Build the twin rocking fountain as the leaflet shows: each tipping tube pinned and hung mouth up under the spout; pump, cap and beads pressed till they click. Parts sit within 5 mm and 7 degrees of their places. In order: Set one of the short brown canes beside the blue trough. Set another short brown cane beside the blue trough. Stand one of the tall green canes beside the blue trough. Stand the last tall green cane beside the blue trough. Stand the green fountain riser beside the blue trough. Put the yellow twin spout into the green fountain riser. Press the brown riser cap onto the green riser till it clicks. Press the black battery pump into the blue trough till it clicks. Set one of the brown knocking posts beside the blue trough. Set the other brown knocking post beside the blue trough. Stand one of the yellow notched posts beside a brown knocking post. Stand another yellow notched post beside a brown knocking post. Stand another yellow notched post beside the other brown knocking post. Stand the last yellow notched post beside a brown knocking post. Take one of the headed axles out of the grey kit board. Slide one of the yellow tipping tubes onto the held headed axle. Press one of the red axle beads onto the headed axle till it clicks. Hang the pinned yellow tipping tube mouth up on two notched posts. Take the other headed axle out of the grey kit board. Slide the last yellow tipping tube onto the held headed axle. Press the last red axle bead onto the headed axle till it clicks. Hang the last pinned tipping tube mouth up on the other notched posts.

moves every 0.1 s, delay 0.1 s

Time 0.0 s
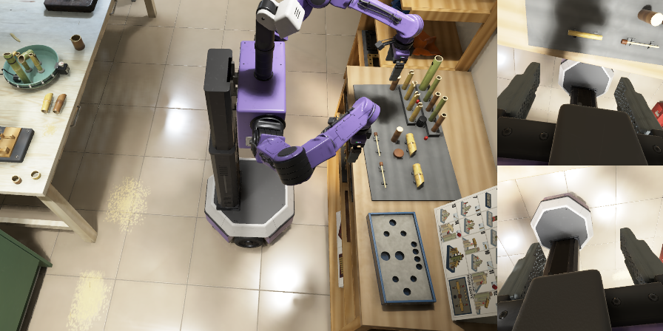C561 R590813443500600500497500400094e530743386 L639805530500600500497500400094e561735557

hold
R500497500 L500497500
R500491500e500491500 L500491500e500491500
R500482500e500482500 L500482500e500482500
R500473500e499474500 L500472500e500474500
R499468500e499471501 L499468500e499472500
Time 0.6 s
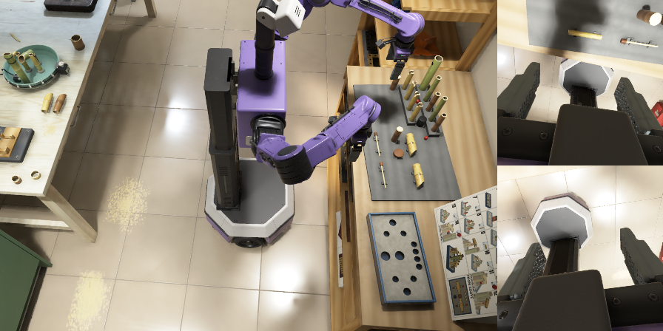C561 R590810443500600500497500400094e529741386 L639803530500600500497500400094e561733557

R499468500e499471501 L499469500e499472500
R500470500e499472500 L500471500e500472500
R500472500e500472500 L500472500e500473500
R500475500e501473500 L500475500e500473500
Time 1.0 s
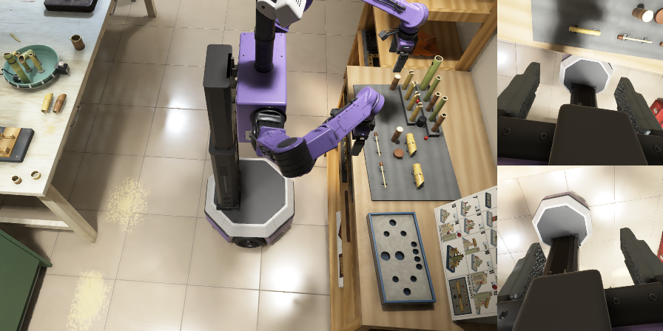C561 R590800443500600500497500400094e529732386 L639792530500600500497500400094e561724557

R500482500e502477499 L500482500e501476500
hold
hold
hold
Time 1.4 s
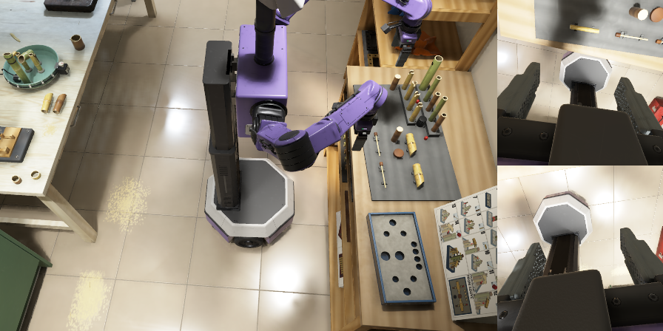C561 R590793443500600500497500400094e529724386 L639786530500600500497500400094e561715557

hold
hold
hold
B503500501
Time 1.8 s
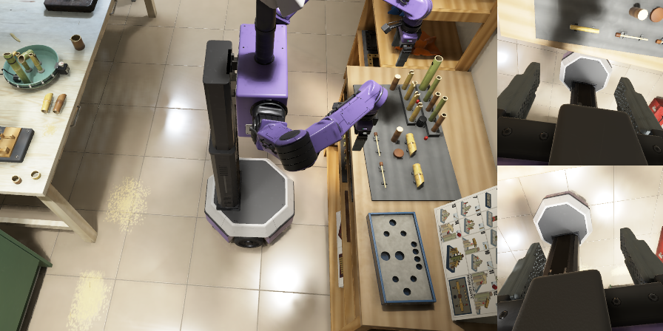C561 R590793443500600500497500400094e530723386 L639786530500600500497500400094e561715557

B513500503
B528500507
B543500510
B553501513
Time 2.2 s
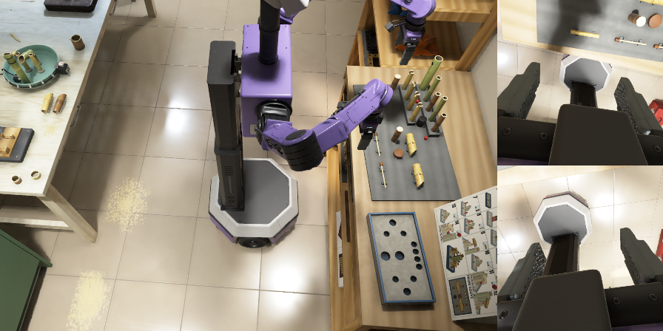C561 R597792443501600500498500400094e536723386 L645784532501600500498500400094e566715557

B557501514
B556501513
R497499501 B549500511
B538500509
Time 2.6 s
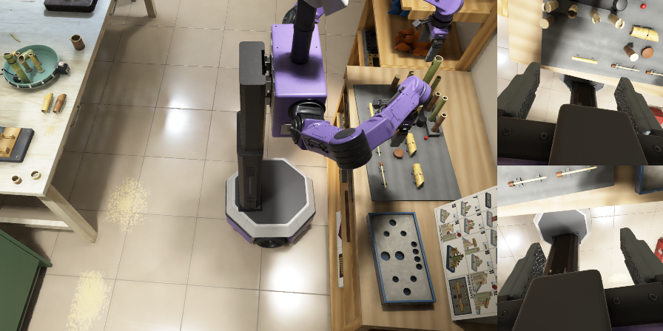C561 R625794447500600500502500400094e563723387 L670786537500600500502500400094e587715559

B523500506
B509500506
B501500515
B499500532
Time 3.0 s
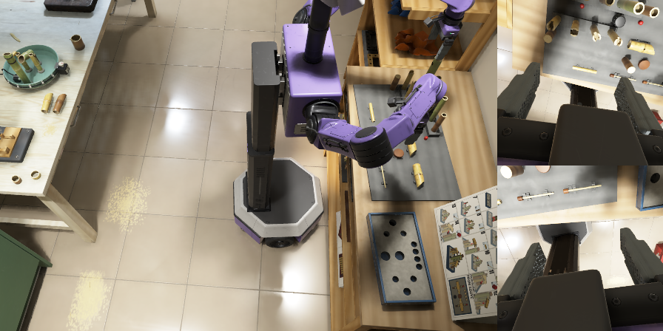C561 R634794449500600500504500400094e577723389 L677786540500600500504500400094e597715561

R499499502 L498498502 B499500549
L502501504 B500500559
L502502504 B500500560
B500500553
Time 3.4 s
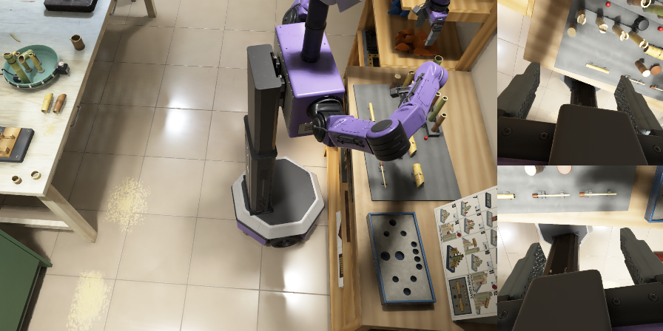C561 R640793464500600500519500402094e590723394 L669785560500600500519500402094e588715568

B500500539
B500500521
R499499497 L500499497
L502500497
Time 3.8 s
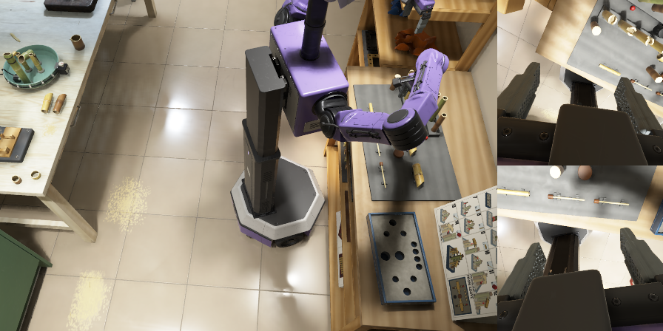C561 R642793474500600500528500404094e603723401 L661785573500600500528500404094e579715573

hold
R500500500
hold
hold
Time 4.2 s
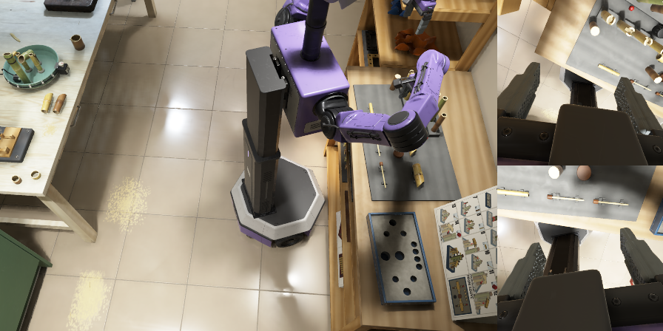C561 R642793474500600500528500404094e602723401 L662786572500600500528500404094e579715573

hold
hold
hold
hold
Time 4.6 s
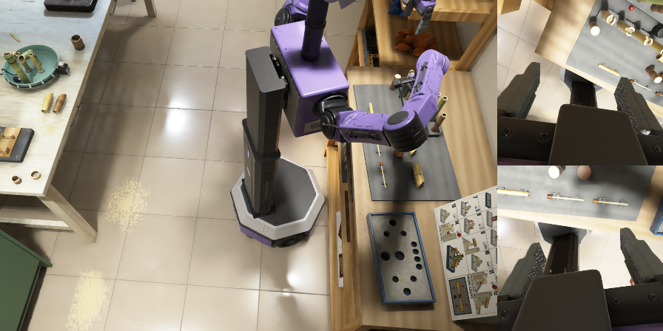C561 R642793473500600500528500404094e602723401 L662786572500600500528500404094e579715573

hold
R508505504500498500460e511505502
R518512508500496500460e524511505
R531521514500495500461e539518511
R541527519500494500500e543518519
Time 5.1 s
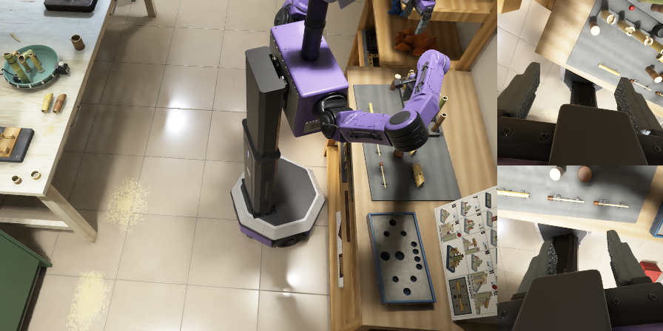C561 R644794475500600500530500405054e605725402 L662785572500600500528500404094e579715573

R548532522500494500500e543516527
R551534524500494500500e539511535
R551535525501494499500
R551536525501494499500
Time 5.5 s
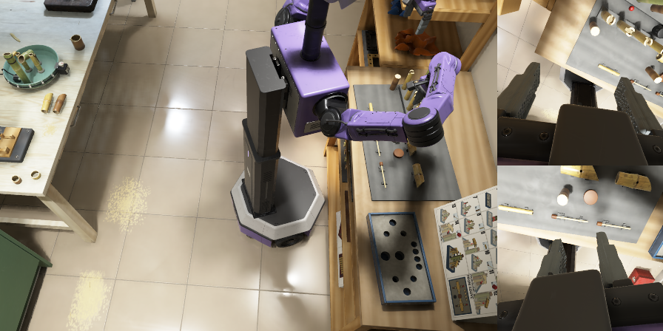C561 R659804481499600499536500407040e619730410 L662786572500600500528500404094e579715573

R551536525501494499500
R552536525501494499500
R552537524501494499500e531529539
R551538524501494498500e529534539
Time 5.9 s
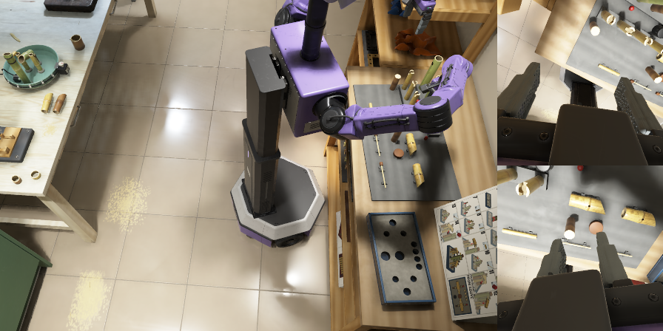C561 R676816489499600500542500409040e631735424 L662785572500600500528500404094e579715573

R549538523501494498500e526537539
R545537522500494498500e522538538
R536531518500495499500
R525525512500496499500
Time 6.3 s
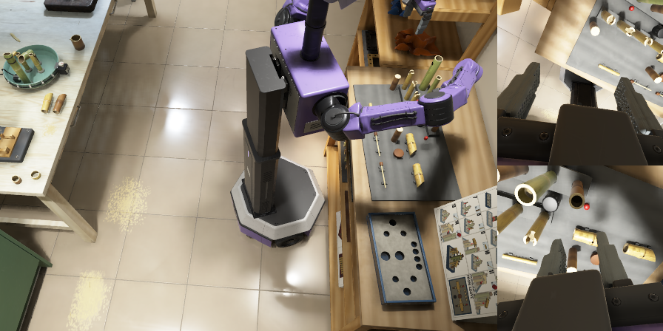C561 R692829497499600500548500413040e640747438 L662786572500600500528500404094e579715573

R514516507501497499500
hold
R502502501
hold
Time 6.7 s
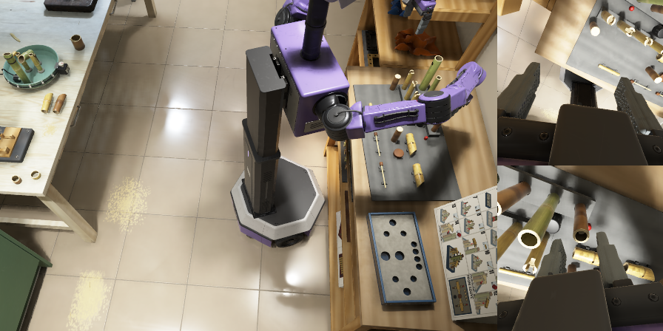C561 R699836500499600500552500414040e643754444 L662786572500600500528500404094e579715573

hold
hold
R501506500
R501513500
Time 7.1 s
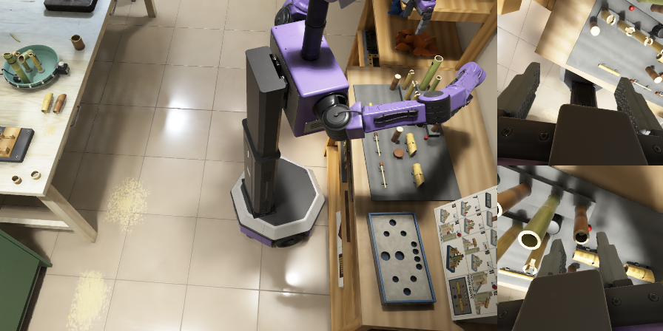C561 R699836500500600500552500415040e643754444 L662786572500600500528500404094e579715573

R501520500
R501523500
R500522500
R500518500
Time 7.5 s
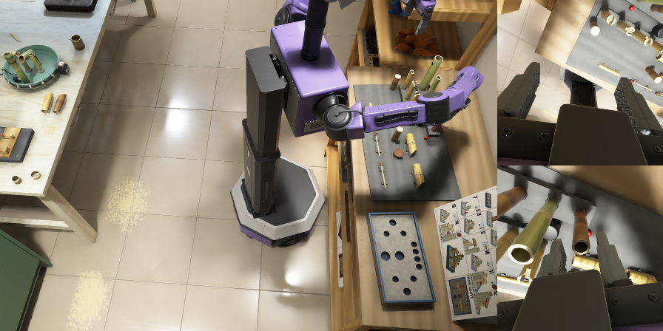C561 R699842500500600500552500415040e643757445 L662786572500600500528500404094e579715573

R500512500
hold
hold
R500500500500500500460
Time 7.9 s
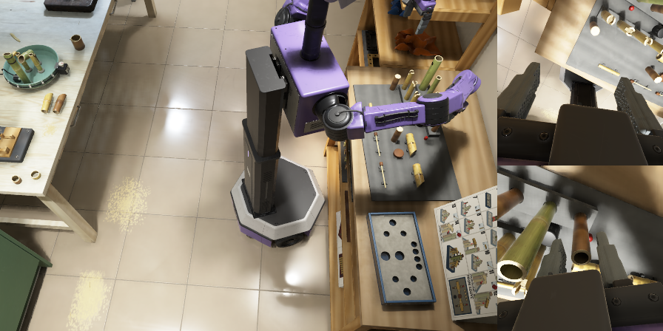C561 R699846500500600500552500415040e644759446 L662785572500600500528500404094e579715573

hold
R500500500
hold
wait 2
R499489500
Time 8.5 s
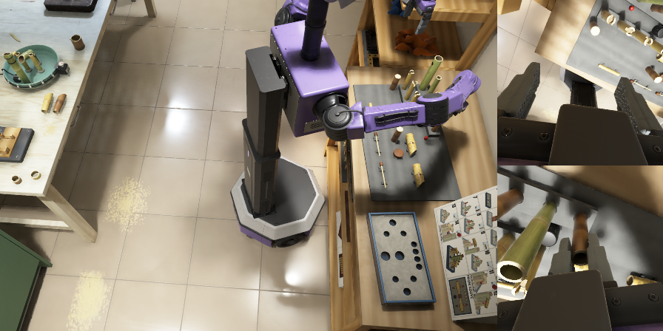C561 R700846500500600500552500415021e644759446 L662785572500600500528500404094e579715573

R499477500
R499468499e496485493
R499467496e496486490
R495473486500499500500
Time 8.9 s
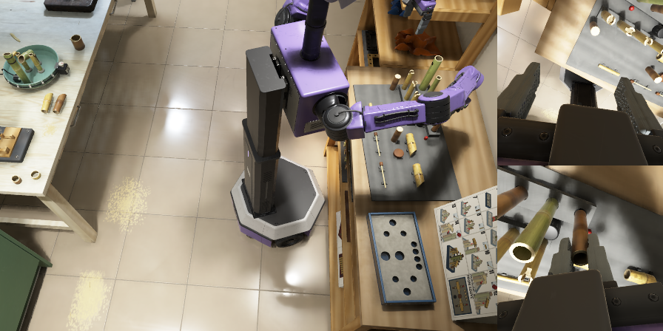C561 R699839500500600500552500415021e643756445 L662786572500600500528500404094e579715573

R492481473500498500500
R487487456500497500500
R482491443500496500500
R479494435499496500500e480488439
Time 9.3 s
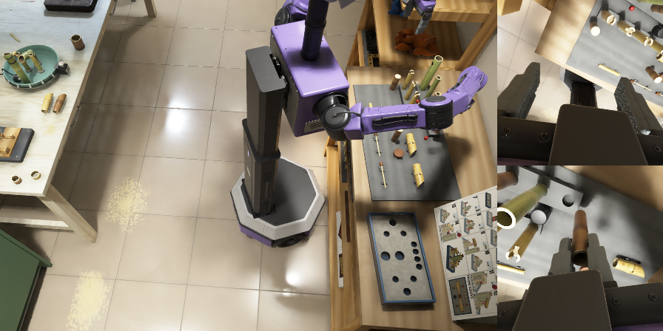C561 R697832491501600500554500416021e641751436 L662786572500600500528500404094e579715573

R477496431499496501500e477494438
R477497431499497501500e473500438
R477498431500497501500
R477499431500497501500
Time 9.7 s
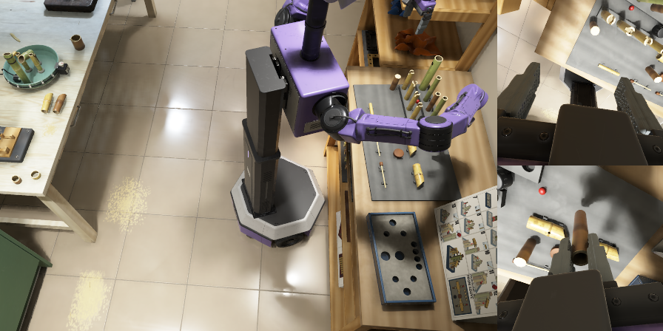C561 R690831468501600500557500418021e634747415 L662785572500600500528500404094e579715573

R477499430499497501500
R478499430499497501500e459522445
R478500430499497501500
R478501430499497501500
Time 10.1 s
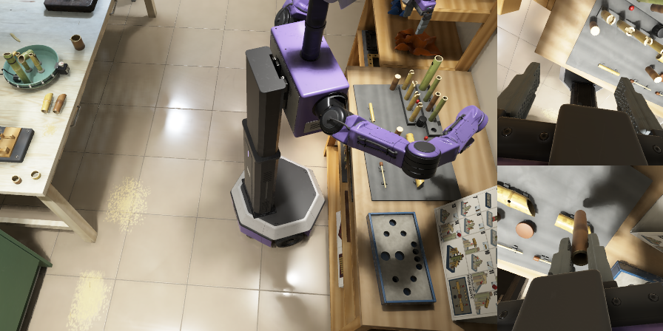C561 R682830445501600501560500420021e621751395 L662785572500600500528500404094e579715573

R478502431499497500500
R477502431499497500500
R477502432499497501500
R478503431499497501500
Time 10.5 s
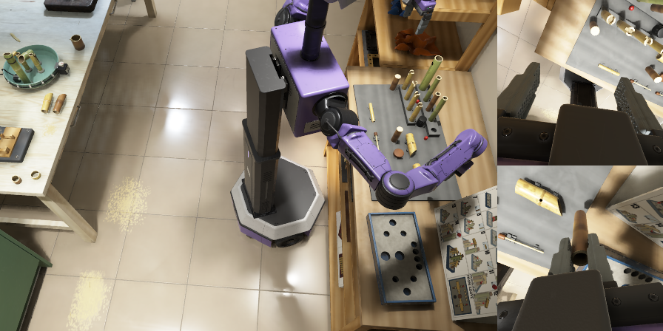C561 R675830421501600501563500422021e605767379 L662786572500600500528500404094e579715573

R478503431499497501500
R478504430498497501500
R477504429498497501500
R476504428498497501500
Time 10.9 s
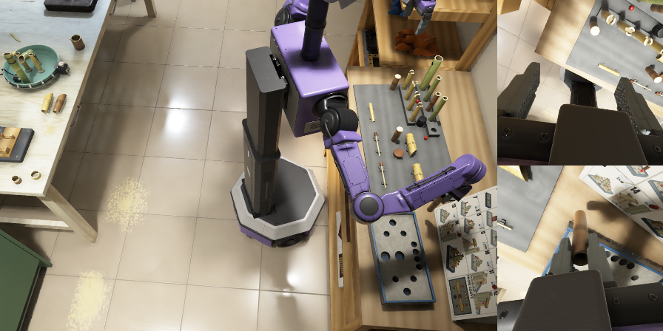C561 R668831399501600501566500425021e590792375 L662786572500600500528500404094e579715573

R476504428e472517501
R476504428499497501500
R477505429499497501500
R477506430499497501500
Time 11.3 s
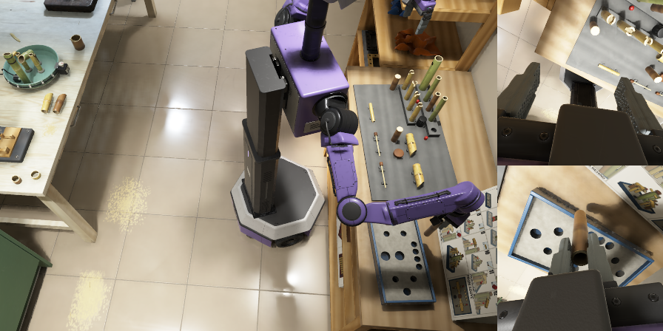C561 R661832376501600501568500427021e581800376 L662785572500600500528500404094e579715573

R479507434499497501500e489503501
R482507445499497500500e493503501
R486508458499497500500
R491506475
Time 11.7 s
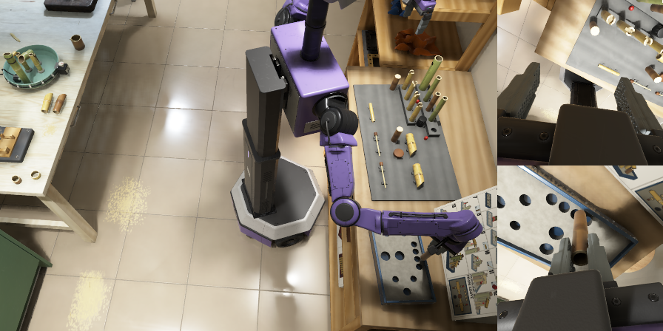C561 R655835355500600501571501430021e577802377 L662785572500600500528500404094e579715573

hold
hold
hold
hold
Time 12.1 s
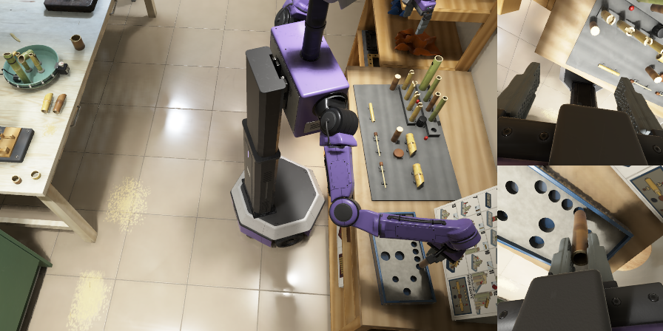C561 R653836351500600500572500431021e576803377 L662786572500600500528500404094e579715573

hold
R500506500499500501500
R500512501
R499516501
R499517501
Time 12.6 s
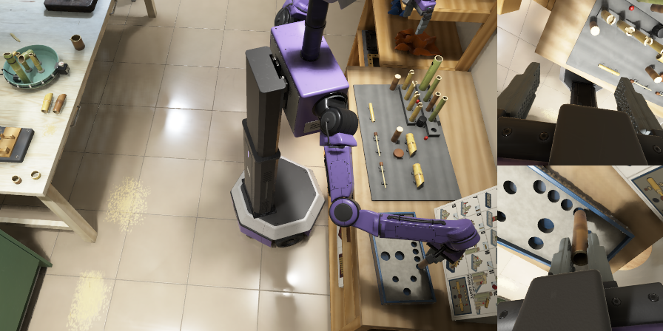C561 R653838351499600500572500431021e576803377 L662785572500600500528500404094e579715573

R499516501
R500516500e501510505
R500516500
R500514500
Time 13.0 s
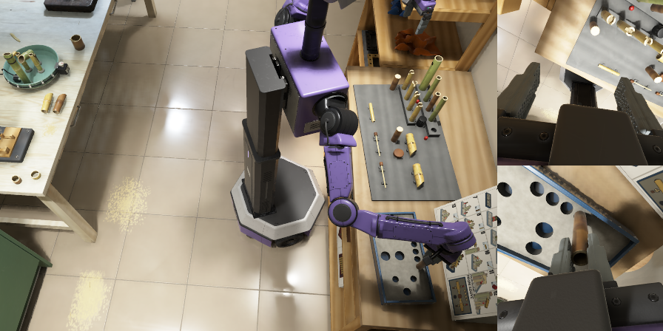C561 R653844351499600500572500431021e576806378 L662785572500600500528500404094e579715573

R500510500
hold
hold
hold
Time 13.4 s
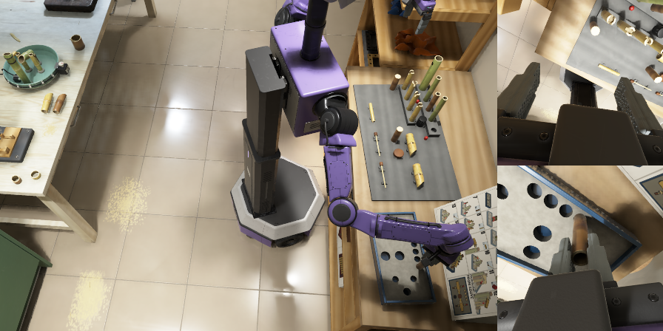C561 R653846351500600499572500431021e576808379 L662785572500600500528500404094e579715573

hold
R500502500500500501517
hold
hold
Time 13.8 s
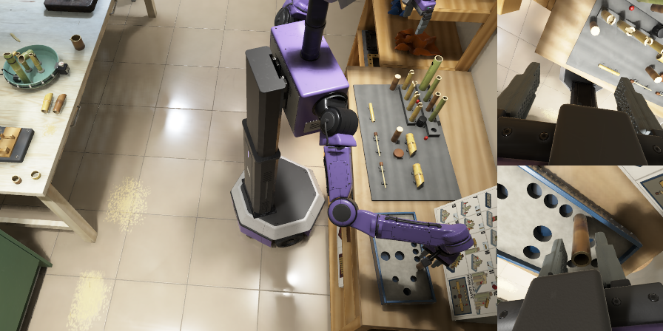C561 R653847351499600499572500431038e576808379 L662786572500600500528500404094e579715573

hold
R500497500
R500488500
R500478501
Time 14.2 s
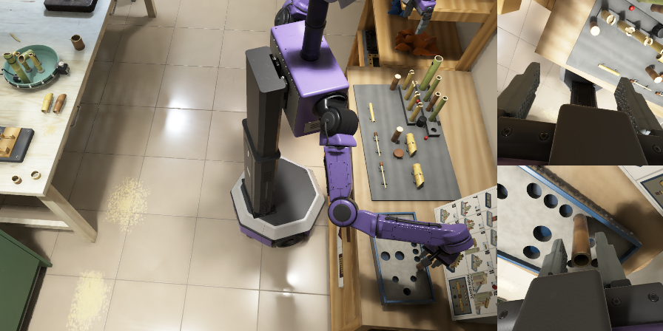C561 R653847351499600499572500431038e576807379 L662785572500600500528500404094e579715573

R501472503500499500500
R502472509500499500506e501489495
R505474522500498500500
R510477537500497500497
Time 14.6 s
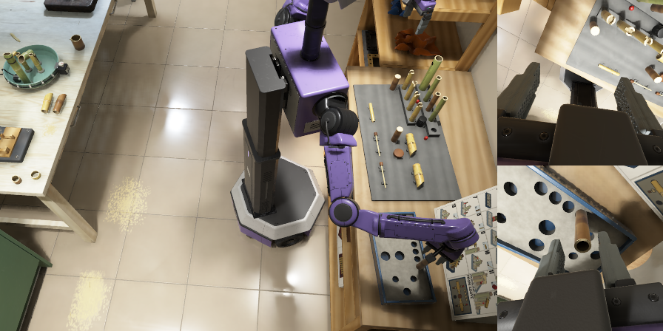C561 R653838352499600499573500431044e576804377 L662785572500600500528500404094e579715573

R514480551501497500500
R516481561501497500500e507483494
R517482566501497500500e512483495
R517483569501497500500
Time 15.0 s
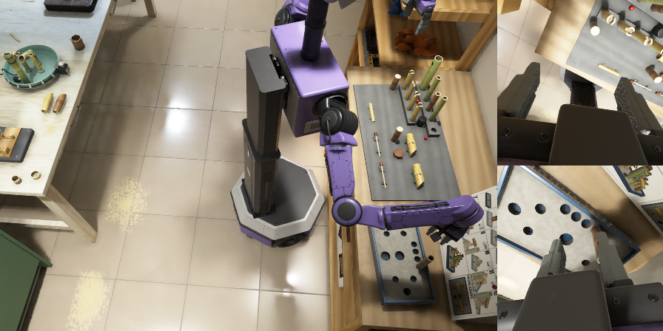C561 R658831369499600499575500434041e577799375 L662785572500600500528500404094e579715573

R518485569501497500500
R518486569501497500500
R518487569
R518487570501497500500
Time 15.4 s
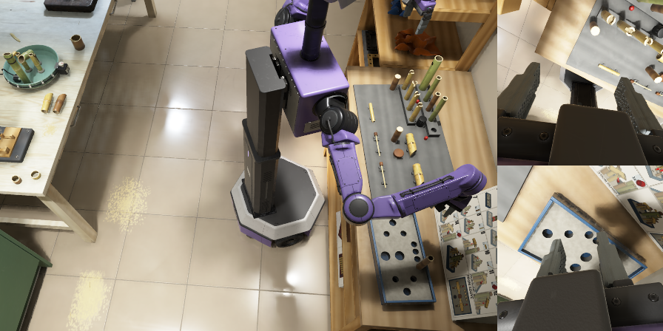C561 R664826392500600499577500436041e583791374 L662785572500600500528500404094e579715573

R518488570
R518488570501497500500
R518489570
R518490569501498500500
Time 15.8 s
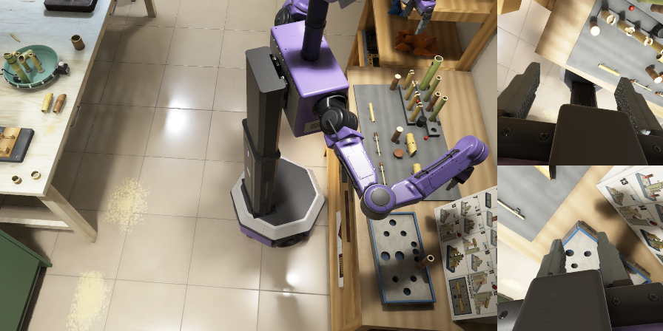C561 R670822415499600499579500439041e595779375 L662785572500600500528500404094e579715573

R518491569501498500500
R518491569501497499500
R519492570501497499500
R519493570501497499500
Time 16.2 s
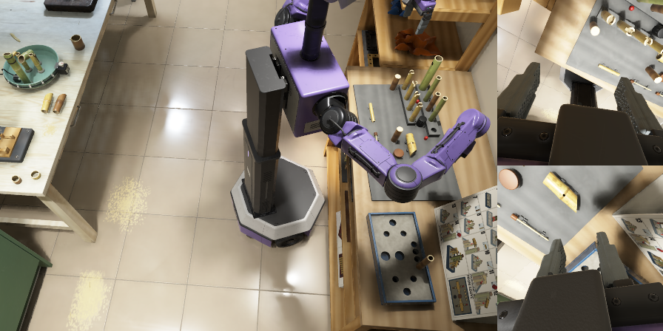C561 R675819438499600499580500441041e610763382 L662785572500600500528500404094e579715573

R519494571
R519495571501498499500
R519496571501497499500e536481553
R519497570501497499500e534487556
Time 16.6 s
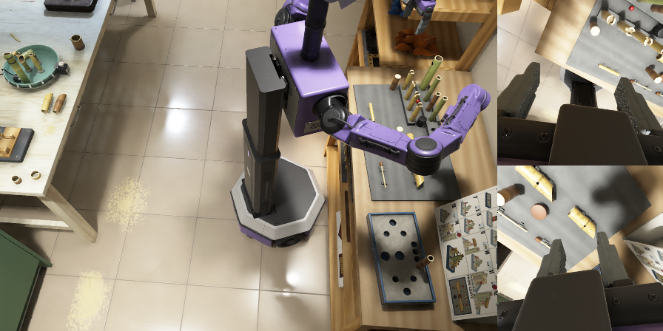C561 R682817461499600499582500443041e624751398 L662785572500600500528500404094e579715573

R519499570501497499500e531492558
R520500571e528496561
R520502571501497499500
R519504571
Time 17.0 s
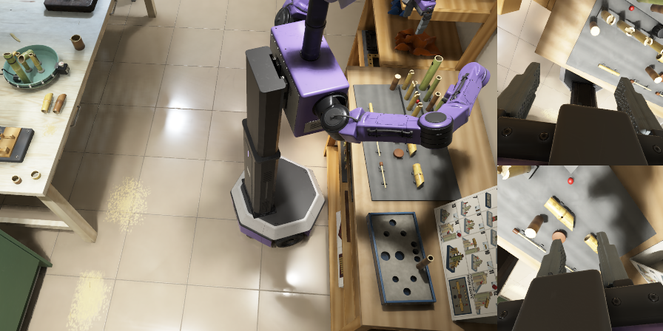C561 R688816484499600499584500445041e635747418 L662785572500600500528500404094e579715573

R519508570501497499500
R519512569501497499500e513518569
R519518568501497499500e509527569
R518523564501497499500
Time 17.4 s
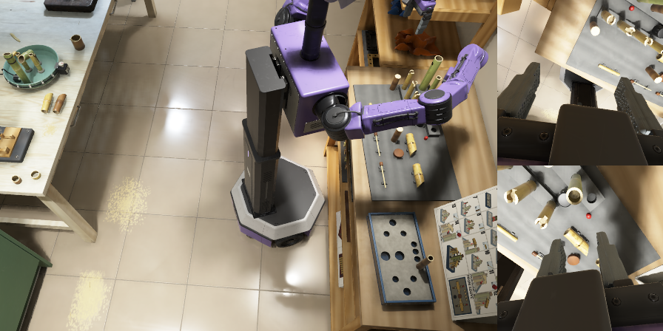C561 R694819507499600499586500448041e641749441 L662786572500600500528500404094e579715573

R515531555501497498500
R512535544501497498500
R509536529
R506531516
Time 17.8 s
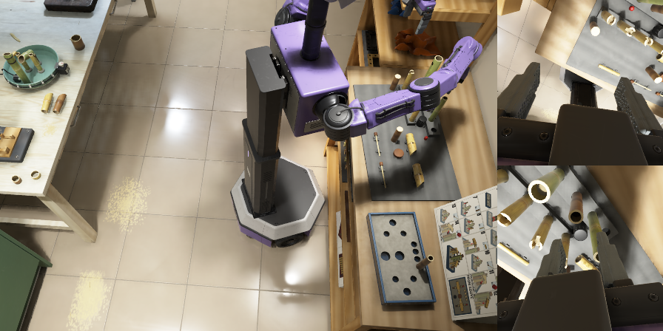C561 R698829525499600499587501451041e642761463 L662786572500600500528500404094e579715573

R504521507
hold
hold
hold
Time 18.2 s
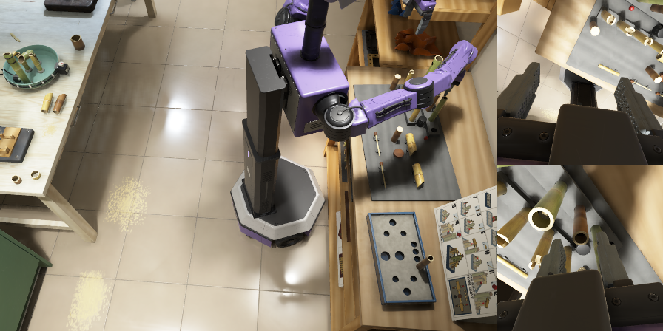C561 R699836528500600500587500451041e641767469 L662786572500600500528500404094e579715573

hold
R501506500
R501513500
R500520500
R500523500
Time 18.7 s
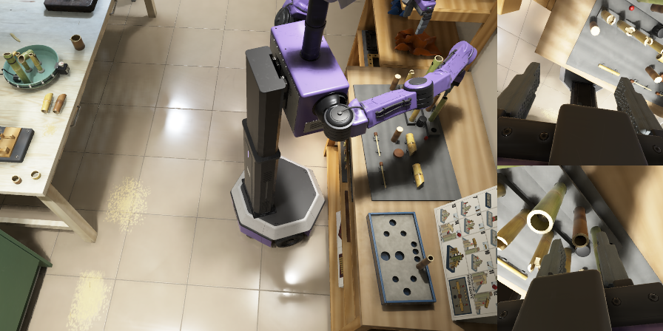C561 R699838528500600500587500451041e641768469 L662785572500600500528500404094e579715573

R500522500
R500518501
R500512501
hold
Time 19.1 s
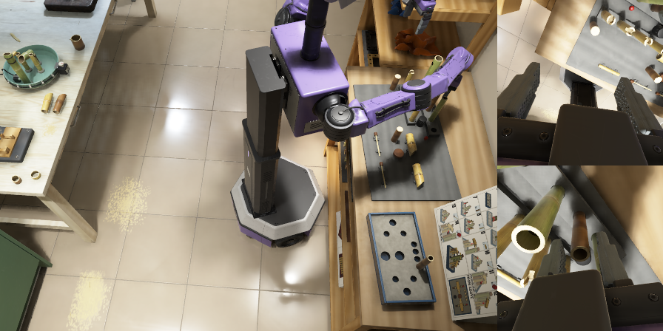C561 R699845528500600500587500452041e640772471 L662786572500600500528500404094e579715573

hold
R500500500500500500460
hold
hold
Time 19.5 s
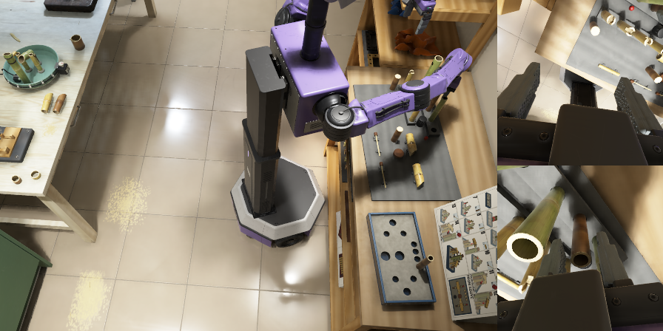C561 R700846528500600500587500452035e640773471 L662785572500600500528500404094e579715573

hold
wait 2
R500488499
R500477499
R498467500
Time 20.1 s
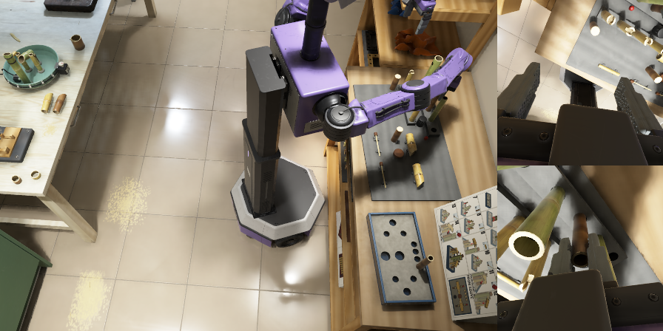C561 R700845528500600500588500452021e640773471 L662786572500600500528500404094e579715573

R495465499500499500500e503481489
R488467496
R481471488500498500500
R474475474500497501500
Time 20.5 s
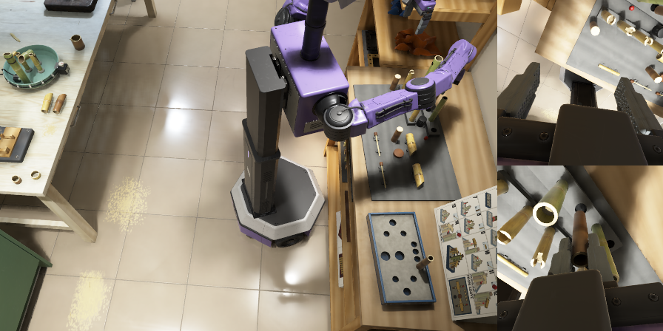C561 R697834527501600500588499452021e641766467 L662786572500600500528500404094e579715573

R470478459500497501500
R469482446500497501500
R469487438500497501500e494475427
R471491433500497502500e489482427
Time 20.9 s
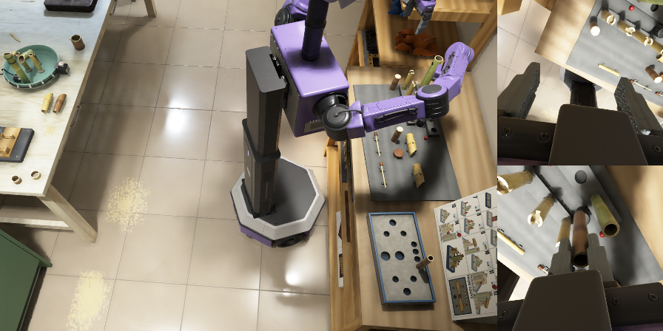C561 R688827514502600500589499455021e642753449 L662786572500600500528500404094e579715573

R473494432500497502500e485490428
R475497431499497501500e480495431
R477499430499497501500e476500433
R478500430499497501500e472505435
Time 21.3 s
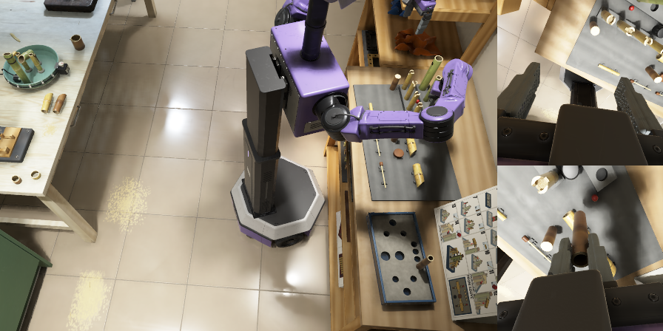C561 R680825491501600501591499458021e638748424 L662786572500600500528500404094e579715573

R479501429499497501500e468509437
R479502429499497501500e464515439
R480503429499497501500e460522441
R481504429499497501500
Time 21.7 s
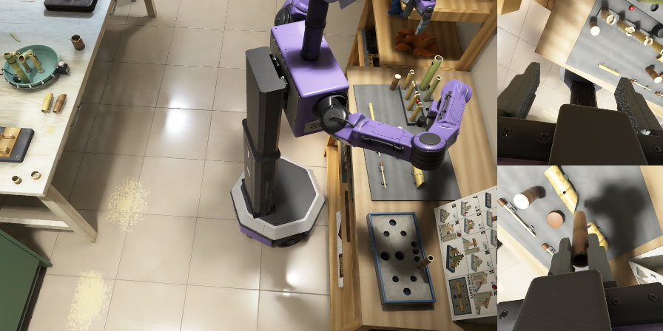C561 R673825468501600500592499462021e628751402 L662785572500600500528500404094e579715573

R482505429499497501500
R482506429499497501500
R482506429499497501500
R483507429499497501500
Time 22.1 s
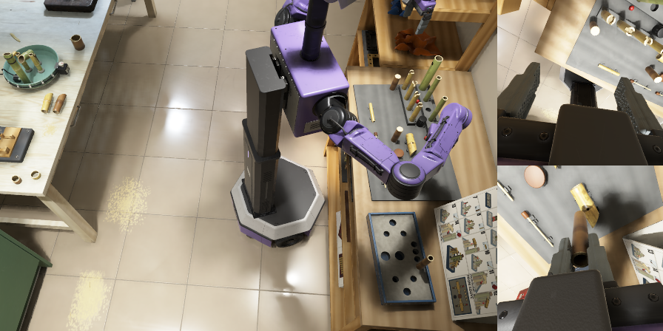C561 R667826444501600501594500465021e612762384 L662786572500600500528500404094e579715573

R483507429499497501500
R483508429499497501500
R484509429e452549492
R484509428498497501500
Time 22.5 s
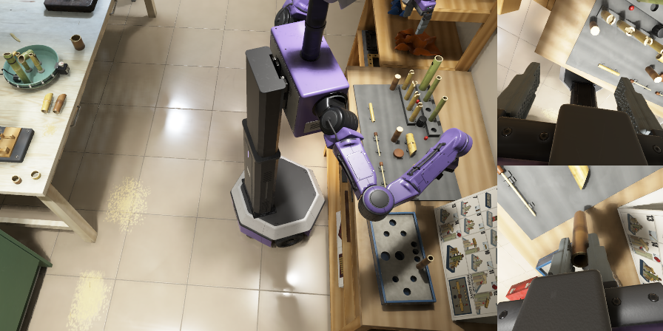C561 R662828421501600501595500468021e594781375 L662785572500600500528500404094e579715573

R484510428498497501500
R484510428499497501500
R484511428499497501500
R484512429499497501500
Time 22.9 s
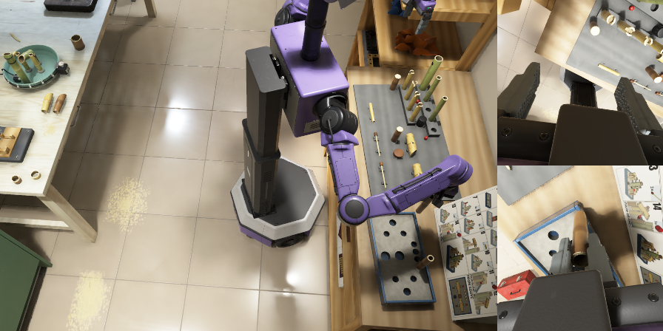C561 R657831397500600501596500471021e580794374 L662785572500600500528500404094e579715573

R485513432499497500500e480523508
R488513444499497500500e487521508
R491512458499497500500e493517507
R494509475
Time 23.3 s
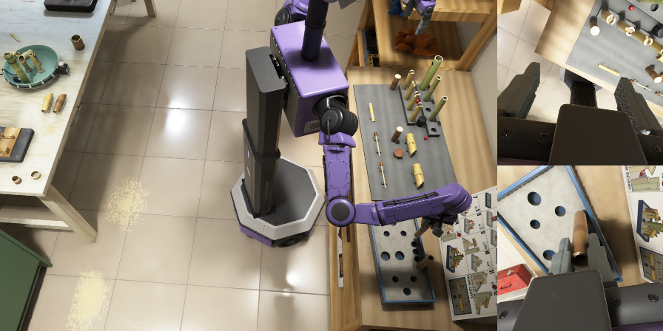C561 R653835376501600501597500475021e572802376 L662785572500600500528500404094e579715573

hold
hold
hold
hold
R500508500
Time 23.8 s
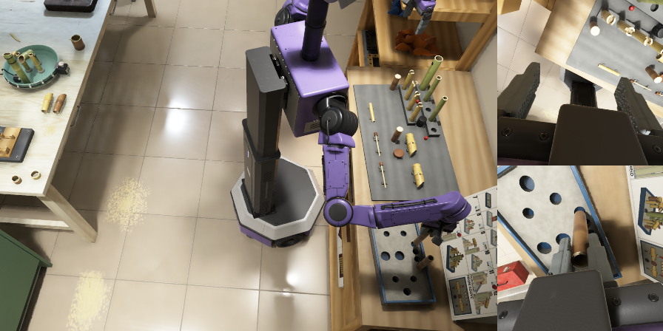C561 R652836372500600500597500476021e571804377 L662785572500600500528500404094e579715573

R500515500
R500520500
R500521500
R500520500e499512506
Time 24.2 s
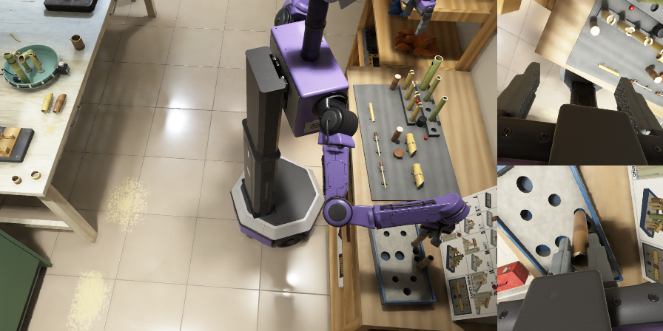C561 R652840372500600500597500476021e571806378 L662785572500600500528500404094e579715573

R500518500e500512506
R500512500500500500500e500509505
R500507500
hold
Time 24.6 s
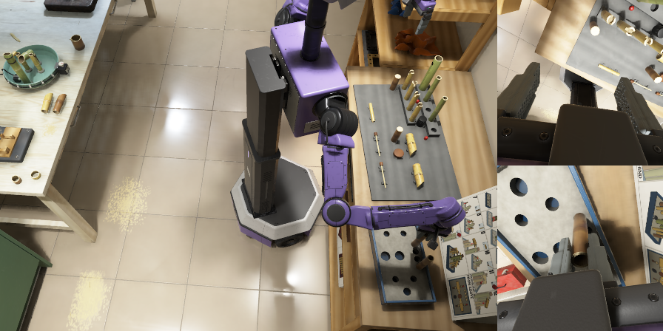C561 R652846372500600500597500476021e571809380 L662786572500600500528500404094e579715573

hold
hold
R500500500500500500517
hold
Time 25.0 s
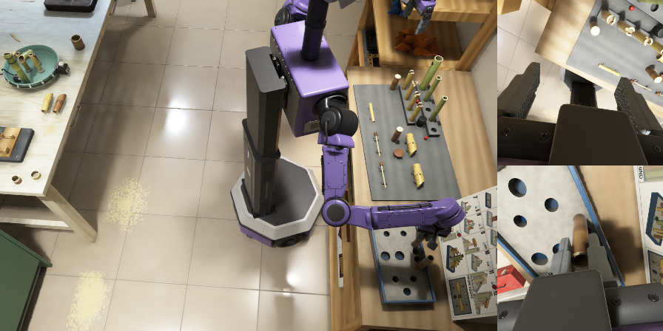C561 R652847372500600500597500476022e571810380 L662785572500600500528500404094e579715573

hold
hold
R499498501
R499489501
R500479501
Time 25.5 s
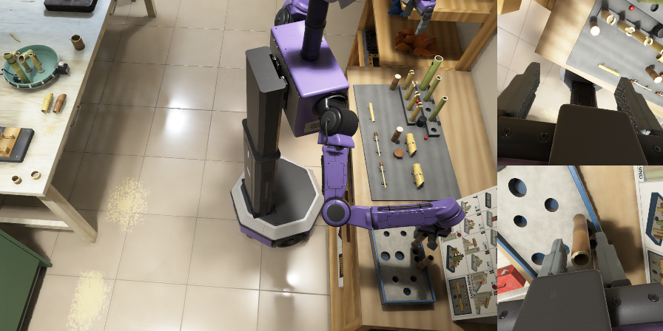C561 R652847372500600500597500476038e571810380 L662786572500600500528500404094e579715573

R501473502
R502473506500502500505
R505477517500503500500
R510482530500505500497e511484493
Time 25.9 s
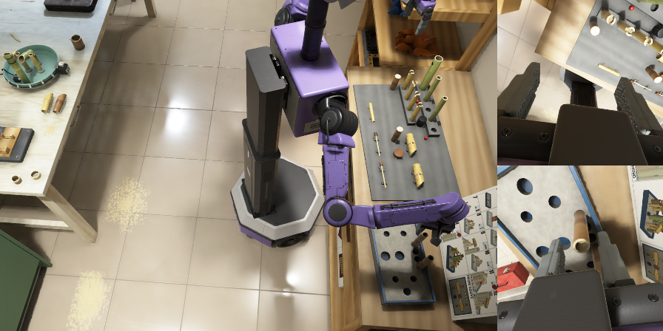C561 R652838373500600500597500475043e571805378 L662785572500600500528500404094e579715573

R515485545500506500500e517482493
R519488556500507501500e523477492
R521489562501507500500e528474493
R521490565501507500500e532471494
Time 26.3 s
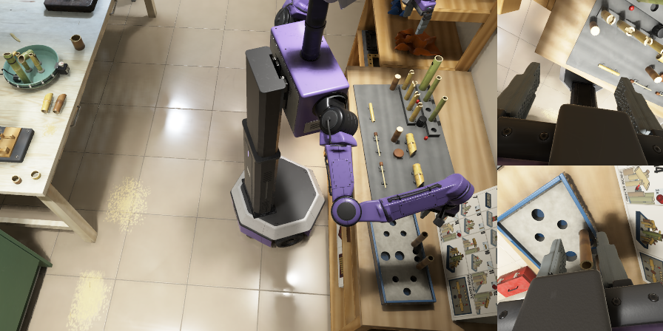C561 R657833388500600499595500468040e576799375 L662785572500600500528500404094e579715573

R521491565501506500500
R521492565501506500500
R522493565501506500500
R522493566501506500500
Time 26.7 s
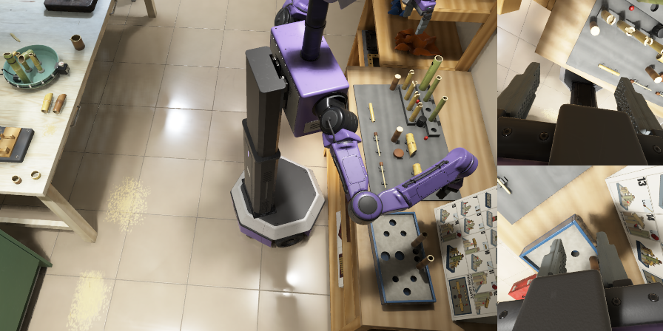C561 R664831409499600499592500462040e588788374 L662785572500600500528500404094e579715573

R522493566501506499500
R522493565501506499500
R522494565501506499500
R522494565501506499500
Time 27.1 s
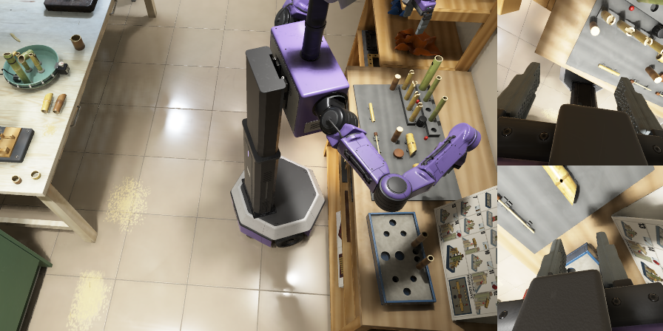C561 R672828431499600499589500455040e604770378 L662785572500600500528500404094e579715573

R522495566501505499500
R523495566501505499500
R523495567501505499500
R523495566501506499500e538480553
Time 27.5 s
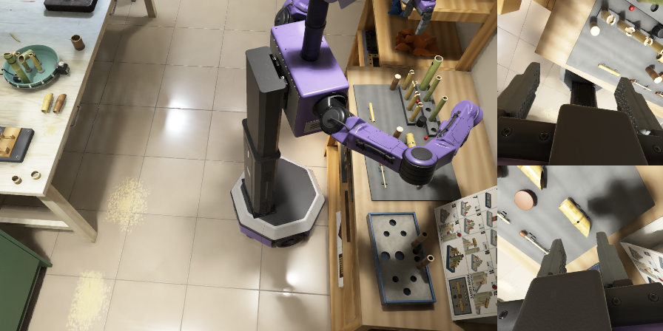C561 R679827452499600499586500449040e620754392 L662785572500600500528500404094e579715573

R523495567501506499500e535487555
R523496566501506499500
R523496566501506499500
R522497566501506499500
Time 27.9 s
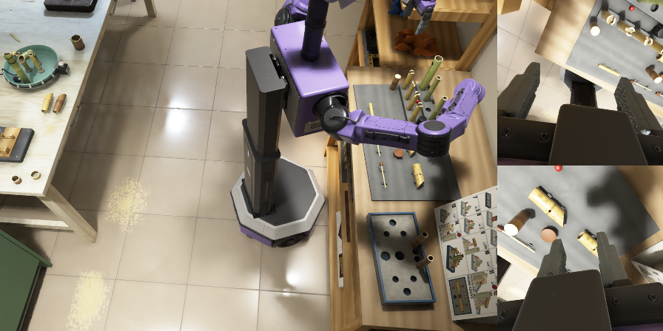C561 R686826474499600499582500443040e632748411 L662785572500600500528500404094e579715573

R522497567501506499500
R523498567501506499500e517508564
R523499565501507499500e514514564
R521500562501507499500
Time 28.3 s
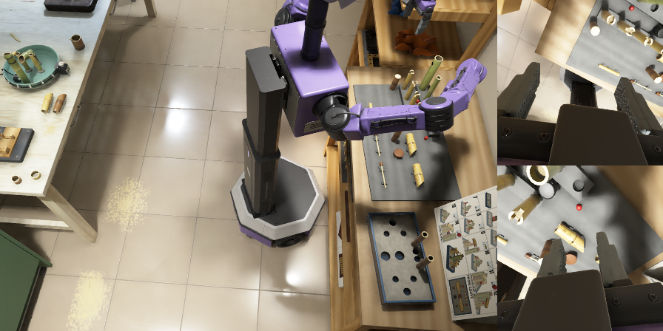C561 R693825496499600499578500438040e640748433 L662786572500600500528500404094e579715573

R517502551501507499500
R513503538501506499500
R508503522
hold
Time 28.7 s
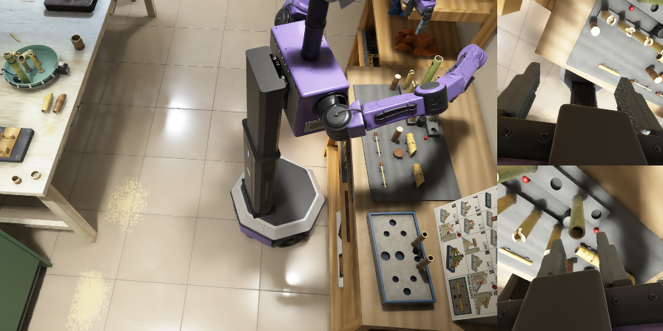C561 R699826513499600499573500432040e642754452 L662786572500600500528500404094e579715573

hold
hold
hold
hold
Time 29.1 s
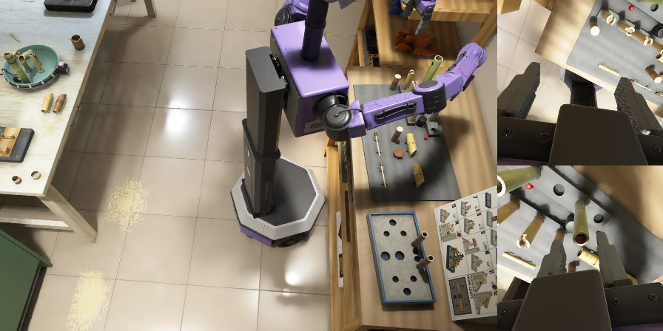C561 R699826514500600500572500431040e642755455 L662785572500600500528500404094e579715573

hold
R501506500
R501513500
R501520500
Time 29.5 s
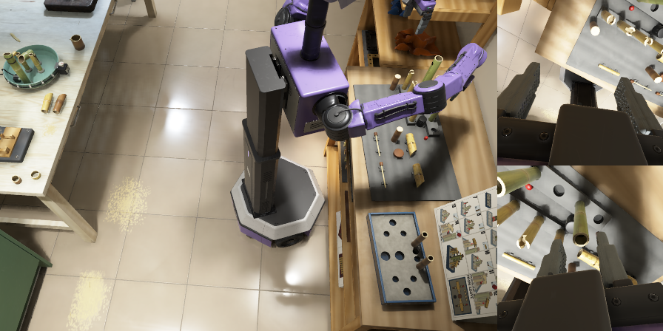C561 R699827514500600500572500431040e642755455 L662785572500600500528500404094e579715573

R501523500
R500522500
R500518500
R499512500
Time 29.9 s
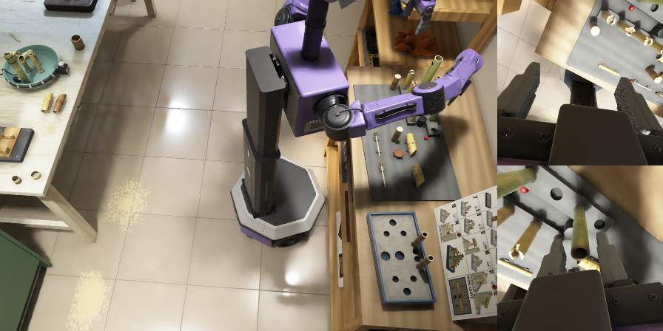C561 R700834514500600500572500431040e643758456 L662786572500600500528500404094e579715573

hold
hold
R500500500500500500460
hold
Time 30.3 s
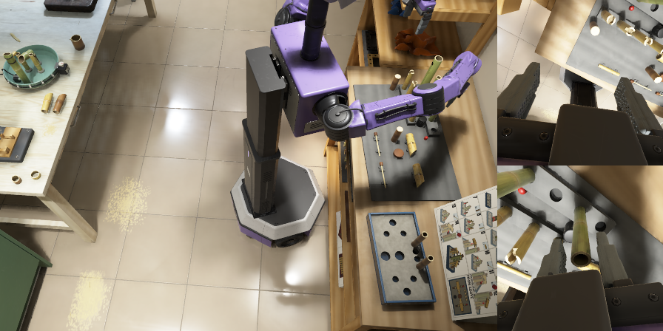C561 R699836514500600500572500431039e643759456 L662785572500600500528500404094e579715573

hold
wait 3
R500488500
R500477500e499492497
R500468499500501500500
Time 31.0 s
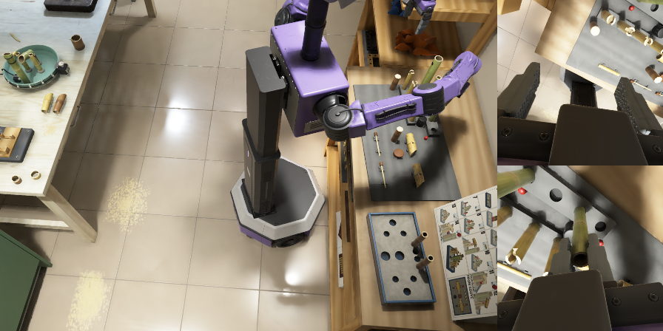C561 R700836514500600500572500431021e643759456 L662786572500600500528500404094e579715573

R499468496
R497472485500503500500
R495478472500505500500
R493483456500507500500
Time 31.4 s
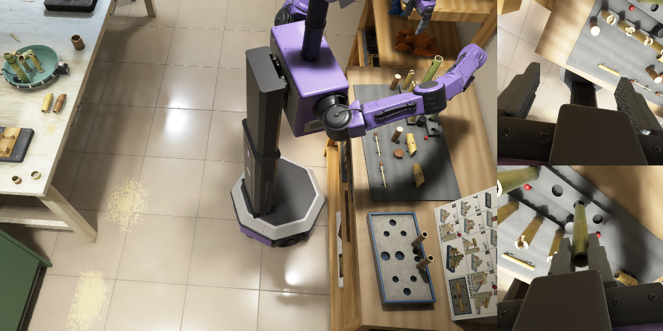C561 R699826513500600500572500430021e642754453 L662786572500600500528500404094e579715573

R490486442500508500500e493480445
R488488433500507501500e488482438
R487489430500507501500e484487436
R486491430500507501500e480490438
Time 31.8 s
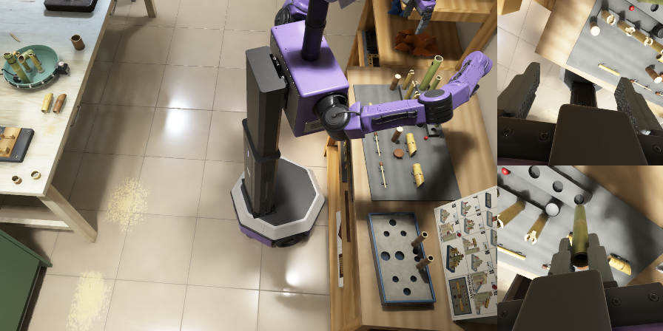C561 R697820496501600500566499425021e640747436 L662786572500600500528500404094e579715573

R486492430499507501500e478496440
R485494429499506501500e475498443
R485494429499506501500e472502444
R485495429500506501500e469506446
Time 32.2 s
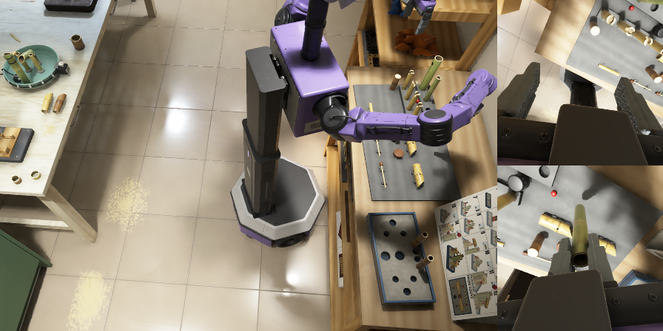C561 R693817473501600500560500420021e633744416 L662785572500600500528500404094e579715573

R485496429500506501500e467511448
R484497429500506501500e465516451
R484497429499506500500e463521453
R483497429499506500500e462527456
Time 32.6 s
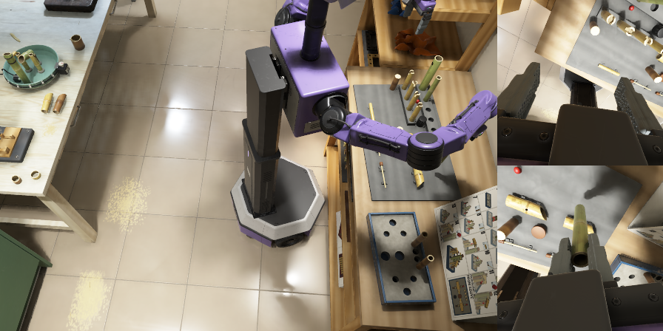C561 R688816449501600501554500416021e622747397 L662786572500600500528500404094e579715573

R483498429499506501500e462532460
R482499430499506501500e463541464
R481500431499506501500e464549469
R481501431499506501500
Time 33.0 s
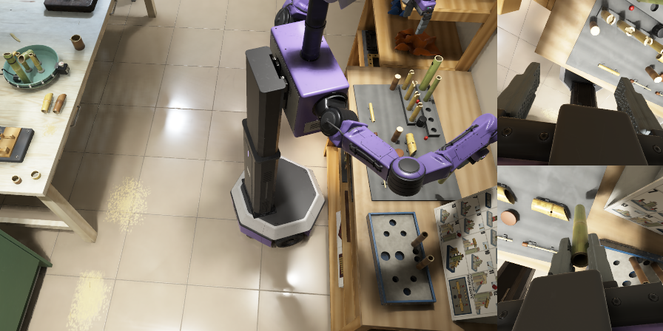C561 R682815425501600501548500412021e609758383 L662785572500600500528500404094e579715573

R480502431499506501500e468559481
R479503430499506501500e470554488
R477504429498506501500e471548493
R475506429498507501500e471536495
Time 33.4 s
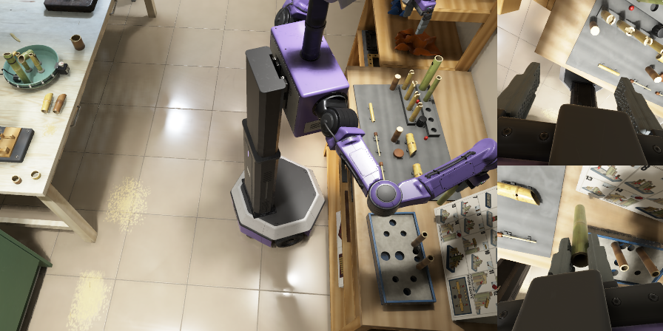C561 R676815403501600502542501409021e598777376 L662785572500600500528500404094e579715573

R474506430498507501500
R471508432499507501500
R469510434499506501500e472521499
R465515439499506501500e470520500
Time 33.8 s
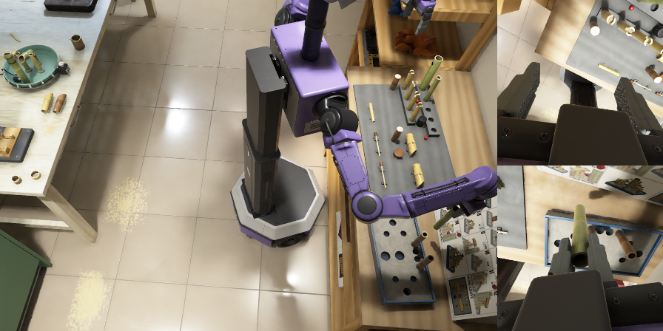C561 R668817380501600501535500406021e588789374 L662786572500600500528500404094e579715573

R463518446499506501500e469515500
R466517459e471513501
R472515472e476511502
R482510485499501500500e484506501
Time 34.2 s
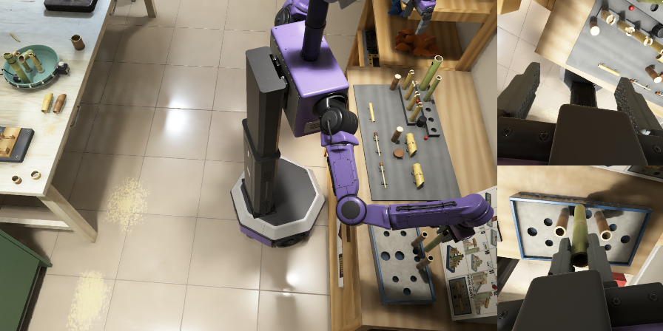C561 R657822362500600501529501404021e579795374 L662785572500600500528500404094e579715573

hold
hold
hold
hold
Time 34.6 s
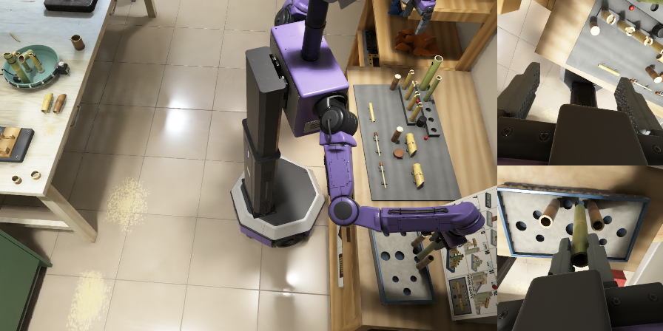C561 R652825358500600500528500404021e574797375 L662786572500600500528500404094e579715573

R500506500
R500513499501500501500
R500518499
R500519499
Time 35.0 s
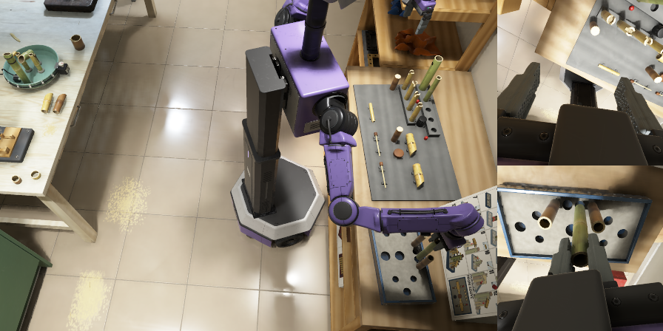C561 R652827358500600500528500404021e574797375 L662785572500600500528500404094e579715573

R500518500
R500517500
R500517500
R500515500e500510504
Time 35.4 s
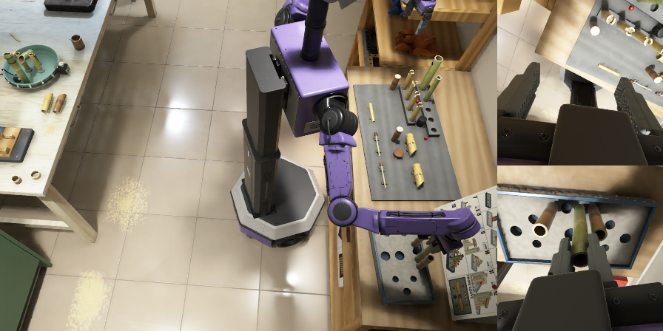C561 R653833357499600501528501404021e574800376 L662785572500600500528500404094e579715573

R500511500
hold
hold
hold
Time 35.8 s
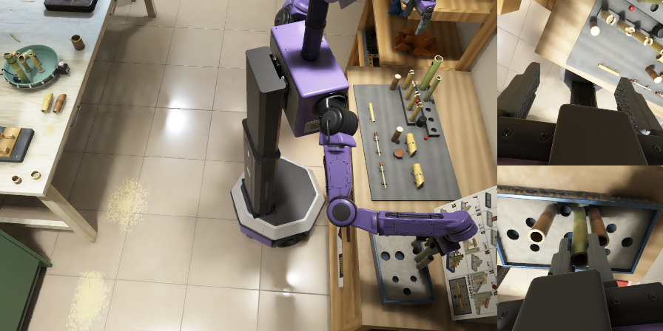C561 R653837357499600501528501404021e574802377 L662785572500600500528500404094e579715573

R500500501500500500517
hold
hold
R500499500
R500497500
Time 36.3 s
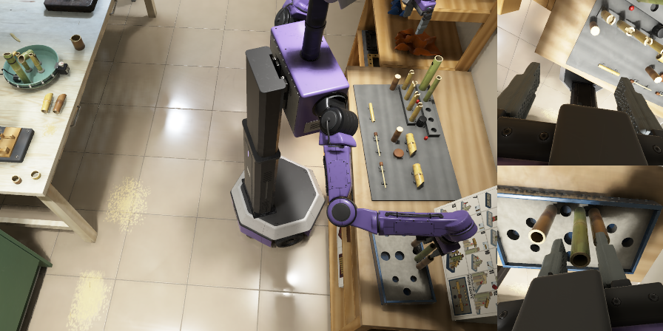C561 R653837357499600501528501404038e574802377 L662786572500600500528500404094e579715573

R499488500
R500479500
R500474502
R502474507500499500505
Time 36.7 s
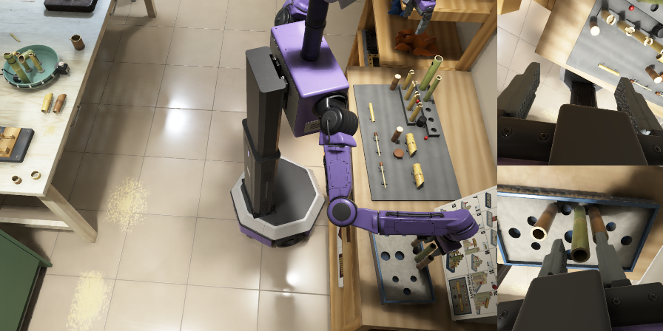C561 R653834357499600501528501404038e574801376 L662785572500600500528500404094e579715573

R505479520
R509484535500498499497e504493498
R513489550501497499500
R515492560501497498500
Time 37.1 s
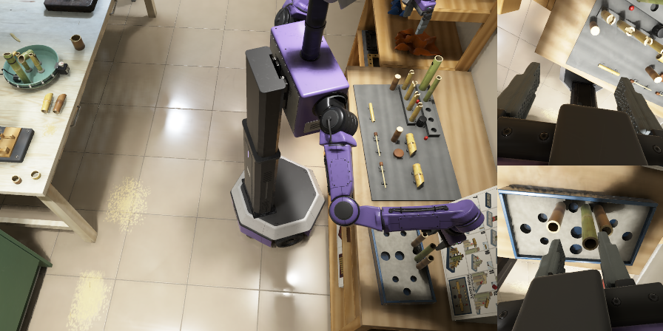C561 R654826363500600500529500404042e575796374 L662785572500600500528500404094e579715573

R517494566501497498500
R518495568501497499500
R518496569501497499500
R518497569501497499500
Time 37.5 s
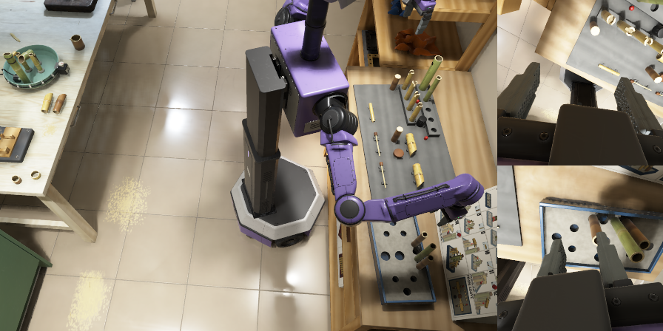C561 R659824383502600501533500405040e578792374 L662785572500600500528500404094e579715573

R517497569501497498500
R517497569
R517498569502498498500
R518498569502498498500
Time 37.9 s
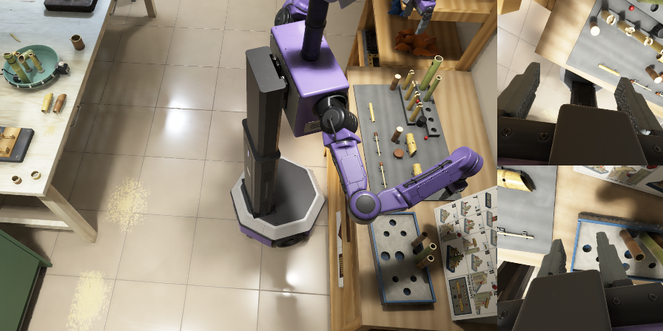C561 R665823406503600501536500407040e588784373 L662786572500600500528500404094e579715573

R518498569502497498500
R518498568
R518499568501497499500
R518499569
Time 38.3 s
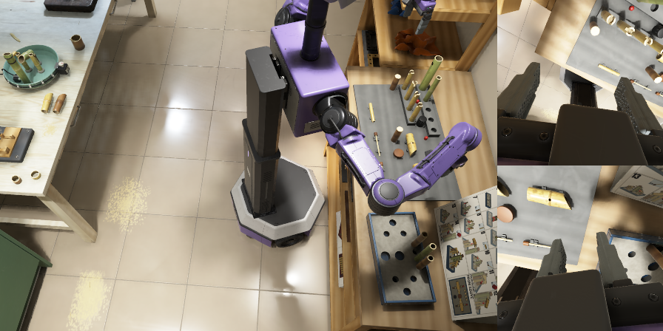C561 R671822429504600502538500407040e602772377 L662785572500600500528500404094e579715573

R518499569501497498500
R518499569
R519499569502497498500
R519500569502498498500
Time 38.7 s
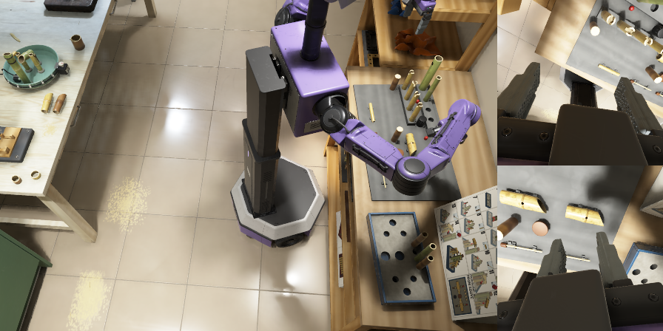C561 R677822452505600502541500409040e618759389 L662786572500600500528500404094e579715573

R519500570502498498500
R518500570502498497500
R518500570501497497500e531491557
R518500569501497498500e528497558
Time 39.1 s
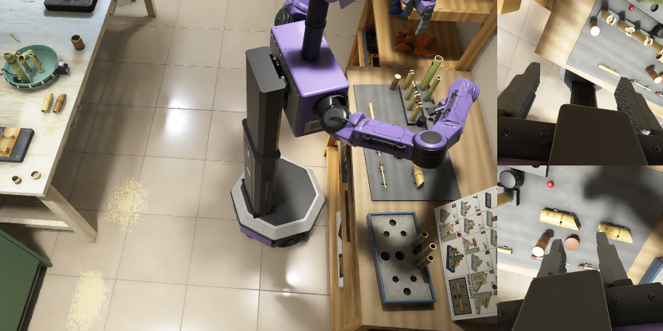C561 R683822475506600503543500410040e631751406 L662785572500600500528500404094e579715573

R519500570502497498500e525501560
R519500570e520503562
R519500570502498498500e516506563
R519501569501497497500e512510564
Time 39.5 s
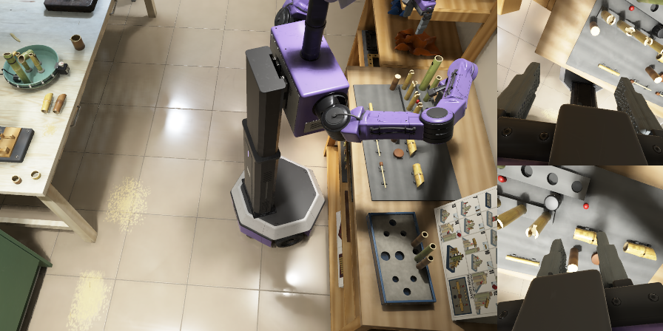C561 R688823497508600504545500411040e639750427 L662785572500600500528500404094e579715573

R519501569501497497500e508514567
R519502569501497497500e504519571
R518503568502497498500
R518504565502497497500
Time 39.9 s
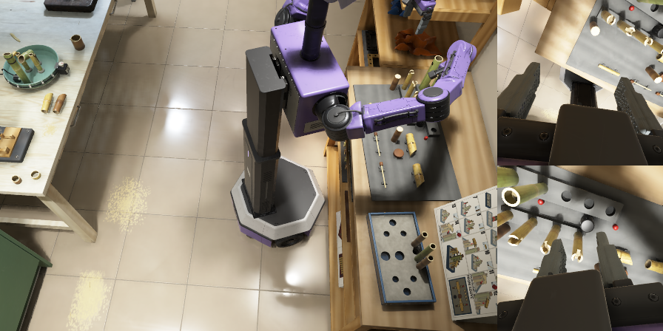C561 R694823520509599505548500412040e642754449 L662786572500600500528500404094e579715573

R514505554502497497500
R511505541502497497500
R507504524
hold
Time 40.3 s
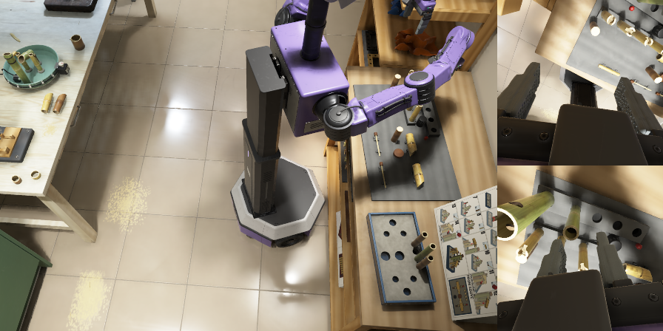C561 R699825539510599506551500414040e639763472 L662786572500600500528500404094e579715573

hold
hold
hold
hold
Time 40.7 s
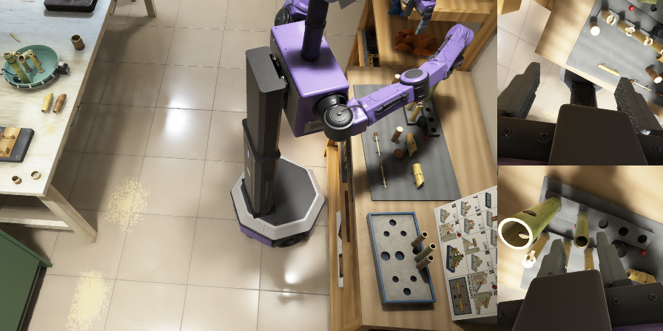C561 R700825542512599507552500414040e638765475 L662785572500600500528500404094e579715573

R500506500
R500513500
R500520499
R500523499
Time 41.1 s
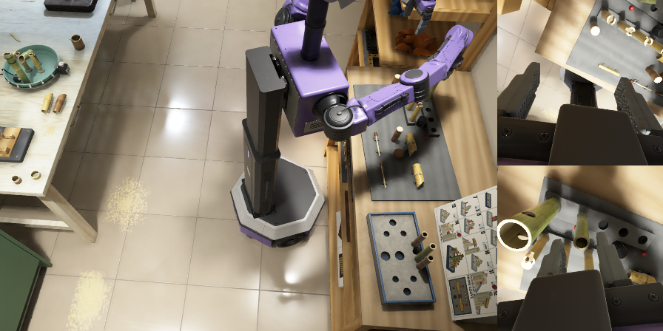C561 R700827542512599507552500414040e638765475 L662785572500600500528500404094e579715573

R499522499
R499518500
R500511500
R500506500
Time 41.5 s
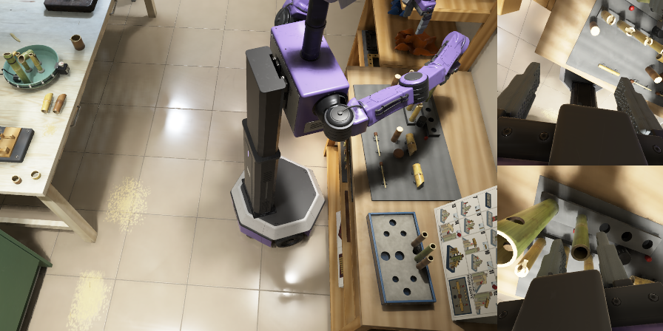C561 R700834542512599507552500414040e638768475 L662786572500600500528500404094e579715573

hold
R500500500500500500460
R500500500
hold
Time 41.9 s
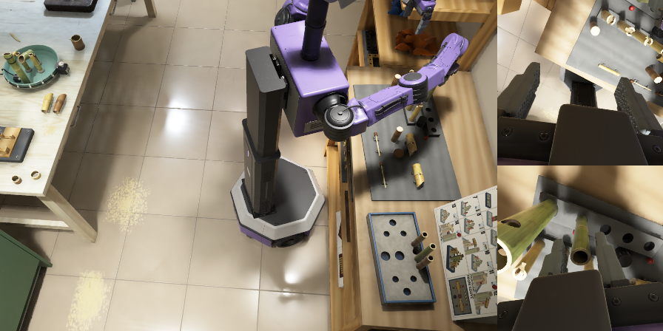C561 R700836542512599507552500414022e638769476 L662786572500600500528500404094e579715573

hold
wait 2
R500488500
R500477500
R500468499500499500500
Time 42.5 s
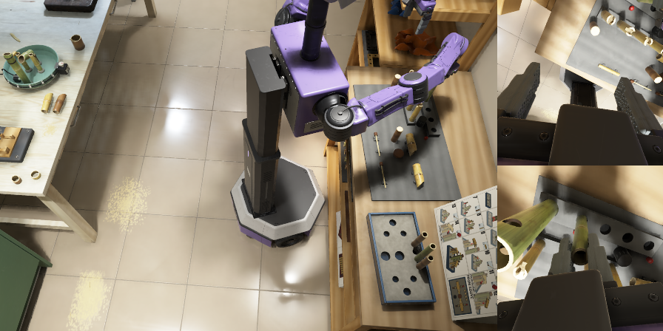C561 R700834542512599507552500414021e638769476 L662786572500600500528500404094e579715573

R499467495500498500500e502484490
R498473484500496500500e508482475
R496480470500494500500e512479457
R495488452500492500500e514477439
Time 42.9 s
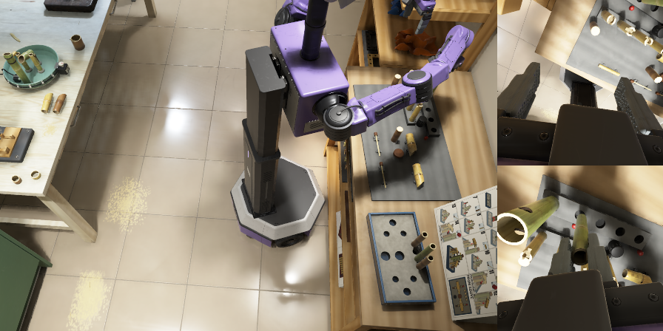C561 R700824539512599508554500416021e639763472 L662785572500600500528500404094e579715573

R492491439500490501500e511478429
R491493431500490501500e505481423
R489494428500491501500e499485424
R489495428500491501500e494491427
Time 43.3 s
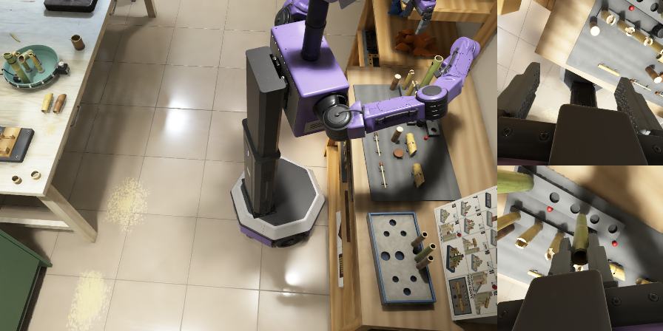C561 R698821520512599509563500422021e643756450 L662786572500600500528500404094e579715573

R489496428499492501500e489496430
R489498427499492501500e485501433
R489498427499492501500e480504435
R489499427499492501500e476506438
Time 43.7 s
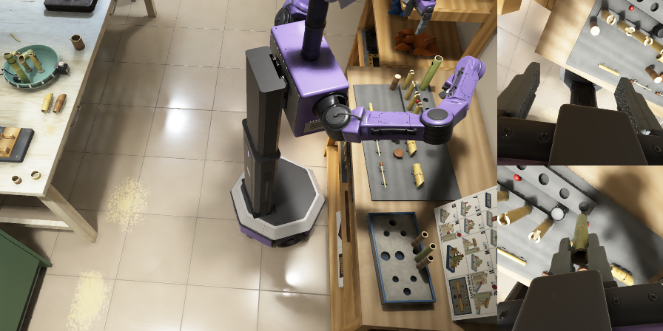C561 R695820496511599510570500428021e640753426 L662786572500600500528500404094e579715573

R488499427500492501500e473509441
R488499427500492501500e470513444
R488499427499492501500
R488500427499492501500
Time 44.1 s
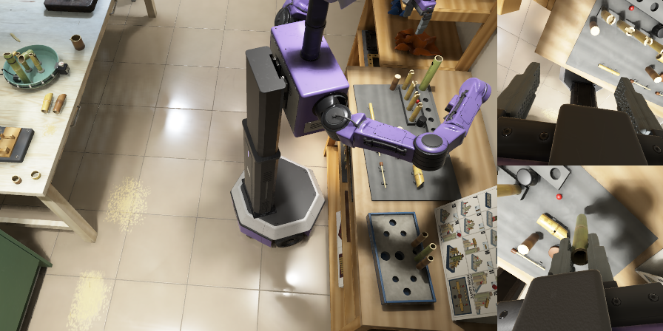C561 R691819471509599512576500435021e631756405 L662785572500600500528500404094e579715573

R487500428499492501500
R486501428500493501500
R486500428500493500500
R485501427499492500500
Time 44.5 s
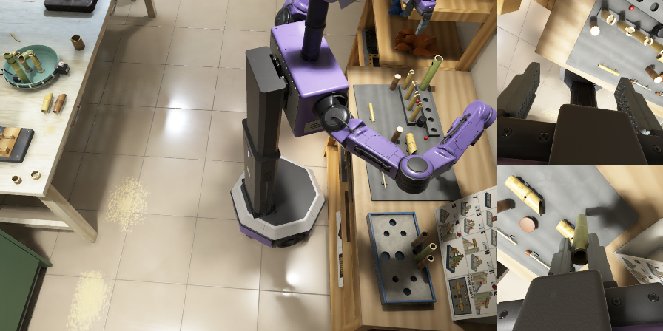C561 R687819447508599512582500442021e619762389 L662786572500600500528500404094e579715573

R485502427499492501500
R484502428499492501500
R484501428499492501500
R483502428499492501500
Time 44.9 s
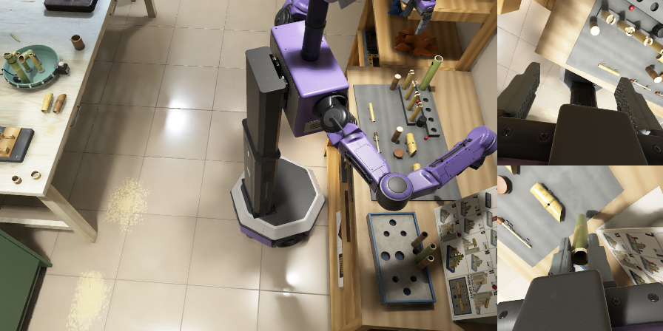C561 R682819423507599513587500450021e605770379 L662785572500600500528500404094e579715573

R482502428499492501500
R480503429499492501500
R478502429500492500500
R476503430500492500500e472518495
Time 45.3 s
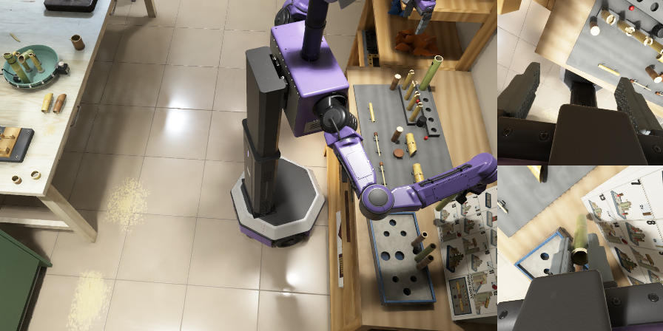C561 R676819400506599513591500458021e594778374 L662785572500600500528500404094e579715573

R474503431500492500500e474514496
R470505433499491501500e475515498
R466506437499491501500e475517499
R463506450499491501500e474517500
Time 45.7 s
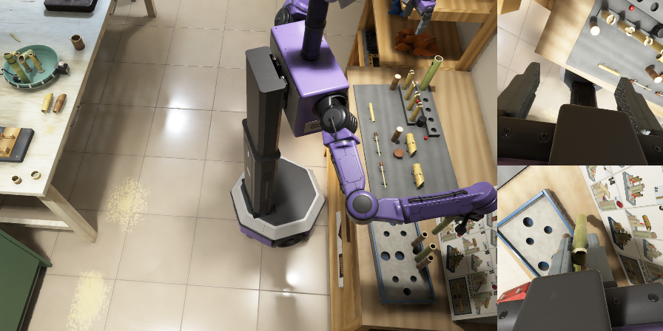C561 R668820377505599514595500467021e584784373 L662786572500600500528500404094e579715573

R462507464499492501500
R466507480499494501500
R472508490
R482506497
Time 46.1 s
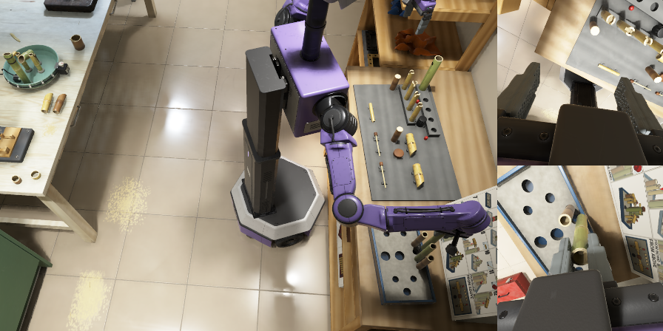C561 R656823365503599514597500476021e576790373 L662785572500600500528500404094e579715573

hold
hold
hold
R499500500
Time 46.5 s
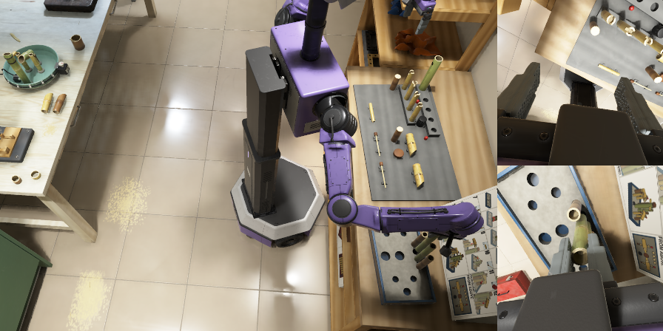C561 R653824365502599514597501476021e572792373 L662785572500600500528500404094e579715573

hold
R499503500
R500510501500499499500
R500516501
R499519501
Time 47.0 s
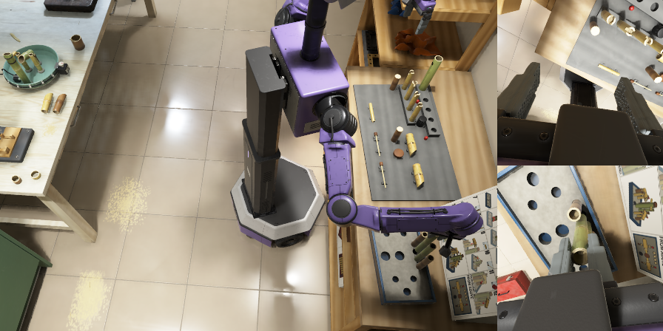C561 R652825365502599514597501476021e572792373 L662785572500600500528500404094e579715573

R499519501
R499518501
R500517500
R500516500
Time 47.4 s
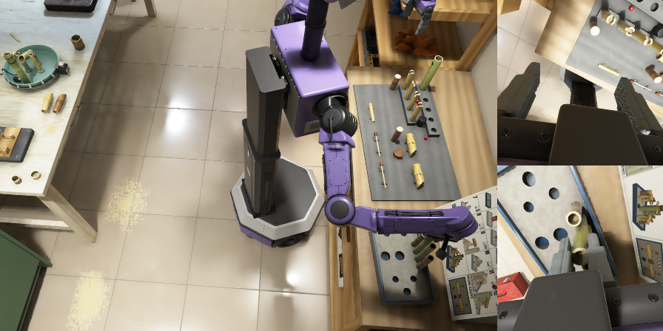C561 R652831365503599514597500477021e570795374 L662785572500600500528500404094e579715573

R500513500
hold
hold
hold
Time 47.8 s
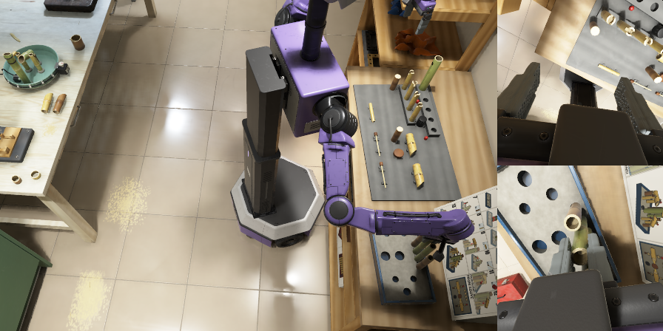C561 R652836365503599514597500477021e570797375 L662785572500600500528500404094e579715573

R500501500500500500517
hold
hold
hold
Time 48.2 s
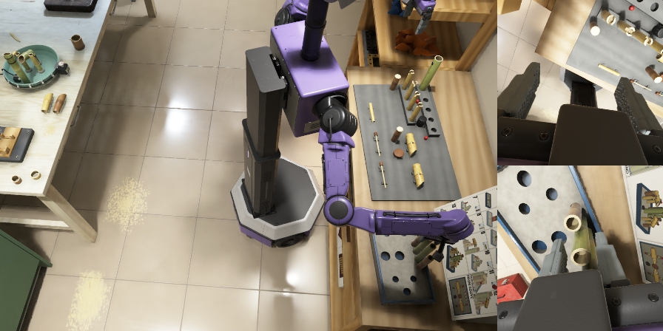C561 R652836365503599514597500477038e570797375 L662786572500600500528500404094e579715573

R500497501
R500488501
R500479501
R500474502500501500500
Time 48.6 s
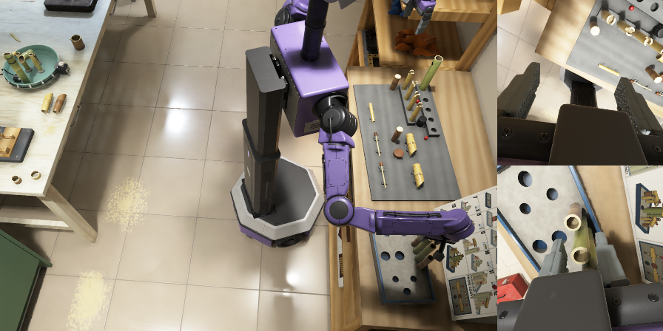C561 R652835365503599514597500477038e570796375 L662785572500600500528500404094e579715573

R501474507501502500514e503493498
R504478520501504499500
R509482534502505499500
R512487549502505500500
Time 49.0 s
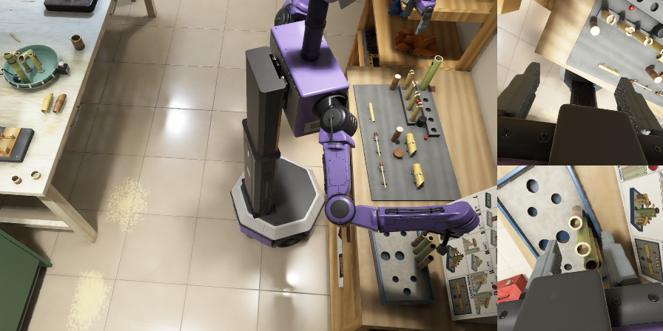C561 R653826369504599514597500474052e571794374 L662785572500600500528500404094e579715573

R515489560503505500500
R516491565503505500500
R516491568503505499500
R516492568502505499500
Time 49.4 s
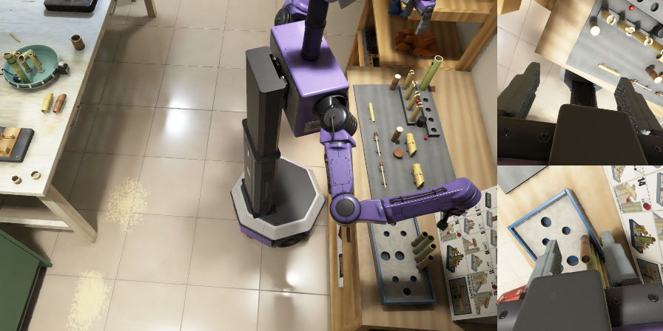C561 R658823388505599516595500468052e573790373 L662786572500600500528500404094e579715573

R516493568502505499500
R517493568502505499500
R517494568503505499500
R517494568503505499500
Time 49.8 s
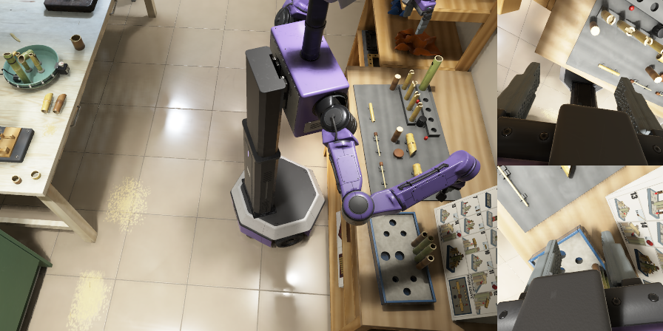C561 R663820411507598517593500463052e581785372 L662785572500600500528500404094e579715573

R517494568503504499500
R517495568502504499500
R517495568502504499500
R517495569502505499500
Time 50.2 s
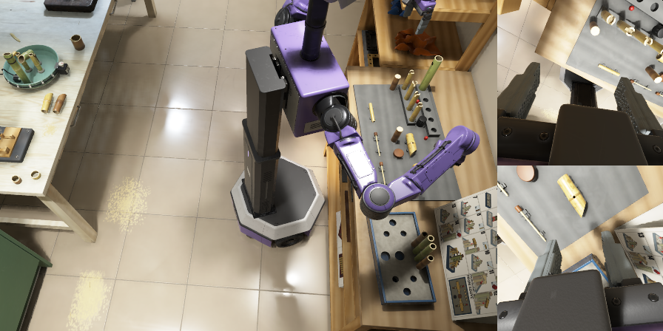C561 R669818433509598519591500458052e594777374 L662785572500600500528500404094e579715573

R517495569503504499500
R517495568503504498500
R517495568502504498500
R517495568502505498500
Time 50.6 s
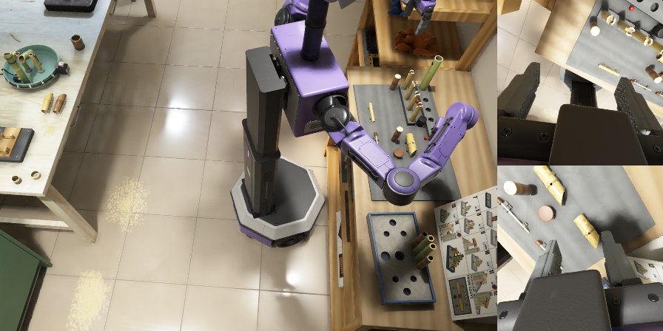C561 R674817456511597520589500454052e610767382 L662786572500600500528500404094e579715573

R517495569502505499500
R518496568503505499500
R518496568503504498500
R518496568502504498500e534484552
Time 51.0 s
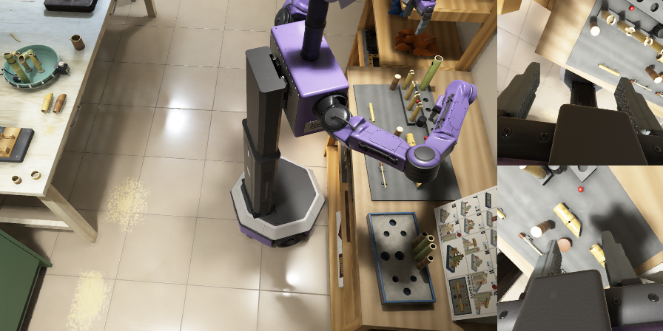C561 R680816479512597521586501448052e625757396 L662786572500600500528500404094e579715573

R518496569502504498500e531488555
R518496569502505498500e528491558
R518496569502505498500e523492559
R518496569503505498500e520496561
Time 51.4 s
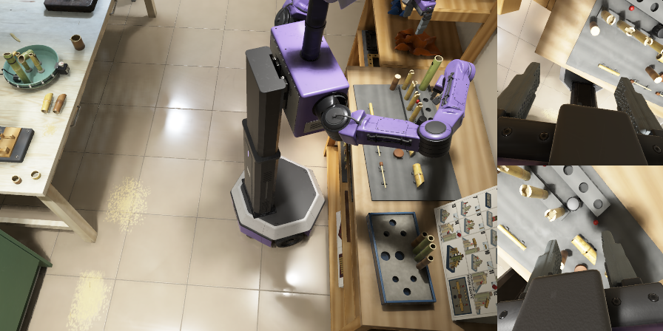C561 R686815501515596522583500444052e636753414 L662786572500600500528500404094e579715573

R518497568503504498500e516499563
R518497568503504498500e512502565
R518497568502505497500e508505568
R518497569502505497500
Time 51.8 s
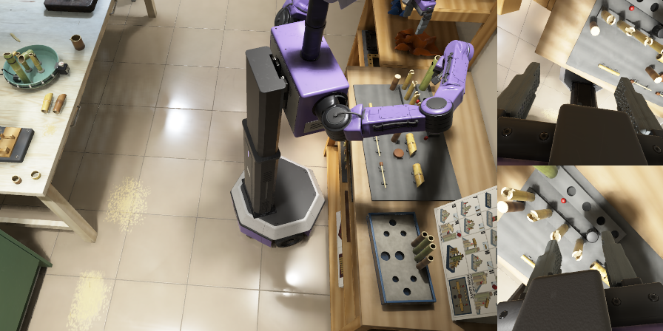C561 R691814524517596523580501440052e641752435 L662786572500600500528500404094e579715573

R518498569502506497500
R518499567503506497500
R518500564503506497500
R515502553502506497500
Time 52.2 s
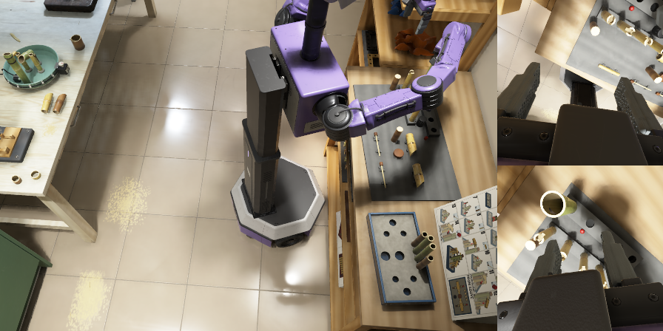C561 R697814547520595524576500435052e641755460 L662786572500600500528500404094e579715573

R511503540502505497500
R507502523
R504500510
R503499502501501499500
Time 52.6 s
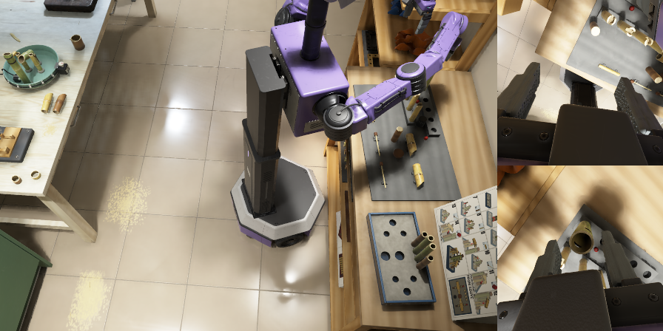C561 R700815560523594524573500431052e635762480 L662786572500600500528500404094e579715573

hold
hold
hold
R500509501
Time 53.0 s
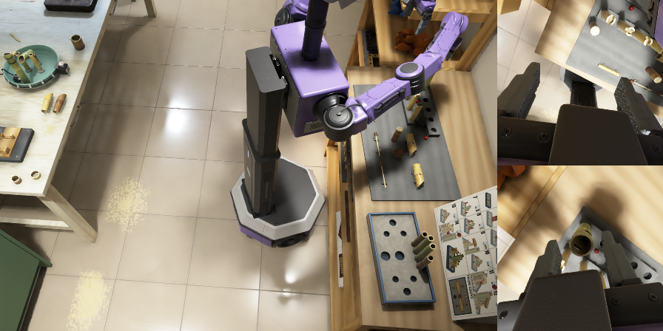C561 R700815560523594525572500431052e634763481 L662785572500600500528500404094e579715573

R500519500
R500527500
R501527500
R501518500
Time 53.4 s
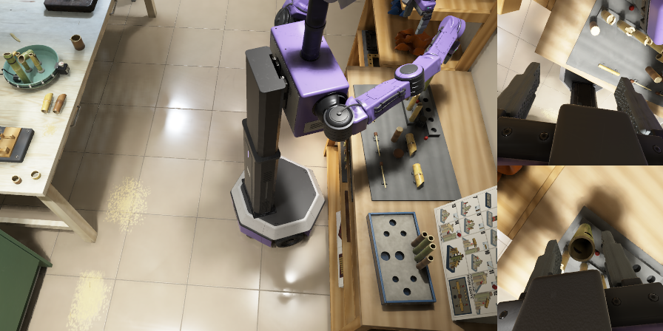C561 R700821560523594525572500431052e635765481 L662785572500600500528500404094e579715573

R500509501
hold
R499500500500500500460
R500500499500500500460
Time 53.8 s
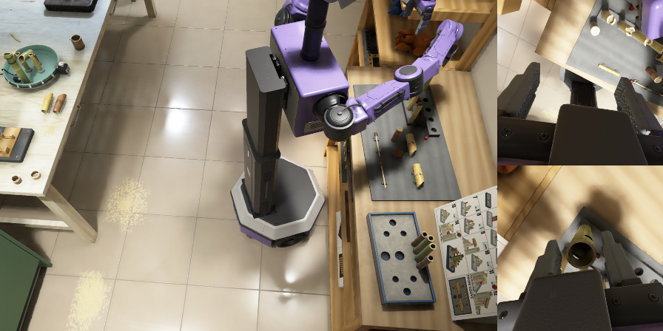C561 R700824560524594525572500431052e635767481 L662785572500600500528500404094e579715573

R500500499500500500460
R501500500500500500490
R500500500500500500490
R500500500500500500490
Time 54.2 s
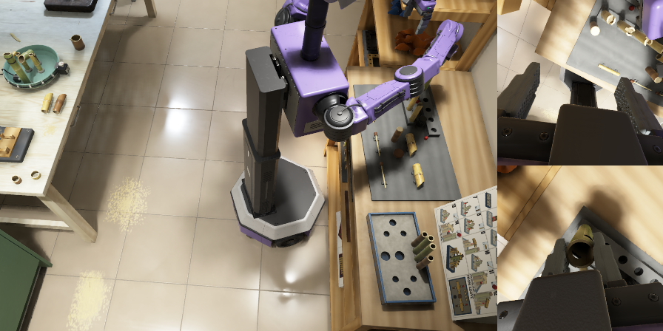C561 R700824560523594525572500431032e635767481 L662786572500600500528500404094e579715573

hold
R500500500
hold
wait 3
R500489500
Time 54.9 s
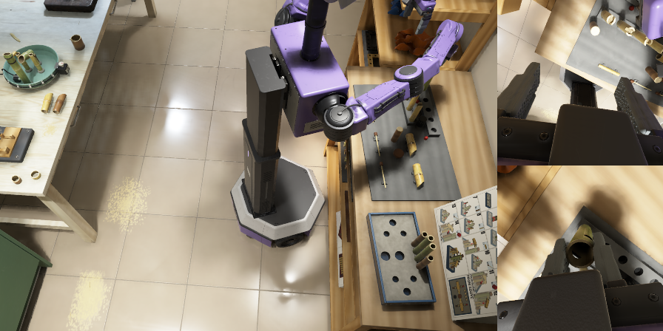C561 R700824560523594525572500431032e635767481 L662785572500600500528500404094e579715573

R500477500
R500462499500501499500e499485498
R499453498500502499500e498482498
R497444492500505499500
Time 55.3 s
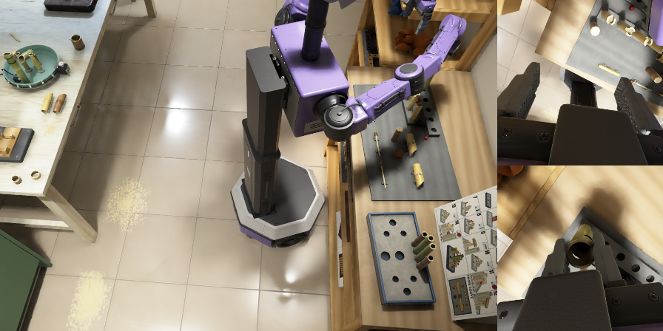C561 R700816560524594525572500430032e634764481 L662786572500600500528500404094e579715573

R495440484500508500500
R491441472500511500500
R488446461500513501500
R485455450500514501500e505458442
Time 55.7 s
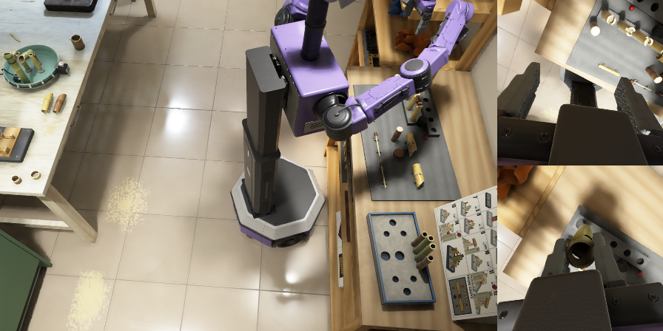C561 R699797554527594522565499424032e635754476 L662786572500600500528500404094e579715573

R482463442500514501500e502462437
R480472437500514501500e498467433
R479478434499514501500e492471435
R478484433499515501500e488476436
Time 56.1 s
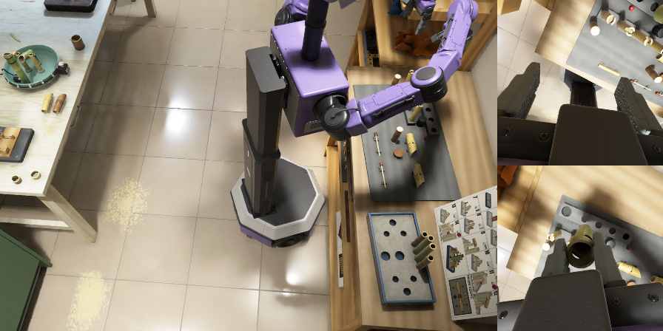C561 R693785536530593519552500415032e636740455 L662786572500600500528500404094e579715573

R478488432499515501500
R478493432499514501500
R478496431500514502500e479490439
R477499431500514502500e478496440
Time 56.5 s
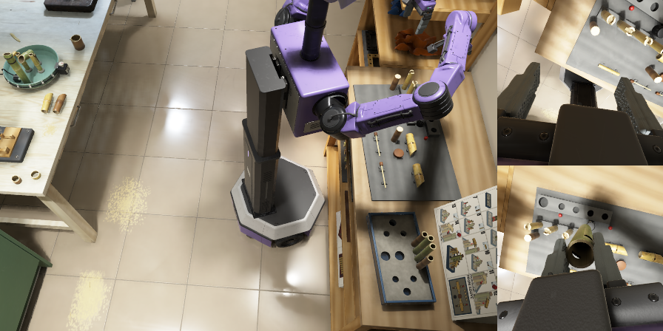C561 R686781513533593513537500407032e631732434 L662785572500600500528500404094e579715573

R477501431500514501500e476502441
R477503431499513501500e474506443
R477505431499513501500e472511445
R478507431499513501500e471517446
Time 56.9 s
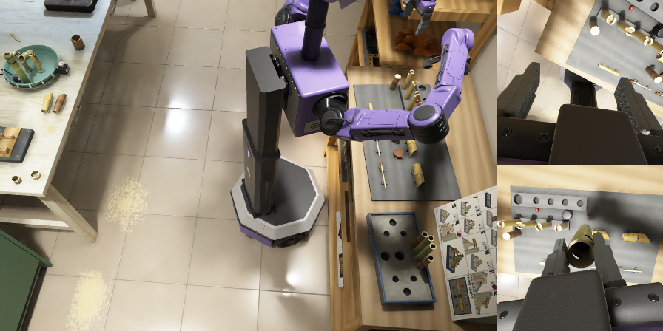C561 R679781490534594508523500403032e624732413 L662786572500600500528500404094e579715573

R478508431499513501500e470523448
R478509431499513501500e469529450
R477510432499513501500e471540452
R477511433500513501500e474555455
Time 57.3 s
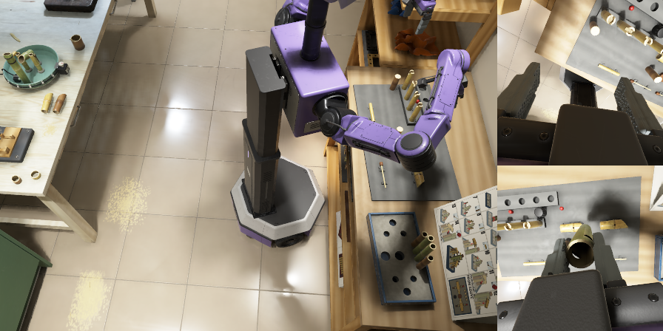C561 R672783467535594503508500400032e614739395 L662785572500600500528500404094e579715573

R477512433500513501500e475565460
R478513433499513501500e473568466
R479514432499514501500
R478515433499514501500
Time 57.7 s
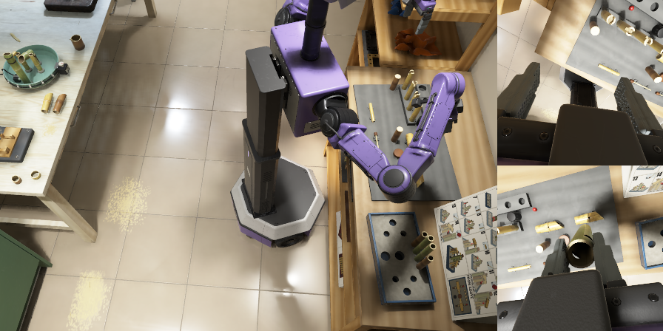C561 R665786445535594499494501400032e604759380 L662785572500600500528500404094e579715573

R478515433499514501500e464565486
R478516433499513501500e462558493
R478516433499513501500e455547495
R478517433499514501500e450537497
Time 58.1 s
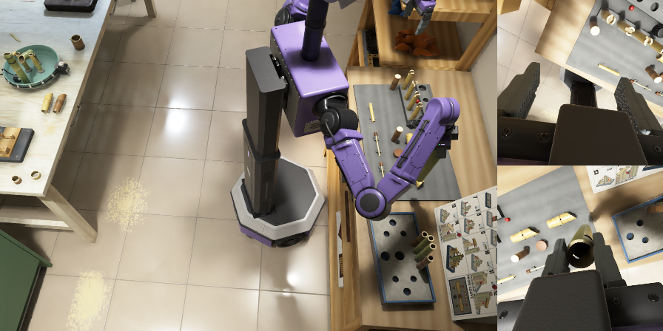C561 R658791423534594494479501402032e593782374 L662786572500600500528500404094e579715573

R477518433499514501500e446527499
R477518433499514501500e444520501
R477518433499514501500e447516504
R477519433499515501500e451514507
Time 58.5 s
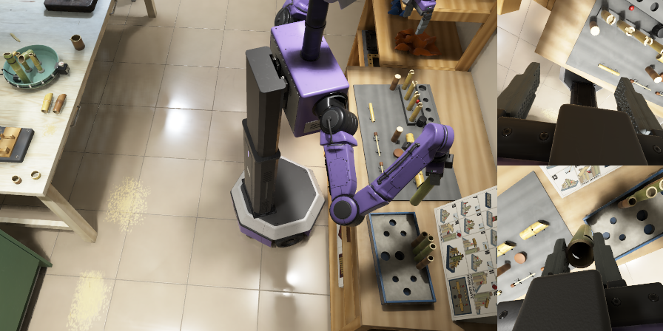C561 R651797401533594489464501407032e576793374 L662785572500600500528500404094e579715573

R477520433499515501500e457515510
R477521433499515501500e464517512
R478522435500516501500e468515512
R479522439500516501500e475514511
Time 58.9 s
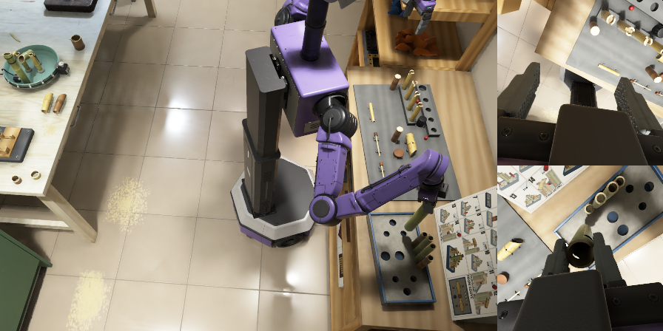C561 R644803378530594483449501414032e561799376 L662785572500600500528500404094e579715573

R481521446499516500500
R486517461499514500500
R491512476499511500500
R496507489
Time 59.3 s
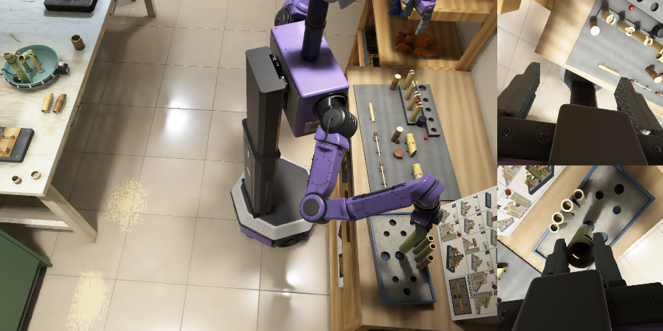C561 R638810362526594478435501424032e554804380 L662785572500600500528500404094e579715573

hold
R499501499500501500500
hold
hold
R500504500
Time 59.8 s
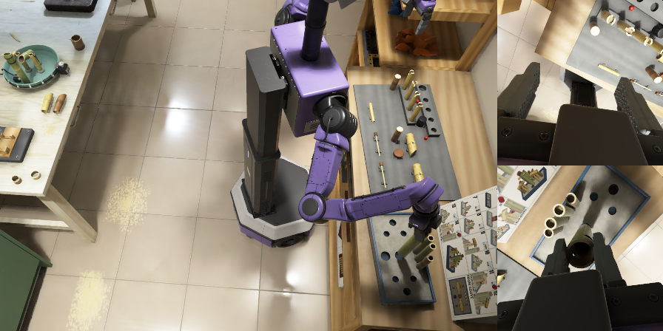C561 R638811360525594477432500427032e553805381 L662785572500600500528500404094e579715573

R501509500
R501513500
R501514500500501500500
R500515499
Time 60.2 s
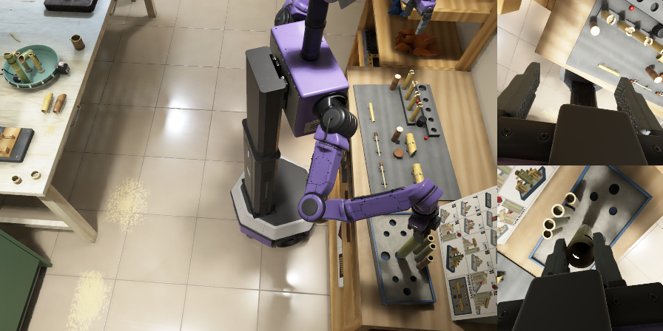C561 R638814360525594477432500427032e553806381 L662785572500600500528500404094e579715573

R500514499e500513507
R500512500
R500510500
R500509500
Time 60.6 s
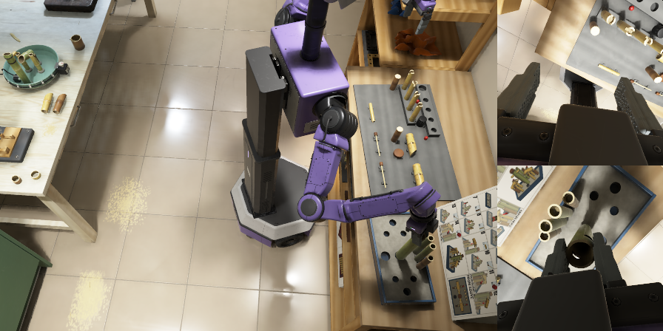C561 R638819360525594476431500428032e553810383 L662785572500600500528500404094e579715573

R500507500
R500505500
hold
hold
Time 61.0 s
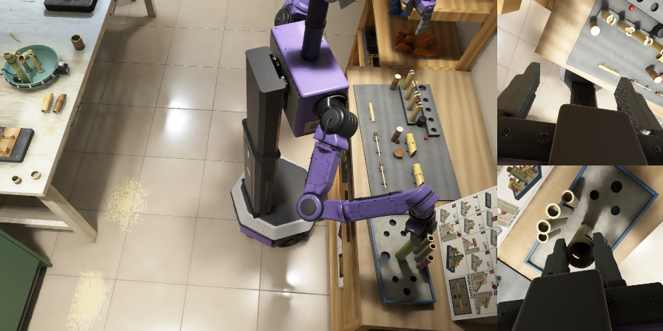C561 R638821360525594477431500428032e553811385 L662785572500600500528500404094e579715573

hold
R499504500
R500508500e496501502
R500510500e494500502
R500510500e493498501
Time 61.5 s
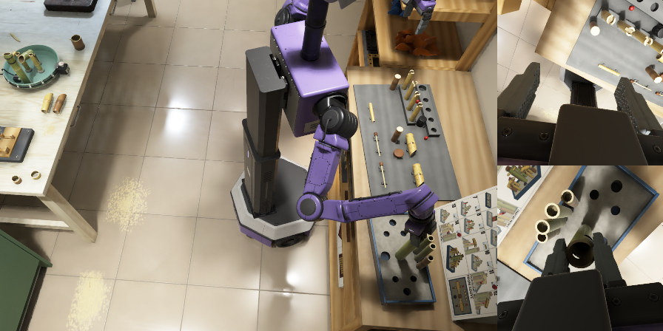C561 R638822360525594477431500428032e552812385 L662786572500600500528500404094e579715573

Re494499501
hold
R500501500
hold
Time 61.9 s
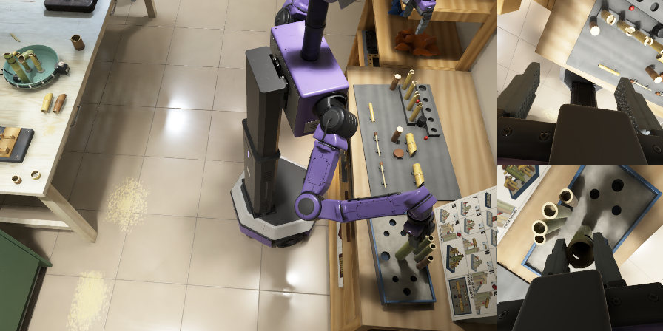C561 R638825360525594477431500428032e550811385 L662785572500600500528500404094e579715573

hold
R500501500500500500518
hold
hold
hold
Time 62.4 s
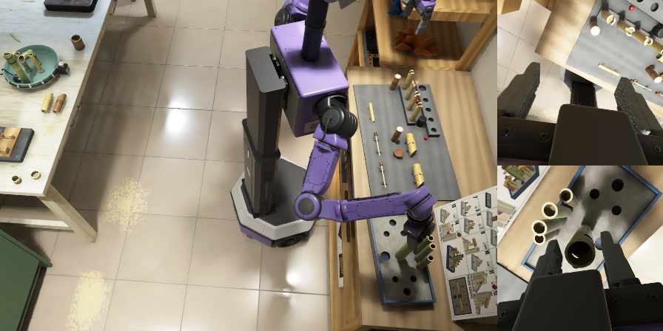C561 R638825360525594477431500428050e550811385 L662786572500600500528500404094e579715573

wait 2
Re496493498
Re490481493
Re485470490
Re482464489
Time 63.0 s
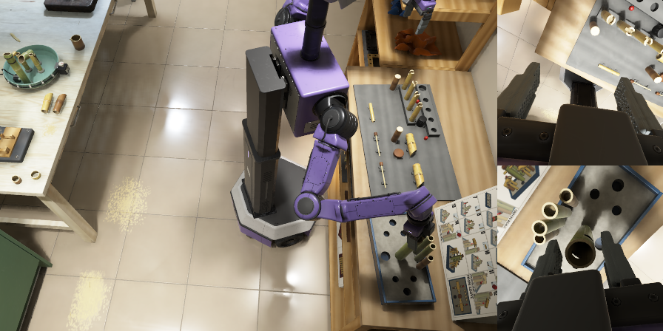C561 R638825360525594476431500428050e549809385 L662785572500600500528500404094e579715573

Re483461490
Re484459491
Re487457492
Re490455493
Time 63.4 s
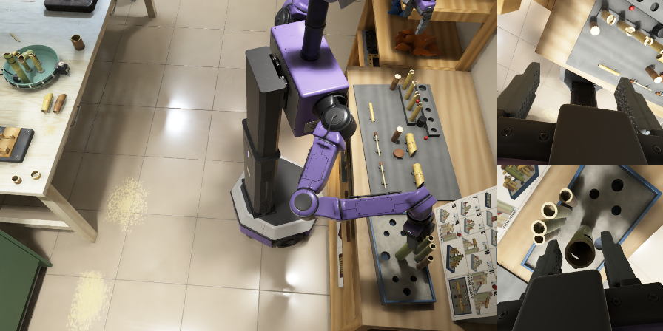C561 R638825360525594476431500428050e544797381 L662785572500600500528500404094e579715573

Re492456495
Re494462497
hold
hold
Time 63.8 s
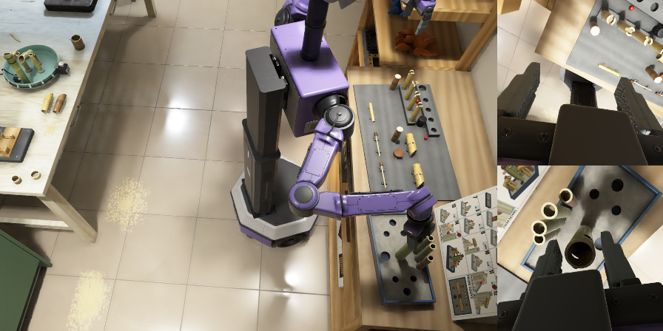C561 R638825359525594476431500428050e541782379 L662785572500600500528500404094e579715573

hold
hold
R500489500
R500479500500499500500
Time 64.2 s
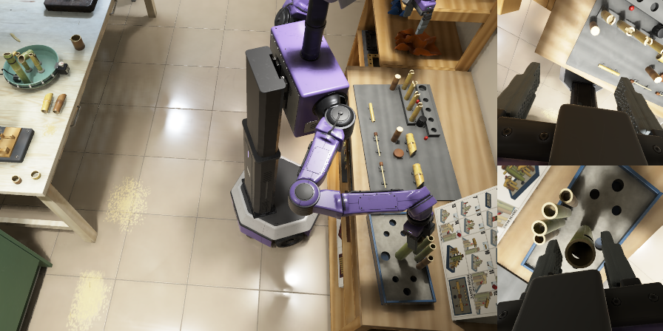C561 R638825359525594476431500428050e540780379 L662785572500600500528500404094e579715573

R503474501500497500500
R507478504501495501482
R514484512501489501500
R519490522501484502500
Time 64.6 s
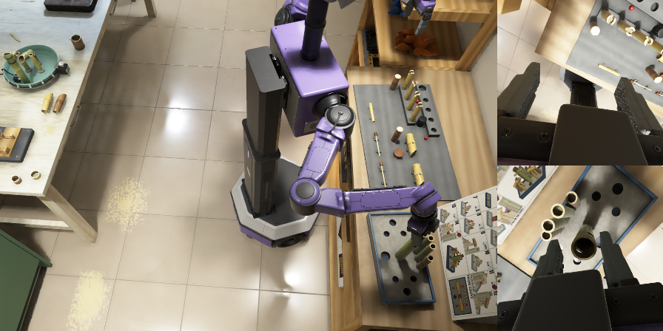C561 R639817360526594478434501425034e542778378 L662785572500600500528500404094e579715573

R520494533501479503500
R519497542502477503500
R516499550502476503500
R514500554502476503500
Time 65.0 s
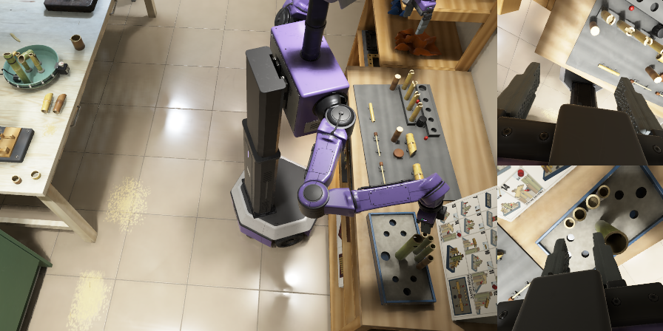C561 R646815371527595486453500412032e547777376 L662785572500600500528500404094e579715573

R511502558501476503500
R510503560501475504500e523501493
R508505562501475504500
R507505563501475504500
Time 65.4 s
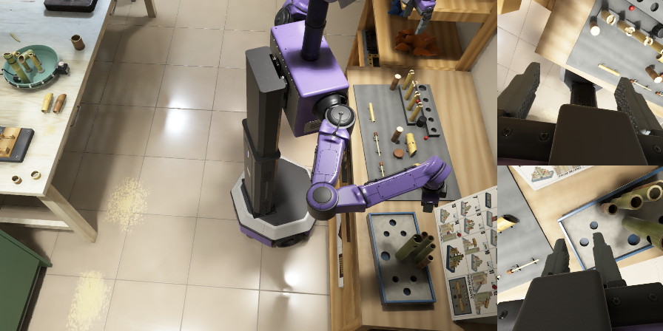C561 R649816391526596494480500402032e554776374 L662785572500600500528500404094e579715573

R505506565501476504500
R504507566501476504500
R503509566500476503500
R502510567500476503500
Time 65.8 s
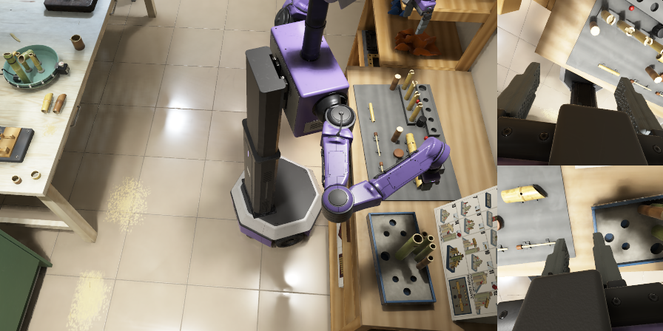C561 R651818412522598502508500400032e564775372 L662785572500600500528500404094e579715573

R501511567500475503500
R500511567500475504500
R500512567499475504500
R499513567499476503500
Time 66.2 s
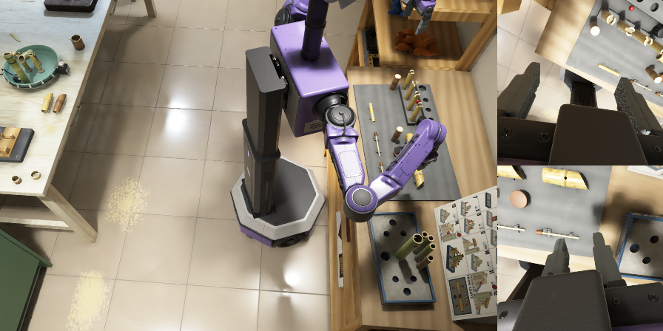C561 R652822435517598506536500407032e581774372 L662785572500600500528500404094e579715573

R498514567499476503500
R497515566499476503500
R497517566498476503500
R496518565498476502500
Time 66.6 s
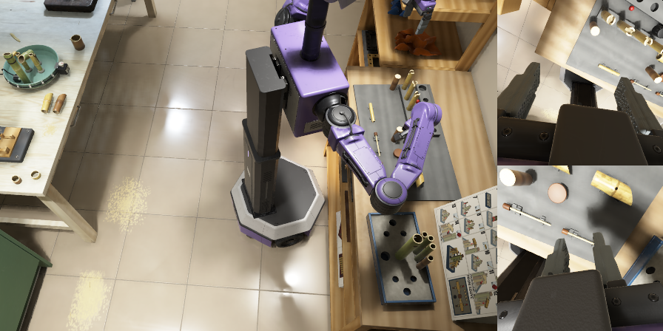C561 R651827457511599508560500420032e602774377 L662785572500600500528500404094e579715573

R495520565498476502500
R494521563498476502500e554508547
R493523562498475502500e550511551
R492525561498475502500e544515552
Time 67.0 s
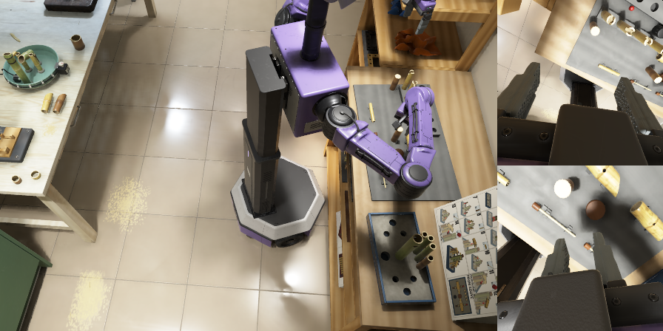C561 R649834478505600507580500440032e623775391 L662786572500600500528500404094e579715573

R491528559498475501500e538516554
R490531556497476501500e532519555
R488535553497476500500e526522556
R486539549497476500500e520524554
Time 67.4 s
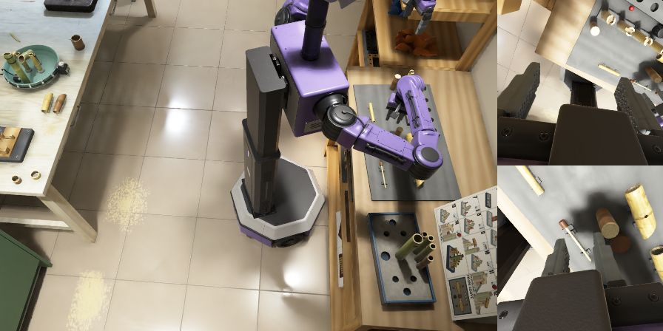C561 R646843498501600505594500465032e637780410 L662785572500600500528500404094e579715573

R483544543497477500500e513528548
R481547535498478500500
R482543523498482500500
R486535512499487500500
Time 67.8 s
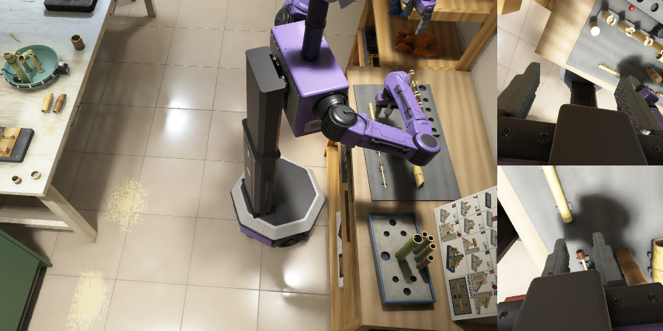C561 R640858512500600501600500491032e642788427 L662786572500600500528500404094e579715573

R492521504
R496511501
hold
R500501500
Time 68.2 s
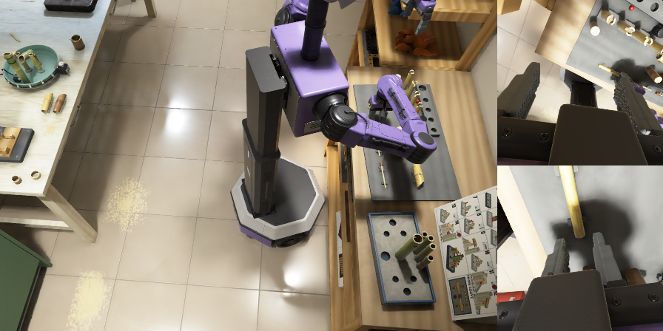C561 R637865514500600500600500500032e642793432 L662785572500600500528500404094e579715573

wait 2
R500507500
R500514500e497510501
R500520500e496514501
R500519500
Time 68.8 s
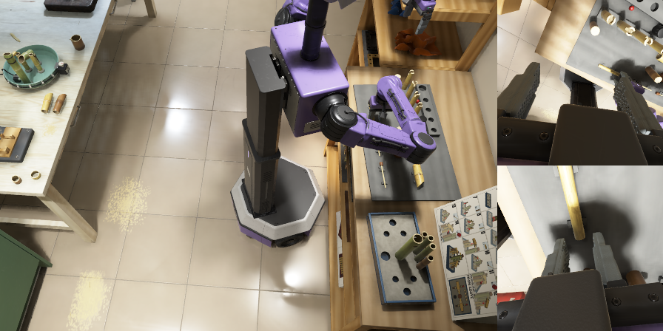C561 R637867514500600500600500500032e642794432 L662785572500600500528500404094e579715573

R500513500
hold
hold
R500500500500500500468
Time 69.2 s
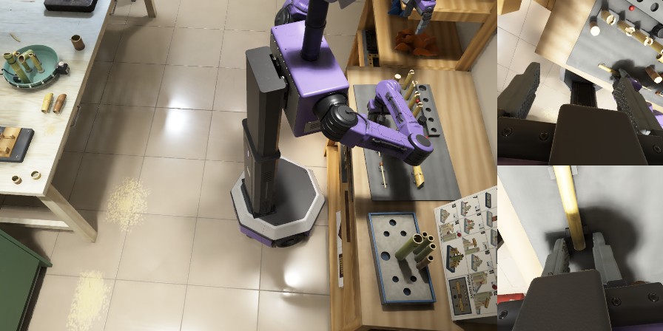C561 R637872514500600500600500500032e641797432 L662786572500600500528500404094e579715573

R500500500
hold
hold
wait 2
R500491500
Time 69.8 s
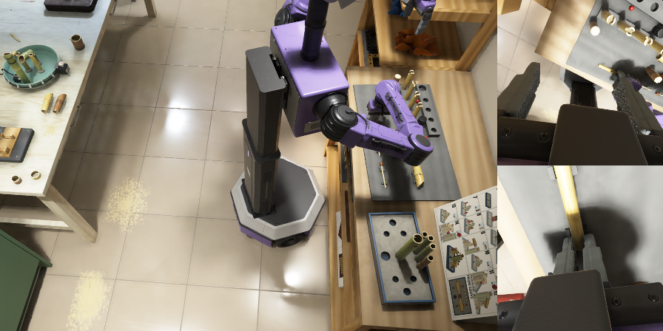C561 R637872514500600500600500500013e641797432 L662785572500600500528500404094e579715573

R500482498
R502476491
R504476480e499486478
R507475464e494486462
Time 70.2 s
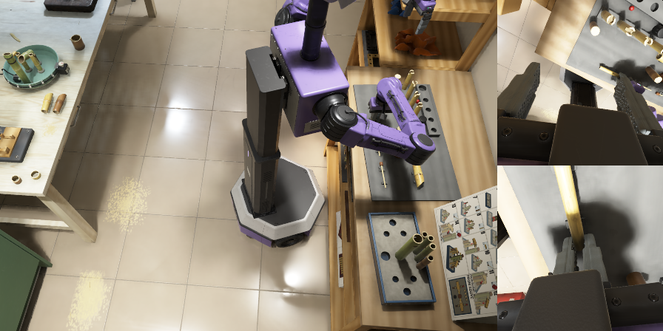C561 R637866513500600500600500500013e642795431 L662786572500600500528500404094e579715573

R510474450500499500500e488483450
R511474440e481481441
R512474436e475479440
R511475435e468481439
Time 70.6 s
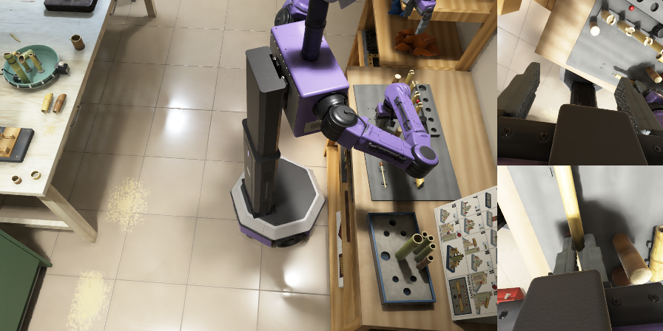C561 R641858496501600501600499501013e638789416 L662785572500600500528500404094e579715573

R512476435e463481442
R511476434e458482447
R511477433e453481449
R511477433e450484455
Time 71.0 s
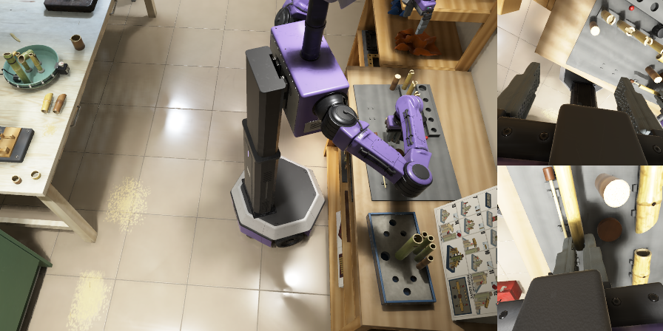C561 R645850475500600501600500501013e627783396 L662786572500600500528500404094e579715573

R511478433
R510478433
R510479432
R510479432499500500500
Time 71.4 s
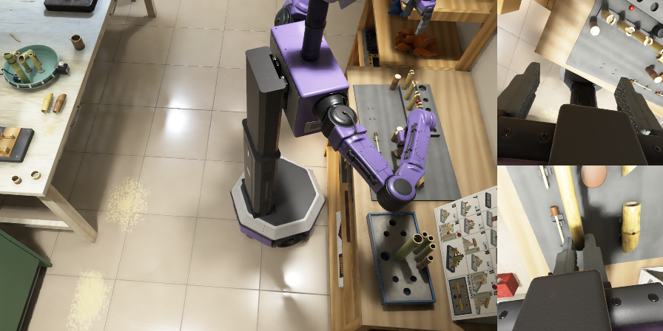C561 R648842453500600501600500501013e609777381 L662785572500600500528500404094e579715573

R510480432
R509480432
R509481432
R508481431e460494494
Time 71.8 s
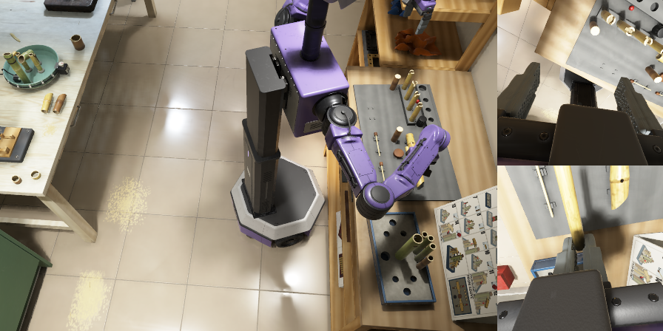C561 R652835430500600501600500501013e592774374 L662785572500600500528500404094e579715573

R507481431
R506482431
R506482431499499500500
R505483431
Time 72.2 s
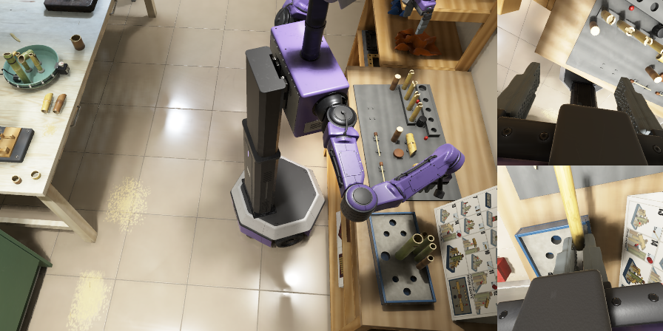C561 R654829407500600501600500501013e579773371 L662785572500600500528500404094e579715573

R505484431
R504485431
R503486431
R501487431
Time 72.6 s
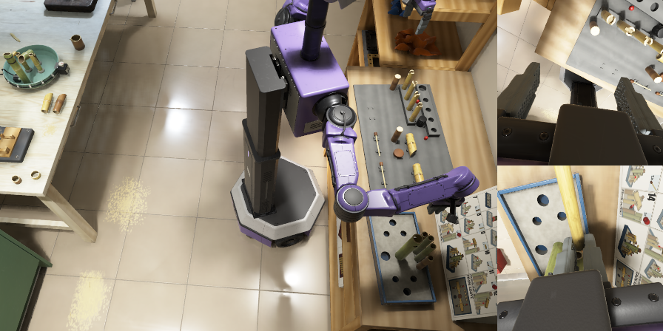C561 R656824384500600501600500502013e574773371 L662786572500600500528500404094e579715573

R499488430
R497490430
R495492430
R491495430
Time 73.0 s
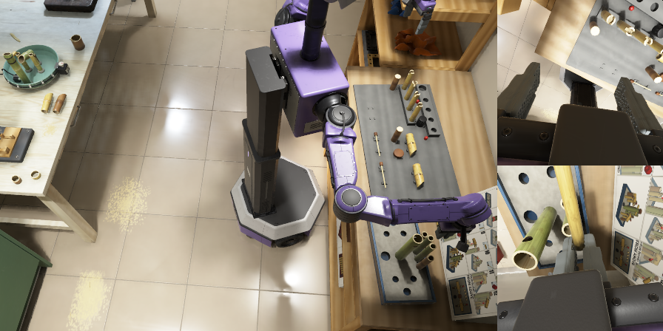C561 R656820361500600501600500502013e573774371 L662785572500600500528500404094e579715573

R487499432
R481505437
R475510446
R470517459
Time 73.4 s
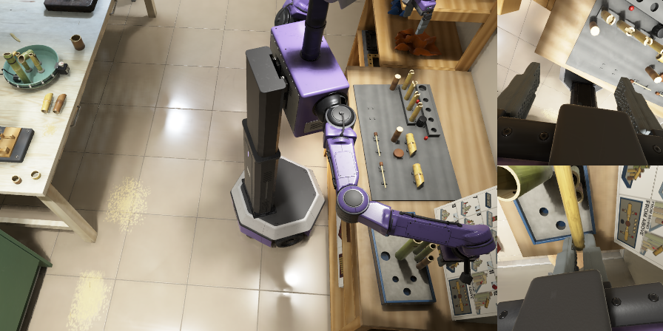C561 R651820338500600501600500502013e575775371 L662786572500600500528500404094e579715573

R467521471
R468522484
R473520494
R482513499
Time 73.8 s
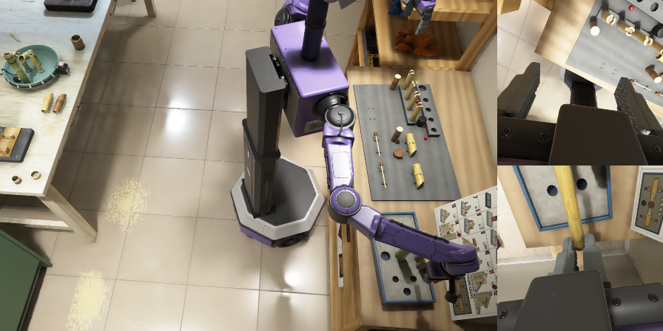C561 R641826329500600500600500502013e570776371 L662785572500600500528500404094e579715573

hold
hold
hold
hold
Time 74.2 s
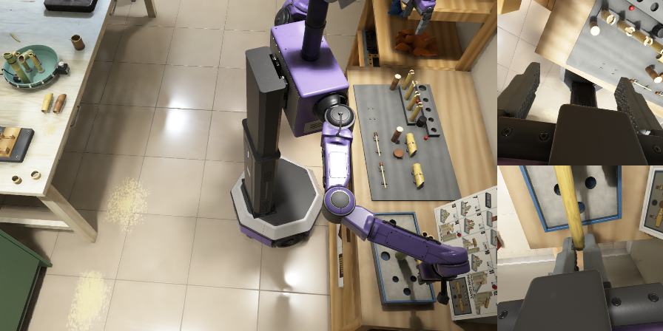C561 R638829329500600500600500502013e565777372 L662785572500600500528500404094e579715573

R500500500
R500500503
R499500507
R499500510
R499499511
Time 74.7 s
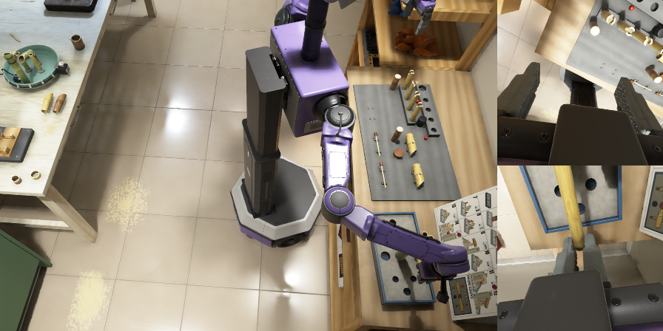C561 R637829330500600500600500502013e565777372 L662785572500600500528500404094e579715573

R499499511
R499499510
R499500508
hold
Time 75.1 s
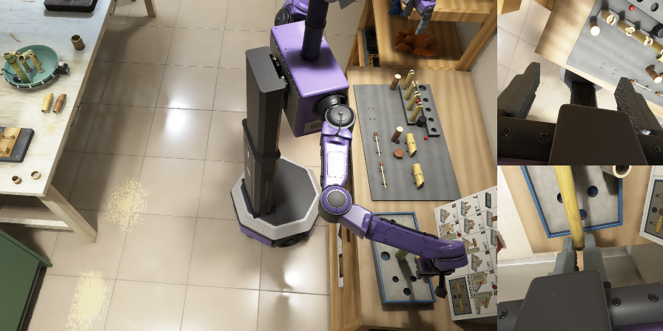C561 R637829333500600500600500502013e563777372 L662785572500600500528500404094e579715573

hold
R501500502501499500500
hold
hold
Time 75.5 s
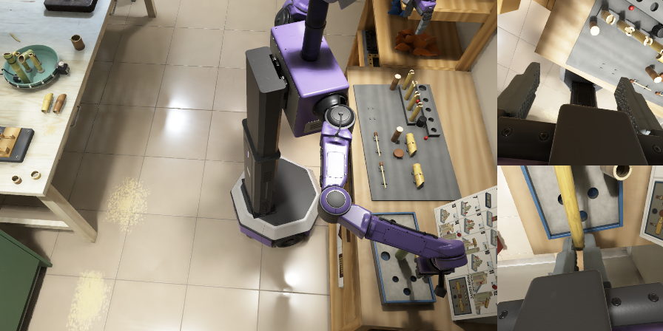C561 R637829334500600500600500502013e562777372 L662785572500600500528500404094e579715573

R500499498
R500499495
R500499492500500500500
R501500491
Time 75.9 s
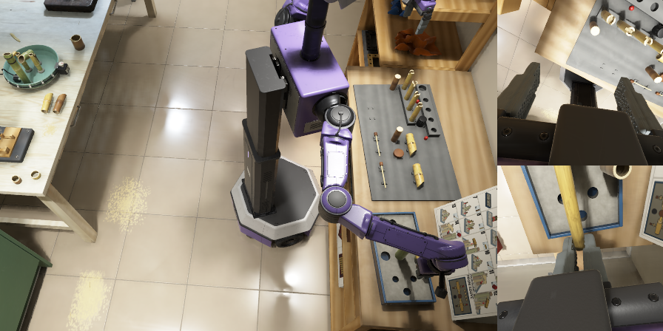C561 R637829333500600501600500502013e563777372 L662785572500600500528500404094e579715573

R500500495
R500499500
R500498505
R500498507
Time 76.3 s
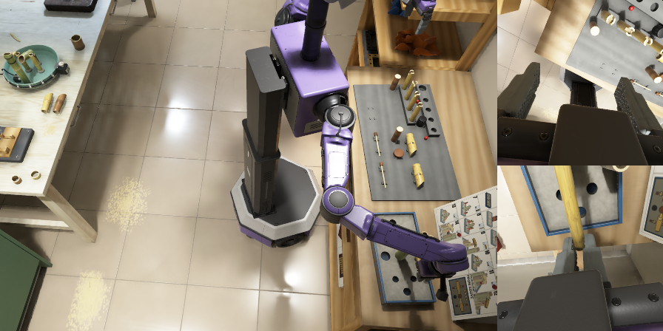C561 R637829331500600500600500502013e564777372 L662785572500600500528500404094e579715573

R499499508
R499500507
hold
hold
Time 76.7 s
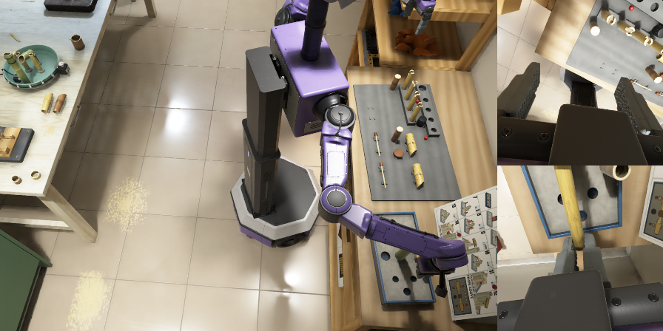C561 R637829334500600500600500502013e563777372 L662785572500600500528500404094e579715573

hold
R500500507
R500500513
R500500518
R499499519
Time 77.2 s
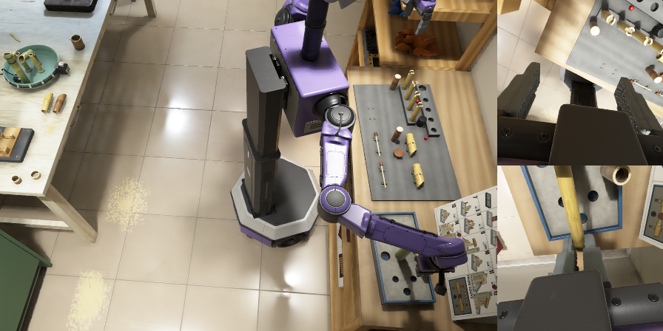C561 R637829336500600500600500502013e561777372 L662785572500600500528500404094e579715573

R499499521
R499500522
R500500523
R500500521
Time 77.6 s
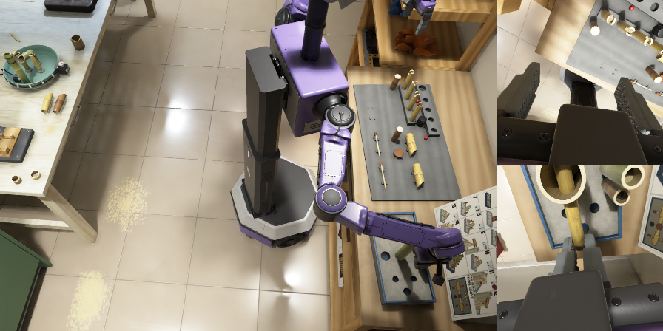C561 R637829342500600500600500502013e559776373 L662785572500600500528500404094e579715573

R500500515
hold
hold
hold
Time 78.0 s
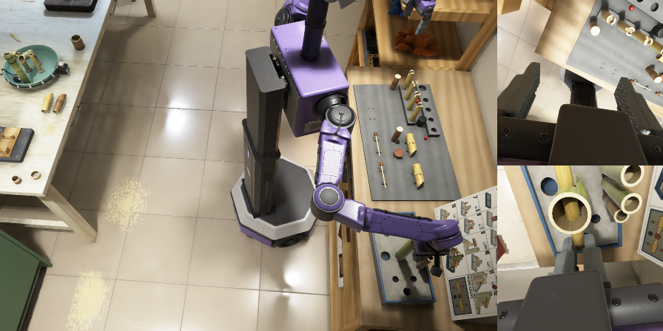C561 R637829348500600500600500502013e557776373 L662786572500600500528500404094e579715573

hold
R500499500500500500517
hold
hold
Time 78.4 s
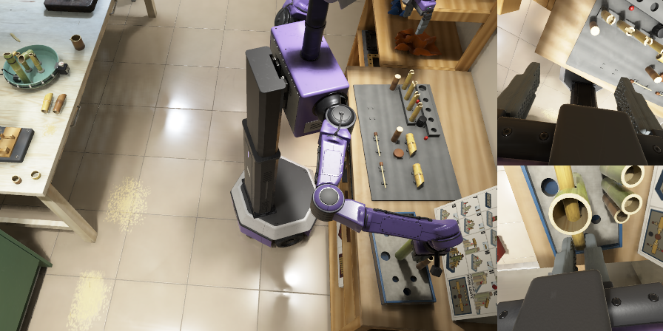C561 R637829348500600500600500502029e557776373 L662785572500600500528500404094e579715573

hold
R500495500
R500485500
R500480503500501500500
R500481508500503500500
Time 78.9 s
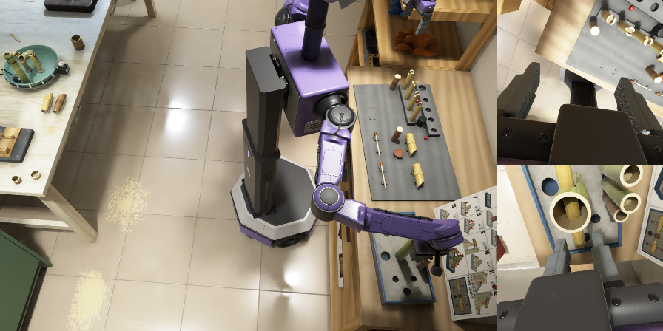C561 R637827348500600500600500502030e557775373 L662785572500600500528500404094e579715573

R500489520500506500530
R500498535500509500500
R501506550500511500500
R502512561500512500500
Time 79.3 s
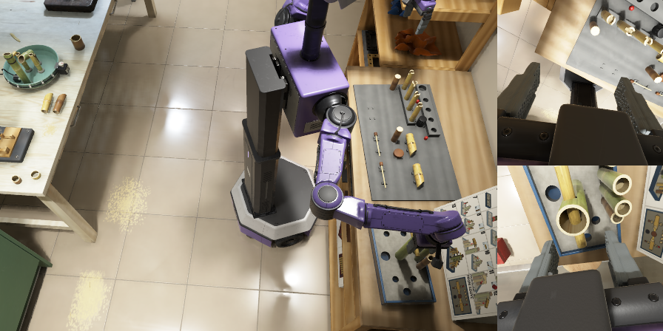C561 R637822353500600500600500496060e555773373 L662785572500600500528500404094e579715573

R502516567500512500500
R503518570501512500500
R503520571501511500500
R503521570501511501500
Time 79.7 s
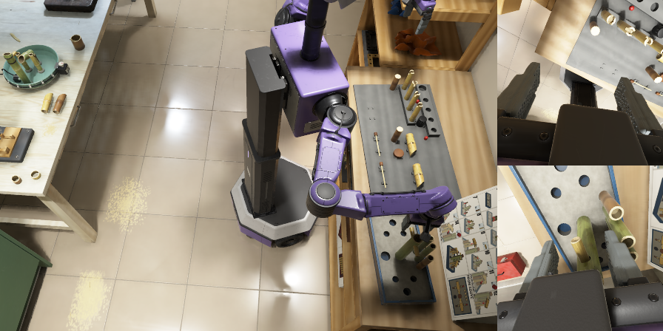C561 R638827374501600499598499482060e554770374 L662785572500600500528500404094e579715573

R504521570501510501500e521499495
R504522570501510500500e528501495
R505522570501510500500
R505522569501510500500
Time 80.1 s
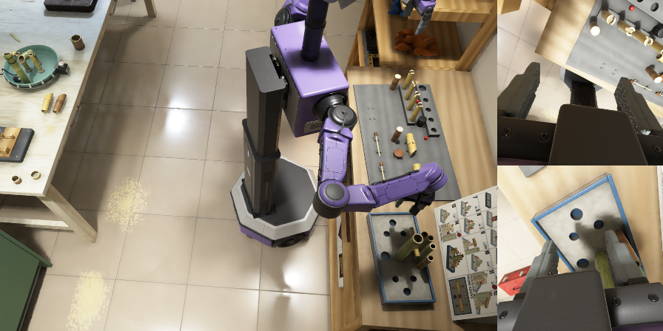C561 R639835400500600499595500469060e563770372 L662786572500600500528500404094e579716573

R506522569501510500500
R506523568501510500500
R507524568500510500500
R508524568500511499500
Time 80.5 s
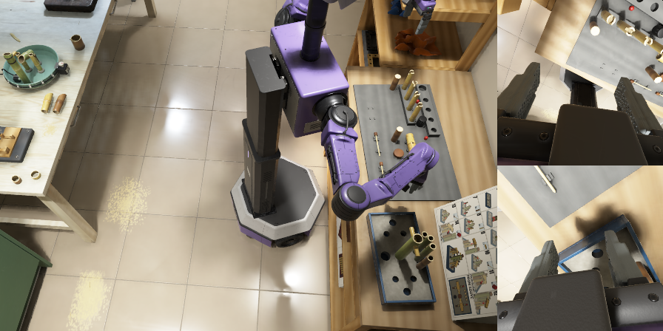C561 R641842421500600500591500459060e575771371 L662785572500600500528500404094e579715573

R510524568500511499500
R511524567501511499500
R513525567501511500500
R516526566501511500500
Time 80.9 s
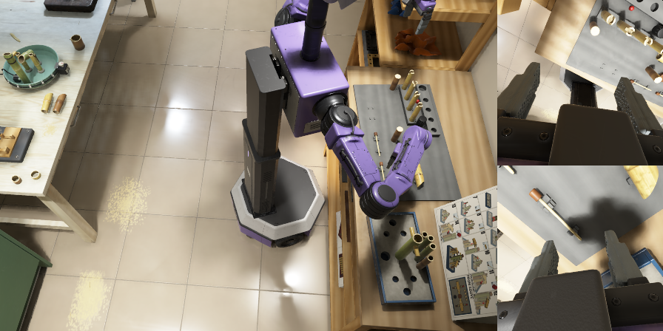C561 R644850443500600499586500448060e598776376 L662785572500600500528500404094e579715573

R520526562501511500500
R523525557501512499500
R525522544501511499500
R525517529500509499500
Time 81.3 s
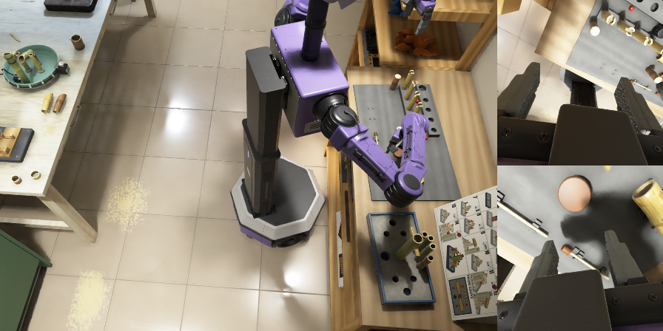C561 R649859464499600500578500437060e620783389 L662786572500600500528500404094e579715573

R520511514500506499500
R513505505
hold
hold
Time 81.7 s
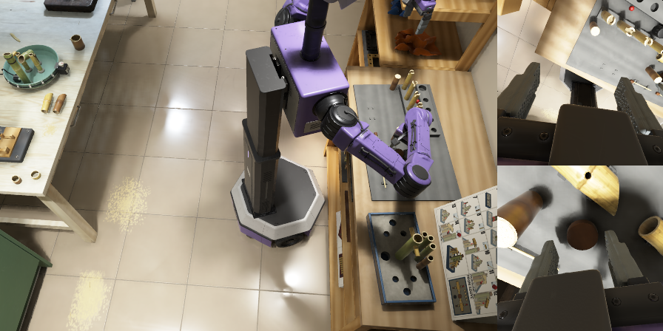C561 R656864472500600499572500431060e627786397 L662786572500600500528500404094e579715573

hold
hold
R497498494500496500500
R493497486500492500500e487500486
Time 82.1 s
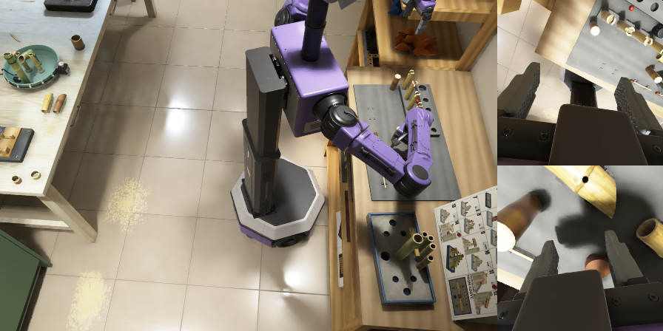C561 R657864472500600500572500431060e627786397 L662785572500600500528500404094e579716573

R486497473500486500500
R481497465500482500500
R482500466500483500500
R486503475500486500500
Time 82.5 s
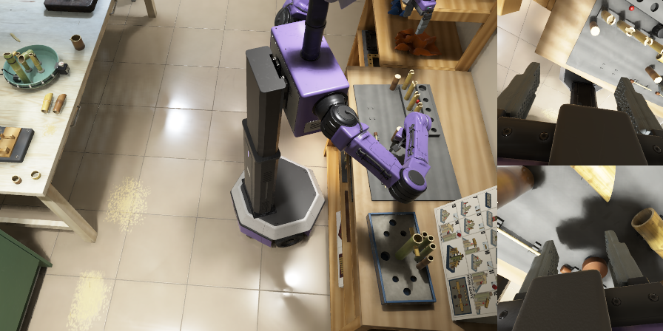C561 R653863465500600500581500441060e621785390 L662786572500600500528500404094e579715573

R492504486
hold
hold
hold
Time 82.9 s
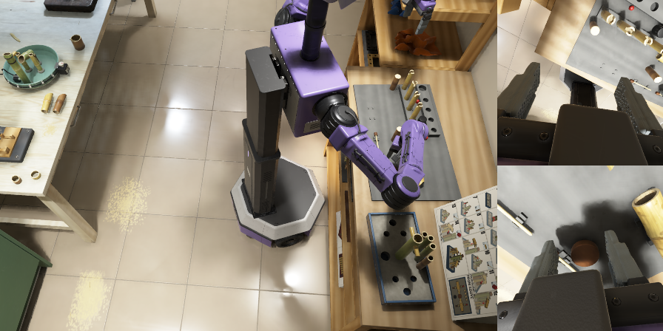C561 R650864458501600500587500451060e615783386 L662785572500600500528500404094e579715573

hold
R500499499500503500500
R500499499500508500500
R499499497500514500500
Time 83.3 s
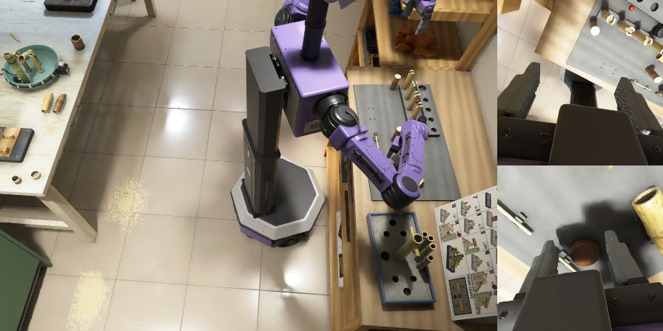C561 R650863458500600500587500450060e615783386 L662785572500600500528500404094e579715573

R497499496500518500500
R496499494500521500500
R496499493500522500500
R496499492500523501500
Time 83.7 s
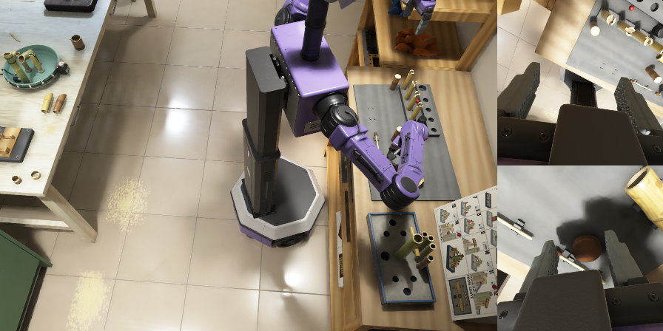C561 R649863457500600500574500433060e614783385 L662785572500600500528500404094e579715573

R496499492500523501500
R496499492500523500500
R496499492500523500500
R496500493500523500500
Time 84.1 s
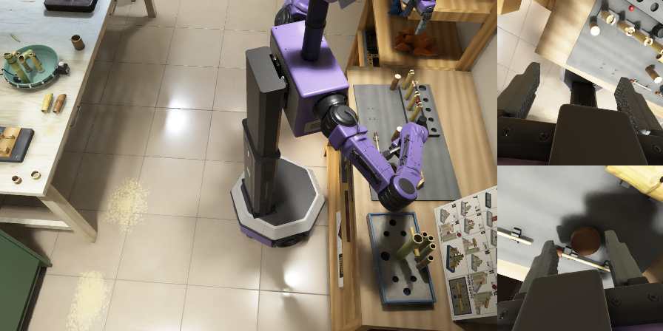C561 R648863454500600500554500416060e612782383 L662786572500600500528500404094e579715573

R496501494500521500500
R497502496500518500500
R499502497500513500500
R500502499500508500500
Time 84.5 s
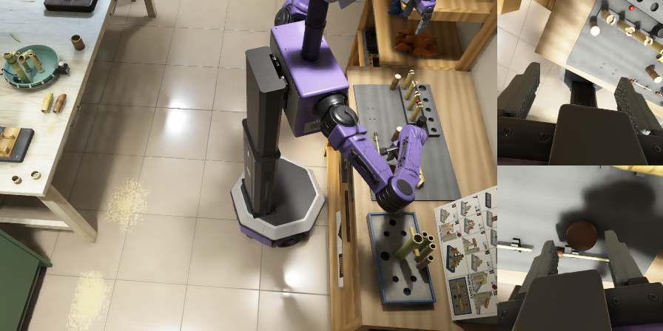C561 R646863452500600500533500405060e610781382 L662785572500600500528500404094e579715573

R500501499
hold
hold
hold
R500508500
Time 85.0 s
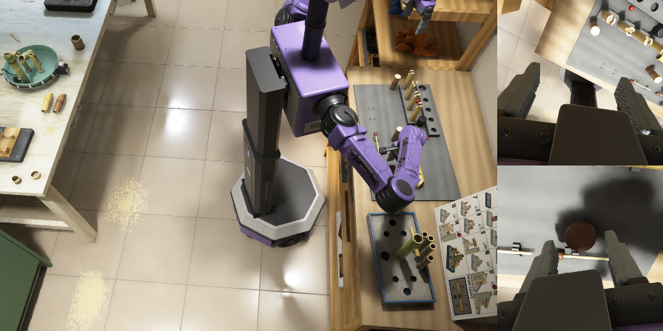C561 R646864452500600500528500404060e610781381 L662785572500600500528500404094e579715573

R500516500
R500522500
R500521501
R500514501
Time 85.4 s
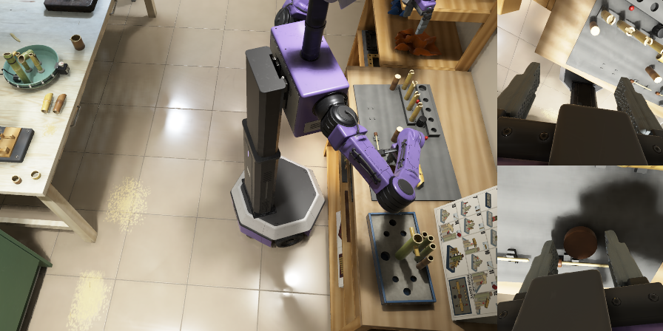C561 R646869452500600500528500404060e611782382 L662785572500600500528500404094e579715573

hold
R500502500
R500500500500500500460e498503499
R500500500500500500460
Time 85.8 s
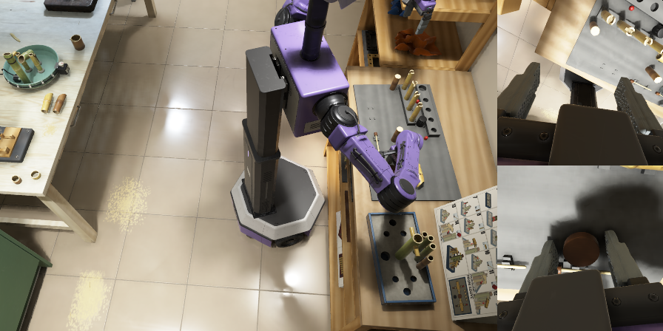C561 R646871452500600500528500404060e612783383 L662785572500600500528500404094e579715573

R500500500500500500460
R500500500500500500490
R500500500500500500490
R500500500500500500490
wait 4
R500491500
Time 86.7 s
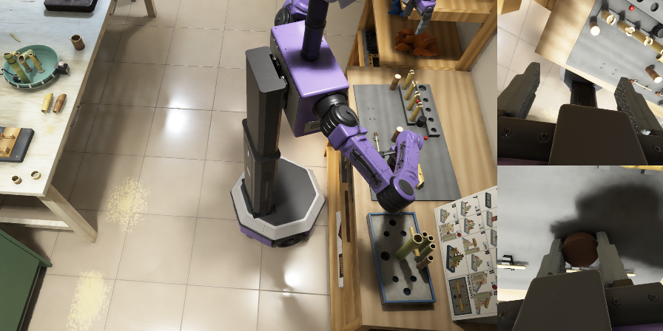C561 R646871452500600500528500404040e611784383 L662785572500600500528500404094e579715573

R499481498
R499471491500501500500
R497467482500503500500
R496462468500504500500
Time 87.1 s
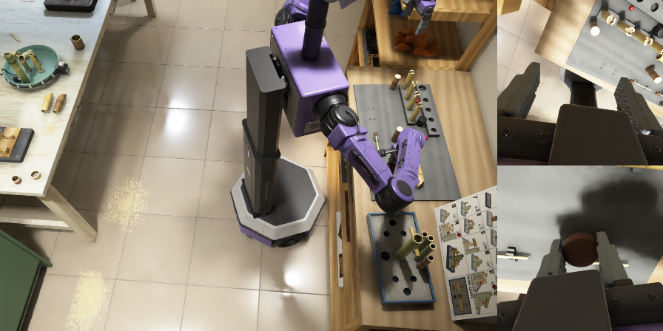C561 R646865450500600500528500404040e609782381 L662786572500600500528500404094e579715573

R495458457500505500500
R494456449500504501500
R493456446500504501500
R493457444499504501500
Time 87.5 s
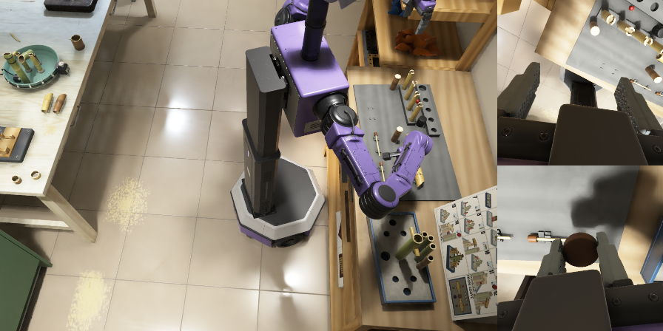C561 R645851436501600501523500403040e595775374 L662785572500600500528500404094e579715573

R493458443499504501500e444485493
R493459442499504501500
R493460441500504500500
R493461441500504500500
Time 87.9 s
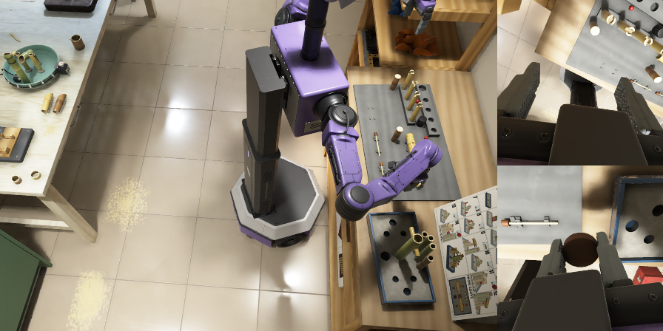C561 R643837417500600500518500402040e575770371 L662785572500600500528500404094e579715573

R493462440500504500500
R493463439499504501500
R493464438499505501500
R493465437499505501500
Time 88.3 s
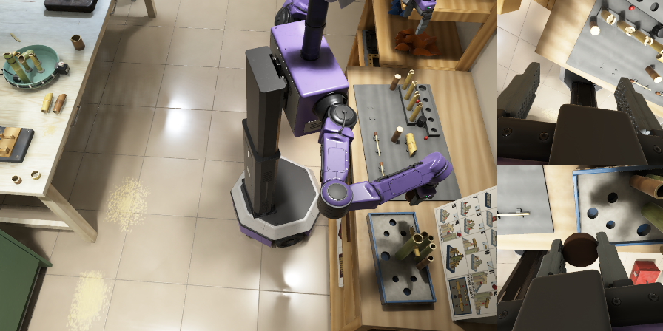C561 R640824397500600501513501401040e561769372 L662785572500600500528500404094e580715573

R493467437500505500500
R493472436500505500500
R493478437499505500500
R493488445499505500500
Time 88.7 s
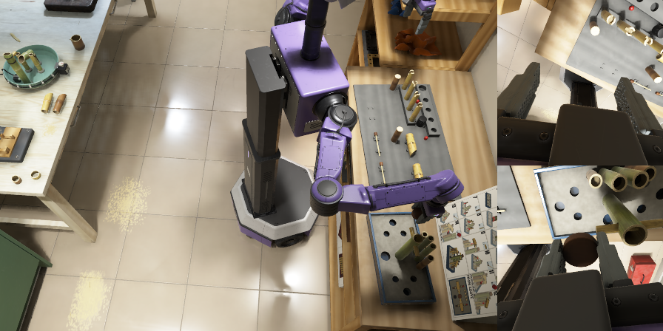C561 R638814376500600501508501400040e555767374 L662785572500600500528500404094e579715573

R495498455499504500500
R497508470499503500500
R498513483499502500500
R499511492
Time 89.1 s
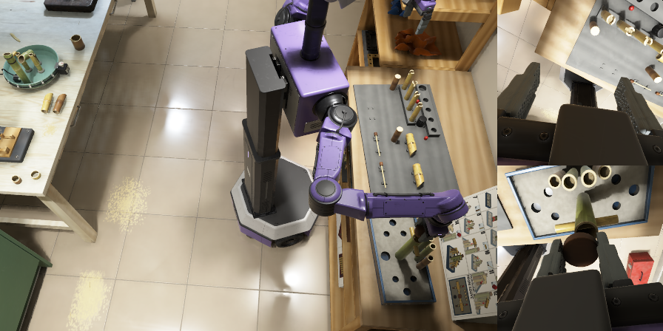C561 R637813362500600500503500400040e554767374 L662785572500600500528500404094e579715573

R500506497
hold
hold
hold
R501505500
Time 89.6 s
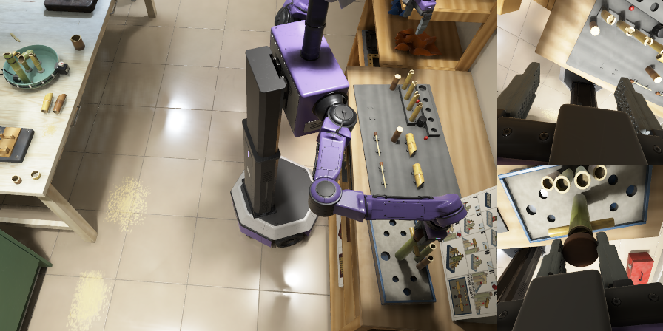C561 R637815361500600500503500400040e554768374 L662785572500600500528500404094e579715573

R501511500
R501515500
R501515500
R500512500
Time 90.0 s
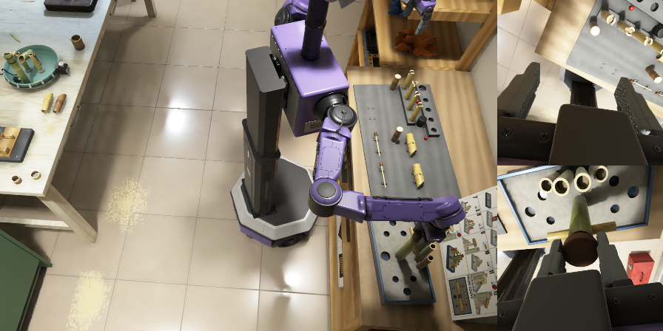C561 R637819361500600500503500400040e554769374 L662785572500600500528500404094e579715573

R500510500
R500508500
R500510500
hold
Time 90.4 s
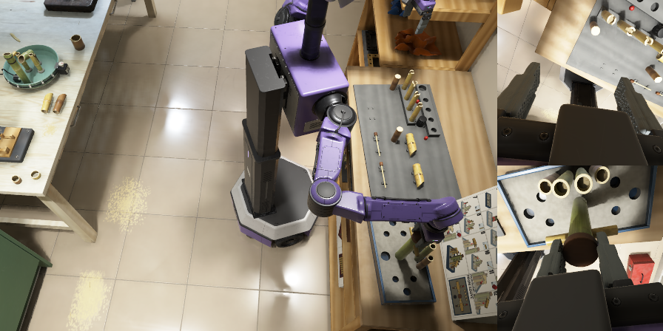C561 R637821361501600499503499400040e554770374 L662785572500600500528500404094e580715573

hold
hold
R500505499
R500501499
R500498499
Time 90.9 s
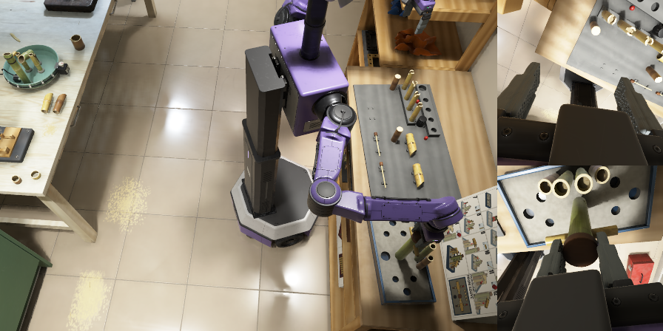C561 R637821361501600499503499400040e554770374 L662786572500600500528500404094e580715573

R500495499
R500494500
hold
hold
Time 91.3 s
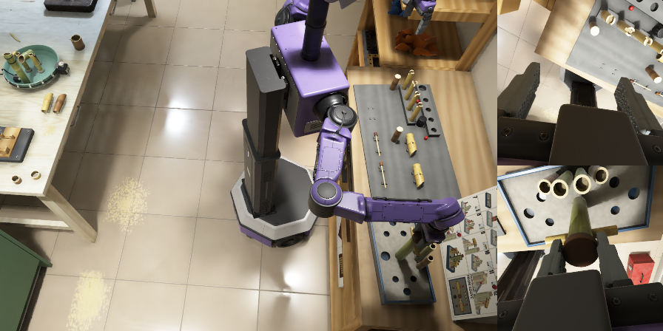C561 R637820360500600500503500400040e554769374 L662785572500600500528500404094e579715573

hold
hold
R500503500
R500505500500500500518
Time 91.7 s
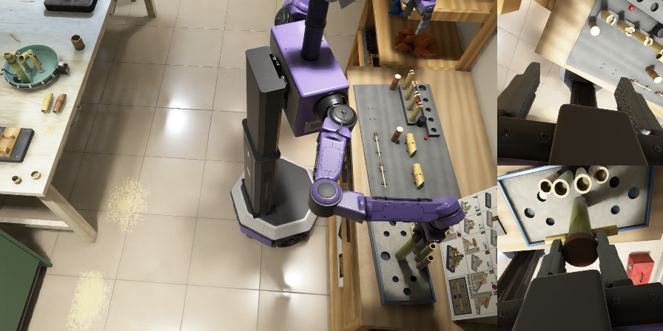C561 R637820361500600500503500400040e554769374 L662785572500600500528500404094e579715573

R499505501e499505500
hold
R500501500
R500498499
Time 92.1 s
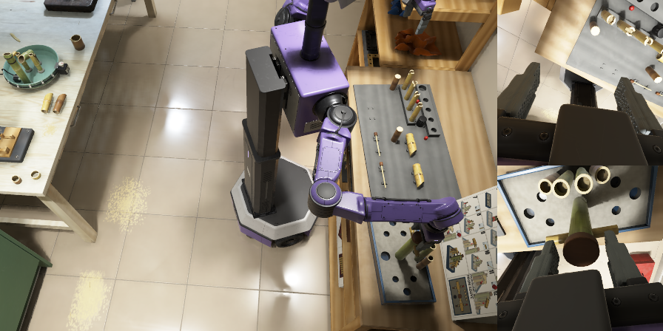C561 R637821361500600500503500400058e554770374 L662786572500600500528500404094e579715573

R500490500
R500481501
R501479503500497500500
R502483506500493499494
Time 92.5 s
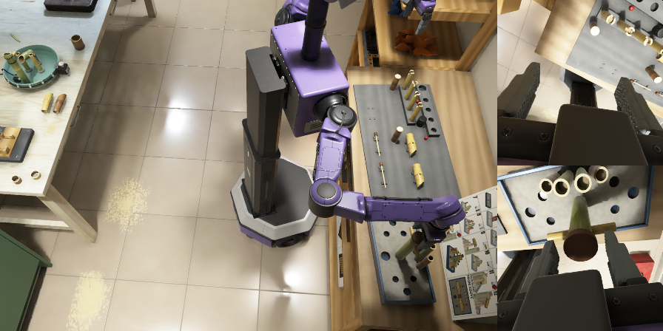C561 R637817361500600500503500400058e554769374 L662785572500600500528500404094e579715573

R506490517501487498500
R511495528501482497500
R515499540501478497500
R518502548501477497500
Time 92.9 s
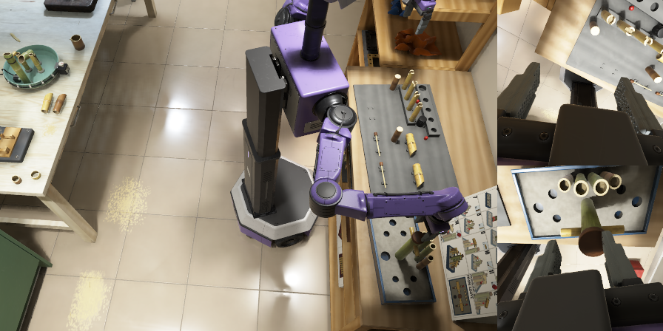C561 R639814367503600501518500402052e555769374 L662785572500600500528500404094e579715573

R520504555501476497500
R521506559501476497500
R522507562502476497500
R522509563502477497500
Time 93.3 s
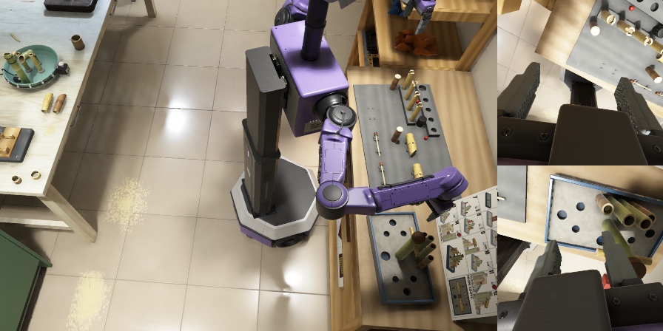C561 R646815385505600503544500410052e560771372 L662785572500600500528500404094e579715573

R523510564502477497500
R523511565503477497500
R523511566503478497500
R523511566503478497500
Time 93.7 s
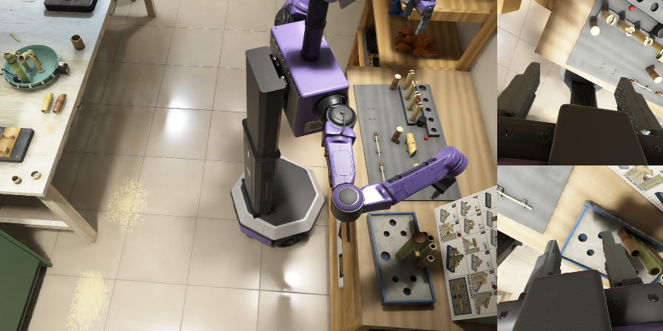C561 R654819406507600507567500425052e571772371 L662785572500600500528500404094e579715573

R523512565503478497500
R523513565503478497500
R522514565503478498500
R522514565503479498500
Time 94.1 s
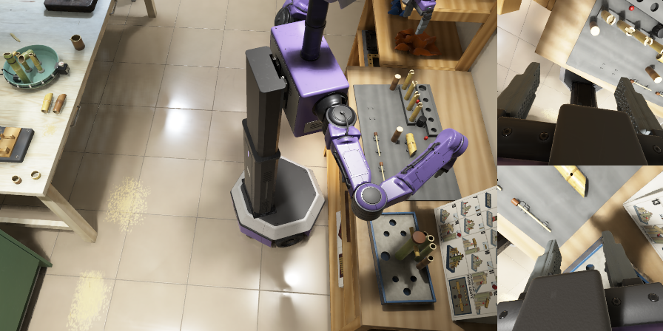C561 R661823428508599512583500445052e587773372 L662785572500600500528500404094e579715573

R522514565504479498500
R523515565504479498500
R523516565504479498500
R522517565504478498500
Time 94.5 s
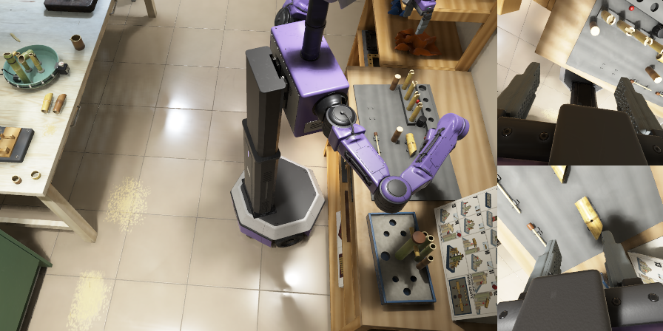C561 R669828450505598517594501467052e605774379 L662785572500600500528500404094e579715573

R522518564504478499500
R522518564504478499500e547511541
R522520563504478499500
R521521563504478499500
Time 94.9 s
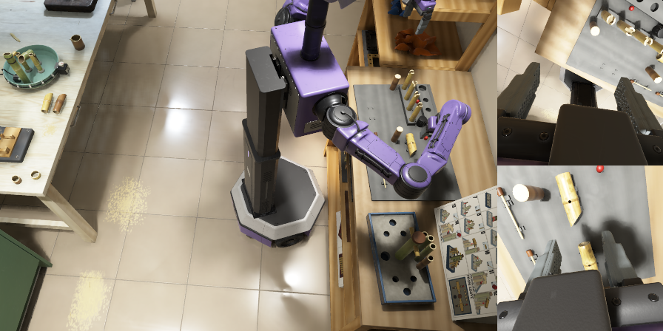C561 R676834472501598522600501492052e623776391 L662785572500600500528500404094e579715573

R521522562504478499500
R520524561504477499500e532517553
R520526559504477500500e528521557
R518528555504477500500
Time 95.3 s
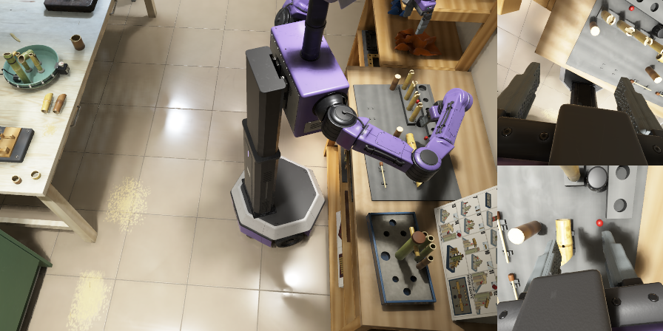C561 R682841492494597525598501519052e636781408 L662785572500600500528500404094e579715573

R516530548504478500500
R513531540504479500500
R509529527503482500500
R505524516502487500500
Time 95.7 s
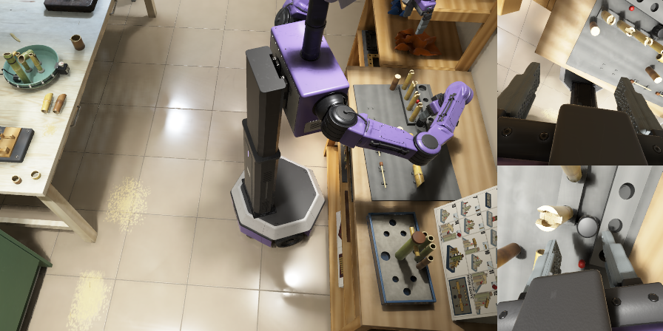C561 R687851508486595527590501544052e642787427 L662786572500600500528500404094e579715573

R503516506501492500500
hold
hold
hold
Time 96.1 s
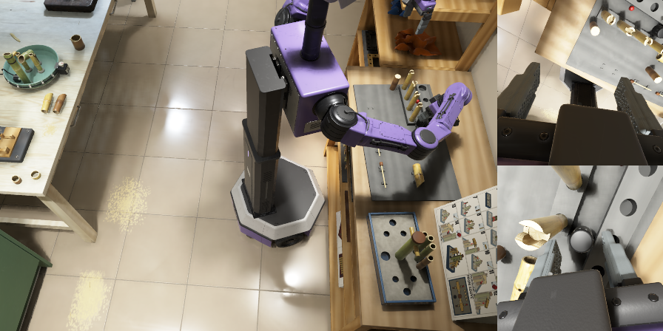C561 R688856511483595526585501552052e643791434 L662785572500600500528500404094e579715573

hold
R500508500
R500517500e497510502
R500523500e497513504
R500522500
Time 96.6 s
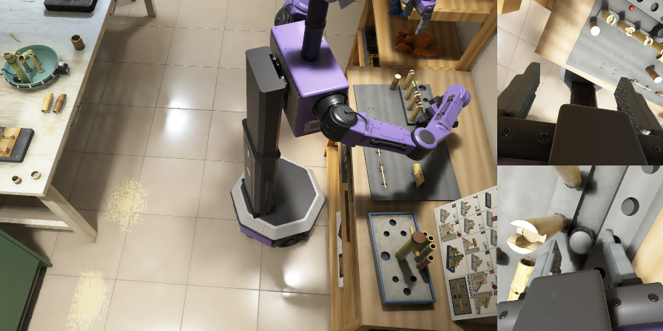C561 R688860511483595526585500552052e643792434 L662785572500600500528500404094e579715573

R500515500
R500508500
hold
R500501500500500499460
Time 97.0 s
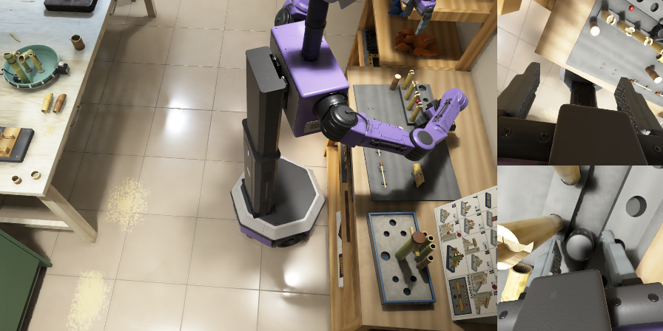C561 R688865511483595526585501552052e642795436 L662786572500600500528500404094e579715573

R500500500500500499460
R500500500500501500460
hold
R500500500500500500500
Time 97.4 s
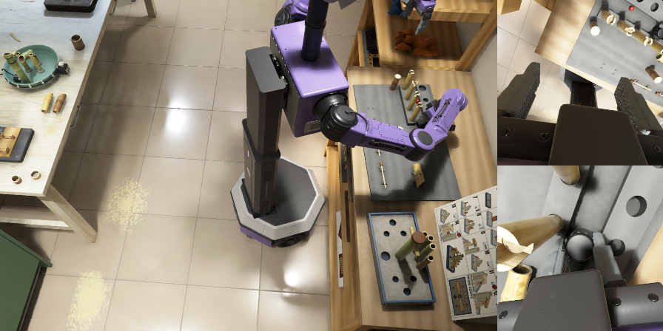C561 R688865511484595526586500552032e642795435 L662785572500600500528500404094e579715573

hold
hold
hold
R500490500
R499480499500502500500
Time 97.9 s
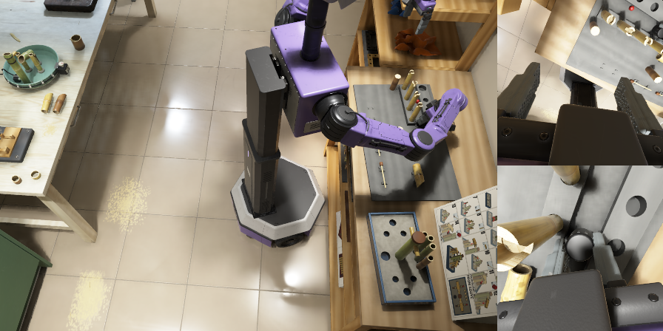C561 R688865511484595526585500552032e642795435 L662785572500600500528500404094e579715573

R497472495500506500500
R493471488500512500500e498488473
R487474476500518500500
R480476465500521501500
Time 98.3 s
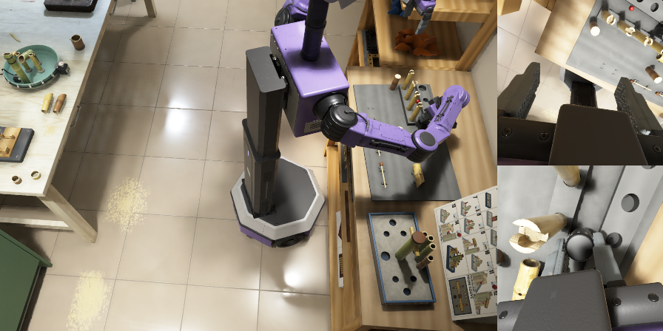C561 R687858510486595527588500547032e642791431 L662786572500600500528500404094e579715573

R474480455500524501500
R469485447500524501500
R467489442500525501500e463488433
R465491439500524501500
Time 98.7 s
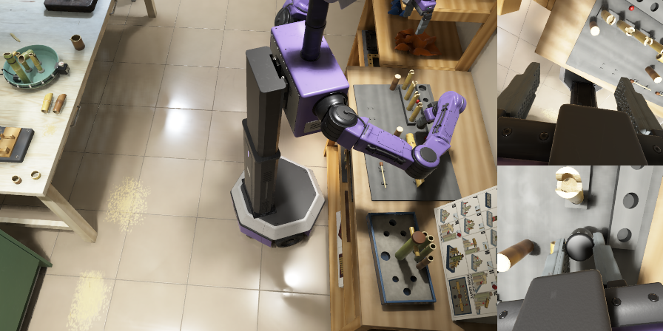C561 R680850496494595530598499522032e637786411 L662786572500600500528500404094e579715573

R464494438500524501500
R465495437500524501500
R465498437500523501500
R465499436500523501500
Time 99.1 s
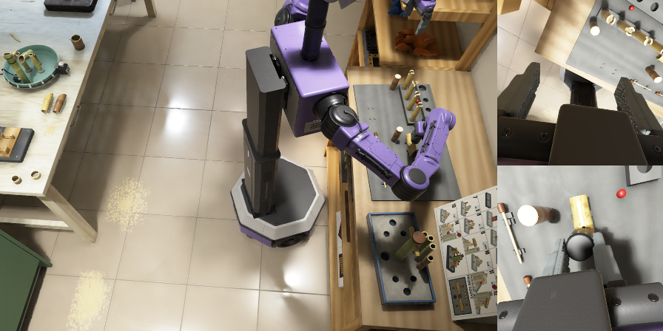C561 R669848476503595531600499494032e621782390 L662786572500600500528500404094e579715573

R465500436500522501500
R465500436500523501500
R466501435500522501500
R466502435500522501500e423477483
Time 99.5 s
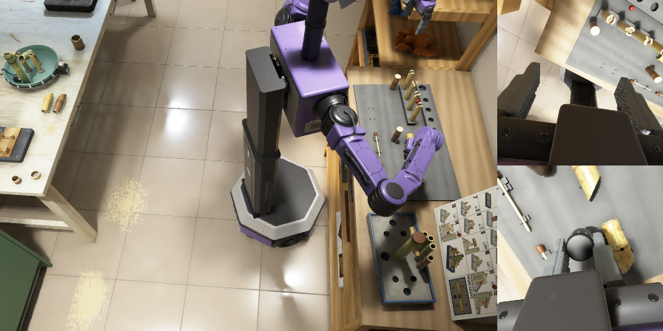C561 R658848454510595530595499468032e599776376 L662786572500600500528500404094e579715573

R467503434500522501500
R467503434499523501500
R468504434499523500500
R468504434499523500500
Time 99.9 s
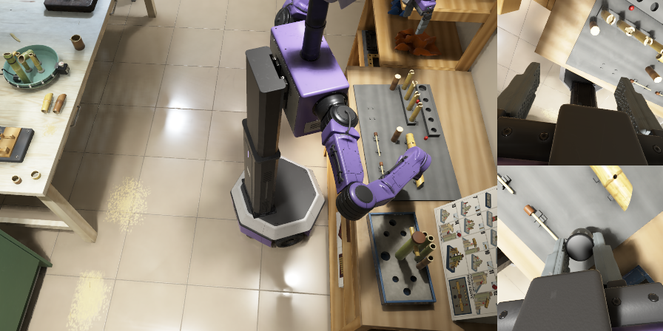C561 R645848430518595525581500442032e567767372 L662785572500600500528500404094e579715573

R468505434500522500500
R469505433500523501500
R470506433500523501500
R471507432499524501500
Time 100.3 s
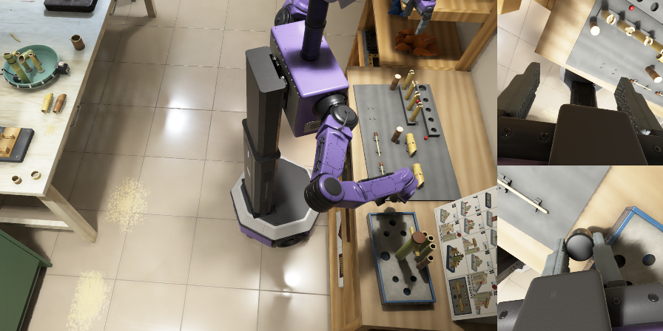C561 R636850410524595521566500425032e551763376 L662785572500600500528500404094e579715573

R473507432500524500500
R474508432500524500500
R477508434500525500500
R480509436499525501500e494490506
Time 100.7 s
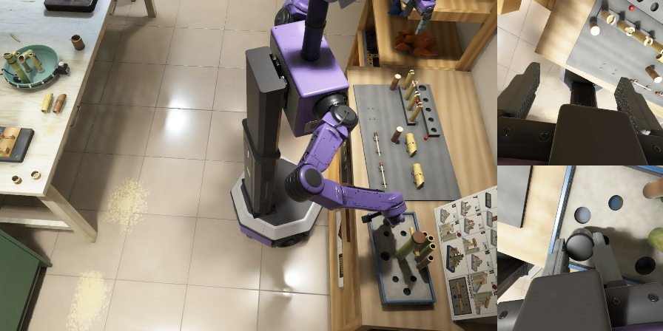C561 R627852388528595514543500410032e538760382 L662786572500600500528500404094e579715573

R487509441499525501500e505490500
R494509448499523500500
R502507461500519500500
R506506473500515500500
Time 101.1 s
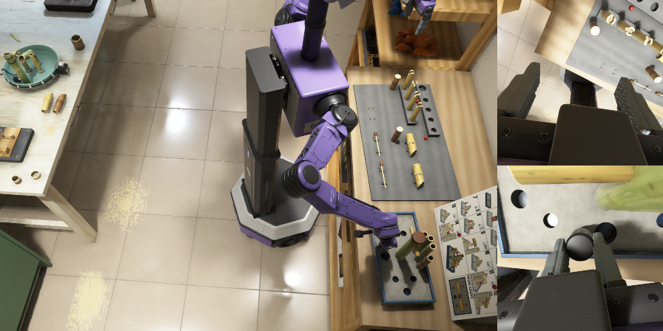C561 R622855367530595505516500401032e537758383 L662785572500600500528500404094e579715573

R506503486
hold
hold
hold
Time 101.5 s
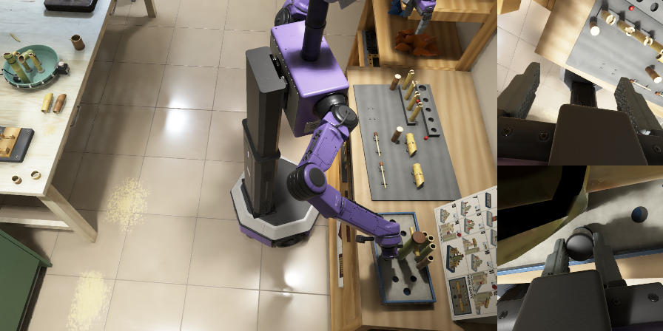C561 R624857360530595501503501400032e540758381 L662785572500600500528500404094e579715573

R499506500499500500500
R499512500
R499518500
R500518500
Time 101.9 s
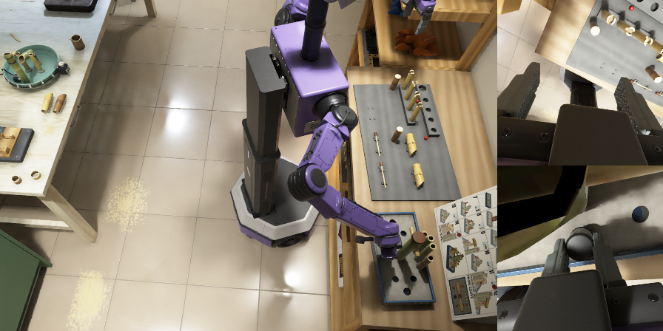C561 R624859360530595500502500400032e541758380 L662785572500600500528500404094e579715573

R500516500
R500512500
R499510500
R499508500
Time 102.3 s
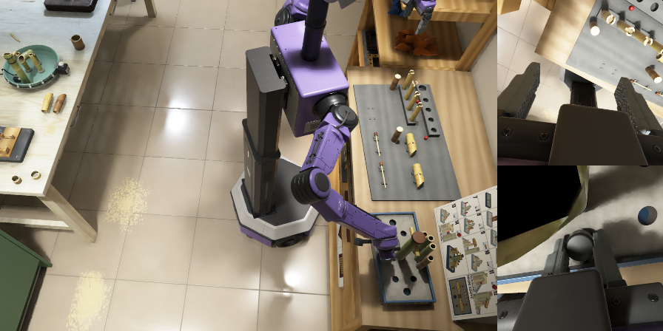C561 R624865360530595500502500400032e543760379 L662785572500600500528500404094e579715573

hold
R500506500
R500506500500500501500
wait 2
R500504500
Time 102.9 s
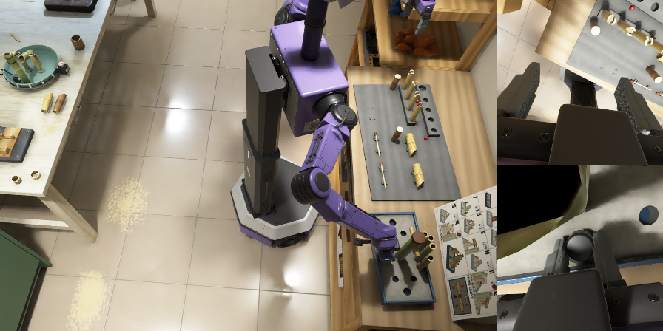C561 R624865360531595500502500400032e544761379 L662786572500600500528500404094e579715573

R500502500
R500500500
R500498500
hold
hold
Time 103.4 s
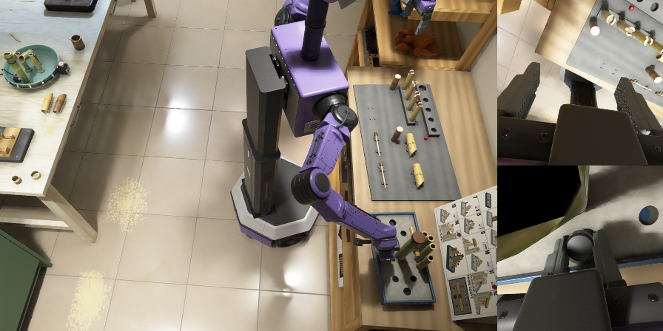C561 R624865360531595500502500400032e543761379 L662786572500600500528500404094e579715573

hold
hold
R500500500500500501518
hold
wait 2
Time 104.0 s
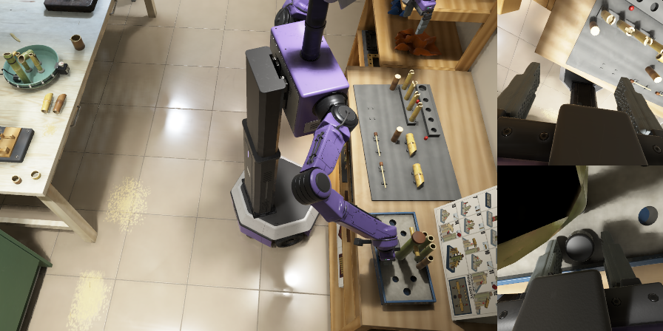C561 R624865360530595500502500400050e544760379 L662785572500600500528500404094e579715573

R499498500
R499489500
R499480501
R496478505503501500500
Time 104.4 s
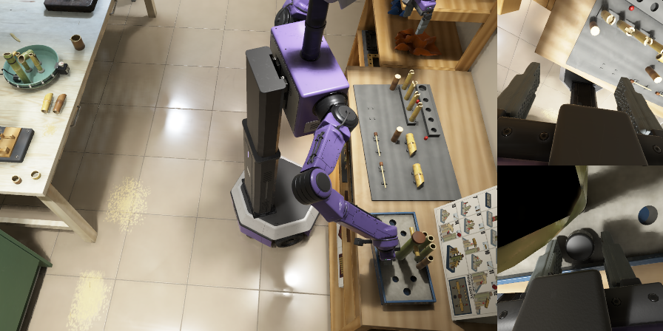C561 R624864360530595500502500400050e544760379 L662785572500600500528500404094e579715573

R491481510506501500494
R489485522512502501500
R490486534517502502500e485502508
R495487550520502503500
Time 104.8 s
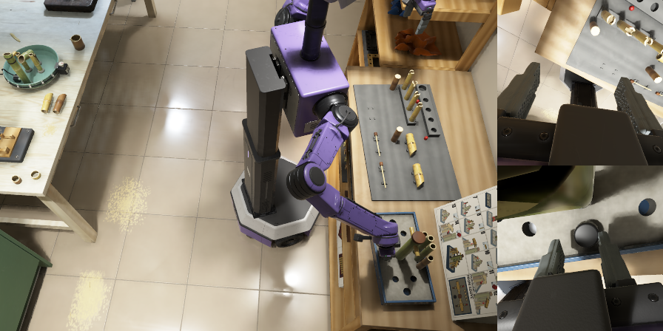C561 R621857363529595506501506400044e539757382 L662786572500600500528500404094e579715573

R500487562522502505500
R506488570521501507500
R510488573519500508500
R513490574517499509500
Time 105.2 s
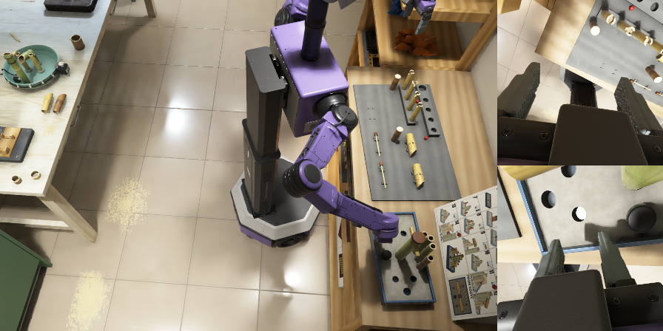C561 R621853381525593527498528404044e538756383 L662785572500600500528500404094e579715573

R515491574514499510500e528498487
R516492573511498511500
R517492572508498511500
R518493570506498510500
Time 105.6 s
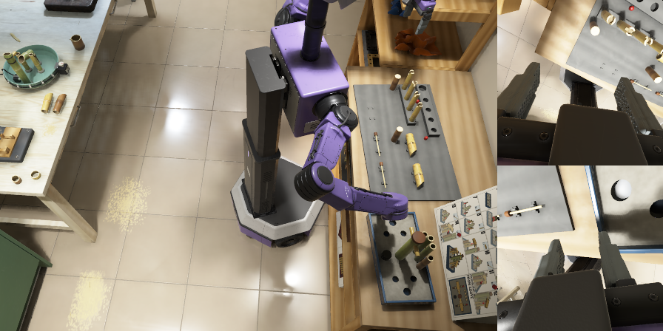C561 R625850406515590542494543410044e547755379 L662785572500600500528500404094e579715573

R519493570503498510500
R520494569501498509500
R520494568499498509500
R521495567497498508500
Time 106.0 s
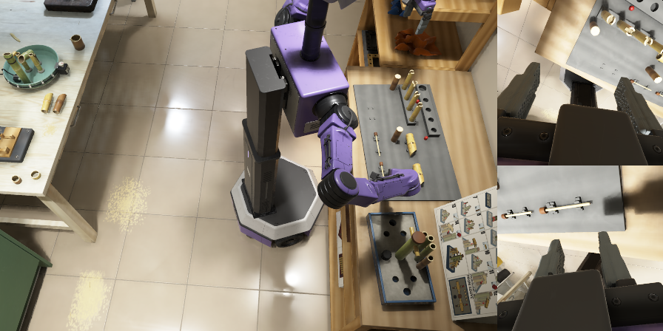C561 R632847429503589546491546412044e564756374 L662785572500600500528500404094e579715573

R522495566494499507500
R523496565492500506500
R524496565490501505500
R525497564488502504500
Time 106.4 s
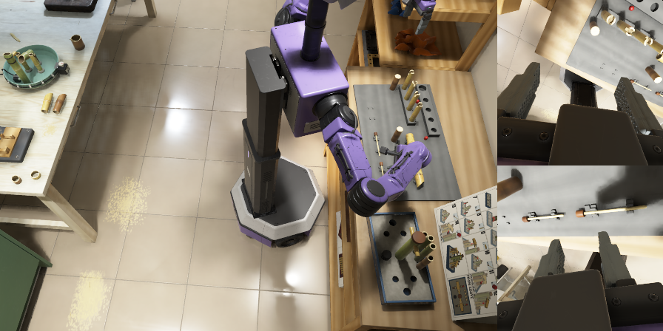C561 R639846451493591541489540409044e587767373 L662785572500600500528500404094e579715573

R527497564486503502500
R527499563484504500500
R527500561482505498500
R524501554481507495500
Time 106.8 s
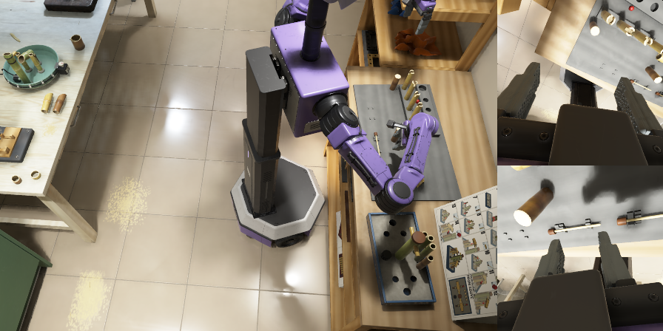C561 R647845473490596526485525404044e613785384 L662785572500600500528500404094e579715573

R521502545481507493500
R515503530484507493500e535507549
R510504517488505494500
hold
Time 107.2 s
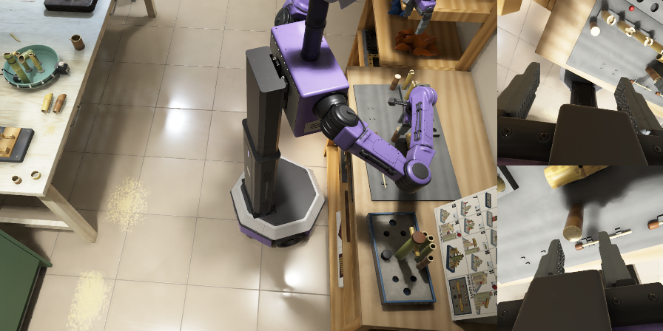C561 R655846489497600506479505402044e632792405 L662786572500600500528500404094e579715573

R502501502497502498500
hold
hold
hold
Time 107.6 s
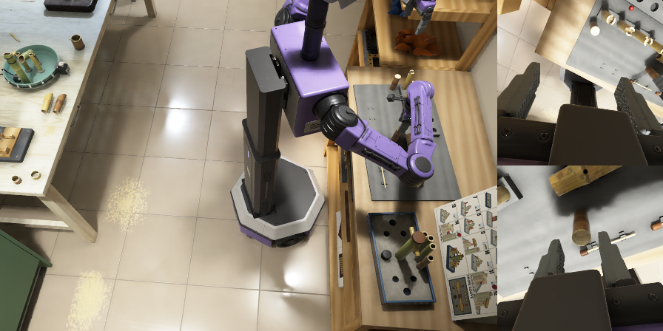C561 R656847491500600500476500403044e635792409 L662785572500600500528500404094e579715573

R499507500
R500514499
R500521499
R500524499
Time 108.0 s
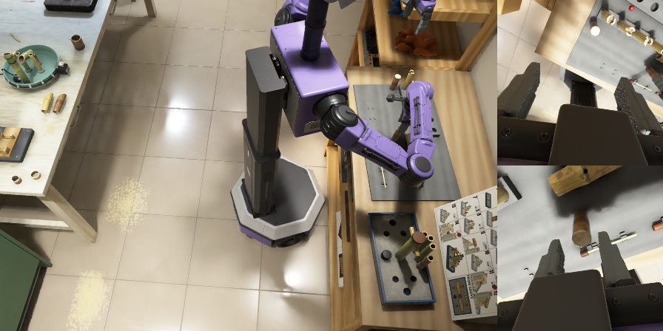C561 R656849491500600500476500403044e634793409 L662786572500600500528500404094e579715573

R500522500e496512500
R499519499
R500512500
hold
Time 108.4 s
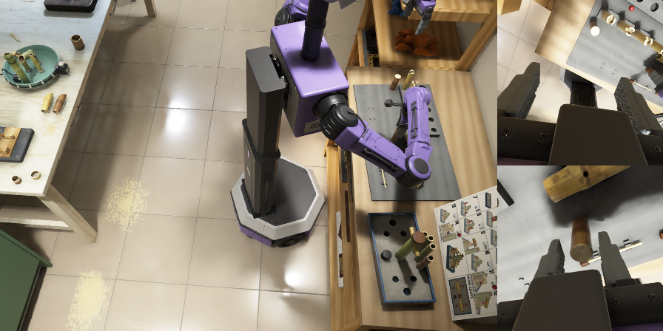C561 R656856490500600500476500403044e633796410 L662785572500600500528500404094e579715573

hold
R500500500500500500460
R500500500500500500460
R500500500500500500475
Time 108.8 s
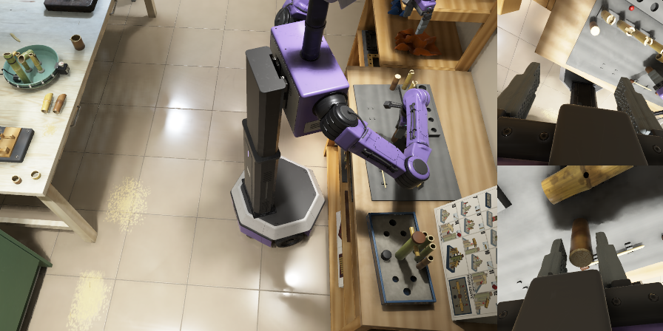C561 R656858490500600500476500403025e633797410 L662786572500600500528500404094e579715573

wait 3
R499491500
R501482499
R510477497
R521477492
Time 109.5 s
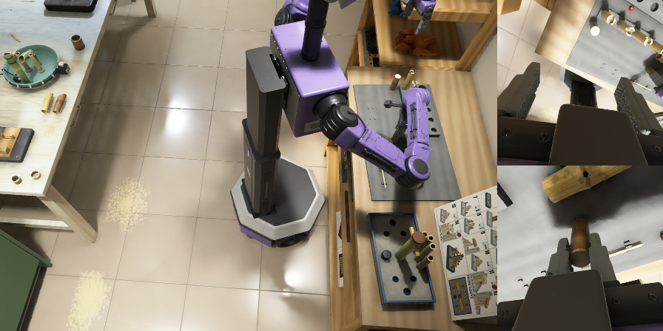C561 R656855490500600500476500403025e633796409 L662786572500600500528500404094e579715573

R533476481500501500500e499489493
R540475468500502500500e495489487
R540475455500503500500e490487479
R535477445500503500500e485486473
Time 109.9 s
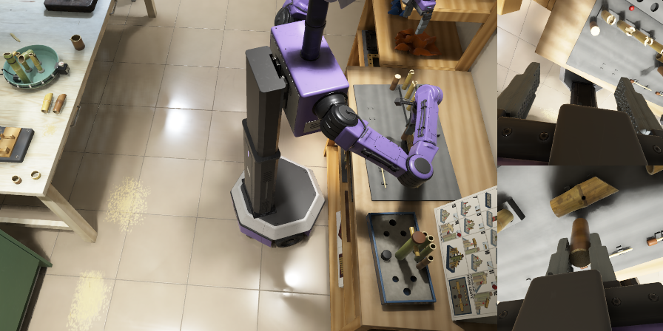C561 R665847485500600500475500403025e633792407 L662786572500600500528500404094e579715573

R528480438500503500500e479484467
R522482433500503500500e475486466
R517485431499503500500e472486466
R512487429499503500500e470487468
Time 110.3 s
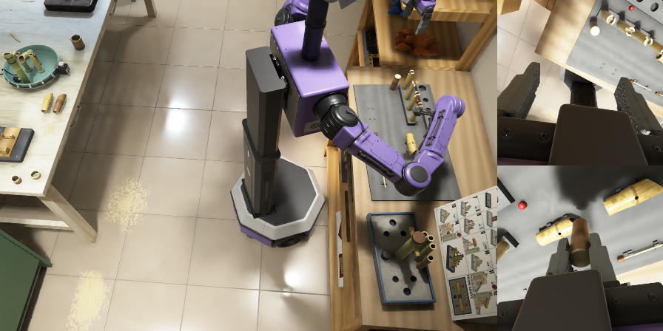C561 R676840466500600501472501404025e627787397 L662786572500600500528500404094e579715573

R508489429499503500500
R505491428500503501500
R503492428500503501500
R501493427499503500500
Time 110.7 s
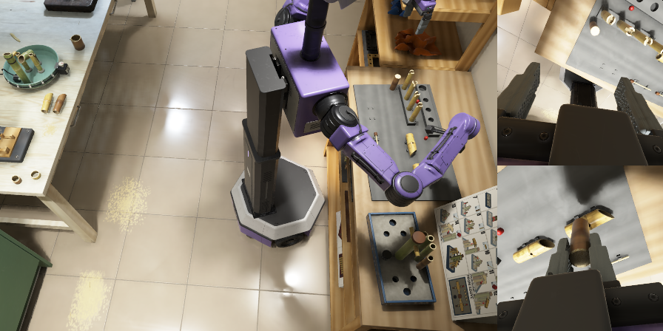C561 R679836442500600500469500405025e617782386 L662786572500600500528500404094e579715573

R498495428499503500500
R496496428499503500500
R494497428500503500500
R492497428500503500500
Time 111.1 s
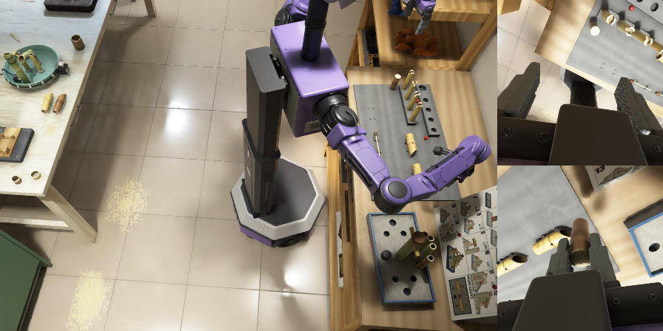C561 R679834418500600500465500406025e605777379 L662786572500600500528500404094e579715573

R490498428500503500500
R488500428499503500500
R486501428499503500500e476488494
R484502429499503500500e479487495
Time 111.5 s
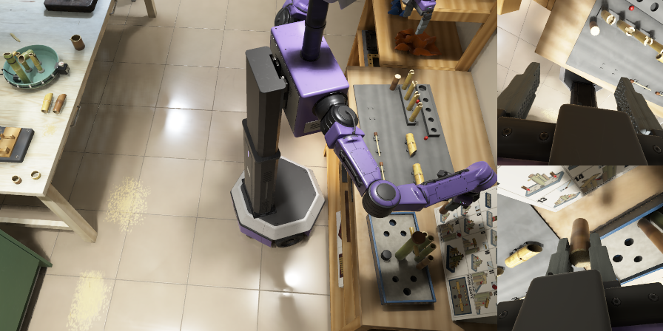C561 R677834393500600500462500407025e595773375 L662785572500600500528500404094e579715573

R482503429499503500500
R480503430499503500500
R478505431500503500500
R475507433500503500500
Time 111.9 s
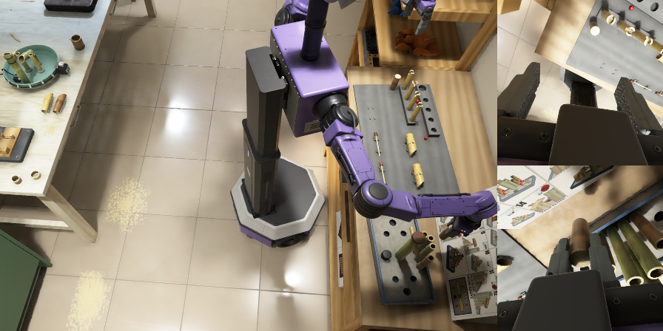C561 R671835369499600500459500409025e588769373 L662786572500600500528500404094e579715573

R471509434500503500500
R467511437499503500500
R461514440499503500500
R457517446499503500500
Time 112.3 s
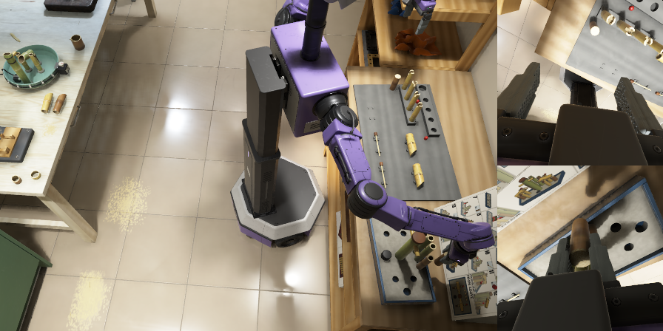C561 R662838347499600500456500410025e584768372 L662785572500600500528500404094e579715573

R452521455499503500500
R450523466499503500500
R455521479
R464516490500502500500
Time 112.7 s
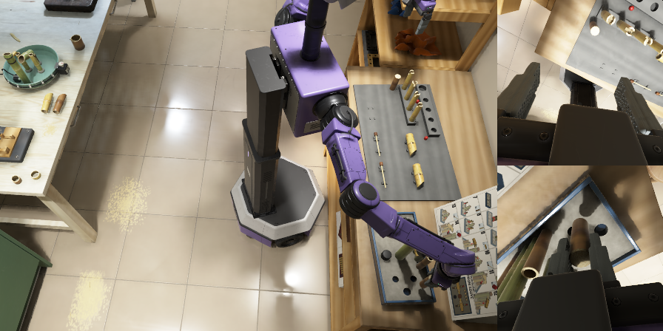C561 R647844331499600500453499412025e577767372 L662785572500600500528500404094e579715573

R478510497
hold
hold
hold
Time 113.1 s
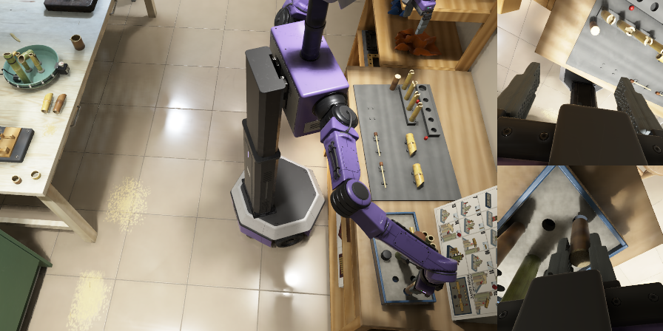C561 R638849328500600500452499412025e572765372 L662785572500600500528500404094e579715573

hold
hold
R499505500
R499511500501500500500
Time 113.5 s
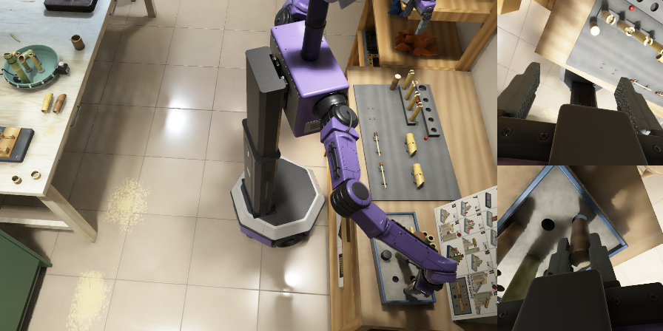C561 R638849328499600500452499412025e572765372 L662785572500600500528500404094e579715573

R500516500
R500518500
R500517501
R499516501
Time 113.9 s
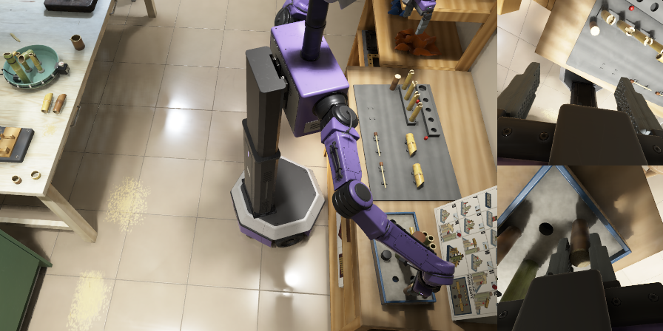C561 R638854328499600501452500412025e573767371 L662785572500600500528500404094e579715573

R499510500
R500505500
hold
hold
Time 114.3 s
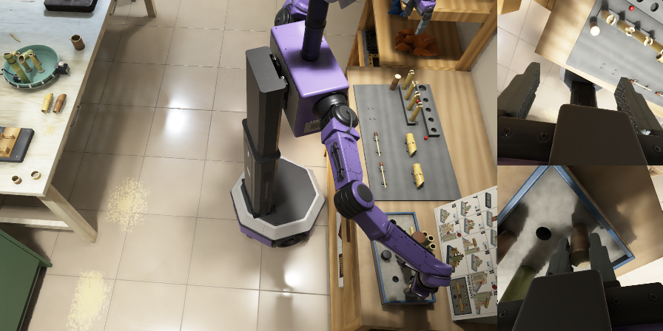C561 R638857328500600501452500412025e575768371 L662785572500600500528500404094e579715573

hold
R500500500500500500518
hold
hold
hold
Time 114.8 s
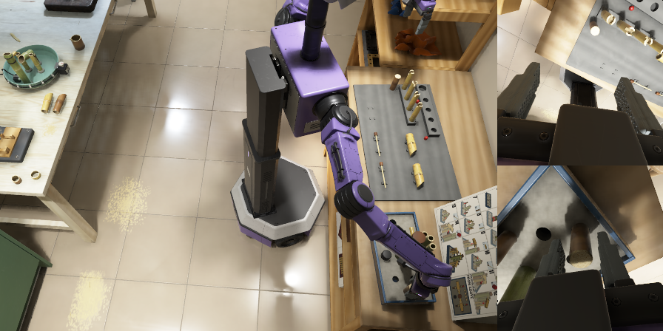C561 R638858328499600501452500412043e575768371 L662785572500600500528500404094e579715573

R500498500
R500489500
R499476501500500500505
R499461501500499500500
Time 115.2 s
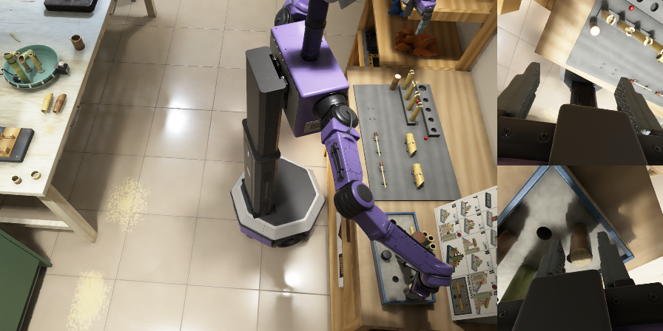C561 R638856328499600501452500412043e575768371 L662786572500600500528500404094e579715573

R500449503500498500497
R501440506500497499500
R502436512499496499500
R502435519499495499500
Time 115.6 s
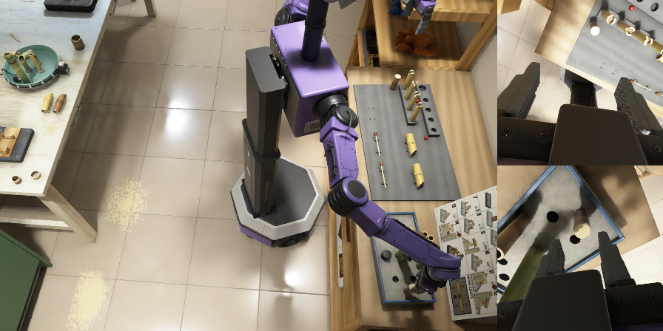C561 R638839329500600500454500411044e570764372 L662785572500600500528500404094e579715573

R503437528499494499500
R504441537499493498500
R506447545499492498500
R507455552500492498500
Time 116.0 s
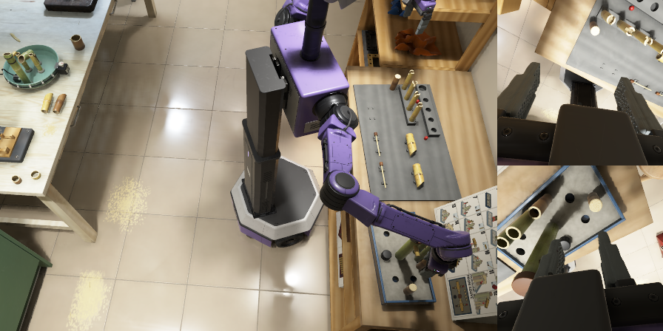C561 R639818339502600499460500408044e562757374 L662785572500600500528500404094e579715573

R508461558500492498500
R508469562500492498500
R508475566500492498500
R508481568500491498500
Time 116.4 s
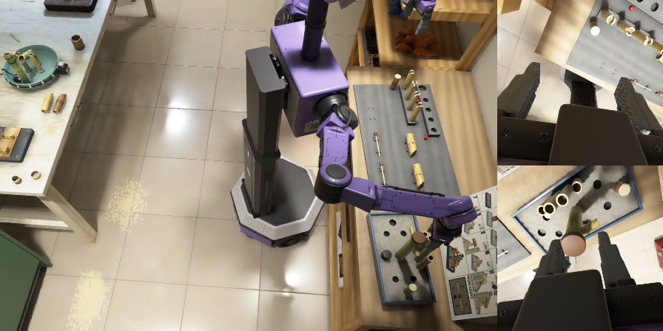C561 R641806358505600498468499405044e557751377 L662785572500600500528500404094e579715573

R509486569500491498500
R509490570500492497500
R509494571501492497500
R509497571501492497500
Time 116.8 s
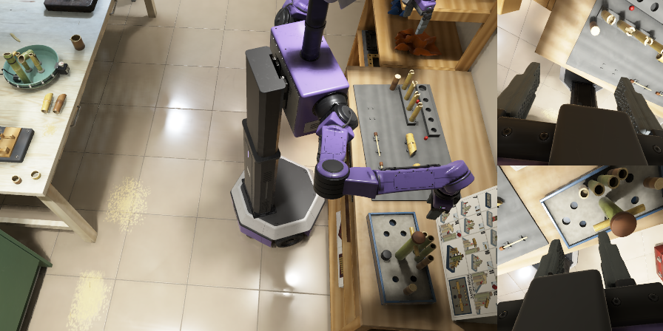C561 R644801380509600497478499403044e556748378 L662785572500600500528500404094e579715573

R509500572501492498500
R509502572501492498500
R509504572501492498500e532511490
R509506571501492497500e541526486
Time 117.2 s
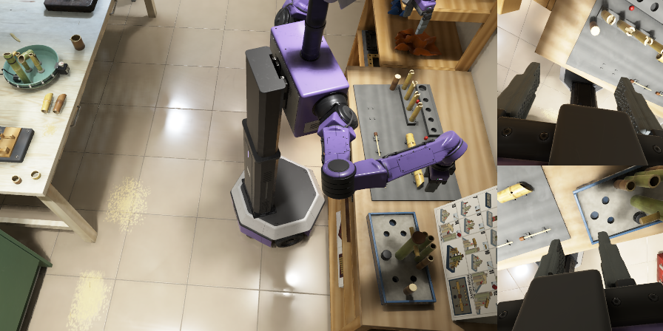C561 R647800404511599498486499401044e561747378 L662785572500600500528500404094e579715573

R509508571501492497500e553539485
R510509570501492497500e563546489
R510510570500492497500e572550496
R510511569500492497500e577550506
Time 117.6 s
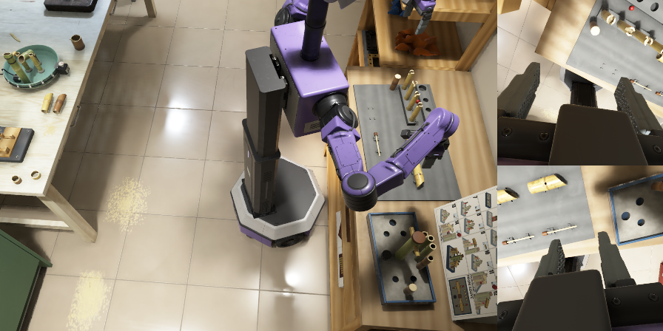C561 R650803427514599499495500400044e577757373 L662785572500600500528500404094e579715573

R509512570500493497500e577548516
R509513570501493497500e574538525 Le500500500
R508514570501493497500e570529534
R509514569500492497500
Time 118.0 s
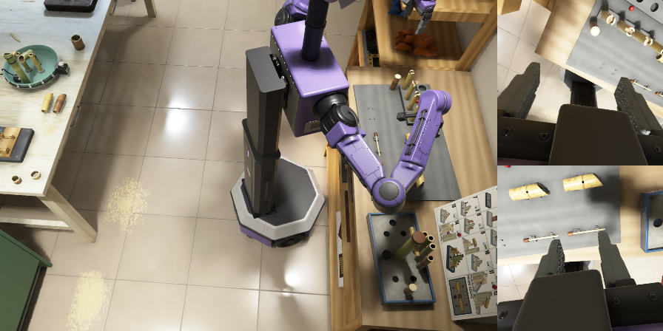C561 R653808450517599501504500400044e602773377 L662786572500600500528500404094e579715573

R508515569500492497500
R509517569501492497500
R508518568501493497500e547520550
R508519568501493497500e542521554
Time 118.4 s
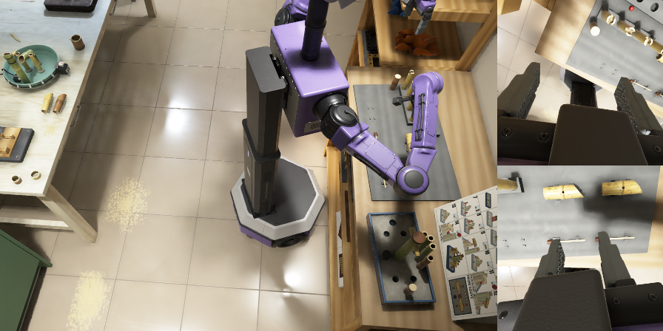C561 R656813473520598502513499401044e623780392 L662785572500600500528500404094e579715573

R508519567501493497500e536521556
R509520568501492497500e530522556
R509521567502492497500e524520558
R508522567502492498500e518522558
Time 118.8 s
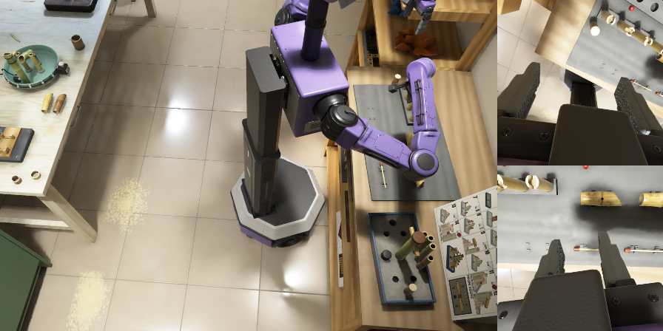C561 R659819496523597504521499402044e637787411 L662785572500600500528500404094e579715573

R508523567502492497500e513521558
R508523567502492497500e508522559
R509524566502492497500e504520558
R509525566502492497500e499520557
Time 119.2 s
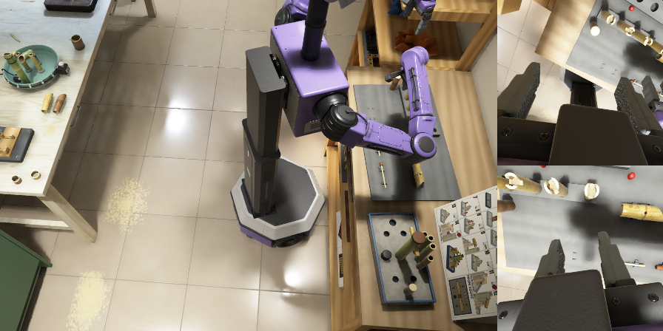C561 R662826519525597507530499405044e642793431 L662786572500600500528500404094e579715573

R509526565502492497500e495519557
R509527565502492497500e491517556
R509527564502491497500e488514555
R508528563502490497500e486510552
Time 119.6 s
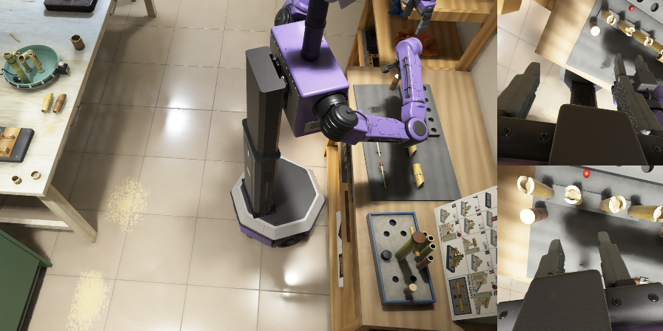C561 R664835541527596510538499408044e641799451 L662786572500600500528500404094e579715573

R508528559503490497500e485506548
R507525548503490497500e486505537
R506520534503491497500
R504513518
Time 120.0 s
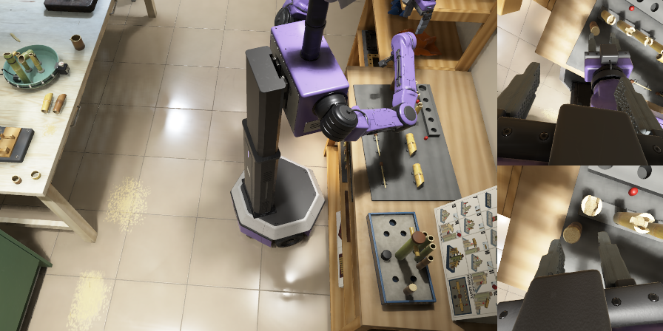C561 R666843560528595515548500413044e636801468 L662786572500600500528500404094e579715573

hold
R502503501501499499500
hold
hold
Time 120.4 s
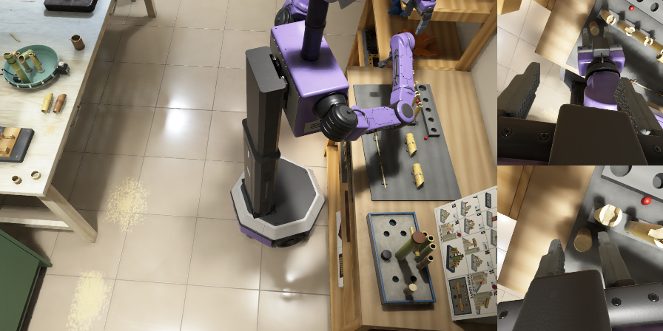C561 R667845563529594518552500414044e634801471 L662785572500600500528500404094e579715573

hold
R500507499
R500513499
R501521499
R501523499e495510500
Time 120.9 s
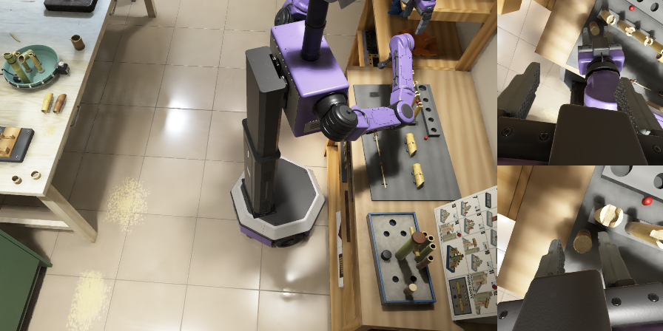C561 R667847563529594518552500414044e634802471 L662785572500600500528500404094e579715573

R500523500
R499519500
R500512500
hold
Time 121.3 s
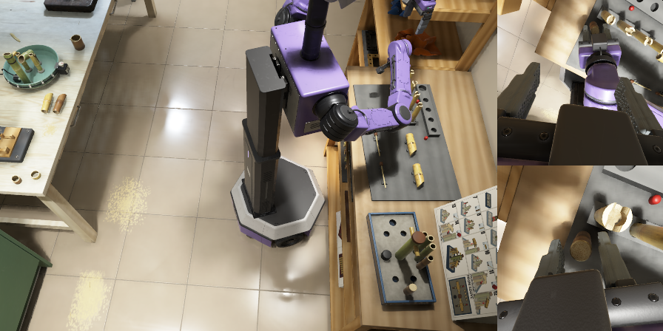C561 R667855563529594518552500414044e633805471 L662785572500600500528500404094e579715573

hold
R500500500500500500460
R500500500500500500460
R500500500500500500462
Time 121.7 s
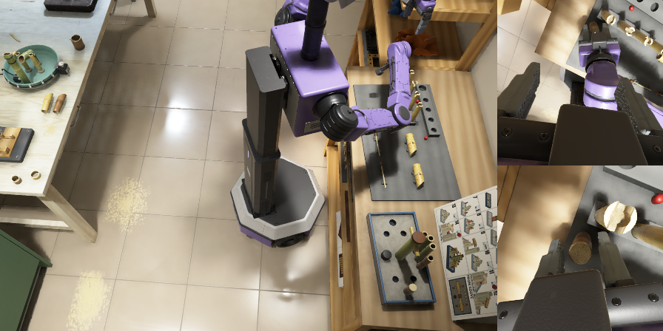C561 R667856563529594518552500415038e633805471 L662786572500600500528500404094e579715573

hold
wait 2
R500490499
R500480499500499500500
R499473495500494500500e507494491
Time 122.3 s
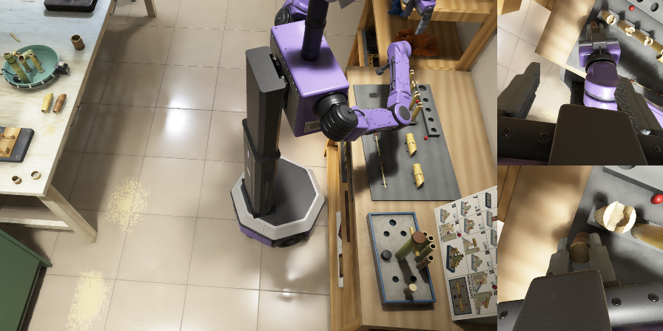C561 R667855563530594518552500415024e633805471 L662786572500600500528500404094e579715573

R497473488500489500500e509497483
R495475475500484500500e511501467
R492477462500480500500e512503454
R490481449500477500500e511504441
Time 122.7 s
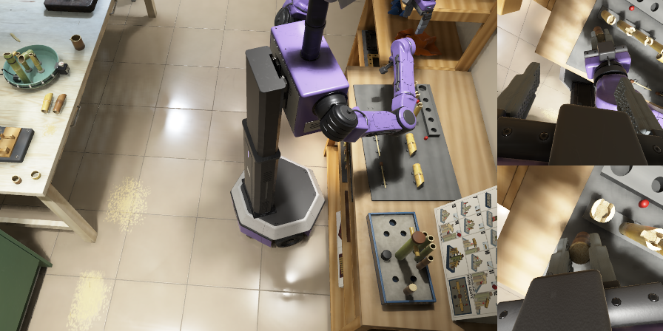C561 R666846558527594522562500422024e636804466 L662786572500600500528500404094e579715573

R488485441499476500500e507505434
R487489436499476501500e502504430
R486492433499476501500e496503429
R486493431499477501500e490501428
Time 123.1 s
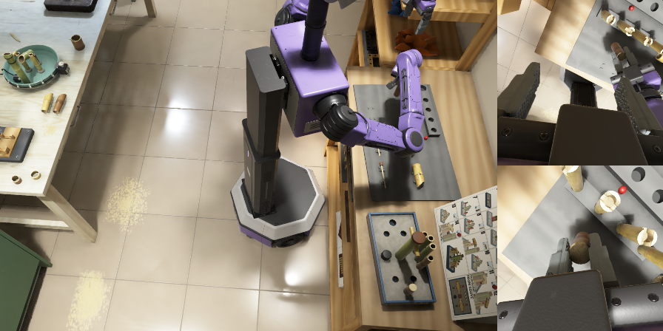C561 R663841539521594529581500442024e639805445 L662786572500600500528500404094e579715573

R486495431499477500500e484498429
R485497430499478500500e479495430
R485498430499478501500e474491432
R485500430499479501500e469488433
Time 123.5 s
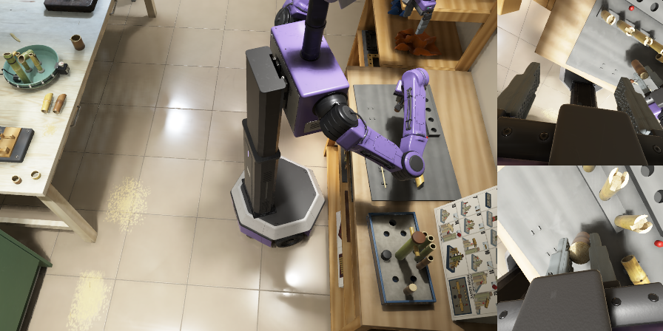C561 R658839516513594533594499465024e634805421 L662786572500600500528500404094e579715573

R486500431499479501500e467477435
R486501431499479500500e463468436
R486501430499478500500e460458440
R485502430500478501500e455454445
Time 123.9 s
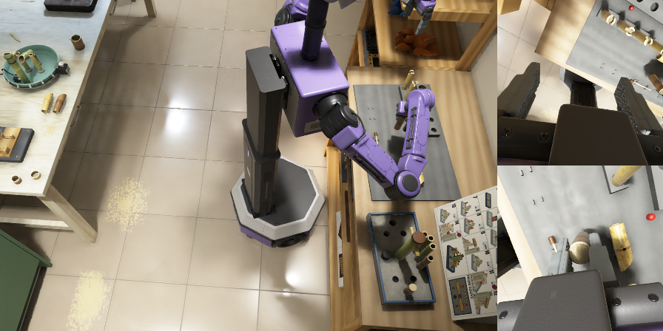C561 R654839493505594534599499488024e624799398 L662786572500600500528500404094e579715573

R485502430500479501500
R485502430500479501500
R486503430500479501500
R486504429499479501500
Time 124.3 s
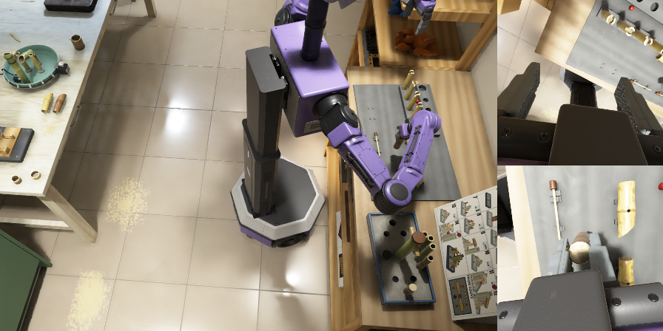C561 R649839469496594535599499513024e609784381 L662785572500600500528500404094e579715573

R486504429499479501500
R486504429500479500500
R486505429500479500500e461465493
R487505429500478500500e467468497
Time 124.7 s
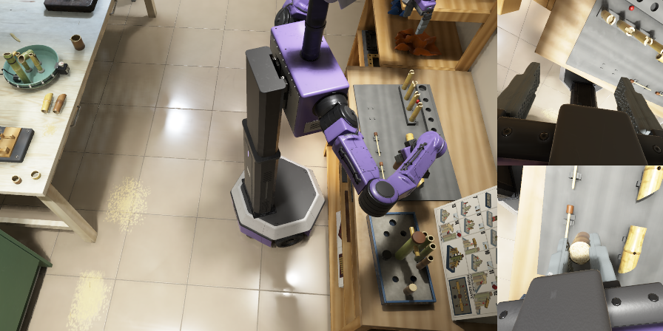C561 R645841446488594532593500536024e593769374 L662785572500600500528500404094e579715573

R487506428500478501500
R487507428499477501500
R486507429500477500500
R486508431499476500500
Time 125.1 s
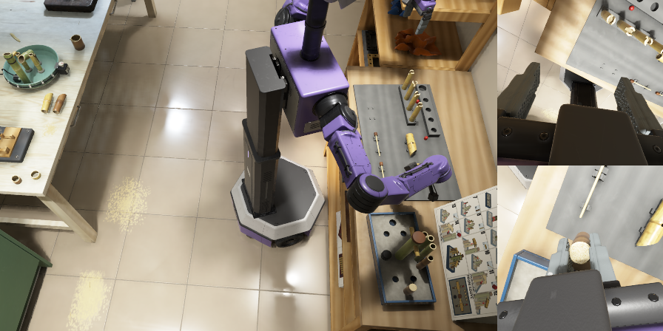C561 R641843422480594528581500559024e582760373 L662786572500600500528500404094e579715573

R487508434500476500500
R489509441499476500500
R491509450499478500500
R493508465499481500500
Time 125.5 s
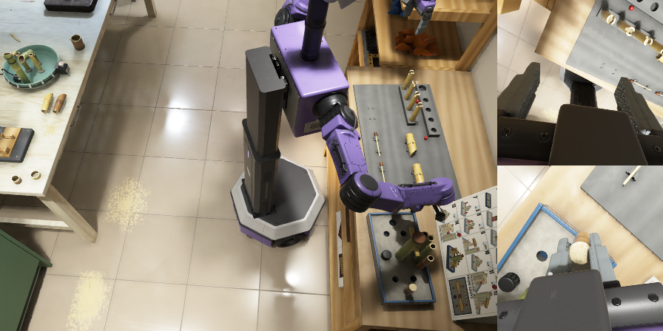C561 R636845401473594522562499579024e577758373 L662785572500600500528500404094e579715573

R496506479499486500500
R498504490500491500500
hold
hold
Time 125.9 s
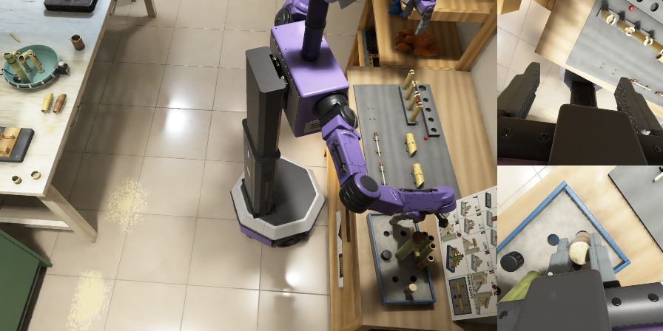C561 R635847393470594517548500587024e577759373 L662785572500600500528500404094e579715573

hold
hold
R499506500499500499500
R499512500498500499500
R499516500e505500500
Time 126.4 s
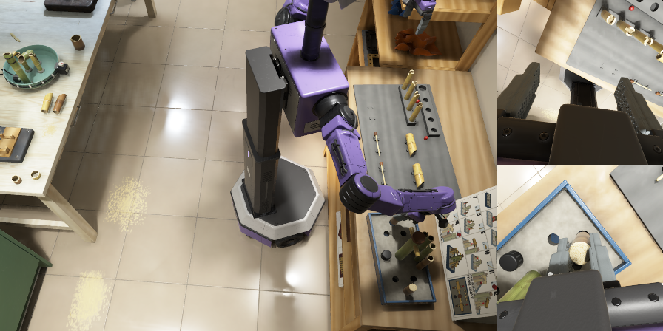C561 R635848393470594516548500588024e577759373 L662785572500600500528500404094e579715573

R500517500499500499500
R500517500
R500516500
R500511500
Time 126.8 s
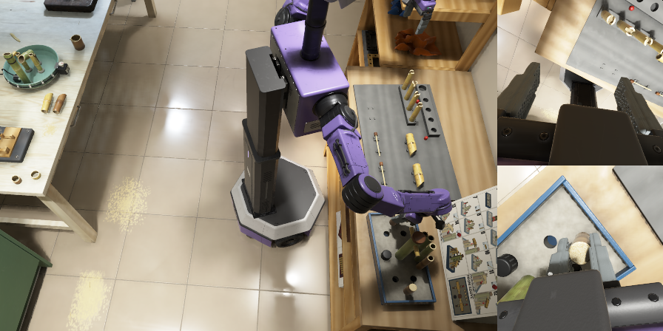C561 R635854393471594515548500588024e579760373 L662786572500600500528500404094e579715573

hold
hold
hold
R499500500500500500518
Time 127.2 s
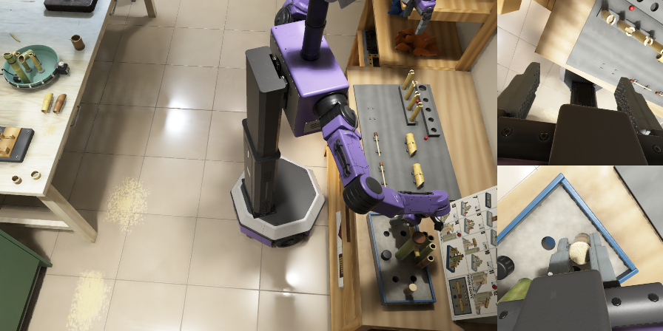C561 R635856393471594515548500588024e580761373 L662785572500600500528500404094e579715573

hold
hold
R500500500
R500494500
R500483500
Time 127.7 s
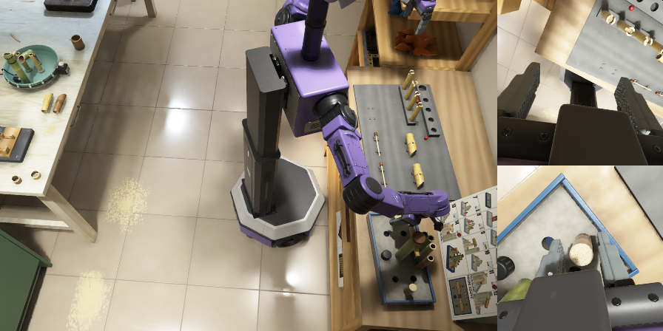C561 R635856393471594515548500588042e580761373 L662785572500600500528500404094e579715573

R500475501500501500500
R501472503499503499500
R504475511499506499503
R510479525498510498500
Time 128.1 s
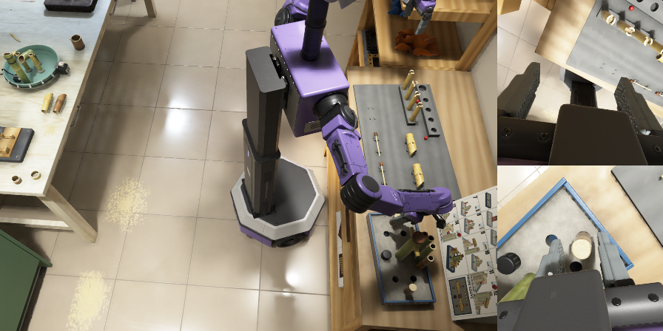C561 R635850393471595515549500587042e577759373 L662785572500600500528500404094e579715573

R515484540498513497495
R520486554497515496500
R523488562497516496500
R524489566497516496500
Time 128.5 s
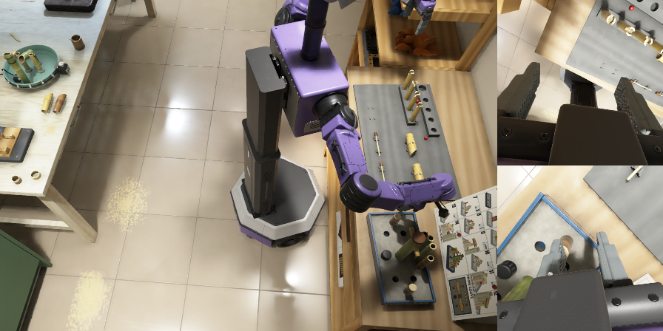C561 R639843405477596516560501580040e578758373 L662785572500600500528500404094e579715573

R524490568497515496500
R525491568497515496500
R525492567497515497500
R525492567498515497500
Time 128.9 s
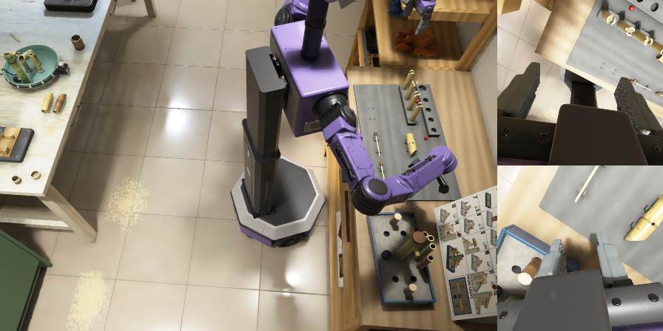C561 R647840427484597516573501568040e588766373 L662785572500600500528500404094e579715573

R525492567497515497500
R524493568497514497500
R524493568496514497500
R524494568496514497500e555537541
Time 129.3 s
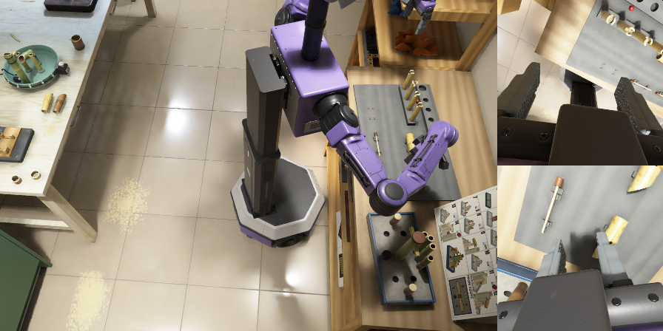C561 R656838449489598514584501555040e605779379 L662785572500600500528500404094e579715573

R525495567496515497500e553530547
R524495567496515497500e551524554
R524496567496515497500e547516557
R524496568496515498500e543509560
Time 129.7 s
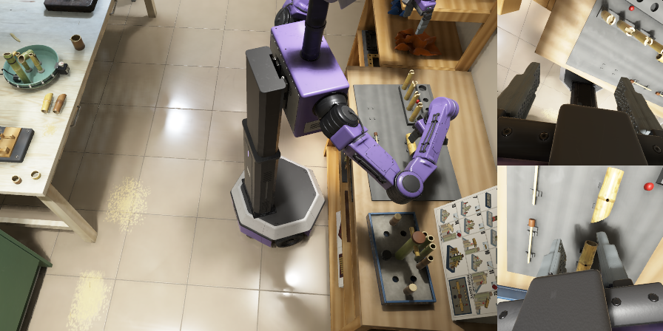C561 R664836472494599511592501540040e624790394 L662785572500600500528500404094e579715573

R524497567496515498500e539503564
R524498567496515498500e534498567
R523499564495516498500e527496566
R521501560495517498500e521494566
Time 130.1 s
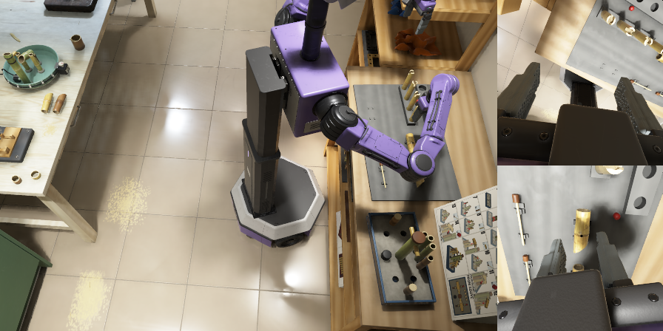C561 R672835495497600506597501524040e638792416 L662786572500600500528500404094e579715573

R517503548496516499500e514495555
R512504533497513499500
R507504517498509499500
hold
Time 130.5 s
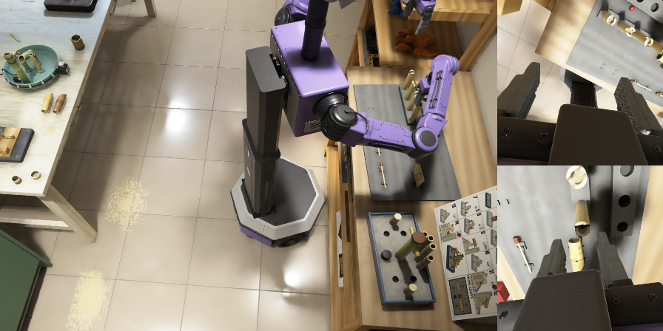C561 R677835512499600501600501506040e643790436 L662786572500600500528500404094e579715573

R501502501
hold
hold
R500500500
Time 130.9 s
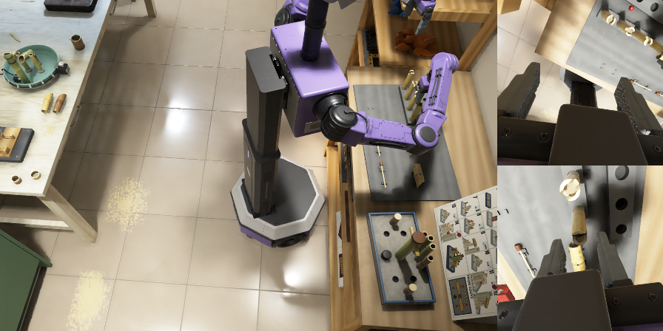C561 R678836514500600500600500502040e644790438 L662785572500600500528500404094e579715573

R500501500
R500510500
R499520500
R499526500e496515501
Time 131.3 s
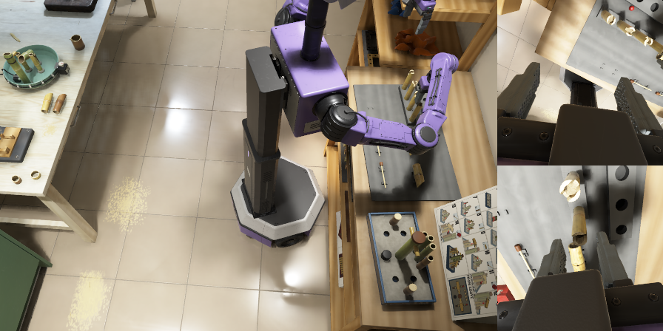C561 R678837514500600500600500502040e644790438 L662785572500600500528500404094e579715573

R499526500e496516501
R499518500
R499510500
hold
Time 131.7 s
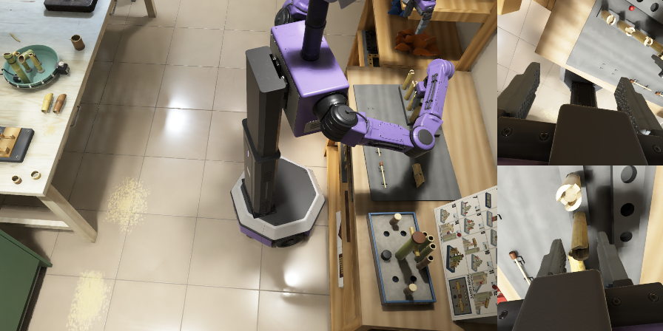C561 R678845514500600500600500502040e642795438 L662786572500600500528500404094e579715573

R500501500500500500460
hold
hold
hold
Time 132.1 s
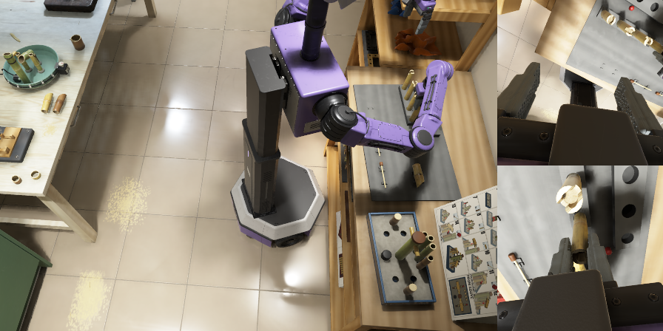C561 R678846514500600500600500502021e642795438 L662785572500600500528500404094e579715573

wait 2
R500489500
R500479500
R501469499
R503469498e504485501
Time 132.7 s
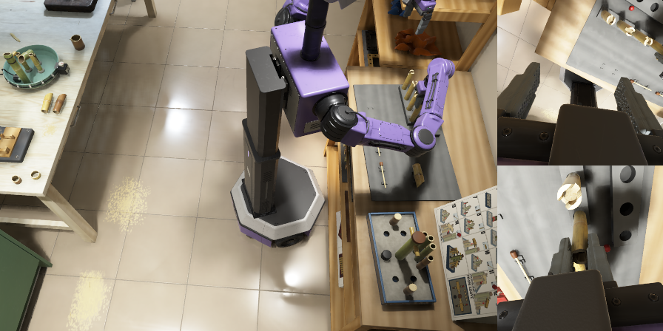C561 R678842514500600500600500502021e643794438 L662786572500600500528500404094e579715573

R512475494
R523482488
R532486475
R536486462e499494484
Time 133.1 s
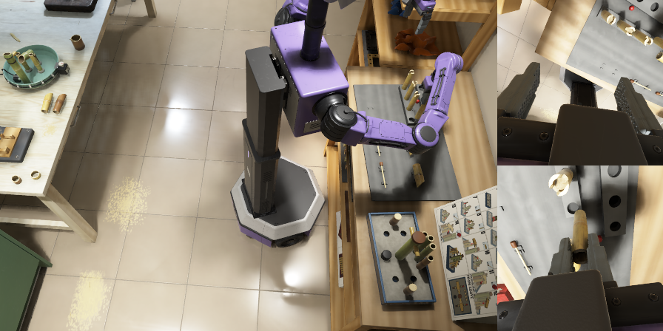C561 R683834512500600500600500502021e644789438 L662785572500600500528500404094e579715573

R533485449500500499500e497495473
R527484441e496495468
R520484437e492493460
R515484434e490494459
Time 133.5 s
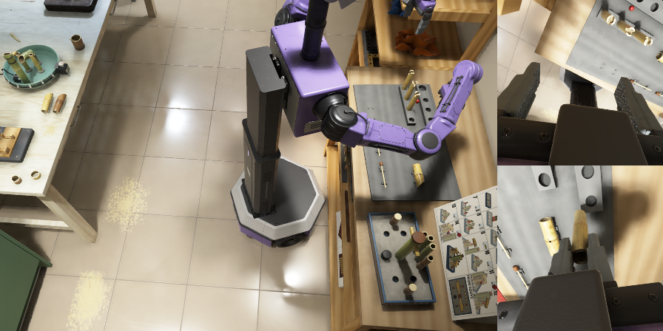C561 R693829495500600500600500502021e643787431 L662786572500600500528500404094e579715573

R510485433e487494457
R506486432e484495457
R503487432e482494458
R500488432e479495459
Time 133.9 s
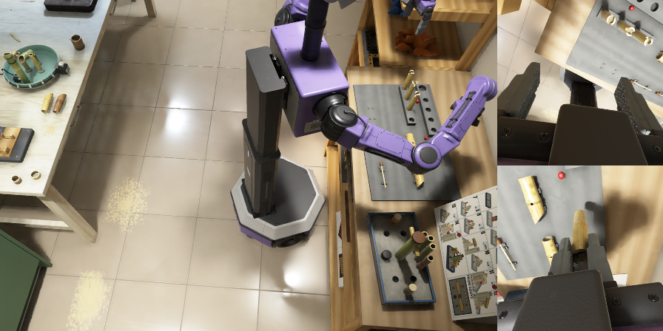C561 R697824473501600501600499502021e639785416 L662786572500600500528500404094e579715573

R498488431499499500500
R496489431
R494489431
R492490432e473492466
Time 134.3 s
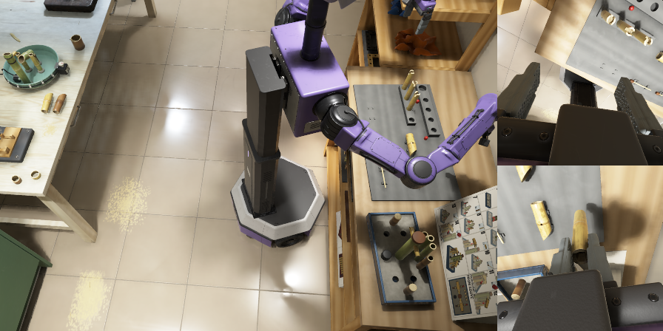C561 R697820450501600500600499503021e632783402 L662786572500600500528500404094e579715573

R491491432500500501500e472494469
R489492432e471493471
R488493432e470492473
R487493432e468490474
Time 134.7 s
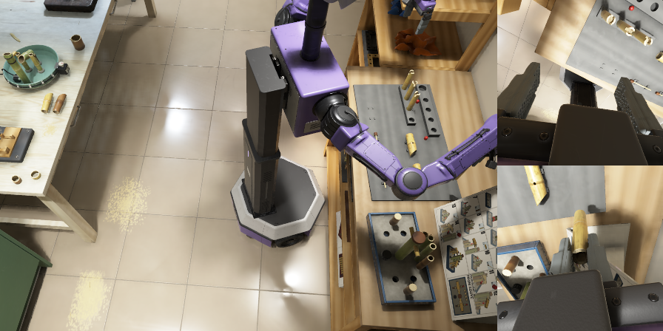C561 R694817427500600500600500503021e622780391 L662785572500600500528500404094e579715573

R485494432e468491477
R484495432
R482496433
R480497433
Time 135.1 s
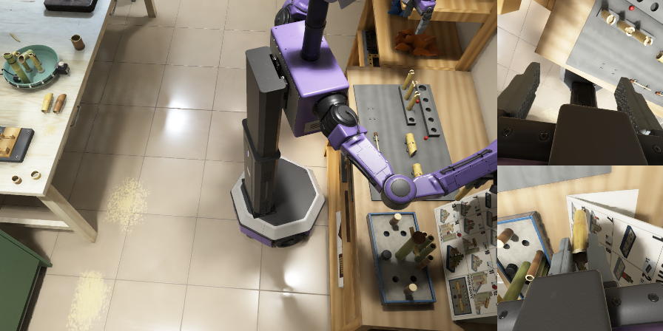C561 R689815404500600500600500503021e611777382 L662786572500600500528500404094e579715573

R479498434499499500500
R477500435
R475501436
R473503436
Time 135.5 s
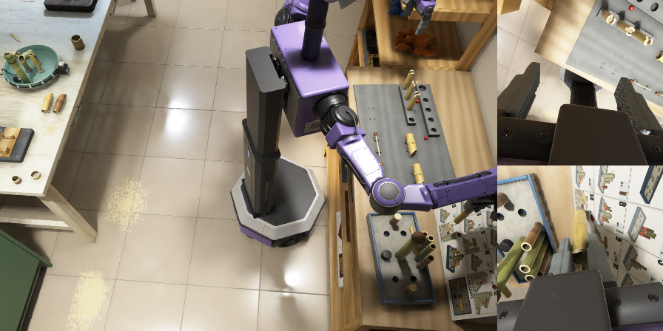C561 R682815382500600500600500504021e601773377 L662785572500600500528500404094e579715573

R471506437500500500500
R469508439
R465512441
R462515445e472488495
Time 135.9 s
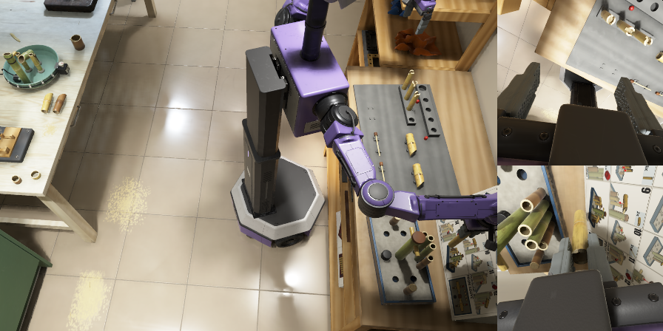C561 R673817361500600500600500504021e591770374 L662785572500600500528500404094e579715573

R458521450
R455526456
R453531466
R454534477
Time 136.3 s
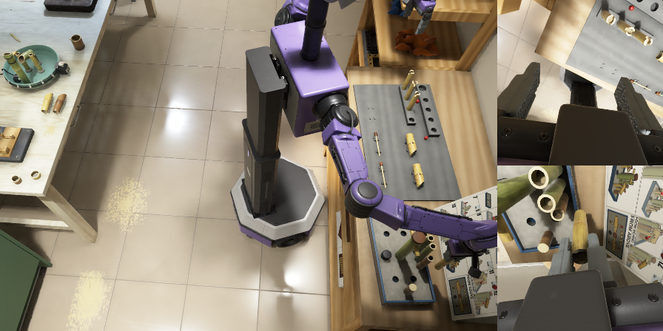C561 R659824344500600500600500504021e581767372 L662785572500600500528500404094e579715573

R461531488
R470525496500499500500
R482515500
hold
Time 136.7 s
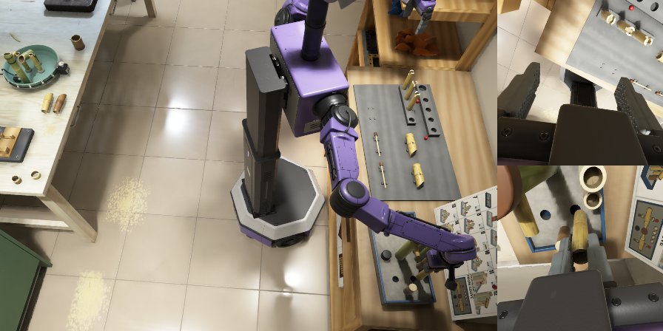C561 R646834339500600500600500505021e571765372 L662785572500600500528500404094e579715573

hold
hold
hold
R500506501500501500500
R500511501
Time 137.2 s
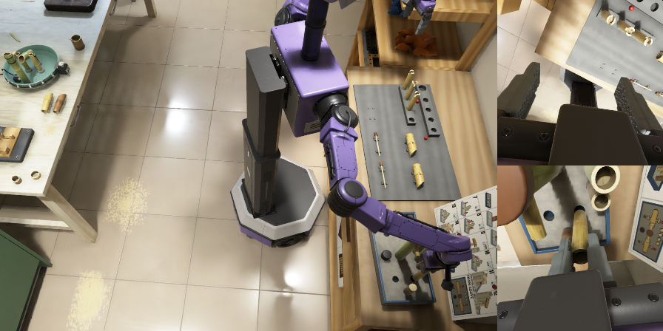C561 R645835339500600500600500505021e569765372 L662786572500600500528500404094e579715573

R500516501
R500517501
R500516501
R500516501
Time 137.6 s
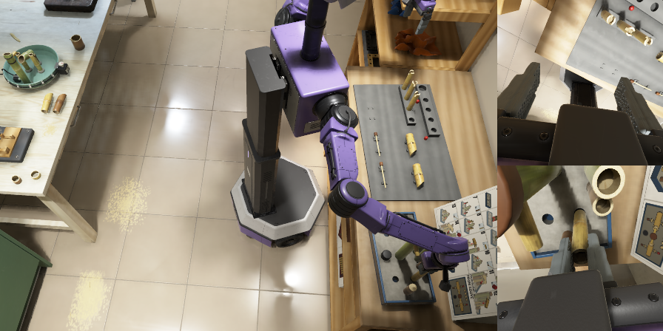C561 R645840340500600500600500504021e570765372 L662785572500600500528500404094e579715573

R500514500
R500513500
R500509500
hold
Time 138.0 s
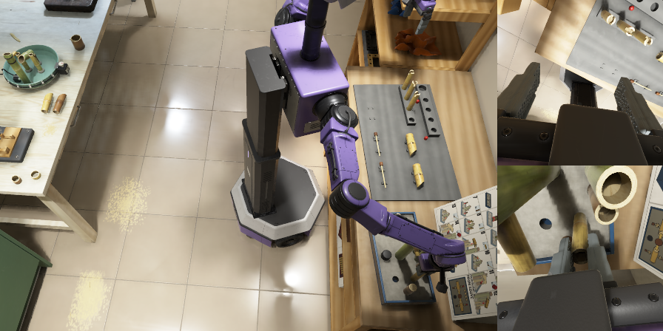C561 R645845340500600500600500504021e571766372 L662785572500600500528500404094e579715573

hold
hold
hold
R500502500500500501518
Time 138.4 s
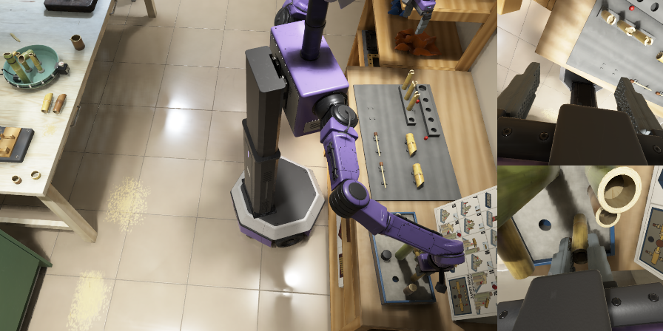C561 R645846340500600499600500504021e571766372 L662785572500600500528500404094e579715573

hold
hold
hold
R500497500
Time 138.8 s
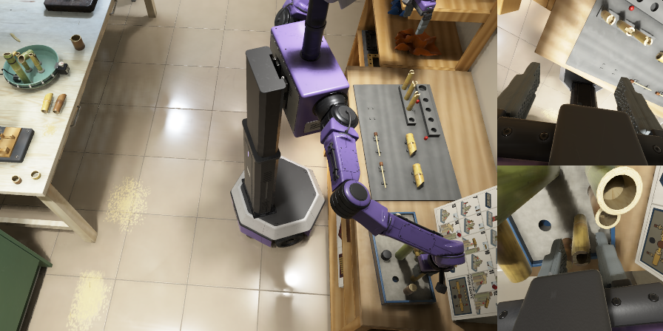C561 R645847340499600500600501504039e572767372 L662786572500600500528500404094e579715573

R500488500
R500478500
R503469501
R507465503500500500505
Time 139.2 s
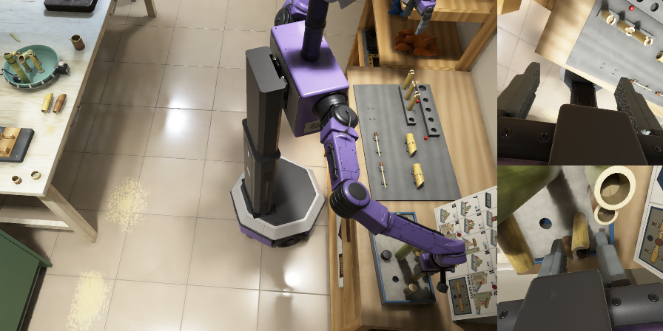C561 R645842340500600499600500504039e570766372 L662785572500600500528500404094e579715573

R513462510500499500500
R517462518500498500497
R521464532
R522468544500498500500
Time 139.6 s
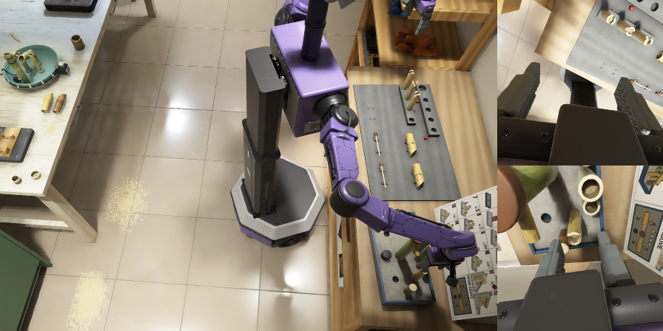C561 R649831342500600499600500505040e571764372 L662785572500600500528500404094e579715573

R521473555501498500500
R519478561501497500500
R517484565e509494501
R516488567500497500500
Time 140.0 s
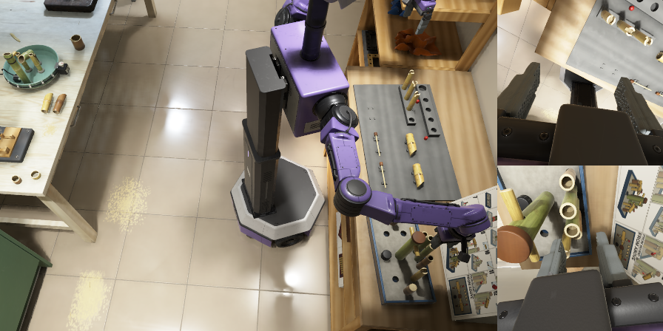C561 R656821359500600500600500508040e573763372 L662785572500600500528500404094e579715573

R514492568
R513495569501497500500
R512497569
R512499569501498500500
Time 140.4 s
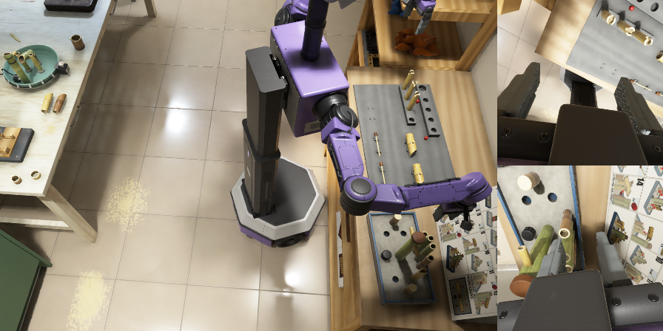C561 R661818381500600499599500510040e577762372 L662785572500600500528500404094e579715573

R512500569500498500500
R511501569500497500500
R510502569
R509503569501498500500
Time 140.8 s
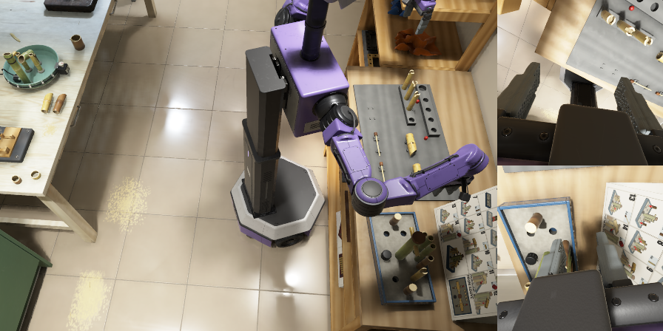C561 R665818404500600499599500513040e587766373 L662785572500600500528500404094e579715573

R509504569501498500500
R509504569
R509505569500498500500
R509506569500498500500
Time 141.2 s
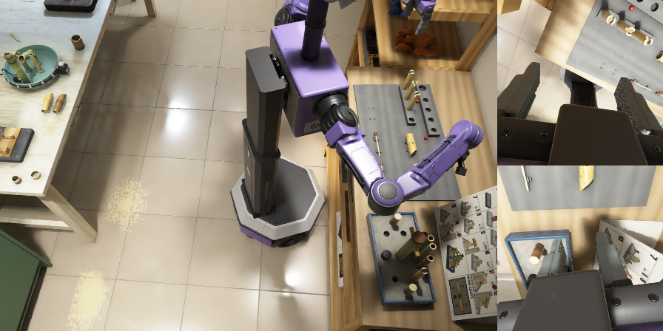C561 R668819427500600500599500515040e602774377 L662785572500600500528500404094e579715573

R509507569500497500500
R508507569
R508507569501498500500e545518541
R507508569501498499500e541517543
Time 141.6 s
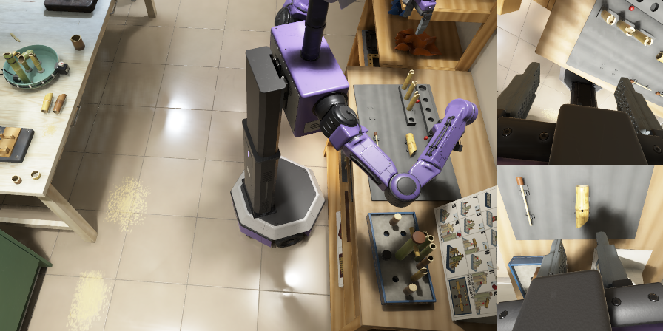C561 R671821451499600499598501518040e618782387 L662785572500600500528500404094e579715573

R507509569501498499500e539516548
R507510569500497499500e536513551
R507510568e532511552
R507511568500498500500e528510555
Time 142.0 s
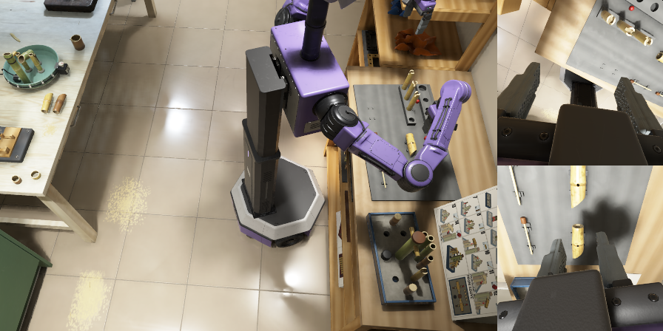C561 R673824474500600500598500520040e632787403 L662785572500600500528500404094e579715573

R507511568501498500500e524509557
R507512568501497500500e520509559
R506513568e515509560
R506514568501497499500e511508562
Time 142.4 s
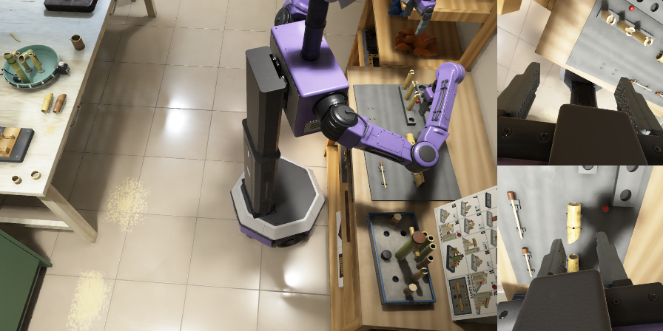C561 R675828497499600499597501523040e641790423 L662786572500600500528500404094e579715573

R506515567e506507563
R506515563501497499500e502506561
R505515551501497499500e498506550
R504513537e497505537
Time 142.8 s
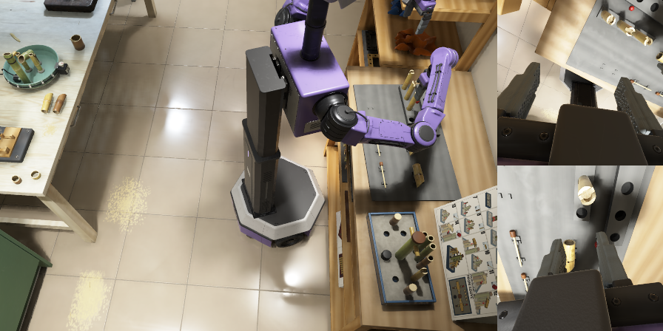C561 R677833519499600499597501526040e643792444 L662785572500600500528500404094e579715573

R502509521
hold
R501502502
hold
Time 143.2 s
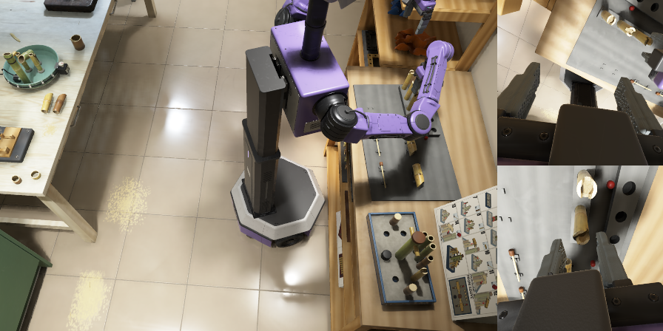C561 R678836529500600500596500528040e642793454 L662786572500600500528500404094e579715573

hold
hold
R500510500
R500520500
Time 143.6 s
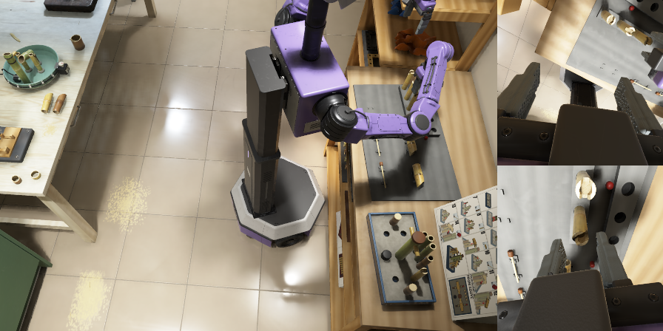C561 R678836529500600500596500528040e642793454 L662786572500600500528500404094e579715573

R500527500
R501527500e495515502
R501518500
hold
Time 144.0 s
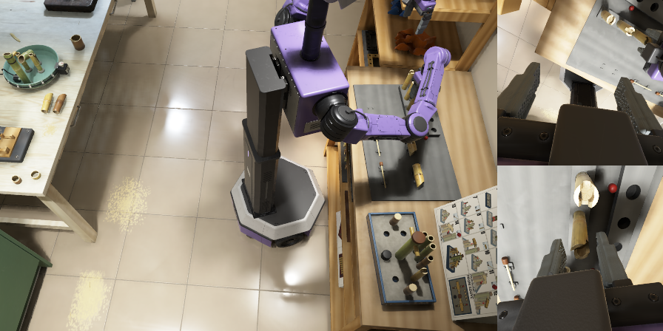C561 R678845529500600500596500527040e642796454 L662785572500600500528500404094e579715573

hold
R499501500500499500460
hold
hold
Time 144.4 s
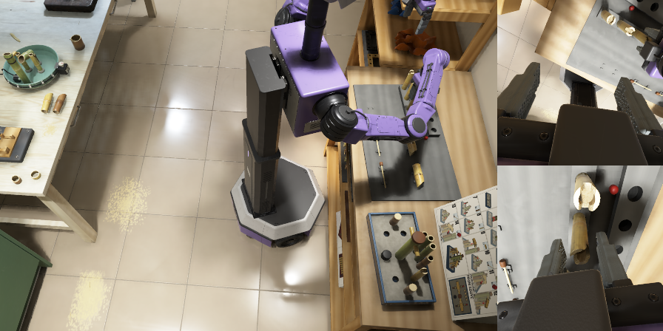C561 R678846529500600500596500528025e641798454 L662785572500600500528500404094e579715573

hold
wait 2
R500489500
R500478500
R499469500
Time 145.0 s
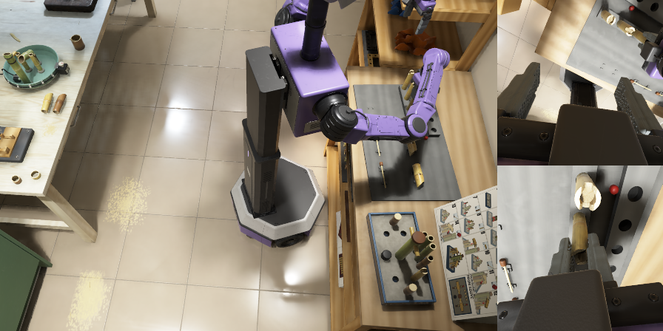C561 R678845529500600500596500528021e641798454 L662786572500600500528500404094e579715573

R497468499500501500500e505485498
R490472495500502500500e504489492
R481477488500504500500e504493482
R473479475500505500500e504492466
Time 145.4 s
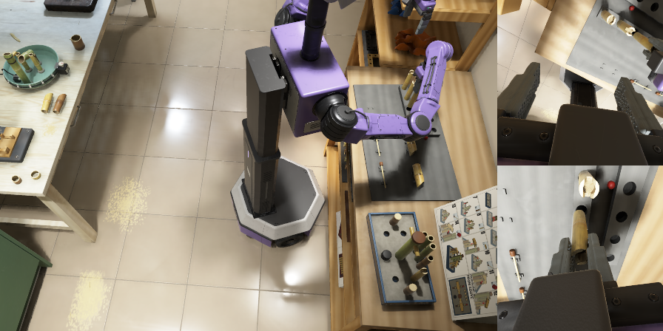C561 R676835528500600500596500527021e643793453 L662785572500600500528500404094e579715573

R468478461499506500500e503489452
R468477449499506501500e500487443
R468477442499506501500e496484439
R471478439499506502500e491483436
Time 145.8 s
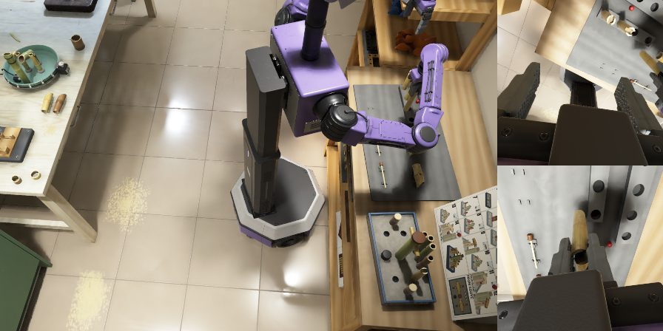C561 R667827516501600501598498521021e644790439 L662786572500600500528500404094e579715573

R472479438499506501500e486483437
R474480437499506502500e481483438
R475480436499505501500e475483438
R476481436499505501500e470483440
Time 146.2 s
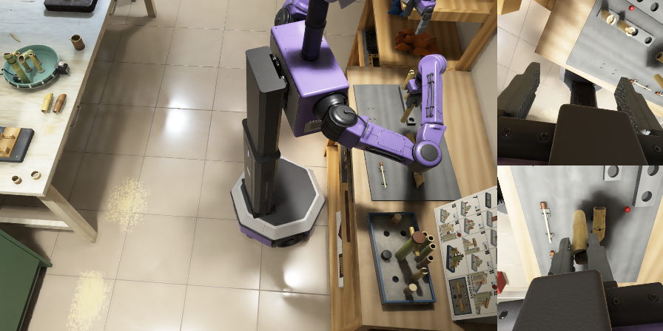C561 R658820495501600501599499514021e640785418 L662786572500600500528500404094e579715573

R476482435499505501500e464484442
R477483435499505501500e458486444
R478483434499505501500
R479485434499505501500
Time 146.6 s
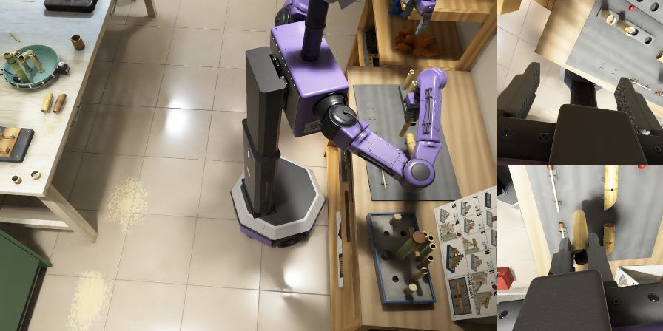C561 R650814474501600501600499508021e629780397 L662785572500600500528500404094e579715573

R479485434499506501500
R480486434499506501500
R480487433499505501500
R481488433500505501500
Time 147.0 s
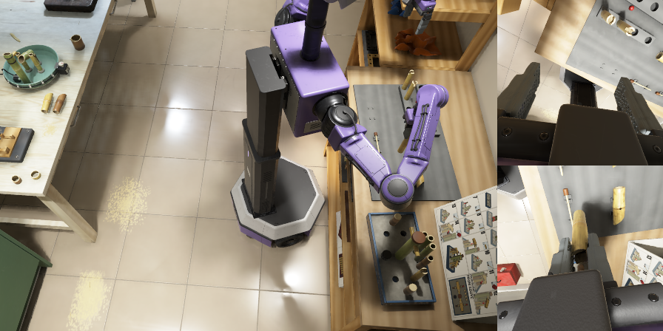C561 R644809452501600500600499502021e609774381 L662786572500600500528500404094e579715573

R481489433500505501500
R482490432499505501500e420489485
R482491432499505500500
R483492431499505500500
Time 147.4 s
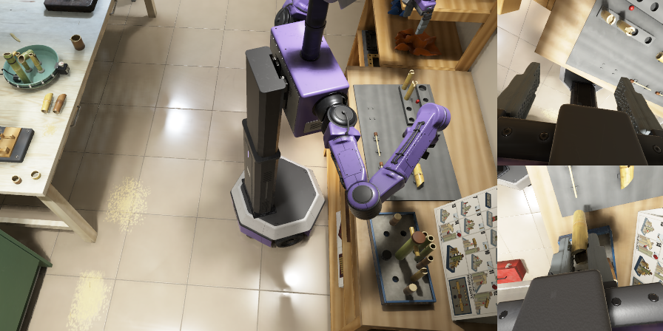C561 R638805429500600501600500496021e583770372 L662785572500600500528500404094e579715573

R484493431499506500500
R484495430499506501500
R485496430500506501500
R485499430500505500500
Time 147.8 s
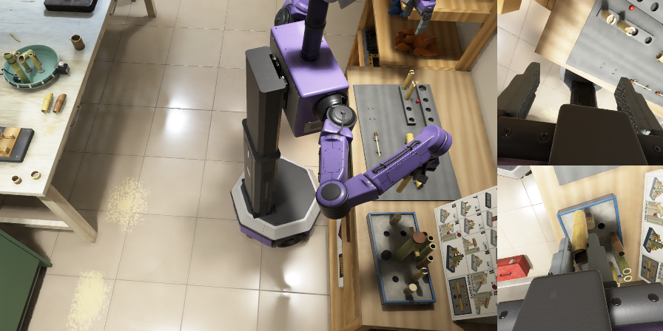C561 R633803406500600500599500490021e561769372 L662785572500600500528500404094e579715573

R486501430499505500500
R487504430499505500500
R488506430499506500500
R489511430499506500500
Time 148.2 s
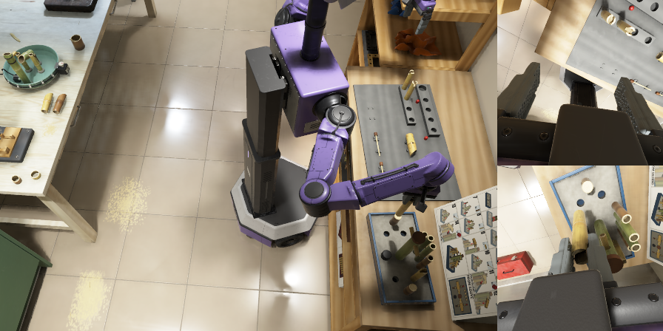C561 R628803383500600501599500484021e549772375 L662785572500600500528500404094e579715573

R491515430499506500500e496520502
R493521432499506500500e503523500
R495527435499506500500e508526499
R498536440499506500500
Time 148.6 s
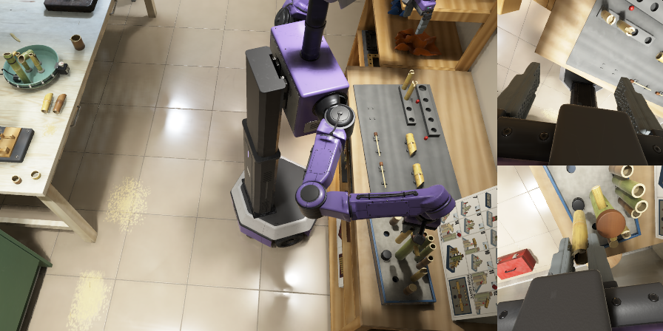C561 R626809361500600501597500477021e547778376 L662785572500600500528500404094e579715573

R502544446499505500500
R506551456499505500500
R509554467498504500500
R509548479498503500500
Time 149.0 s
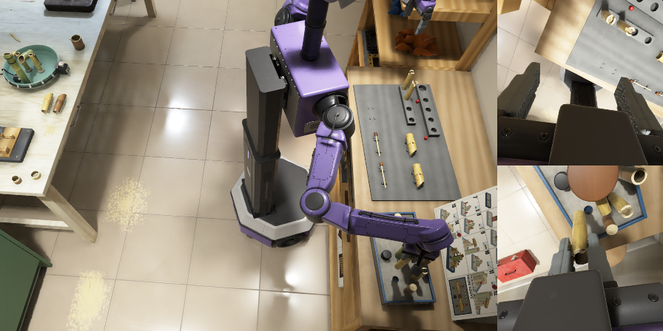C561 R627823344500600501596500471021e551787376 L662785572500600500528500404094e579715573

R508538488e509521503
R505523494
hold
hold
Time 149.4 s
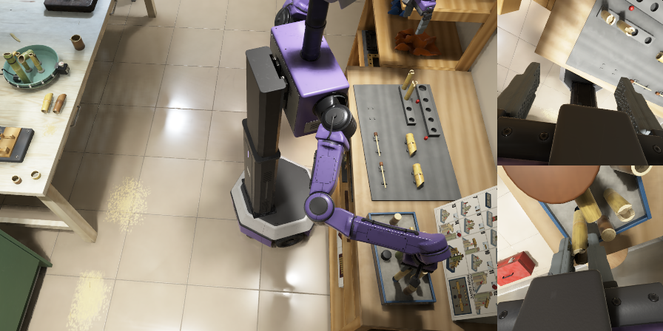C561 R629835339500600500595500470021e555794376 L662785572500600500528500404094e579715573

R500500500500501500500
R500500500
hold
hold
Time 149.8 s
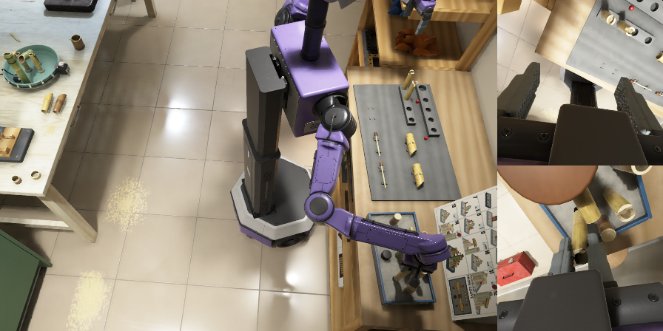C561 R629836339500600500595500469021e555795376 L662785572500600500528500404094e579715573

R500507501
R500515501
R500521501
R500521500
R500520500
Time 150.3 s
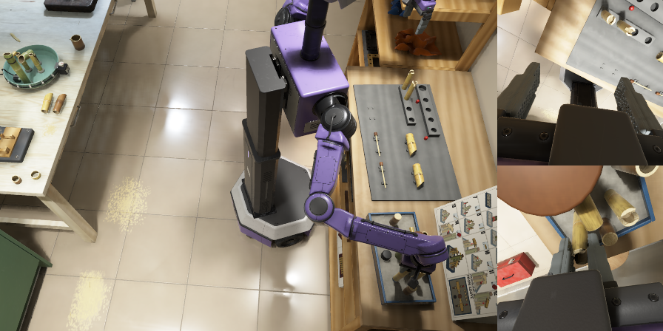C561 R629839339500600500595500469021e555796377 L662785572500600500528500404094e579715573

R500518500e500511504
R500513500e501509503
hold
hold
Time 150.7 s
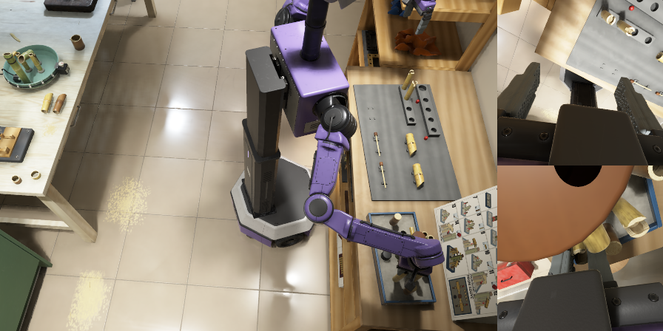C561 R629846339500600500595500469021e555799378 L662786572500600500528500404094e579715573

hold
hold
R500501500501500500517
hold
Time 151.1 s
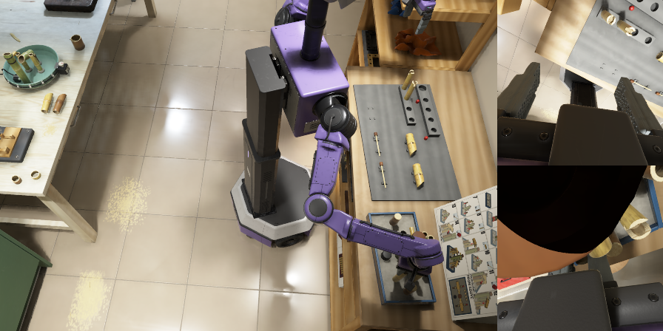C561 R629846339500600499595500469021e555800378 L662785572500600500528500404094e579715573

hold
hold
hold
hold
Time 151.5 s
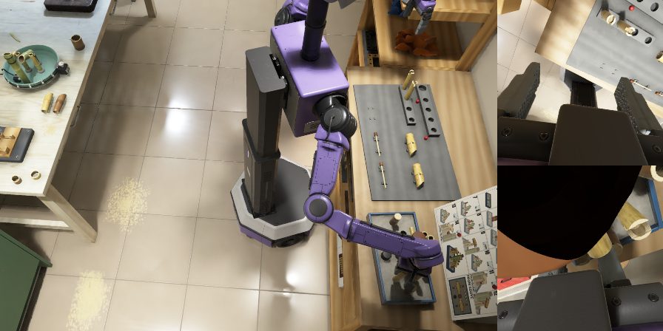C561 R629846339500600500595500469038e555800378 L662786572500600500528500404094e579715573

R500497500
R500488500
R500475501
R500459503500501500505
R501447507500503500500
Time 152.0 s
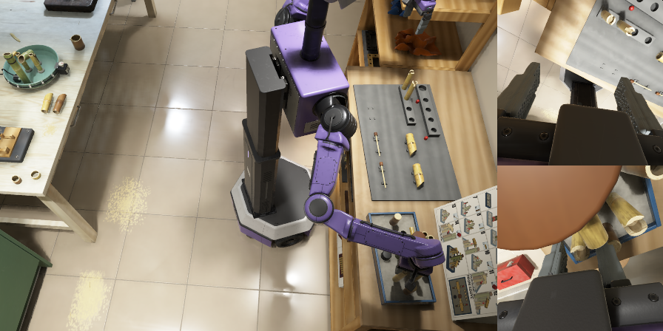C561 R629843339500600500595500469038e555798377 L662785572500600500528500404094e579715573

R503441515500505500500e500472492
R506441526500506500500
R510446539500507500500
R512453549500508501500
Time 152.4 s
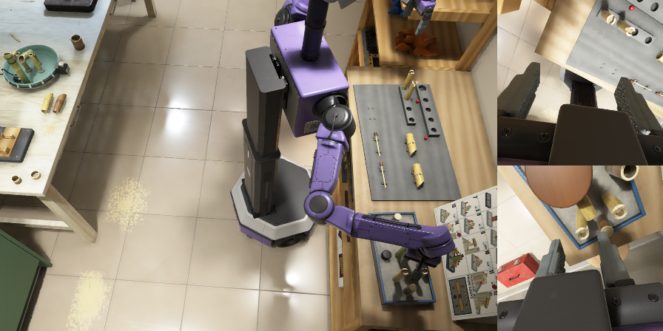C561 R630825343501600500593499464043e554790375 L662786572500600500528500404094e579715573

R514462558500509501503
R515470564501509501500
R516478568501509500494
R516484569501509500500
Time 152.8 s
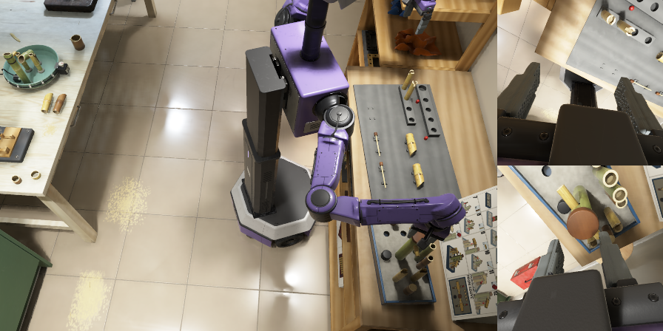C561 R635811361501600499589499455046e554779374 L662785572500600500528500404094e579715573

R517489571501509500500e518483496
R517492571501509501500e524487495
R517496572501509500500
R517498571501509500500
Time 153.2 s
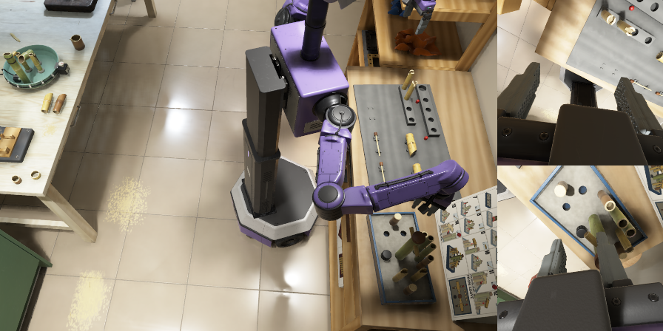C561 R640806384501600499584499446040e559772372 L662785572500600500528500404094e579715573

R517501572501508500500
R517502572501508500500
R517504572501508500500
R517505571501508500500
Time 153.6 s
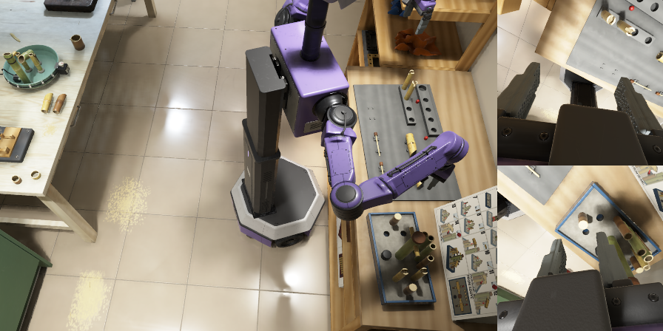C561 R646806408500600499579499438040e573769371 L662785572500600500528500404094e579715573

R517507571501508500500
R517508571501508500500
R517509571501508499500
R517510571501508499500
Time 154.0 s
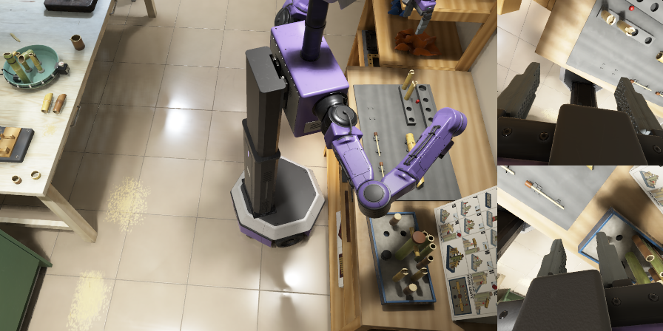C561 R651808431500600499573500431040e593771374 L662785572500600500528500404094e579715573

R517511571501508500500
R517511571501508500500
R517512571501508500500e559513546
R517513570501508499500e553512549
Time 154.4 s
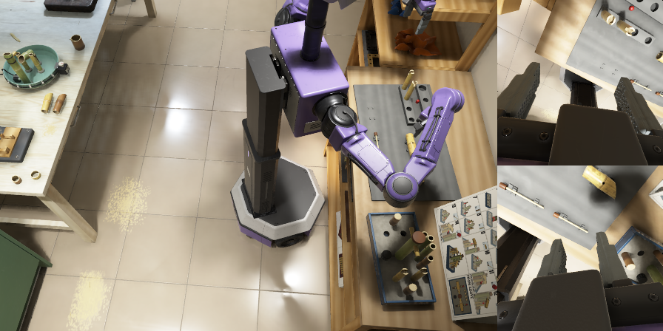C561 R657812454499600500566500425040e615776385 L662785572500600500528500404094e579715573

R517514570501508499500e548512552
R517515570501508499500e543511556
R517516570500509499500e538510558
R517516570500509499500e533508561
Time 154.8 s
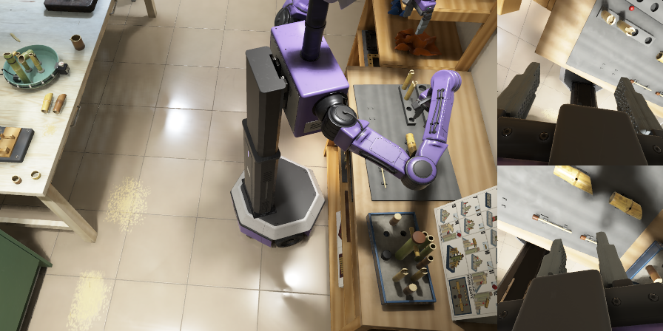C561 R662816477499600500559500419040e632779402 L662786572500600500528500404094e579715573

R517517570500509499500e527508561
R517517570501508499500e522507563
R517518569501508499500e517507565
R517519569501508498500e511509565
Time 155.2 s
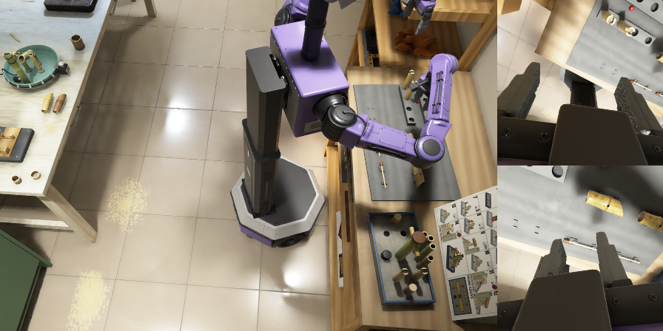C561 R668822501499600499550500414040e642782423 L662786572500600500528500404094e579715573

R517520568501509498500e506510567
R517521568501510499500e501508571
R516522567501510499500e495507571
R516522563501510499500e490504570
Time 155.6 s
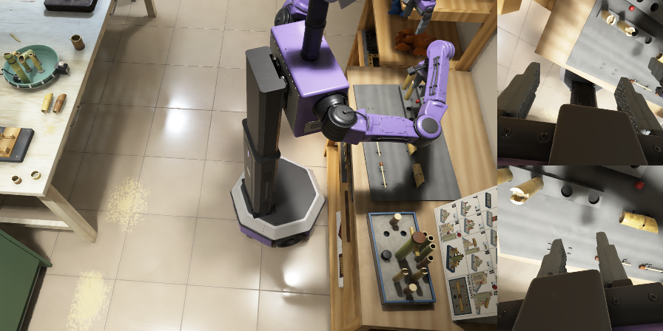C561 R673828523499600499541500409040e645784446 L662786572500600500528500404094e579715573

R512521551500510498500e487503558
R509517537500509498500
R506511521501506498500
hold
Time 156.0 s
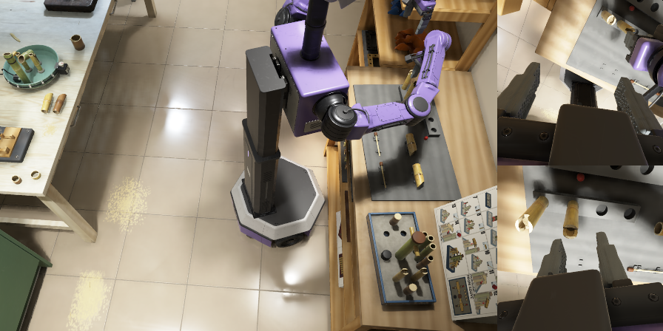C561 R677835542499600499531499405040e641785467 L662786572500600500528500404094e579715573

hold
hold
hold
hold
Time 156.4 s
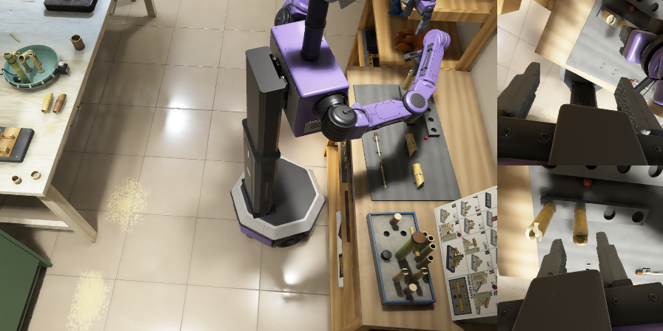C561 R678837544500600500528500404040e640786469 L662785572500600500528500404094e579715573

R500509500
R500519500
R500526499
R500526500e497513502
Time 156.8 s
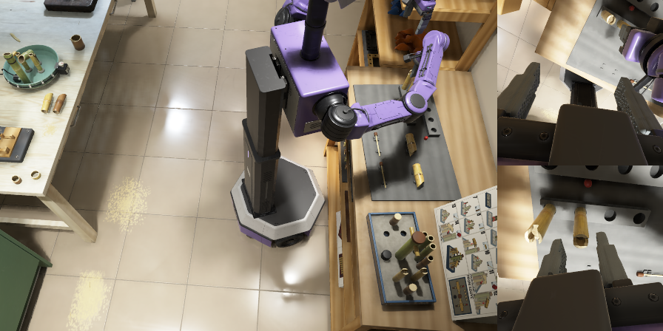C561 R678839544500600500528500404040e640787469 L662785572500600500528500404094e579715573

R500518500
hold
hold
R500500500500500500460
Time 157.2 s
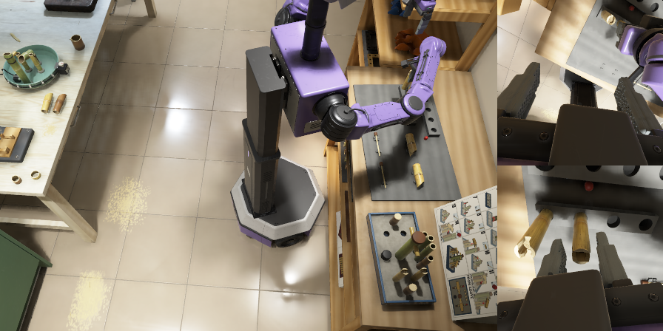C561 R678846544500600500528500404040e639790470 L662786572500600500528500404094e579715573

hold
hold
hold
hold
hold
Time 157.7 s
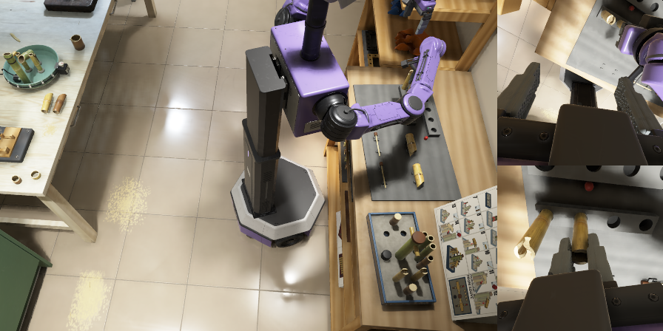C561 R678846544500600500528500404021e639790470 L662786572500600500528500404094e579715573

R500489499
R500479499
R500469499
R499468498500499500500e503489497
R498474492500494500500e505492490
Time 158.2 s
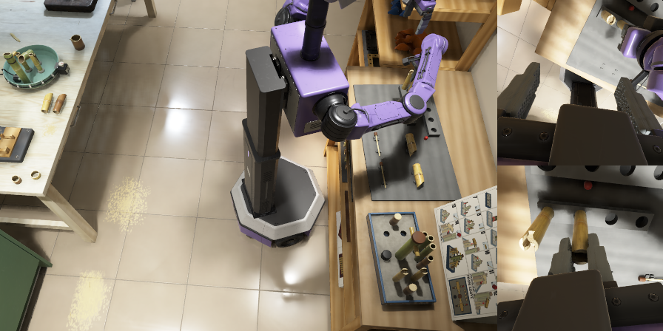C561 R678841544500600500528500404021e640787469 L662786572500600500528500404094e579715573

R496482483500490500500e507499480
R493488466499485500500e510502461
R490491451499482500500e510506445
R487494439499481501500e508507435
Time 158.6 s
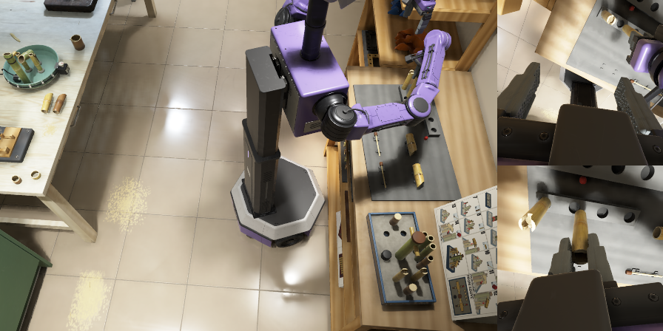C561 R677833539501600501537500407021e642786463 L662786572500600500528500404094e579715573

R485496433500481501500e503508430
R484497431499481501500e498505430
R484498431499482501500e492504431
R484498431499482501500e487503434
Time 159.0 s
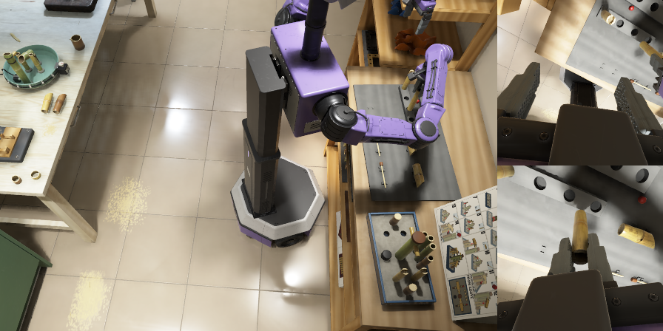C561 R673831518501600501557500418021e644788440 L662785572500600500528500404094e579715573

R484499431499483501500e482501435
R484500430499483501500e477501437
R484500431499483501500e472500439
R485500431499483501500e467498440
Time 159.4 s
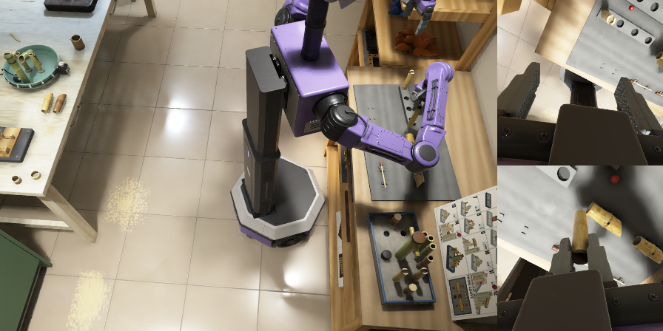C561 R668831495501600501572500431021e639789417 L662786572500600500528500404094e579715573

R485500431499484501500e463495443
R485501431499484501500e458492445
R484501431499484501500e453487447
R484501431499484500500e449482451
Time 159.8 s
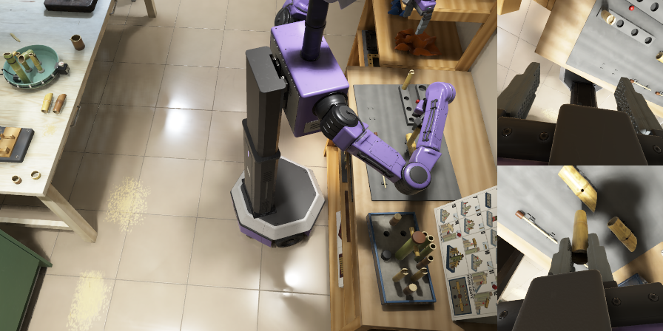C561 R663831473500600501584500445021e627788397 L662786572500600500528500404094e579715573

R484501431499484500500
R485501431499484500500
R485501431499484501500
R485502431499484501500
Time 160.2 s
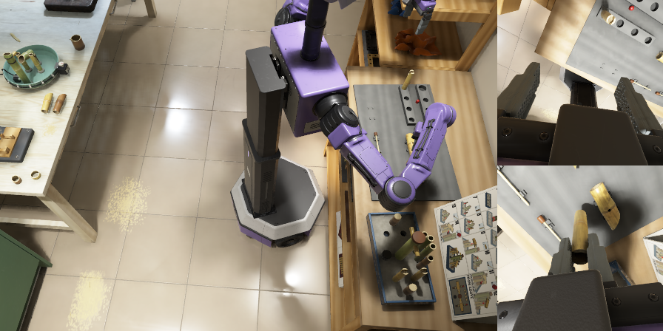C561 R658831450500600500592500462021e609781381 L662786572500600500528500404094e579715573

R485502432500484501500
R485502432500483500500
R485502432500483500500
R485503432499483500500
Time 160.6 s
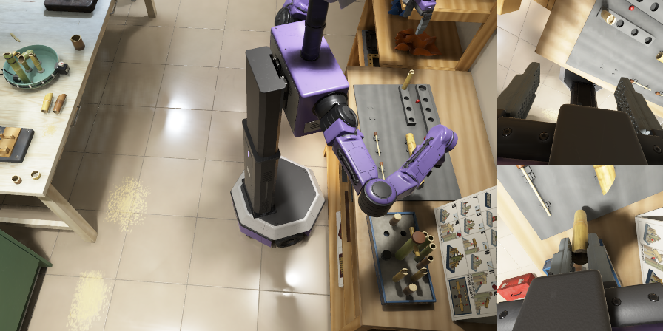C561 R654832427500600500598500480021e589767373 L662785572500600500528500404094e579715573

R485503432499482500500
R485504432500481500500
R485505433500480500500e463489503
R486506437500480500500
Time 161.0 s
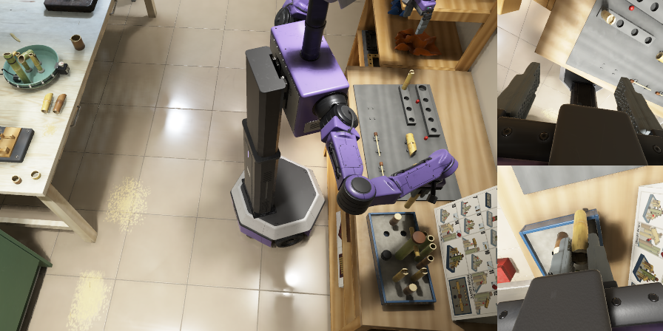C561 R649833404500600500600500500021e573761372 L662785572500600500528500404094e579715573

R488506446499481500500
R492506462499484500500
R495505477499488500500
hold
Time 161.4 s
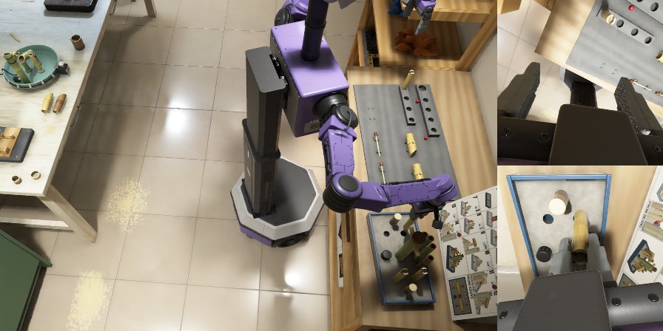C561 R645835385500600500598500522021e565759373 L662785572500600500528500404094e579715573

R499501496
hold
hold
hold
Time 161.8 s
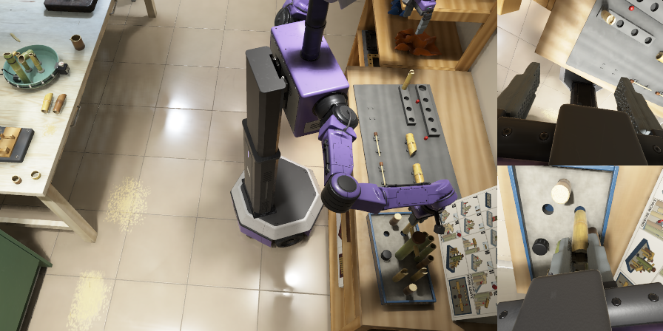C561 R644836382500600500596500528021e564760373 L662785572500600500528500404094e579715573

R500508500500499500500
R501515500500498501500
R501521500
R501521500
R500520500
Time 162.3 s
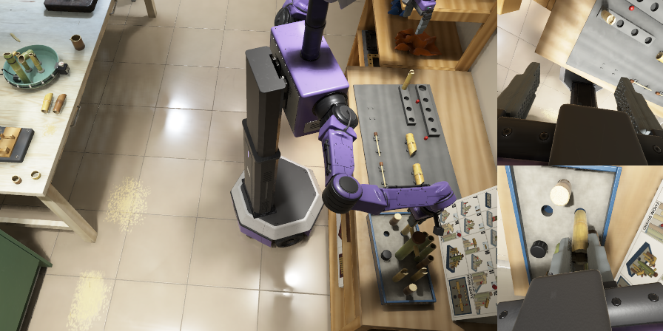C561 R644840382499600500596501529021e565761373 L662785572500600500528500404094e579715573

R500517501
R499512501
hold
R500502500
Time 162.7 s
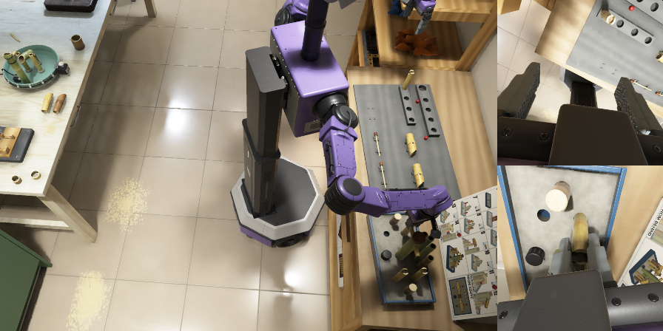C561 R644846382499600500596501529021e567762372 L662785572500600500528500404094e579715573

R500501500
hold
hold
R500501500500500500517
hold
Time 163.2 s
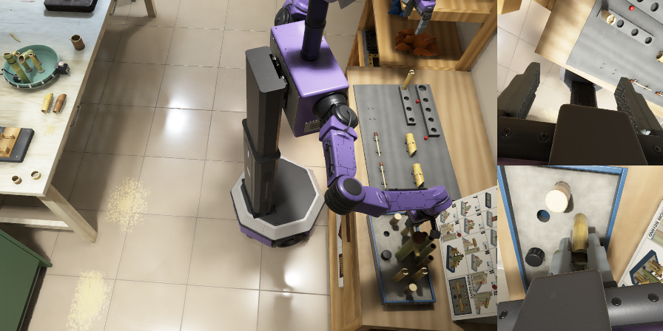C561 R644846382499600500596501529021e567762372 L662785572500600500528500404094e579715573

hold
hold
R500494501
R500483501
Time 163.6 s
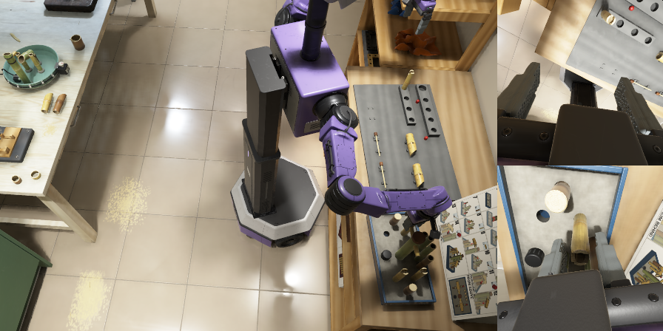C561 R644846382499600500596501529038e567762372 L662786572500600500528500404094e579715573

R500476502
R501474504500499500500
R503478515501498500505
R506483530
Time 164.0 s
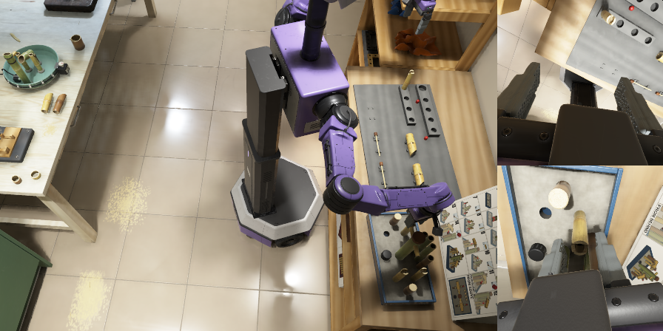C561 R644840383499600500596501530038e565761373 L662785572500600500528500404094e579715573

R509488546502497501500
R511492558502497501500
R512493565502497501500
R513495568502497501500
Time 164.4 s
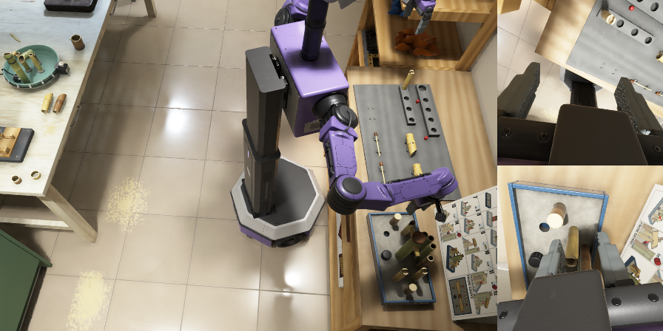C561 R647835395499600501595501532043e569761372 L662785572500600500528500404094e579715573

R513495569502497501503
R513496570
R513497570502498500495
R513497570502498500500
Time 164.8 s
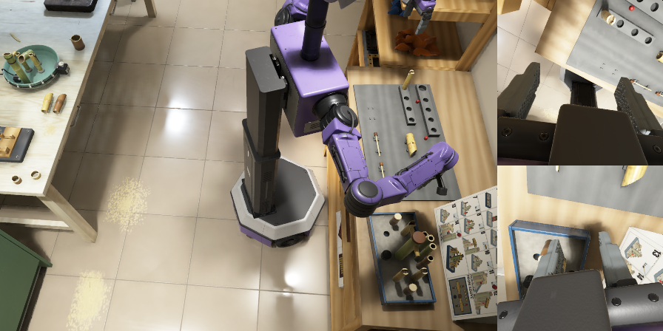C561 R651834418497600503594501535046e583766372 L662785572500600500528500404094e579715573

R513497570503497500500
R514497569
R514498569502497500500
R513499569502498500500e556530533
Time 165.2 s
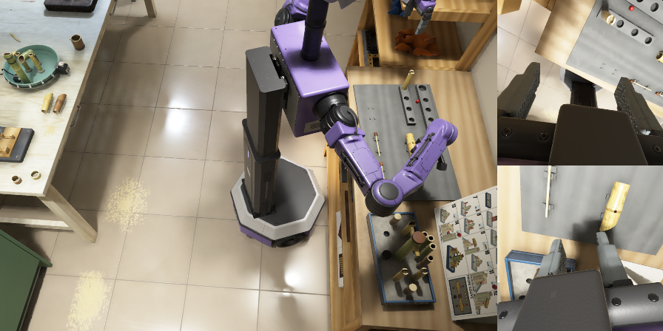C561 R656833442497600505593501538040e601775377 L662785572500600500528500404094e579715573

R513499570502498500500e555530540
R513499570502498501500
R513499570502497500500
R513499570502497500500
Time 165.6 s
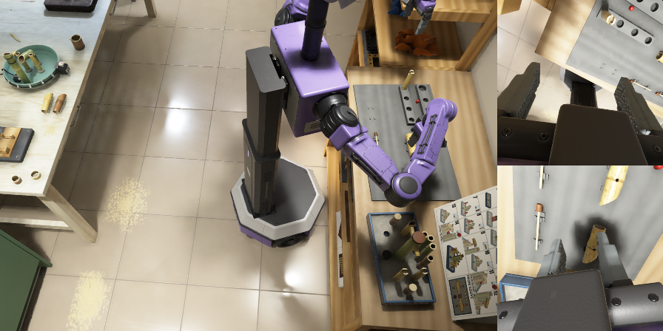C561 R660832465496600507592501540040e620785389 L662785572500600500528500404094e579715573

R513499570502498500500e540513555
R513499569502498500500e535512557
R513500569502498500500e530510559
R513500569502498500500e526506561
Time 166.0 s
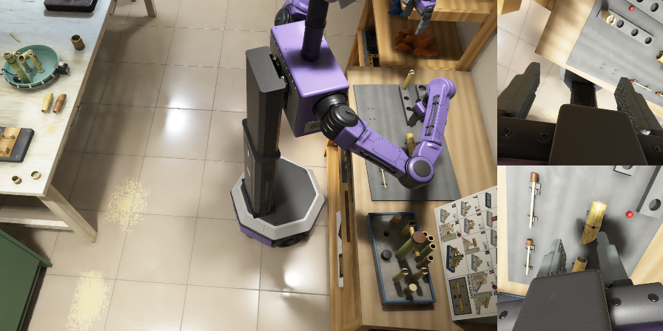C561 R664832488495600508590501543040e634789408 L662785572500600500528500404094e579715573

R514501569502498500500e521505562
R514500569503497500500e517502564
R514501569e512501566
R514501569503497500500e507499567
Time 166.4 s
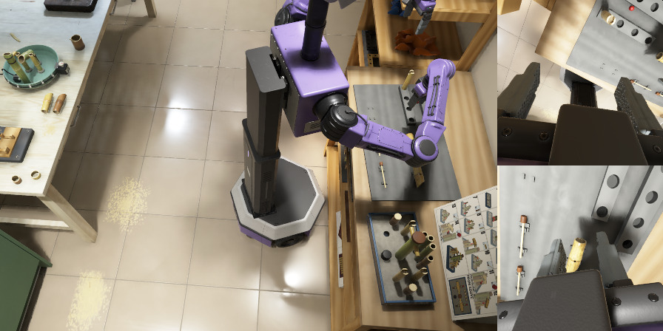C561 R669832512493599510589502545040e642791429 L662786572500600500528500404094e579715573

R513502569e502497570
R514502569503498500500e496496572
R514503569503498499500e490493575
R514504567503497499500e483488576
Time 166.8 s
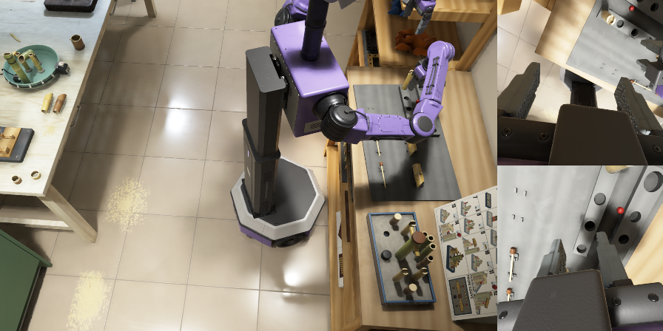C561 R673833535492599512588502548040e643790453 L662786572500600500528500404094e579715573

R512506559503497499500e478486572
R510506547503497499500
R507506530
R505504515502499499500
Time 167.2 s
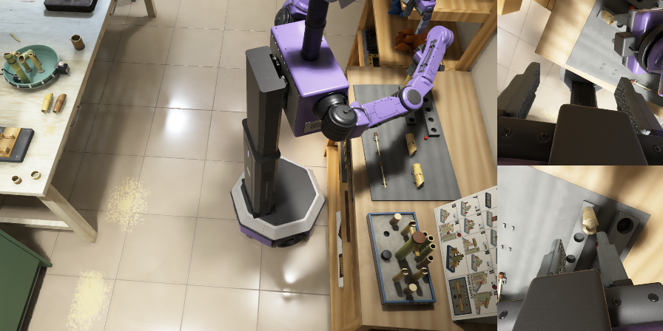C561 R676835556490599514586501551040e636786478 L662786572500600500528500404094e579715573

hold
hold
hold
hold
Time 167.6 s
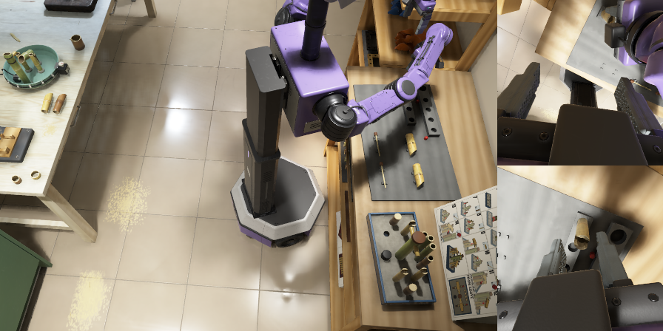C561 R677836560491598515585500552040e633784484 L662785572500600500528500404094e579715573

hold
hold
R500510500
R500520500
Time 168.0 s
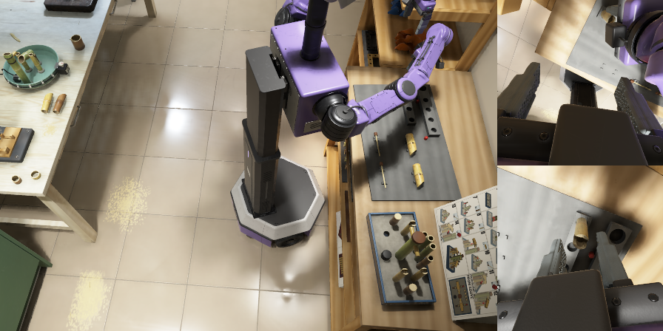C561 R678836560491598515586500552040e633784483 L662786572500600500528500404094e579715573

R500527500
R500526500
R500518500
hold
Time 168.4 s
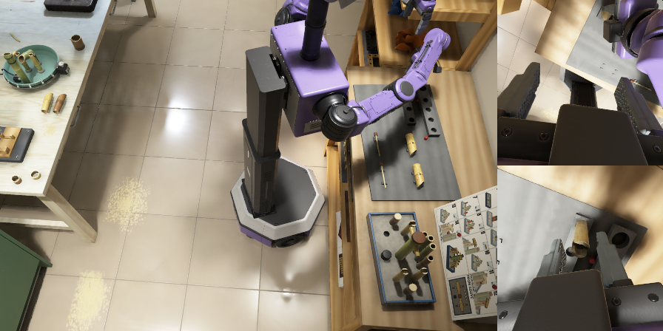C561 R678843560491598515586500552040e632786484 L662786572500600500528500404094e579715573

hold
R500500500500500500460
hold
R500500500
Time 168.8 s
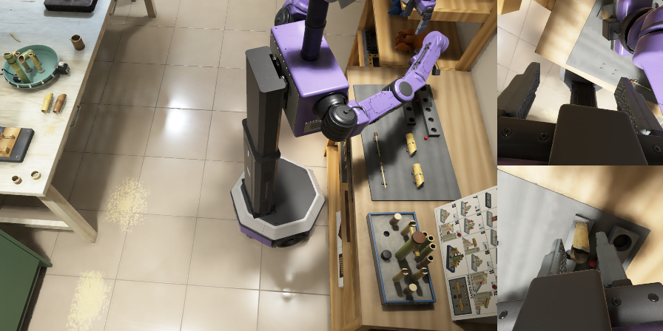C561 R678845559491598515586500552025e632787484 L662785572500600500528500404094e579715573

hold
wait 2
R500488500
R500477499
R500468499500502500500
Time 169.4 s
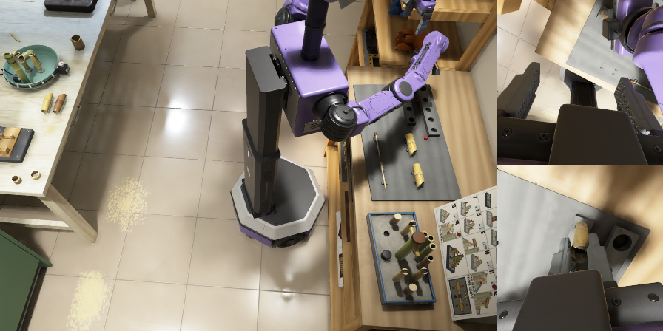C561 R678845559491598515586500552021e632787484 L662786572500600500528500404094e579715573

R499467497500504500500e507494491
R498472493500510500500e511498482
R497478487500515500500e515503473
R497483477500520500500e519506460
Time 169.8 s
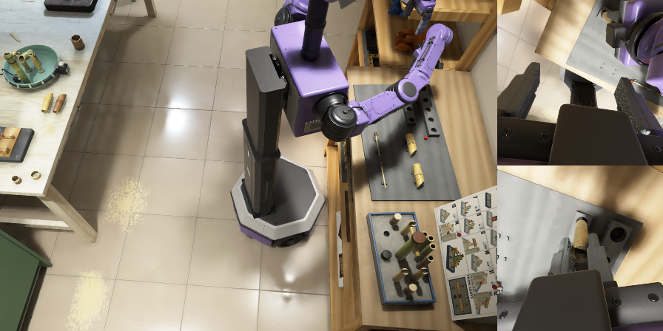C561 R677834559492598516588500548021e635784481 L662786572500600500528500404094e579715573

R495484469500523501500e519506452
R494483461500525501500e518504446
R492482456500525501500e516500445
R491481452499525501500e512497443
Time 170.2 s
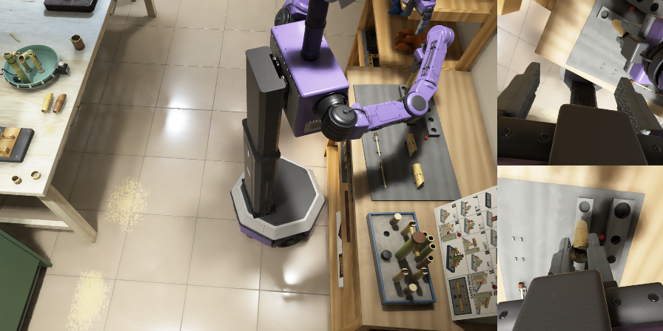C561 R676828550497598517597499524021e641786466 L662786572500600500528500404094e579715573

R490482450499525501500e509493444
R490482448499525501500e505491443
R489482446500525501500e502488444
R489482444500525501500e498486443
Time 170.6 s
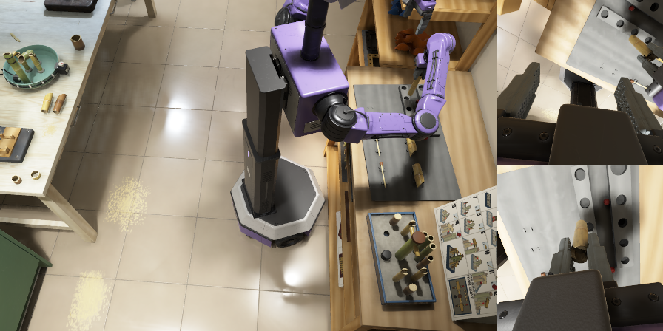C561 R674822534502598518600499495021e645785447 L662786572500600500528500404094e579715573

R489483443500525502500e494486444
R489483442499525502500e490486445
R489484441499525501500
R488484441499525501500
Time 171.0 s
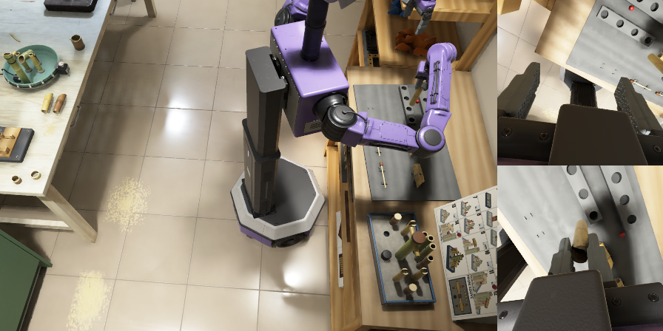C561 R670816515507598517594499467021e643781427 L662785572500600500528500404094e579715573

R487485440500525501500e478485447
R487485440500525501500e475486449
R487486439500525501500e470489450
R488486439499526501500e467487453
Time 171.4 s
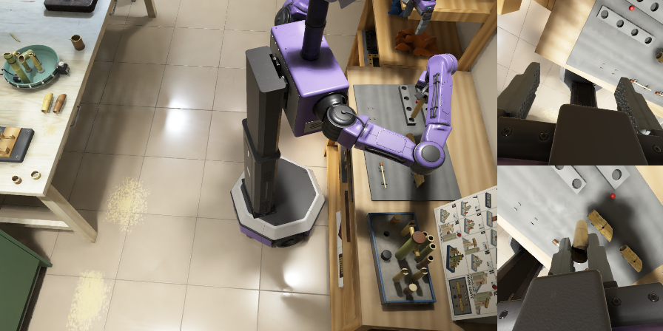C561 R666811495511598515581500441021e637776409 L662786572500600500528500404094e579715573

R487487439499526501500e463491453
R487488439499526501500
R486489439500525501500
R486490438499525501500
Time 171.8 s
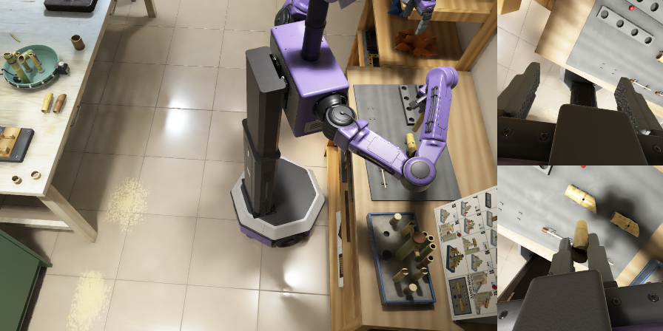C561 R662807475515598511560500420021e625772393 L662785572500600500528500404094e579715573

R486491438499525501500
R485493439499525501500
R485494439500525500500
R485495440500526500500
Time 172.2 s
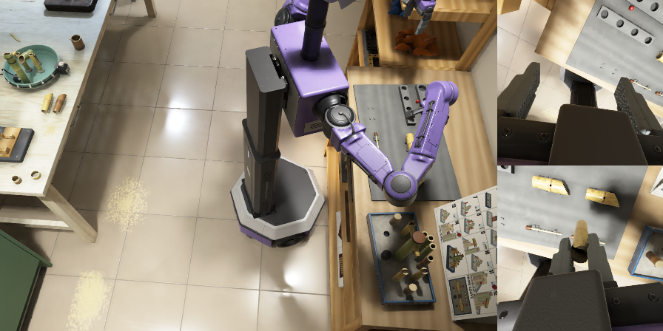C561 R658803454517598506535500406021e609771381 L662785572500600500528500404094e579715573

R485496439500526501500
R484497440500526501500
R484500441499525501500e446505490
R484502442499525500500e446504492
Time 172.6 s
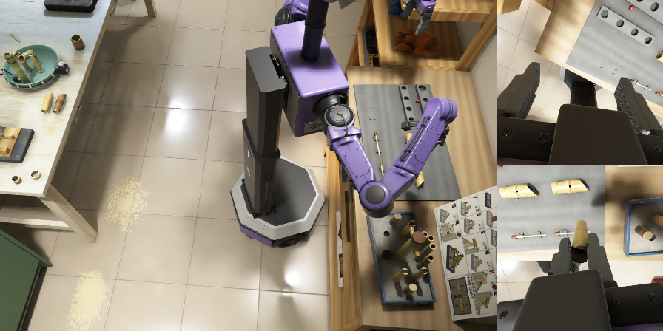C561 R653802434518598501506500400021e590773373 L662785572500600500528500404094e579715573

R483504442499525501500e448502496
R483505443500525500500
R482508445500526500500
R482512447500526500500
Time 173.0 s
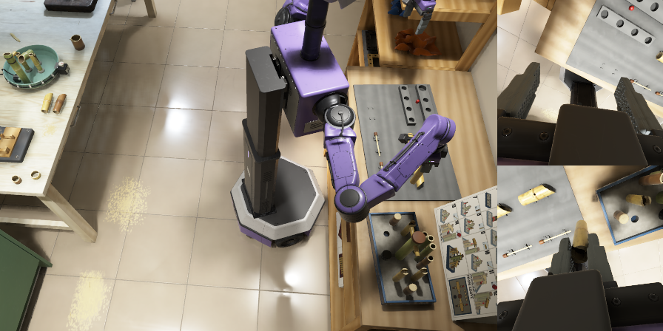C561 R647803415517598496478500403021e573774371 L662785572500600500528500404094e579715573

R481515449500525501500
R480520451499525501500
R479525454499525501500
R479531458499525500500
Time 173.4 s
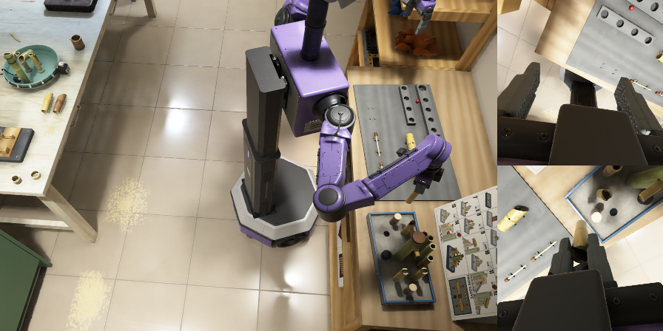C561 R641808398515599491450500413021e558776373 L662785572500600500528500404094e579715573

R478538463500525500500
R478547470500524500500e470514512
R478552478500522500500e473515512
R482548488500517500500e481513510
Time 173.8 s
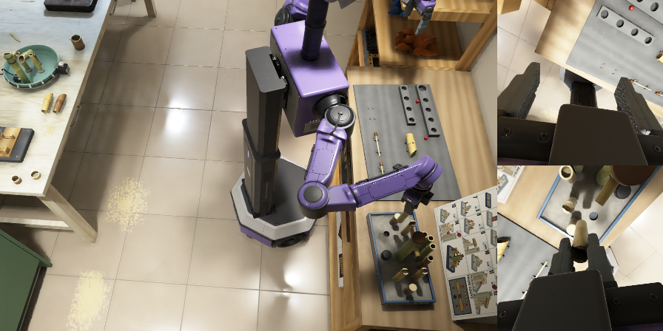C561 R634820384511599487427499431021e546779376 L662785572500600500528500404094e579715573

R487538495500512500500e486512508
R493523499e492505504
Re496503502
hold
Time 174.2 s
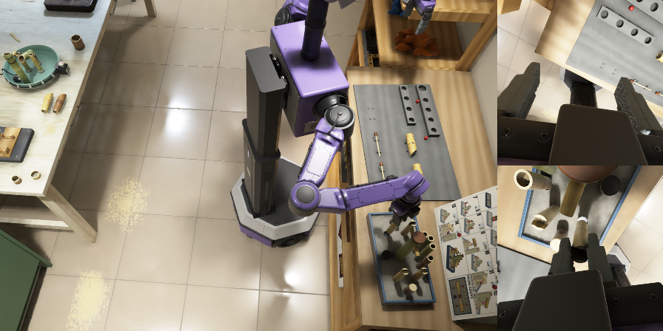C561 R629834381509599486417499444021e541783379 L662785572500600500528500404094e579715573

hold
hold
R499506500
R499512500
R499516500
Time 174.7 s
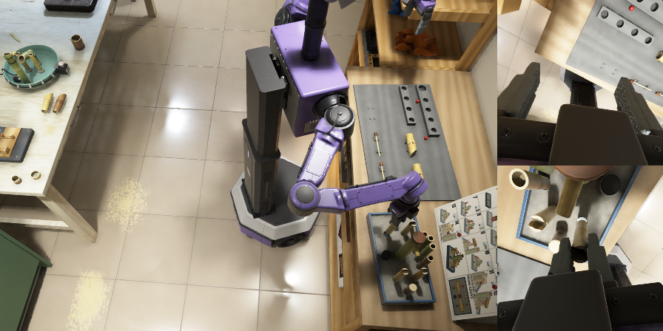C561 R629835381509599486417499445021e541783379 L662785572500600500528500404094e579715573

R500516500499499499500
R500516500
R500515500
R500514500500500500500
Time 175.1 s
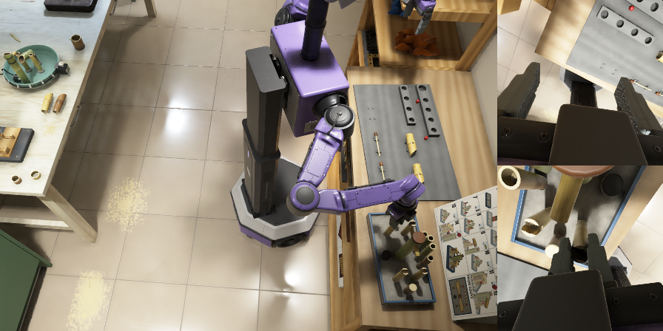C561 R629841381509598485417499444021e540784380 L662785572500600500528500404094e579715573

R500513500
R500509500
hold
hold
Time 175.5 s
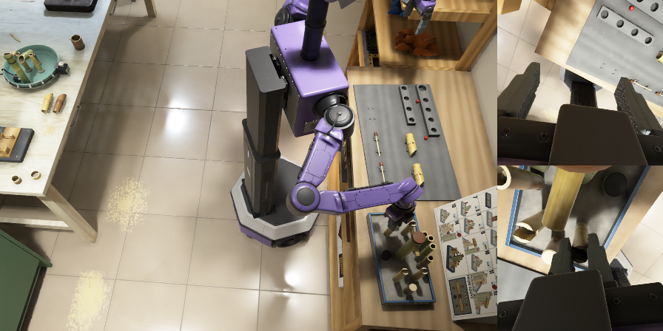C561 R629845381509598485417499444021e540785380 L662785572500600500528500404094e579715573

hold
R500501500500500500517 L491500496497498501460
R500499500 L481500492493495502460
R500490500e500500500 L471499488488491503460
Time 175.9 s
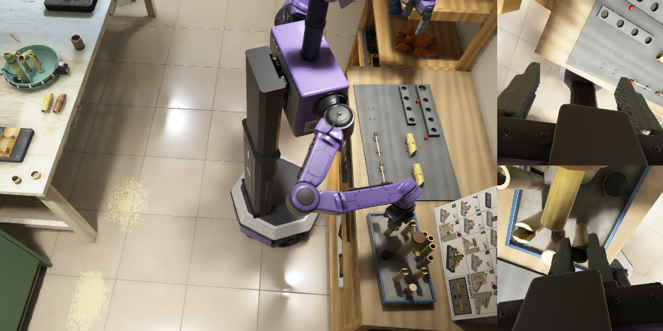C561 R629845381509598485417499444023e540785380 L661786572500600500528500404085e579715573

R499479501e499498500 L466499486485488504479
R499474503501501500500 L466499485483486505500
R500477506502503501478 L470499485482485506500
R502487516504507503500 L476499485482485508500
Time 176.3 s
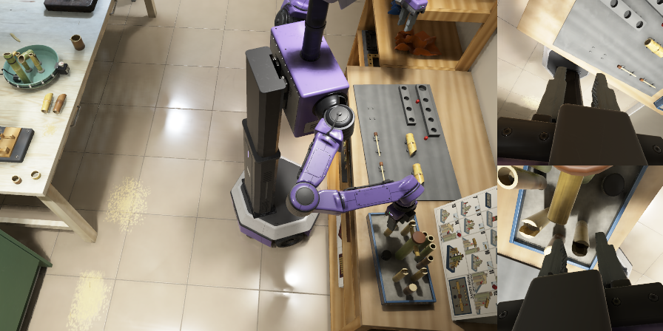C561 R629840381509598485417500444038e540785380 L651785567497599484540487409034e571711577

R503497529506510504500 L481499486482485508500
R506508545509513505500 L484499486482485509500
R507516558510515505500e531492486 L486499487482484509500
R508521566511516505500 L488498487483484510500
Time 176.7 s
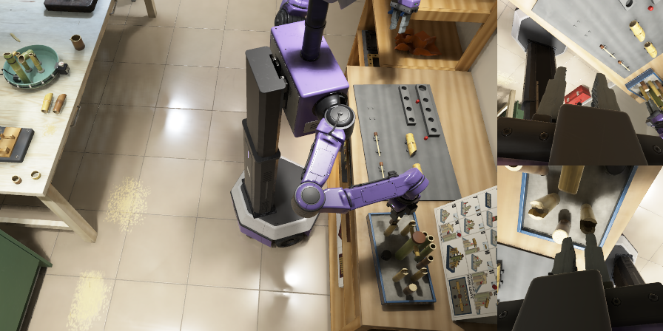C561 R630838389505599490412500453016e545780377 L644785562494593464557473422034e567711584

R508524568511516504500 L491498487484484511500
R508526567511515503500 L493498487484485511500
R508529566511515503500 L495499488484485511500
R508530566512515502500 L496499488484485512500
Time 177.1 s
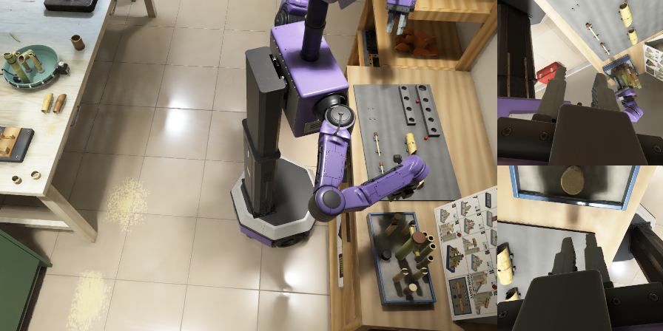C561 R632846411499600502405499470016e559779373 L641785558492583445573467440034e565713589

R509531566512515502500 L497499489485485512500
R509532564512515501500 L498500488485485513500
R509532559512515500500 L499499488486485513500
R507527545511513500500 L501499488486485514500
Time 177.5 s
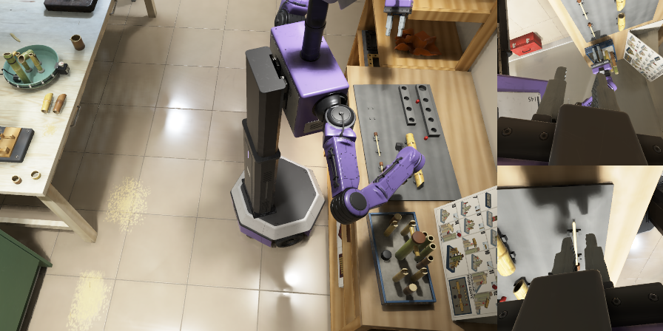C561 R635856433497599515401499487016e576779371 L639784554493571430586469460034e565715594

R505520530509510499500 L501499488486485514500
R503512515505506499500 L502500488486485514500
R501505507503503499500 L503500488486486514500
L504500489487486515500
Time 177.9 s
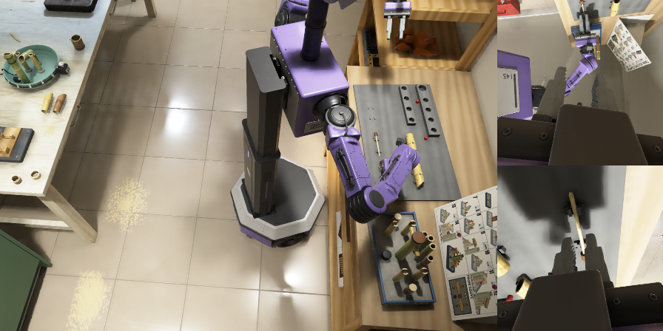C561 R637864446499597525400499500016e587779373 L640784550496558419596479480034e566718598

L505500489487486516500
L507500489487486516500
L507501488487487516500
L508501488487487516500
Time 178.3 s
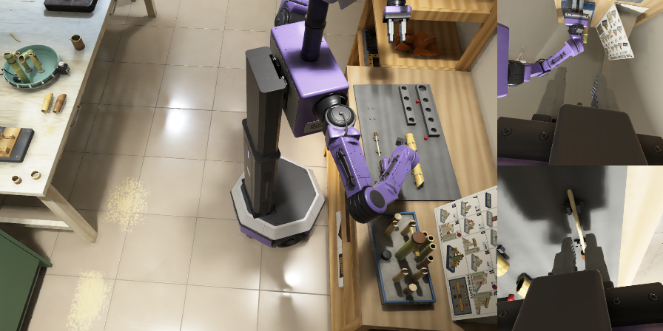C561 R637864446500597526400500501016e587779373 L642784546501544410600495498034e567721601

L508502488488487516500
L509502488488487517500
L510502487488487517500e508507504
L511503487488487517500e509507504
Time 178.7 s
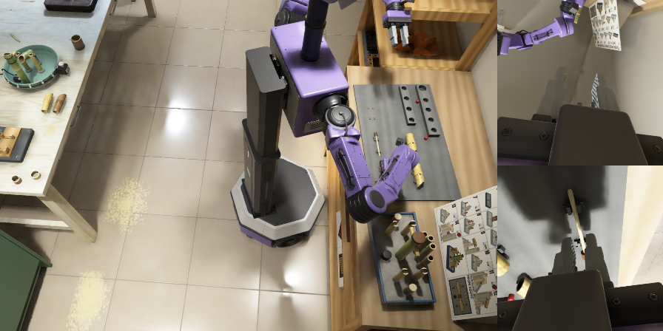C561 R637864446500597526400500501016e587779373 L645785542507532405598515512034e570724603

L511503487488488517500e509507504
L512504487488488518500e510509504
L513504486488488518500e510510503
L514505486488488518500e510511503
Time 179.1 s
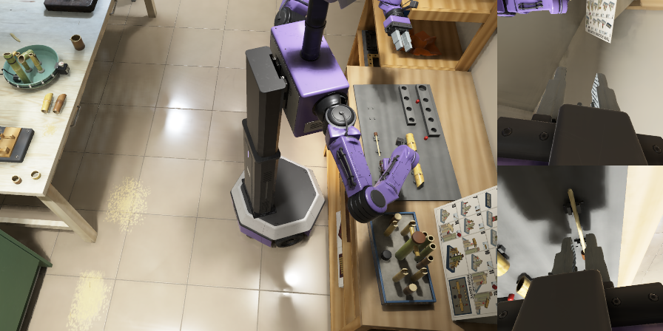C561 R637864446500597526400500501016e587779373 L648786537516520403590537522034e573726605

L514505486488488518500e510511502
L515506485488489518500e511511501
R500500500 L515506485488489518500e512511501
L516507483488489519500e514512500
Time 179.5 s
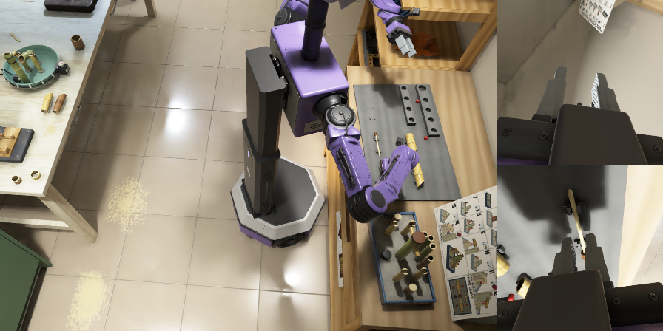C561 R637864446500597526400500501016e587779373 L653787532525511404577558527034e576730605

L517508483488489519500e514513499
L519509482488489519500e515514498
L520510481488489518500e516515497
L521511480488490519500e518515495
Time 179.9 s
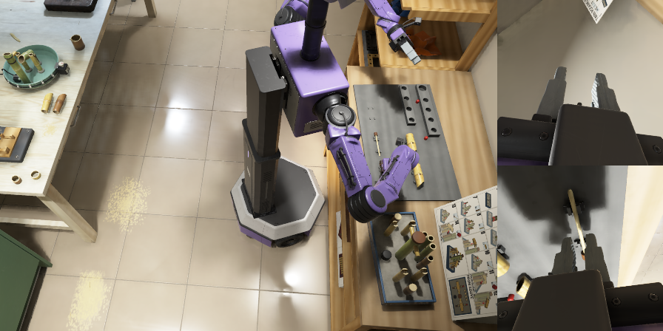C561 R637865446500597526400500501016e587779373 L659790527535504407559577526034e581734605

L521512479488490519500
L523514477488490519500
L525515475488490519500
L527517472488490519500
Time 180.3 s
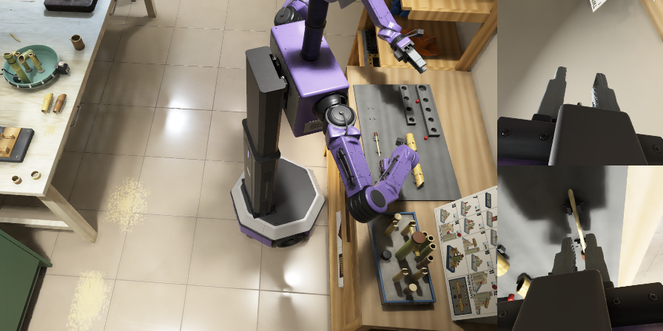C561 R637864446500597526400500501016e587779373 L666794520545500411538591519034e588740603

L528519469489490519500e525523481
L531521466489490518500e527525476
L532523464489491517500e528528472
L529521467491492514500e524526474
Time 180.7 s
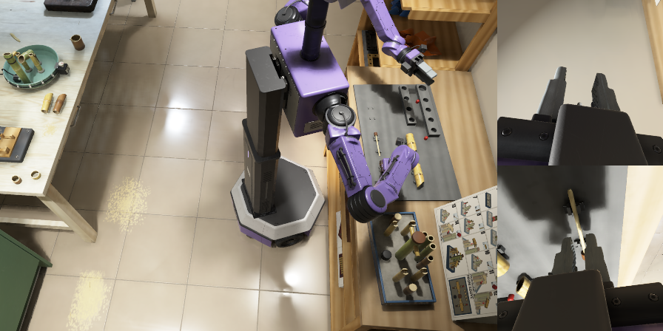C561 R637864446500597526400500501016e587779373 L676800510555499417515598509034e596748598

L523517474493494511500e518521478
L514510484
L506505493498498503500
hold
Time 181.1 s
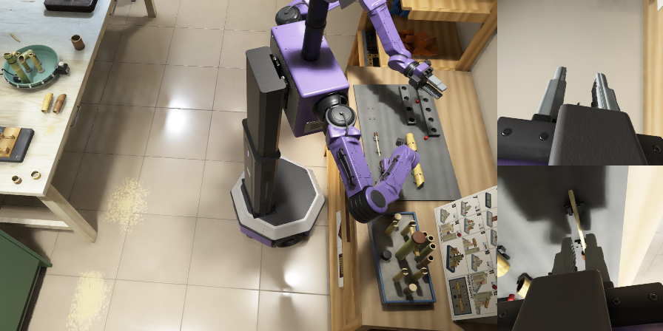C561 R637865446500597526400500501016e587779373 L684806500561500421501600500034e603755590

L500500500
hold
hold
R500507499
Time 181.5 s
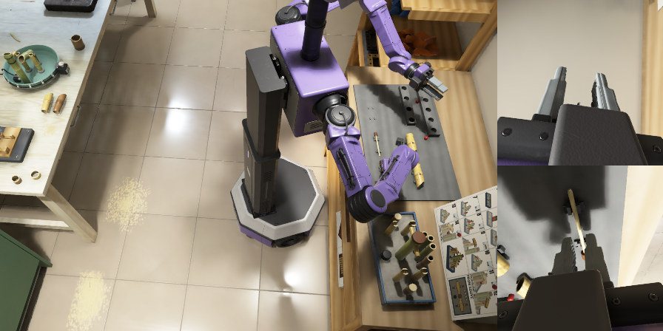C561 R637864446500597526400500501016e587779373 L685807500562500421500600500034e603756590

R500514499
R499518499
R500517499
R499512499
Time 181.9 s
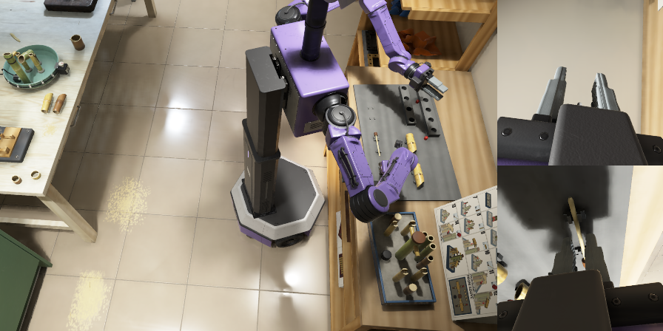C561 R637869446500597526400500500016e589779373 L685807500562500421500600500034e603756590

hold
hold
R500500500500500500484
hold
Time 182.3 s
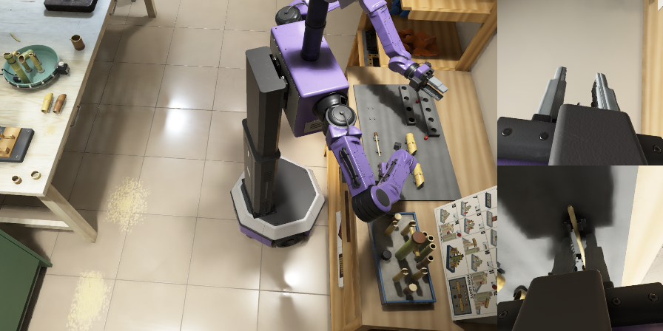C561 R637871446500597526400500501016e590779373 L685807500562500421500600500034e603756590

hold
hold
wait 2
R500490501
R501480501500499500500
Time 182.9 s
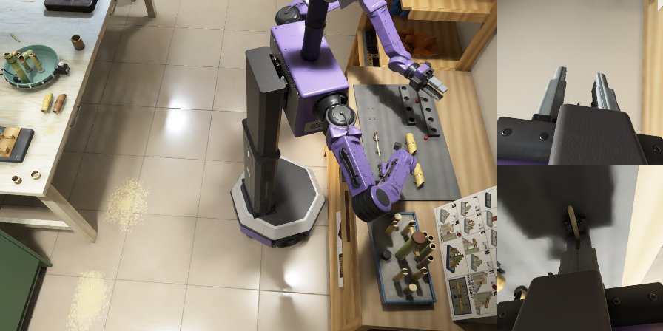C561 R637871445500597526400500501004e590779373 L685807500562500421500600500034e603756590

R508470504500496500500
R517466508500492500500
R529461515500488500500
R539457520500486500500
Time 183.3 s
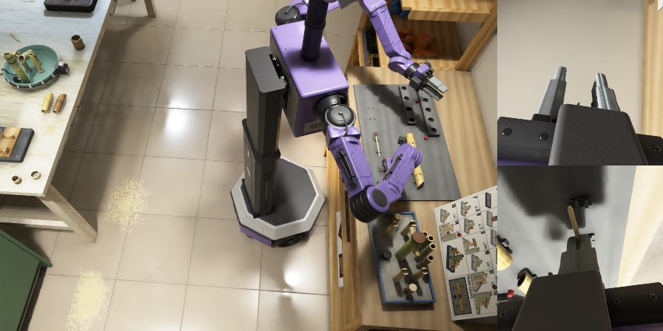C561 R640861447499597526400500495004e589779373 L684807499562500421500600500034e603756590

R546454523500486500500
R549454525500487500500
R550454526500487500500
R550455527500487500500
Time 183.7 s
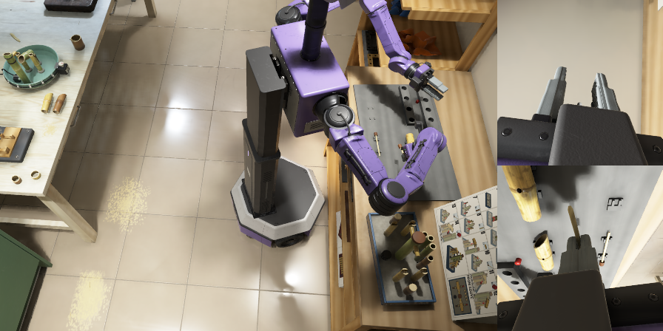C561 R655846455494597526402500479004e603776377 L685807500562500421500600500034e603756590

R550455528500487499500
R550456528500488499500
R550456529500488499500
R549456529500487500500
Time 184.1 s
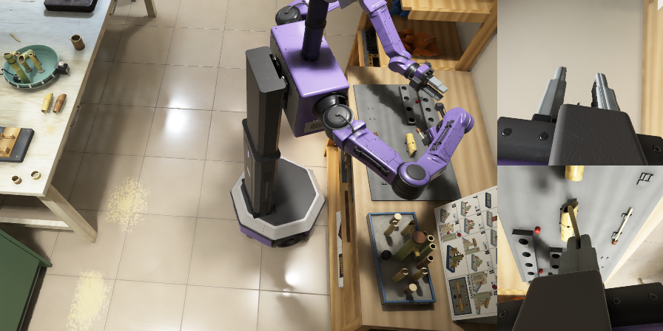C561 R672832464491597524406500465004e619769388 L685807500562500421500600500034e603756590

R549456531500487500500
R548457532500486499500e535482551
R544459534500486499500e532486554
R537463534500486499500
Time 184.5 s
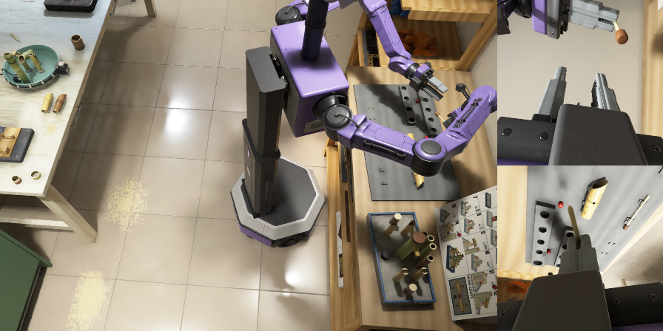C561 R688817474487597522413499451004e632761403 L685807500562500421500600500034e603756590

R525473530500488499500
R513483523500491499500
R504492513
hold
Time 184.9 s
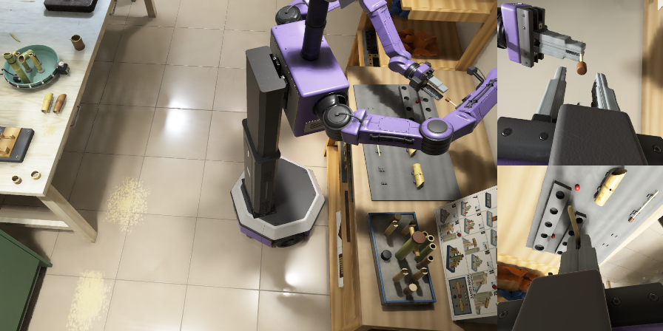C561 R696808484484597520420500440004e639758419 L685807500562500421500600500034e603756590

R500499501500499500500
hold
hold
hold
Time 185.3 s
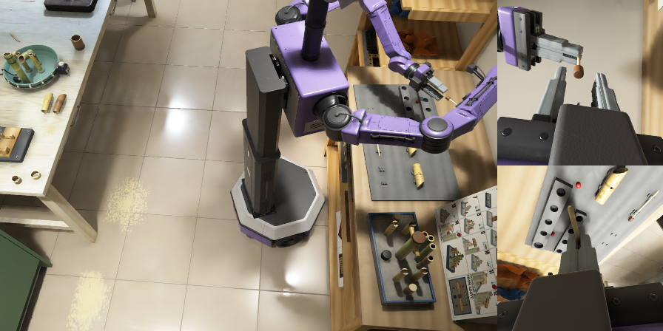C561 R696807485484597520421500438004e640758421 L685807499562500421500600500034e603756590

R495500506
R490500512501500500500
R486500516
R486500516
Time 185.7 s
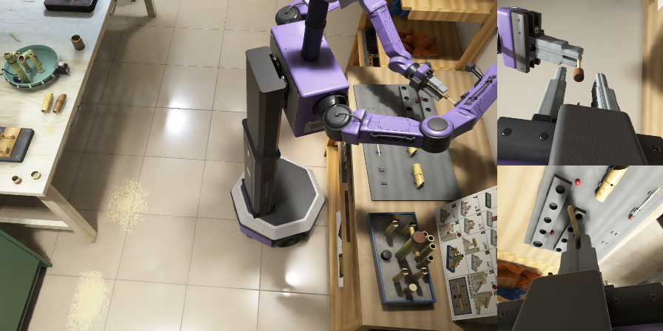C561 R695808487484597521421500438004e640757421 L685807499562500421500600500034e603756590

R491500512
hold
R499499502500500501500
L500500500500500500466
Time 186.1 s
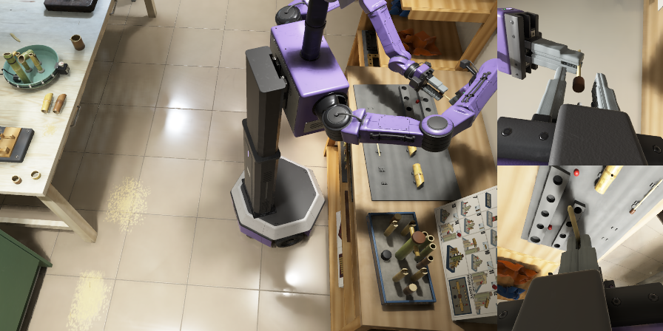C561 R692808491484596521421500438004e640756421 L685807500562500421500600500034e603756590

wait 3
L500500500
hold
hold
R499499500500500500514
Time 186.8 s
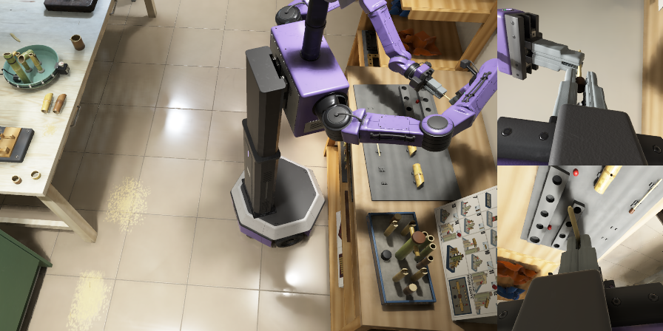C561 R692808491483596521421500438004e640756422 L685807500562500421500600500012e603756590

R499499500500500500512
hold
hold
R501495499e499501499
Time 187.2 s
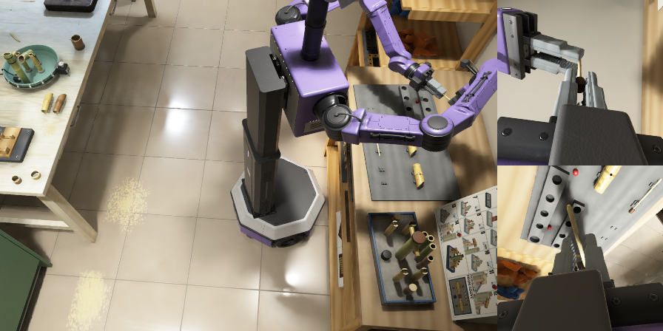C561 R692807491484596521421500438016e640756422 L685807500562500421500600500012e603756590

R503486497e499499500
R503480494499501499500
R501480493497504498500
R494488489494508496534
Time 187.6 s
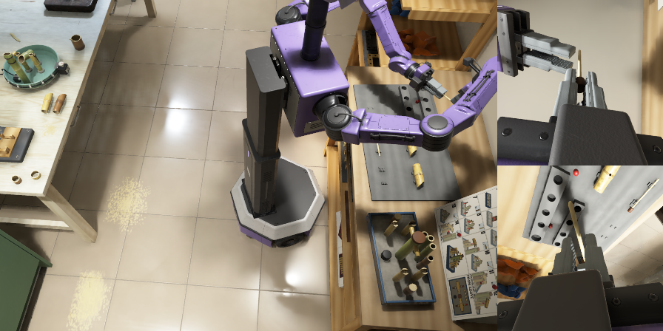C561 R693803489484597521421500439016e640756422 L685807500562500421500600500012e603756590

R486498485491512494500
R478508479488515492500
R472517475486516492500e484494471
R468526471485517492500e484496472
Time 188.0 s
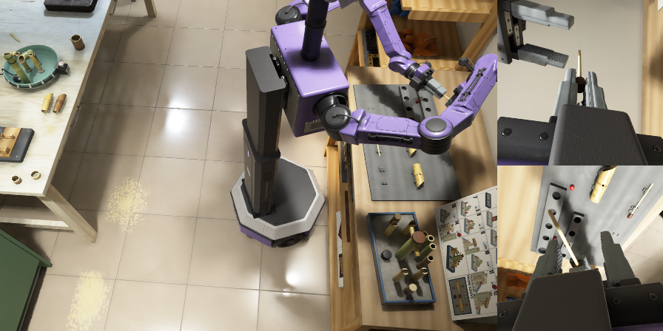C561 R688803484494599512413500450050e636752416 L685807500562500421500600500012e603756590

R467533470484517493500e486498476
R467540469483518494500e487492483
R468547468483518496500e488483493
R471553468483517497500e490468509
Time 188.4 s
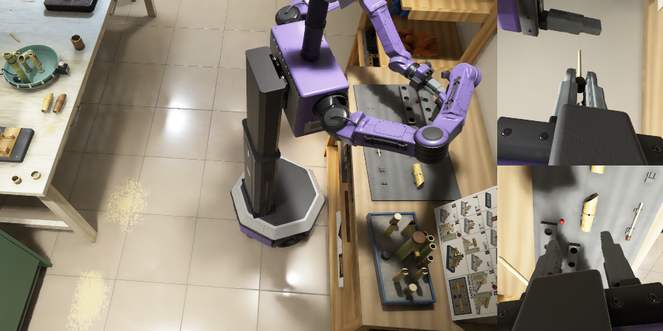C561 R677814474503600494405501469050e631751408 L685807499562500421500600500012e603756590

R475558467484516498500e492456528
R481561467485515498500e498455545
R489563467487514498500e505466556
R497563469488512498500e513484559
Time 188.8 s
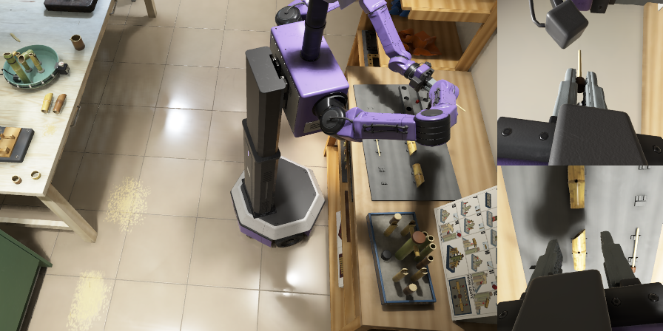C561 R669834464503597475401499487050e629739414 L685807500562500421500600500012e603756590

R504563472490510499500e520504554
R508557477493508499500e521516546
R509546484495505500500e517518537
R507531490e511514526
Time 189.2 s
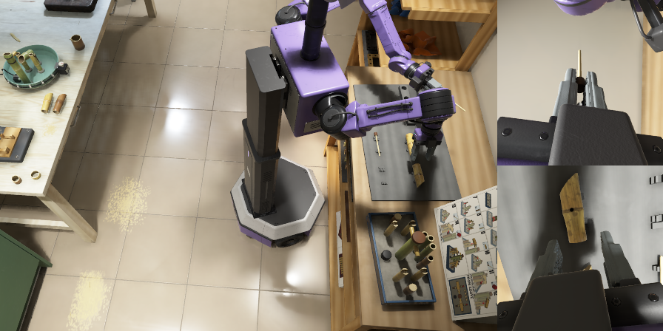C561 R670854454500593464400500499050e634737433 L685807500562500421500600500012e603756590

R504516496499501499500
hold
hold
R500500500500500500500
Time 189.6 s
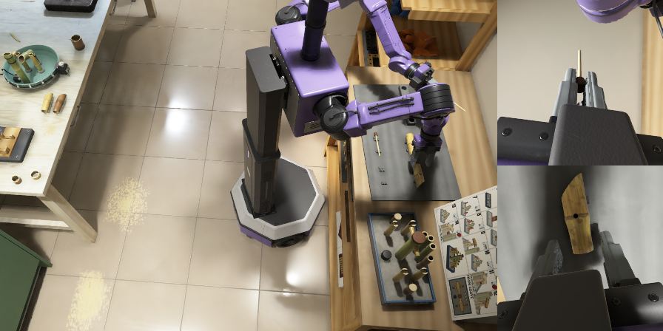C561 R672860453500593463400500501050e637740440 L685807500562500421500600500012e603756590

hold
hold
R499506500e502502507
R499512500e503504515
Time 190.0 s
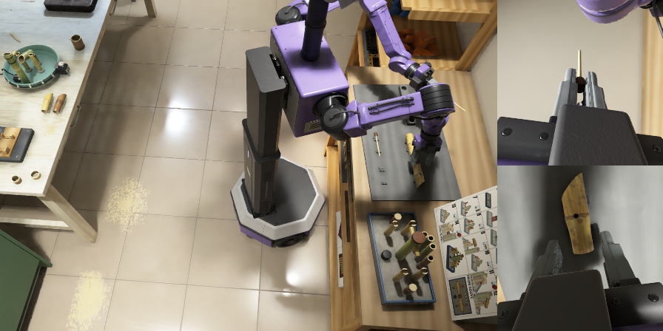C561 R672860453500593463400500501050e637740440 L685807500562500421500600500012e603756590

R500519500e505508522
R501522500e505511524
R501521500e505512522
R500518500e504511517
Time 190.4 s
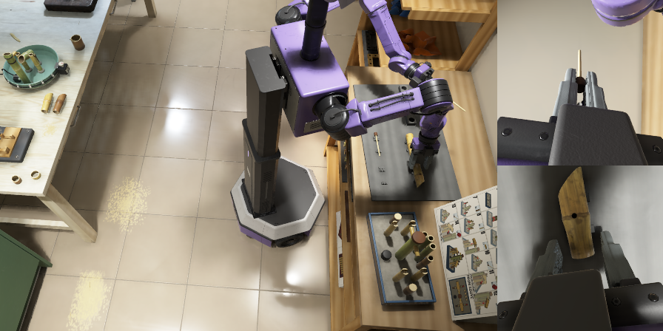C561 R672866453500593462400500501050e638743446 L685807500562500421500600500012e603756590

R500511500e502507511
hold
hold
R500500500500500500460
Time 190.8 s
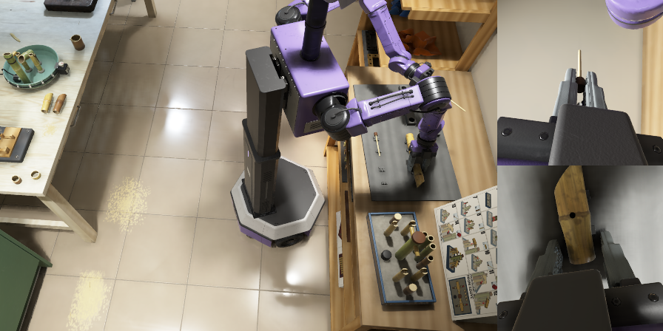C561 R672870453500593462400500501050e639745450 L685807500562500421500600500012e603756590

R500500500500500500460
R500500500500500500470e499499505
Re499499506
hold
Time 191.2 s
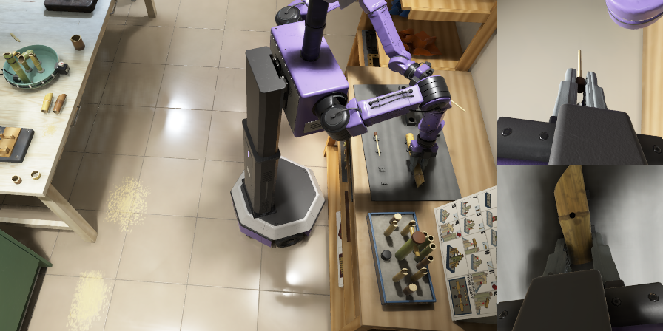C561 R672870453500593463400500501030e639745451 L685807500562500421500600500012e603756590

hold
hold
R500488500e495490503
R500475500498498501500e489480508
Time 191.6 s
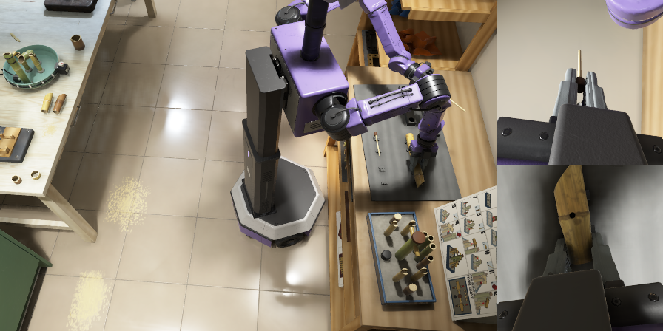C561 R672870453500593463400500501030e639745452 L685807500562500421500600500012e603756590

R502457498494494503500e482470516
R504445496489490505500
R507441495485486507500
R509443494483484508500
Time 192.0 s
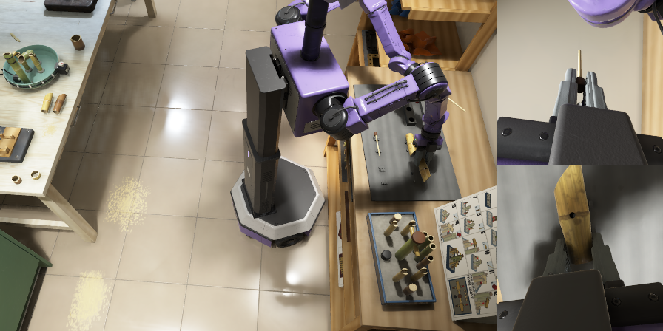C561 R673856452500590456400497493030e634737456 L685807500562500421500600500012e603756590

R511449493483483509500e487484509
R513452493483483509500e489489509
R514456493483484509500e491492509
R515459494482484509500e492495512
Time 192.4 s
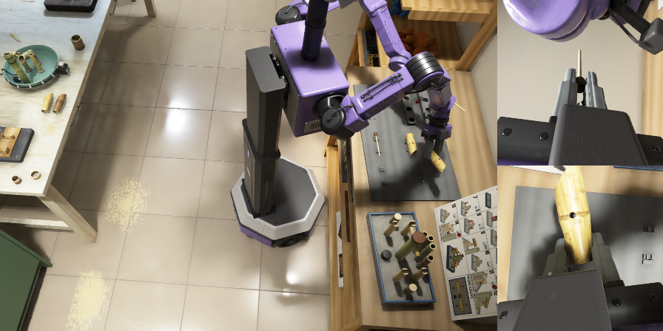C561 R677839450502580440404485476030e629730459 L685807500562500421500600500012e603756590

R516461494482484508500e493496512
R516463495483483508500
R517465495483483508500
R517467496483483508500
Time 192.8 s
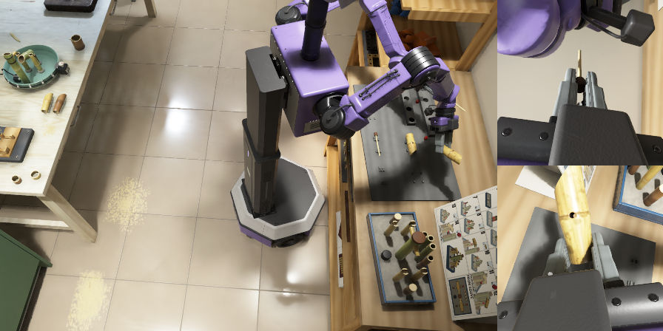C561 R682826448508567426412470463030e626728462 L685807500562500421500600500012e603756590

R516469496483483508500
R517470497483483508500e496499508
R516472497483484508500e497499506
R517473498483484508500e499500501
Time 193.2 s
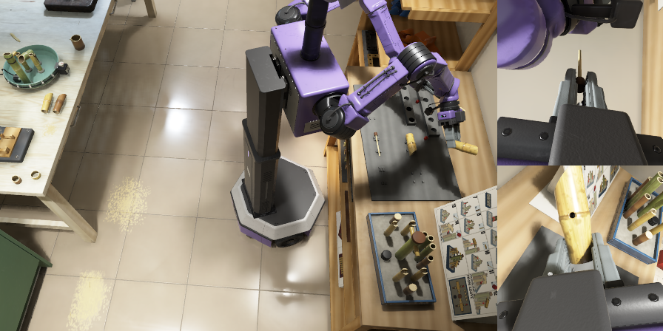C561 R687816447518553417424454454030e624727466 L685807500562500421500600500012e603756590

R516475498483483508500e499500500
R516476499483483508500e499499500
R516478500483483508500e498498502
R515479501483483508500e498498503
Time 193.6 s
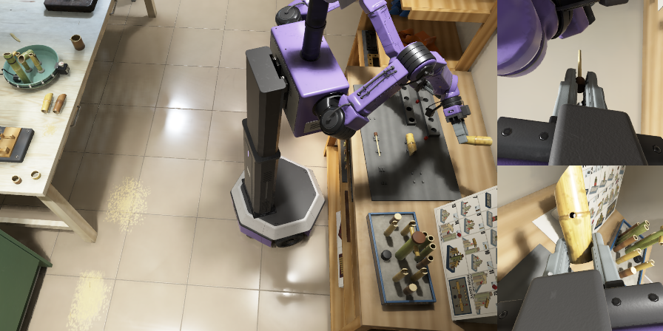C561 R693807446530539413439438451030e623727466 L685807499562500421500600500012e603756590

R515481502483483508500e497498502
R514482503483483508500
R514484503483483508500
R513485504484484508500
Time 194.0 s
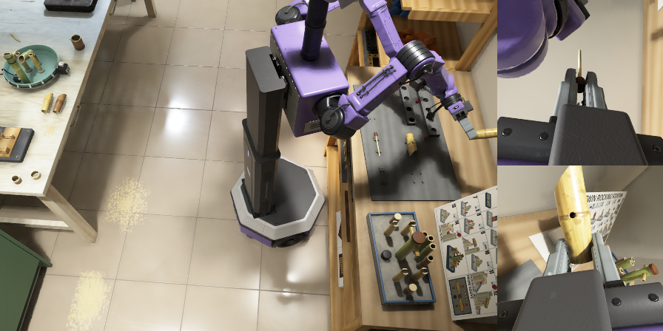C561 R698801447544525414455423455030e623726467 L685807500562500421500600500012e603756590

R512487506484484508500
R511489507484483508500
R510492509483483508500e499498498
R509494510483483508500
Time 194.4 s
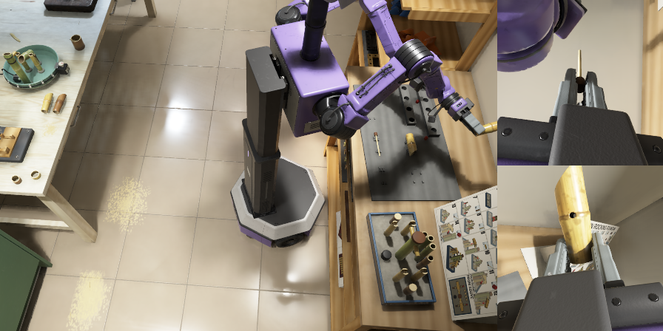C561 R702797449558514420471412463030e621725467 L685807500562500421500600500012e603756590

R507497512483483508500
R506500514484483508500
R503504517484483508500
R500509519484484508500
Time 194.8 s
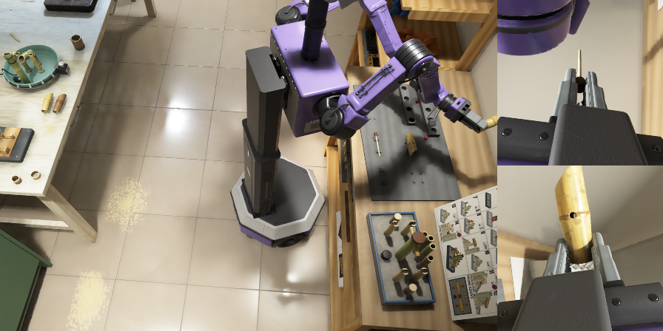C561 R705796453572505431485404477030e621725467 L685807500562500421500600500012e603756590

R495515523484484508500e501506510
R491520526485484507500e502508513
R488522526487487506500e502510513
R488520522491490504500e505510509
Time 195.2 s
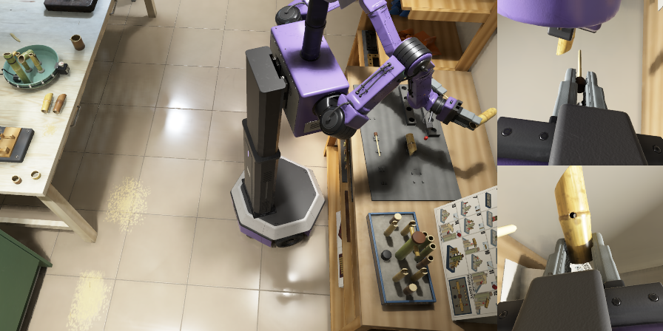C561 R703801461584501445497400493030e621727470 L685807500562500421500600500012e603756590

R492514515494494503500e505508504
Re504504500
hold
hold
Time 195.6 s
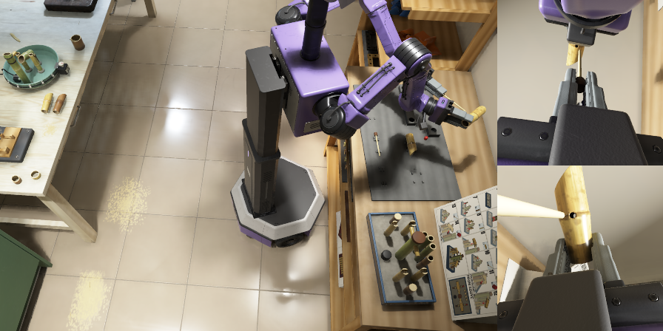C561 R700805466587500451500400500029e622729472 L685807500562500421500600500012e603756590

hold
R499500500
R498501502
R495503505
R493504508
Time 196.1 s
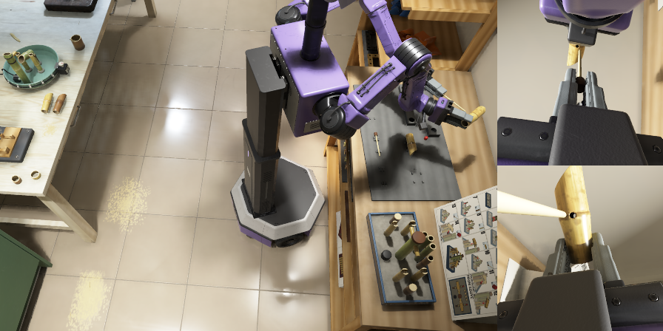C561 R700805466587500451500400500029e622729472 L685807500562500421500600500012e603756590

R493503509e501503502
R493502509e504502497
R494501508e505502493
R495500505e504501494
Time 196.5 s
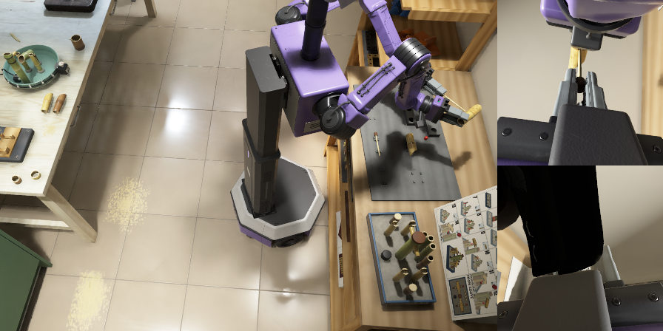C561 R698807469587500451500400500029e622730473 L685807500562500421500600500012e603756590

hold
hold
R500500501
hold
hold
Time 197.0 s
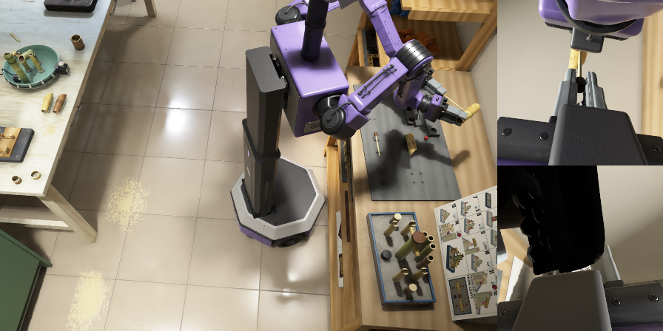C561 R697807470587500451500400500029e624730472 L685807500561500421500600500012e603756590

R496500504
R493500508
R490500512
R489499514e496500508
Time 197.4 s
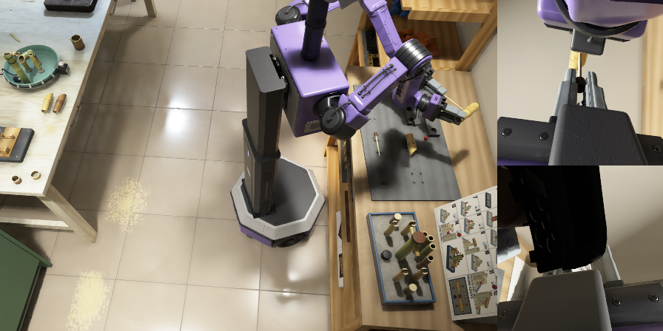C561 R696807471587500451500400500029e623730473 L685807499562500421500600500012e603756590

R488500515e500501502
R488500515e503502497
R487500516e502503500
R487500517e499502505
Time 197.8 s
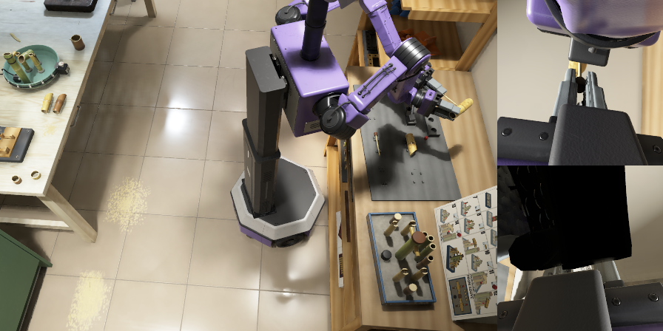C561 R692807476587500451500400500029e622731474 L685807500562500421500600500013e603756590

R486500518e500503505
R487500517e503504501
R491500512e504504498
hold
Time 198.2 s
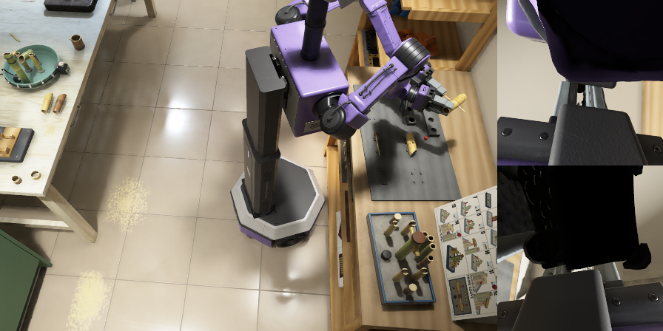C561 R687807482587500451501400500029e623731475 L685807500562500421500600500013e603756590

hold
hold
hold
R499500500500500500521
hold
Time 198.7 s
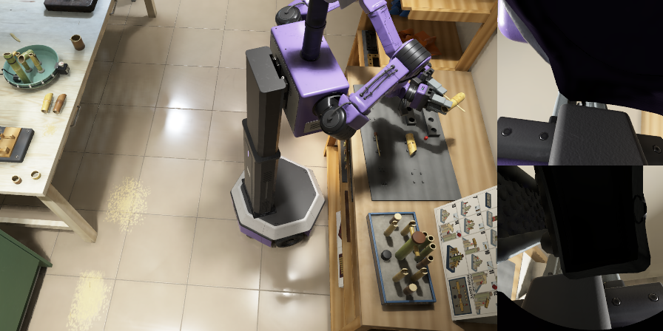C561 R686807483587500451500400500029e623732474 L685807500562500421500600500013e603756590

hold
hold
R498499500
R489499504
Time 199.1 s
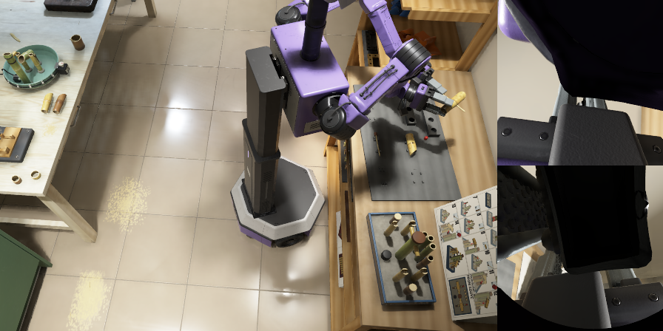C561 R686807483587500451500400500050e623732475 L685807500562500421500600500013e603756590

R478500508e495498506
R468500511e494498508
R463500512e495499506
R467501505503500501500e500498497
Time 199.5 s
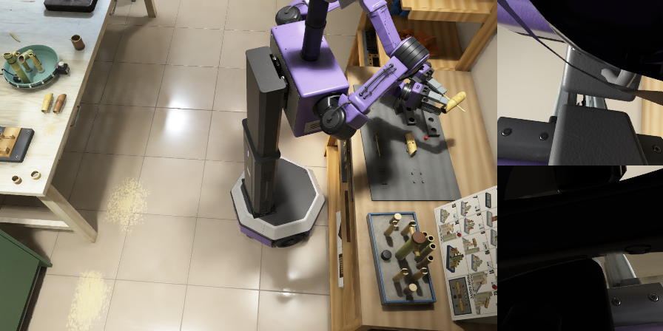C561 R681807485587500451501400500050e622731476 L685807500562500421500600500013e603756590

R475504496506500504482
R485511488511501508500
R492518485516501511500
R498524487519502513500e520502458
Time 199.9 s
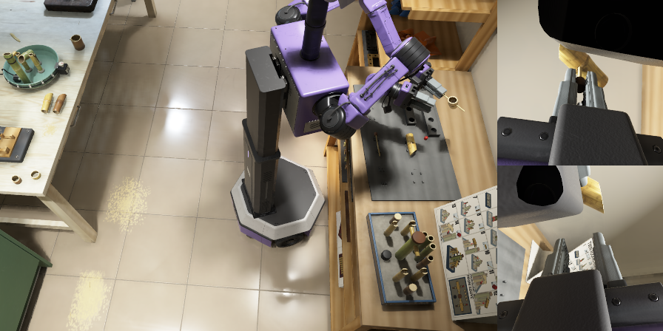C561 R671808485587507451505400494032e622730473 L685807500562500421500600500013e603756590

R502528491520502514500e524508453
R506531495520502514500e525514452
R509533498521501514500e523518452
R512534500521501514500e521521453 L500500500
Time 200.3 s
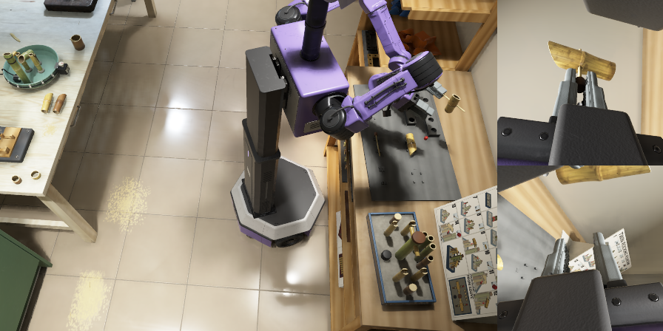C561 R671817482583531453519406472032e630731459 L685807500562500421500600500013e603756590

R513534502521501514500e519524453
R515534504521501514500
R516535505521501513500
R517535507522500513500
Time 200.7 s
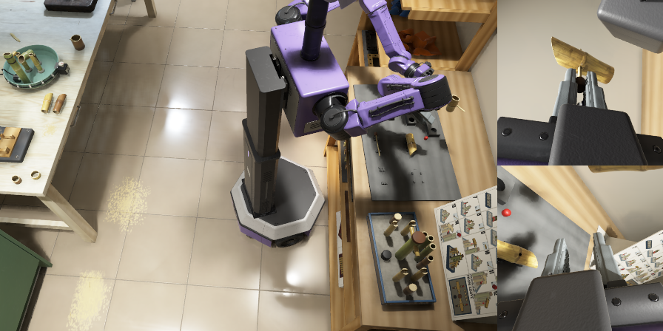C561 R675828482575554462533419451032e636739444 L685807500562500421500600500013e603756590

R517535508522500513500
R517534509522500514500e506531463
R517534509522501514500
R518534510522501513500
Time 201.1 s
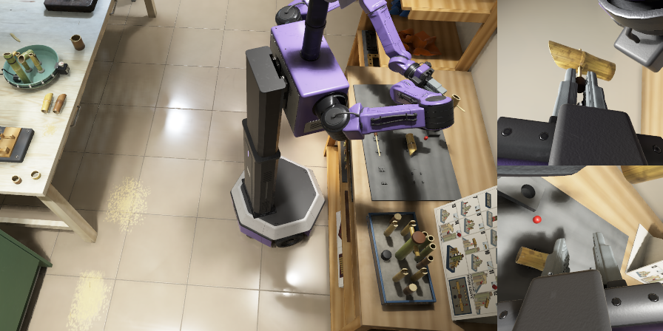C561 R681840484565572477543440433032e640748432 L685807500562500421500600500013e603756590

R518534510522501513500
R517532511522500513500
R516531511522500513500
R514529511521500513500
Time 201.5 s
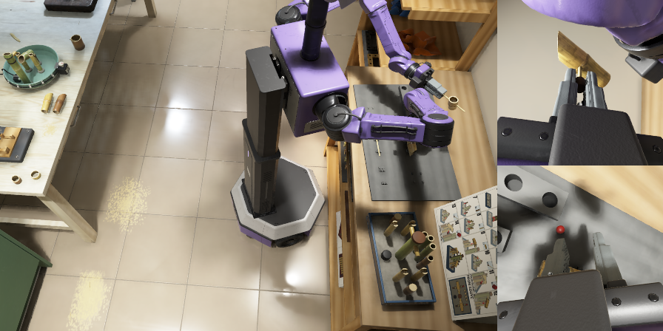C561 R687852488552585495550465420032e641758423 L685807500562500421500600500013e603756590

R512527510520501512500e499527485
R508521508518501510500e498523486
R505514506514501507500
R503507504509500504500
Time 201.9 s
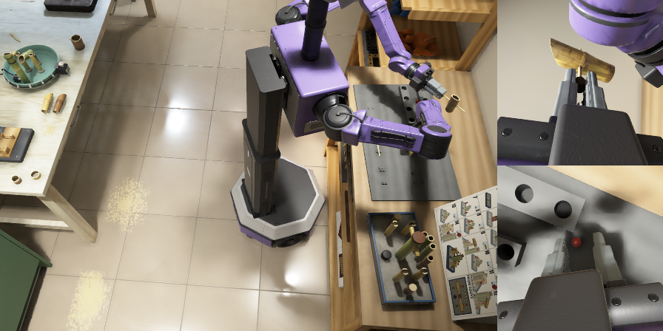C561 R691861491540591515552491415032e640766418 L685807500562500421500600500013e603756590

hold
hold
hold
hold
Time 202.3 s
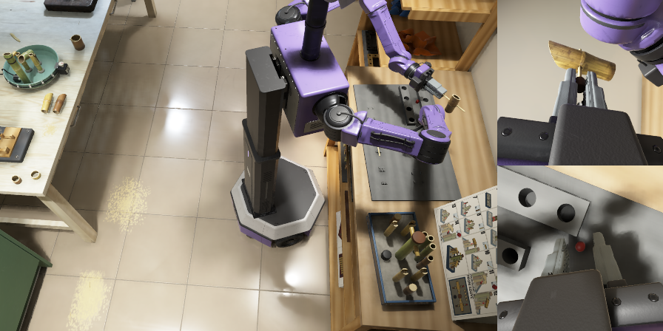C561 R692863492536591522552500414032e640768417 L685807500562500421500600500013e603756590

R499507502
R499513503
R499519503
R500519502
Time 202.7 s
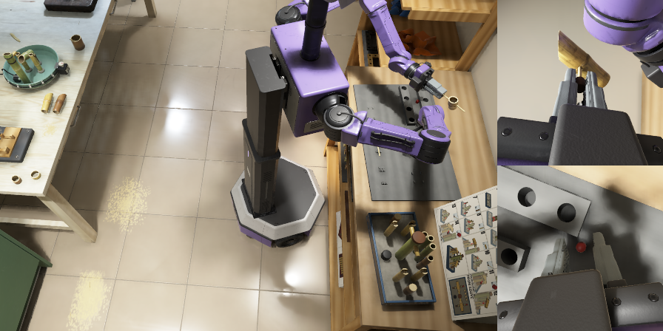C561 R692865492536591522552500414032e640769418 L685807499562500421500600500013e603756590

R500515500
hold
hold
R499500500500500500468
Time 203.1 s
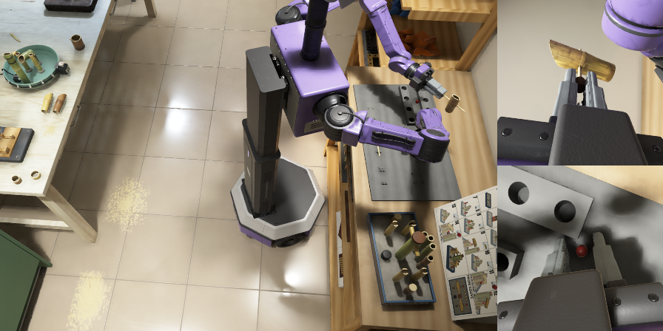C561 R692870493536591522552500414032e641771420 L685807500562500421500600500013e603756590

hold
R500500500
hold
hold
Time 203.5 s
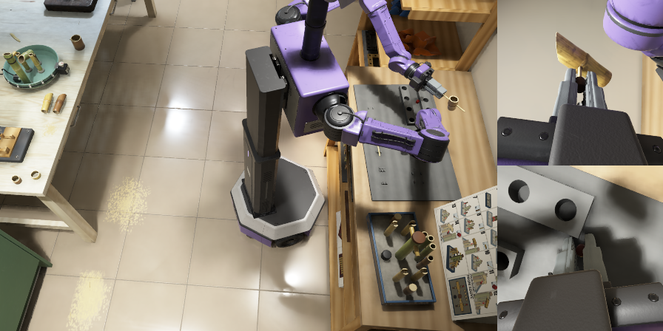C561 R692870493536591522552500415013e641771420 L685807500562500421500600500013e603756590

hold
R500491500
R499483499
R495479496502501503500
R490481492504502507500
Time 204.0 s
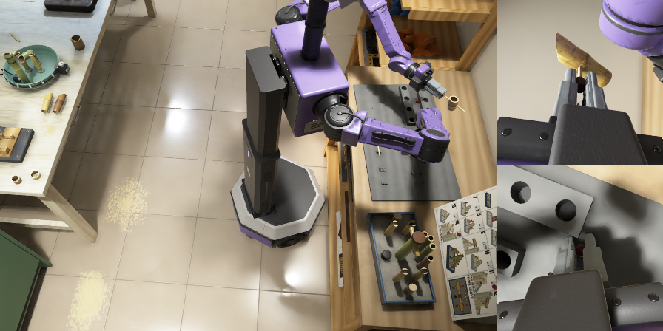C561 R692868492536591522552500414013e641770419 L685807500562500421500600500013e603756590

R488481486506503512500
R489478482508504515500e486496472
R494473480511505518500e484499470
R497471481512506519500e484502472
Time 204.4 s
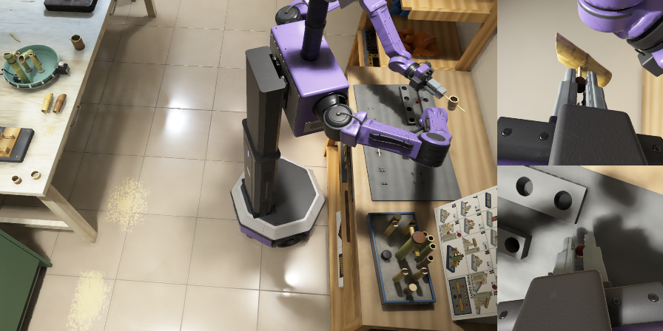C561 R689861489527593526548510413013e638767412 L685807500562500421500600500013e603756590

R502469483513506519500e486504477
R505468485513505519500
R508467486514505519500
R510467487514505519500
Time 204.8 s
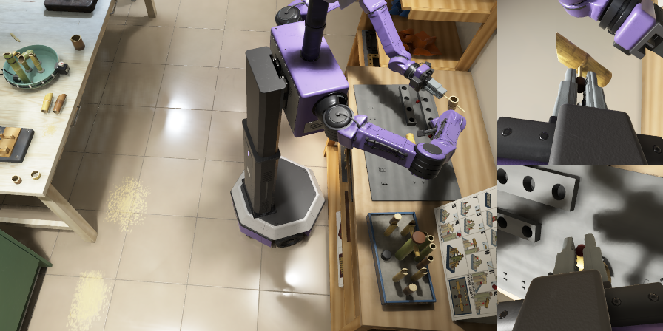C561 R688852482510592538538531413013e633768403 L685807500562500421500600500013e603756590

R512467488515505519500
R513467488515505518500
R514467489515506518500
R515466490515506518500
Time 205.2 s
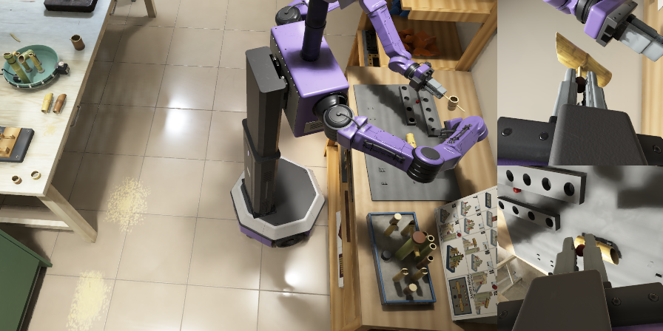C561 R692841478493585552523552418013e632769401 L685807500562500421500600500013e603756590

R515467491515506518500
R516467492515506517500
R516467493516505516500
R516467494516505516500
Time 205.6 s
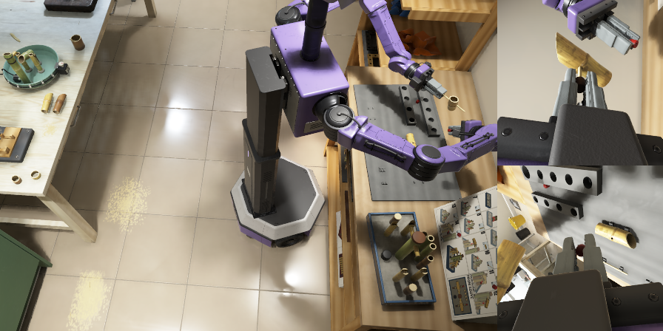C561 R697829475481572567505568427013e634770404 L685807500562500421500600500013e603756590

R516468495517505516500
R515469496517506516500
R514470497517506515500
R513472499517506515500
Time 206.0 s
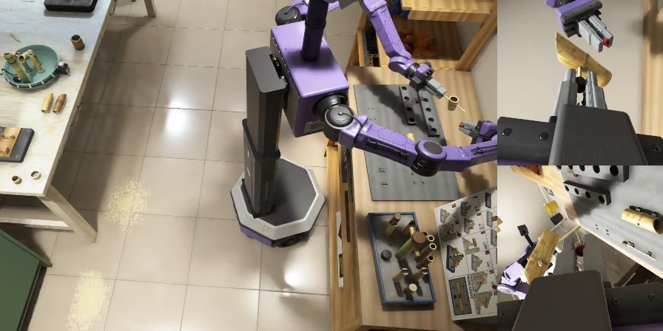C561 R703818473474554580487580442013e637773410 L685807500562500421500600500013e603756590

R510474501517505515500
R507478504516505514500
R502484506513504512500
R499490507510504509500
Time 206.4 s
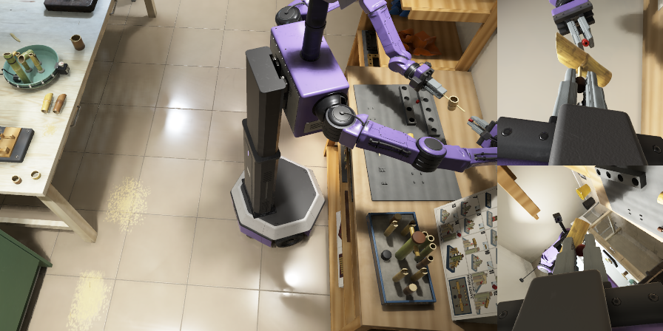C561 R706810473472533590470586459013e640777415 L685807500562500421500600500013e603756590

R498494505506502505500
hold
R500499501501500501500
R500500501
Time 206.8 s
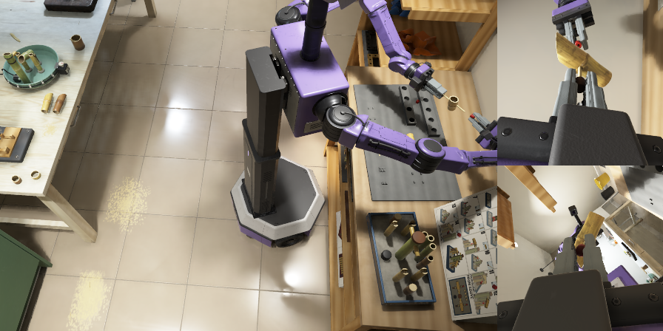C561 R706807474472522593462587468013e639778415 L685807499562500421500600500013e603756590

hold
hold
R497501503501501500500
R494502506
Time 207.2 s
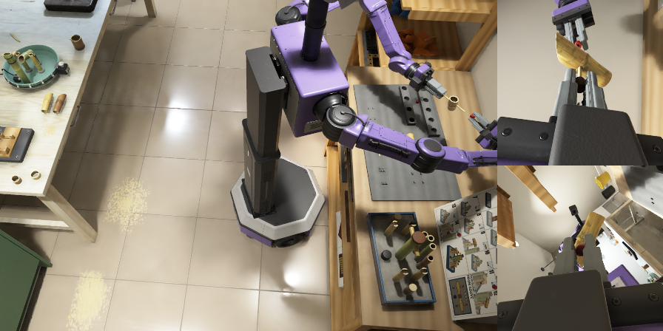C561 R706807474472522593461586468013e640779415 L685807500562500421500600500013e603756590

R492503508
R492503509501500500500e494503490
R492502509501500500500
R493502508
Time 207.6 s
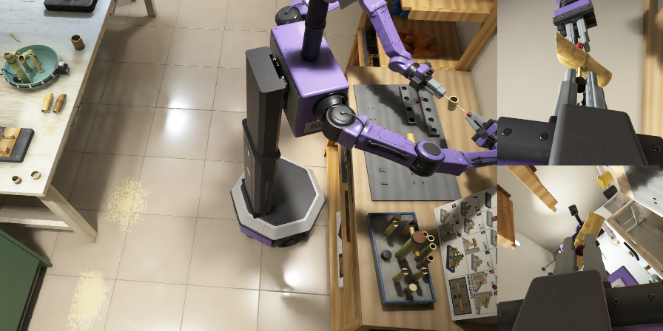C561 R704808477473521594461587469013e638778412 L685807500562500421500600500013e603756590

R494500508
R494500507
hold
hold
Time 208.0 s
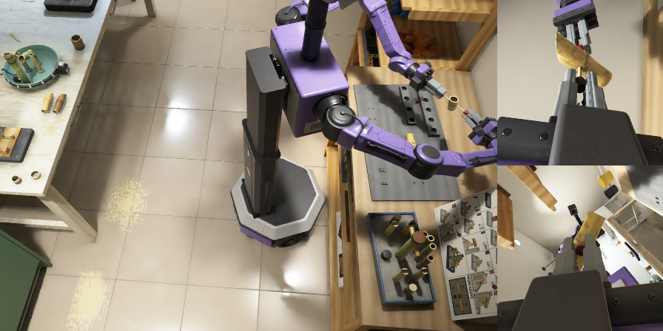C561 R702808480473520594461587470013e637779410 L685807500562500421500600500013e603756590

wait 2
R498500503
R496499505
R495499507
R495499507
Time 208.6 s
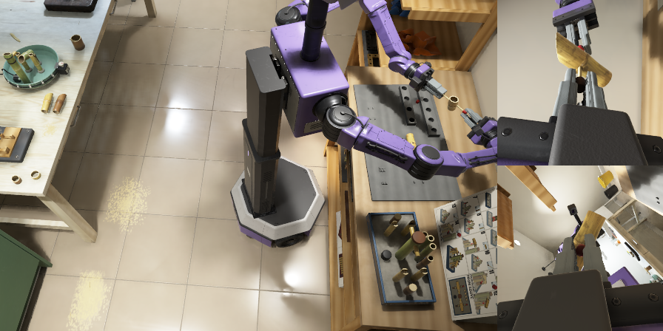C561 R701808480473520594461587470013e637778409 L685807500562500421500600500013e603756590

R496500506
hold
hold
hold
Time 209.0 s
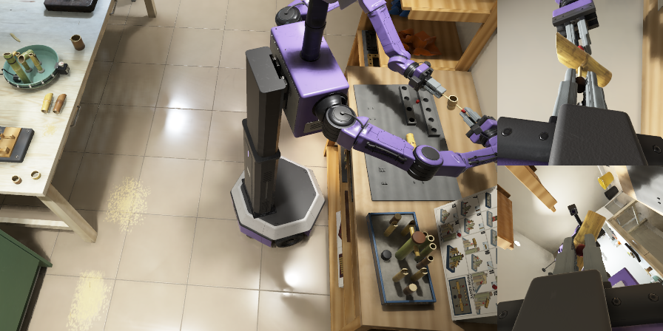C561 R701808481474521594461587470013e636778408 L684807500562500421500600500013e603756590

R498500502
R500500500
R501500498
R502500497
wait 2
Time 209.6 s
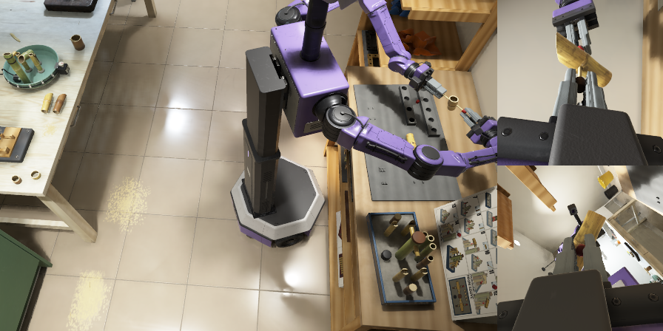C561 R701808481473520594461587470013e636778409 L685807500562500421500600500013e603756590

hold
hold
R500500500
R499500501500500500519
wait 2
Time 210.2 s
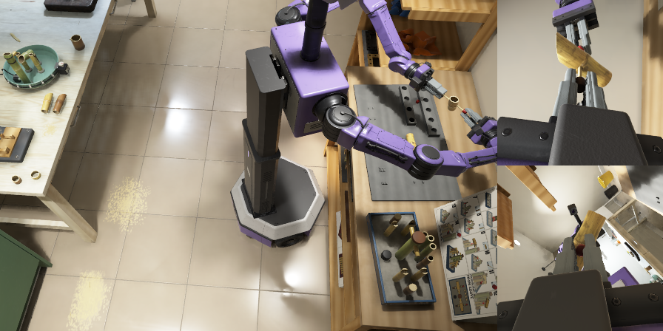C561 R701808480473520594461587470019e637778409 L685807499562500421500600500013e603756589

hold
R501500499
R506500492
R511501484 L499500500
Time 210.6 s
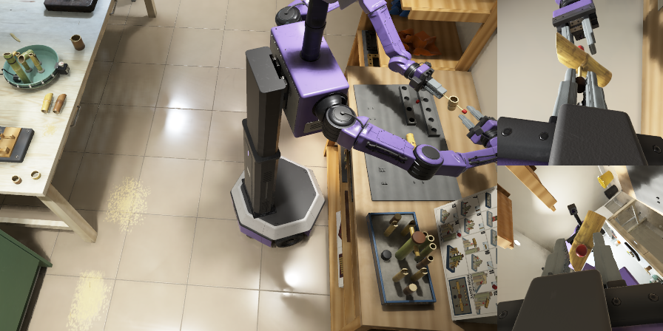C561 R701808480473520594461587470032e637778409 L685807500562500421500600500013e603756590

R510503479498498502500 L496502498500501500500
R504505478495496503524 L492505496500503500500
R494508479491492506500 L485509492500505500500
R485512481488489508500 L479512489500507500500
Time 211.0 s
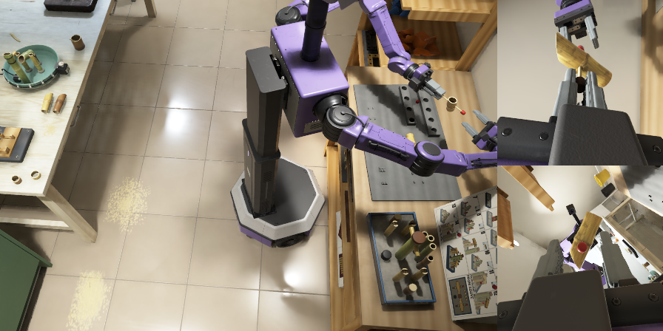C561 R704809474470523593460585466056e638780413 L683808499560500420500600500013e603756590

R479514485485486509500 L474514486500508500500e503504497
R476515489483485509500 L472516486500509500500
R475515493482484508500 L472516485500510500500
R474515495482484508500 L472516486500510500500
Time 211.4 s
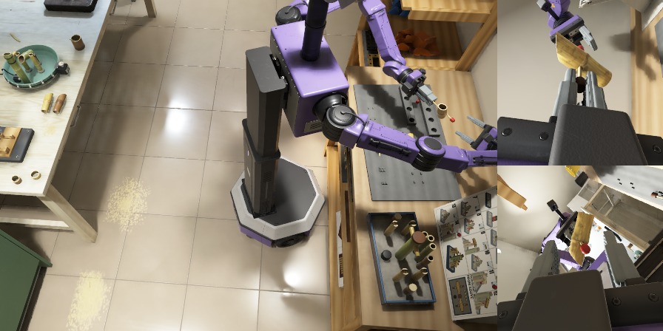C561 R697814469454533582458574447056e640779417 L675812494553500415500600500013e604758589

R473515497482484507500 L472516485500510500500
R473515497481485507500 L471516485500510500500
R472515498481485506500 L471516485500510500500e504507493
R471515498481484505500 L471516485500510499500e504506492
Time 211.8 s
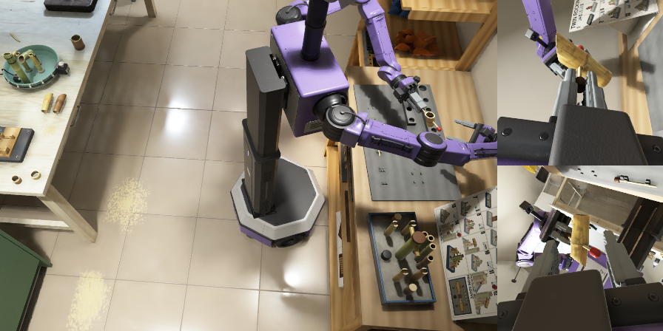C561 R689819467438545564464557426056e642777420 L666818489543500410500600500013e605761588

R470516498481484504500 L472516485500509500500e504507492
R468516499481484503500 L472516486500509500500e504508492
R465518499480485502500 L472516486500509500500e504508492
R461518499481485501500e496493489 L471516486500510500500e505509489
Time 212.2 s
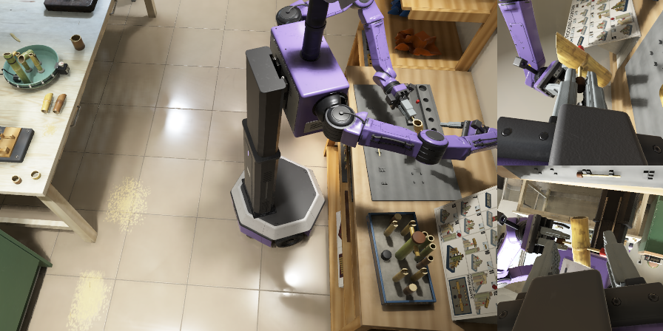C561 R679824467426553541477537410056e642774420 L656823484533500406500600500013e606763586

R455520500481485500500e494496485 L472516486500509500500
R451520501483486499500 L474515487500509500500
R455517501486489499500 L480511490500507500500
R464512501491493499500 L486507493500505500500
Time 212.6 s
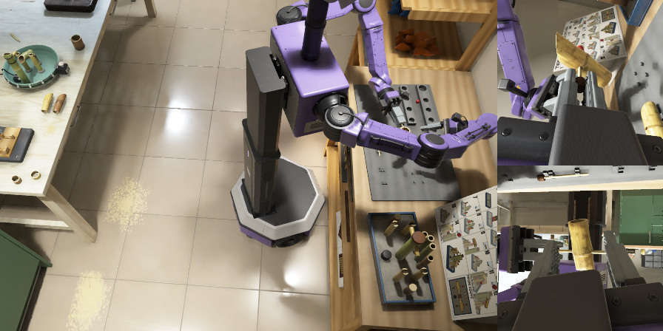C561 R664831467421559516493517402056e640772416 L647829480523500403500600500013e608766583

R477507501495496500500
L497502498
hold
L500500500
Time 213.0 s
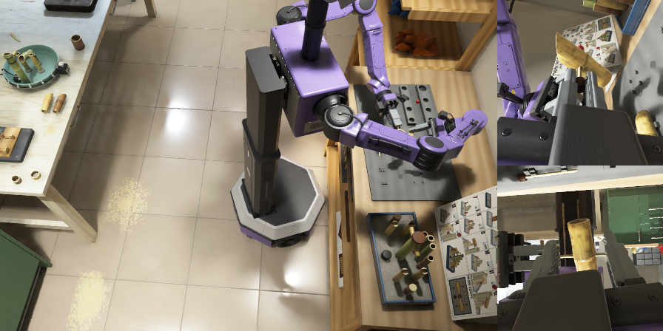C561 R656834467421560508498510401056e639772413 L645830478520500402500600500013e608767581

hold
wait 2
R495504501
R489509501
R484513502500500499500
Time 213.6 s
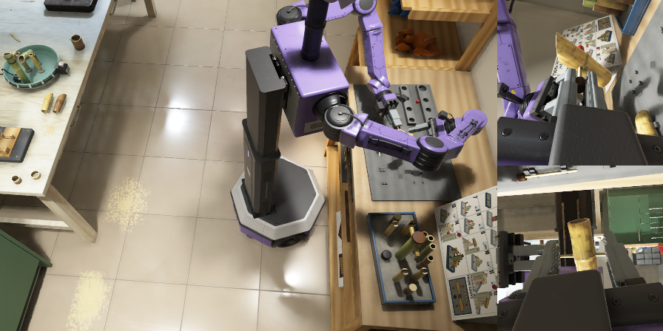C561 R656834467421560508498510401056e638772413 L645830478520500402500600500013e608767581

R482515502
R483514502
R485512502501500499500
R490508501
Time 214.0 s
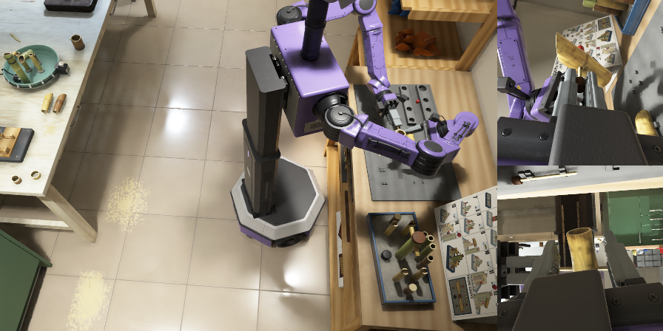C561 R650839467421561508498510401056e637774410 L645830478520500402500600500013e608767581

R495504501
hold
R500500500500500500460
R500500500500500500460
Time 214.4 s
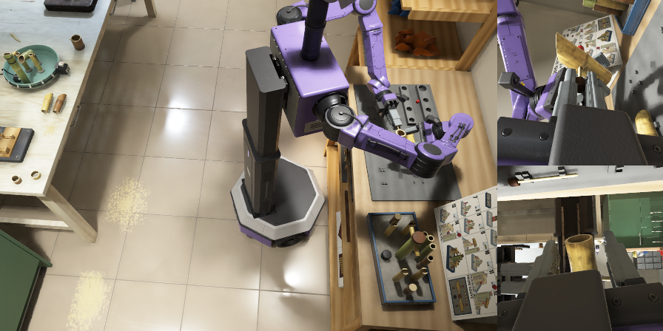C561 R648841468422561508498511401056e636774408 L645830478520500402500600500013e608767581

R500500500500500500460
hold
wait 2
L500500500500500500528
hold
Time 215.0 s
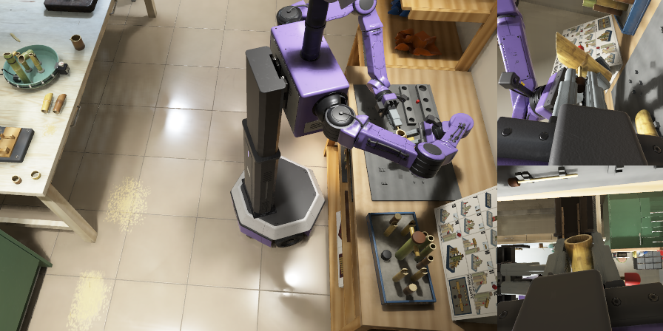C561 R648841468422561508498511401030e636774408 L645830478520500402500600500013e608767581

hold
hold
R500500494e499502496
R502500484e494503492
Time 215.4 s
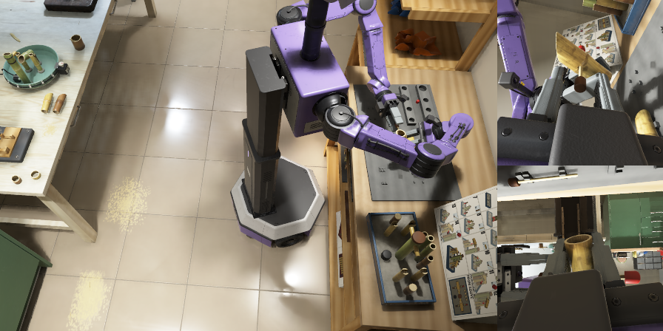C561 R648841468422561508498511401030e636774408 L645830478520500402500600500041e608767581

R503500476500500499500e491501485
R503501473500499496500e489498482
R500502475501498491500e484497476
R498502478502496485500e480498472
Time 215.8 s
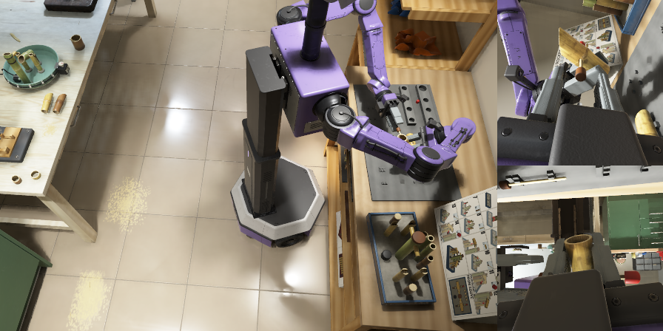C561 R649841461422563509498511401030e634775404 L645830478520500402500600500041e608767581

R496502480504495481500
R497502482505494478500
R497502483505494477500
R498502484506494477500
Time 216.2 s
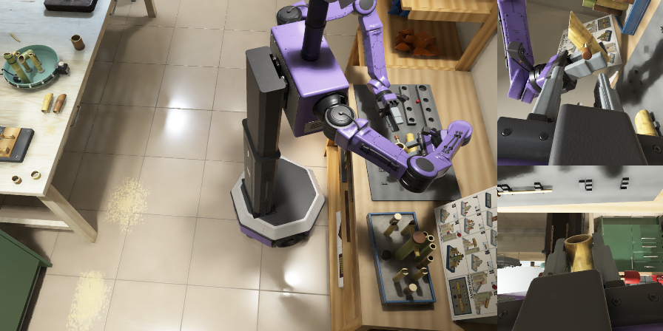C561 R648842454436576508506515401030e626774394 L645830478520500402500600500041e608767581

R499501485506494477500
R499501486507494478500
R499501487507494478500
R499500488507494478500
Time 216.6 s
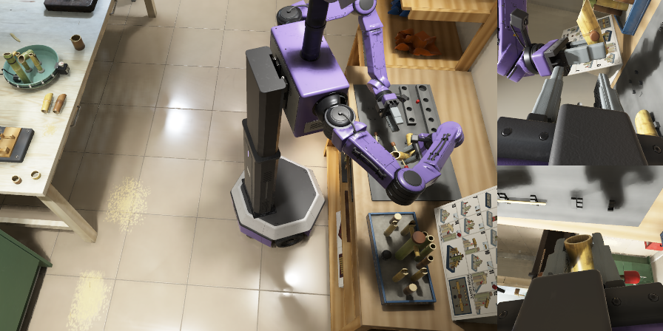C561 R648843449457590510517519403030e615774384 L645830478520500402500600500041e608767581

R499500487507494480500
R497499483507491482500
R494498477506488487500
R490496469503483492500
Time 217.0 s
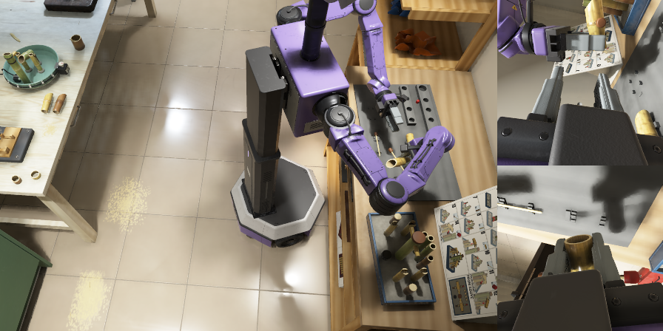C561 R647843444479596516529521407030e601776377 L645830478520500402500600500041e608767581

R487495465501479497500
R486495463500476500500
R487496463500475501500
R488496464499475501500
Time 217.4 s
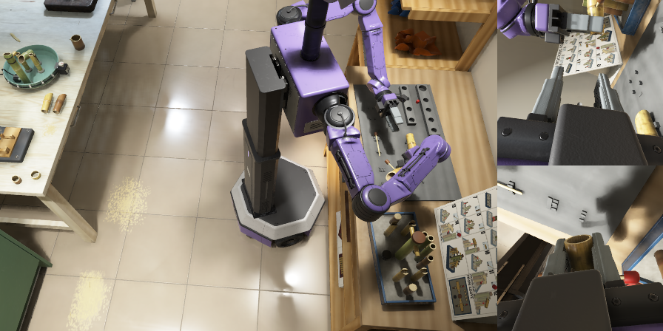C561 R643841433483597515551522417030e588777373 L645830478520500402500600500041e608767581

R489496466499476501500
R490496467499476500500
R491496468499476500500e483499498
R491496469500476501500
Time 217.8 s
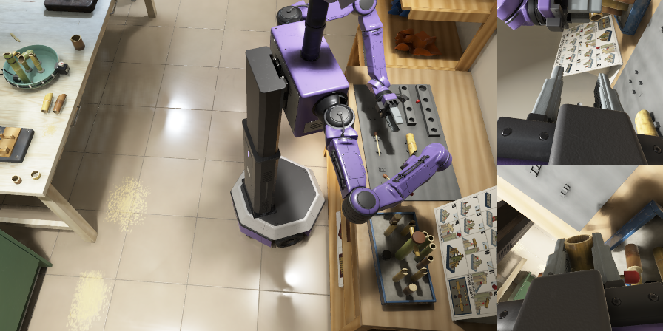C561 R640840422479597509572522434030e581778372 L645830478520500402500600500041e608767581

R492497469499475501500
R493497470499475501500
R493498470499476500500
R494499471500476500500
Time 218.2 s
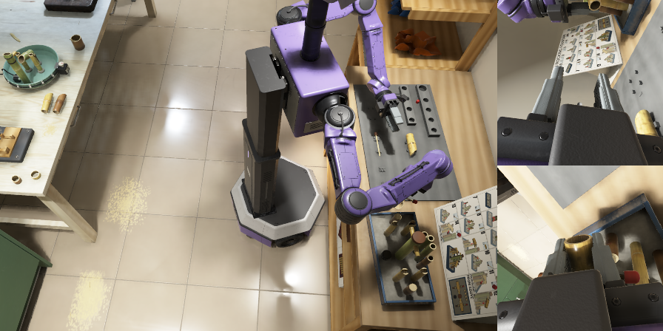C561 R637839411477597503588522457030e576778371 L645830478520500402500600500041e608767581

R495501471500476500500
R496503473500477500500
R498505474499481500500
R499508474499486500500
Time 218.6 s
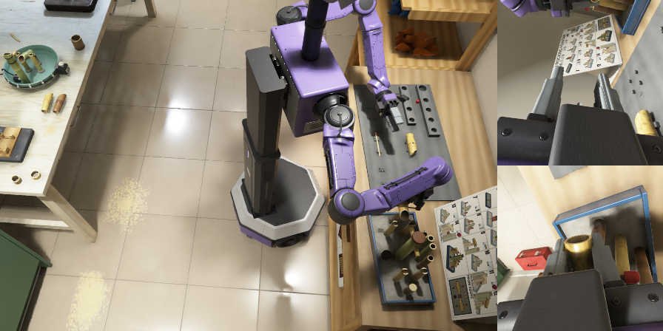C561 R635839402477597496596522483030e571780371 L645830478520500402500600500041e608767581

R499511475499492500500
R500512475500496500500
R500510480
R500506488
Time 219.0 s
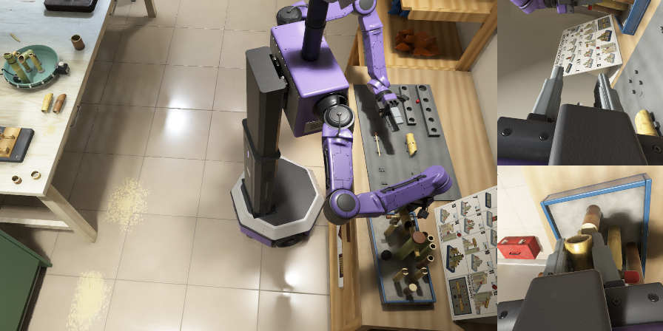C561 R635842393478597493597522495030e568781372 L645830478520500402500600500041e608767581

hold
hold
hold
R500504500
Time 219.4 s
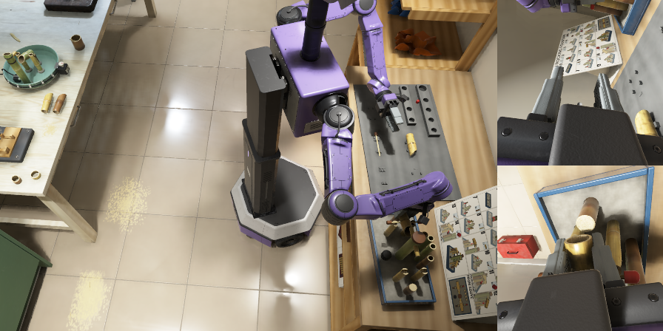C561 R635844390478597493597522496030e567782372 L645830478520500402500600500041e608767581

R501508500501500500500
R501511500
R501511500501500500500
R500511501
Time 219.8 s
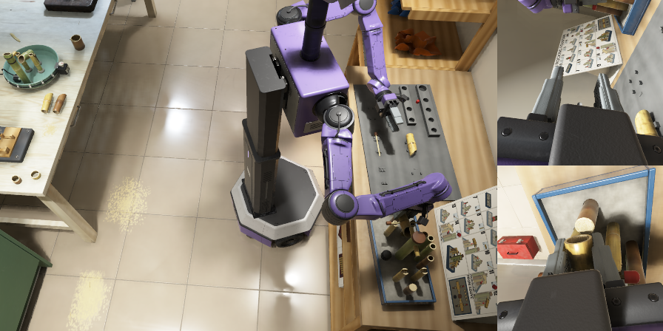C561 R635846390478597494597522496030e567782372 L645830478520500402500600500041e608767581

R500510501
hold
R500503500
hold
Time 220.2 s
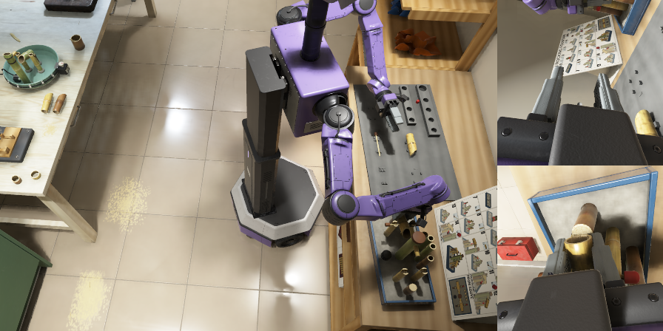C561 R636849390477597494597522496030e568783372 L645830478520500402500600500041e608767581

hold
hold
R500500500500500500514 L506497503500497500494
R500499500 L515494508500493500500
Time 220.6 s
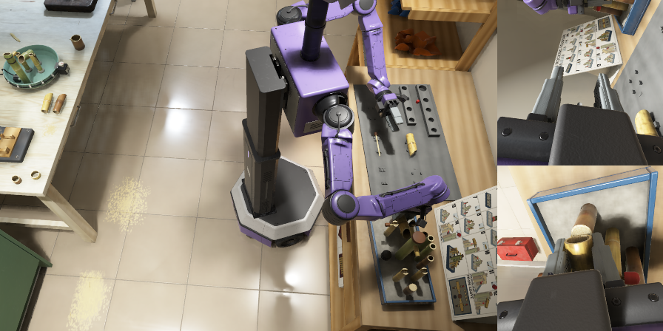C561 R636849390478597494597522496030e568783372 L645830478520500402500600500041e608767581

R502490501 L531488517500488500500
R504480502 L545483525500484500500e495491513
R506472503 L555478532500482500500e494489514
R507471504500500500472 L560476536500481500500e493488515
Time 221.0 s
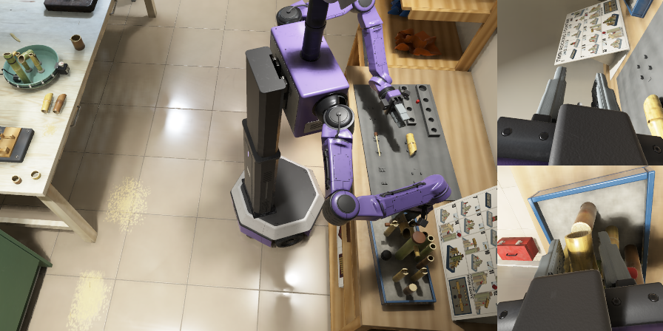C561 R636847390478597494597522496044e568782372 L653827483531500405500600500035e607766585

R506478511501500499500 L561475539500481500500e493489514
R504486520501500498500 L560475541500481500500e493489513
R503496536501500497500 L554476542500482500500e493489512
R502503549501500496500 L547477542500482500500e493491513
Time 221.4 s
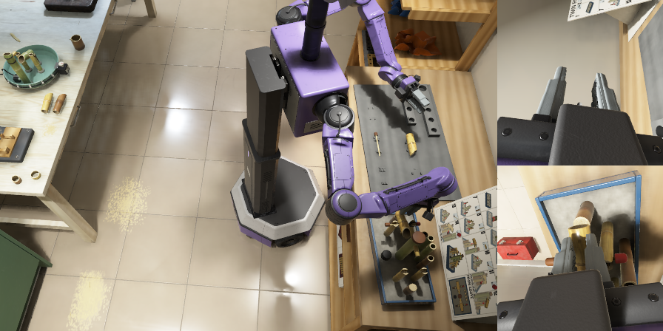C561 R638839394479598495598521496016e570781371 L676818497552500415500600500035e604761590

R500509559501499496500 L533484538500485500500e493493513
R499512564501499496500 L519489530500488500500e493494512
R499515565501499496500 L507495518
R499516565502500496500
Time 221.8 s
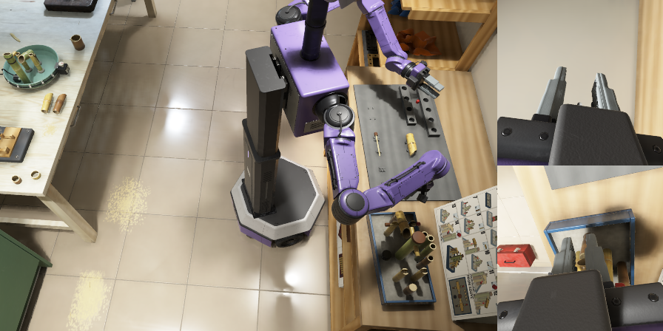C561 R639841411483598495599517497016e576780371 L686813508565500424500600500035e602759593

R499517565502500496500
R498518565502500496500
R498518565502499496500 L500500500
R498519565502499496500
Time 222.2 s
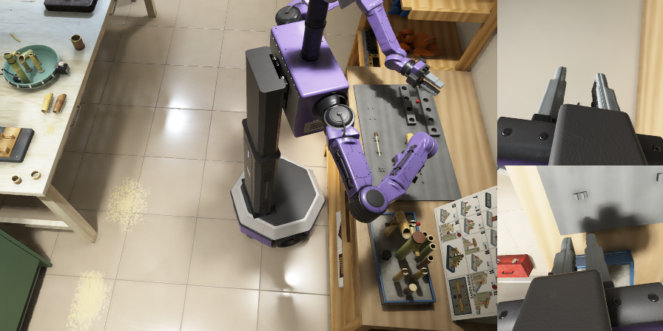C561 R638847433487599496599512497016e590778373 L686812510567500426500600500035e602759594

R498519565502499496500
R498520565502500496500
R498521565502500496500
R498522564502499496500
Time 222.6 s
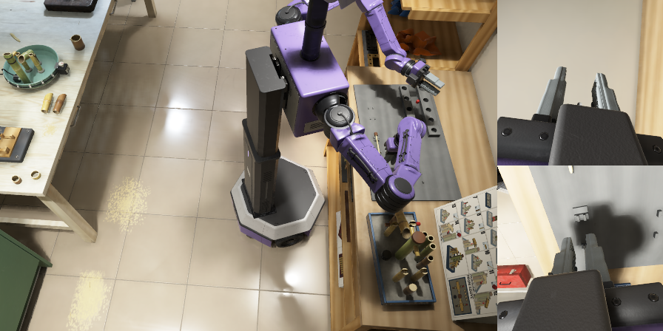C561 R637853454492600497600508498016e610775382 L686812510567500426500600500035e602759594

R499523562502499495500
R499522558502499495500e545507551
R499521547502500495500
R499517535502500496500
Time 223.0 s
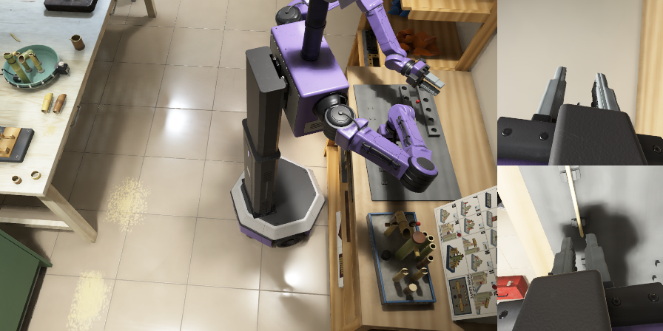C561 R637861475496600498600504499016e630775398 L686812510567500426500600500035e602759594

R500511520
hold
hold
hold
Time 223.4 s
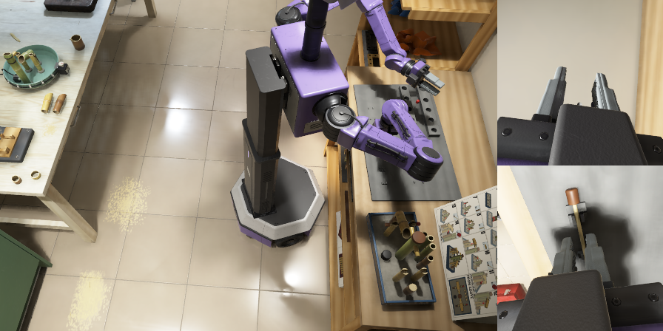C561 R636865484500600499600500499016e635777407 L686812510567500426500600500035e602759595

hold
R501506498
R501512497500499500500
R501517497
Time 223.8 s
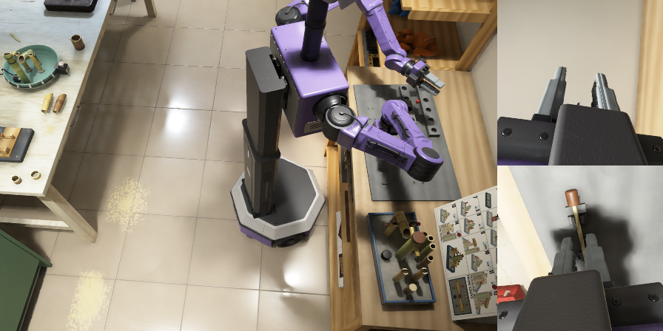C561 R637866484500600500600500499016e635777407 L686812510567500426500600500035e602759595

R500518498
R499513499
hold
R500502500
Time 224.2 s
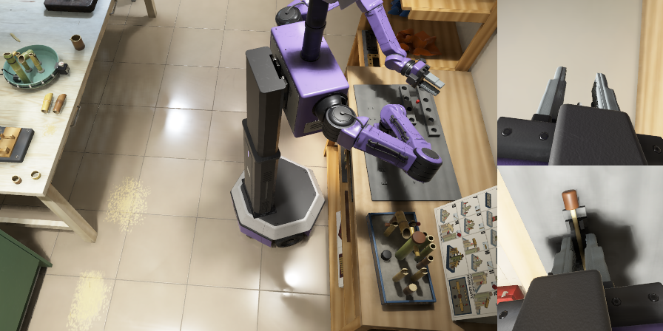C561 R637872483500600500600500500016e636780408 L686812510567500426500600500035e602759595

R500501500500500500484
hold
hold
hold
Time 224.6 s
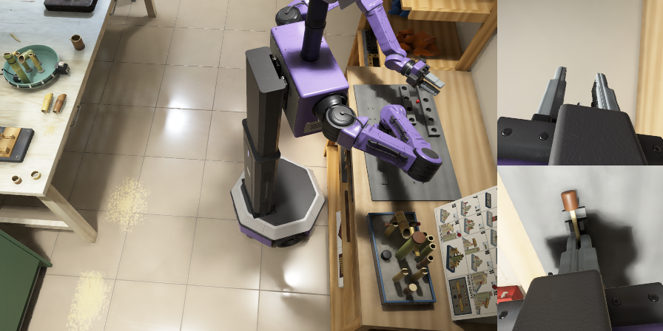C561 R637872483500600500600500500004e636780408 L686812510567500426500600500035e602759595

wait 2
R500491500e498499497
R501481500
R507473501500496500500
R515469501500492500500
R528465502500488500500
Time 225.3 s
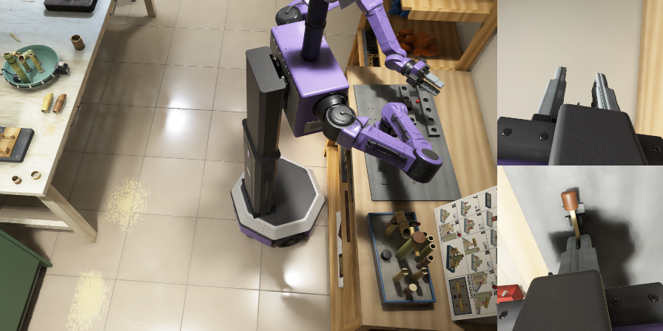C561 R637867483500600500600500501004e635778406 L686812510567500426500600500035e602759595

R539461503500486500500e499485498
R548458505500485500500
R552457505500485500500
R554457506500485500500
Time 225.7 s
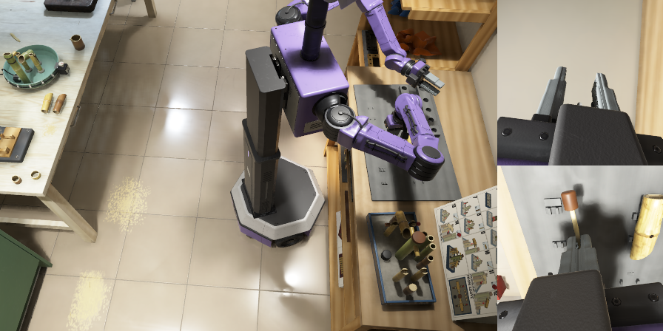C561 R649855484500600500599500516004e635773406 L686812510567500426500600500035e602759594

R554457506500485499500e507488514
R554458507500485499500
R554459507500486500500
R555459508500486500500
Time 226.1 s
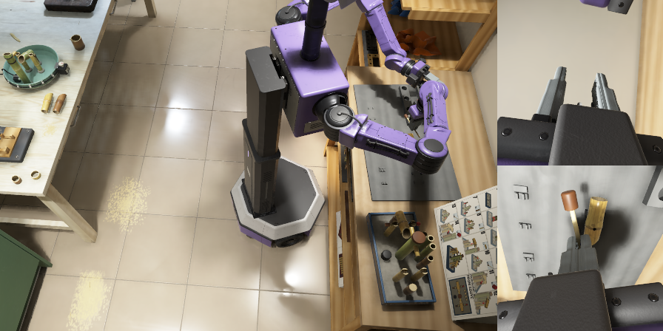C561 R667840486500600500594500533004e637768410 L686812510567500426500600500035e602759594

R555458509500485499500
R554458511500484499500e512493532
R552459512500484499500
R545463514500484499500
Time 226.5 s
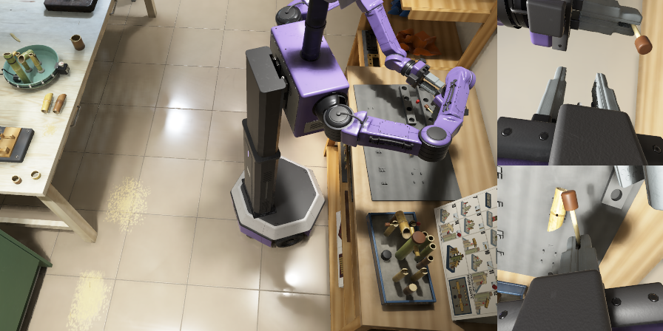C561 R685826489499600500587501549004e640764419 L686812510567500426500600500035e602759594

R537468515500485499500
R523478514500488499500
R511486512500491499500
R503494508
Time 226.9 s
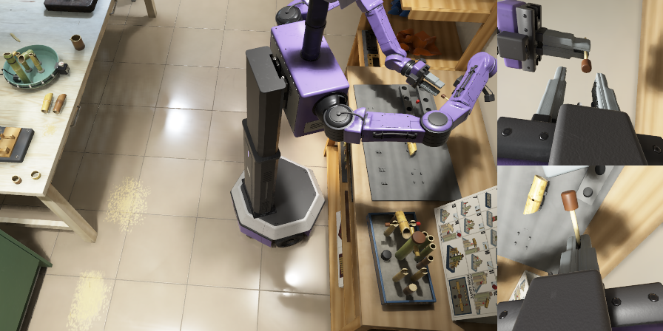C561 R698815494499600500577501564004e643762431 L686812510567500426500600500035e602759594

hold
R500499501500499500500
hold
hold
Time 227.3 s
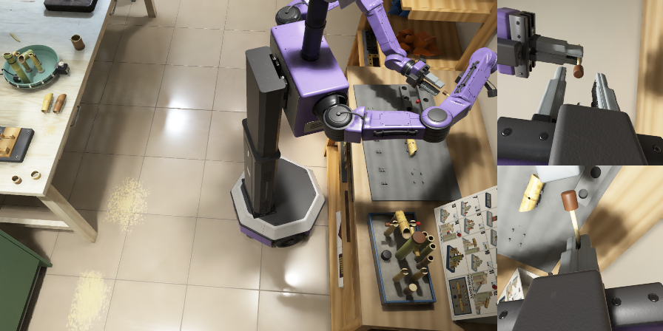C561 R699814496500600500574500567004e644761433 L686812510567500426500600500035e602759594

hold
R494500506
R489501511
R486501515
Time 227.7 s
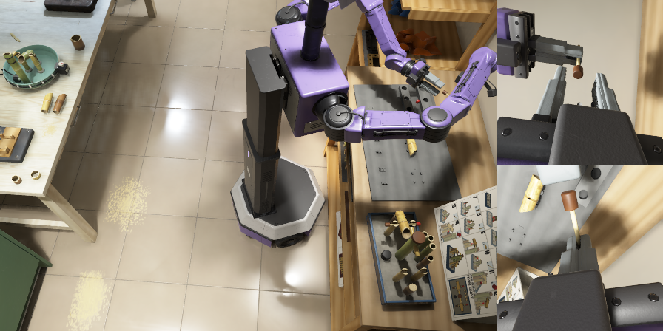C561 R699814497500600500574500567004e644761433 L686812510567500426500600500035e602759594

R486500515
R490500511
hold
L500500500
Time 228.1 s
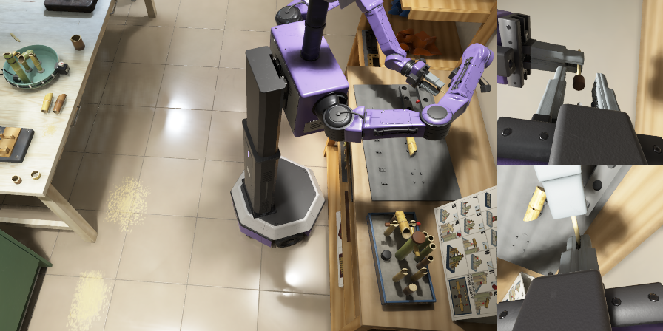C561 R694814501500600500574500567004e644760434 L686812510567500426500600500035e602759594

L500500500500500500466
hold
hold
hold
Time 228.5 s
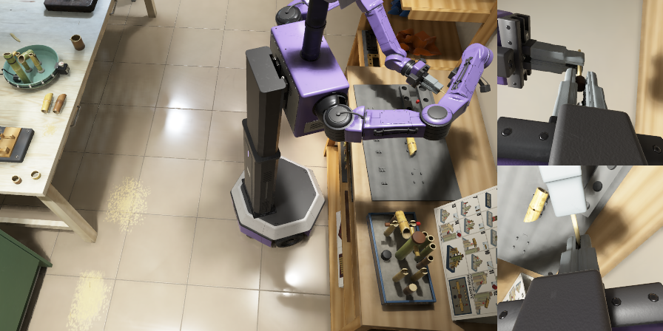C561 R694814501500600500574500567004e644760434 L686812510567500426500600500012e602759595

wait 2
R500499500500500500515 L497489501500501500500
R500498500500500500512 L493479503500503500500
R500488500e499497500 L483470507500507500500
R499479500500501499500e499493501 L472469510500510500500
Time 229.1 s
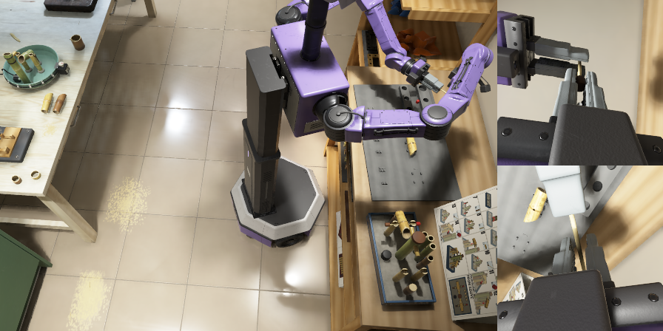C561 R694814501500600500574500567016e644760434 L686809510566500425500600500012e601757596

R499478500500505499500e499491502 L458475513500514500500
R499484499499511499500e498491501 L446483514499516499500e474477523
R499491498498517499500 L438496511499518500500
R499494497498521499534 L436507504499519500500
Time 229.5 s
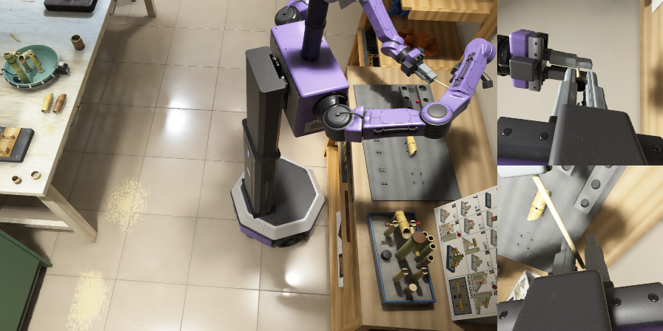C561 R694808501500600500577500564016e643758435 L674801514556501417500600500013e593748602

R499497496498523499500 L440518494500518500500
R498498495498524499500 L446526483500517500500e504507500
R498499495498524499500 L455533470500515500500e516515489
R497500494498524500500 L464538459500514500500e526524480
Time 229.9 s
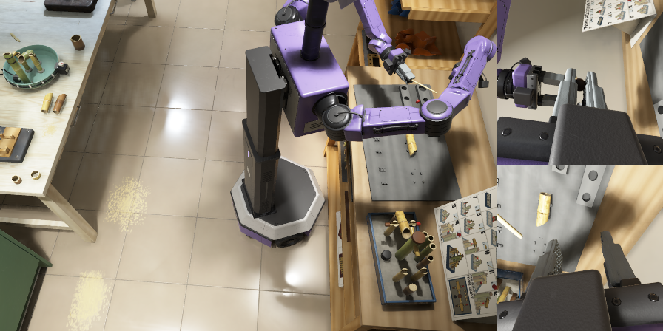C561 R694806500502600497591500542050e642754435 L654805514539500408500600500013e589747607

R497501494498524500500 L475540449500512500500e532530471
R497501493498525500500 L484540444500509500500e534534464
R497502494498525500500 L492538441500507500500e533537458
R496502493498525500500 L498535442500505500500e528536458
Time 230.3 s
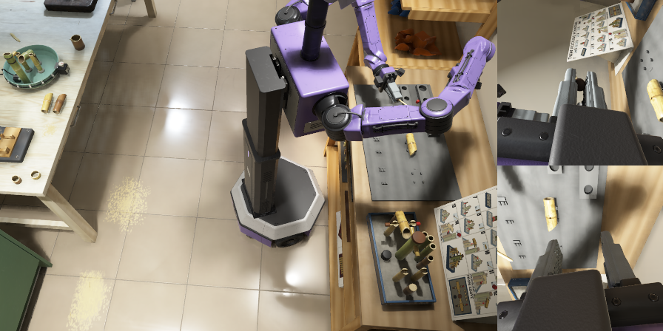C561 R693806498501600495599500515050e641752434 L644818498525500403500600500013e599756598

R496503494498524500500 L502528450e521529462
R495503493498524500500 L504521462501502500500e514524471
R495504494498524501500 L503512477e508514481
R495503494498525501500
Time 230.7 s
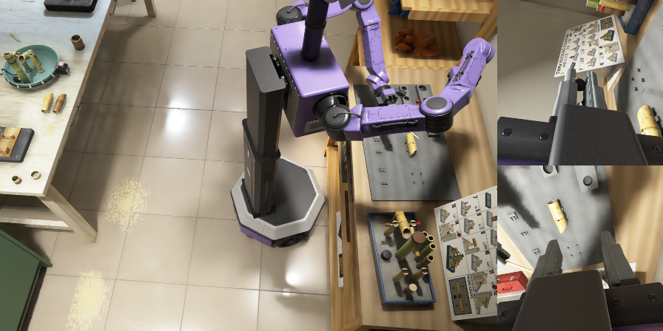C561 R692807496499600492599500486050e640749434 L644828481520499402500600499013e607767586

R495504494498525501500
R495505494498525501500e499497499
R495505494498524501500e499498499
R495506493498524501500e499498498
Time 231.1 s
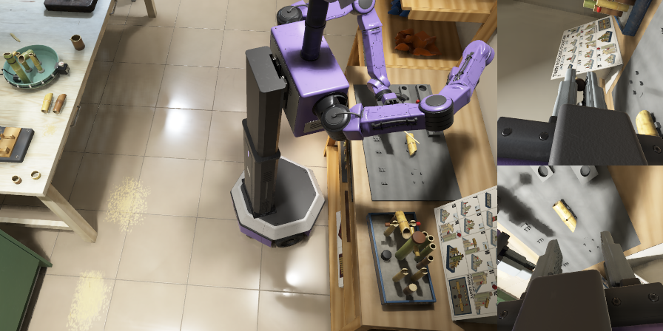C561 R690809494496599491591500458050e640747434 L644829478519500402500600500013e608768584

R495506494498524501500e498496499
R494506494498525502500e498496499
R494507495498525502500e499497499
R494507495498525502500
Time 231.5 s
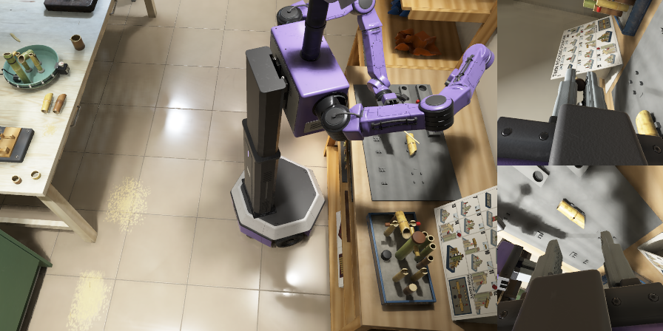C561 R688811492492599490575500434050e639746433 L645829478519500402500600500013e608768584

R495508495499524502500
R495508495499524502500
R494508495499524502500
R494508495499525502500
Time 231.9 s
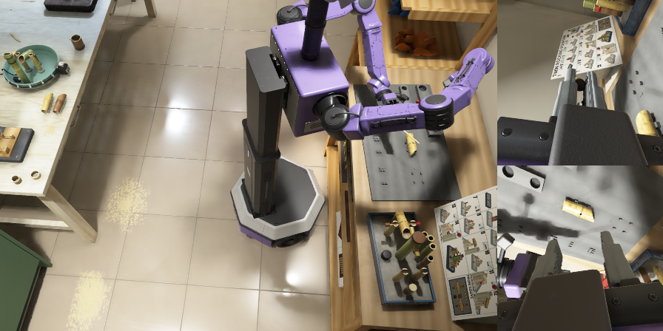C561 R687813490487599492554500416050e639745433 L645829478519500402500600500013e608768583

R494509495499525502500e498500494
R494509496499525502500
R494510496500524502500
R494510496500524502500
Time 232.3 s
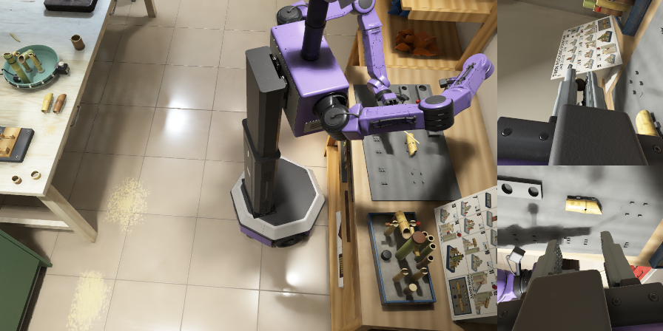C561 R685816488483598495527500404050e638745431 L645829478519500402500600500013e608768584

R494511496500524502500
R494511497500525503500
R494511498500525503500e498501491
R495512498500525502500
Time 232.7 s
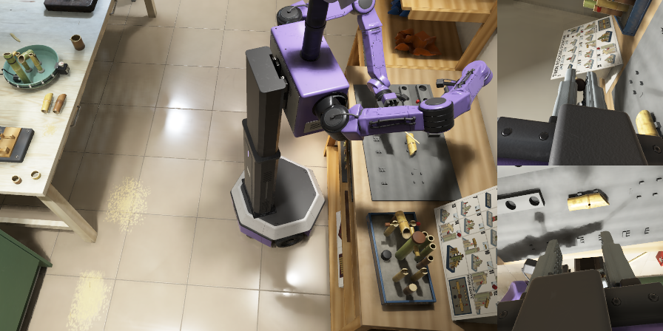C561 R683820487480598500499500400050e637744429 L645829478519500402500600500013e608768584

R494513498501524502500
R495513497501524502500
R494513498501524502500
R494514499501525502500
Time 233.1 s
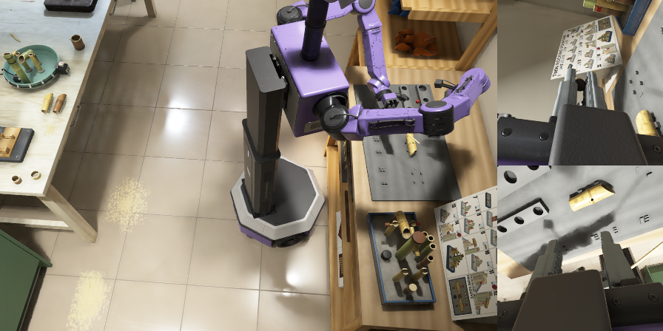C561 R681824486478597507471500404050e637744426 L645829478519500402500600500013e608768584

R494515499501525502500e497502489
R495515499501525502500
R495516500502524502500
R495517500502524502500
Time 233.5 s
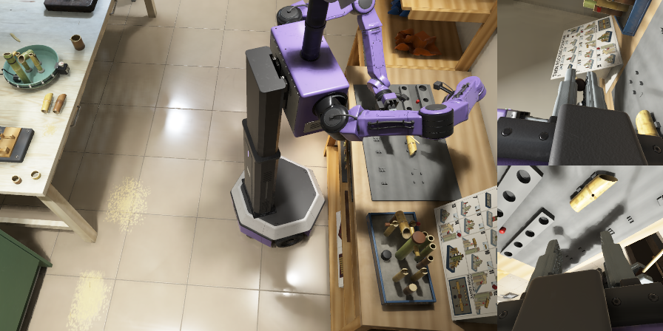C561 R679829486479597514444500417050e636744423 L645829478519500402500600500013e608768584

R494518501502524502500
R494519502502524501500
R494520502502524501500e498501493
R494521502502524501500e499502494
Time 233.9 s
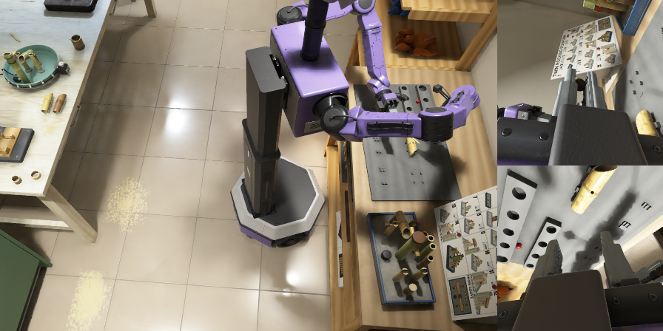C561 R677835486482596522423500436050e635744421 L645829478519500402500600500013e608768584

R494523503502524501500e500502496
R494525504502525501500e501502500
R494527506502525501500
R494529507502525501500
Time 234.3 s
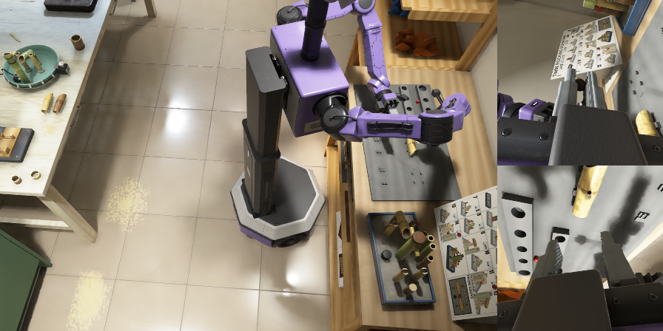C561 R675843487488595528408500460050e635745419 L645829478519500402500600500013e608768584

R494532509502524500500
R494534510502523500500
R494531510502519500500
R495526509502514500500
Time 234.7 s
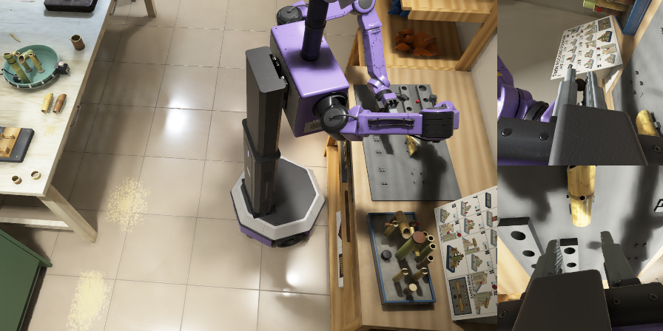C561 R673853490495594533401500487050e636745423 L645829478519500402500600500013e608768584

R497516506501509499500
hold
hold
R500500500500500500500
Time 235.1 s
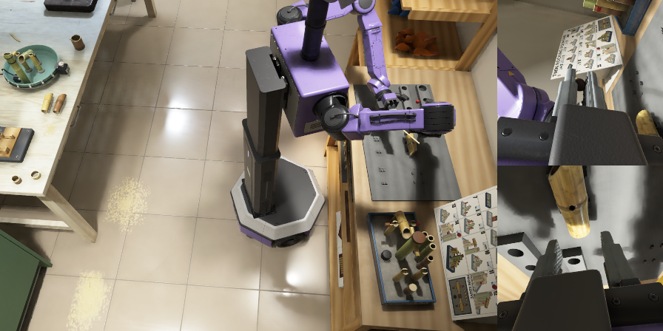C561 R672860492500594534400500500050e638746428 L645829478519500402500600500013e608768584

hold
hold
hold
R500506500e502506498
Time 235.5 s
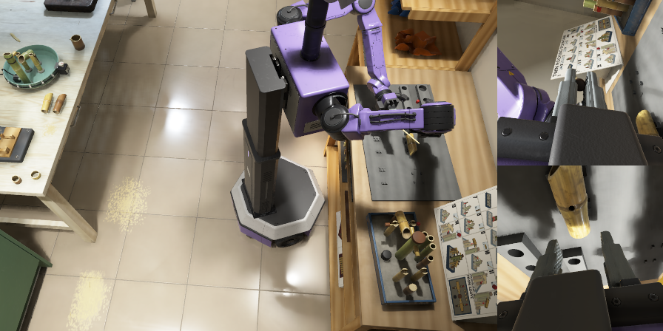C561 R672860492500594534400500501050e638746428 L645829478519500402500600500013e608768584

R500513500
R500520499
R500523499
R500522500
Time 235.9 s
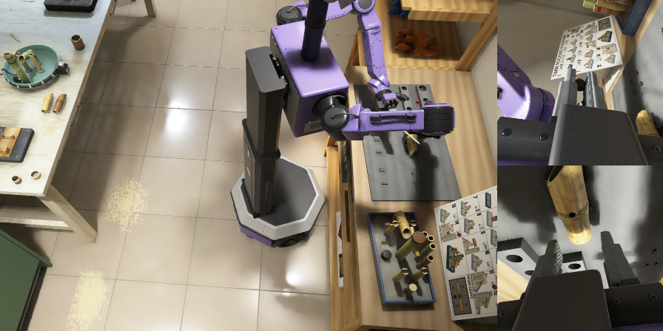C561 R672864492500594534400500500050e639749429 L644829478519500402500600500013e608768584

R499518500
R499512500
hold
hold
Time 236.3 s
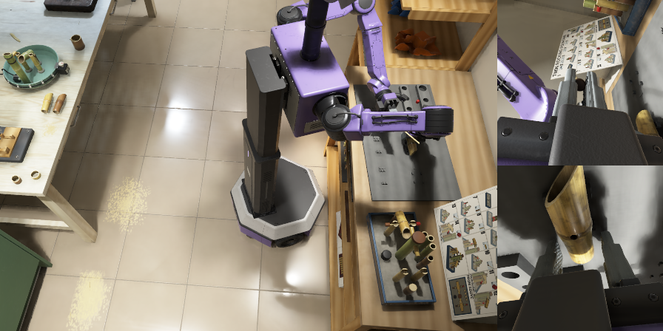C561 R672870492500594534400500500050e641753430 L645829478519500402500600500013e608768584

R500500500500500500460
R500500500500500500460
R500500500500500500460
R500500500500500500490
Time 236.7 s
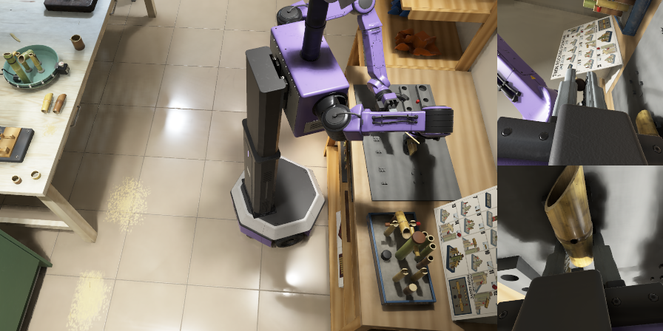C561 R672871492500594534400500500030e641754430 L645829478519500402500600500013e608768584

R500500500500500500490
R500500500500500500490
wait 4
R500491500
R501482500500499499500
R505479497502497497500
R509483493505494495500
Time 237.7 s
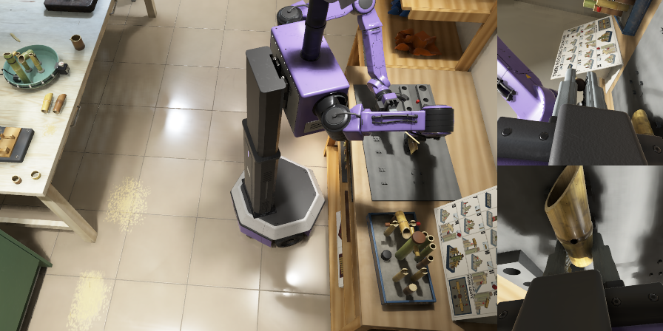C561 R672867492501594534400501500029e641752430 L645829478519500402500600500013e608768584

R511486488508490492500
R511486484511487489500
R508486481512485487500e482521443
R504485480513485487500e476525439
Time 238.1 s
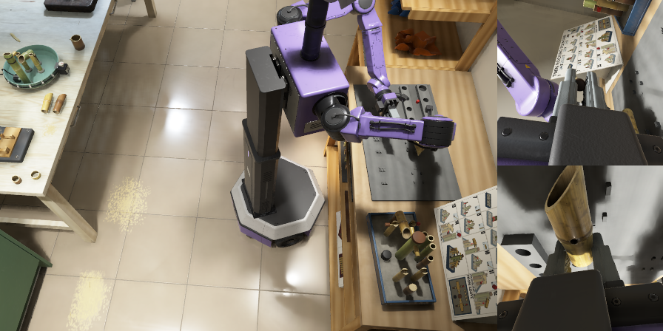C561 R676862488505590543401511489029e638752420 L645829478519500402500600500013e608768584

R500485479513485486500
R498485479513485486500
R495486478513484486500
R494486478513484487500
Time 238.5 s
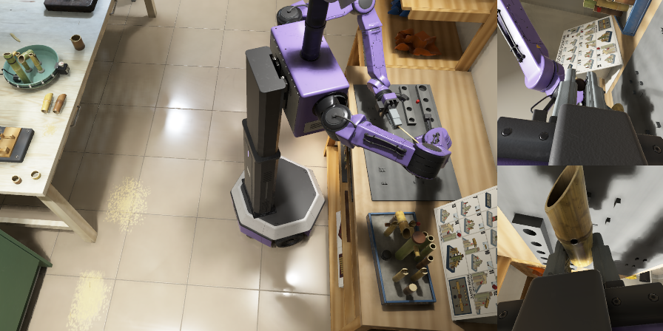C561 R676857481510581557408529475029e629761400 L645829478519500402500600500013e608768584

R492486477513484487500
R491485477513484487500
R489486478513484486500
R487486478513484486500
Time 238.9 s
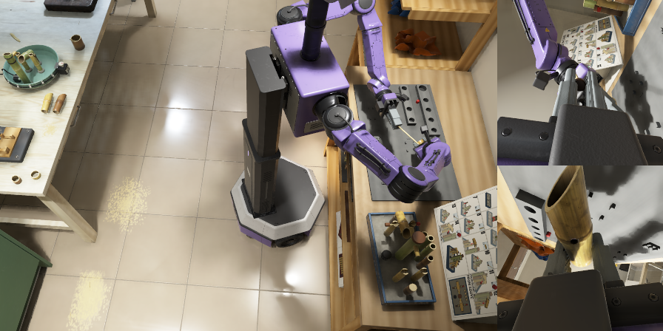C561 R673853473509570571419547464029e617771386 L645829478519500402500600500013e608768584

R486486478513485486500
R486486478513485486500
R486486479513484486500
R485487479512484486500
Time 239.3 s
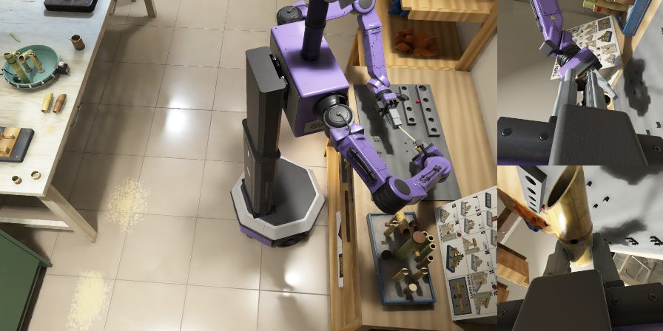C561 R669848466506558582435564460029e606776379 L645829478519500402500600500013e608768584

R484487479512484487500
R483487479513484487500
R483487479513484487500
R483487479513484486500
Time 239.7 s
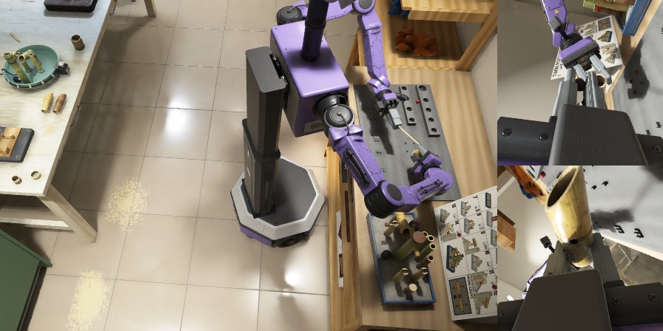C561 R664844459498545589454579460029e600778376 L645829478519500402500600500013e608768584

R482488480513484486500
R481488480513484487500
R481488481513484487500
R481488481513484487500
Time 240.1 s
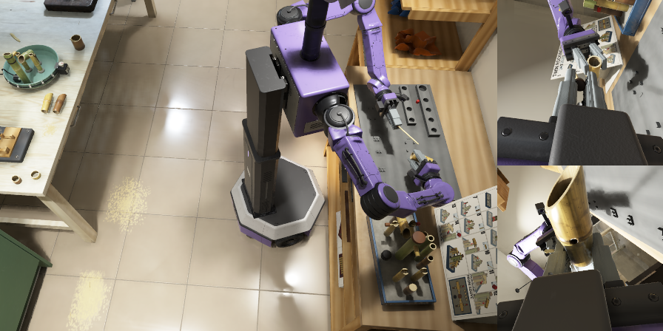C561 R658840452488532594474590466029e597779375 L645829478519500402500600500013e608768584

R481489482512484486500
R481490483512483486500
R481490484512483487500
R481491485513483487500
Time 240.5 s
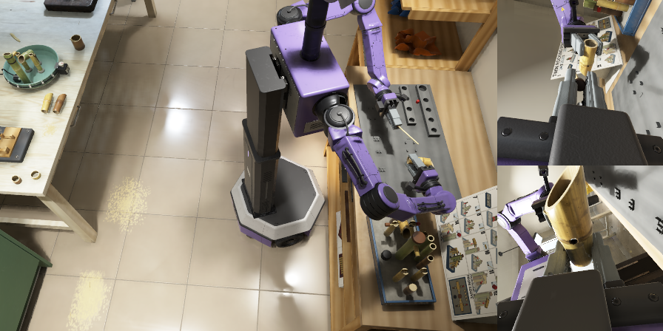C561 R651836445475521594495597477029e597779375 L645829478519500402500600500013e608768584

R481491487513484487500
R482492489512484487500
R484493493512485487500
R486495497511485488500
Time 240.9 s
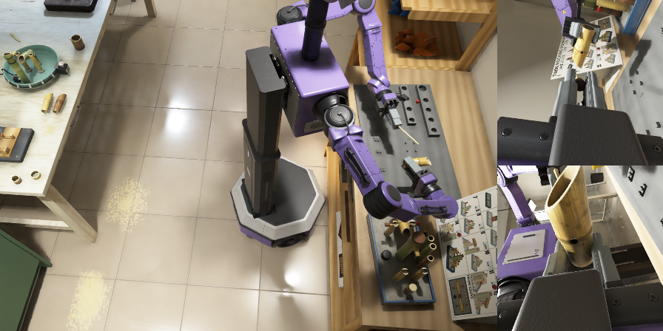C561 R645833441461512591513599492029e599779376 L645829478519500402500600500013e608768584

R489496500509488490500
R492497502507490492500
hold
hold
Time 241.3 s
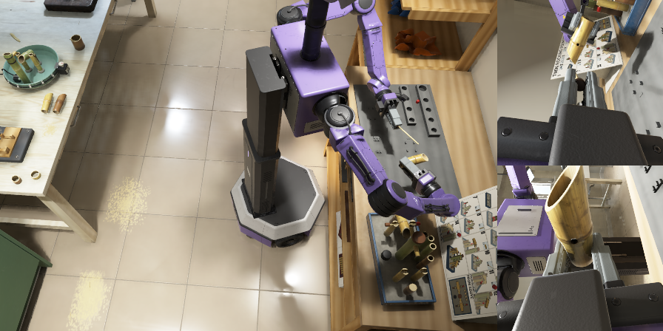C561 R642831441450508586524597505029e603778378 L645829478519500402500600500013e608768584

R499500501
hold
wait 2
R499500505
R498501510
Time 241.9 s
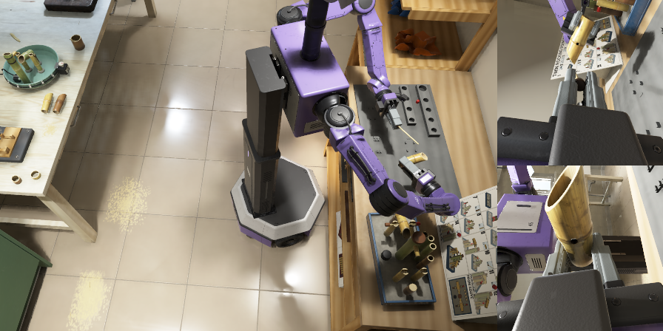C561 R642831441448508585525597506029e604778378 L645829478519500402500600500013e608768584

R498502514
R497503515499500500500
R497503514
R497502514
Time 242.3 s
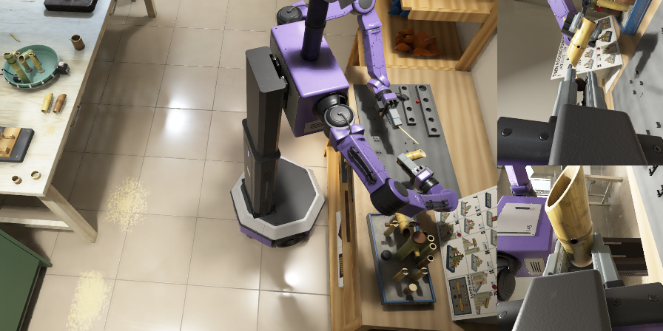C561 R641832445448508585525597506029e605778378 L645829478519500402500600500013e608768584

R498501512
R498501511
R498500510
R498500509
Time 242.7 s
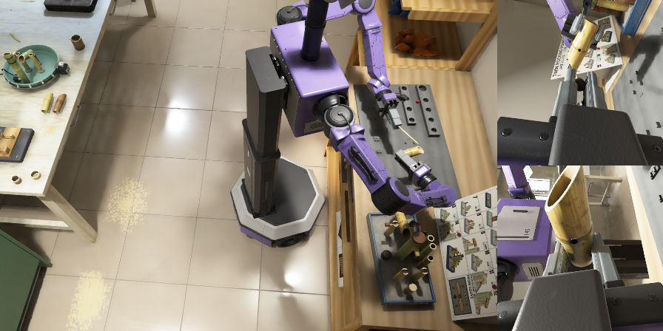C561 R640833449448509585525597506029e605778379 L645829478519500402500600500013e608768584

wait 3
R500499501
hold
hold
R499500506
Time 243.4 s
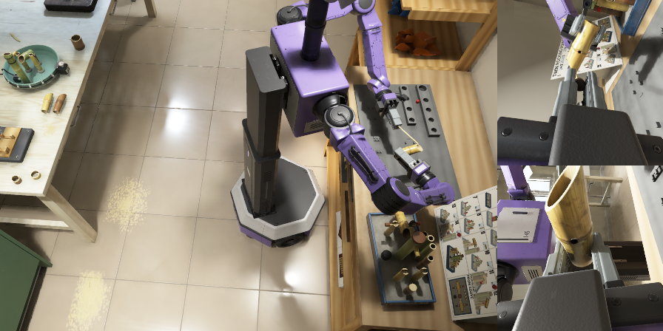C561 R640833451448509585525597506029e606778379 L645829478519500402500600500013e608768584

R498500511
R496500515
R496500517
R496500518
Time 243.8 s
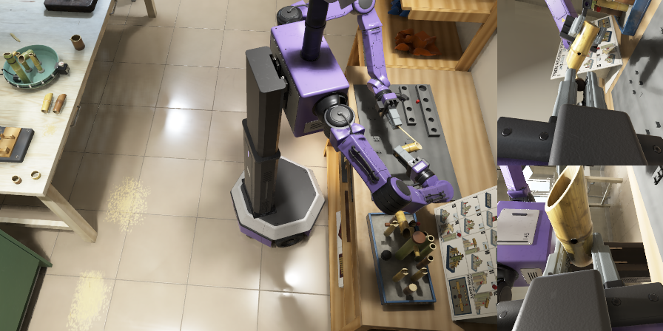C561 R639833454449508585525597506029e606778379 L645830478519500402500600500013e608768584

R496500519499500500500
R495500521
R495500523
R495500523
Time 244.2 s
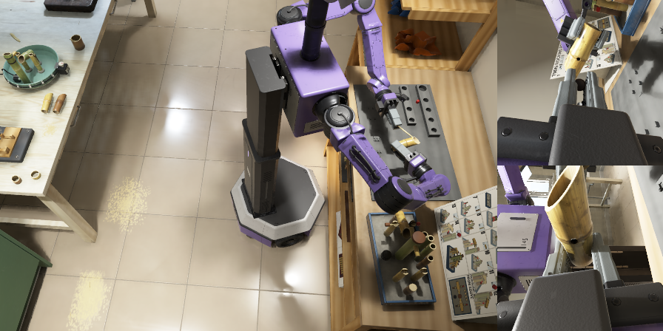C561 R638833460449509585526596505029e608777380 L645830478519501402500600501013e608768584

R495500521
R496501514
hold
hold
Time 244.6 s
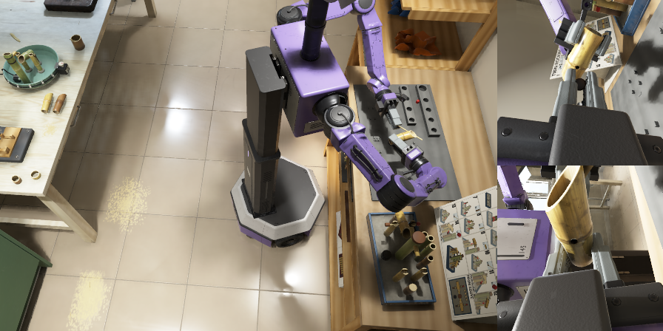C561 R636832467449509585526596505029e610777381 L645830478519501402500600501013e608768584

hold
R501500491
R503500482
R505500474 L499499500
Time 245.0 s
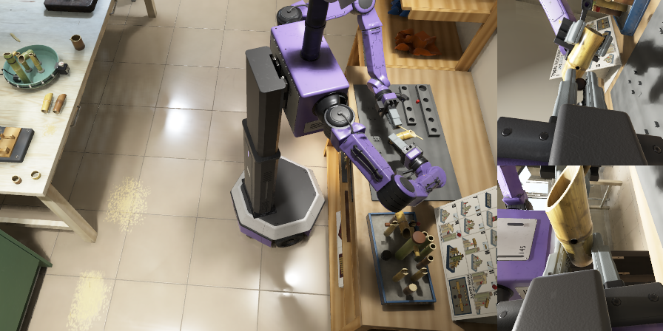C561 R636832466449509585526596505029e610777381 L645830478519501402499600501012e608768584

R506500470 L497500500
R505499471 L493500499
R505498474 L489500498
R504497479 L483500497
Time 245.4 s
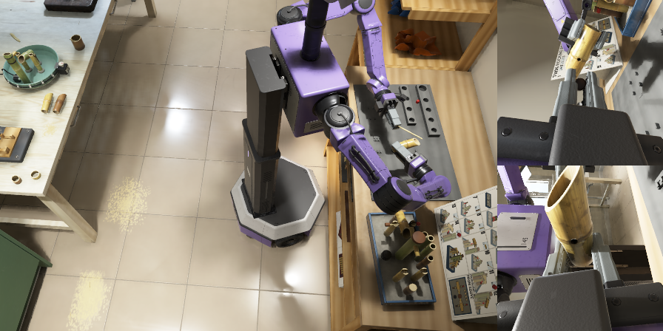C561 R638832457449509585526597505029e607777379 L643829478519500402500600500012e608768584

R503496484 L477500496
R502496489 L470500495
R501495493 L464500494e499501503
R500494496 L457500492e499503503
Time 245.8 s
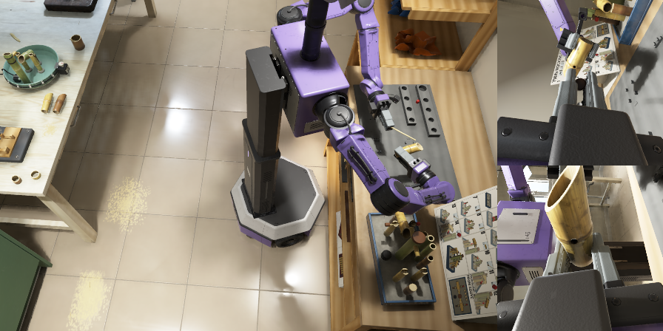C561 R640831451449509585525597505029e605778378 L636829476520500402500600500012e607769586

R500494499 L452500491e499505504
R500495501 L453500491e499508504
R499497504 L458499492e500508500
R498498508 L465499494e500506500
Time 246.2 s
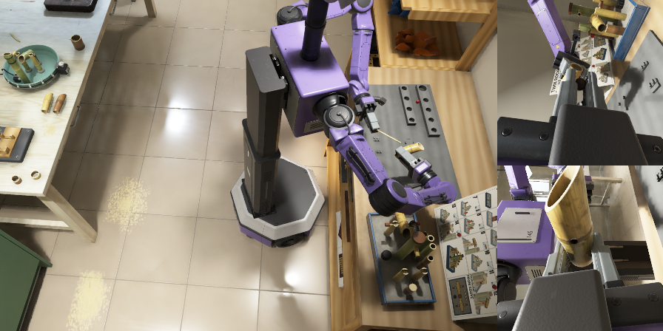C561 R640829451449509585525597505029e603778378 L620829473520500402500600500012e607770587

R497499513 L472500495e501505498
R496500519 L479500496
R495499525 L486499497
R494500530 L494500499
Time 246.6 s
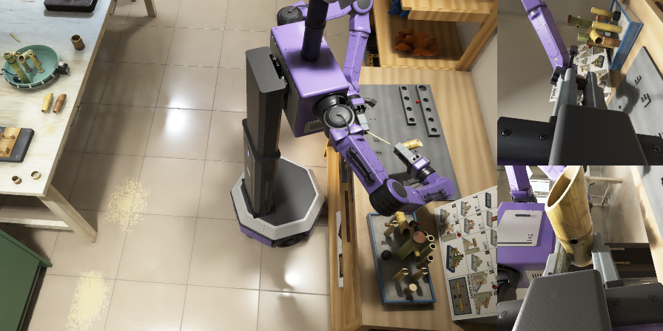C561 R639829456448509585525597505029e604778378 L611829472519500402500600500012e607772587

R494500532 L501500501
R494500528 L508500502
R496500522 L513500503
R497500513 L516500503
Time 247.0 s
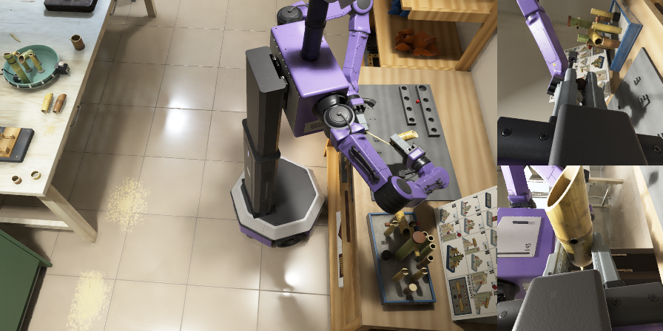C561 R637829466448509585525597505029e607777380 L612829472519500402500600500012e607772587

R499500507 L518500503
R500500499 L518500504
R501500494 L518500504
R502500491 L517500504e500495500
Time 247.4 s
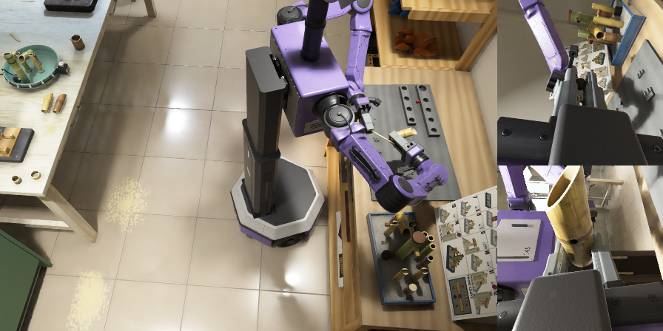C561 R636829468449509585525597505029e608777380 L617829473519500402500600500012e607771587

R502500490 L517500503e500497499
R501500491 L518500503e501496497
R501500492e495502499 L519500504
R501500493 L519499504
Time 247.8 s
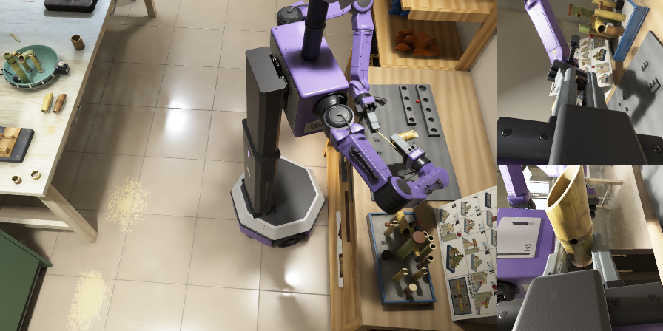C561 R637829464449509585526597505029e607777380 L623830474519500402500600500013e607770587

R500500494 L519500504
L518499504
R500500497 L517500504
R500500499 L514500503
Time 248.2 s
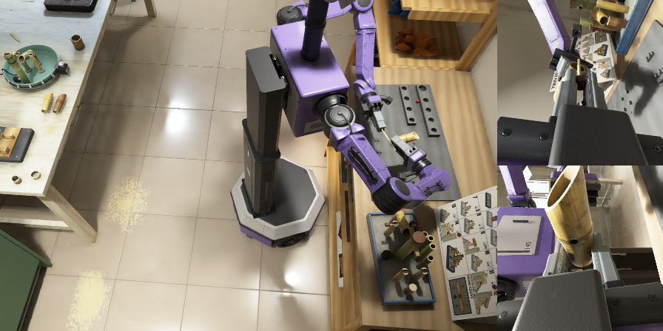C561 R637829463449509585526597505029e606777379 L629829475519500402500600500013e607769586

L511500502
L507500501
L503499501
R500500499 L496499499
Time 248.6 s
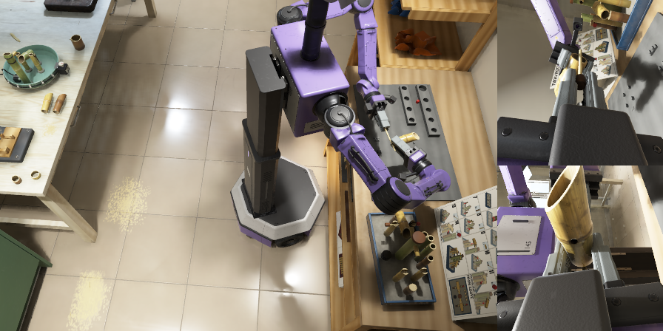C561 R637829462449509585525597505029e606777379 L633830476519500402500600500013e607769586

R500500497 L491499498
R501500492 L485500497
R502499487 L483500497e500501500
R503499484 L485500498
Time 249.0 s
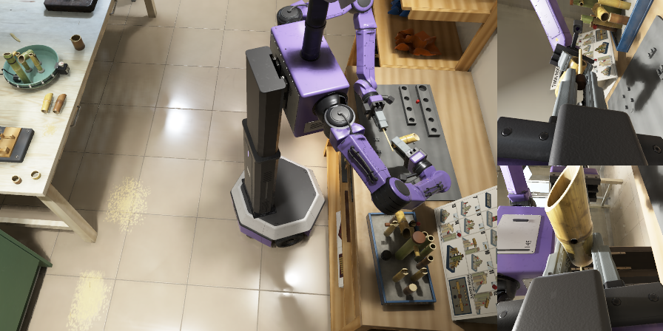C561 R638829461449509585525597505029e606777379 L630829475519500402500600500013e607769587

R503500484 L489500498
R503500488
hold
hold
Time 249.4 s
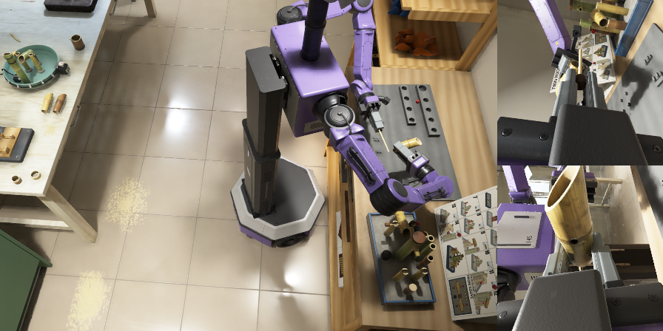C561 R639829456449509585525597505029e604778378 L626829475519500402500600500013e607769587

R500500500
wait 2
R502500490
R503500481
R499500477500500501500
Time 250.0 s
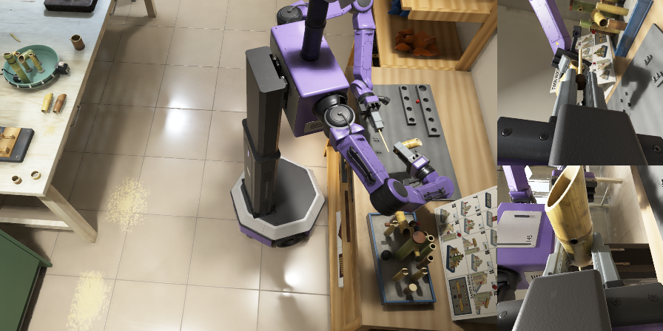C561 R639829455449509585525597505029e604778378 L626829475519500402500600500013e607769587

R491500479500500503500
R475499479499499508500
R460499478498499512500
R455499475497499515500
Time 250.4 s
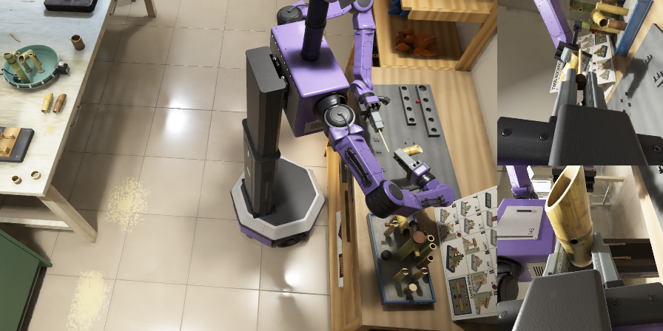C561 R637829448449508585522597504029e599778376 L626829475519500402500600500013e607769587

R458499475497499516500
R473499479497499514500
R488499486498498510500
R498500492
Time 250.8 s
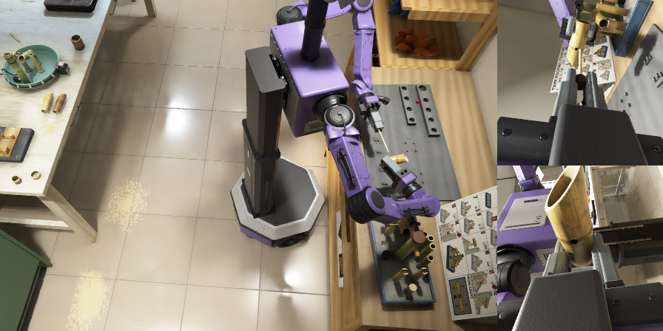C561 R623829439448502585505600501029e586780373 L626829475519500402500600500013e607769587

R501500497
R500500499500500501500
hold
hold
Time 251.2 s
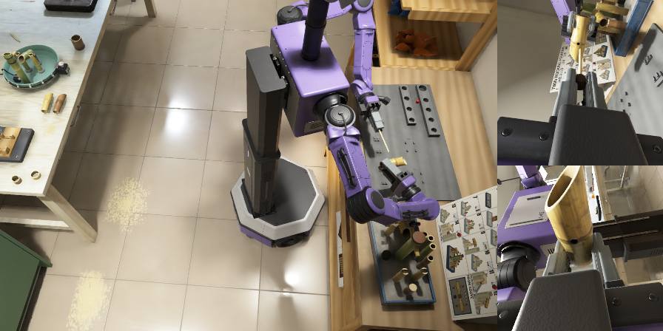C561 R623829437446500584501600500029e586780373 L626829475519500402500600500013e607769587

hold
R500500505
R498501510
R497501514
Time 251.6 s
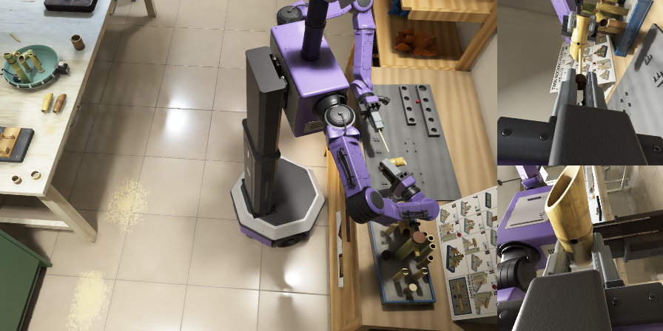C561 R623829437447500585500600500029e586780373 L626829475519500402500600500013e607769587

R497502515
R497502514
R497502513
R497501512
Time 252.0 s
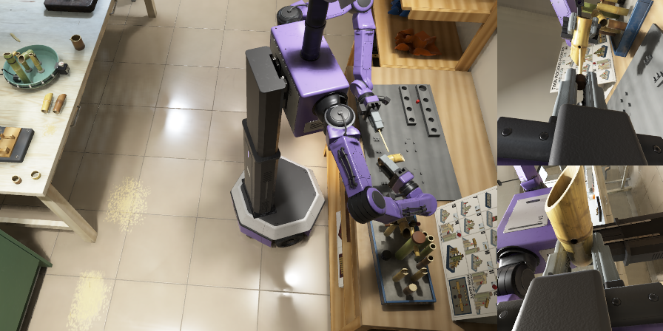C561 R622830442446500584500600500029e587780373 L626829475519500402500600500013e607769587

R498500511
R498500510
R498499509
R499500506
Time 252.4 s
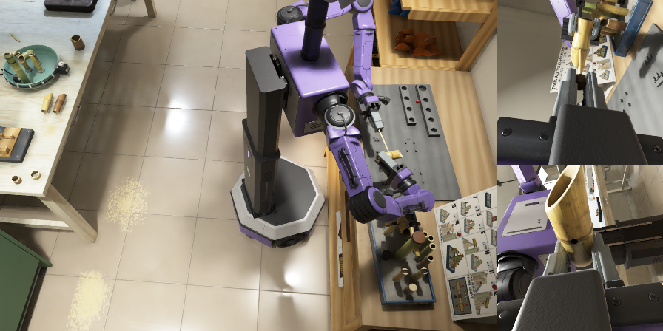C561 R621830446447500584500600500029e588780373 L626829475519500402500600500013e607769587

hold
hold
hold
R498500505
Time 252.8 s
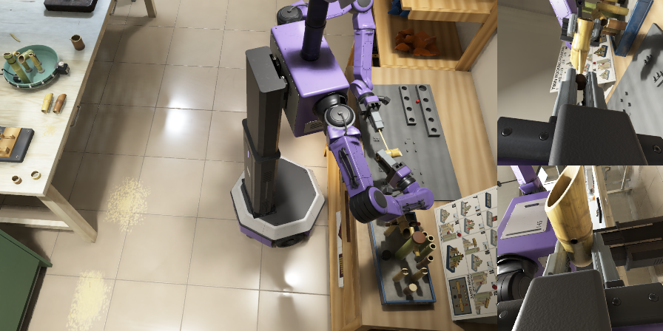C561 R621830447447500585500600500029e588780373 L626829475520500402500600500013e607770587

R497500511
R496499516
R496499517
R496500518
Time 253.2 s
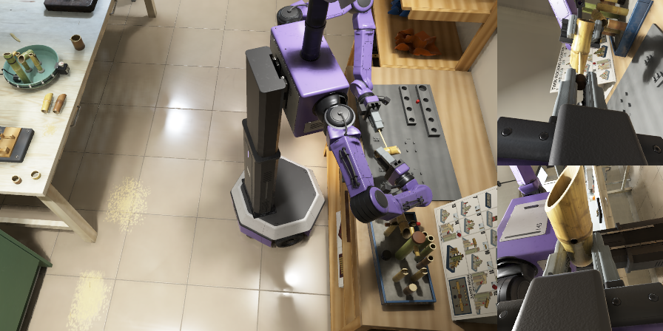C561 R620830451446500584500600500029e589780373 L626829475519500402500600500013e607770587

R496500518
R496500520
R495499522
R495500522
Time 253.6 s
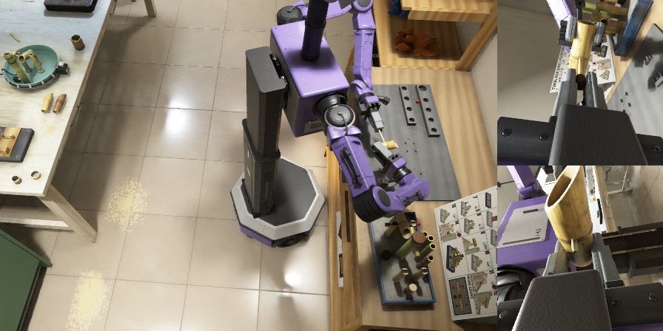C561 R618830457446500584500600500029e591780374 L626829475519500402500600500013e607769587

R496500521
R497500514
hold
hold
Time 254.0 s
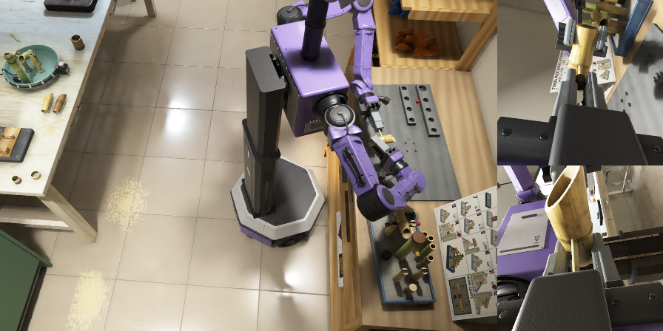C561 R617830464446500584500600500029e594780374 L626829475519500402500600500013e607769587

hold
R500500500500500500521
hold
hold
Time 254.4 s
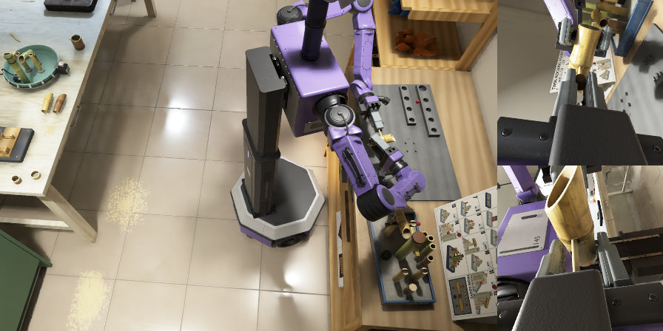C561 R617830464447500585500600500050e594780374 L626829475519500402500600500013e607769587

hold
R501500499
R506500491
R512500481
R518499472
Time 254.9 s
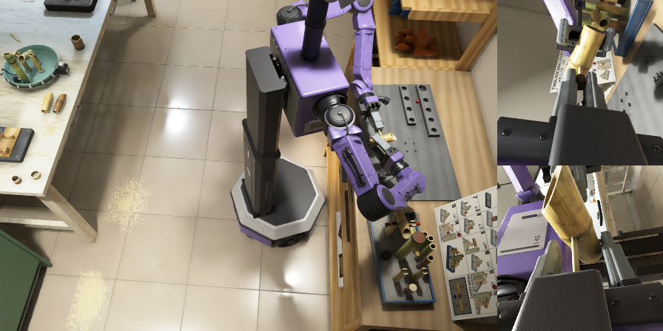C561 R618830462447500585500600500050e594780375 L626829475519500402500600500013e607769587

R521500467500499499482
R523500471501496495500
R524501478502491491500
R524501489502487487500
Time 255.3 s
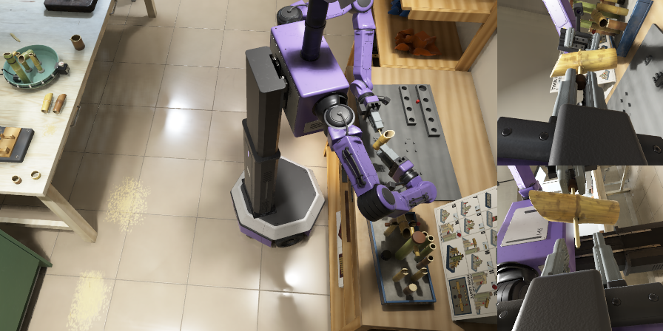C561 R625830452445501583503600500032e595779375 L626829475519500402500600500013e607769587

R525502497503484485500
R525503504503483484500
R524504509504483483500
R522504514504483483500e539495526
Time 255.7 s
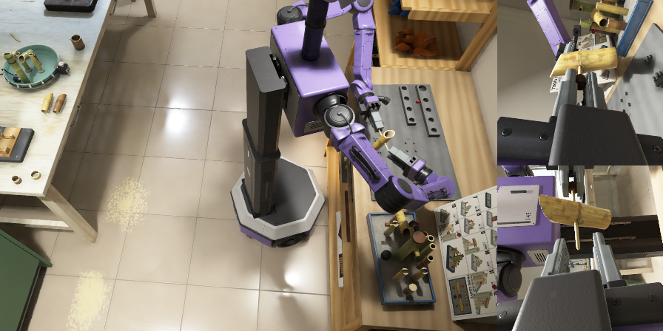C561 R633831451432509573519598506032e608777380 L626829475519500402500600500013e607769587

R521504518504483483500e536496527
R521504521503483483500e534497529
R521505523503483483500e534496529
R520506525503483483500e531497530
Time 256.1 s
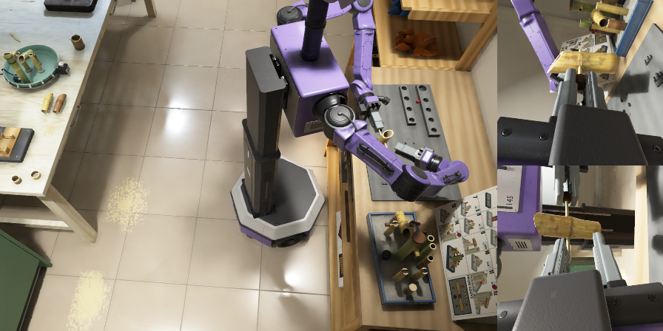C561 R641832457422521558536592516032e621775389 L626829475519500402500600500013e607770587

R520506527503483483500
R520506528504483482500
R520506529504484482500
R519506530504484483500
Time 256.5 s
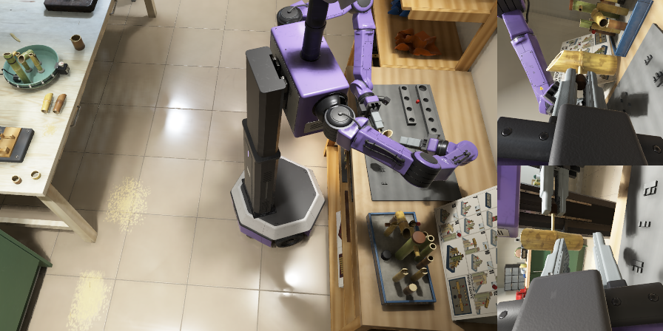C561 R647834466417534543549582529032e631774400 L626829475519500402500600500013e607770587

R519507531503484483500
R519507532503483483500
R520508533503483482500
R519508533504483482500
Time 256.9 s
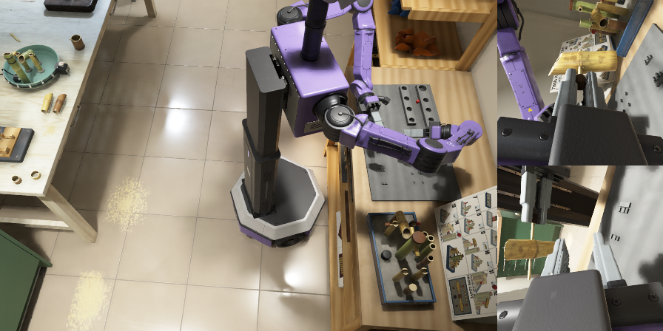C561 R654837476418549529557571542032e638774412 L626829475519500402500600500013e607770587

R519508534504484483500
R519508534504484483500
R520508535503484483500
R520509535503483482500
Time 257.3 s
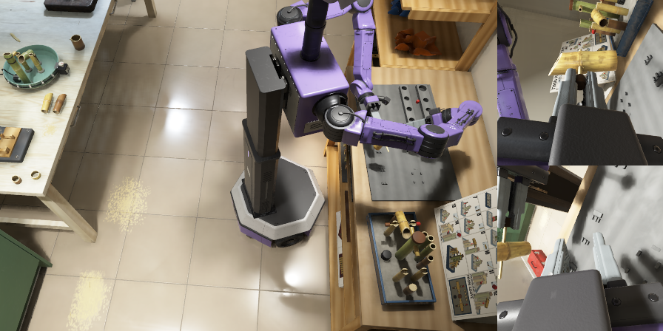C561 R660839487424563516560557557032e643773425 L626829475519500402500600500013e607770587

R519509535504483482500e506503536 Le500500501
R519509536504483482500e504504535
R519509536504484482500
R519510536504484482500
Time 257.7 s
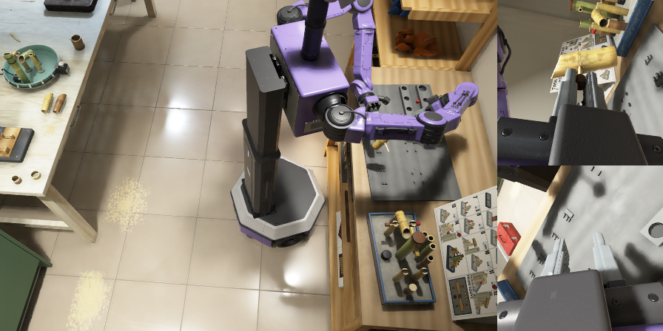C561 R667842499436577505556542571032e645774438 L626829475519500402500600500013e607770587

R520510536504484482500
R519511536504483482500
R519511536503483482500
R519512536503483482500
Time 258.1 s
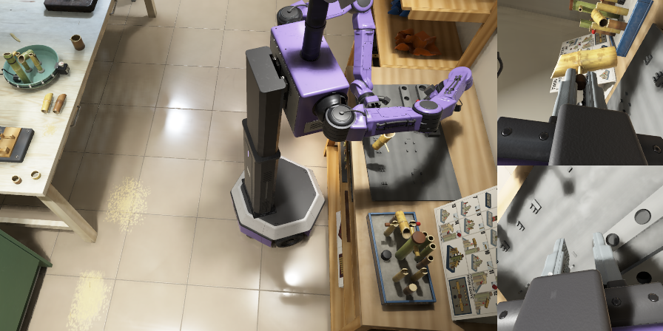C561 R673846511453588498549528583032e645775451 L626829475519500402500600500013e607770587

R519512536504483482500
R518513535504483482500
R518513534504483482500
R518514534504484482500
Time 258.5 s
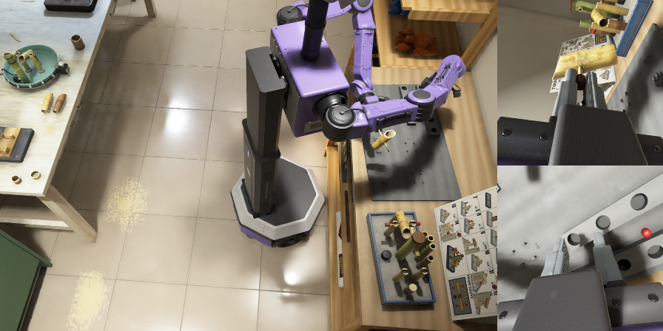C561 R679850523472596494535516592032e643776463 L626829475519500402500600500013e607770587

R517515533504484482500
R516517531504483482500
R516518529504483482500
R514520525504483483500
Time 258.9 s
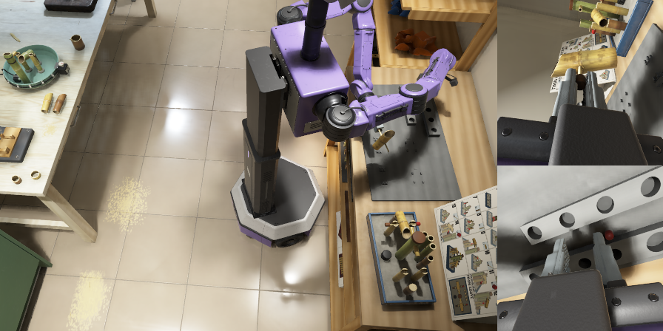C561 R684855534492600495519507598032e640779472 L626829475519500402500600500013e607770587

R512522522504484484500e495510505
R509520515504487486500
R506517509503490489500
R504511503502494493500
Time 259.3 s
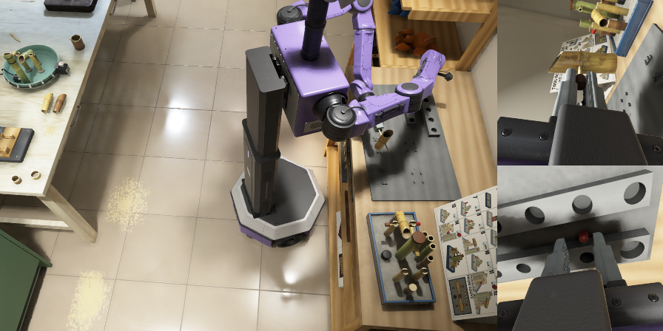C561 R688862541510600499502501600032e638782476 L626829475519500402500600500013e607770587

R502506501
hold
hold
hold
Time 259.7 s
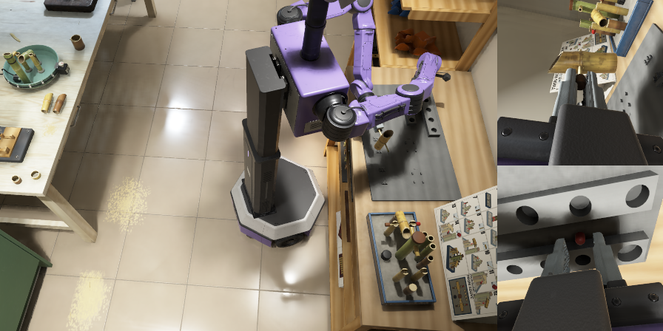C561 R689864542514599501498500600032e638782475 L626829475519500402500600500013e607770587

R501504500
R502509500
R502513500
R501515500
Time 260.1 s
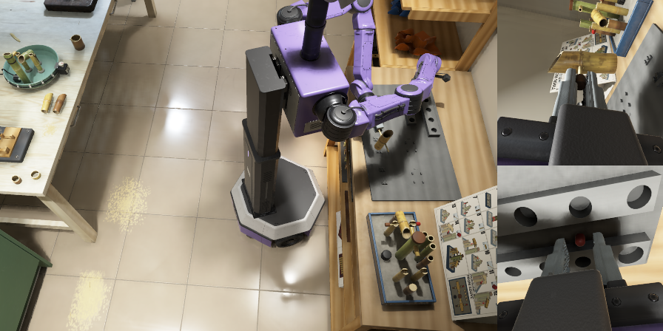C561 R689866542514599501498500600032e638783475 L626829475519500402500600500013e607770587

R501516500
R500514500
R500510500
hold
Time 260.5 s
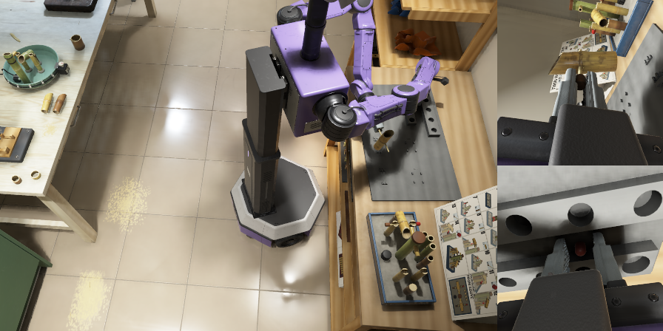C561 R689871542514599501498500600032e636787477 L626829475519500402500600500013e607770587

hold
R500500500500500500468
hold
hold
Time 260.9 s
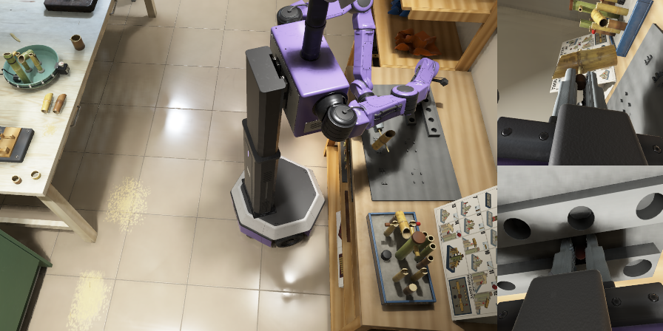C561 R689871542514599501498500600013e636787478 L626829475519500402500600500013e607770587

hold
hold
hold
R499488500
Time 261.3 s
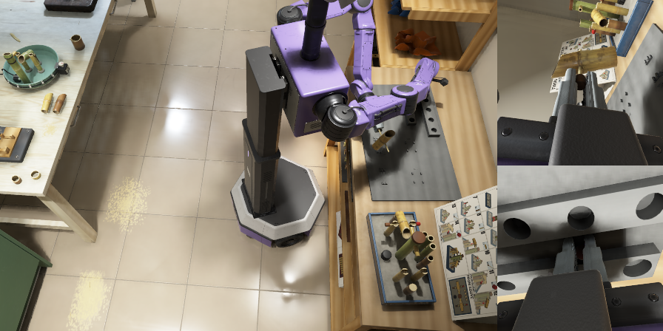C561 R689871542514599501498500600013e636787478 L626829475519500402500600500013e607770587

R498477500500501500500
R497470499500502502500
R495472497499505504500
R493479493499508509500
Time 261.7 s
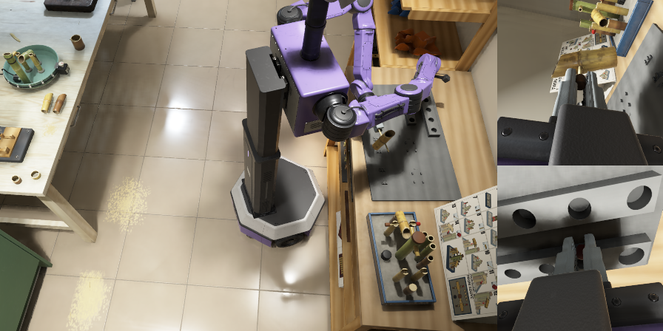C561 R689865542513599501500500600013e638783476 L626829475519500402500600500013e607770587

R491484488498512512500
R488488482498515516500
R485489478498517517500
R483490473498517518500e508501480
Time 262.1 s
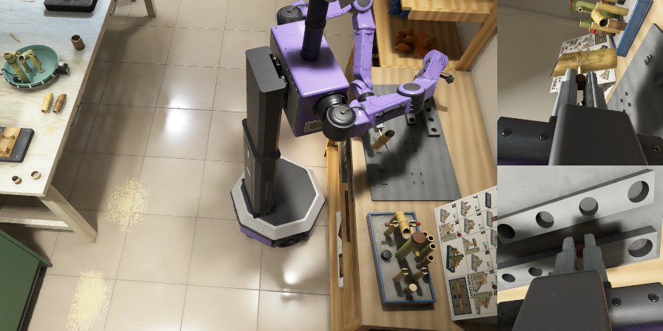C561 R686859538500600498513502599013e639780474 L626829475519500402500600500013e607770587

R482490471498517518500
R481490468498518519500
R481490467498518519500
R480490466498518519500
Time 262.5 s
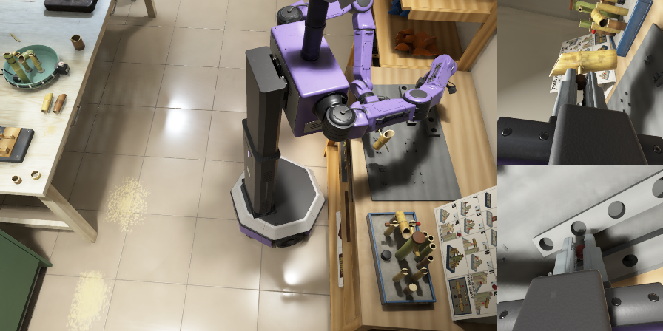C561 R680856528479598498532509594013e642780466 L626829475519500402500600500013e607770587

R480490465498517518500
R479490465498517519500
R479490464497517519500
R479490464497518519500
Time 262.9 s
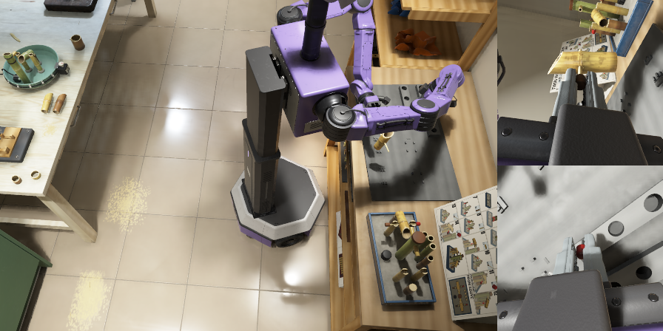C561 R673852517460591503548519586013e645778454 L626829475519500402500600500013e607770587

R479489464498518519500
R479489464498518519500
R479490463498517519500e496502457
R479490463498517519500
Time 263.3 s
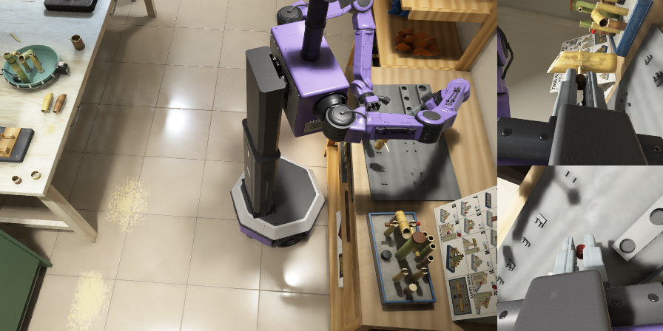C561 R667849505443581511559532574013e646777441 L626829475519500402500600500013e607770587

R480490464498517518500
R480490464498518518500
R480490464498518519500
R480489464498518519500
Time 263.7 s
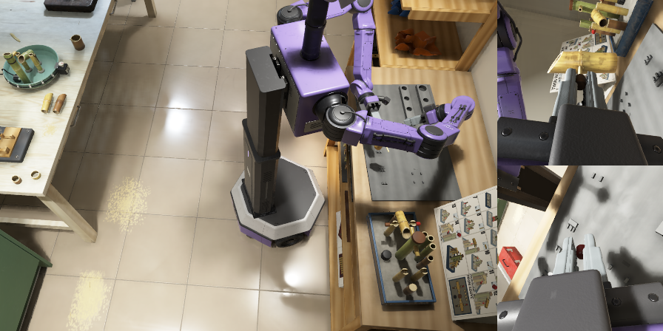C561 R660845493431569522565546560013e644777427 L626829475519500402500600500013e607770587

R480490464498517519500
R481490465498517519500
R481490465498517519500
R482490465498518518500
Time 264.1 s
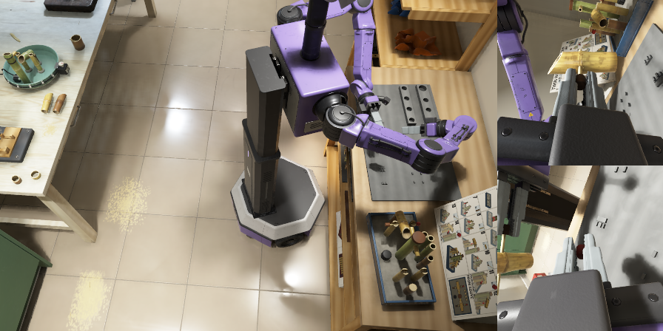C561 R654842481424554535564561546013e639777414 L626829475519500402500600500013e607770587

R482490466498518518500
R482490466498517518500
R483490467498517519500
R483490468498517519500
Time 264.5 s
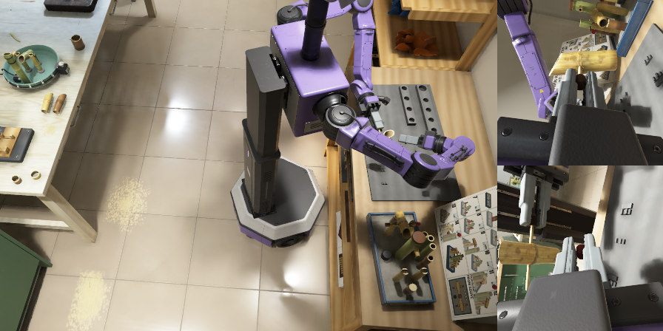C561 R648839470423539550559575531013e631777401 L626829475519500402500600500013e607770587

R484490469499517518500e469504468
R484491470499517518500e468505470
R485491470499517518500
R486491471498517518500
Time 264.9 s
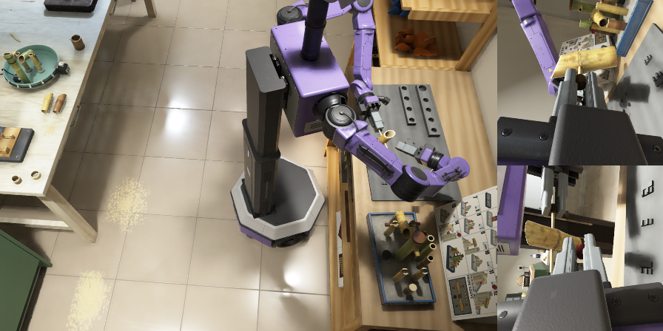C561 R643835459428525565547586519013e621777390 L626829475519500402500600500013e607770587

R487491473498517518500
R487492475498517518500
R488493477499517518500
R489493479499518518500
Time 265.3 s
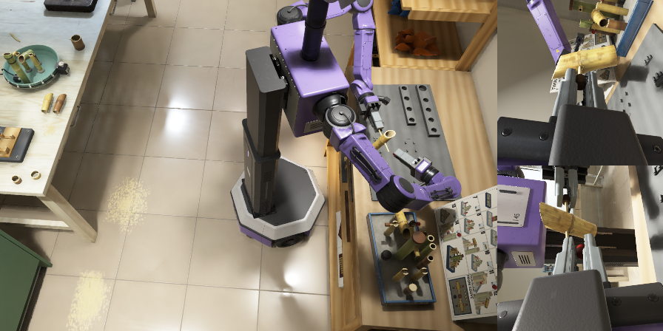C561 R639832450439513578531595508013e610778381 L626829475519500402500600500013e607770587

R490494481499517518500
R491494486499516517500
R493495491498515515500
R495497497499513513500
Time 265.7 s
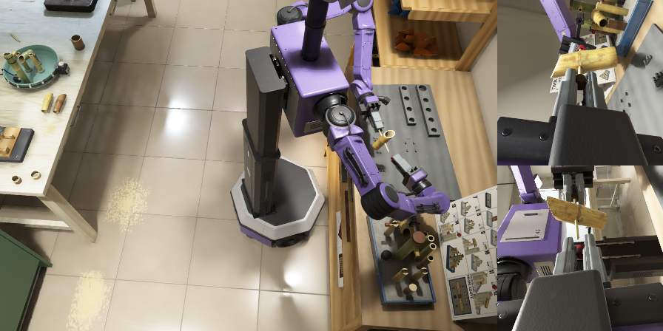C561 R635830444454503589512599503013e597779375 L626829475519500402500600500013e607770587

R498498500499511511500
R499499501500507507500
R500499501
R500499501500501501500
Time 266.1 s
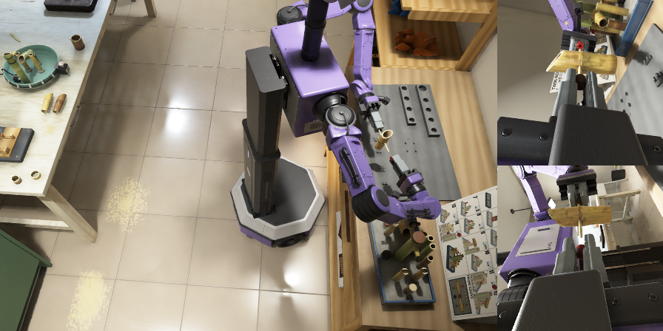C561 R634830444465500594501600501013e590779373 L626829475519500402500600500013e607770587

hold
hold
R499500504
R497501508
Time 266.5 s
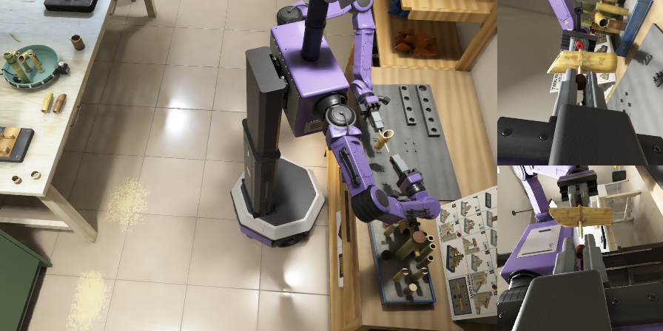C561 R634830444465500594500600501013e590779373 L626829475519500402500600500013e607770587

R496501512
R497501513
R497500511
R498500509
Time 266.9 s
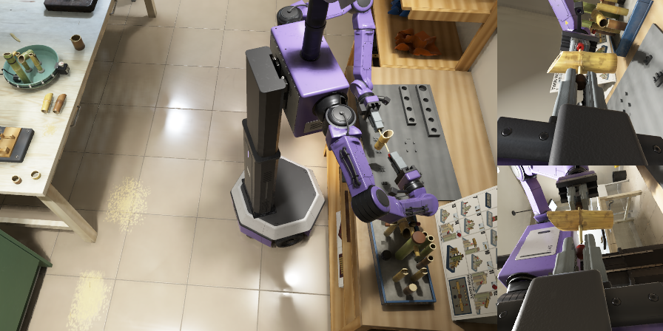C561 R633830447465499594500600501013e590779373 L626829475519500402500600500013e607770587

R498500508
R498500507
R499500505
hold
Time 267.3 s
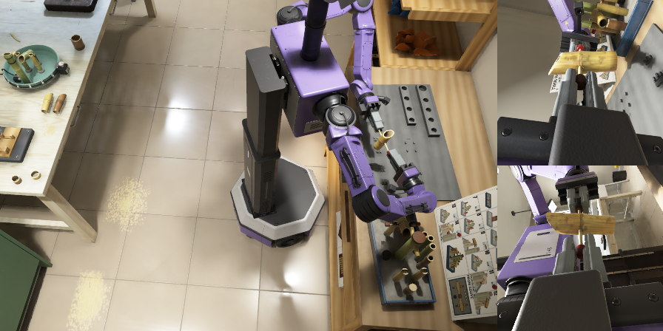C561 R633830450465499594500600501013e590779373 L626829475519500402500600500013e607770587

R500500501
hold
hold
R499500503
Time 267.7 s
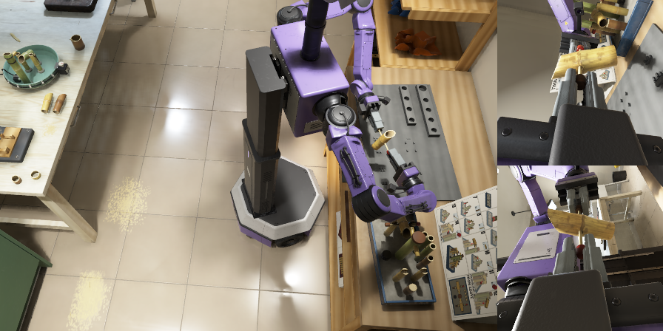C561 R633830450465500594500600501013e590779373 L626829475519500402500600500013e607770587

R498500505
R498500508
R498499508
hold
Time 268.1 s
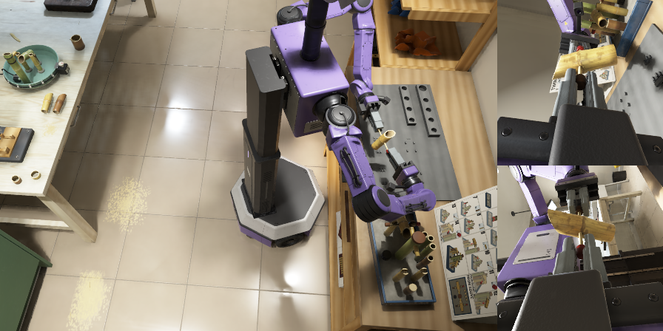C561 R632830452465500594500600501013e591779373 L626830475519500402500600500013e607770587

hold
hold
hold
R499500501
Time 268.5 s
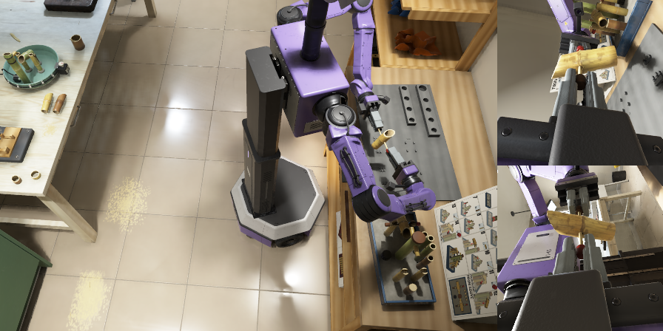C561 R632830452465500594500600500013e591779373 L626829475519500402500600500013e606770588

R500500499
R500500497
R501499496
R500500496
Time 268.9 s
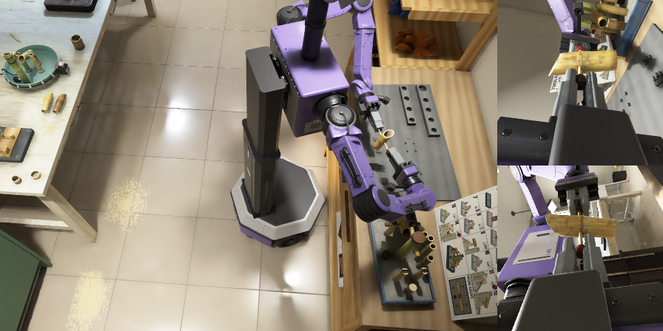C561 R632830451465499594500600501013e591779373 L626829475519500402500600500013e607770587

hold
R500500498
hold
hold
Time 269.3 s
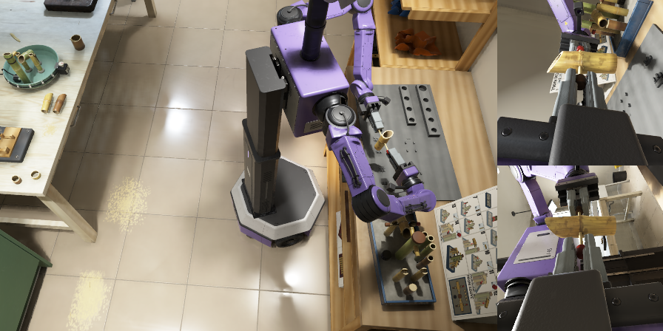C561 R633830451465499594500600501013e590779373 L626829474519500402500600500013e607770587

R500500500
R500500501500500500519
hold
hold
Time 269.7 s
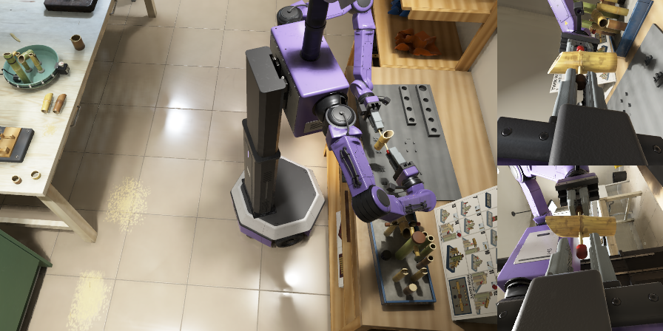C561 R633830451465499594500600501032e590779373 L626829475519500402500600500013e607770587

hold
R500500499
R501498492
R504495485500500500524 L501500501
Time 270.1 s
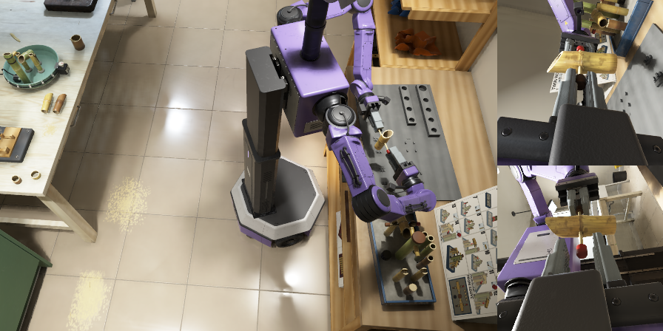C561 R633830451465499594500600501032e590779373 L626829475519500402500600500013e607770587

R509485484498501497500 L505499502500499500500
R514476489496502493500 L510498504500498500500e500496499
R520468496494503488500 L517497506500497500500
R525465502492505484500 L523497508500496500500
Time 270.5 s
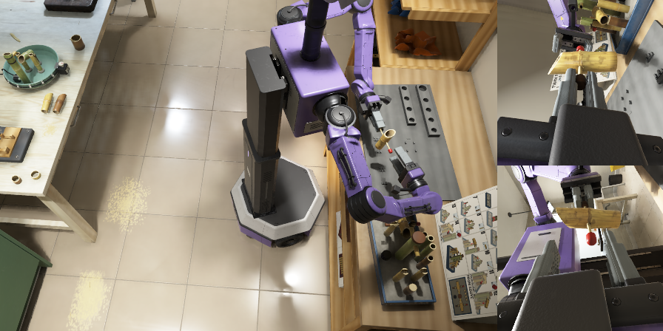C561 R636825446467503594505600498056e587779373 L628829475521500402500600500013e607769587

R528469508490506481500 L528496510499495500500
R528475512489507480500 L530496510499494500500
R527483516488507480500 L531496511500494500500
R526488518487507480500 L531496510500494500500e499497502
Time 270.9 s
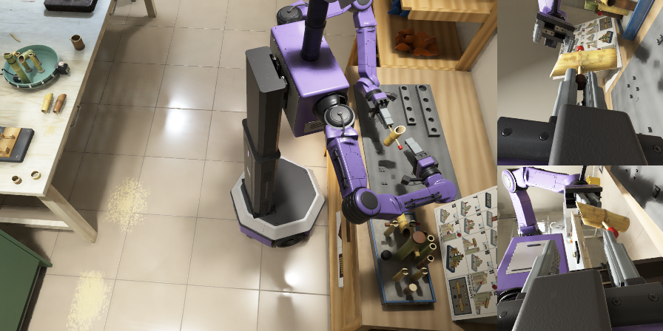C561 R645815449475521595525596486056e582779372 L637828478526500403500600500013e606769588

R525493520487507480500 L532496511500494500500e499497502
R524496521487507479500 L532496511500494500500e500496499
R523500521486507480500 L531496511500494500500e499498502
R523502522486508480500 L531495511500494500500e500499500
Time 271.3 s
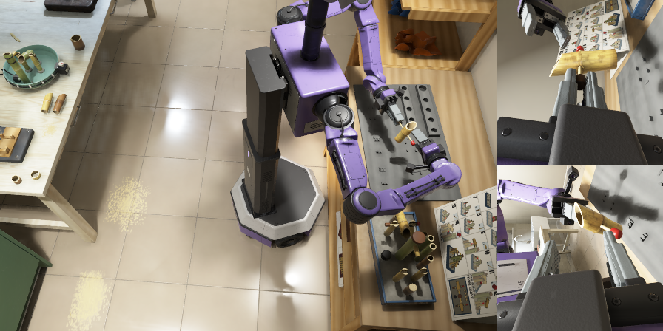C561 R653813456489539591545584469056e583779372 L648827482532500405500600500013e606768589

R522504522485508480500 L531495511500494500500
R522507522485508481500 L531496511500494500500
R521509522484507481500 L531496511500494500500
R522510522484507482500 L531496511500494500500
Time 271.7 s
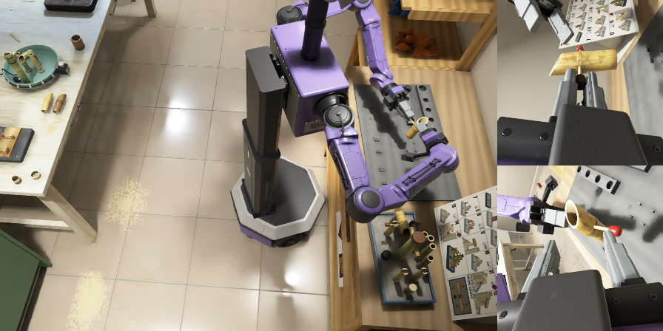C561 R661814463507554584558566452056e585778372 L658825486538500408500600500013e606768589

R522511521483507482500 L532496511500494500500
R522512521483507482500 L532496511500494500500e502500495
R523513521483507482500 L531495511500494500500
R524514521483507483500 L531495511500494500500
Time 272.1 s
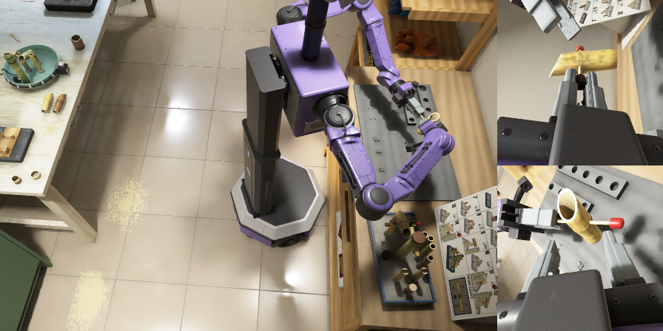C561 R668818470526566570565542437056e592777374 L669824489544500410500600500013e606768589

R526515521483507484500 L530496510500495500500
R527515519484507485500 L529496510500495500500
R525513517486506487500 L524497509500496500500
R522511513489505490500 L519497507500496500500
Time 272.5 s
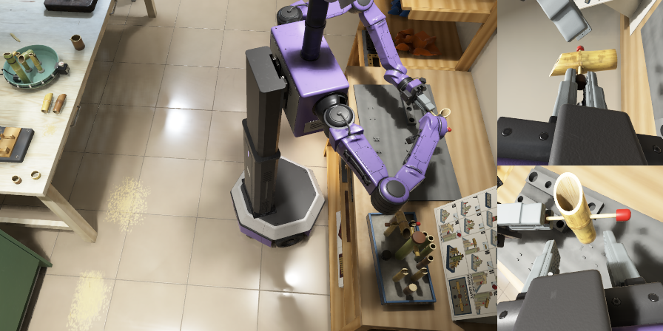C561 R677823477543572555566516427056e603774378 L679823493550500413500600500013e607769587

R514507507
R507504503497502497500
L501499500
hold
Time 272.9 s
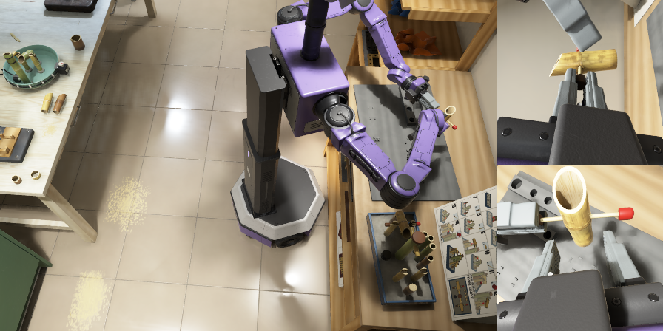C561 R682825479550572548564506423056e611773382 L683822494552500415500600500013e607769586

hold
hold
R504506503501500498500
R508510507502500496500e506506504 Le500499500
R512515510503500495500
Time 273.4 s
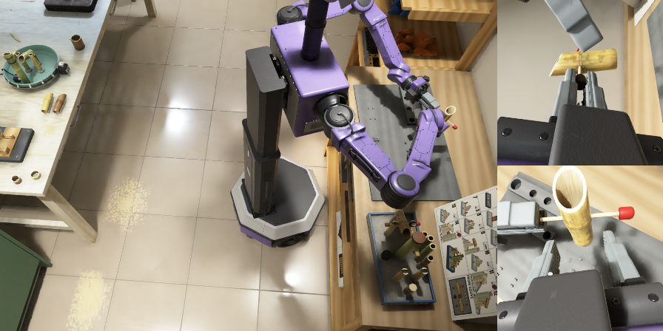C561 R682825480551572548564506423056e611773382 L683822494552500415500600500013e607769586

R514516512504500494500
R514516511504500494500
R511514510504499494500
R507509507
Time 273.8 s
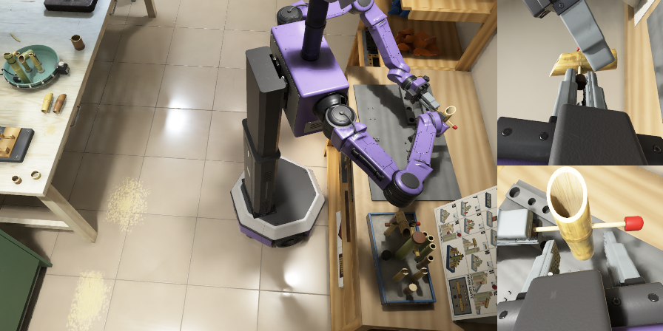C561 R687831483555567551564505424056e615776385 L683822494552500415500600500013e607769586

L499500500
R501501501
R500500500500500500460
R500500500500500500460
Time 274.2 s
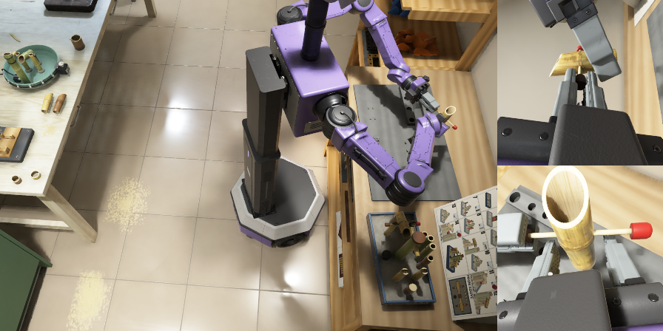C561 R688833485557563553565505424056e616777386 L683822494552500415500600500013e607769586

R500500500500500500460
R500500500500500500490
R500500500500500500490
R500500500500500500490
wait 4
L500500500500500500528
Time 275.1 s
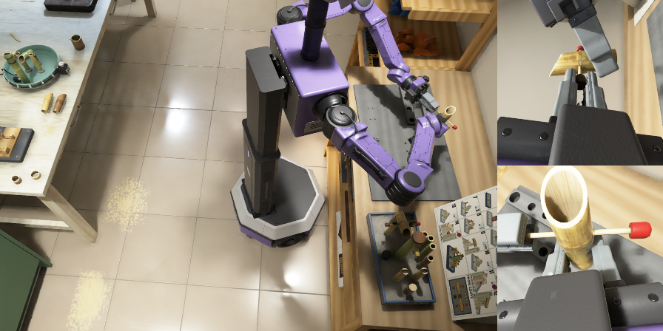C561 R688833485557563553565505424030e616777386 L683822494552500415500600500013e607769586

hold
hold
hold
R503499495
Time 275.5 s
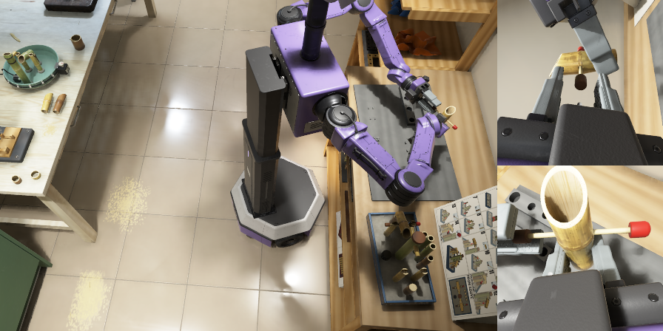C561 R688833485557563553565505424030e616777386 L683822494552500415500600500041e607769586

R509499485
R515499472500499500500
R519499459500497500500
R518498450500494500500
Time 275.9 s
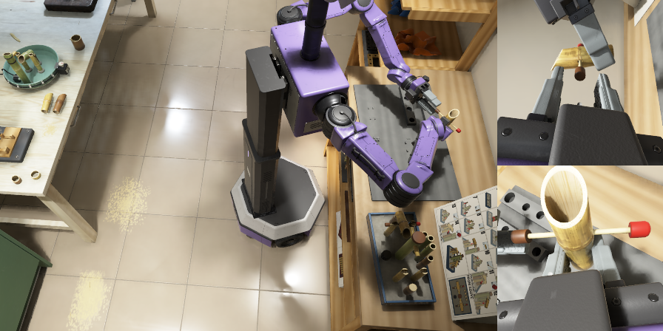C561 R692833479556564553566505425030e615776384 L683822494552500415500600500041e607769586

R513495445500492500500
R507495450498493502500
R502496460495494506500
R498498469491495511500
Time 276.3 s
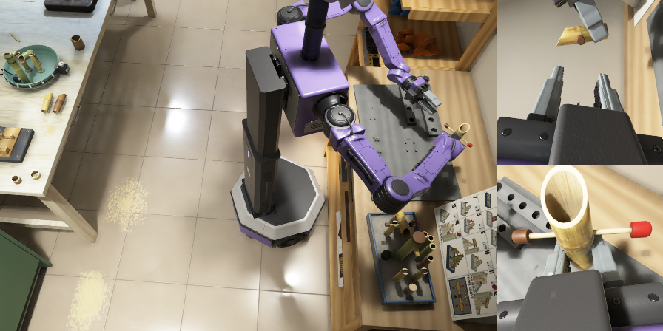C561 R696832462551565556571505430030e606776379 L683822494552500415500600500041e607769586

R496500473487495515500
R494500474485496517500
R493500473483496518500
R493499471483496518500
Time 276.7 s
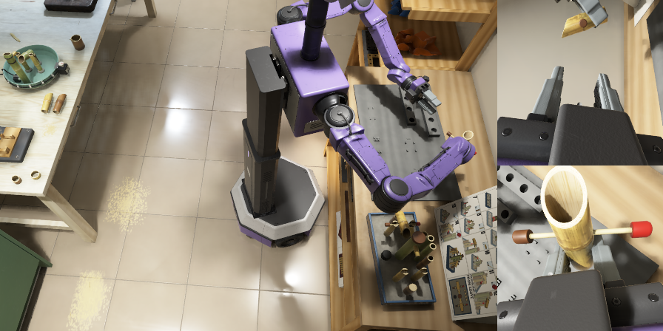C561 R695832452537579549574507433030e605775379 L683822494552500415500600500041e607769586

R493499471482496519500
R492499470482496519500
R492498470481496518500
R492498470481496518500
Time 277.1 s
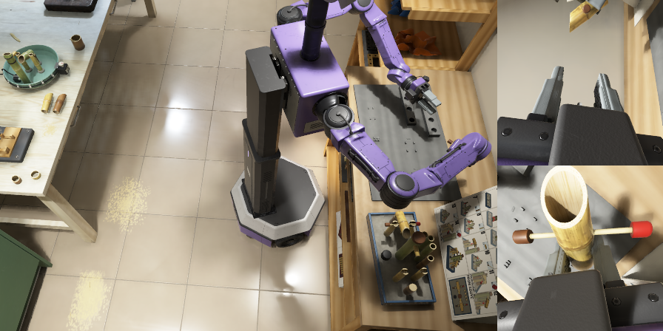C561 R692831442517593533575510435030e610772382 L683822494552500415500600500041e607769586

R492497469481496517500e519495513
R491497470481496517500
R491497471482496516500
R491496468484496513500
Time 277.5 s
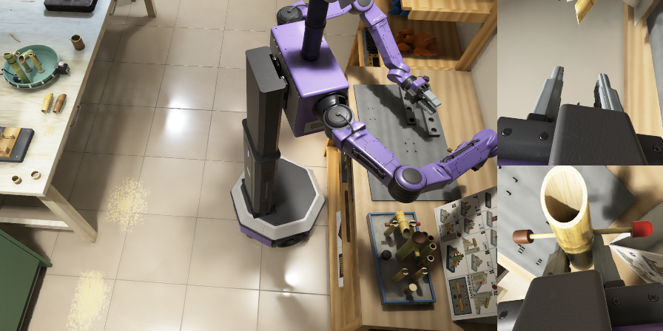C561 R689831432496599513576511436030e616770386 L683822494552500415500600500041e607769586

R490495460488495509500
R488493449492493505500
R485492439496491502500
R483491433498489501500
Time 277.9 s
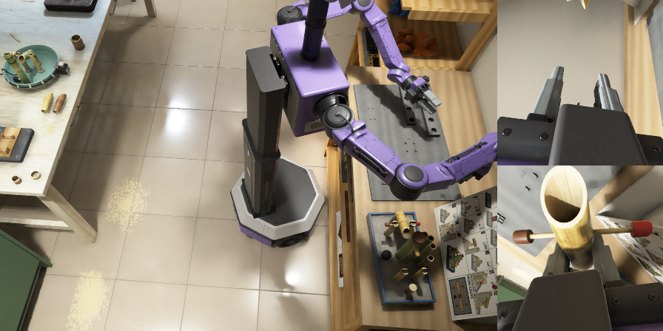C561 R686829419486599500579511440030e617769386 L683822494552500415500600500041e607769586

R481492430499489501500
R480492430499489501500
R478492431499489500500
R477493431499488500500
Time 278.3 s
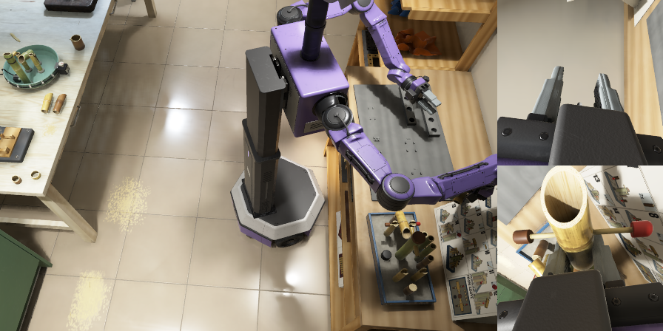C561 R680826396486599498586512451030e607772380 L683822494552500415500600500041e607769586

R476493431499488500500
R475494431499488500500
R474495432499488500500
R472497432499488500500
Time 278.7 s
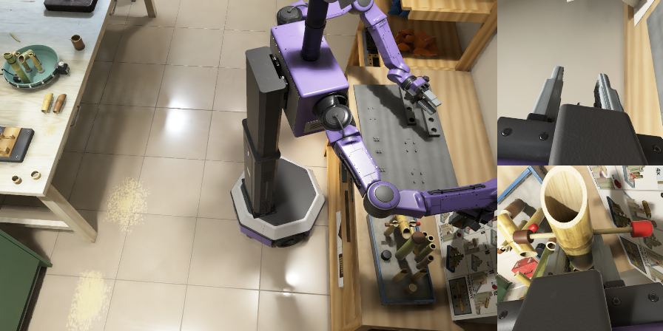C561 R672824373486599496592511463030e597775375 L683822494552500415500600500041e607769586

R471498433499488500500
R469500433499488500500
R468502434499488500500e482505496
R465505436498487500500e480506497
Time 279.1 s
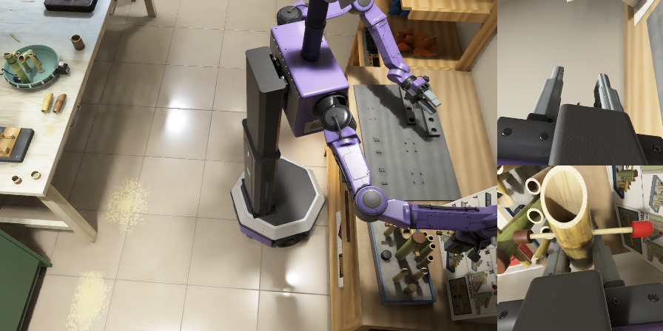C561 R662823350487599495597511477030e589779373 L683822494552500415500600500041e607769586

R463509438498486500500e480508498
R461515444498486500500
R461521452499486500500
R463527465499487500500
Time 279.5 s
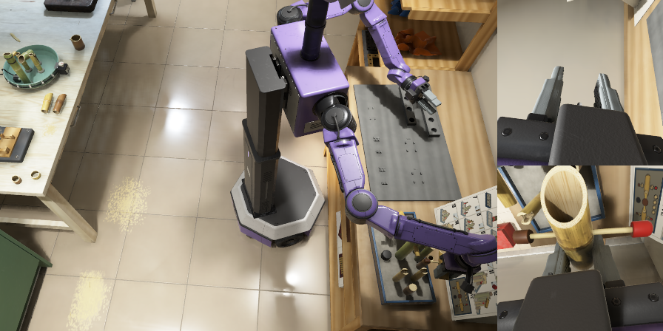C561 R650827330488599492599511492030e583781372 L683822494552500415500600500041e607769586

R466532479499489500500
R474532495499492500500
R482528508499495500500
R490522517
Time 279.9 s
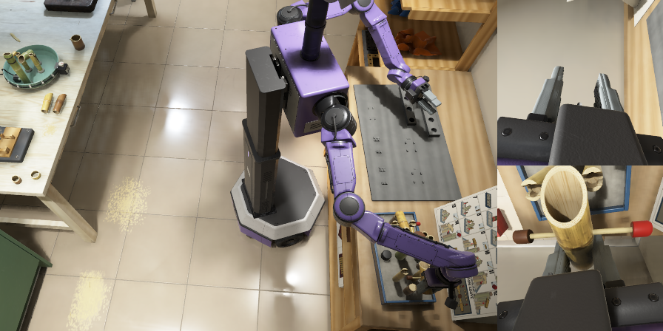C561 R640837323489599490599511504030e575787372 L683822494552500415500600500041e607769586

R495517522
R498513520
hold
hold
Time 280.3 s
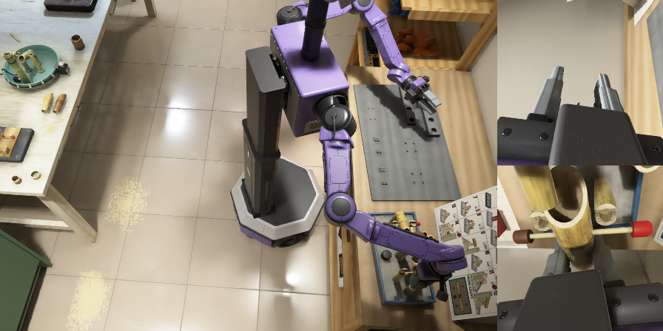C561 R638843330489599489599511506030e569789373 L683822494552500415500600500041e607769586

hold
hold
R497503502500499501500
R495506503
R495510503
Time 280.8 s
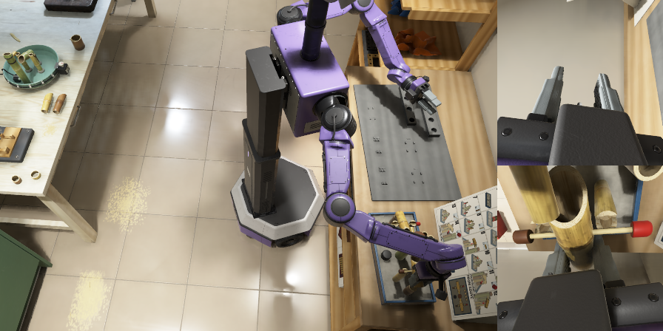C561 R638844331489599490599511506030e568789373 L683822494552500415500600500041e607769586

R498511501e500506501
R499511500
R500510500
R500507500
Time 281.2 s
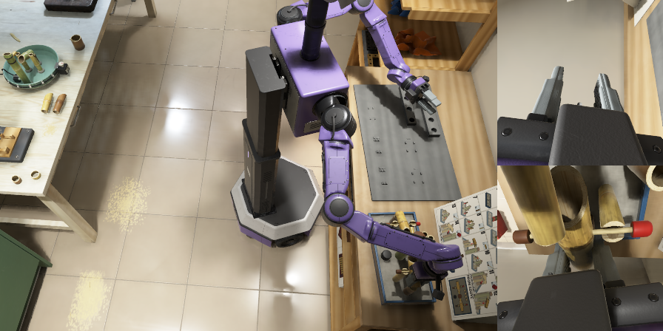C561 R637847331488599490599512506030e567791373 L683822494552500415500600500041e607769586

hold
hold
hold
hold
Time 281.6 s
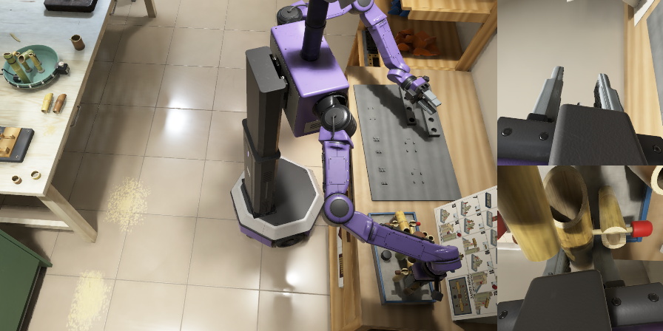C561 R637849331489599490599512506030e567791373 L683822494552500415500600500041e607769586

hold
hold
hold
hold
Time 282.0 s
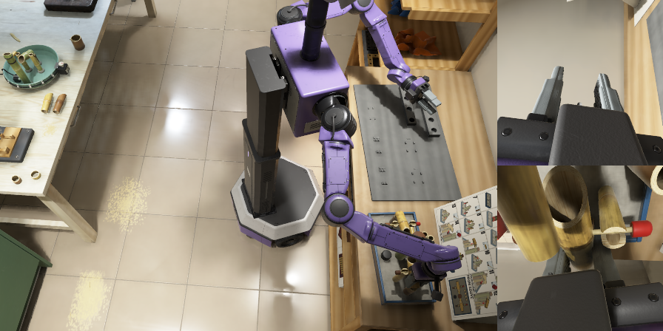C561 R637849331489599490599512506030e567791373 L683822494552500415500600500041e607769586

hold
hold
R500500501500500500515
R500500501500500500514
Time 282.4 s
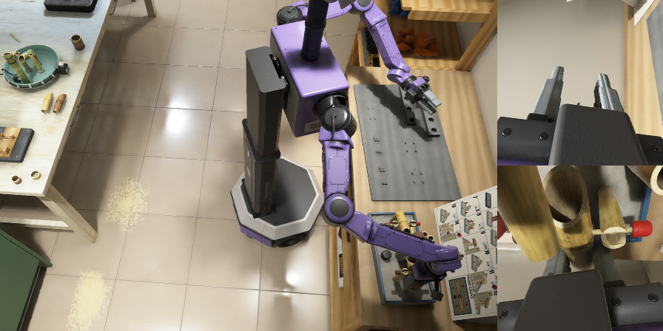C561 R637849331489599490599512506030e567791373 L683822494552500415500600500041e607769586

hold
R500492501
R501483501
R503472503500501500500
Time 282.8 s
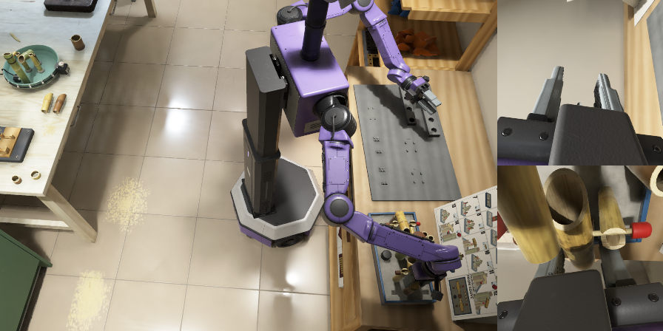C561 R637849331489599490599512506044e567791373 L683822494552500415500600500041e607769586

R503464504501502500500
R499458505503506500500
R493454504506511500500
R485452504509515500500
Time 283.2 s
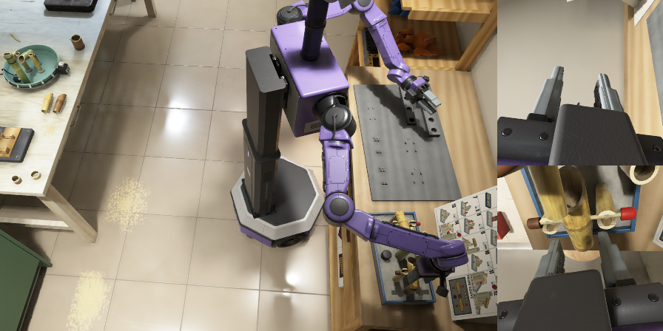C561 R637838332489599491599512504044e567788373 L683822494552500415500600500041e607769586

R480449503510517500500
R476447503511518500500
R473446502511519499500
R473446502511519499500e484459501 Le500500499
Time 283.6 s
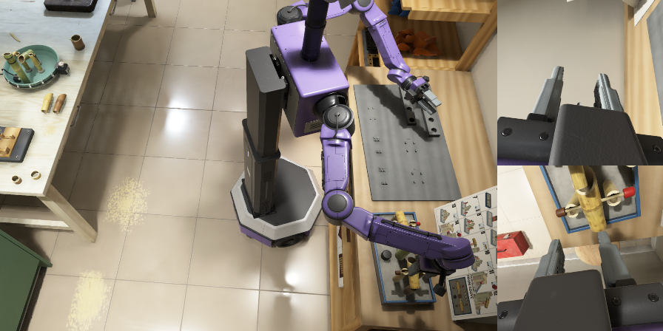C561 R632821333489599503598512487044e566782372 L683822494552500415500600500041e607769586

R474448502510518498500e483453503
R478455502508514498500e486454504
R484464502506510498500e488465506
R491478501504506499500
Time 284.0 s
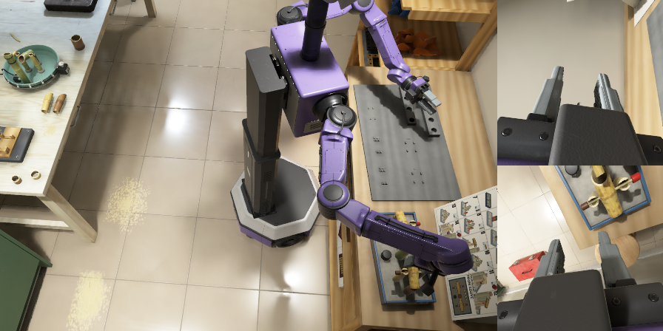C561 R623804334493598516594512468044e560768372 L683822494552500415500600500041e607769586

R496489501
hold
hold
hold
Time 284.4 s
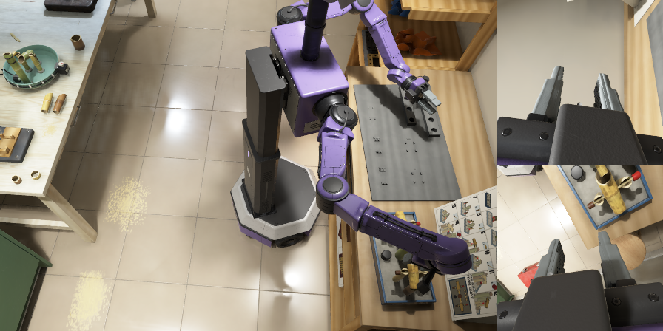C561 R621799334495598520593512464044e559763373 L683822494552500415500600500041e607769586

hold
hold
hold
hold
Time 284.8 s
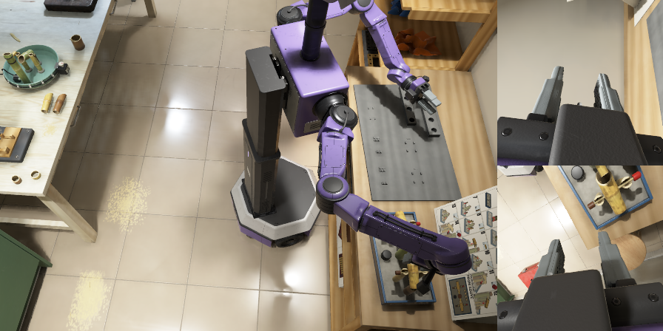C561 R621799334495598520592512464044e559763373 L683822494552500415500600500041e607769586

hold
hold
hold
hold
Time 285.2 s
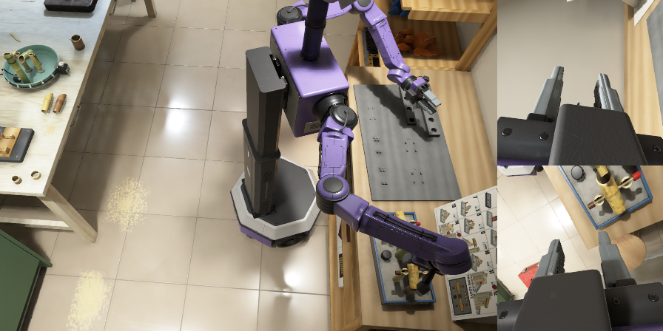C561 R621799334495598520592512464044e559763373 L683822494552500415500600500041e607769586

done
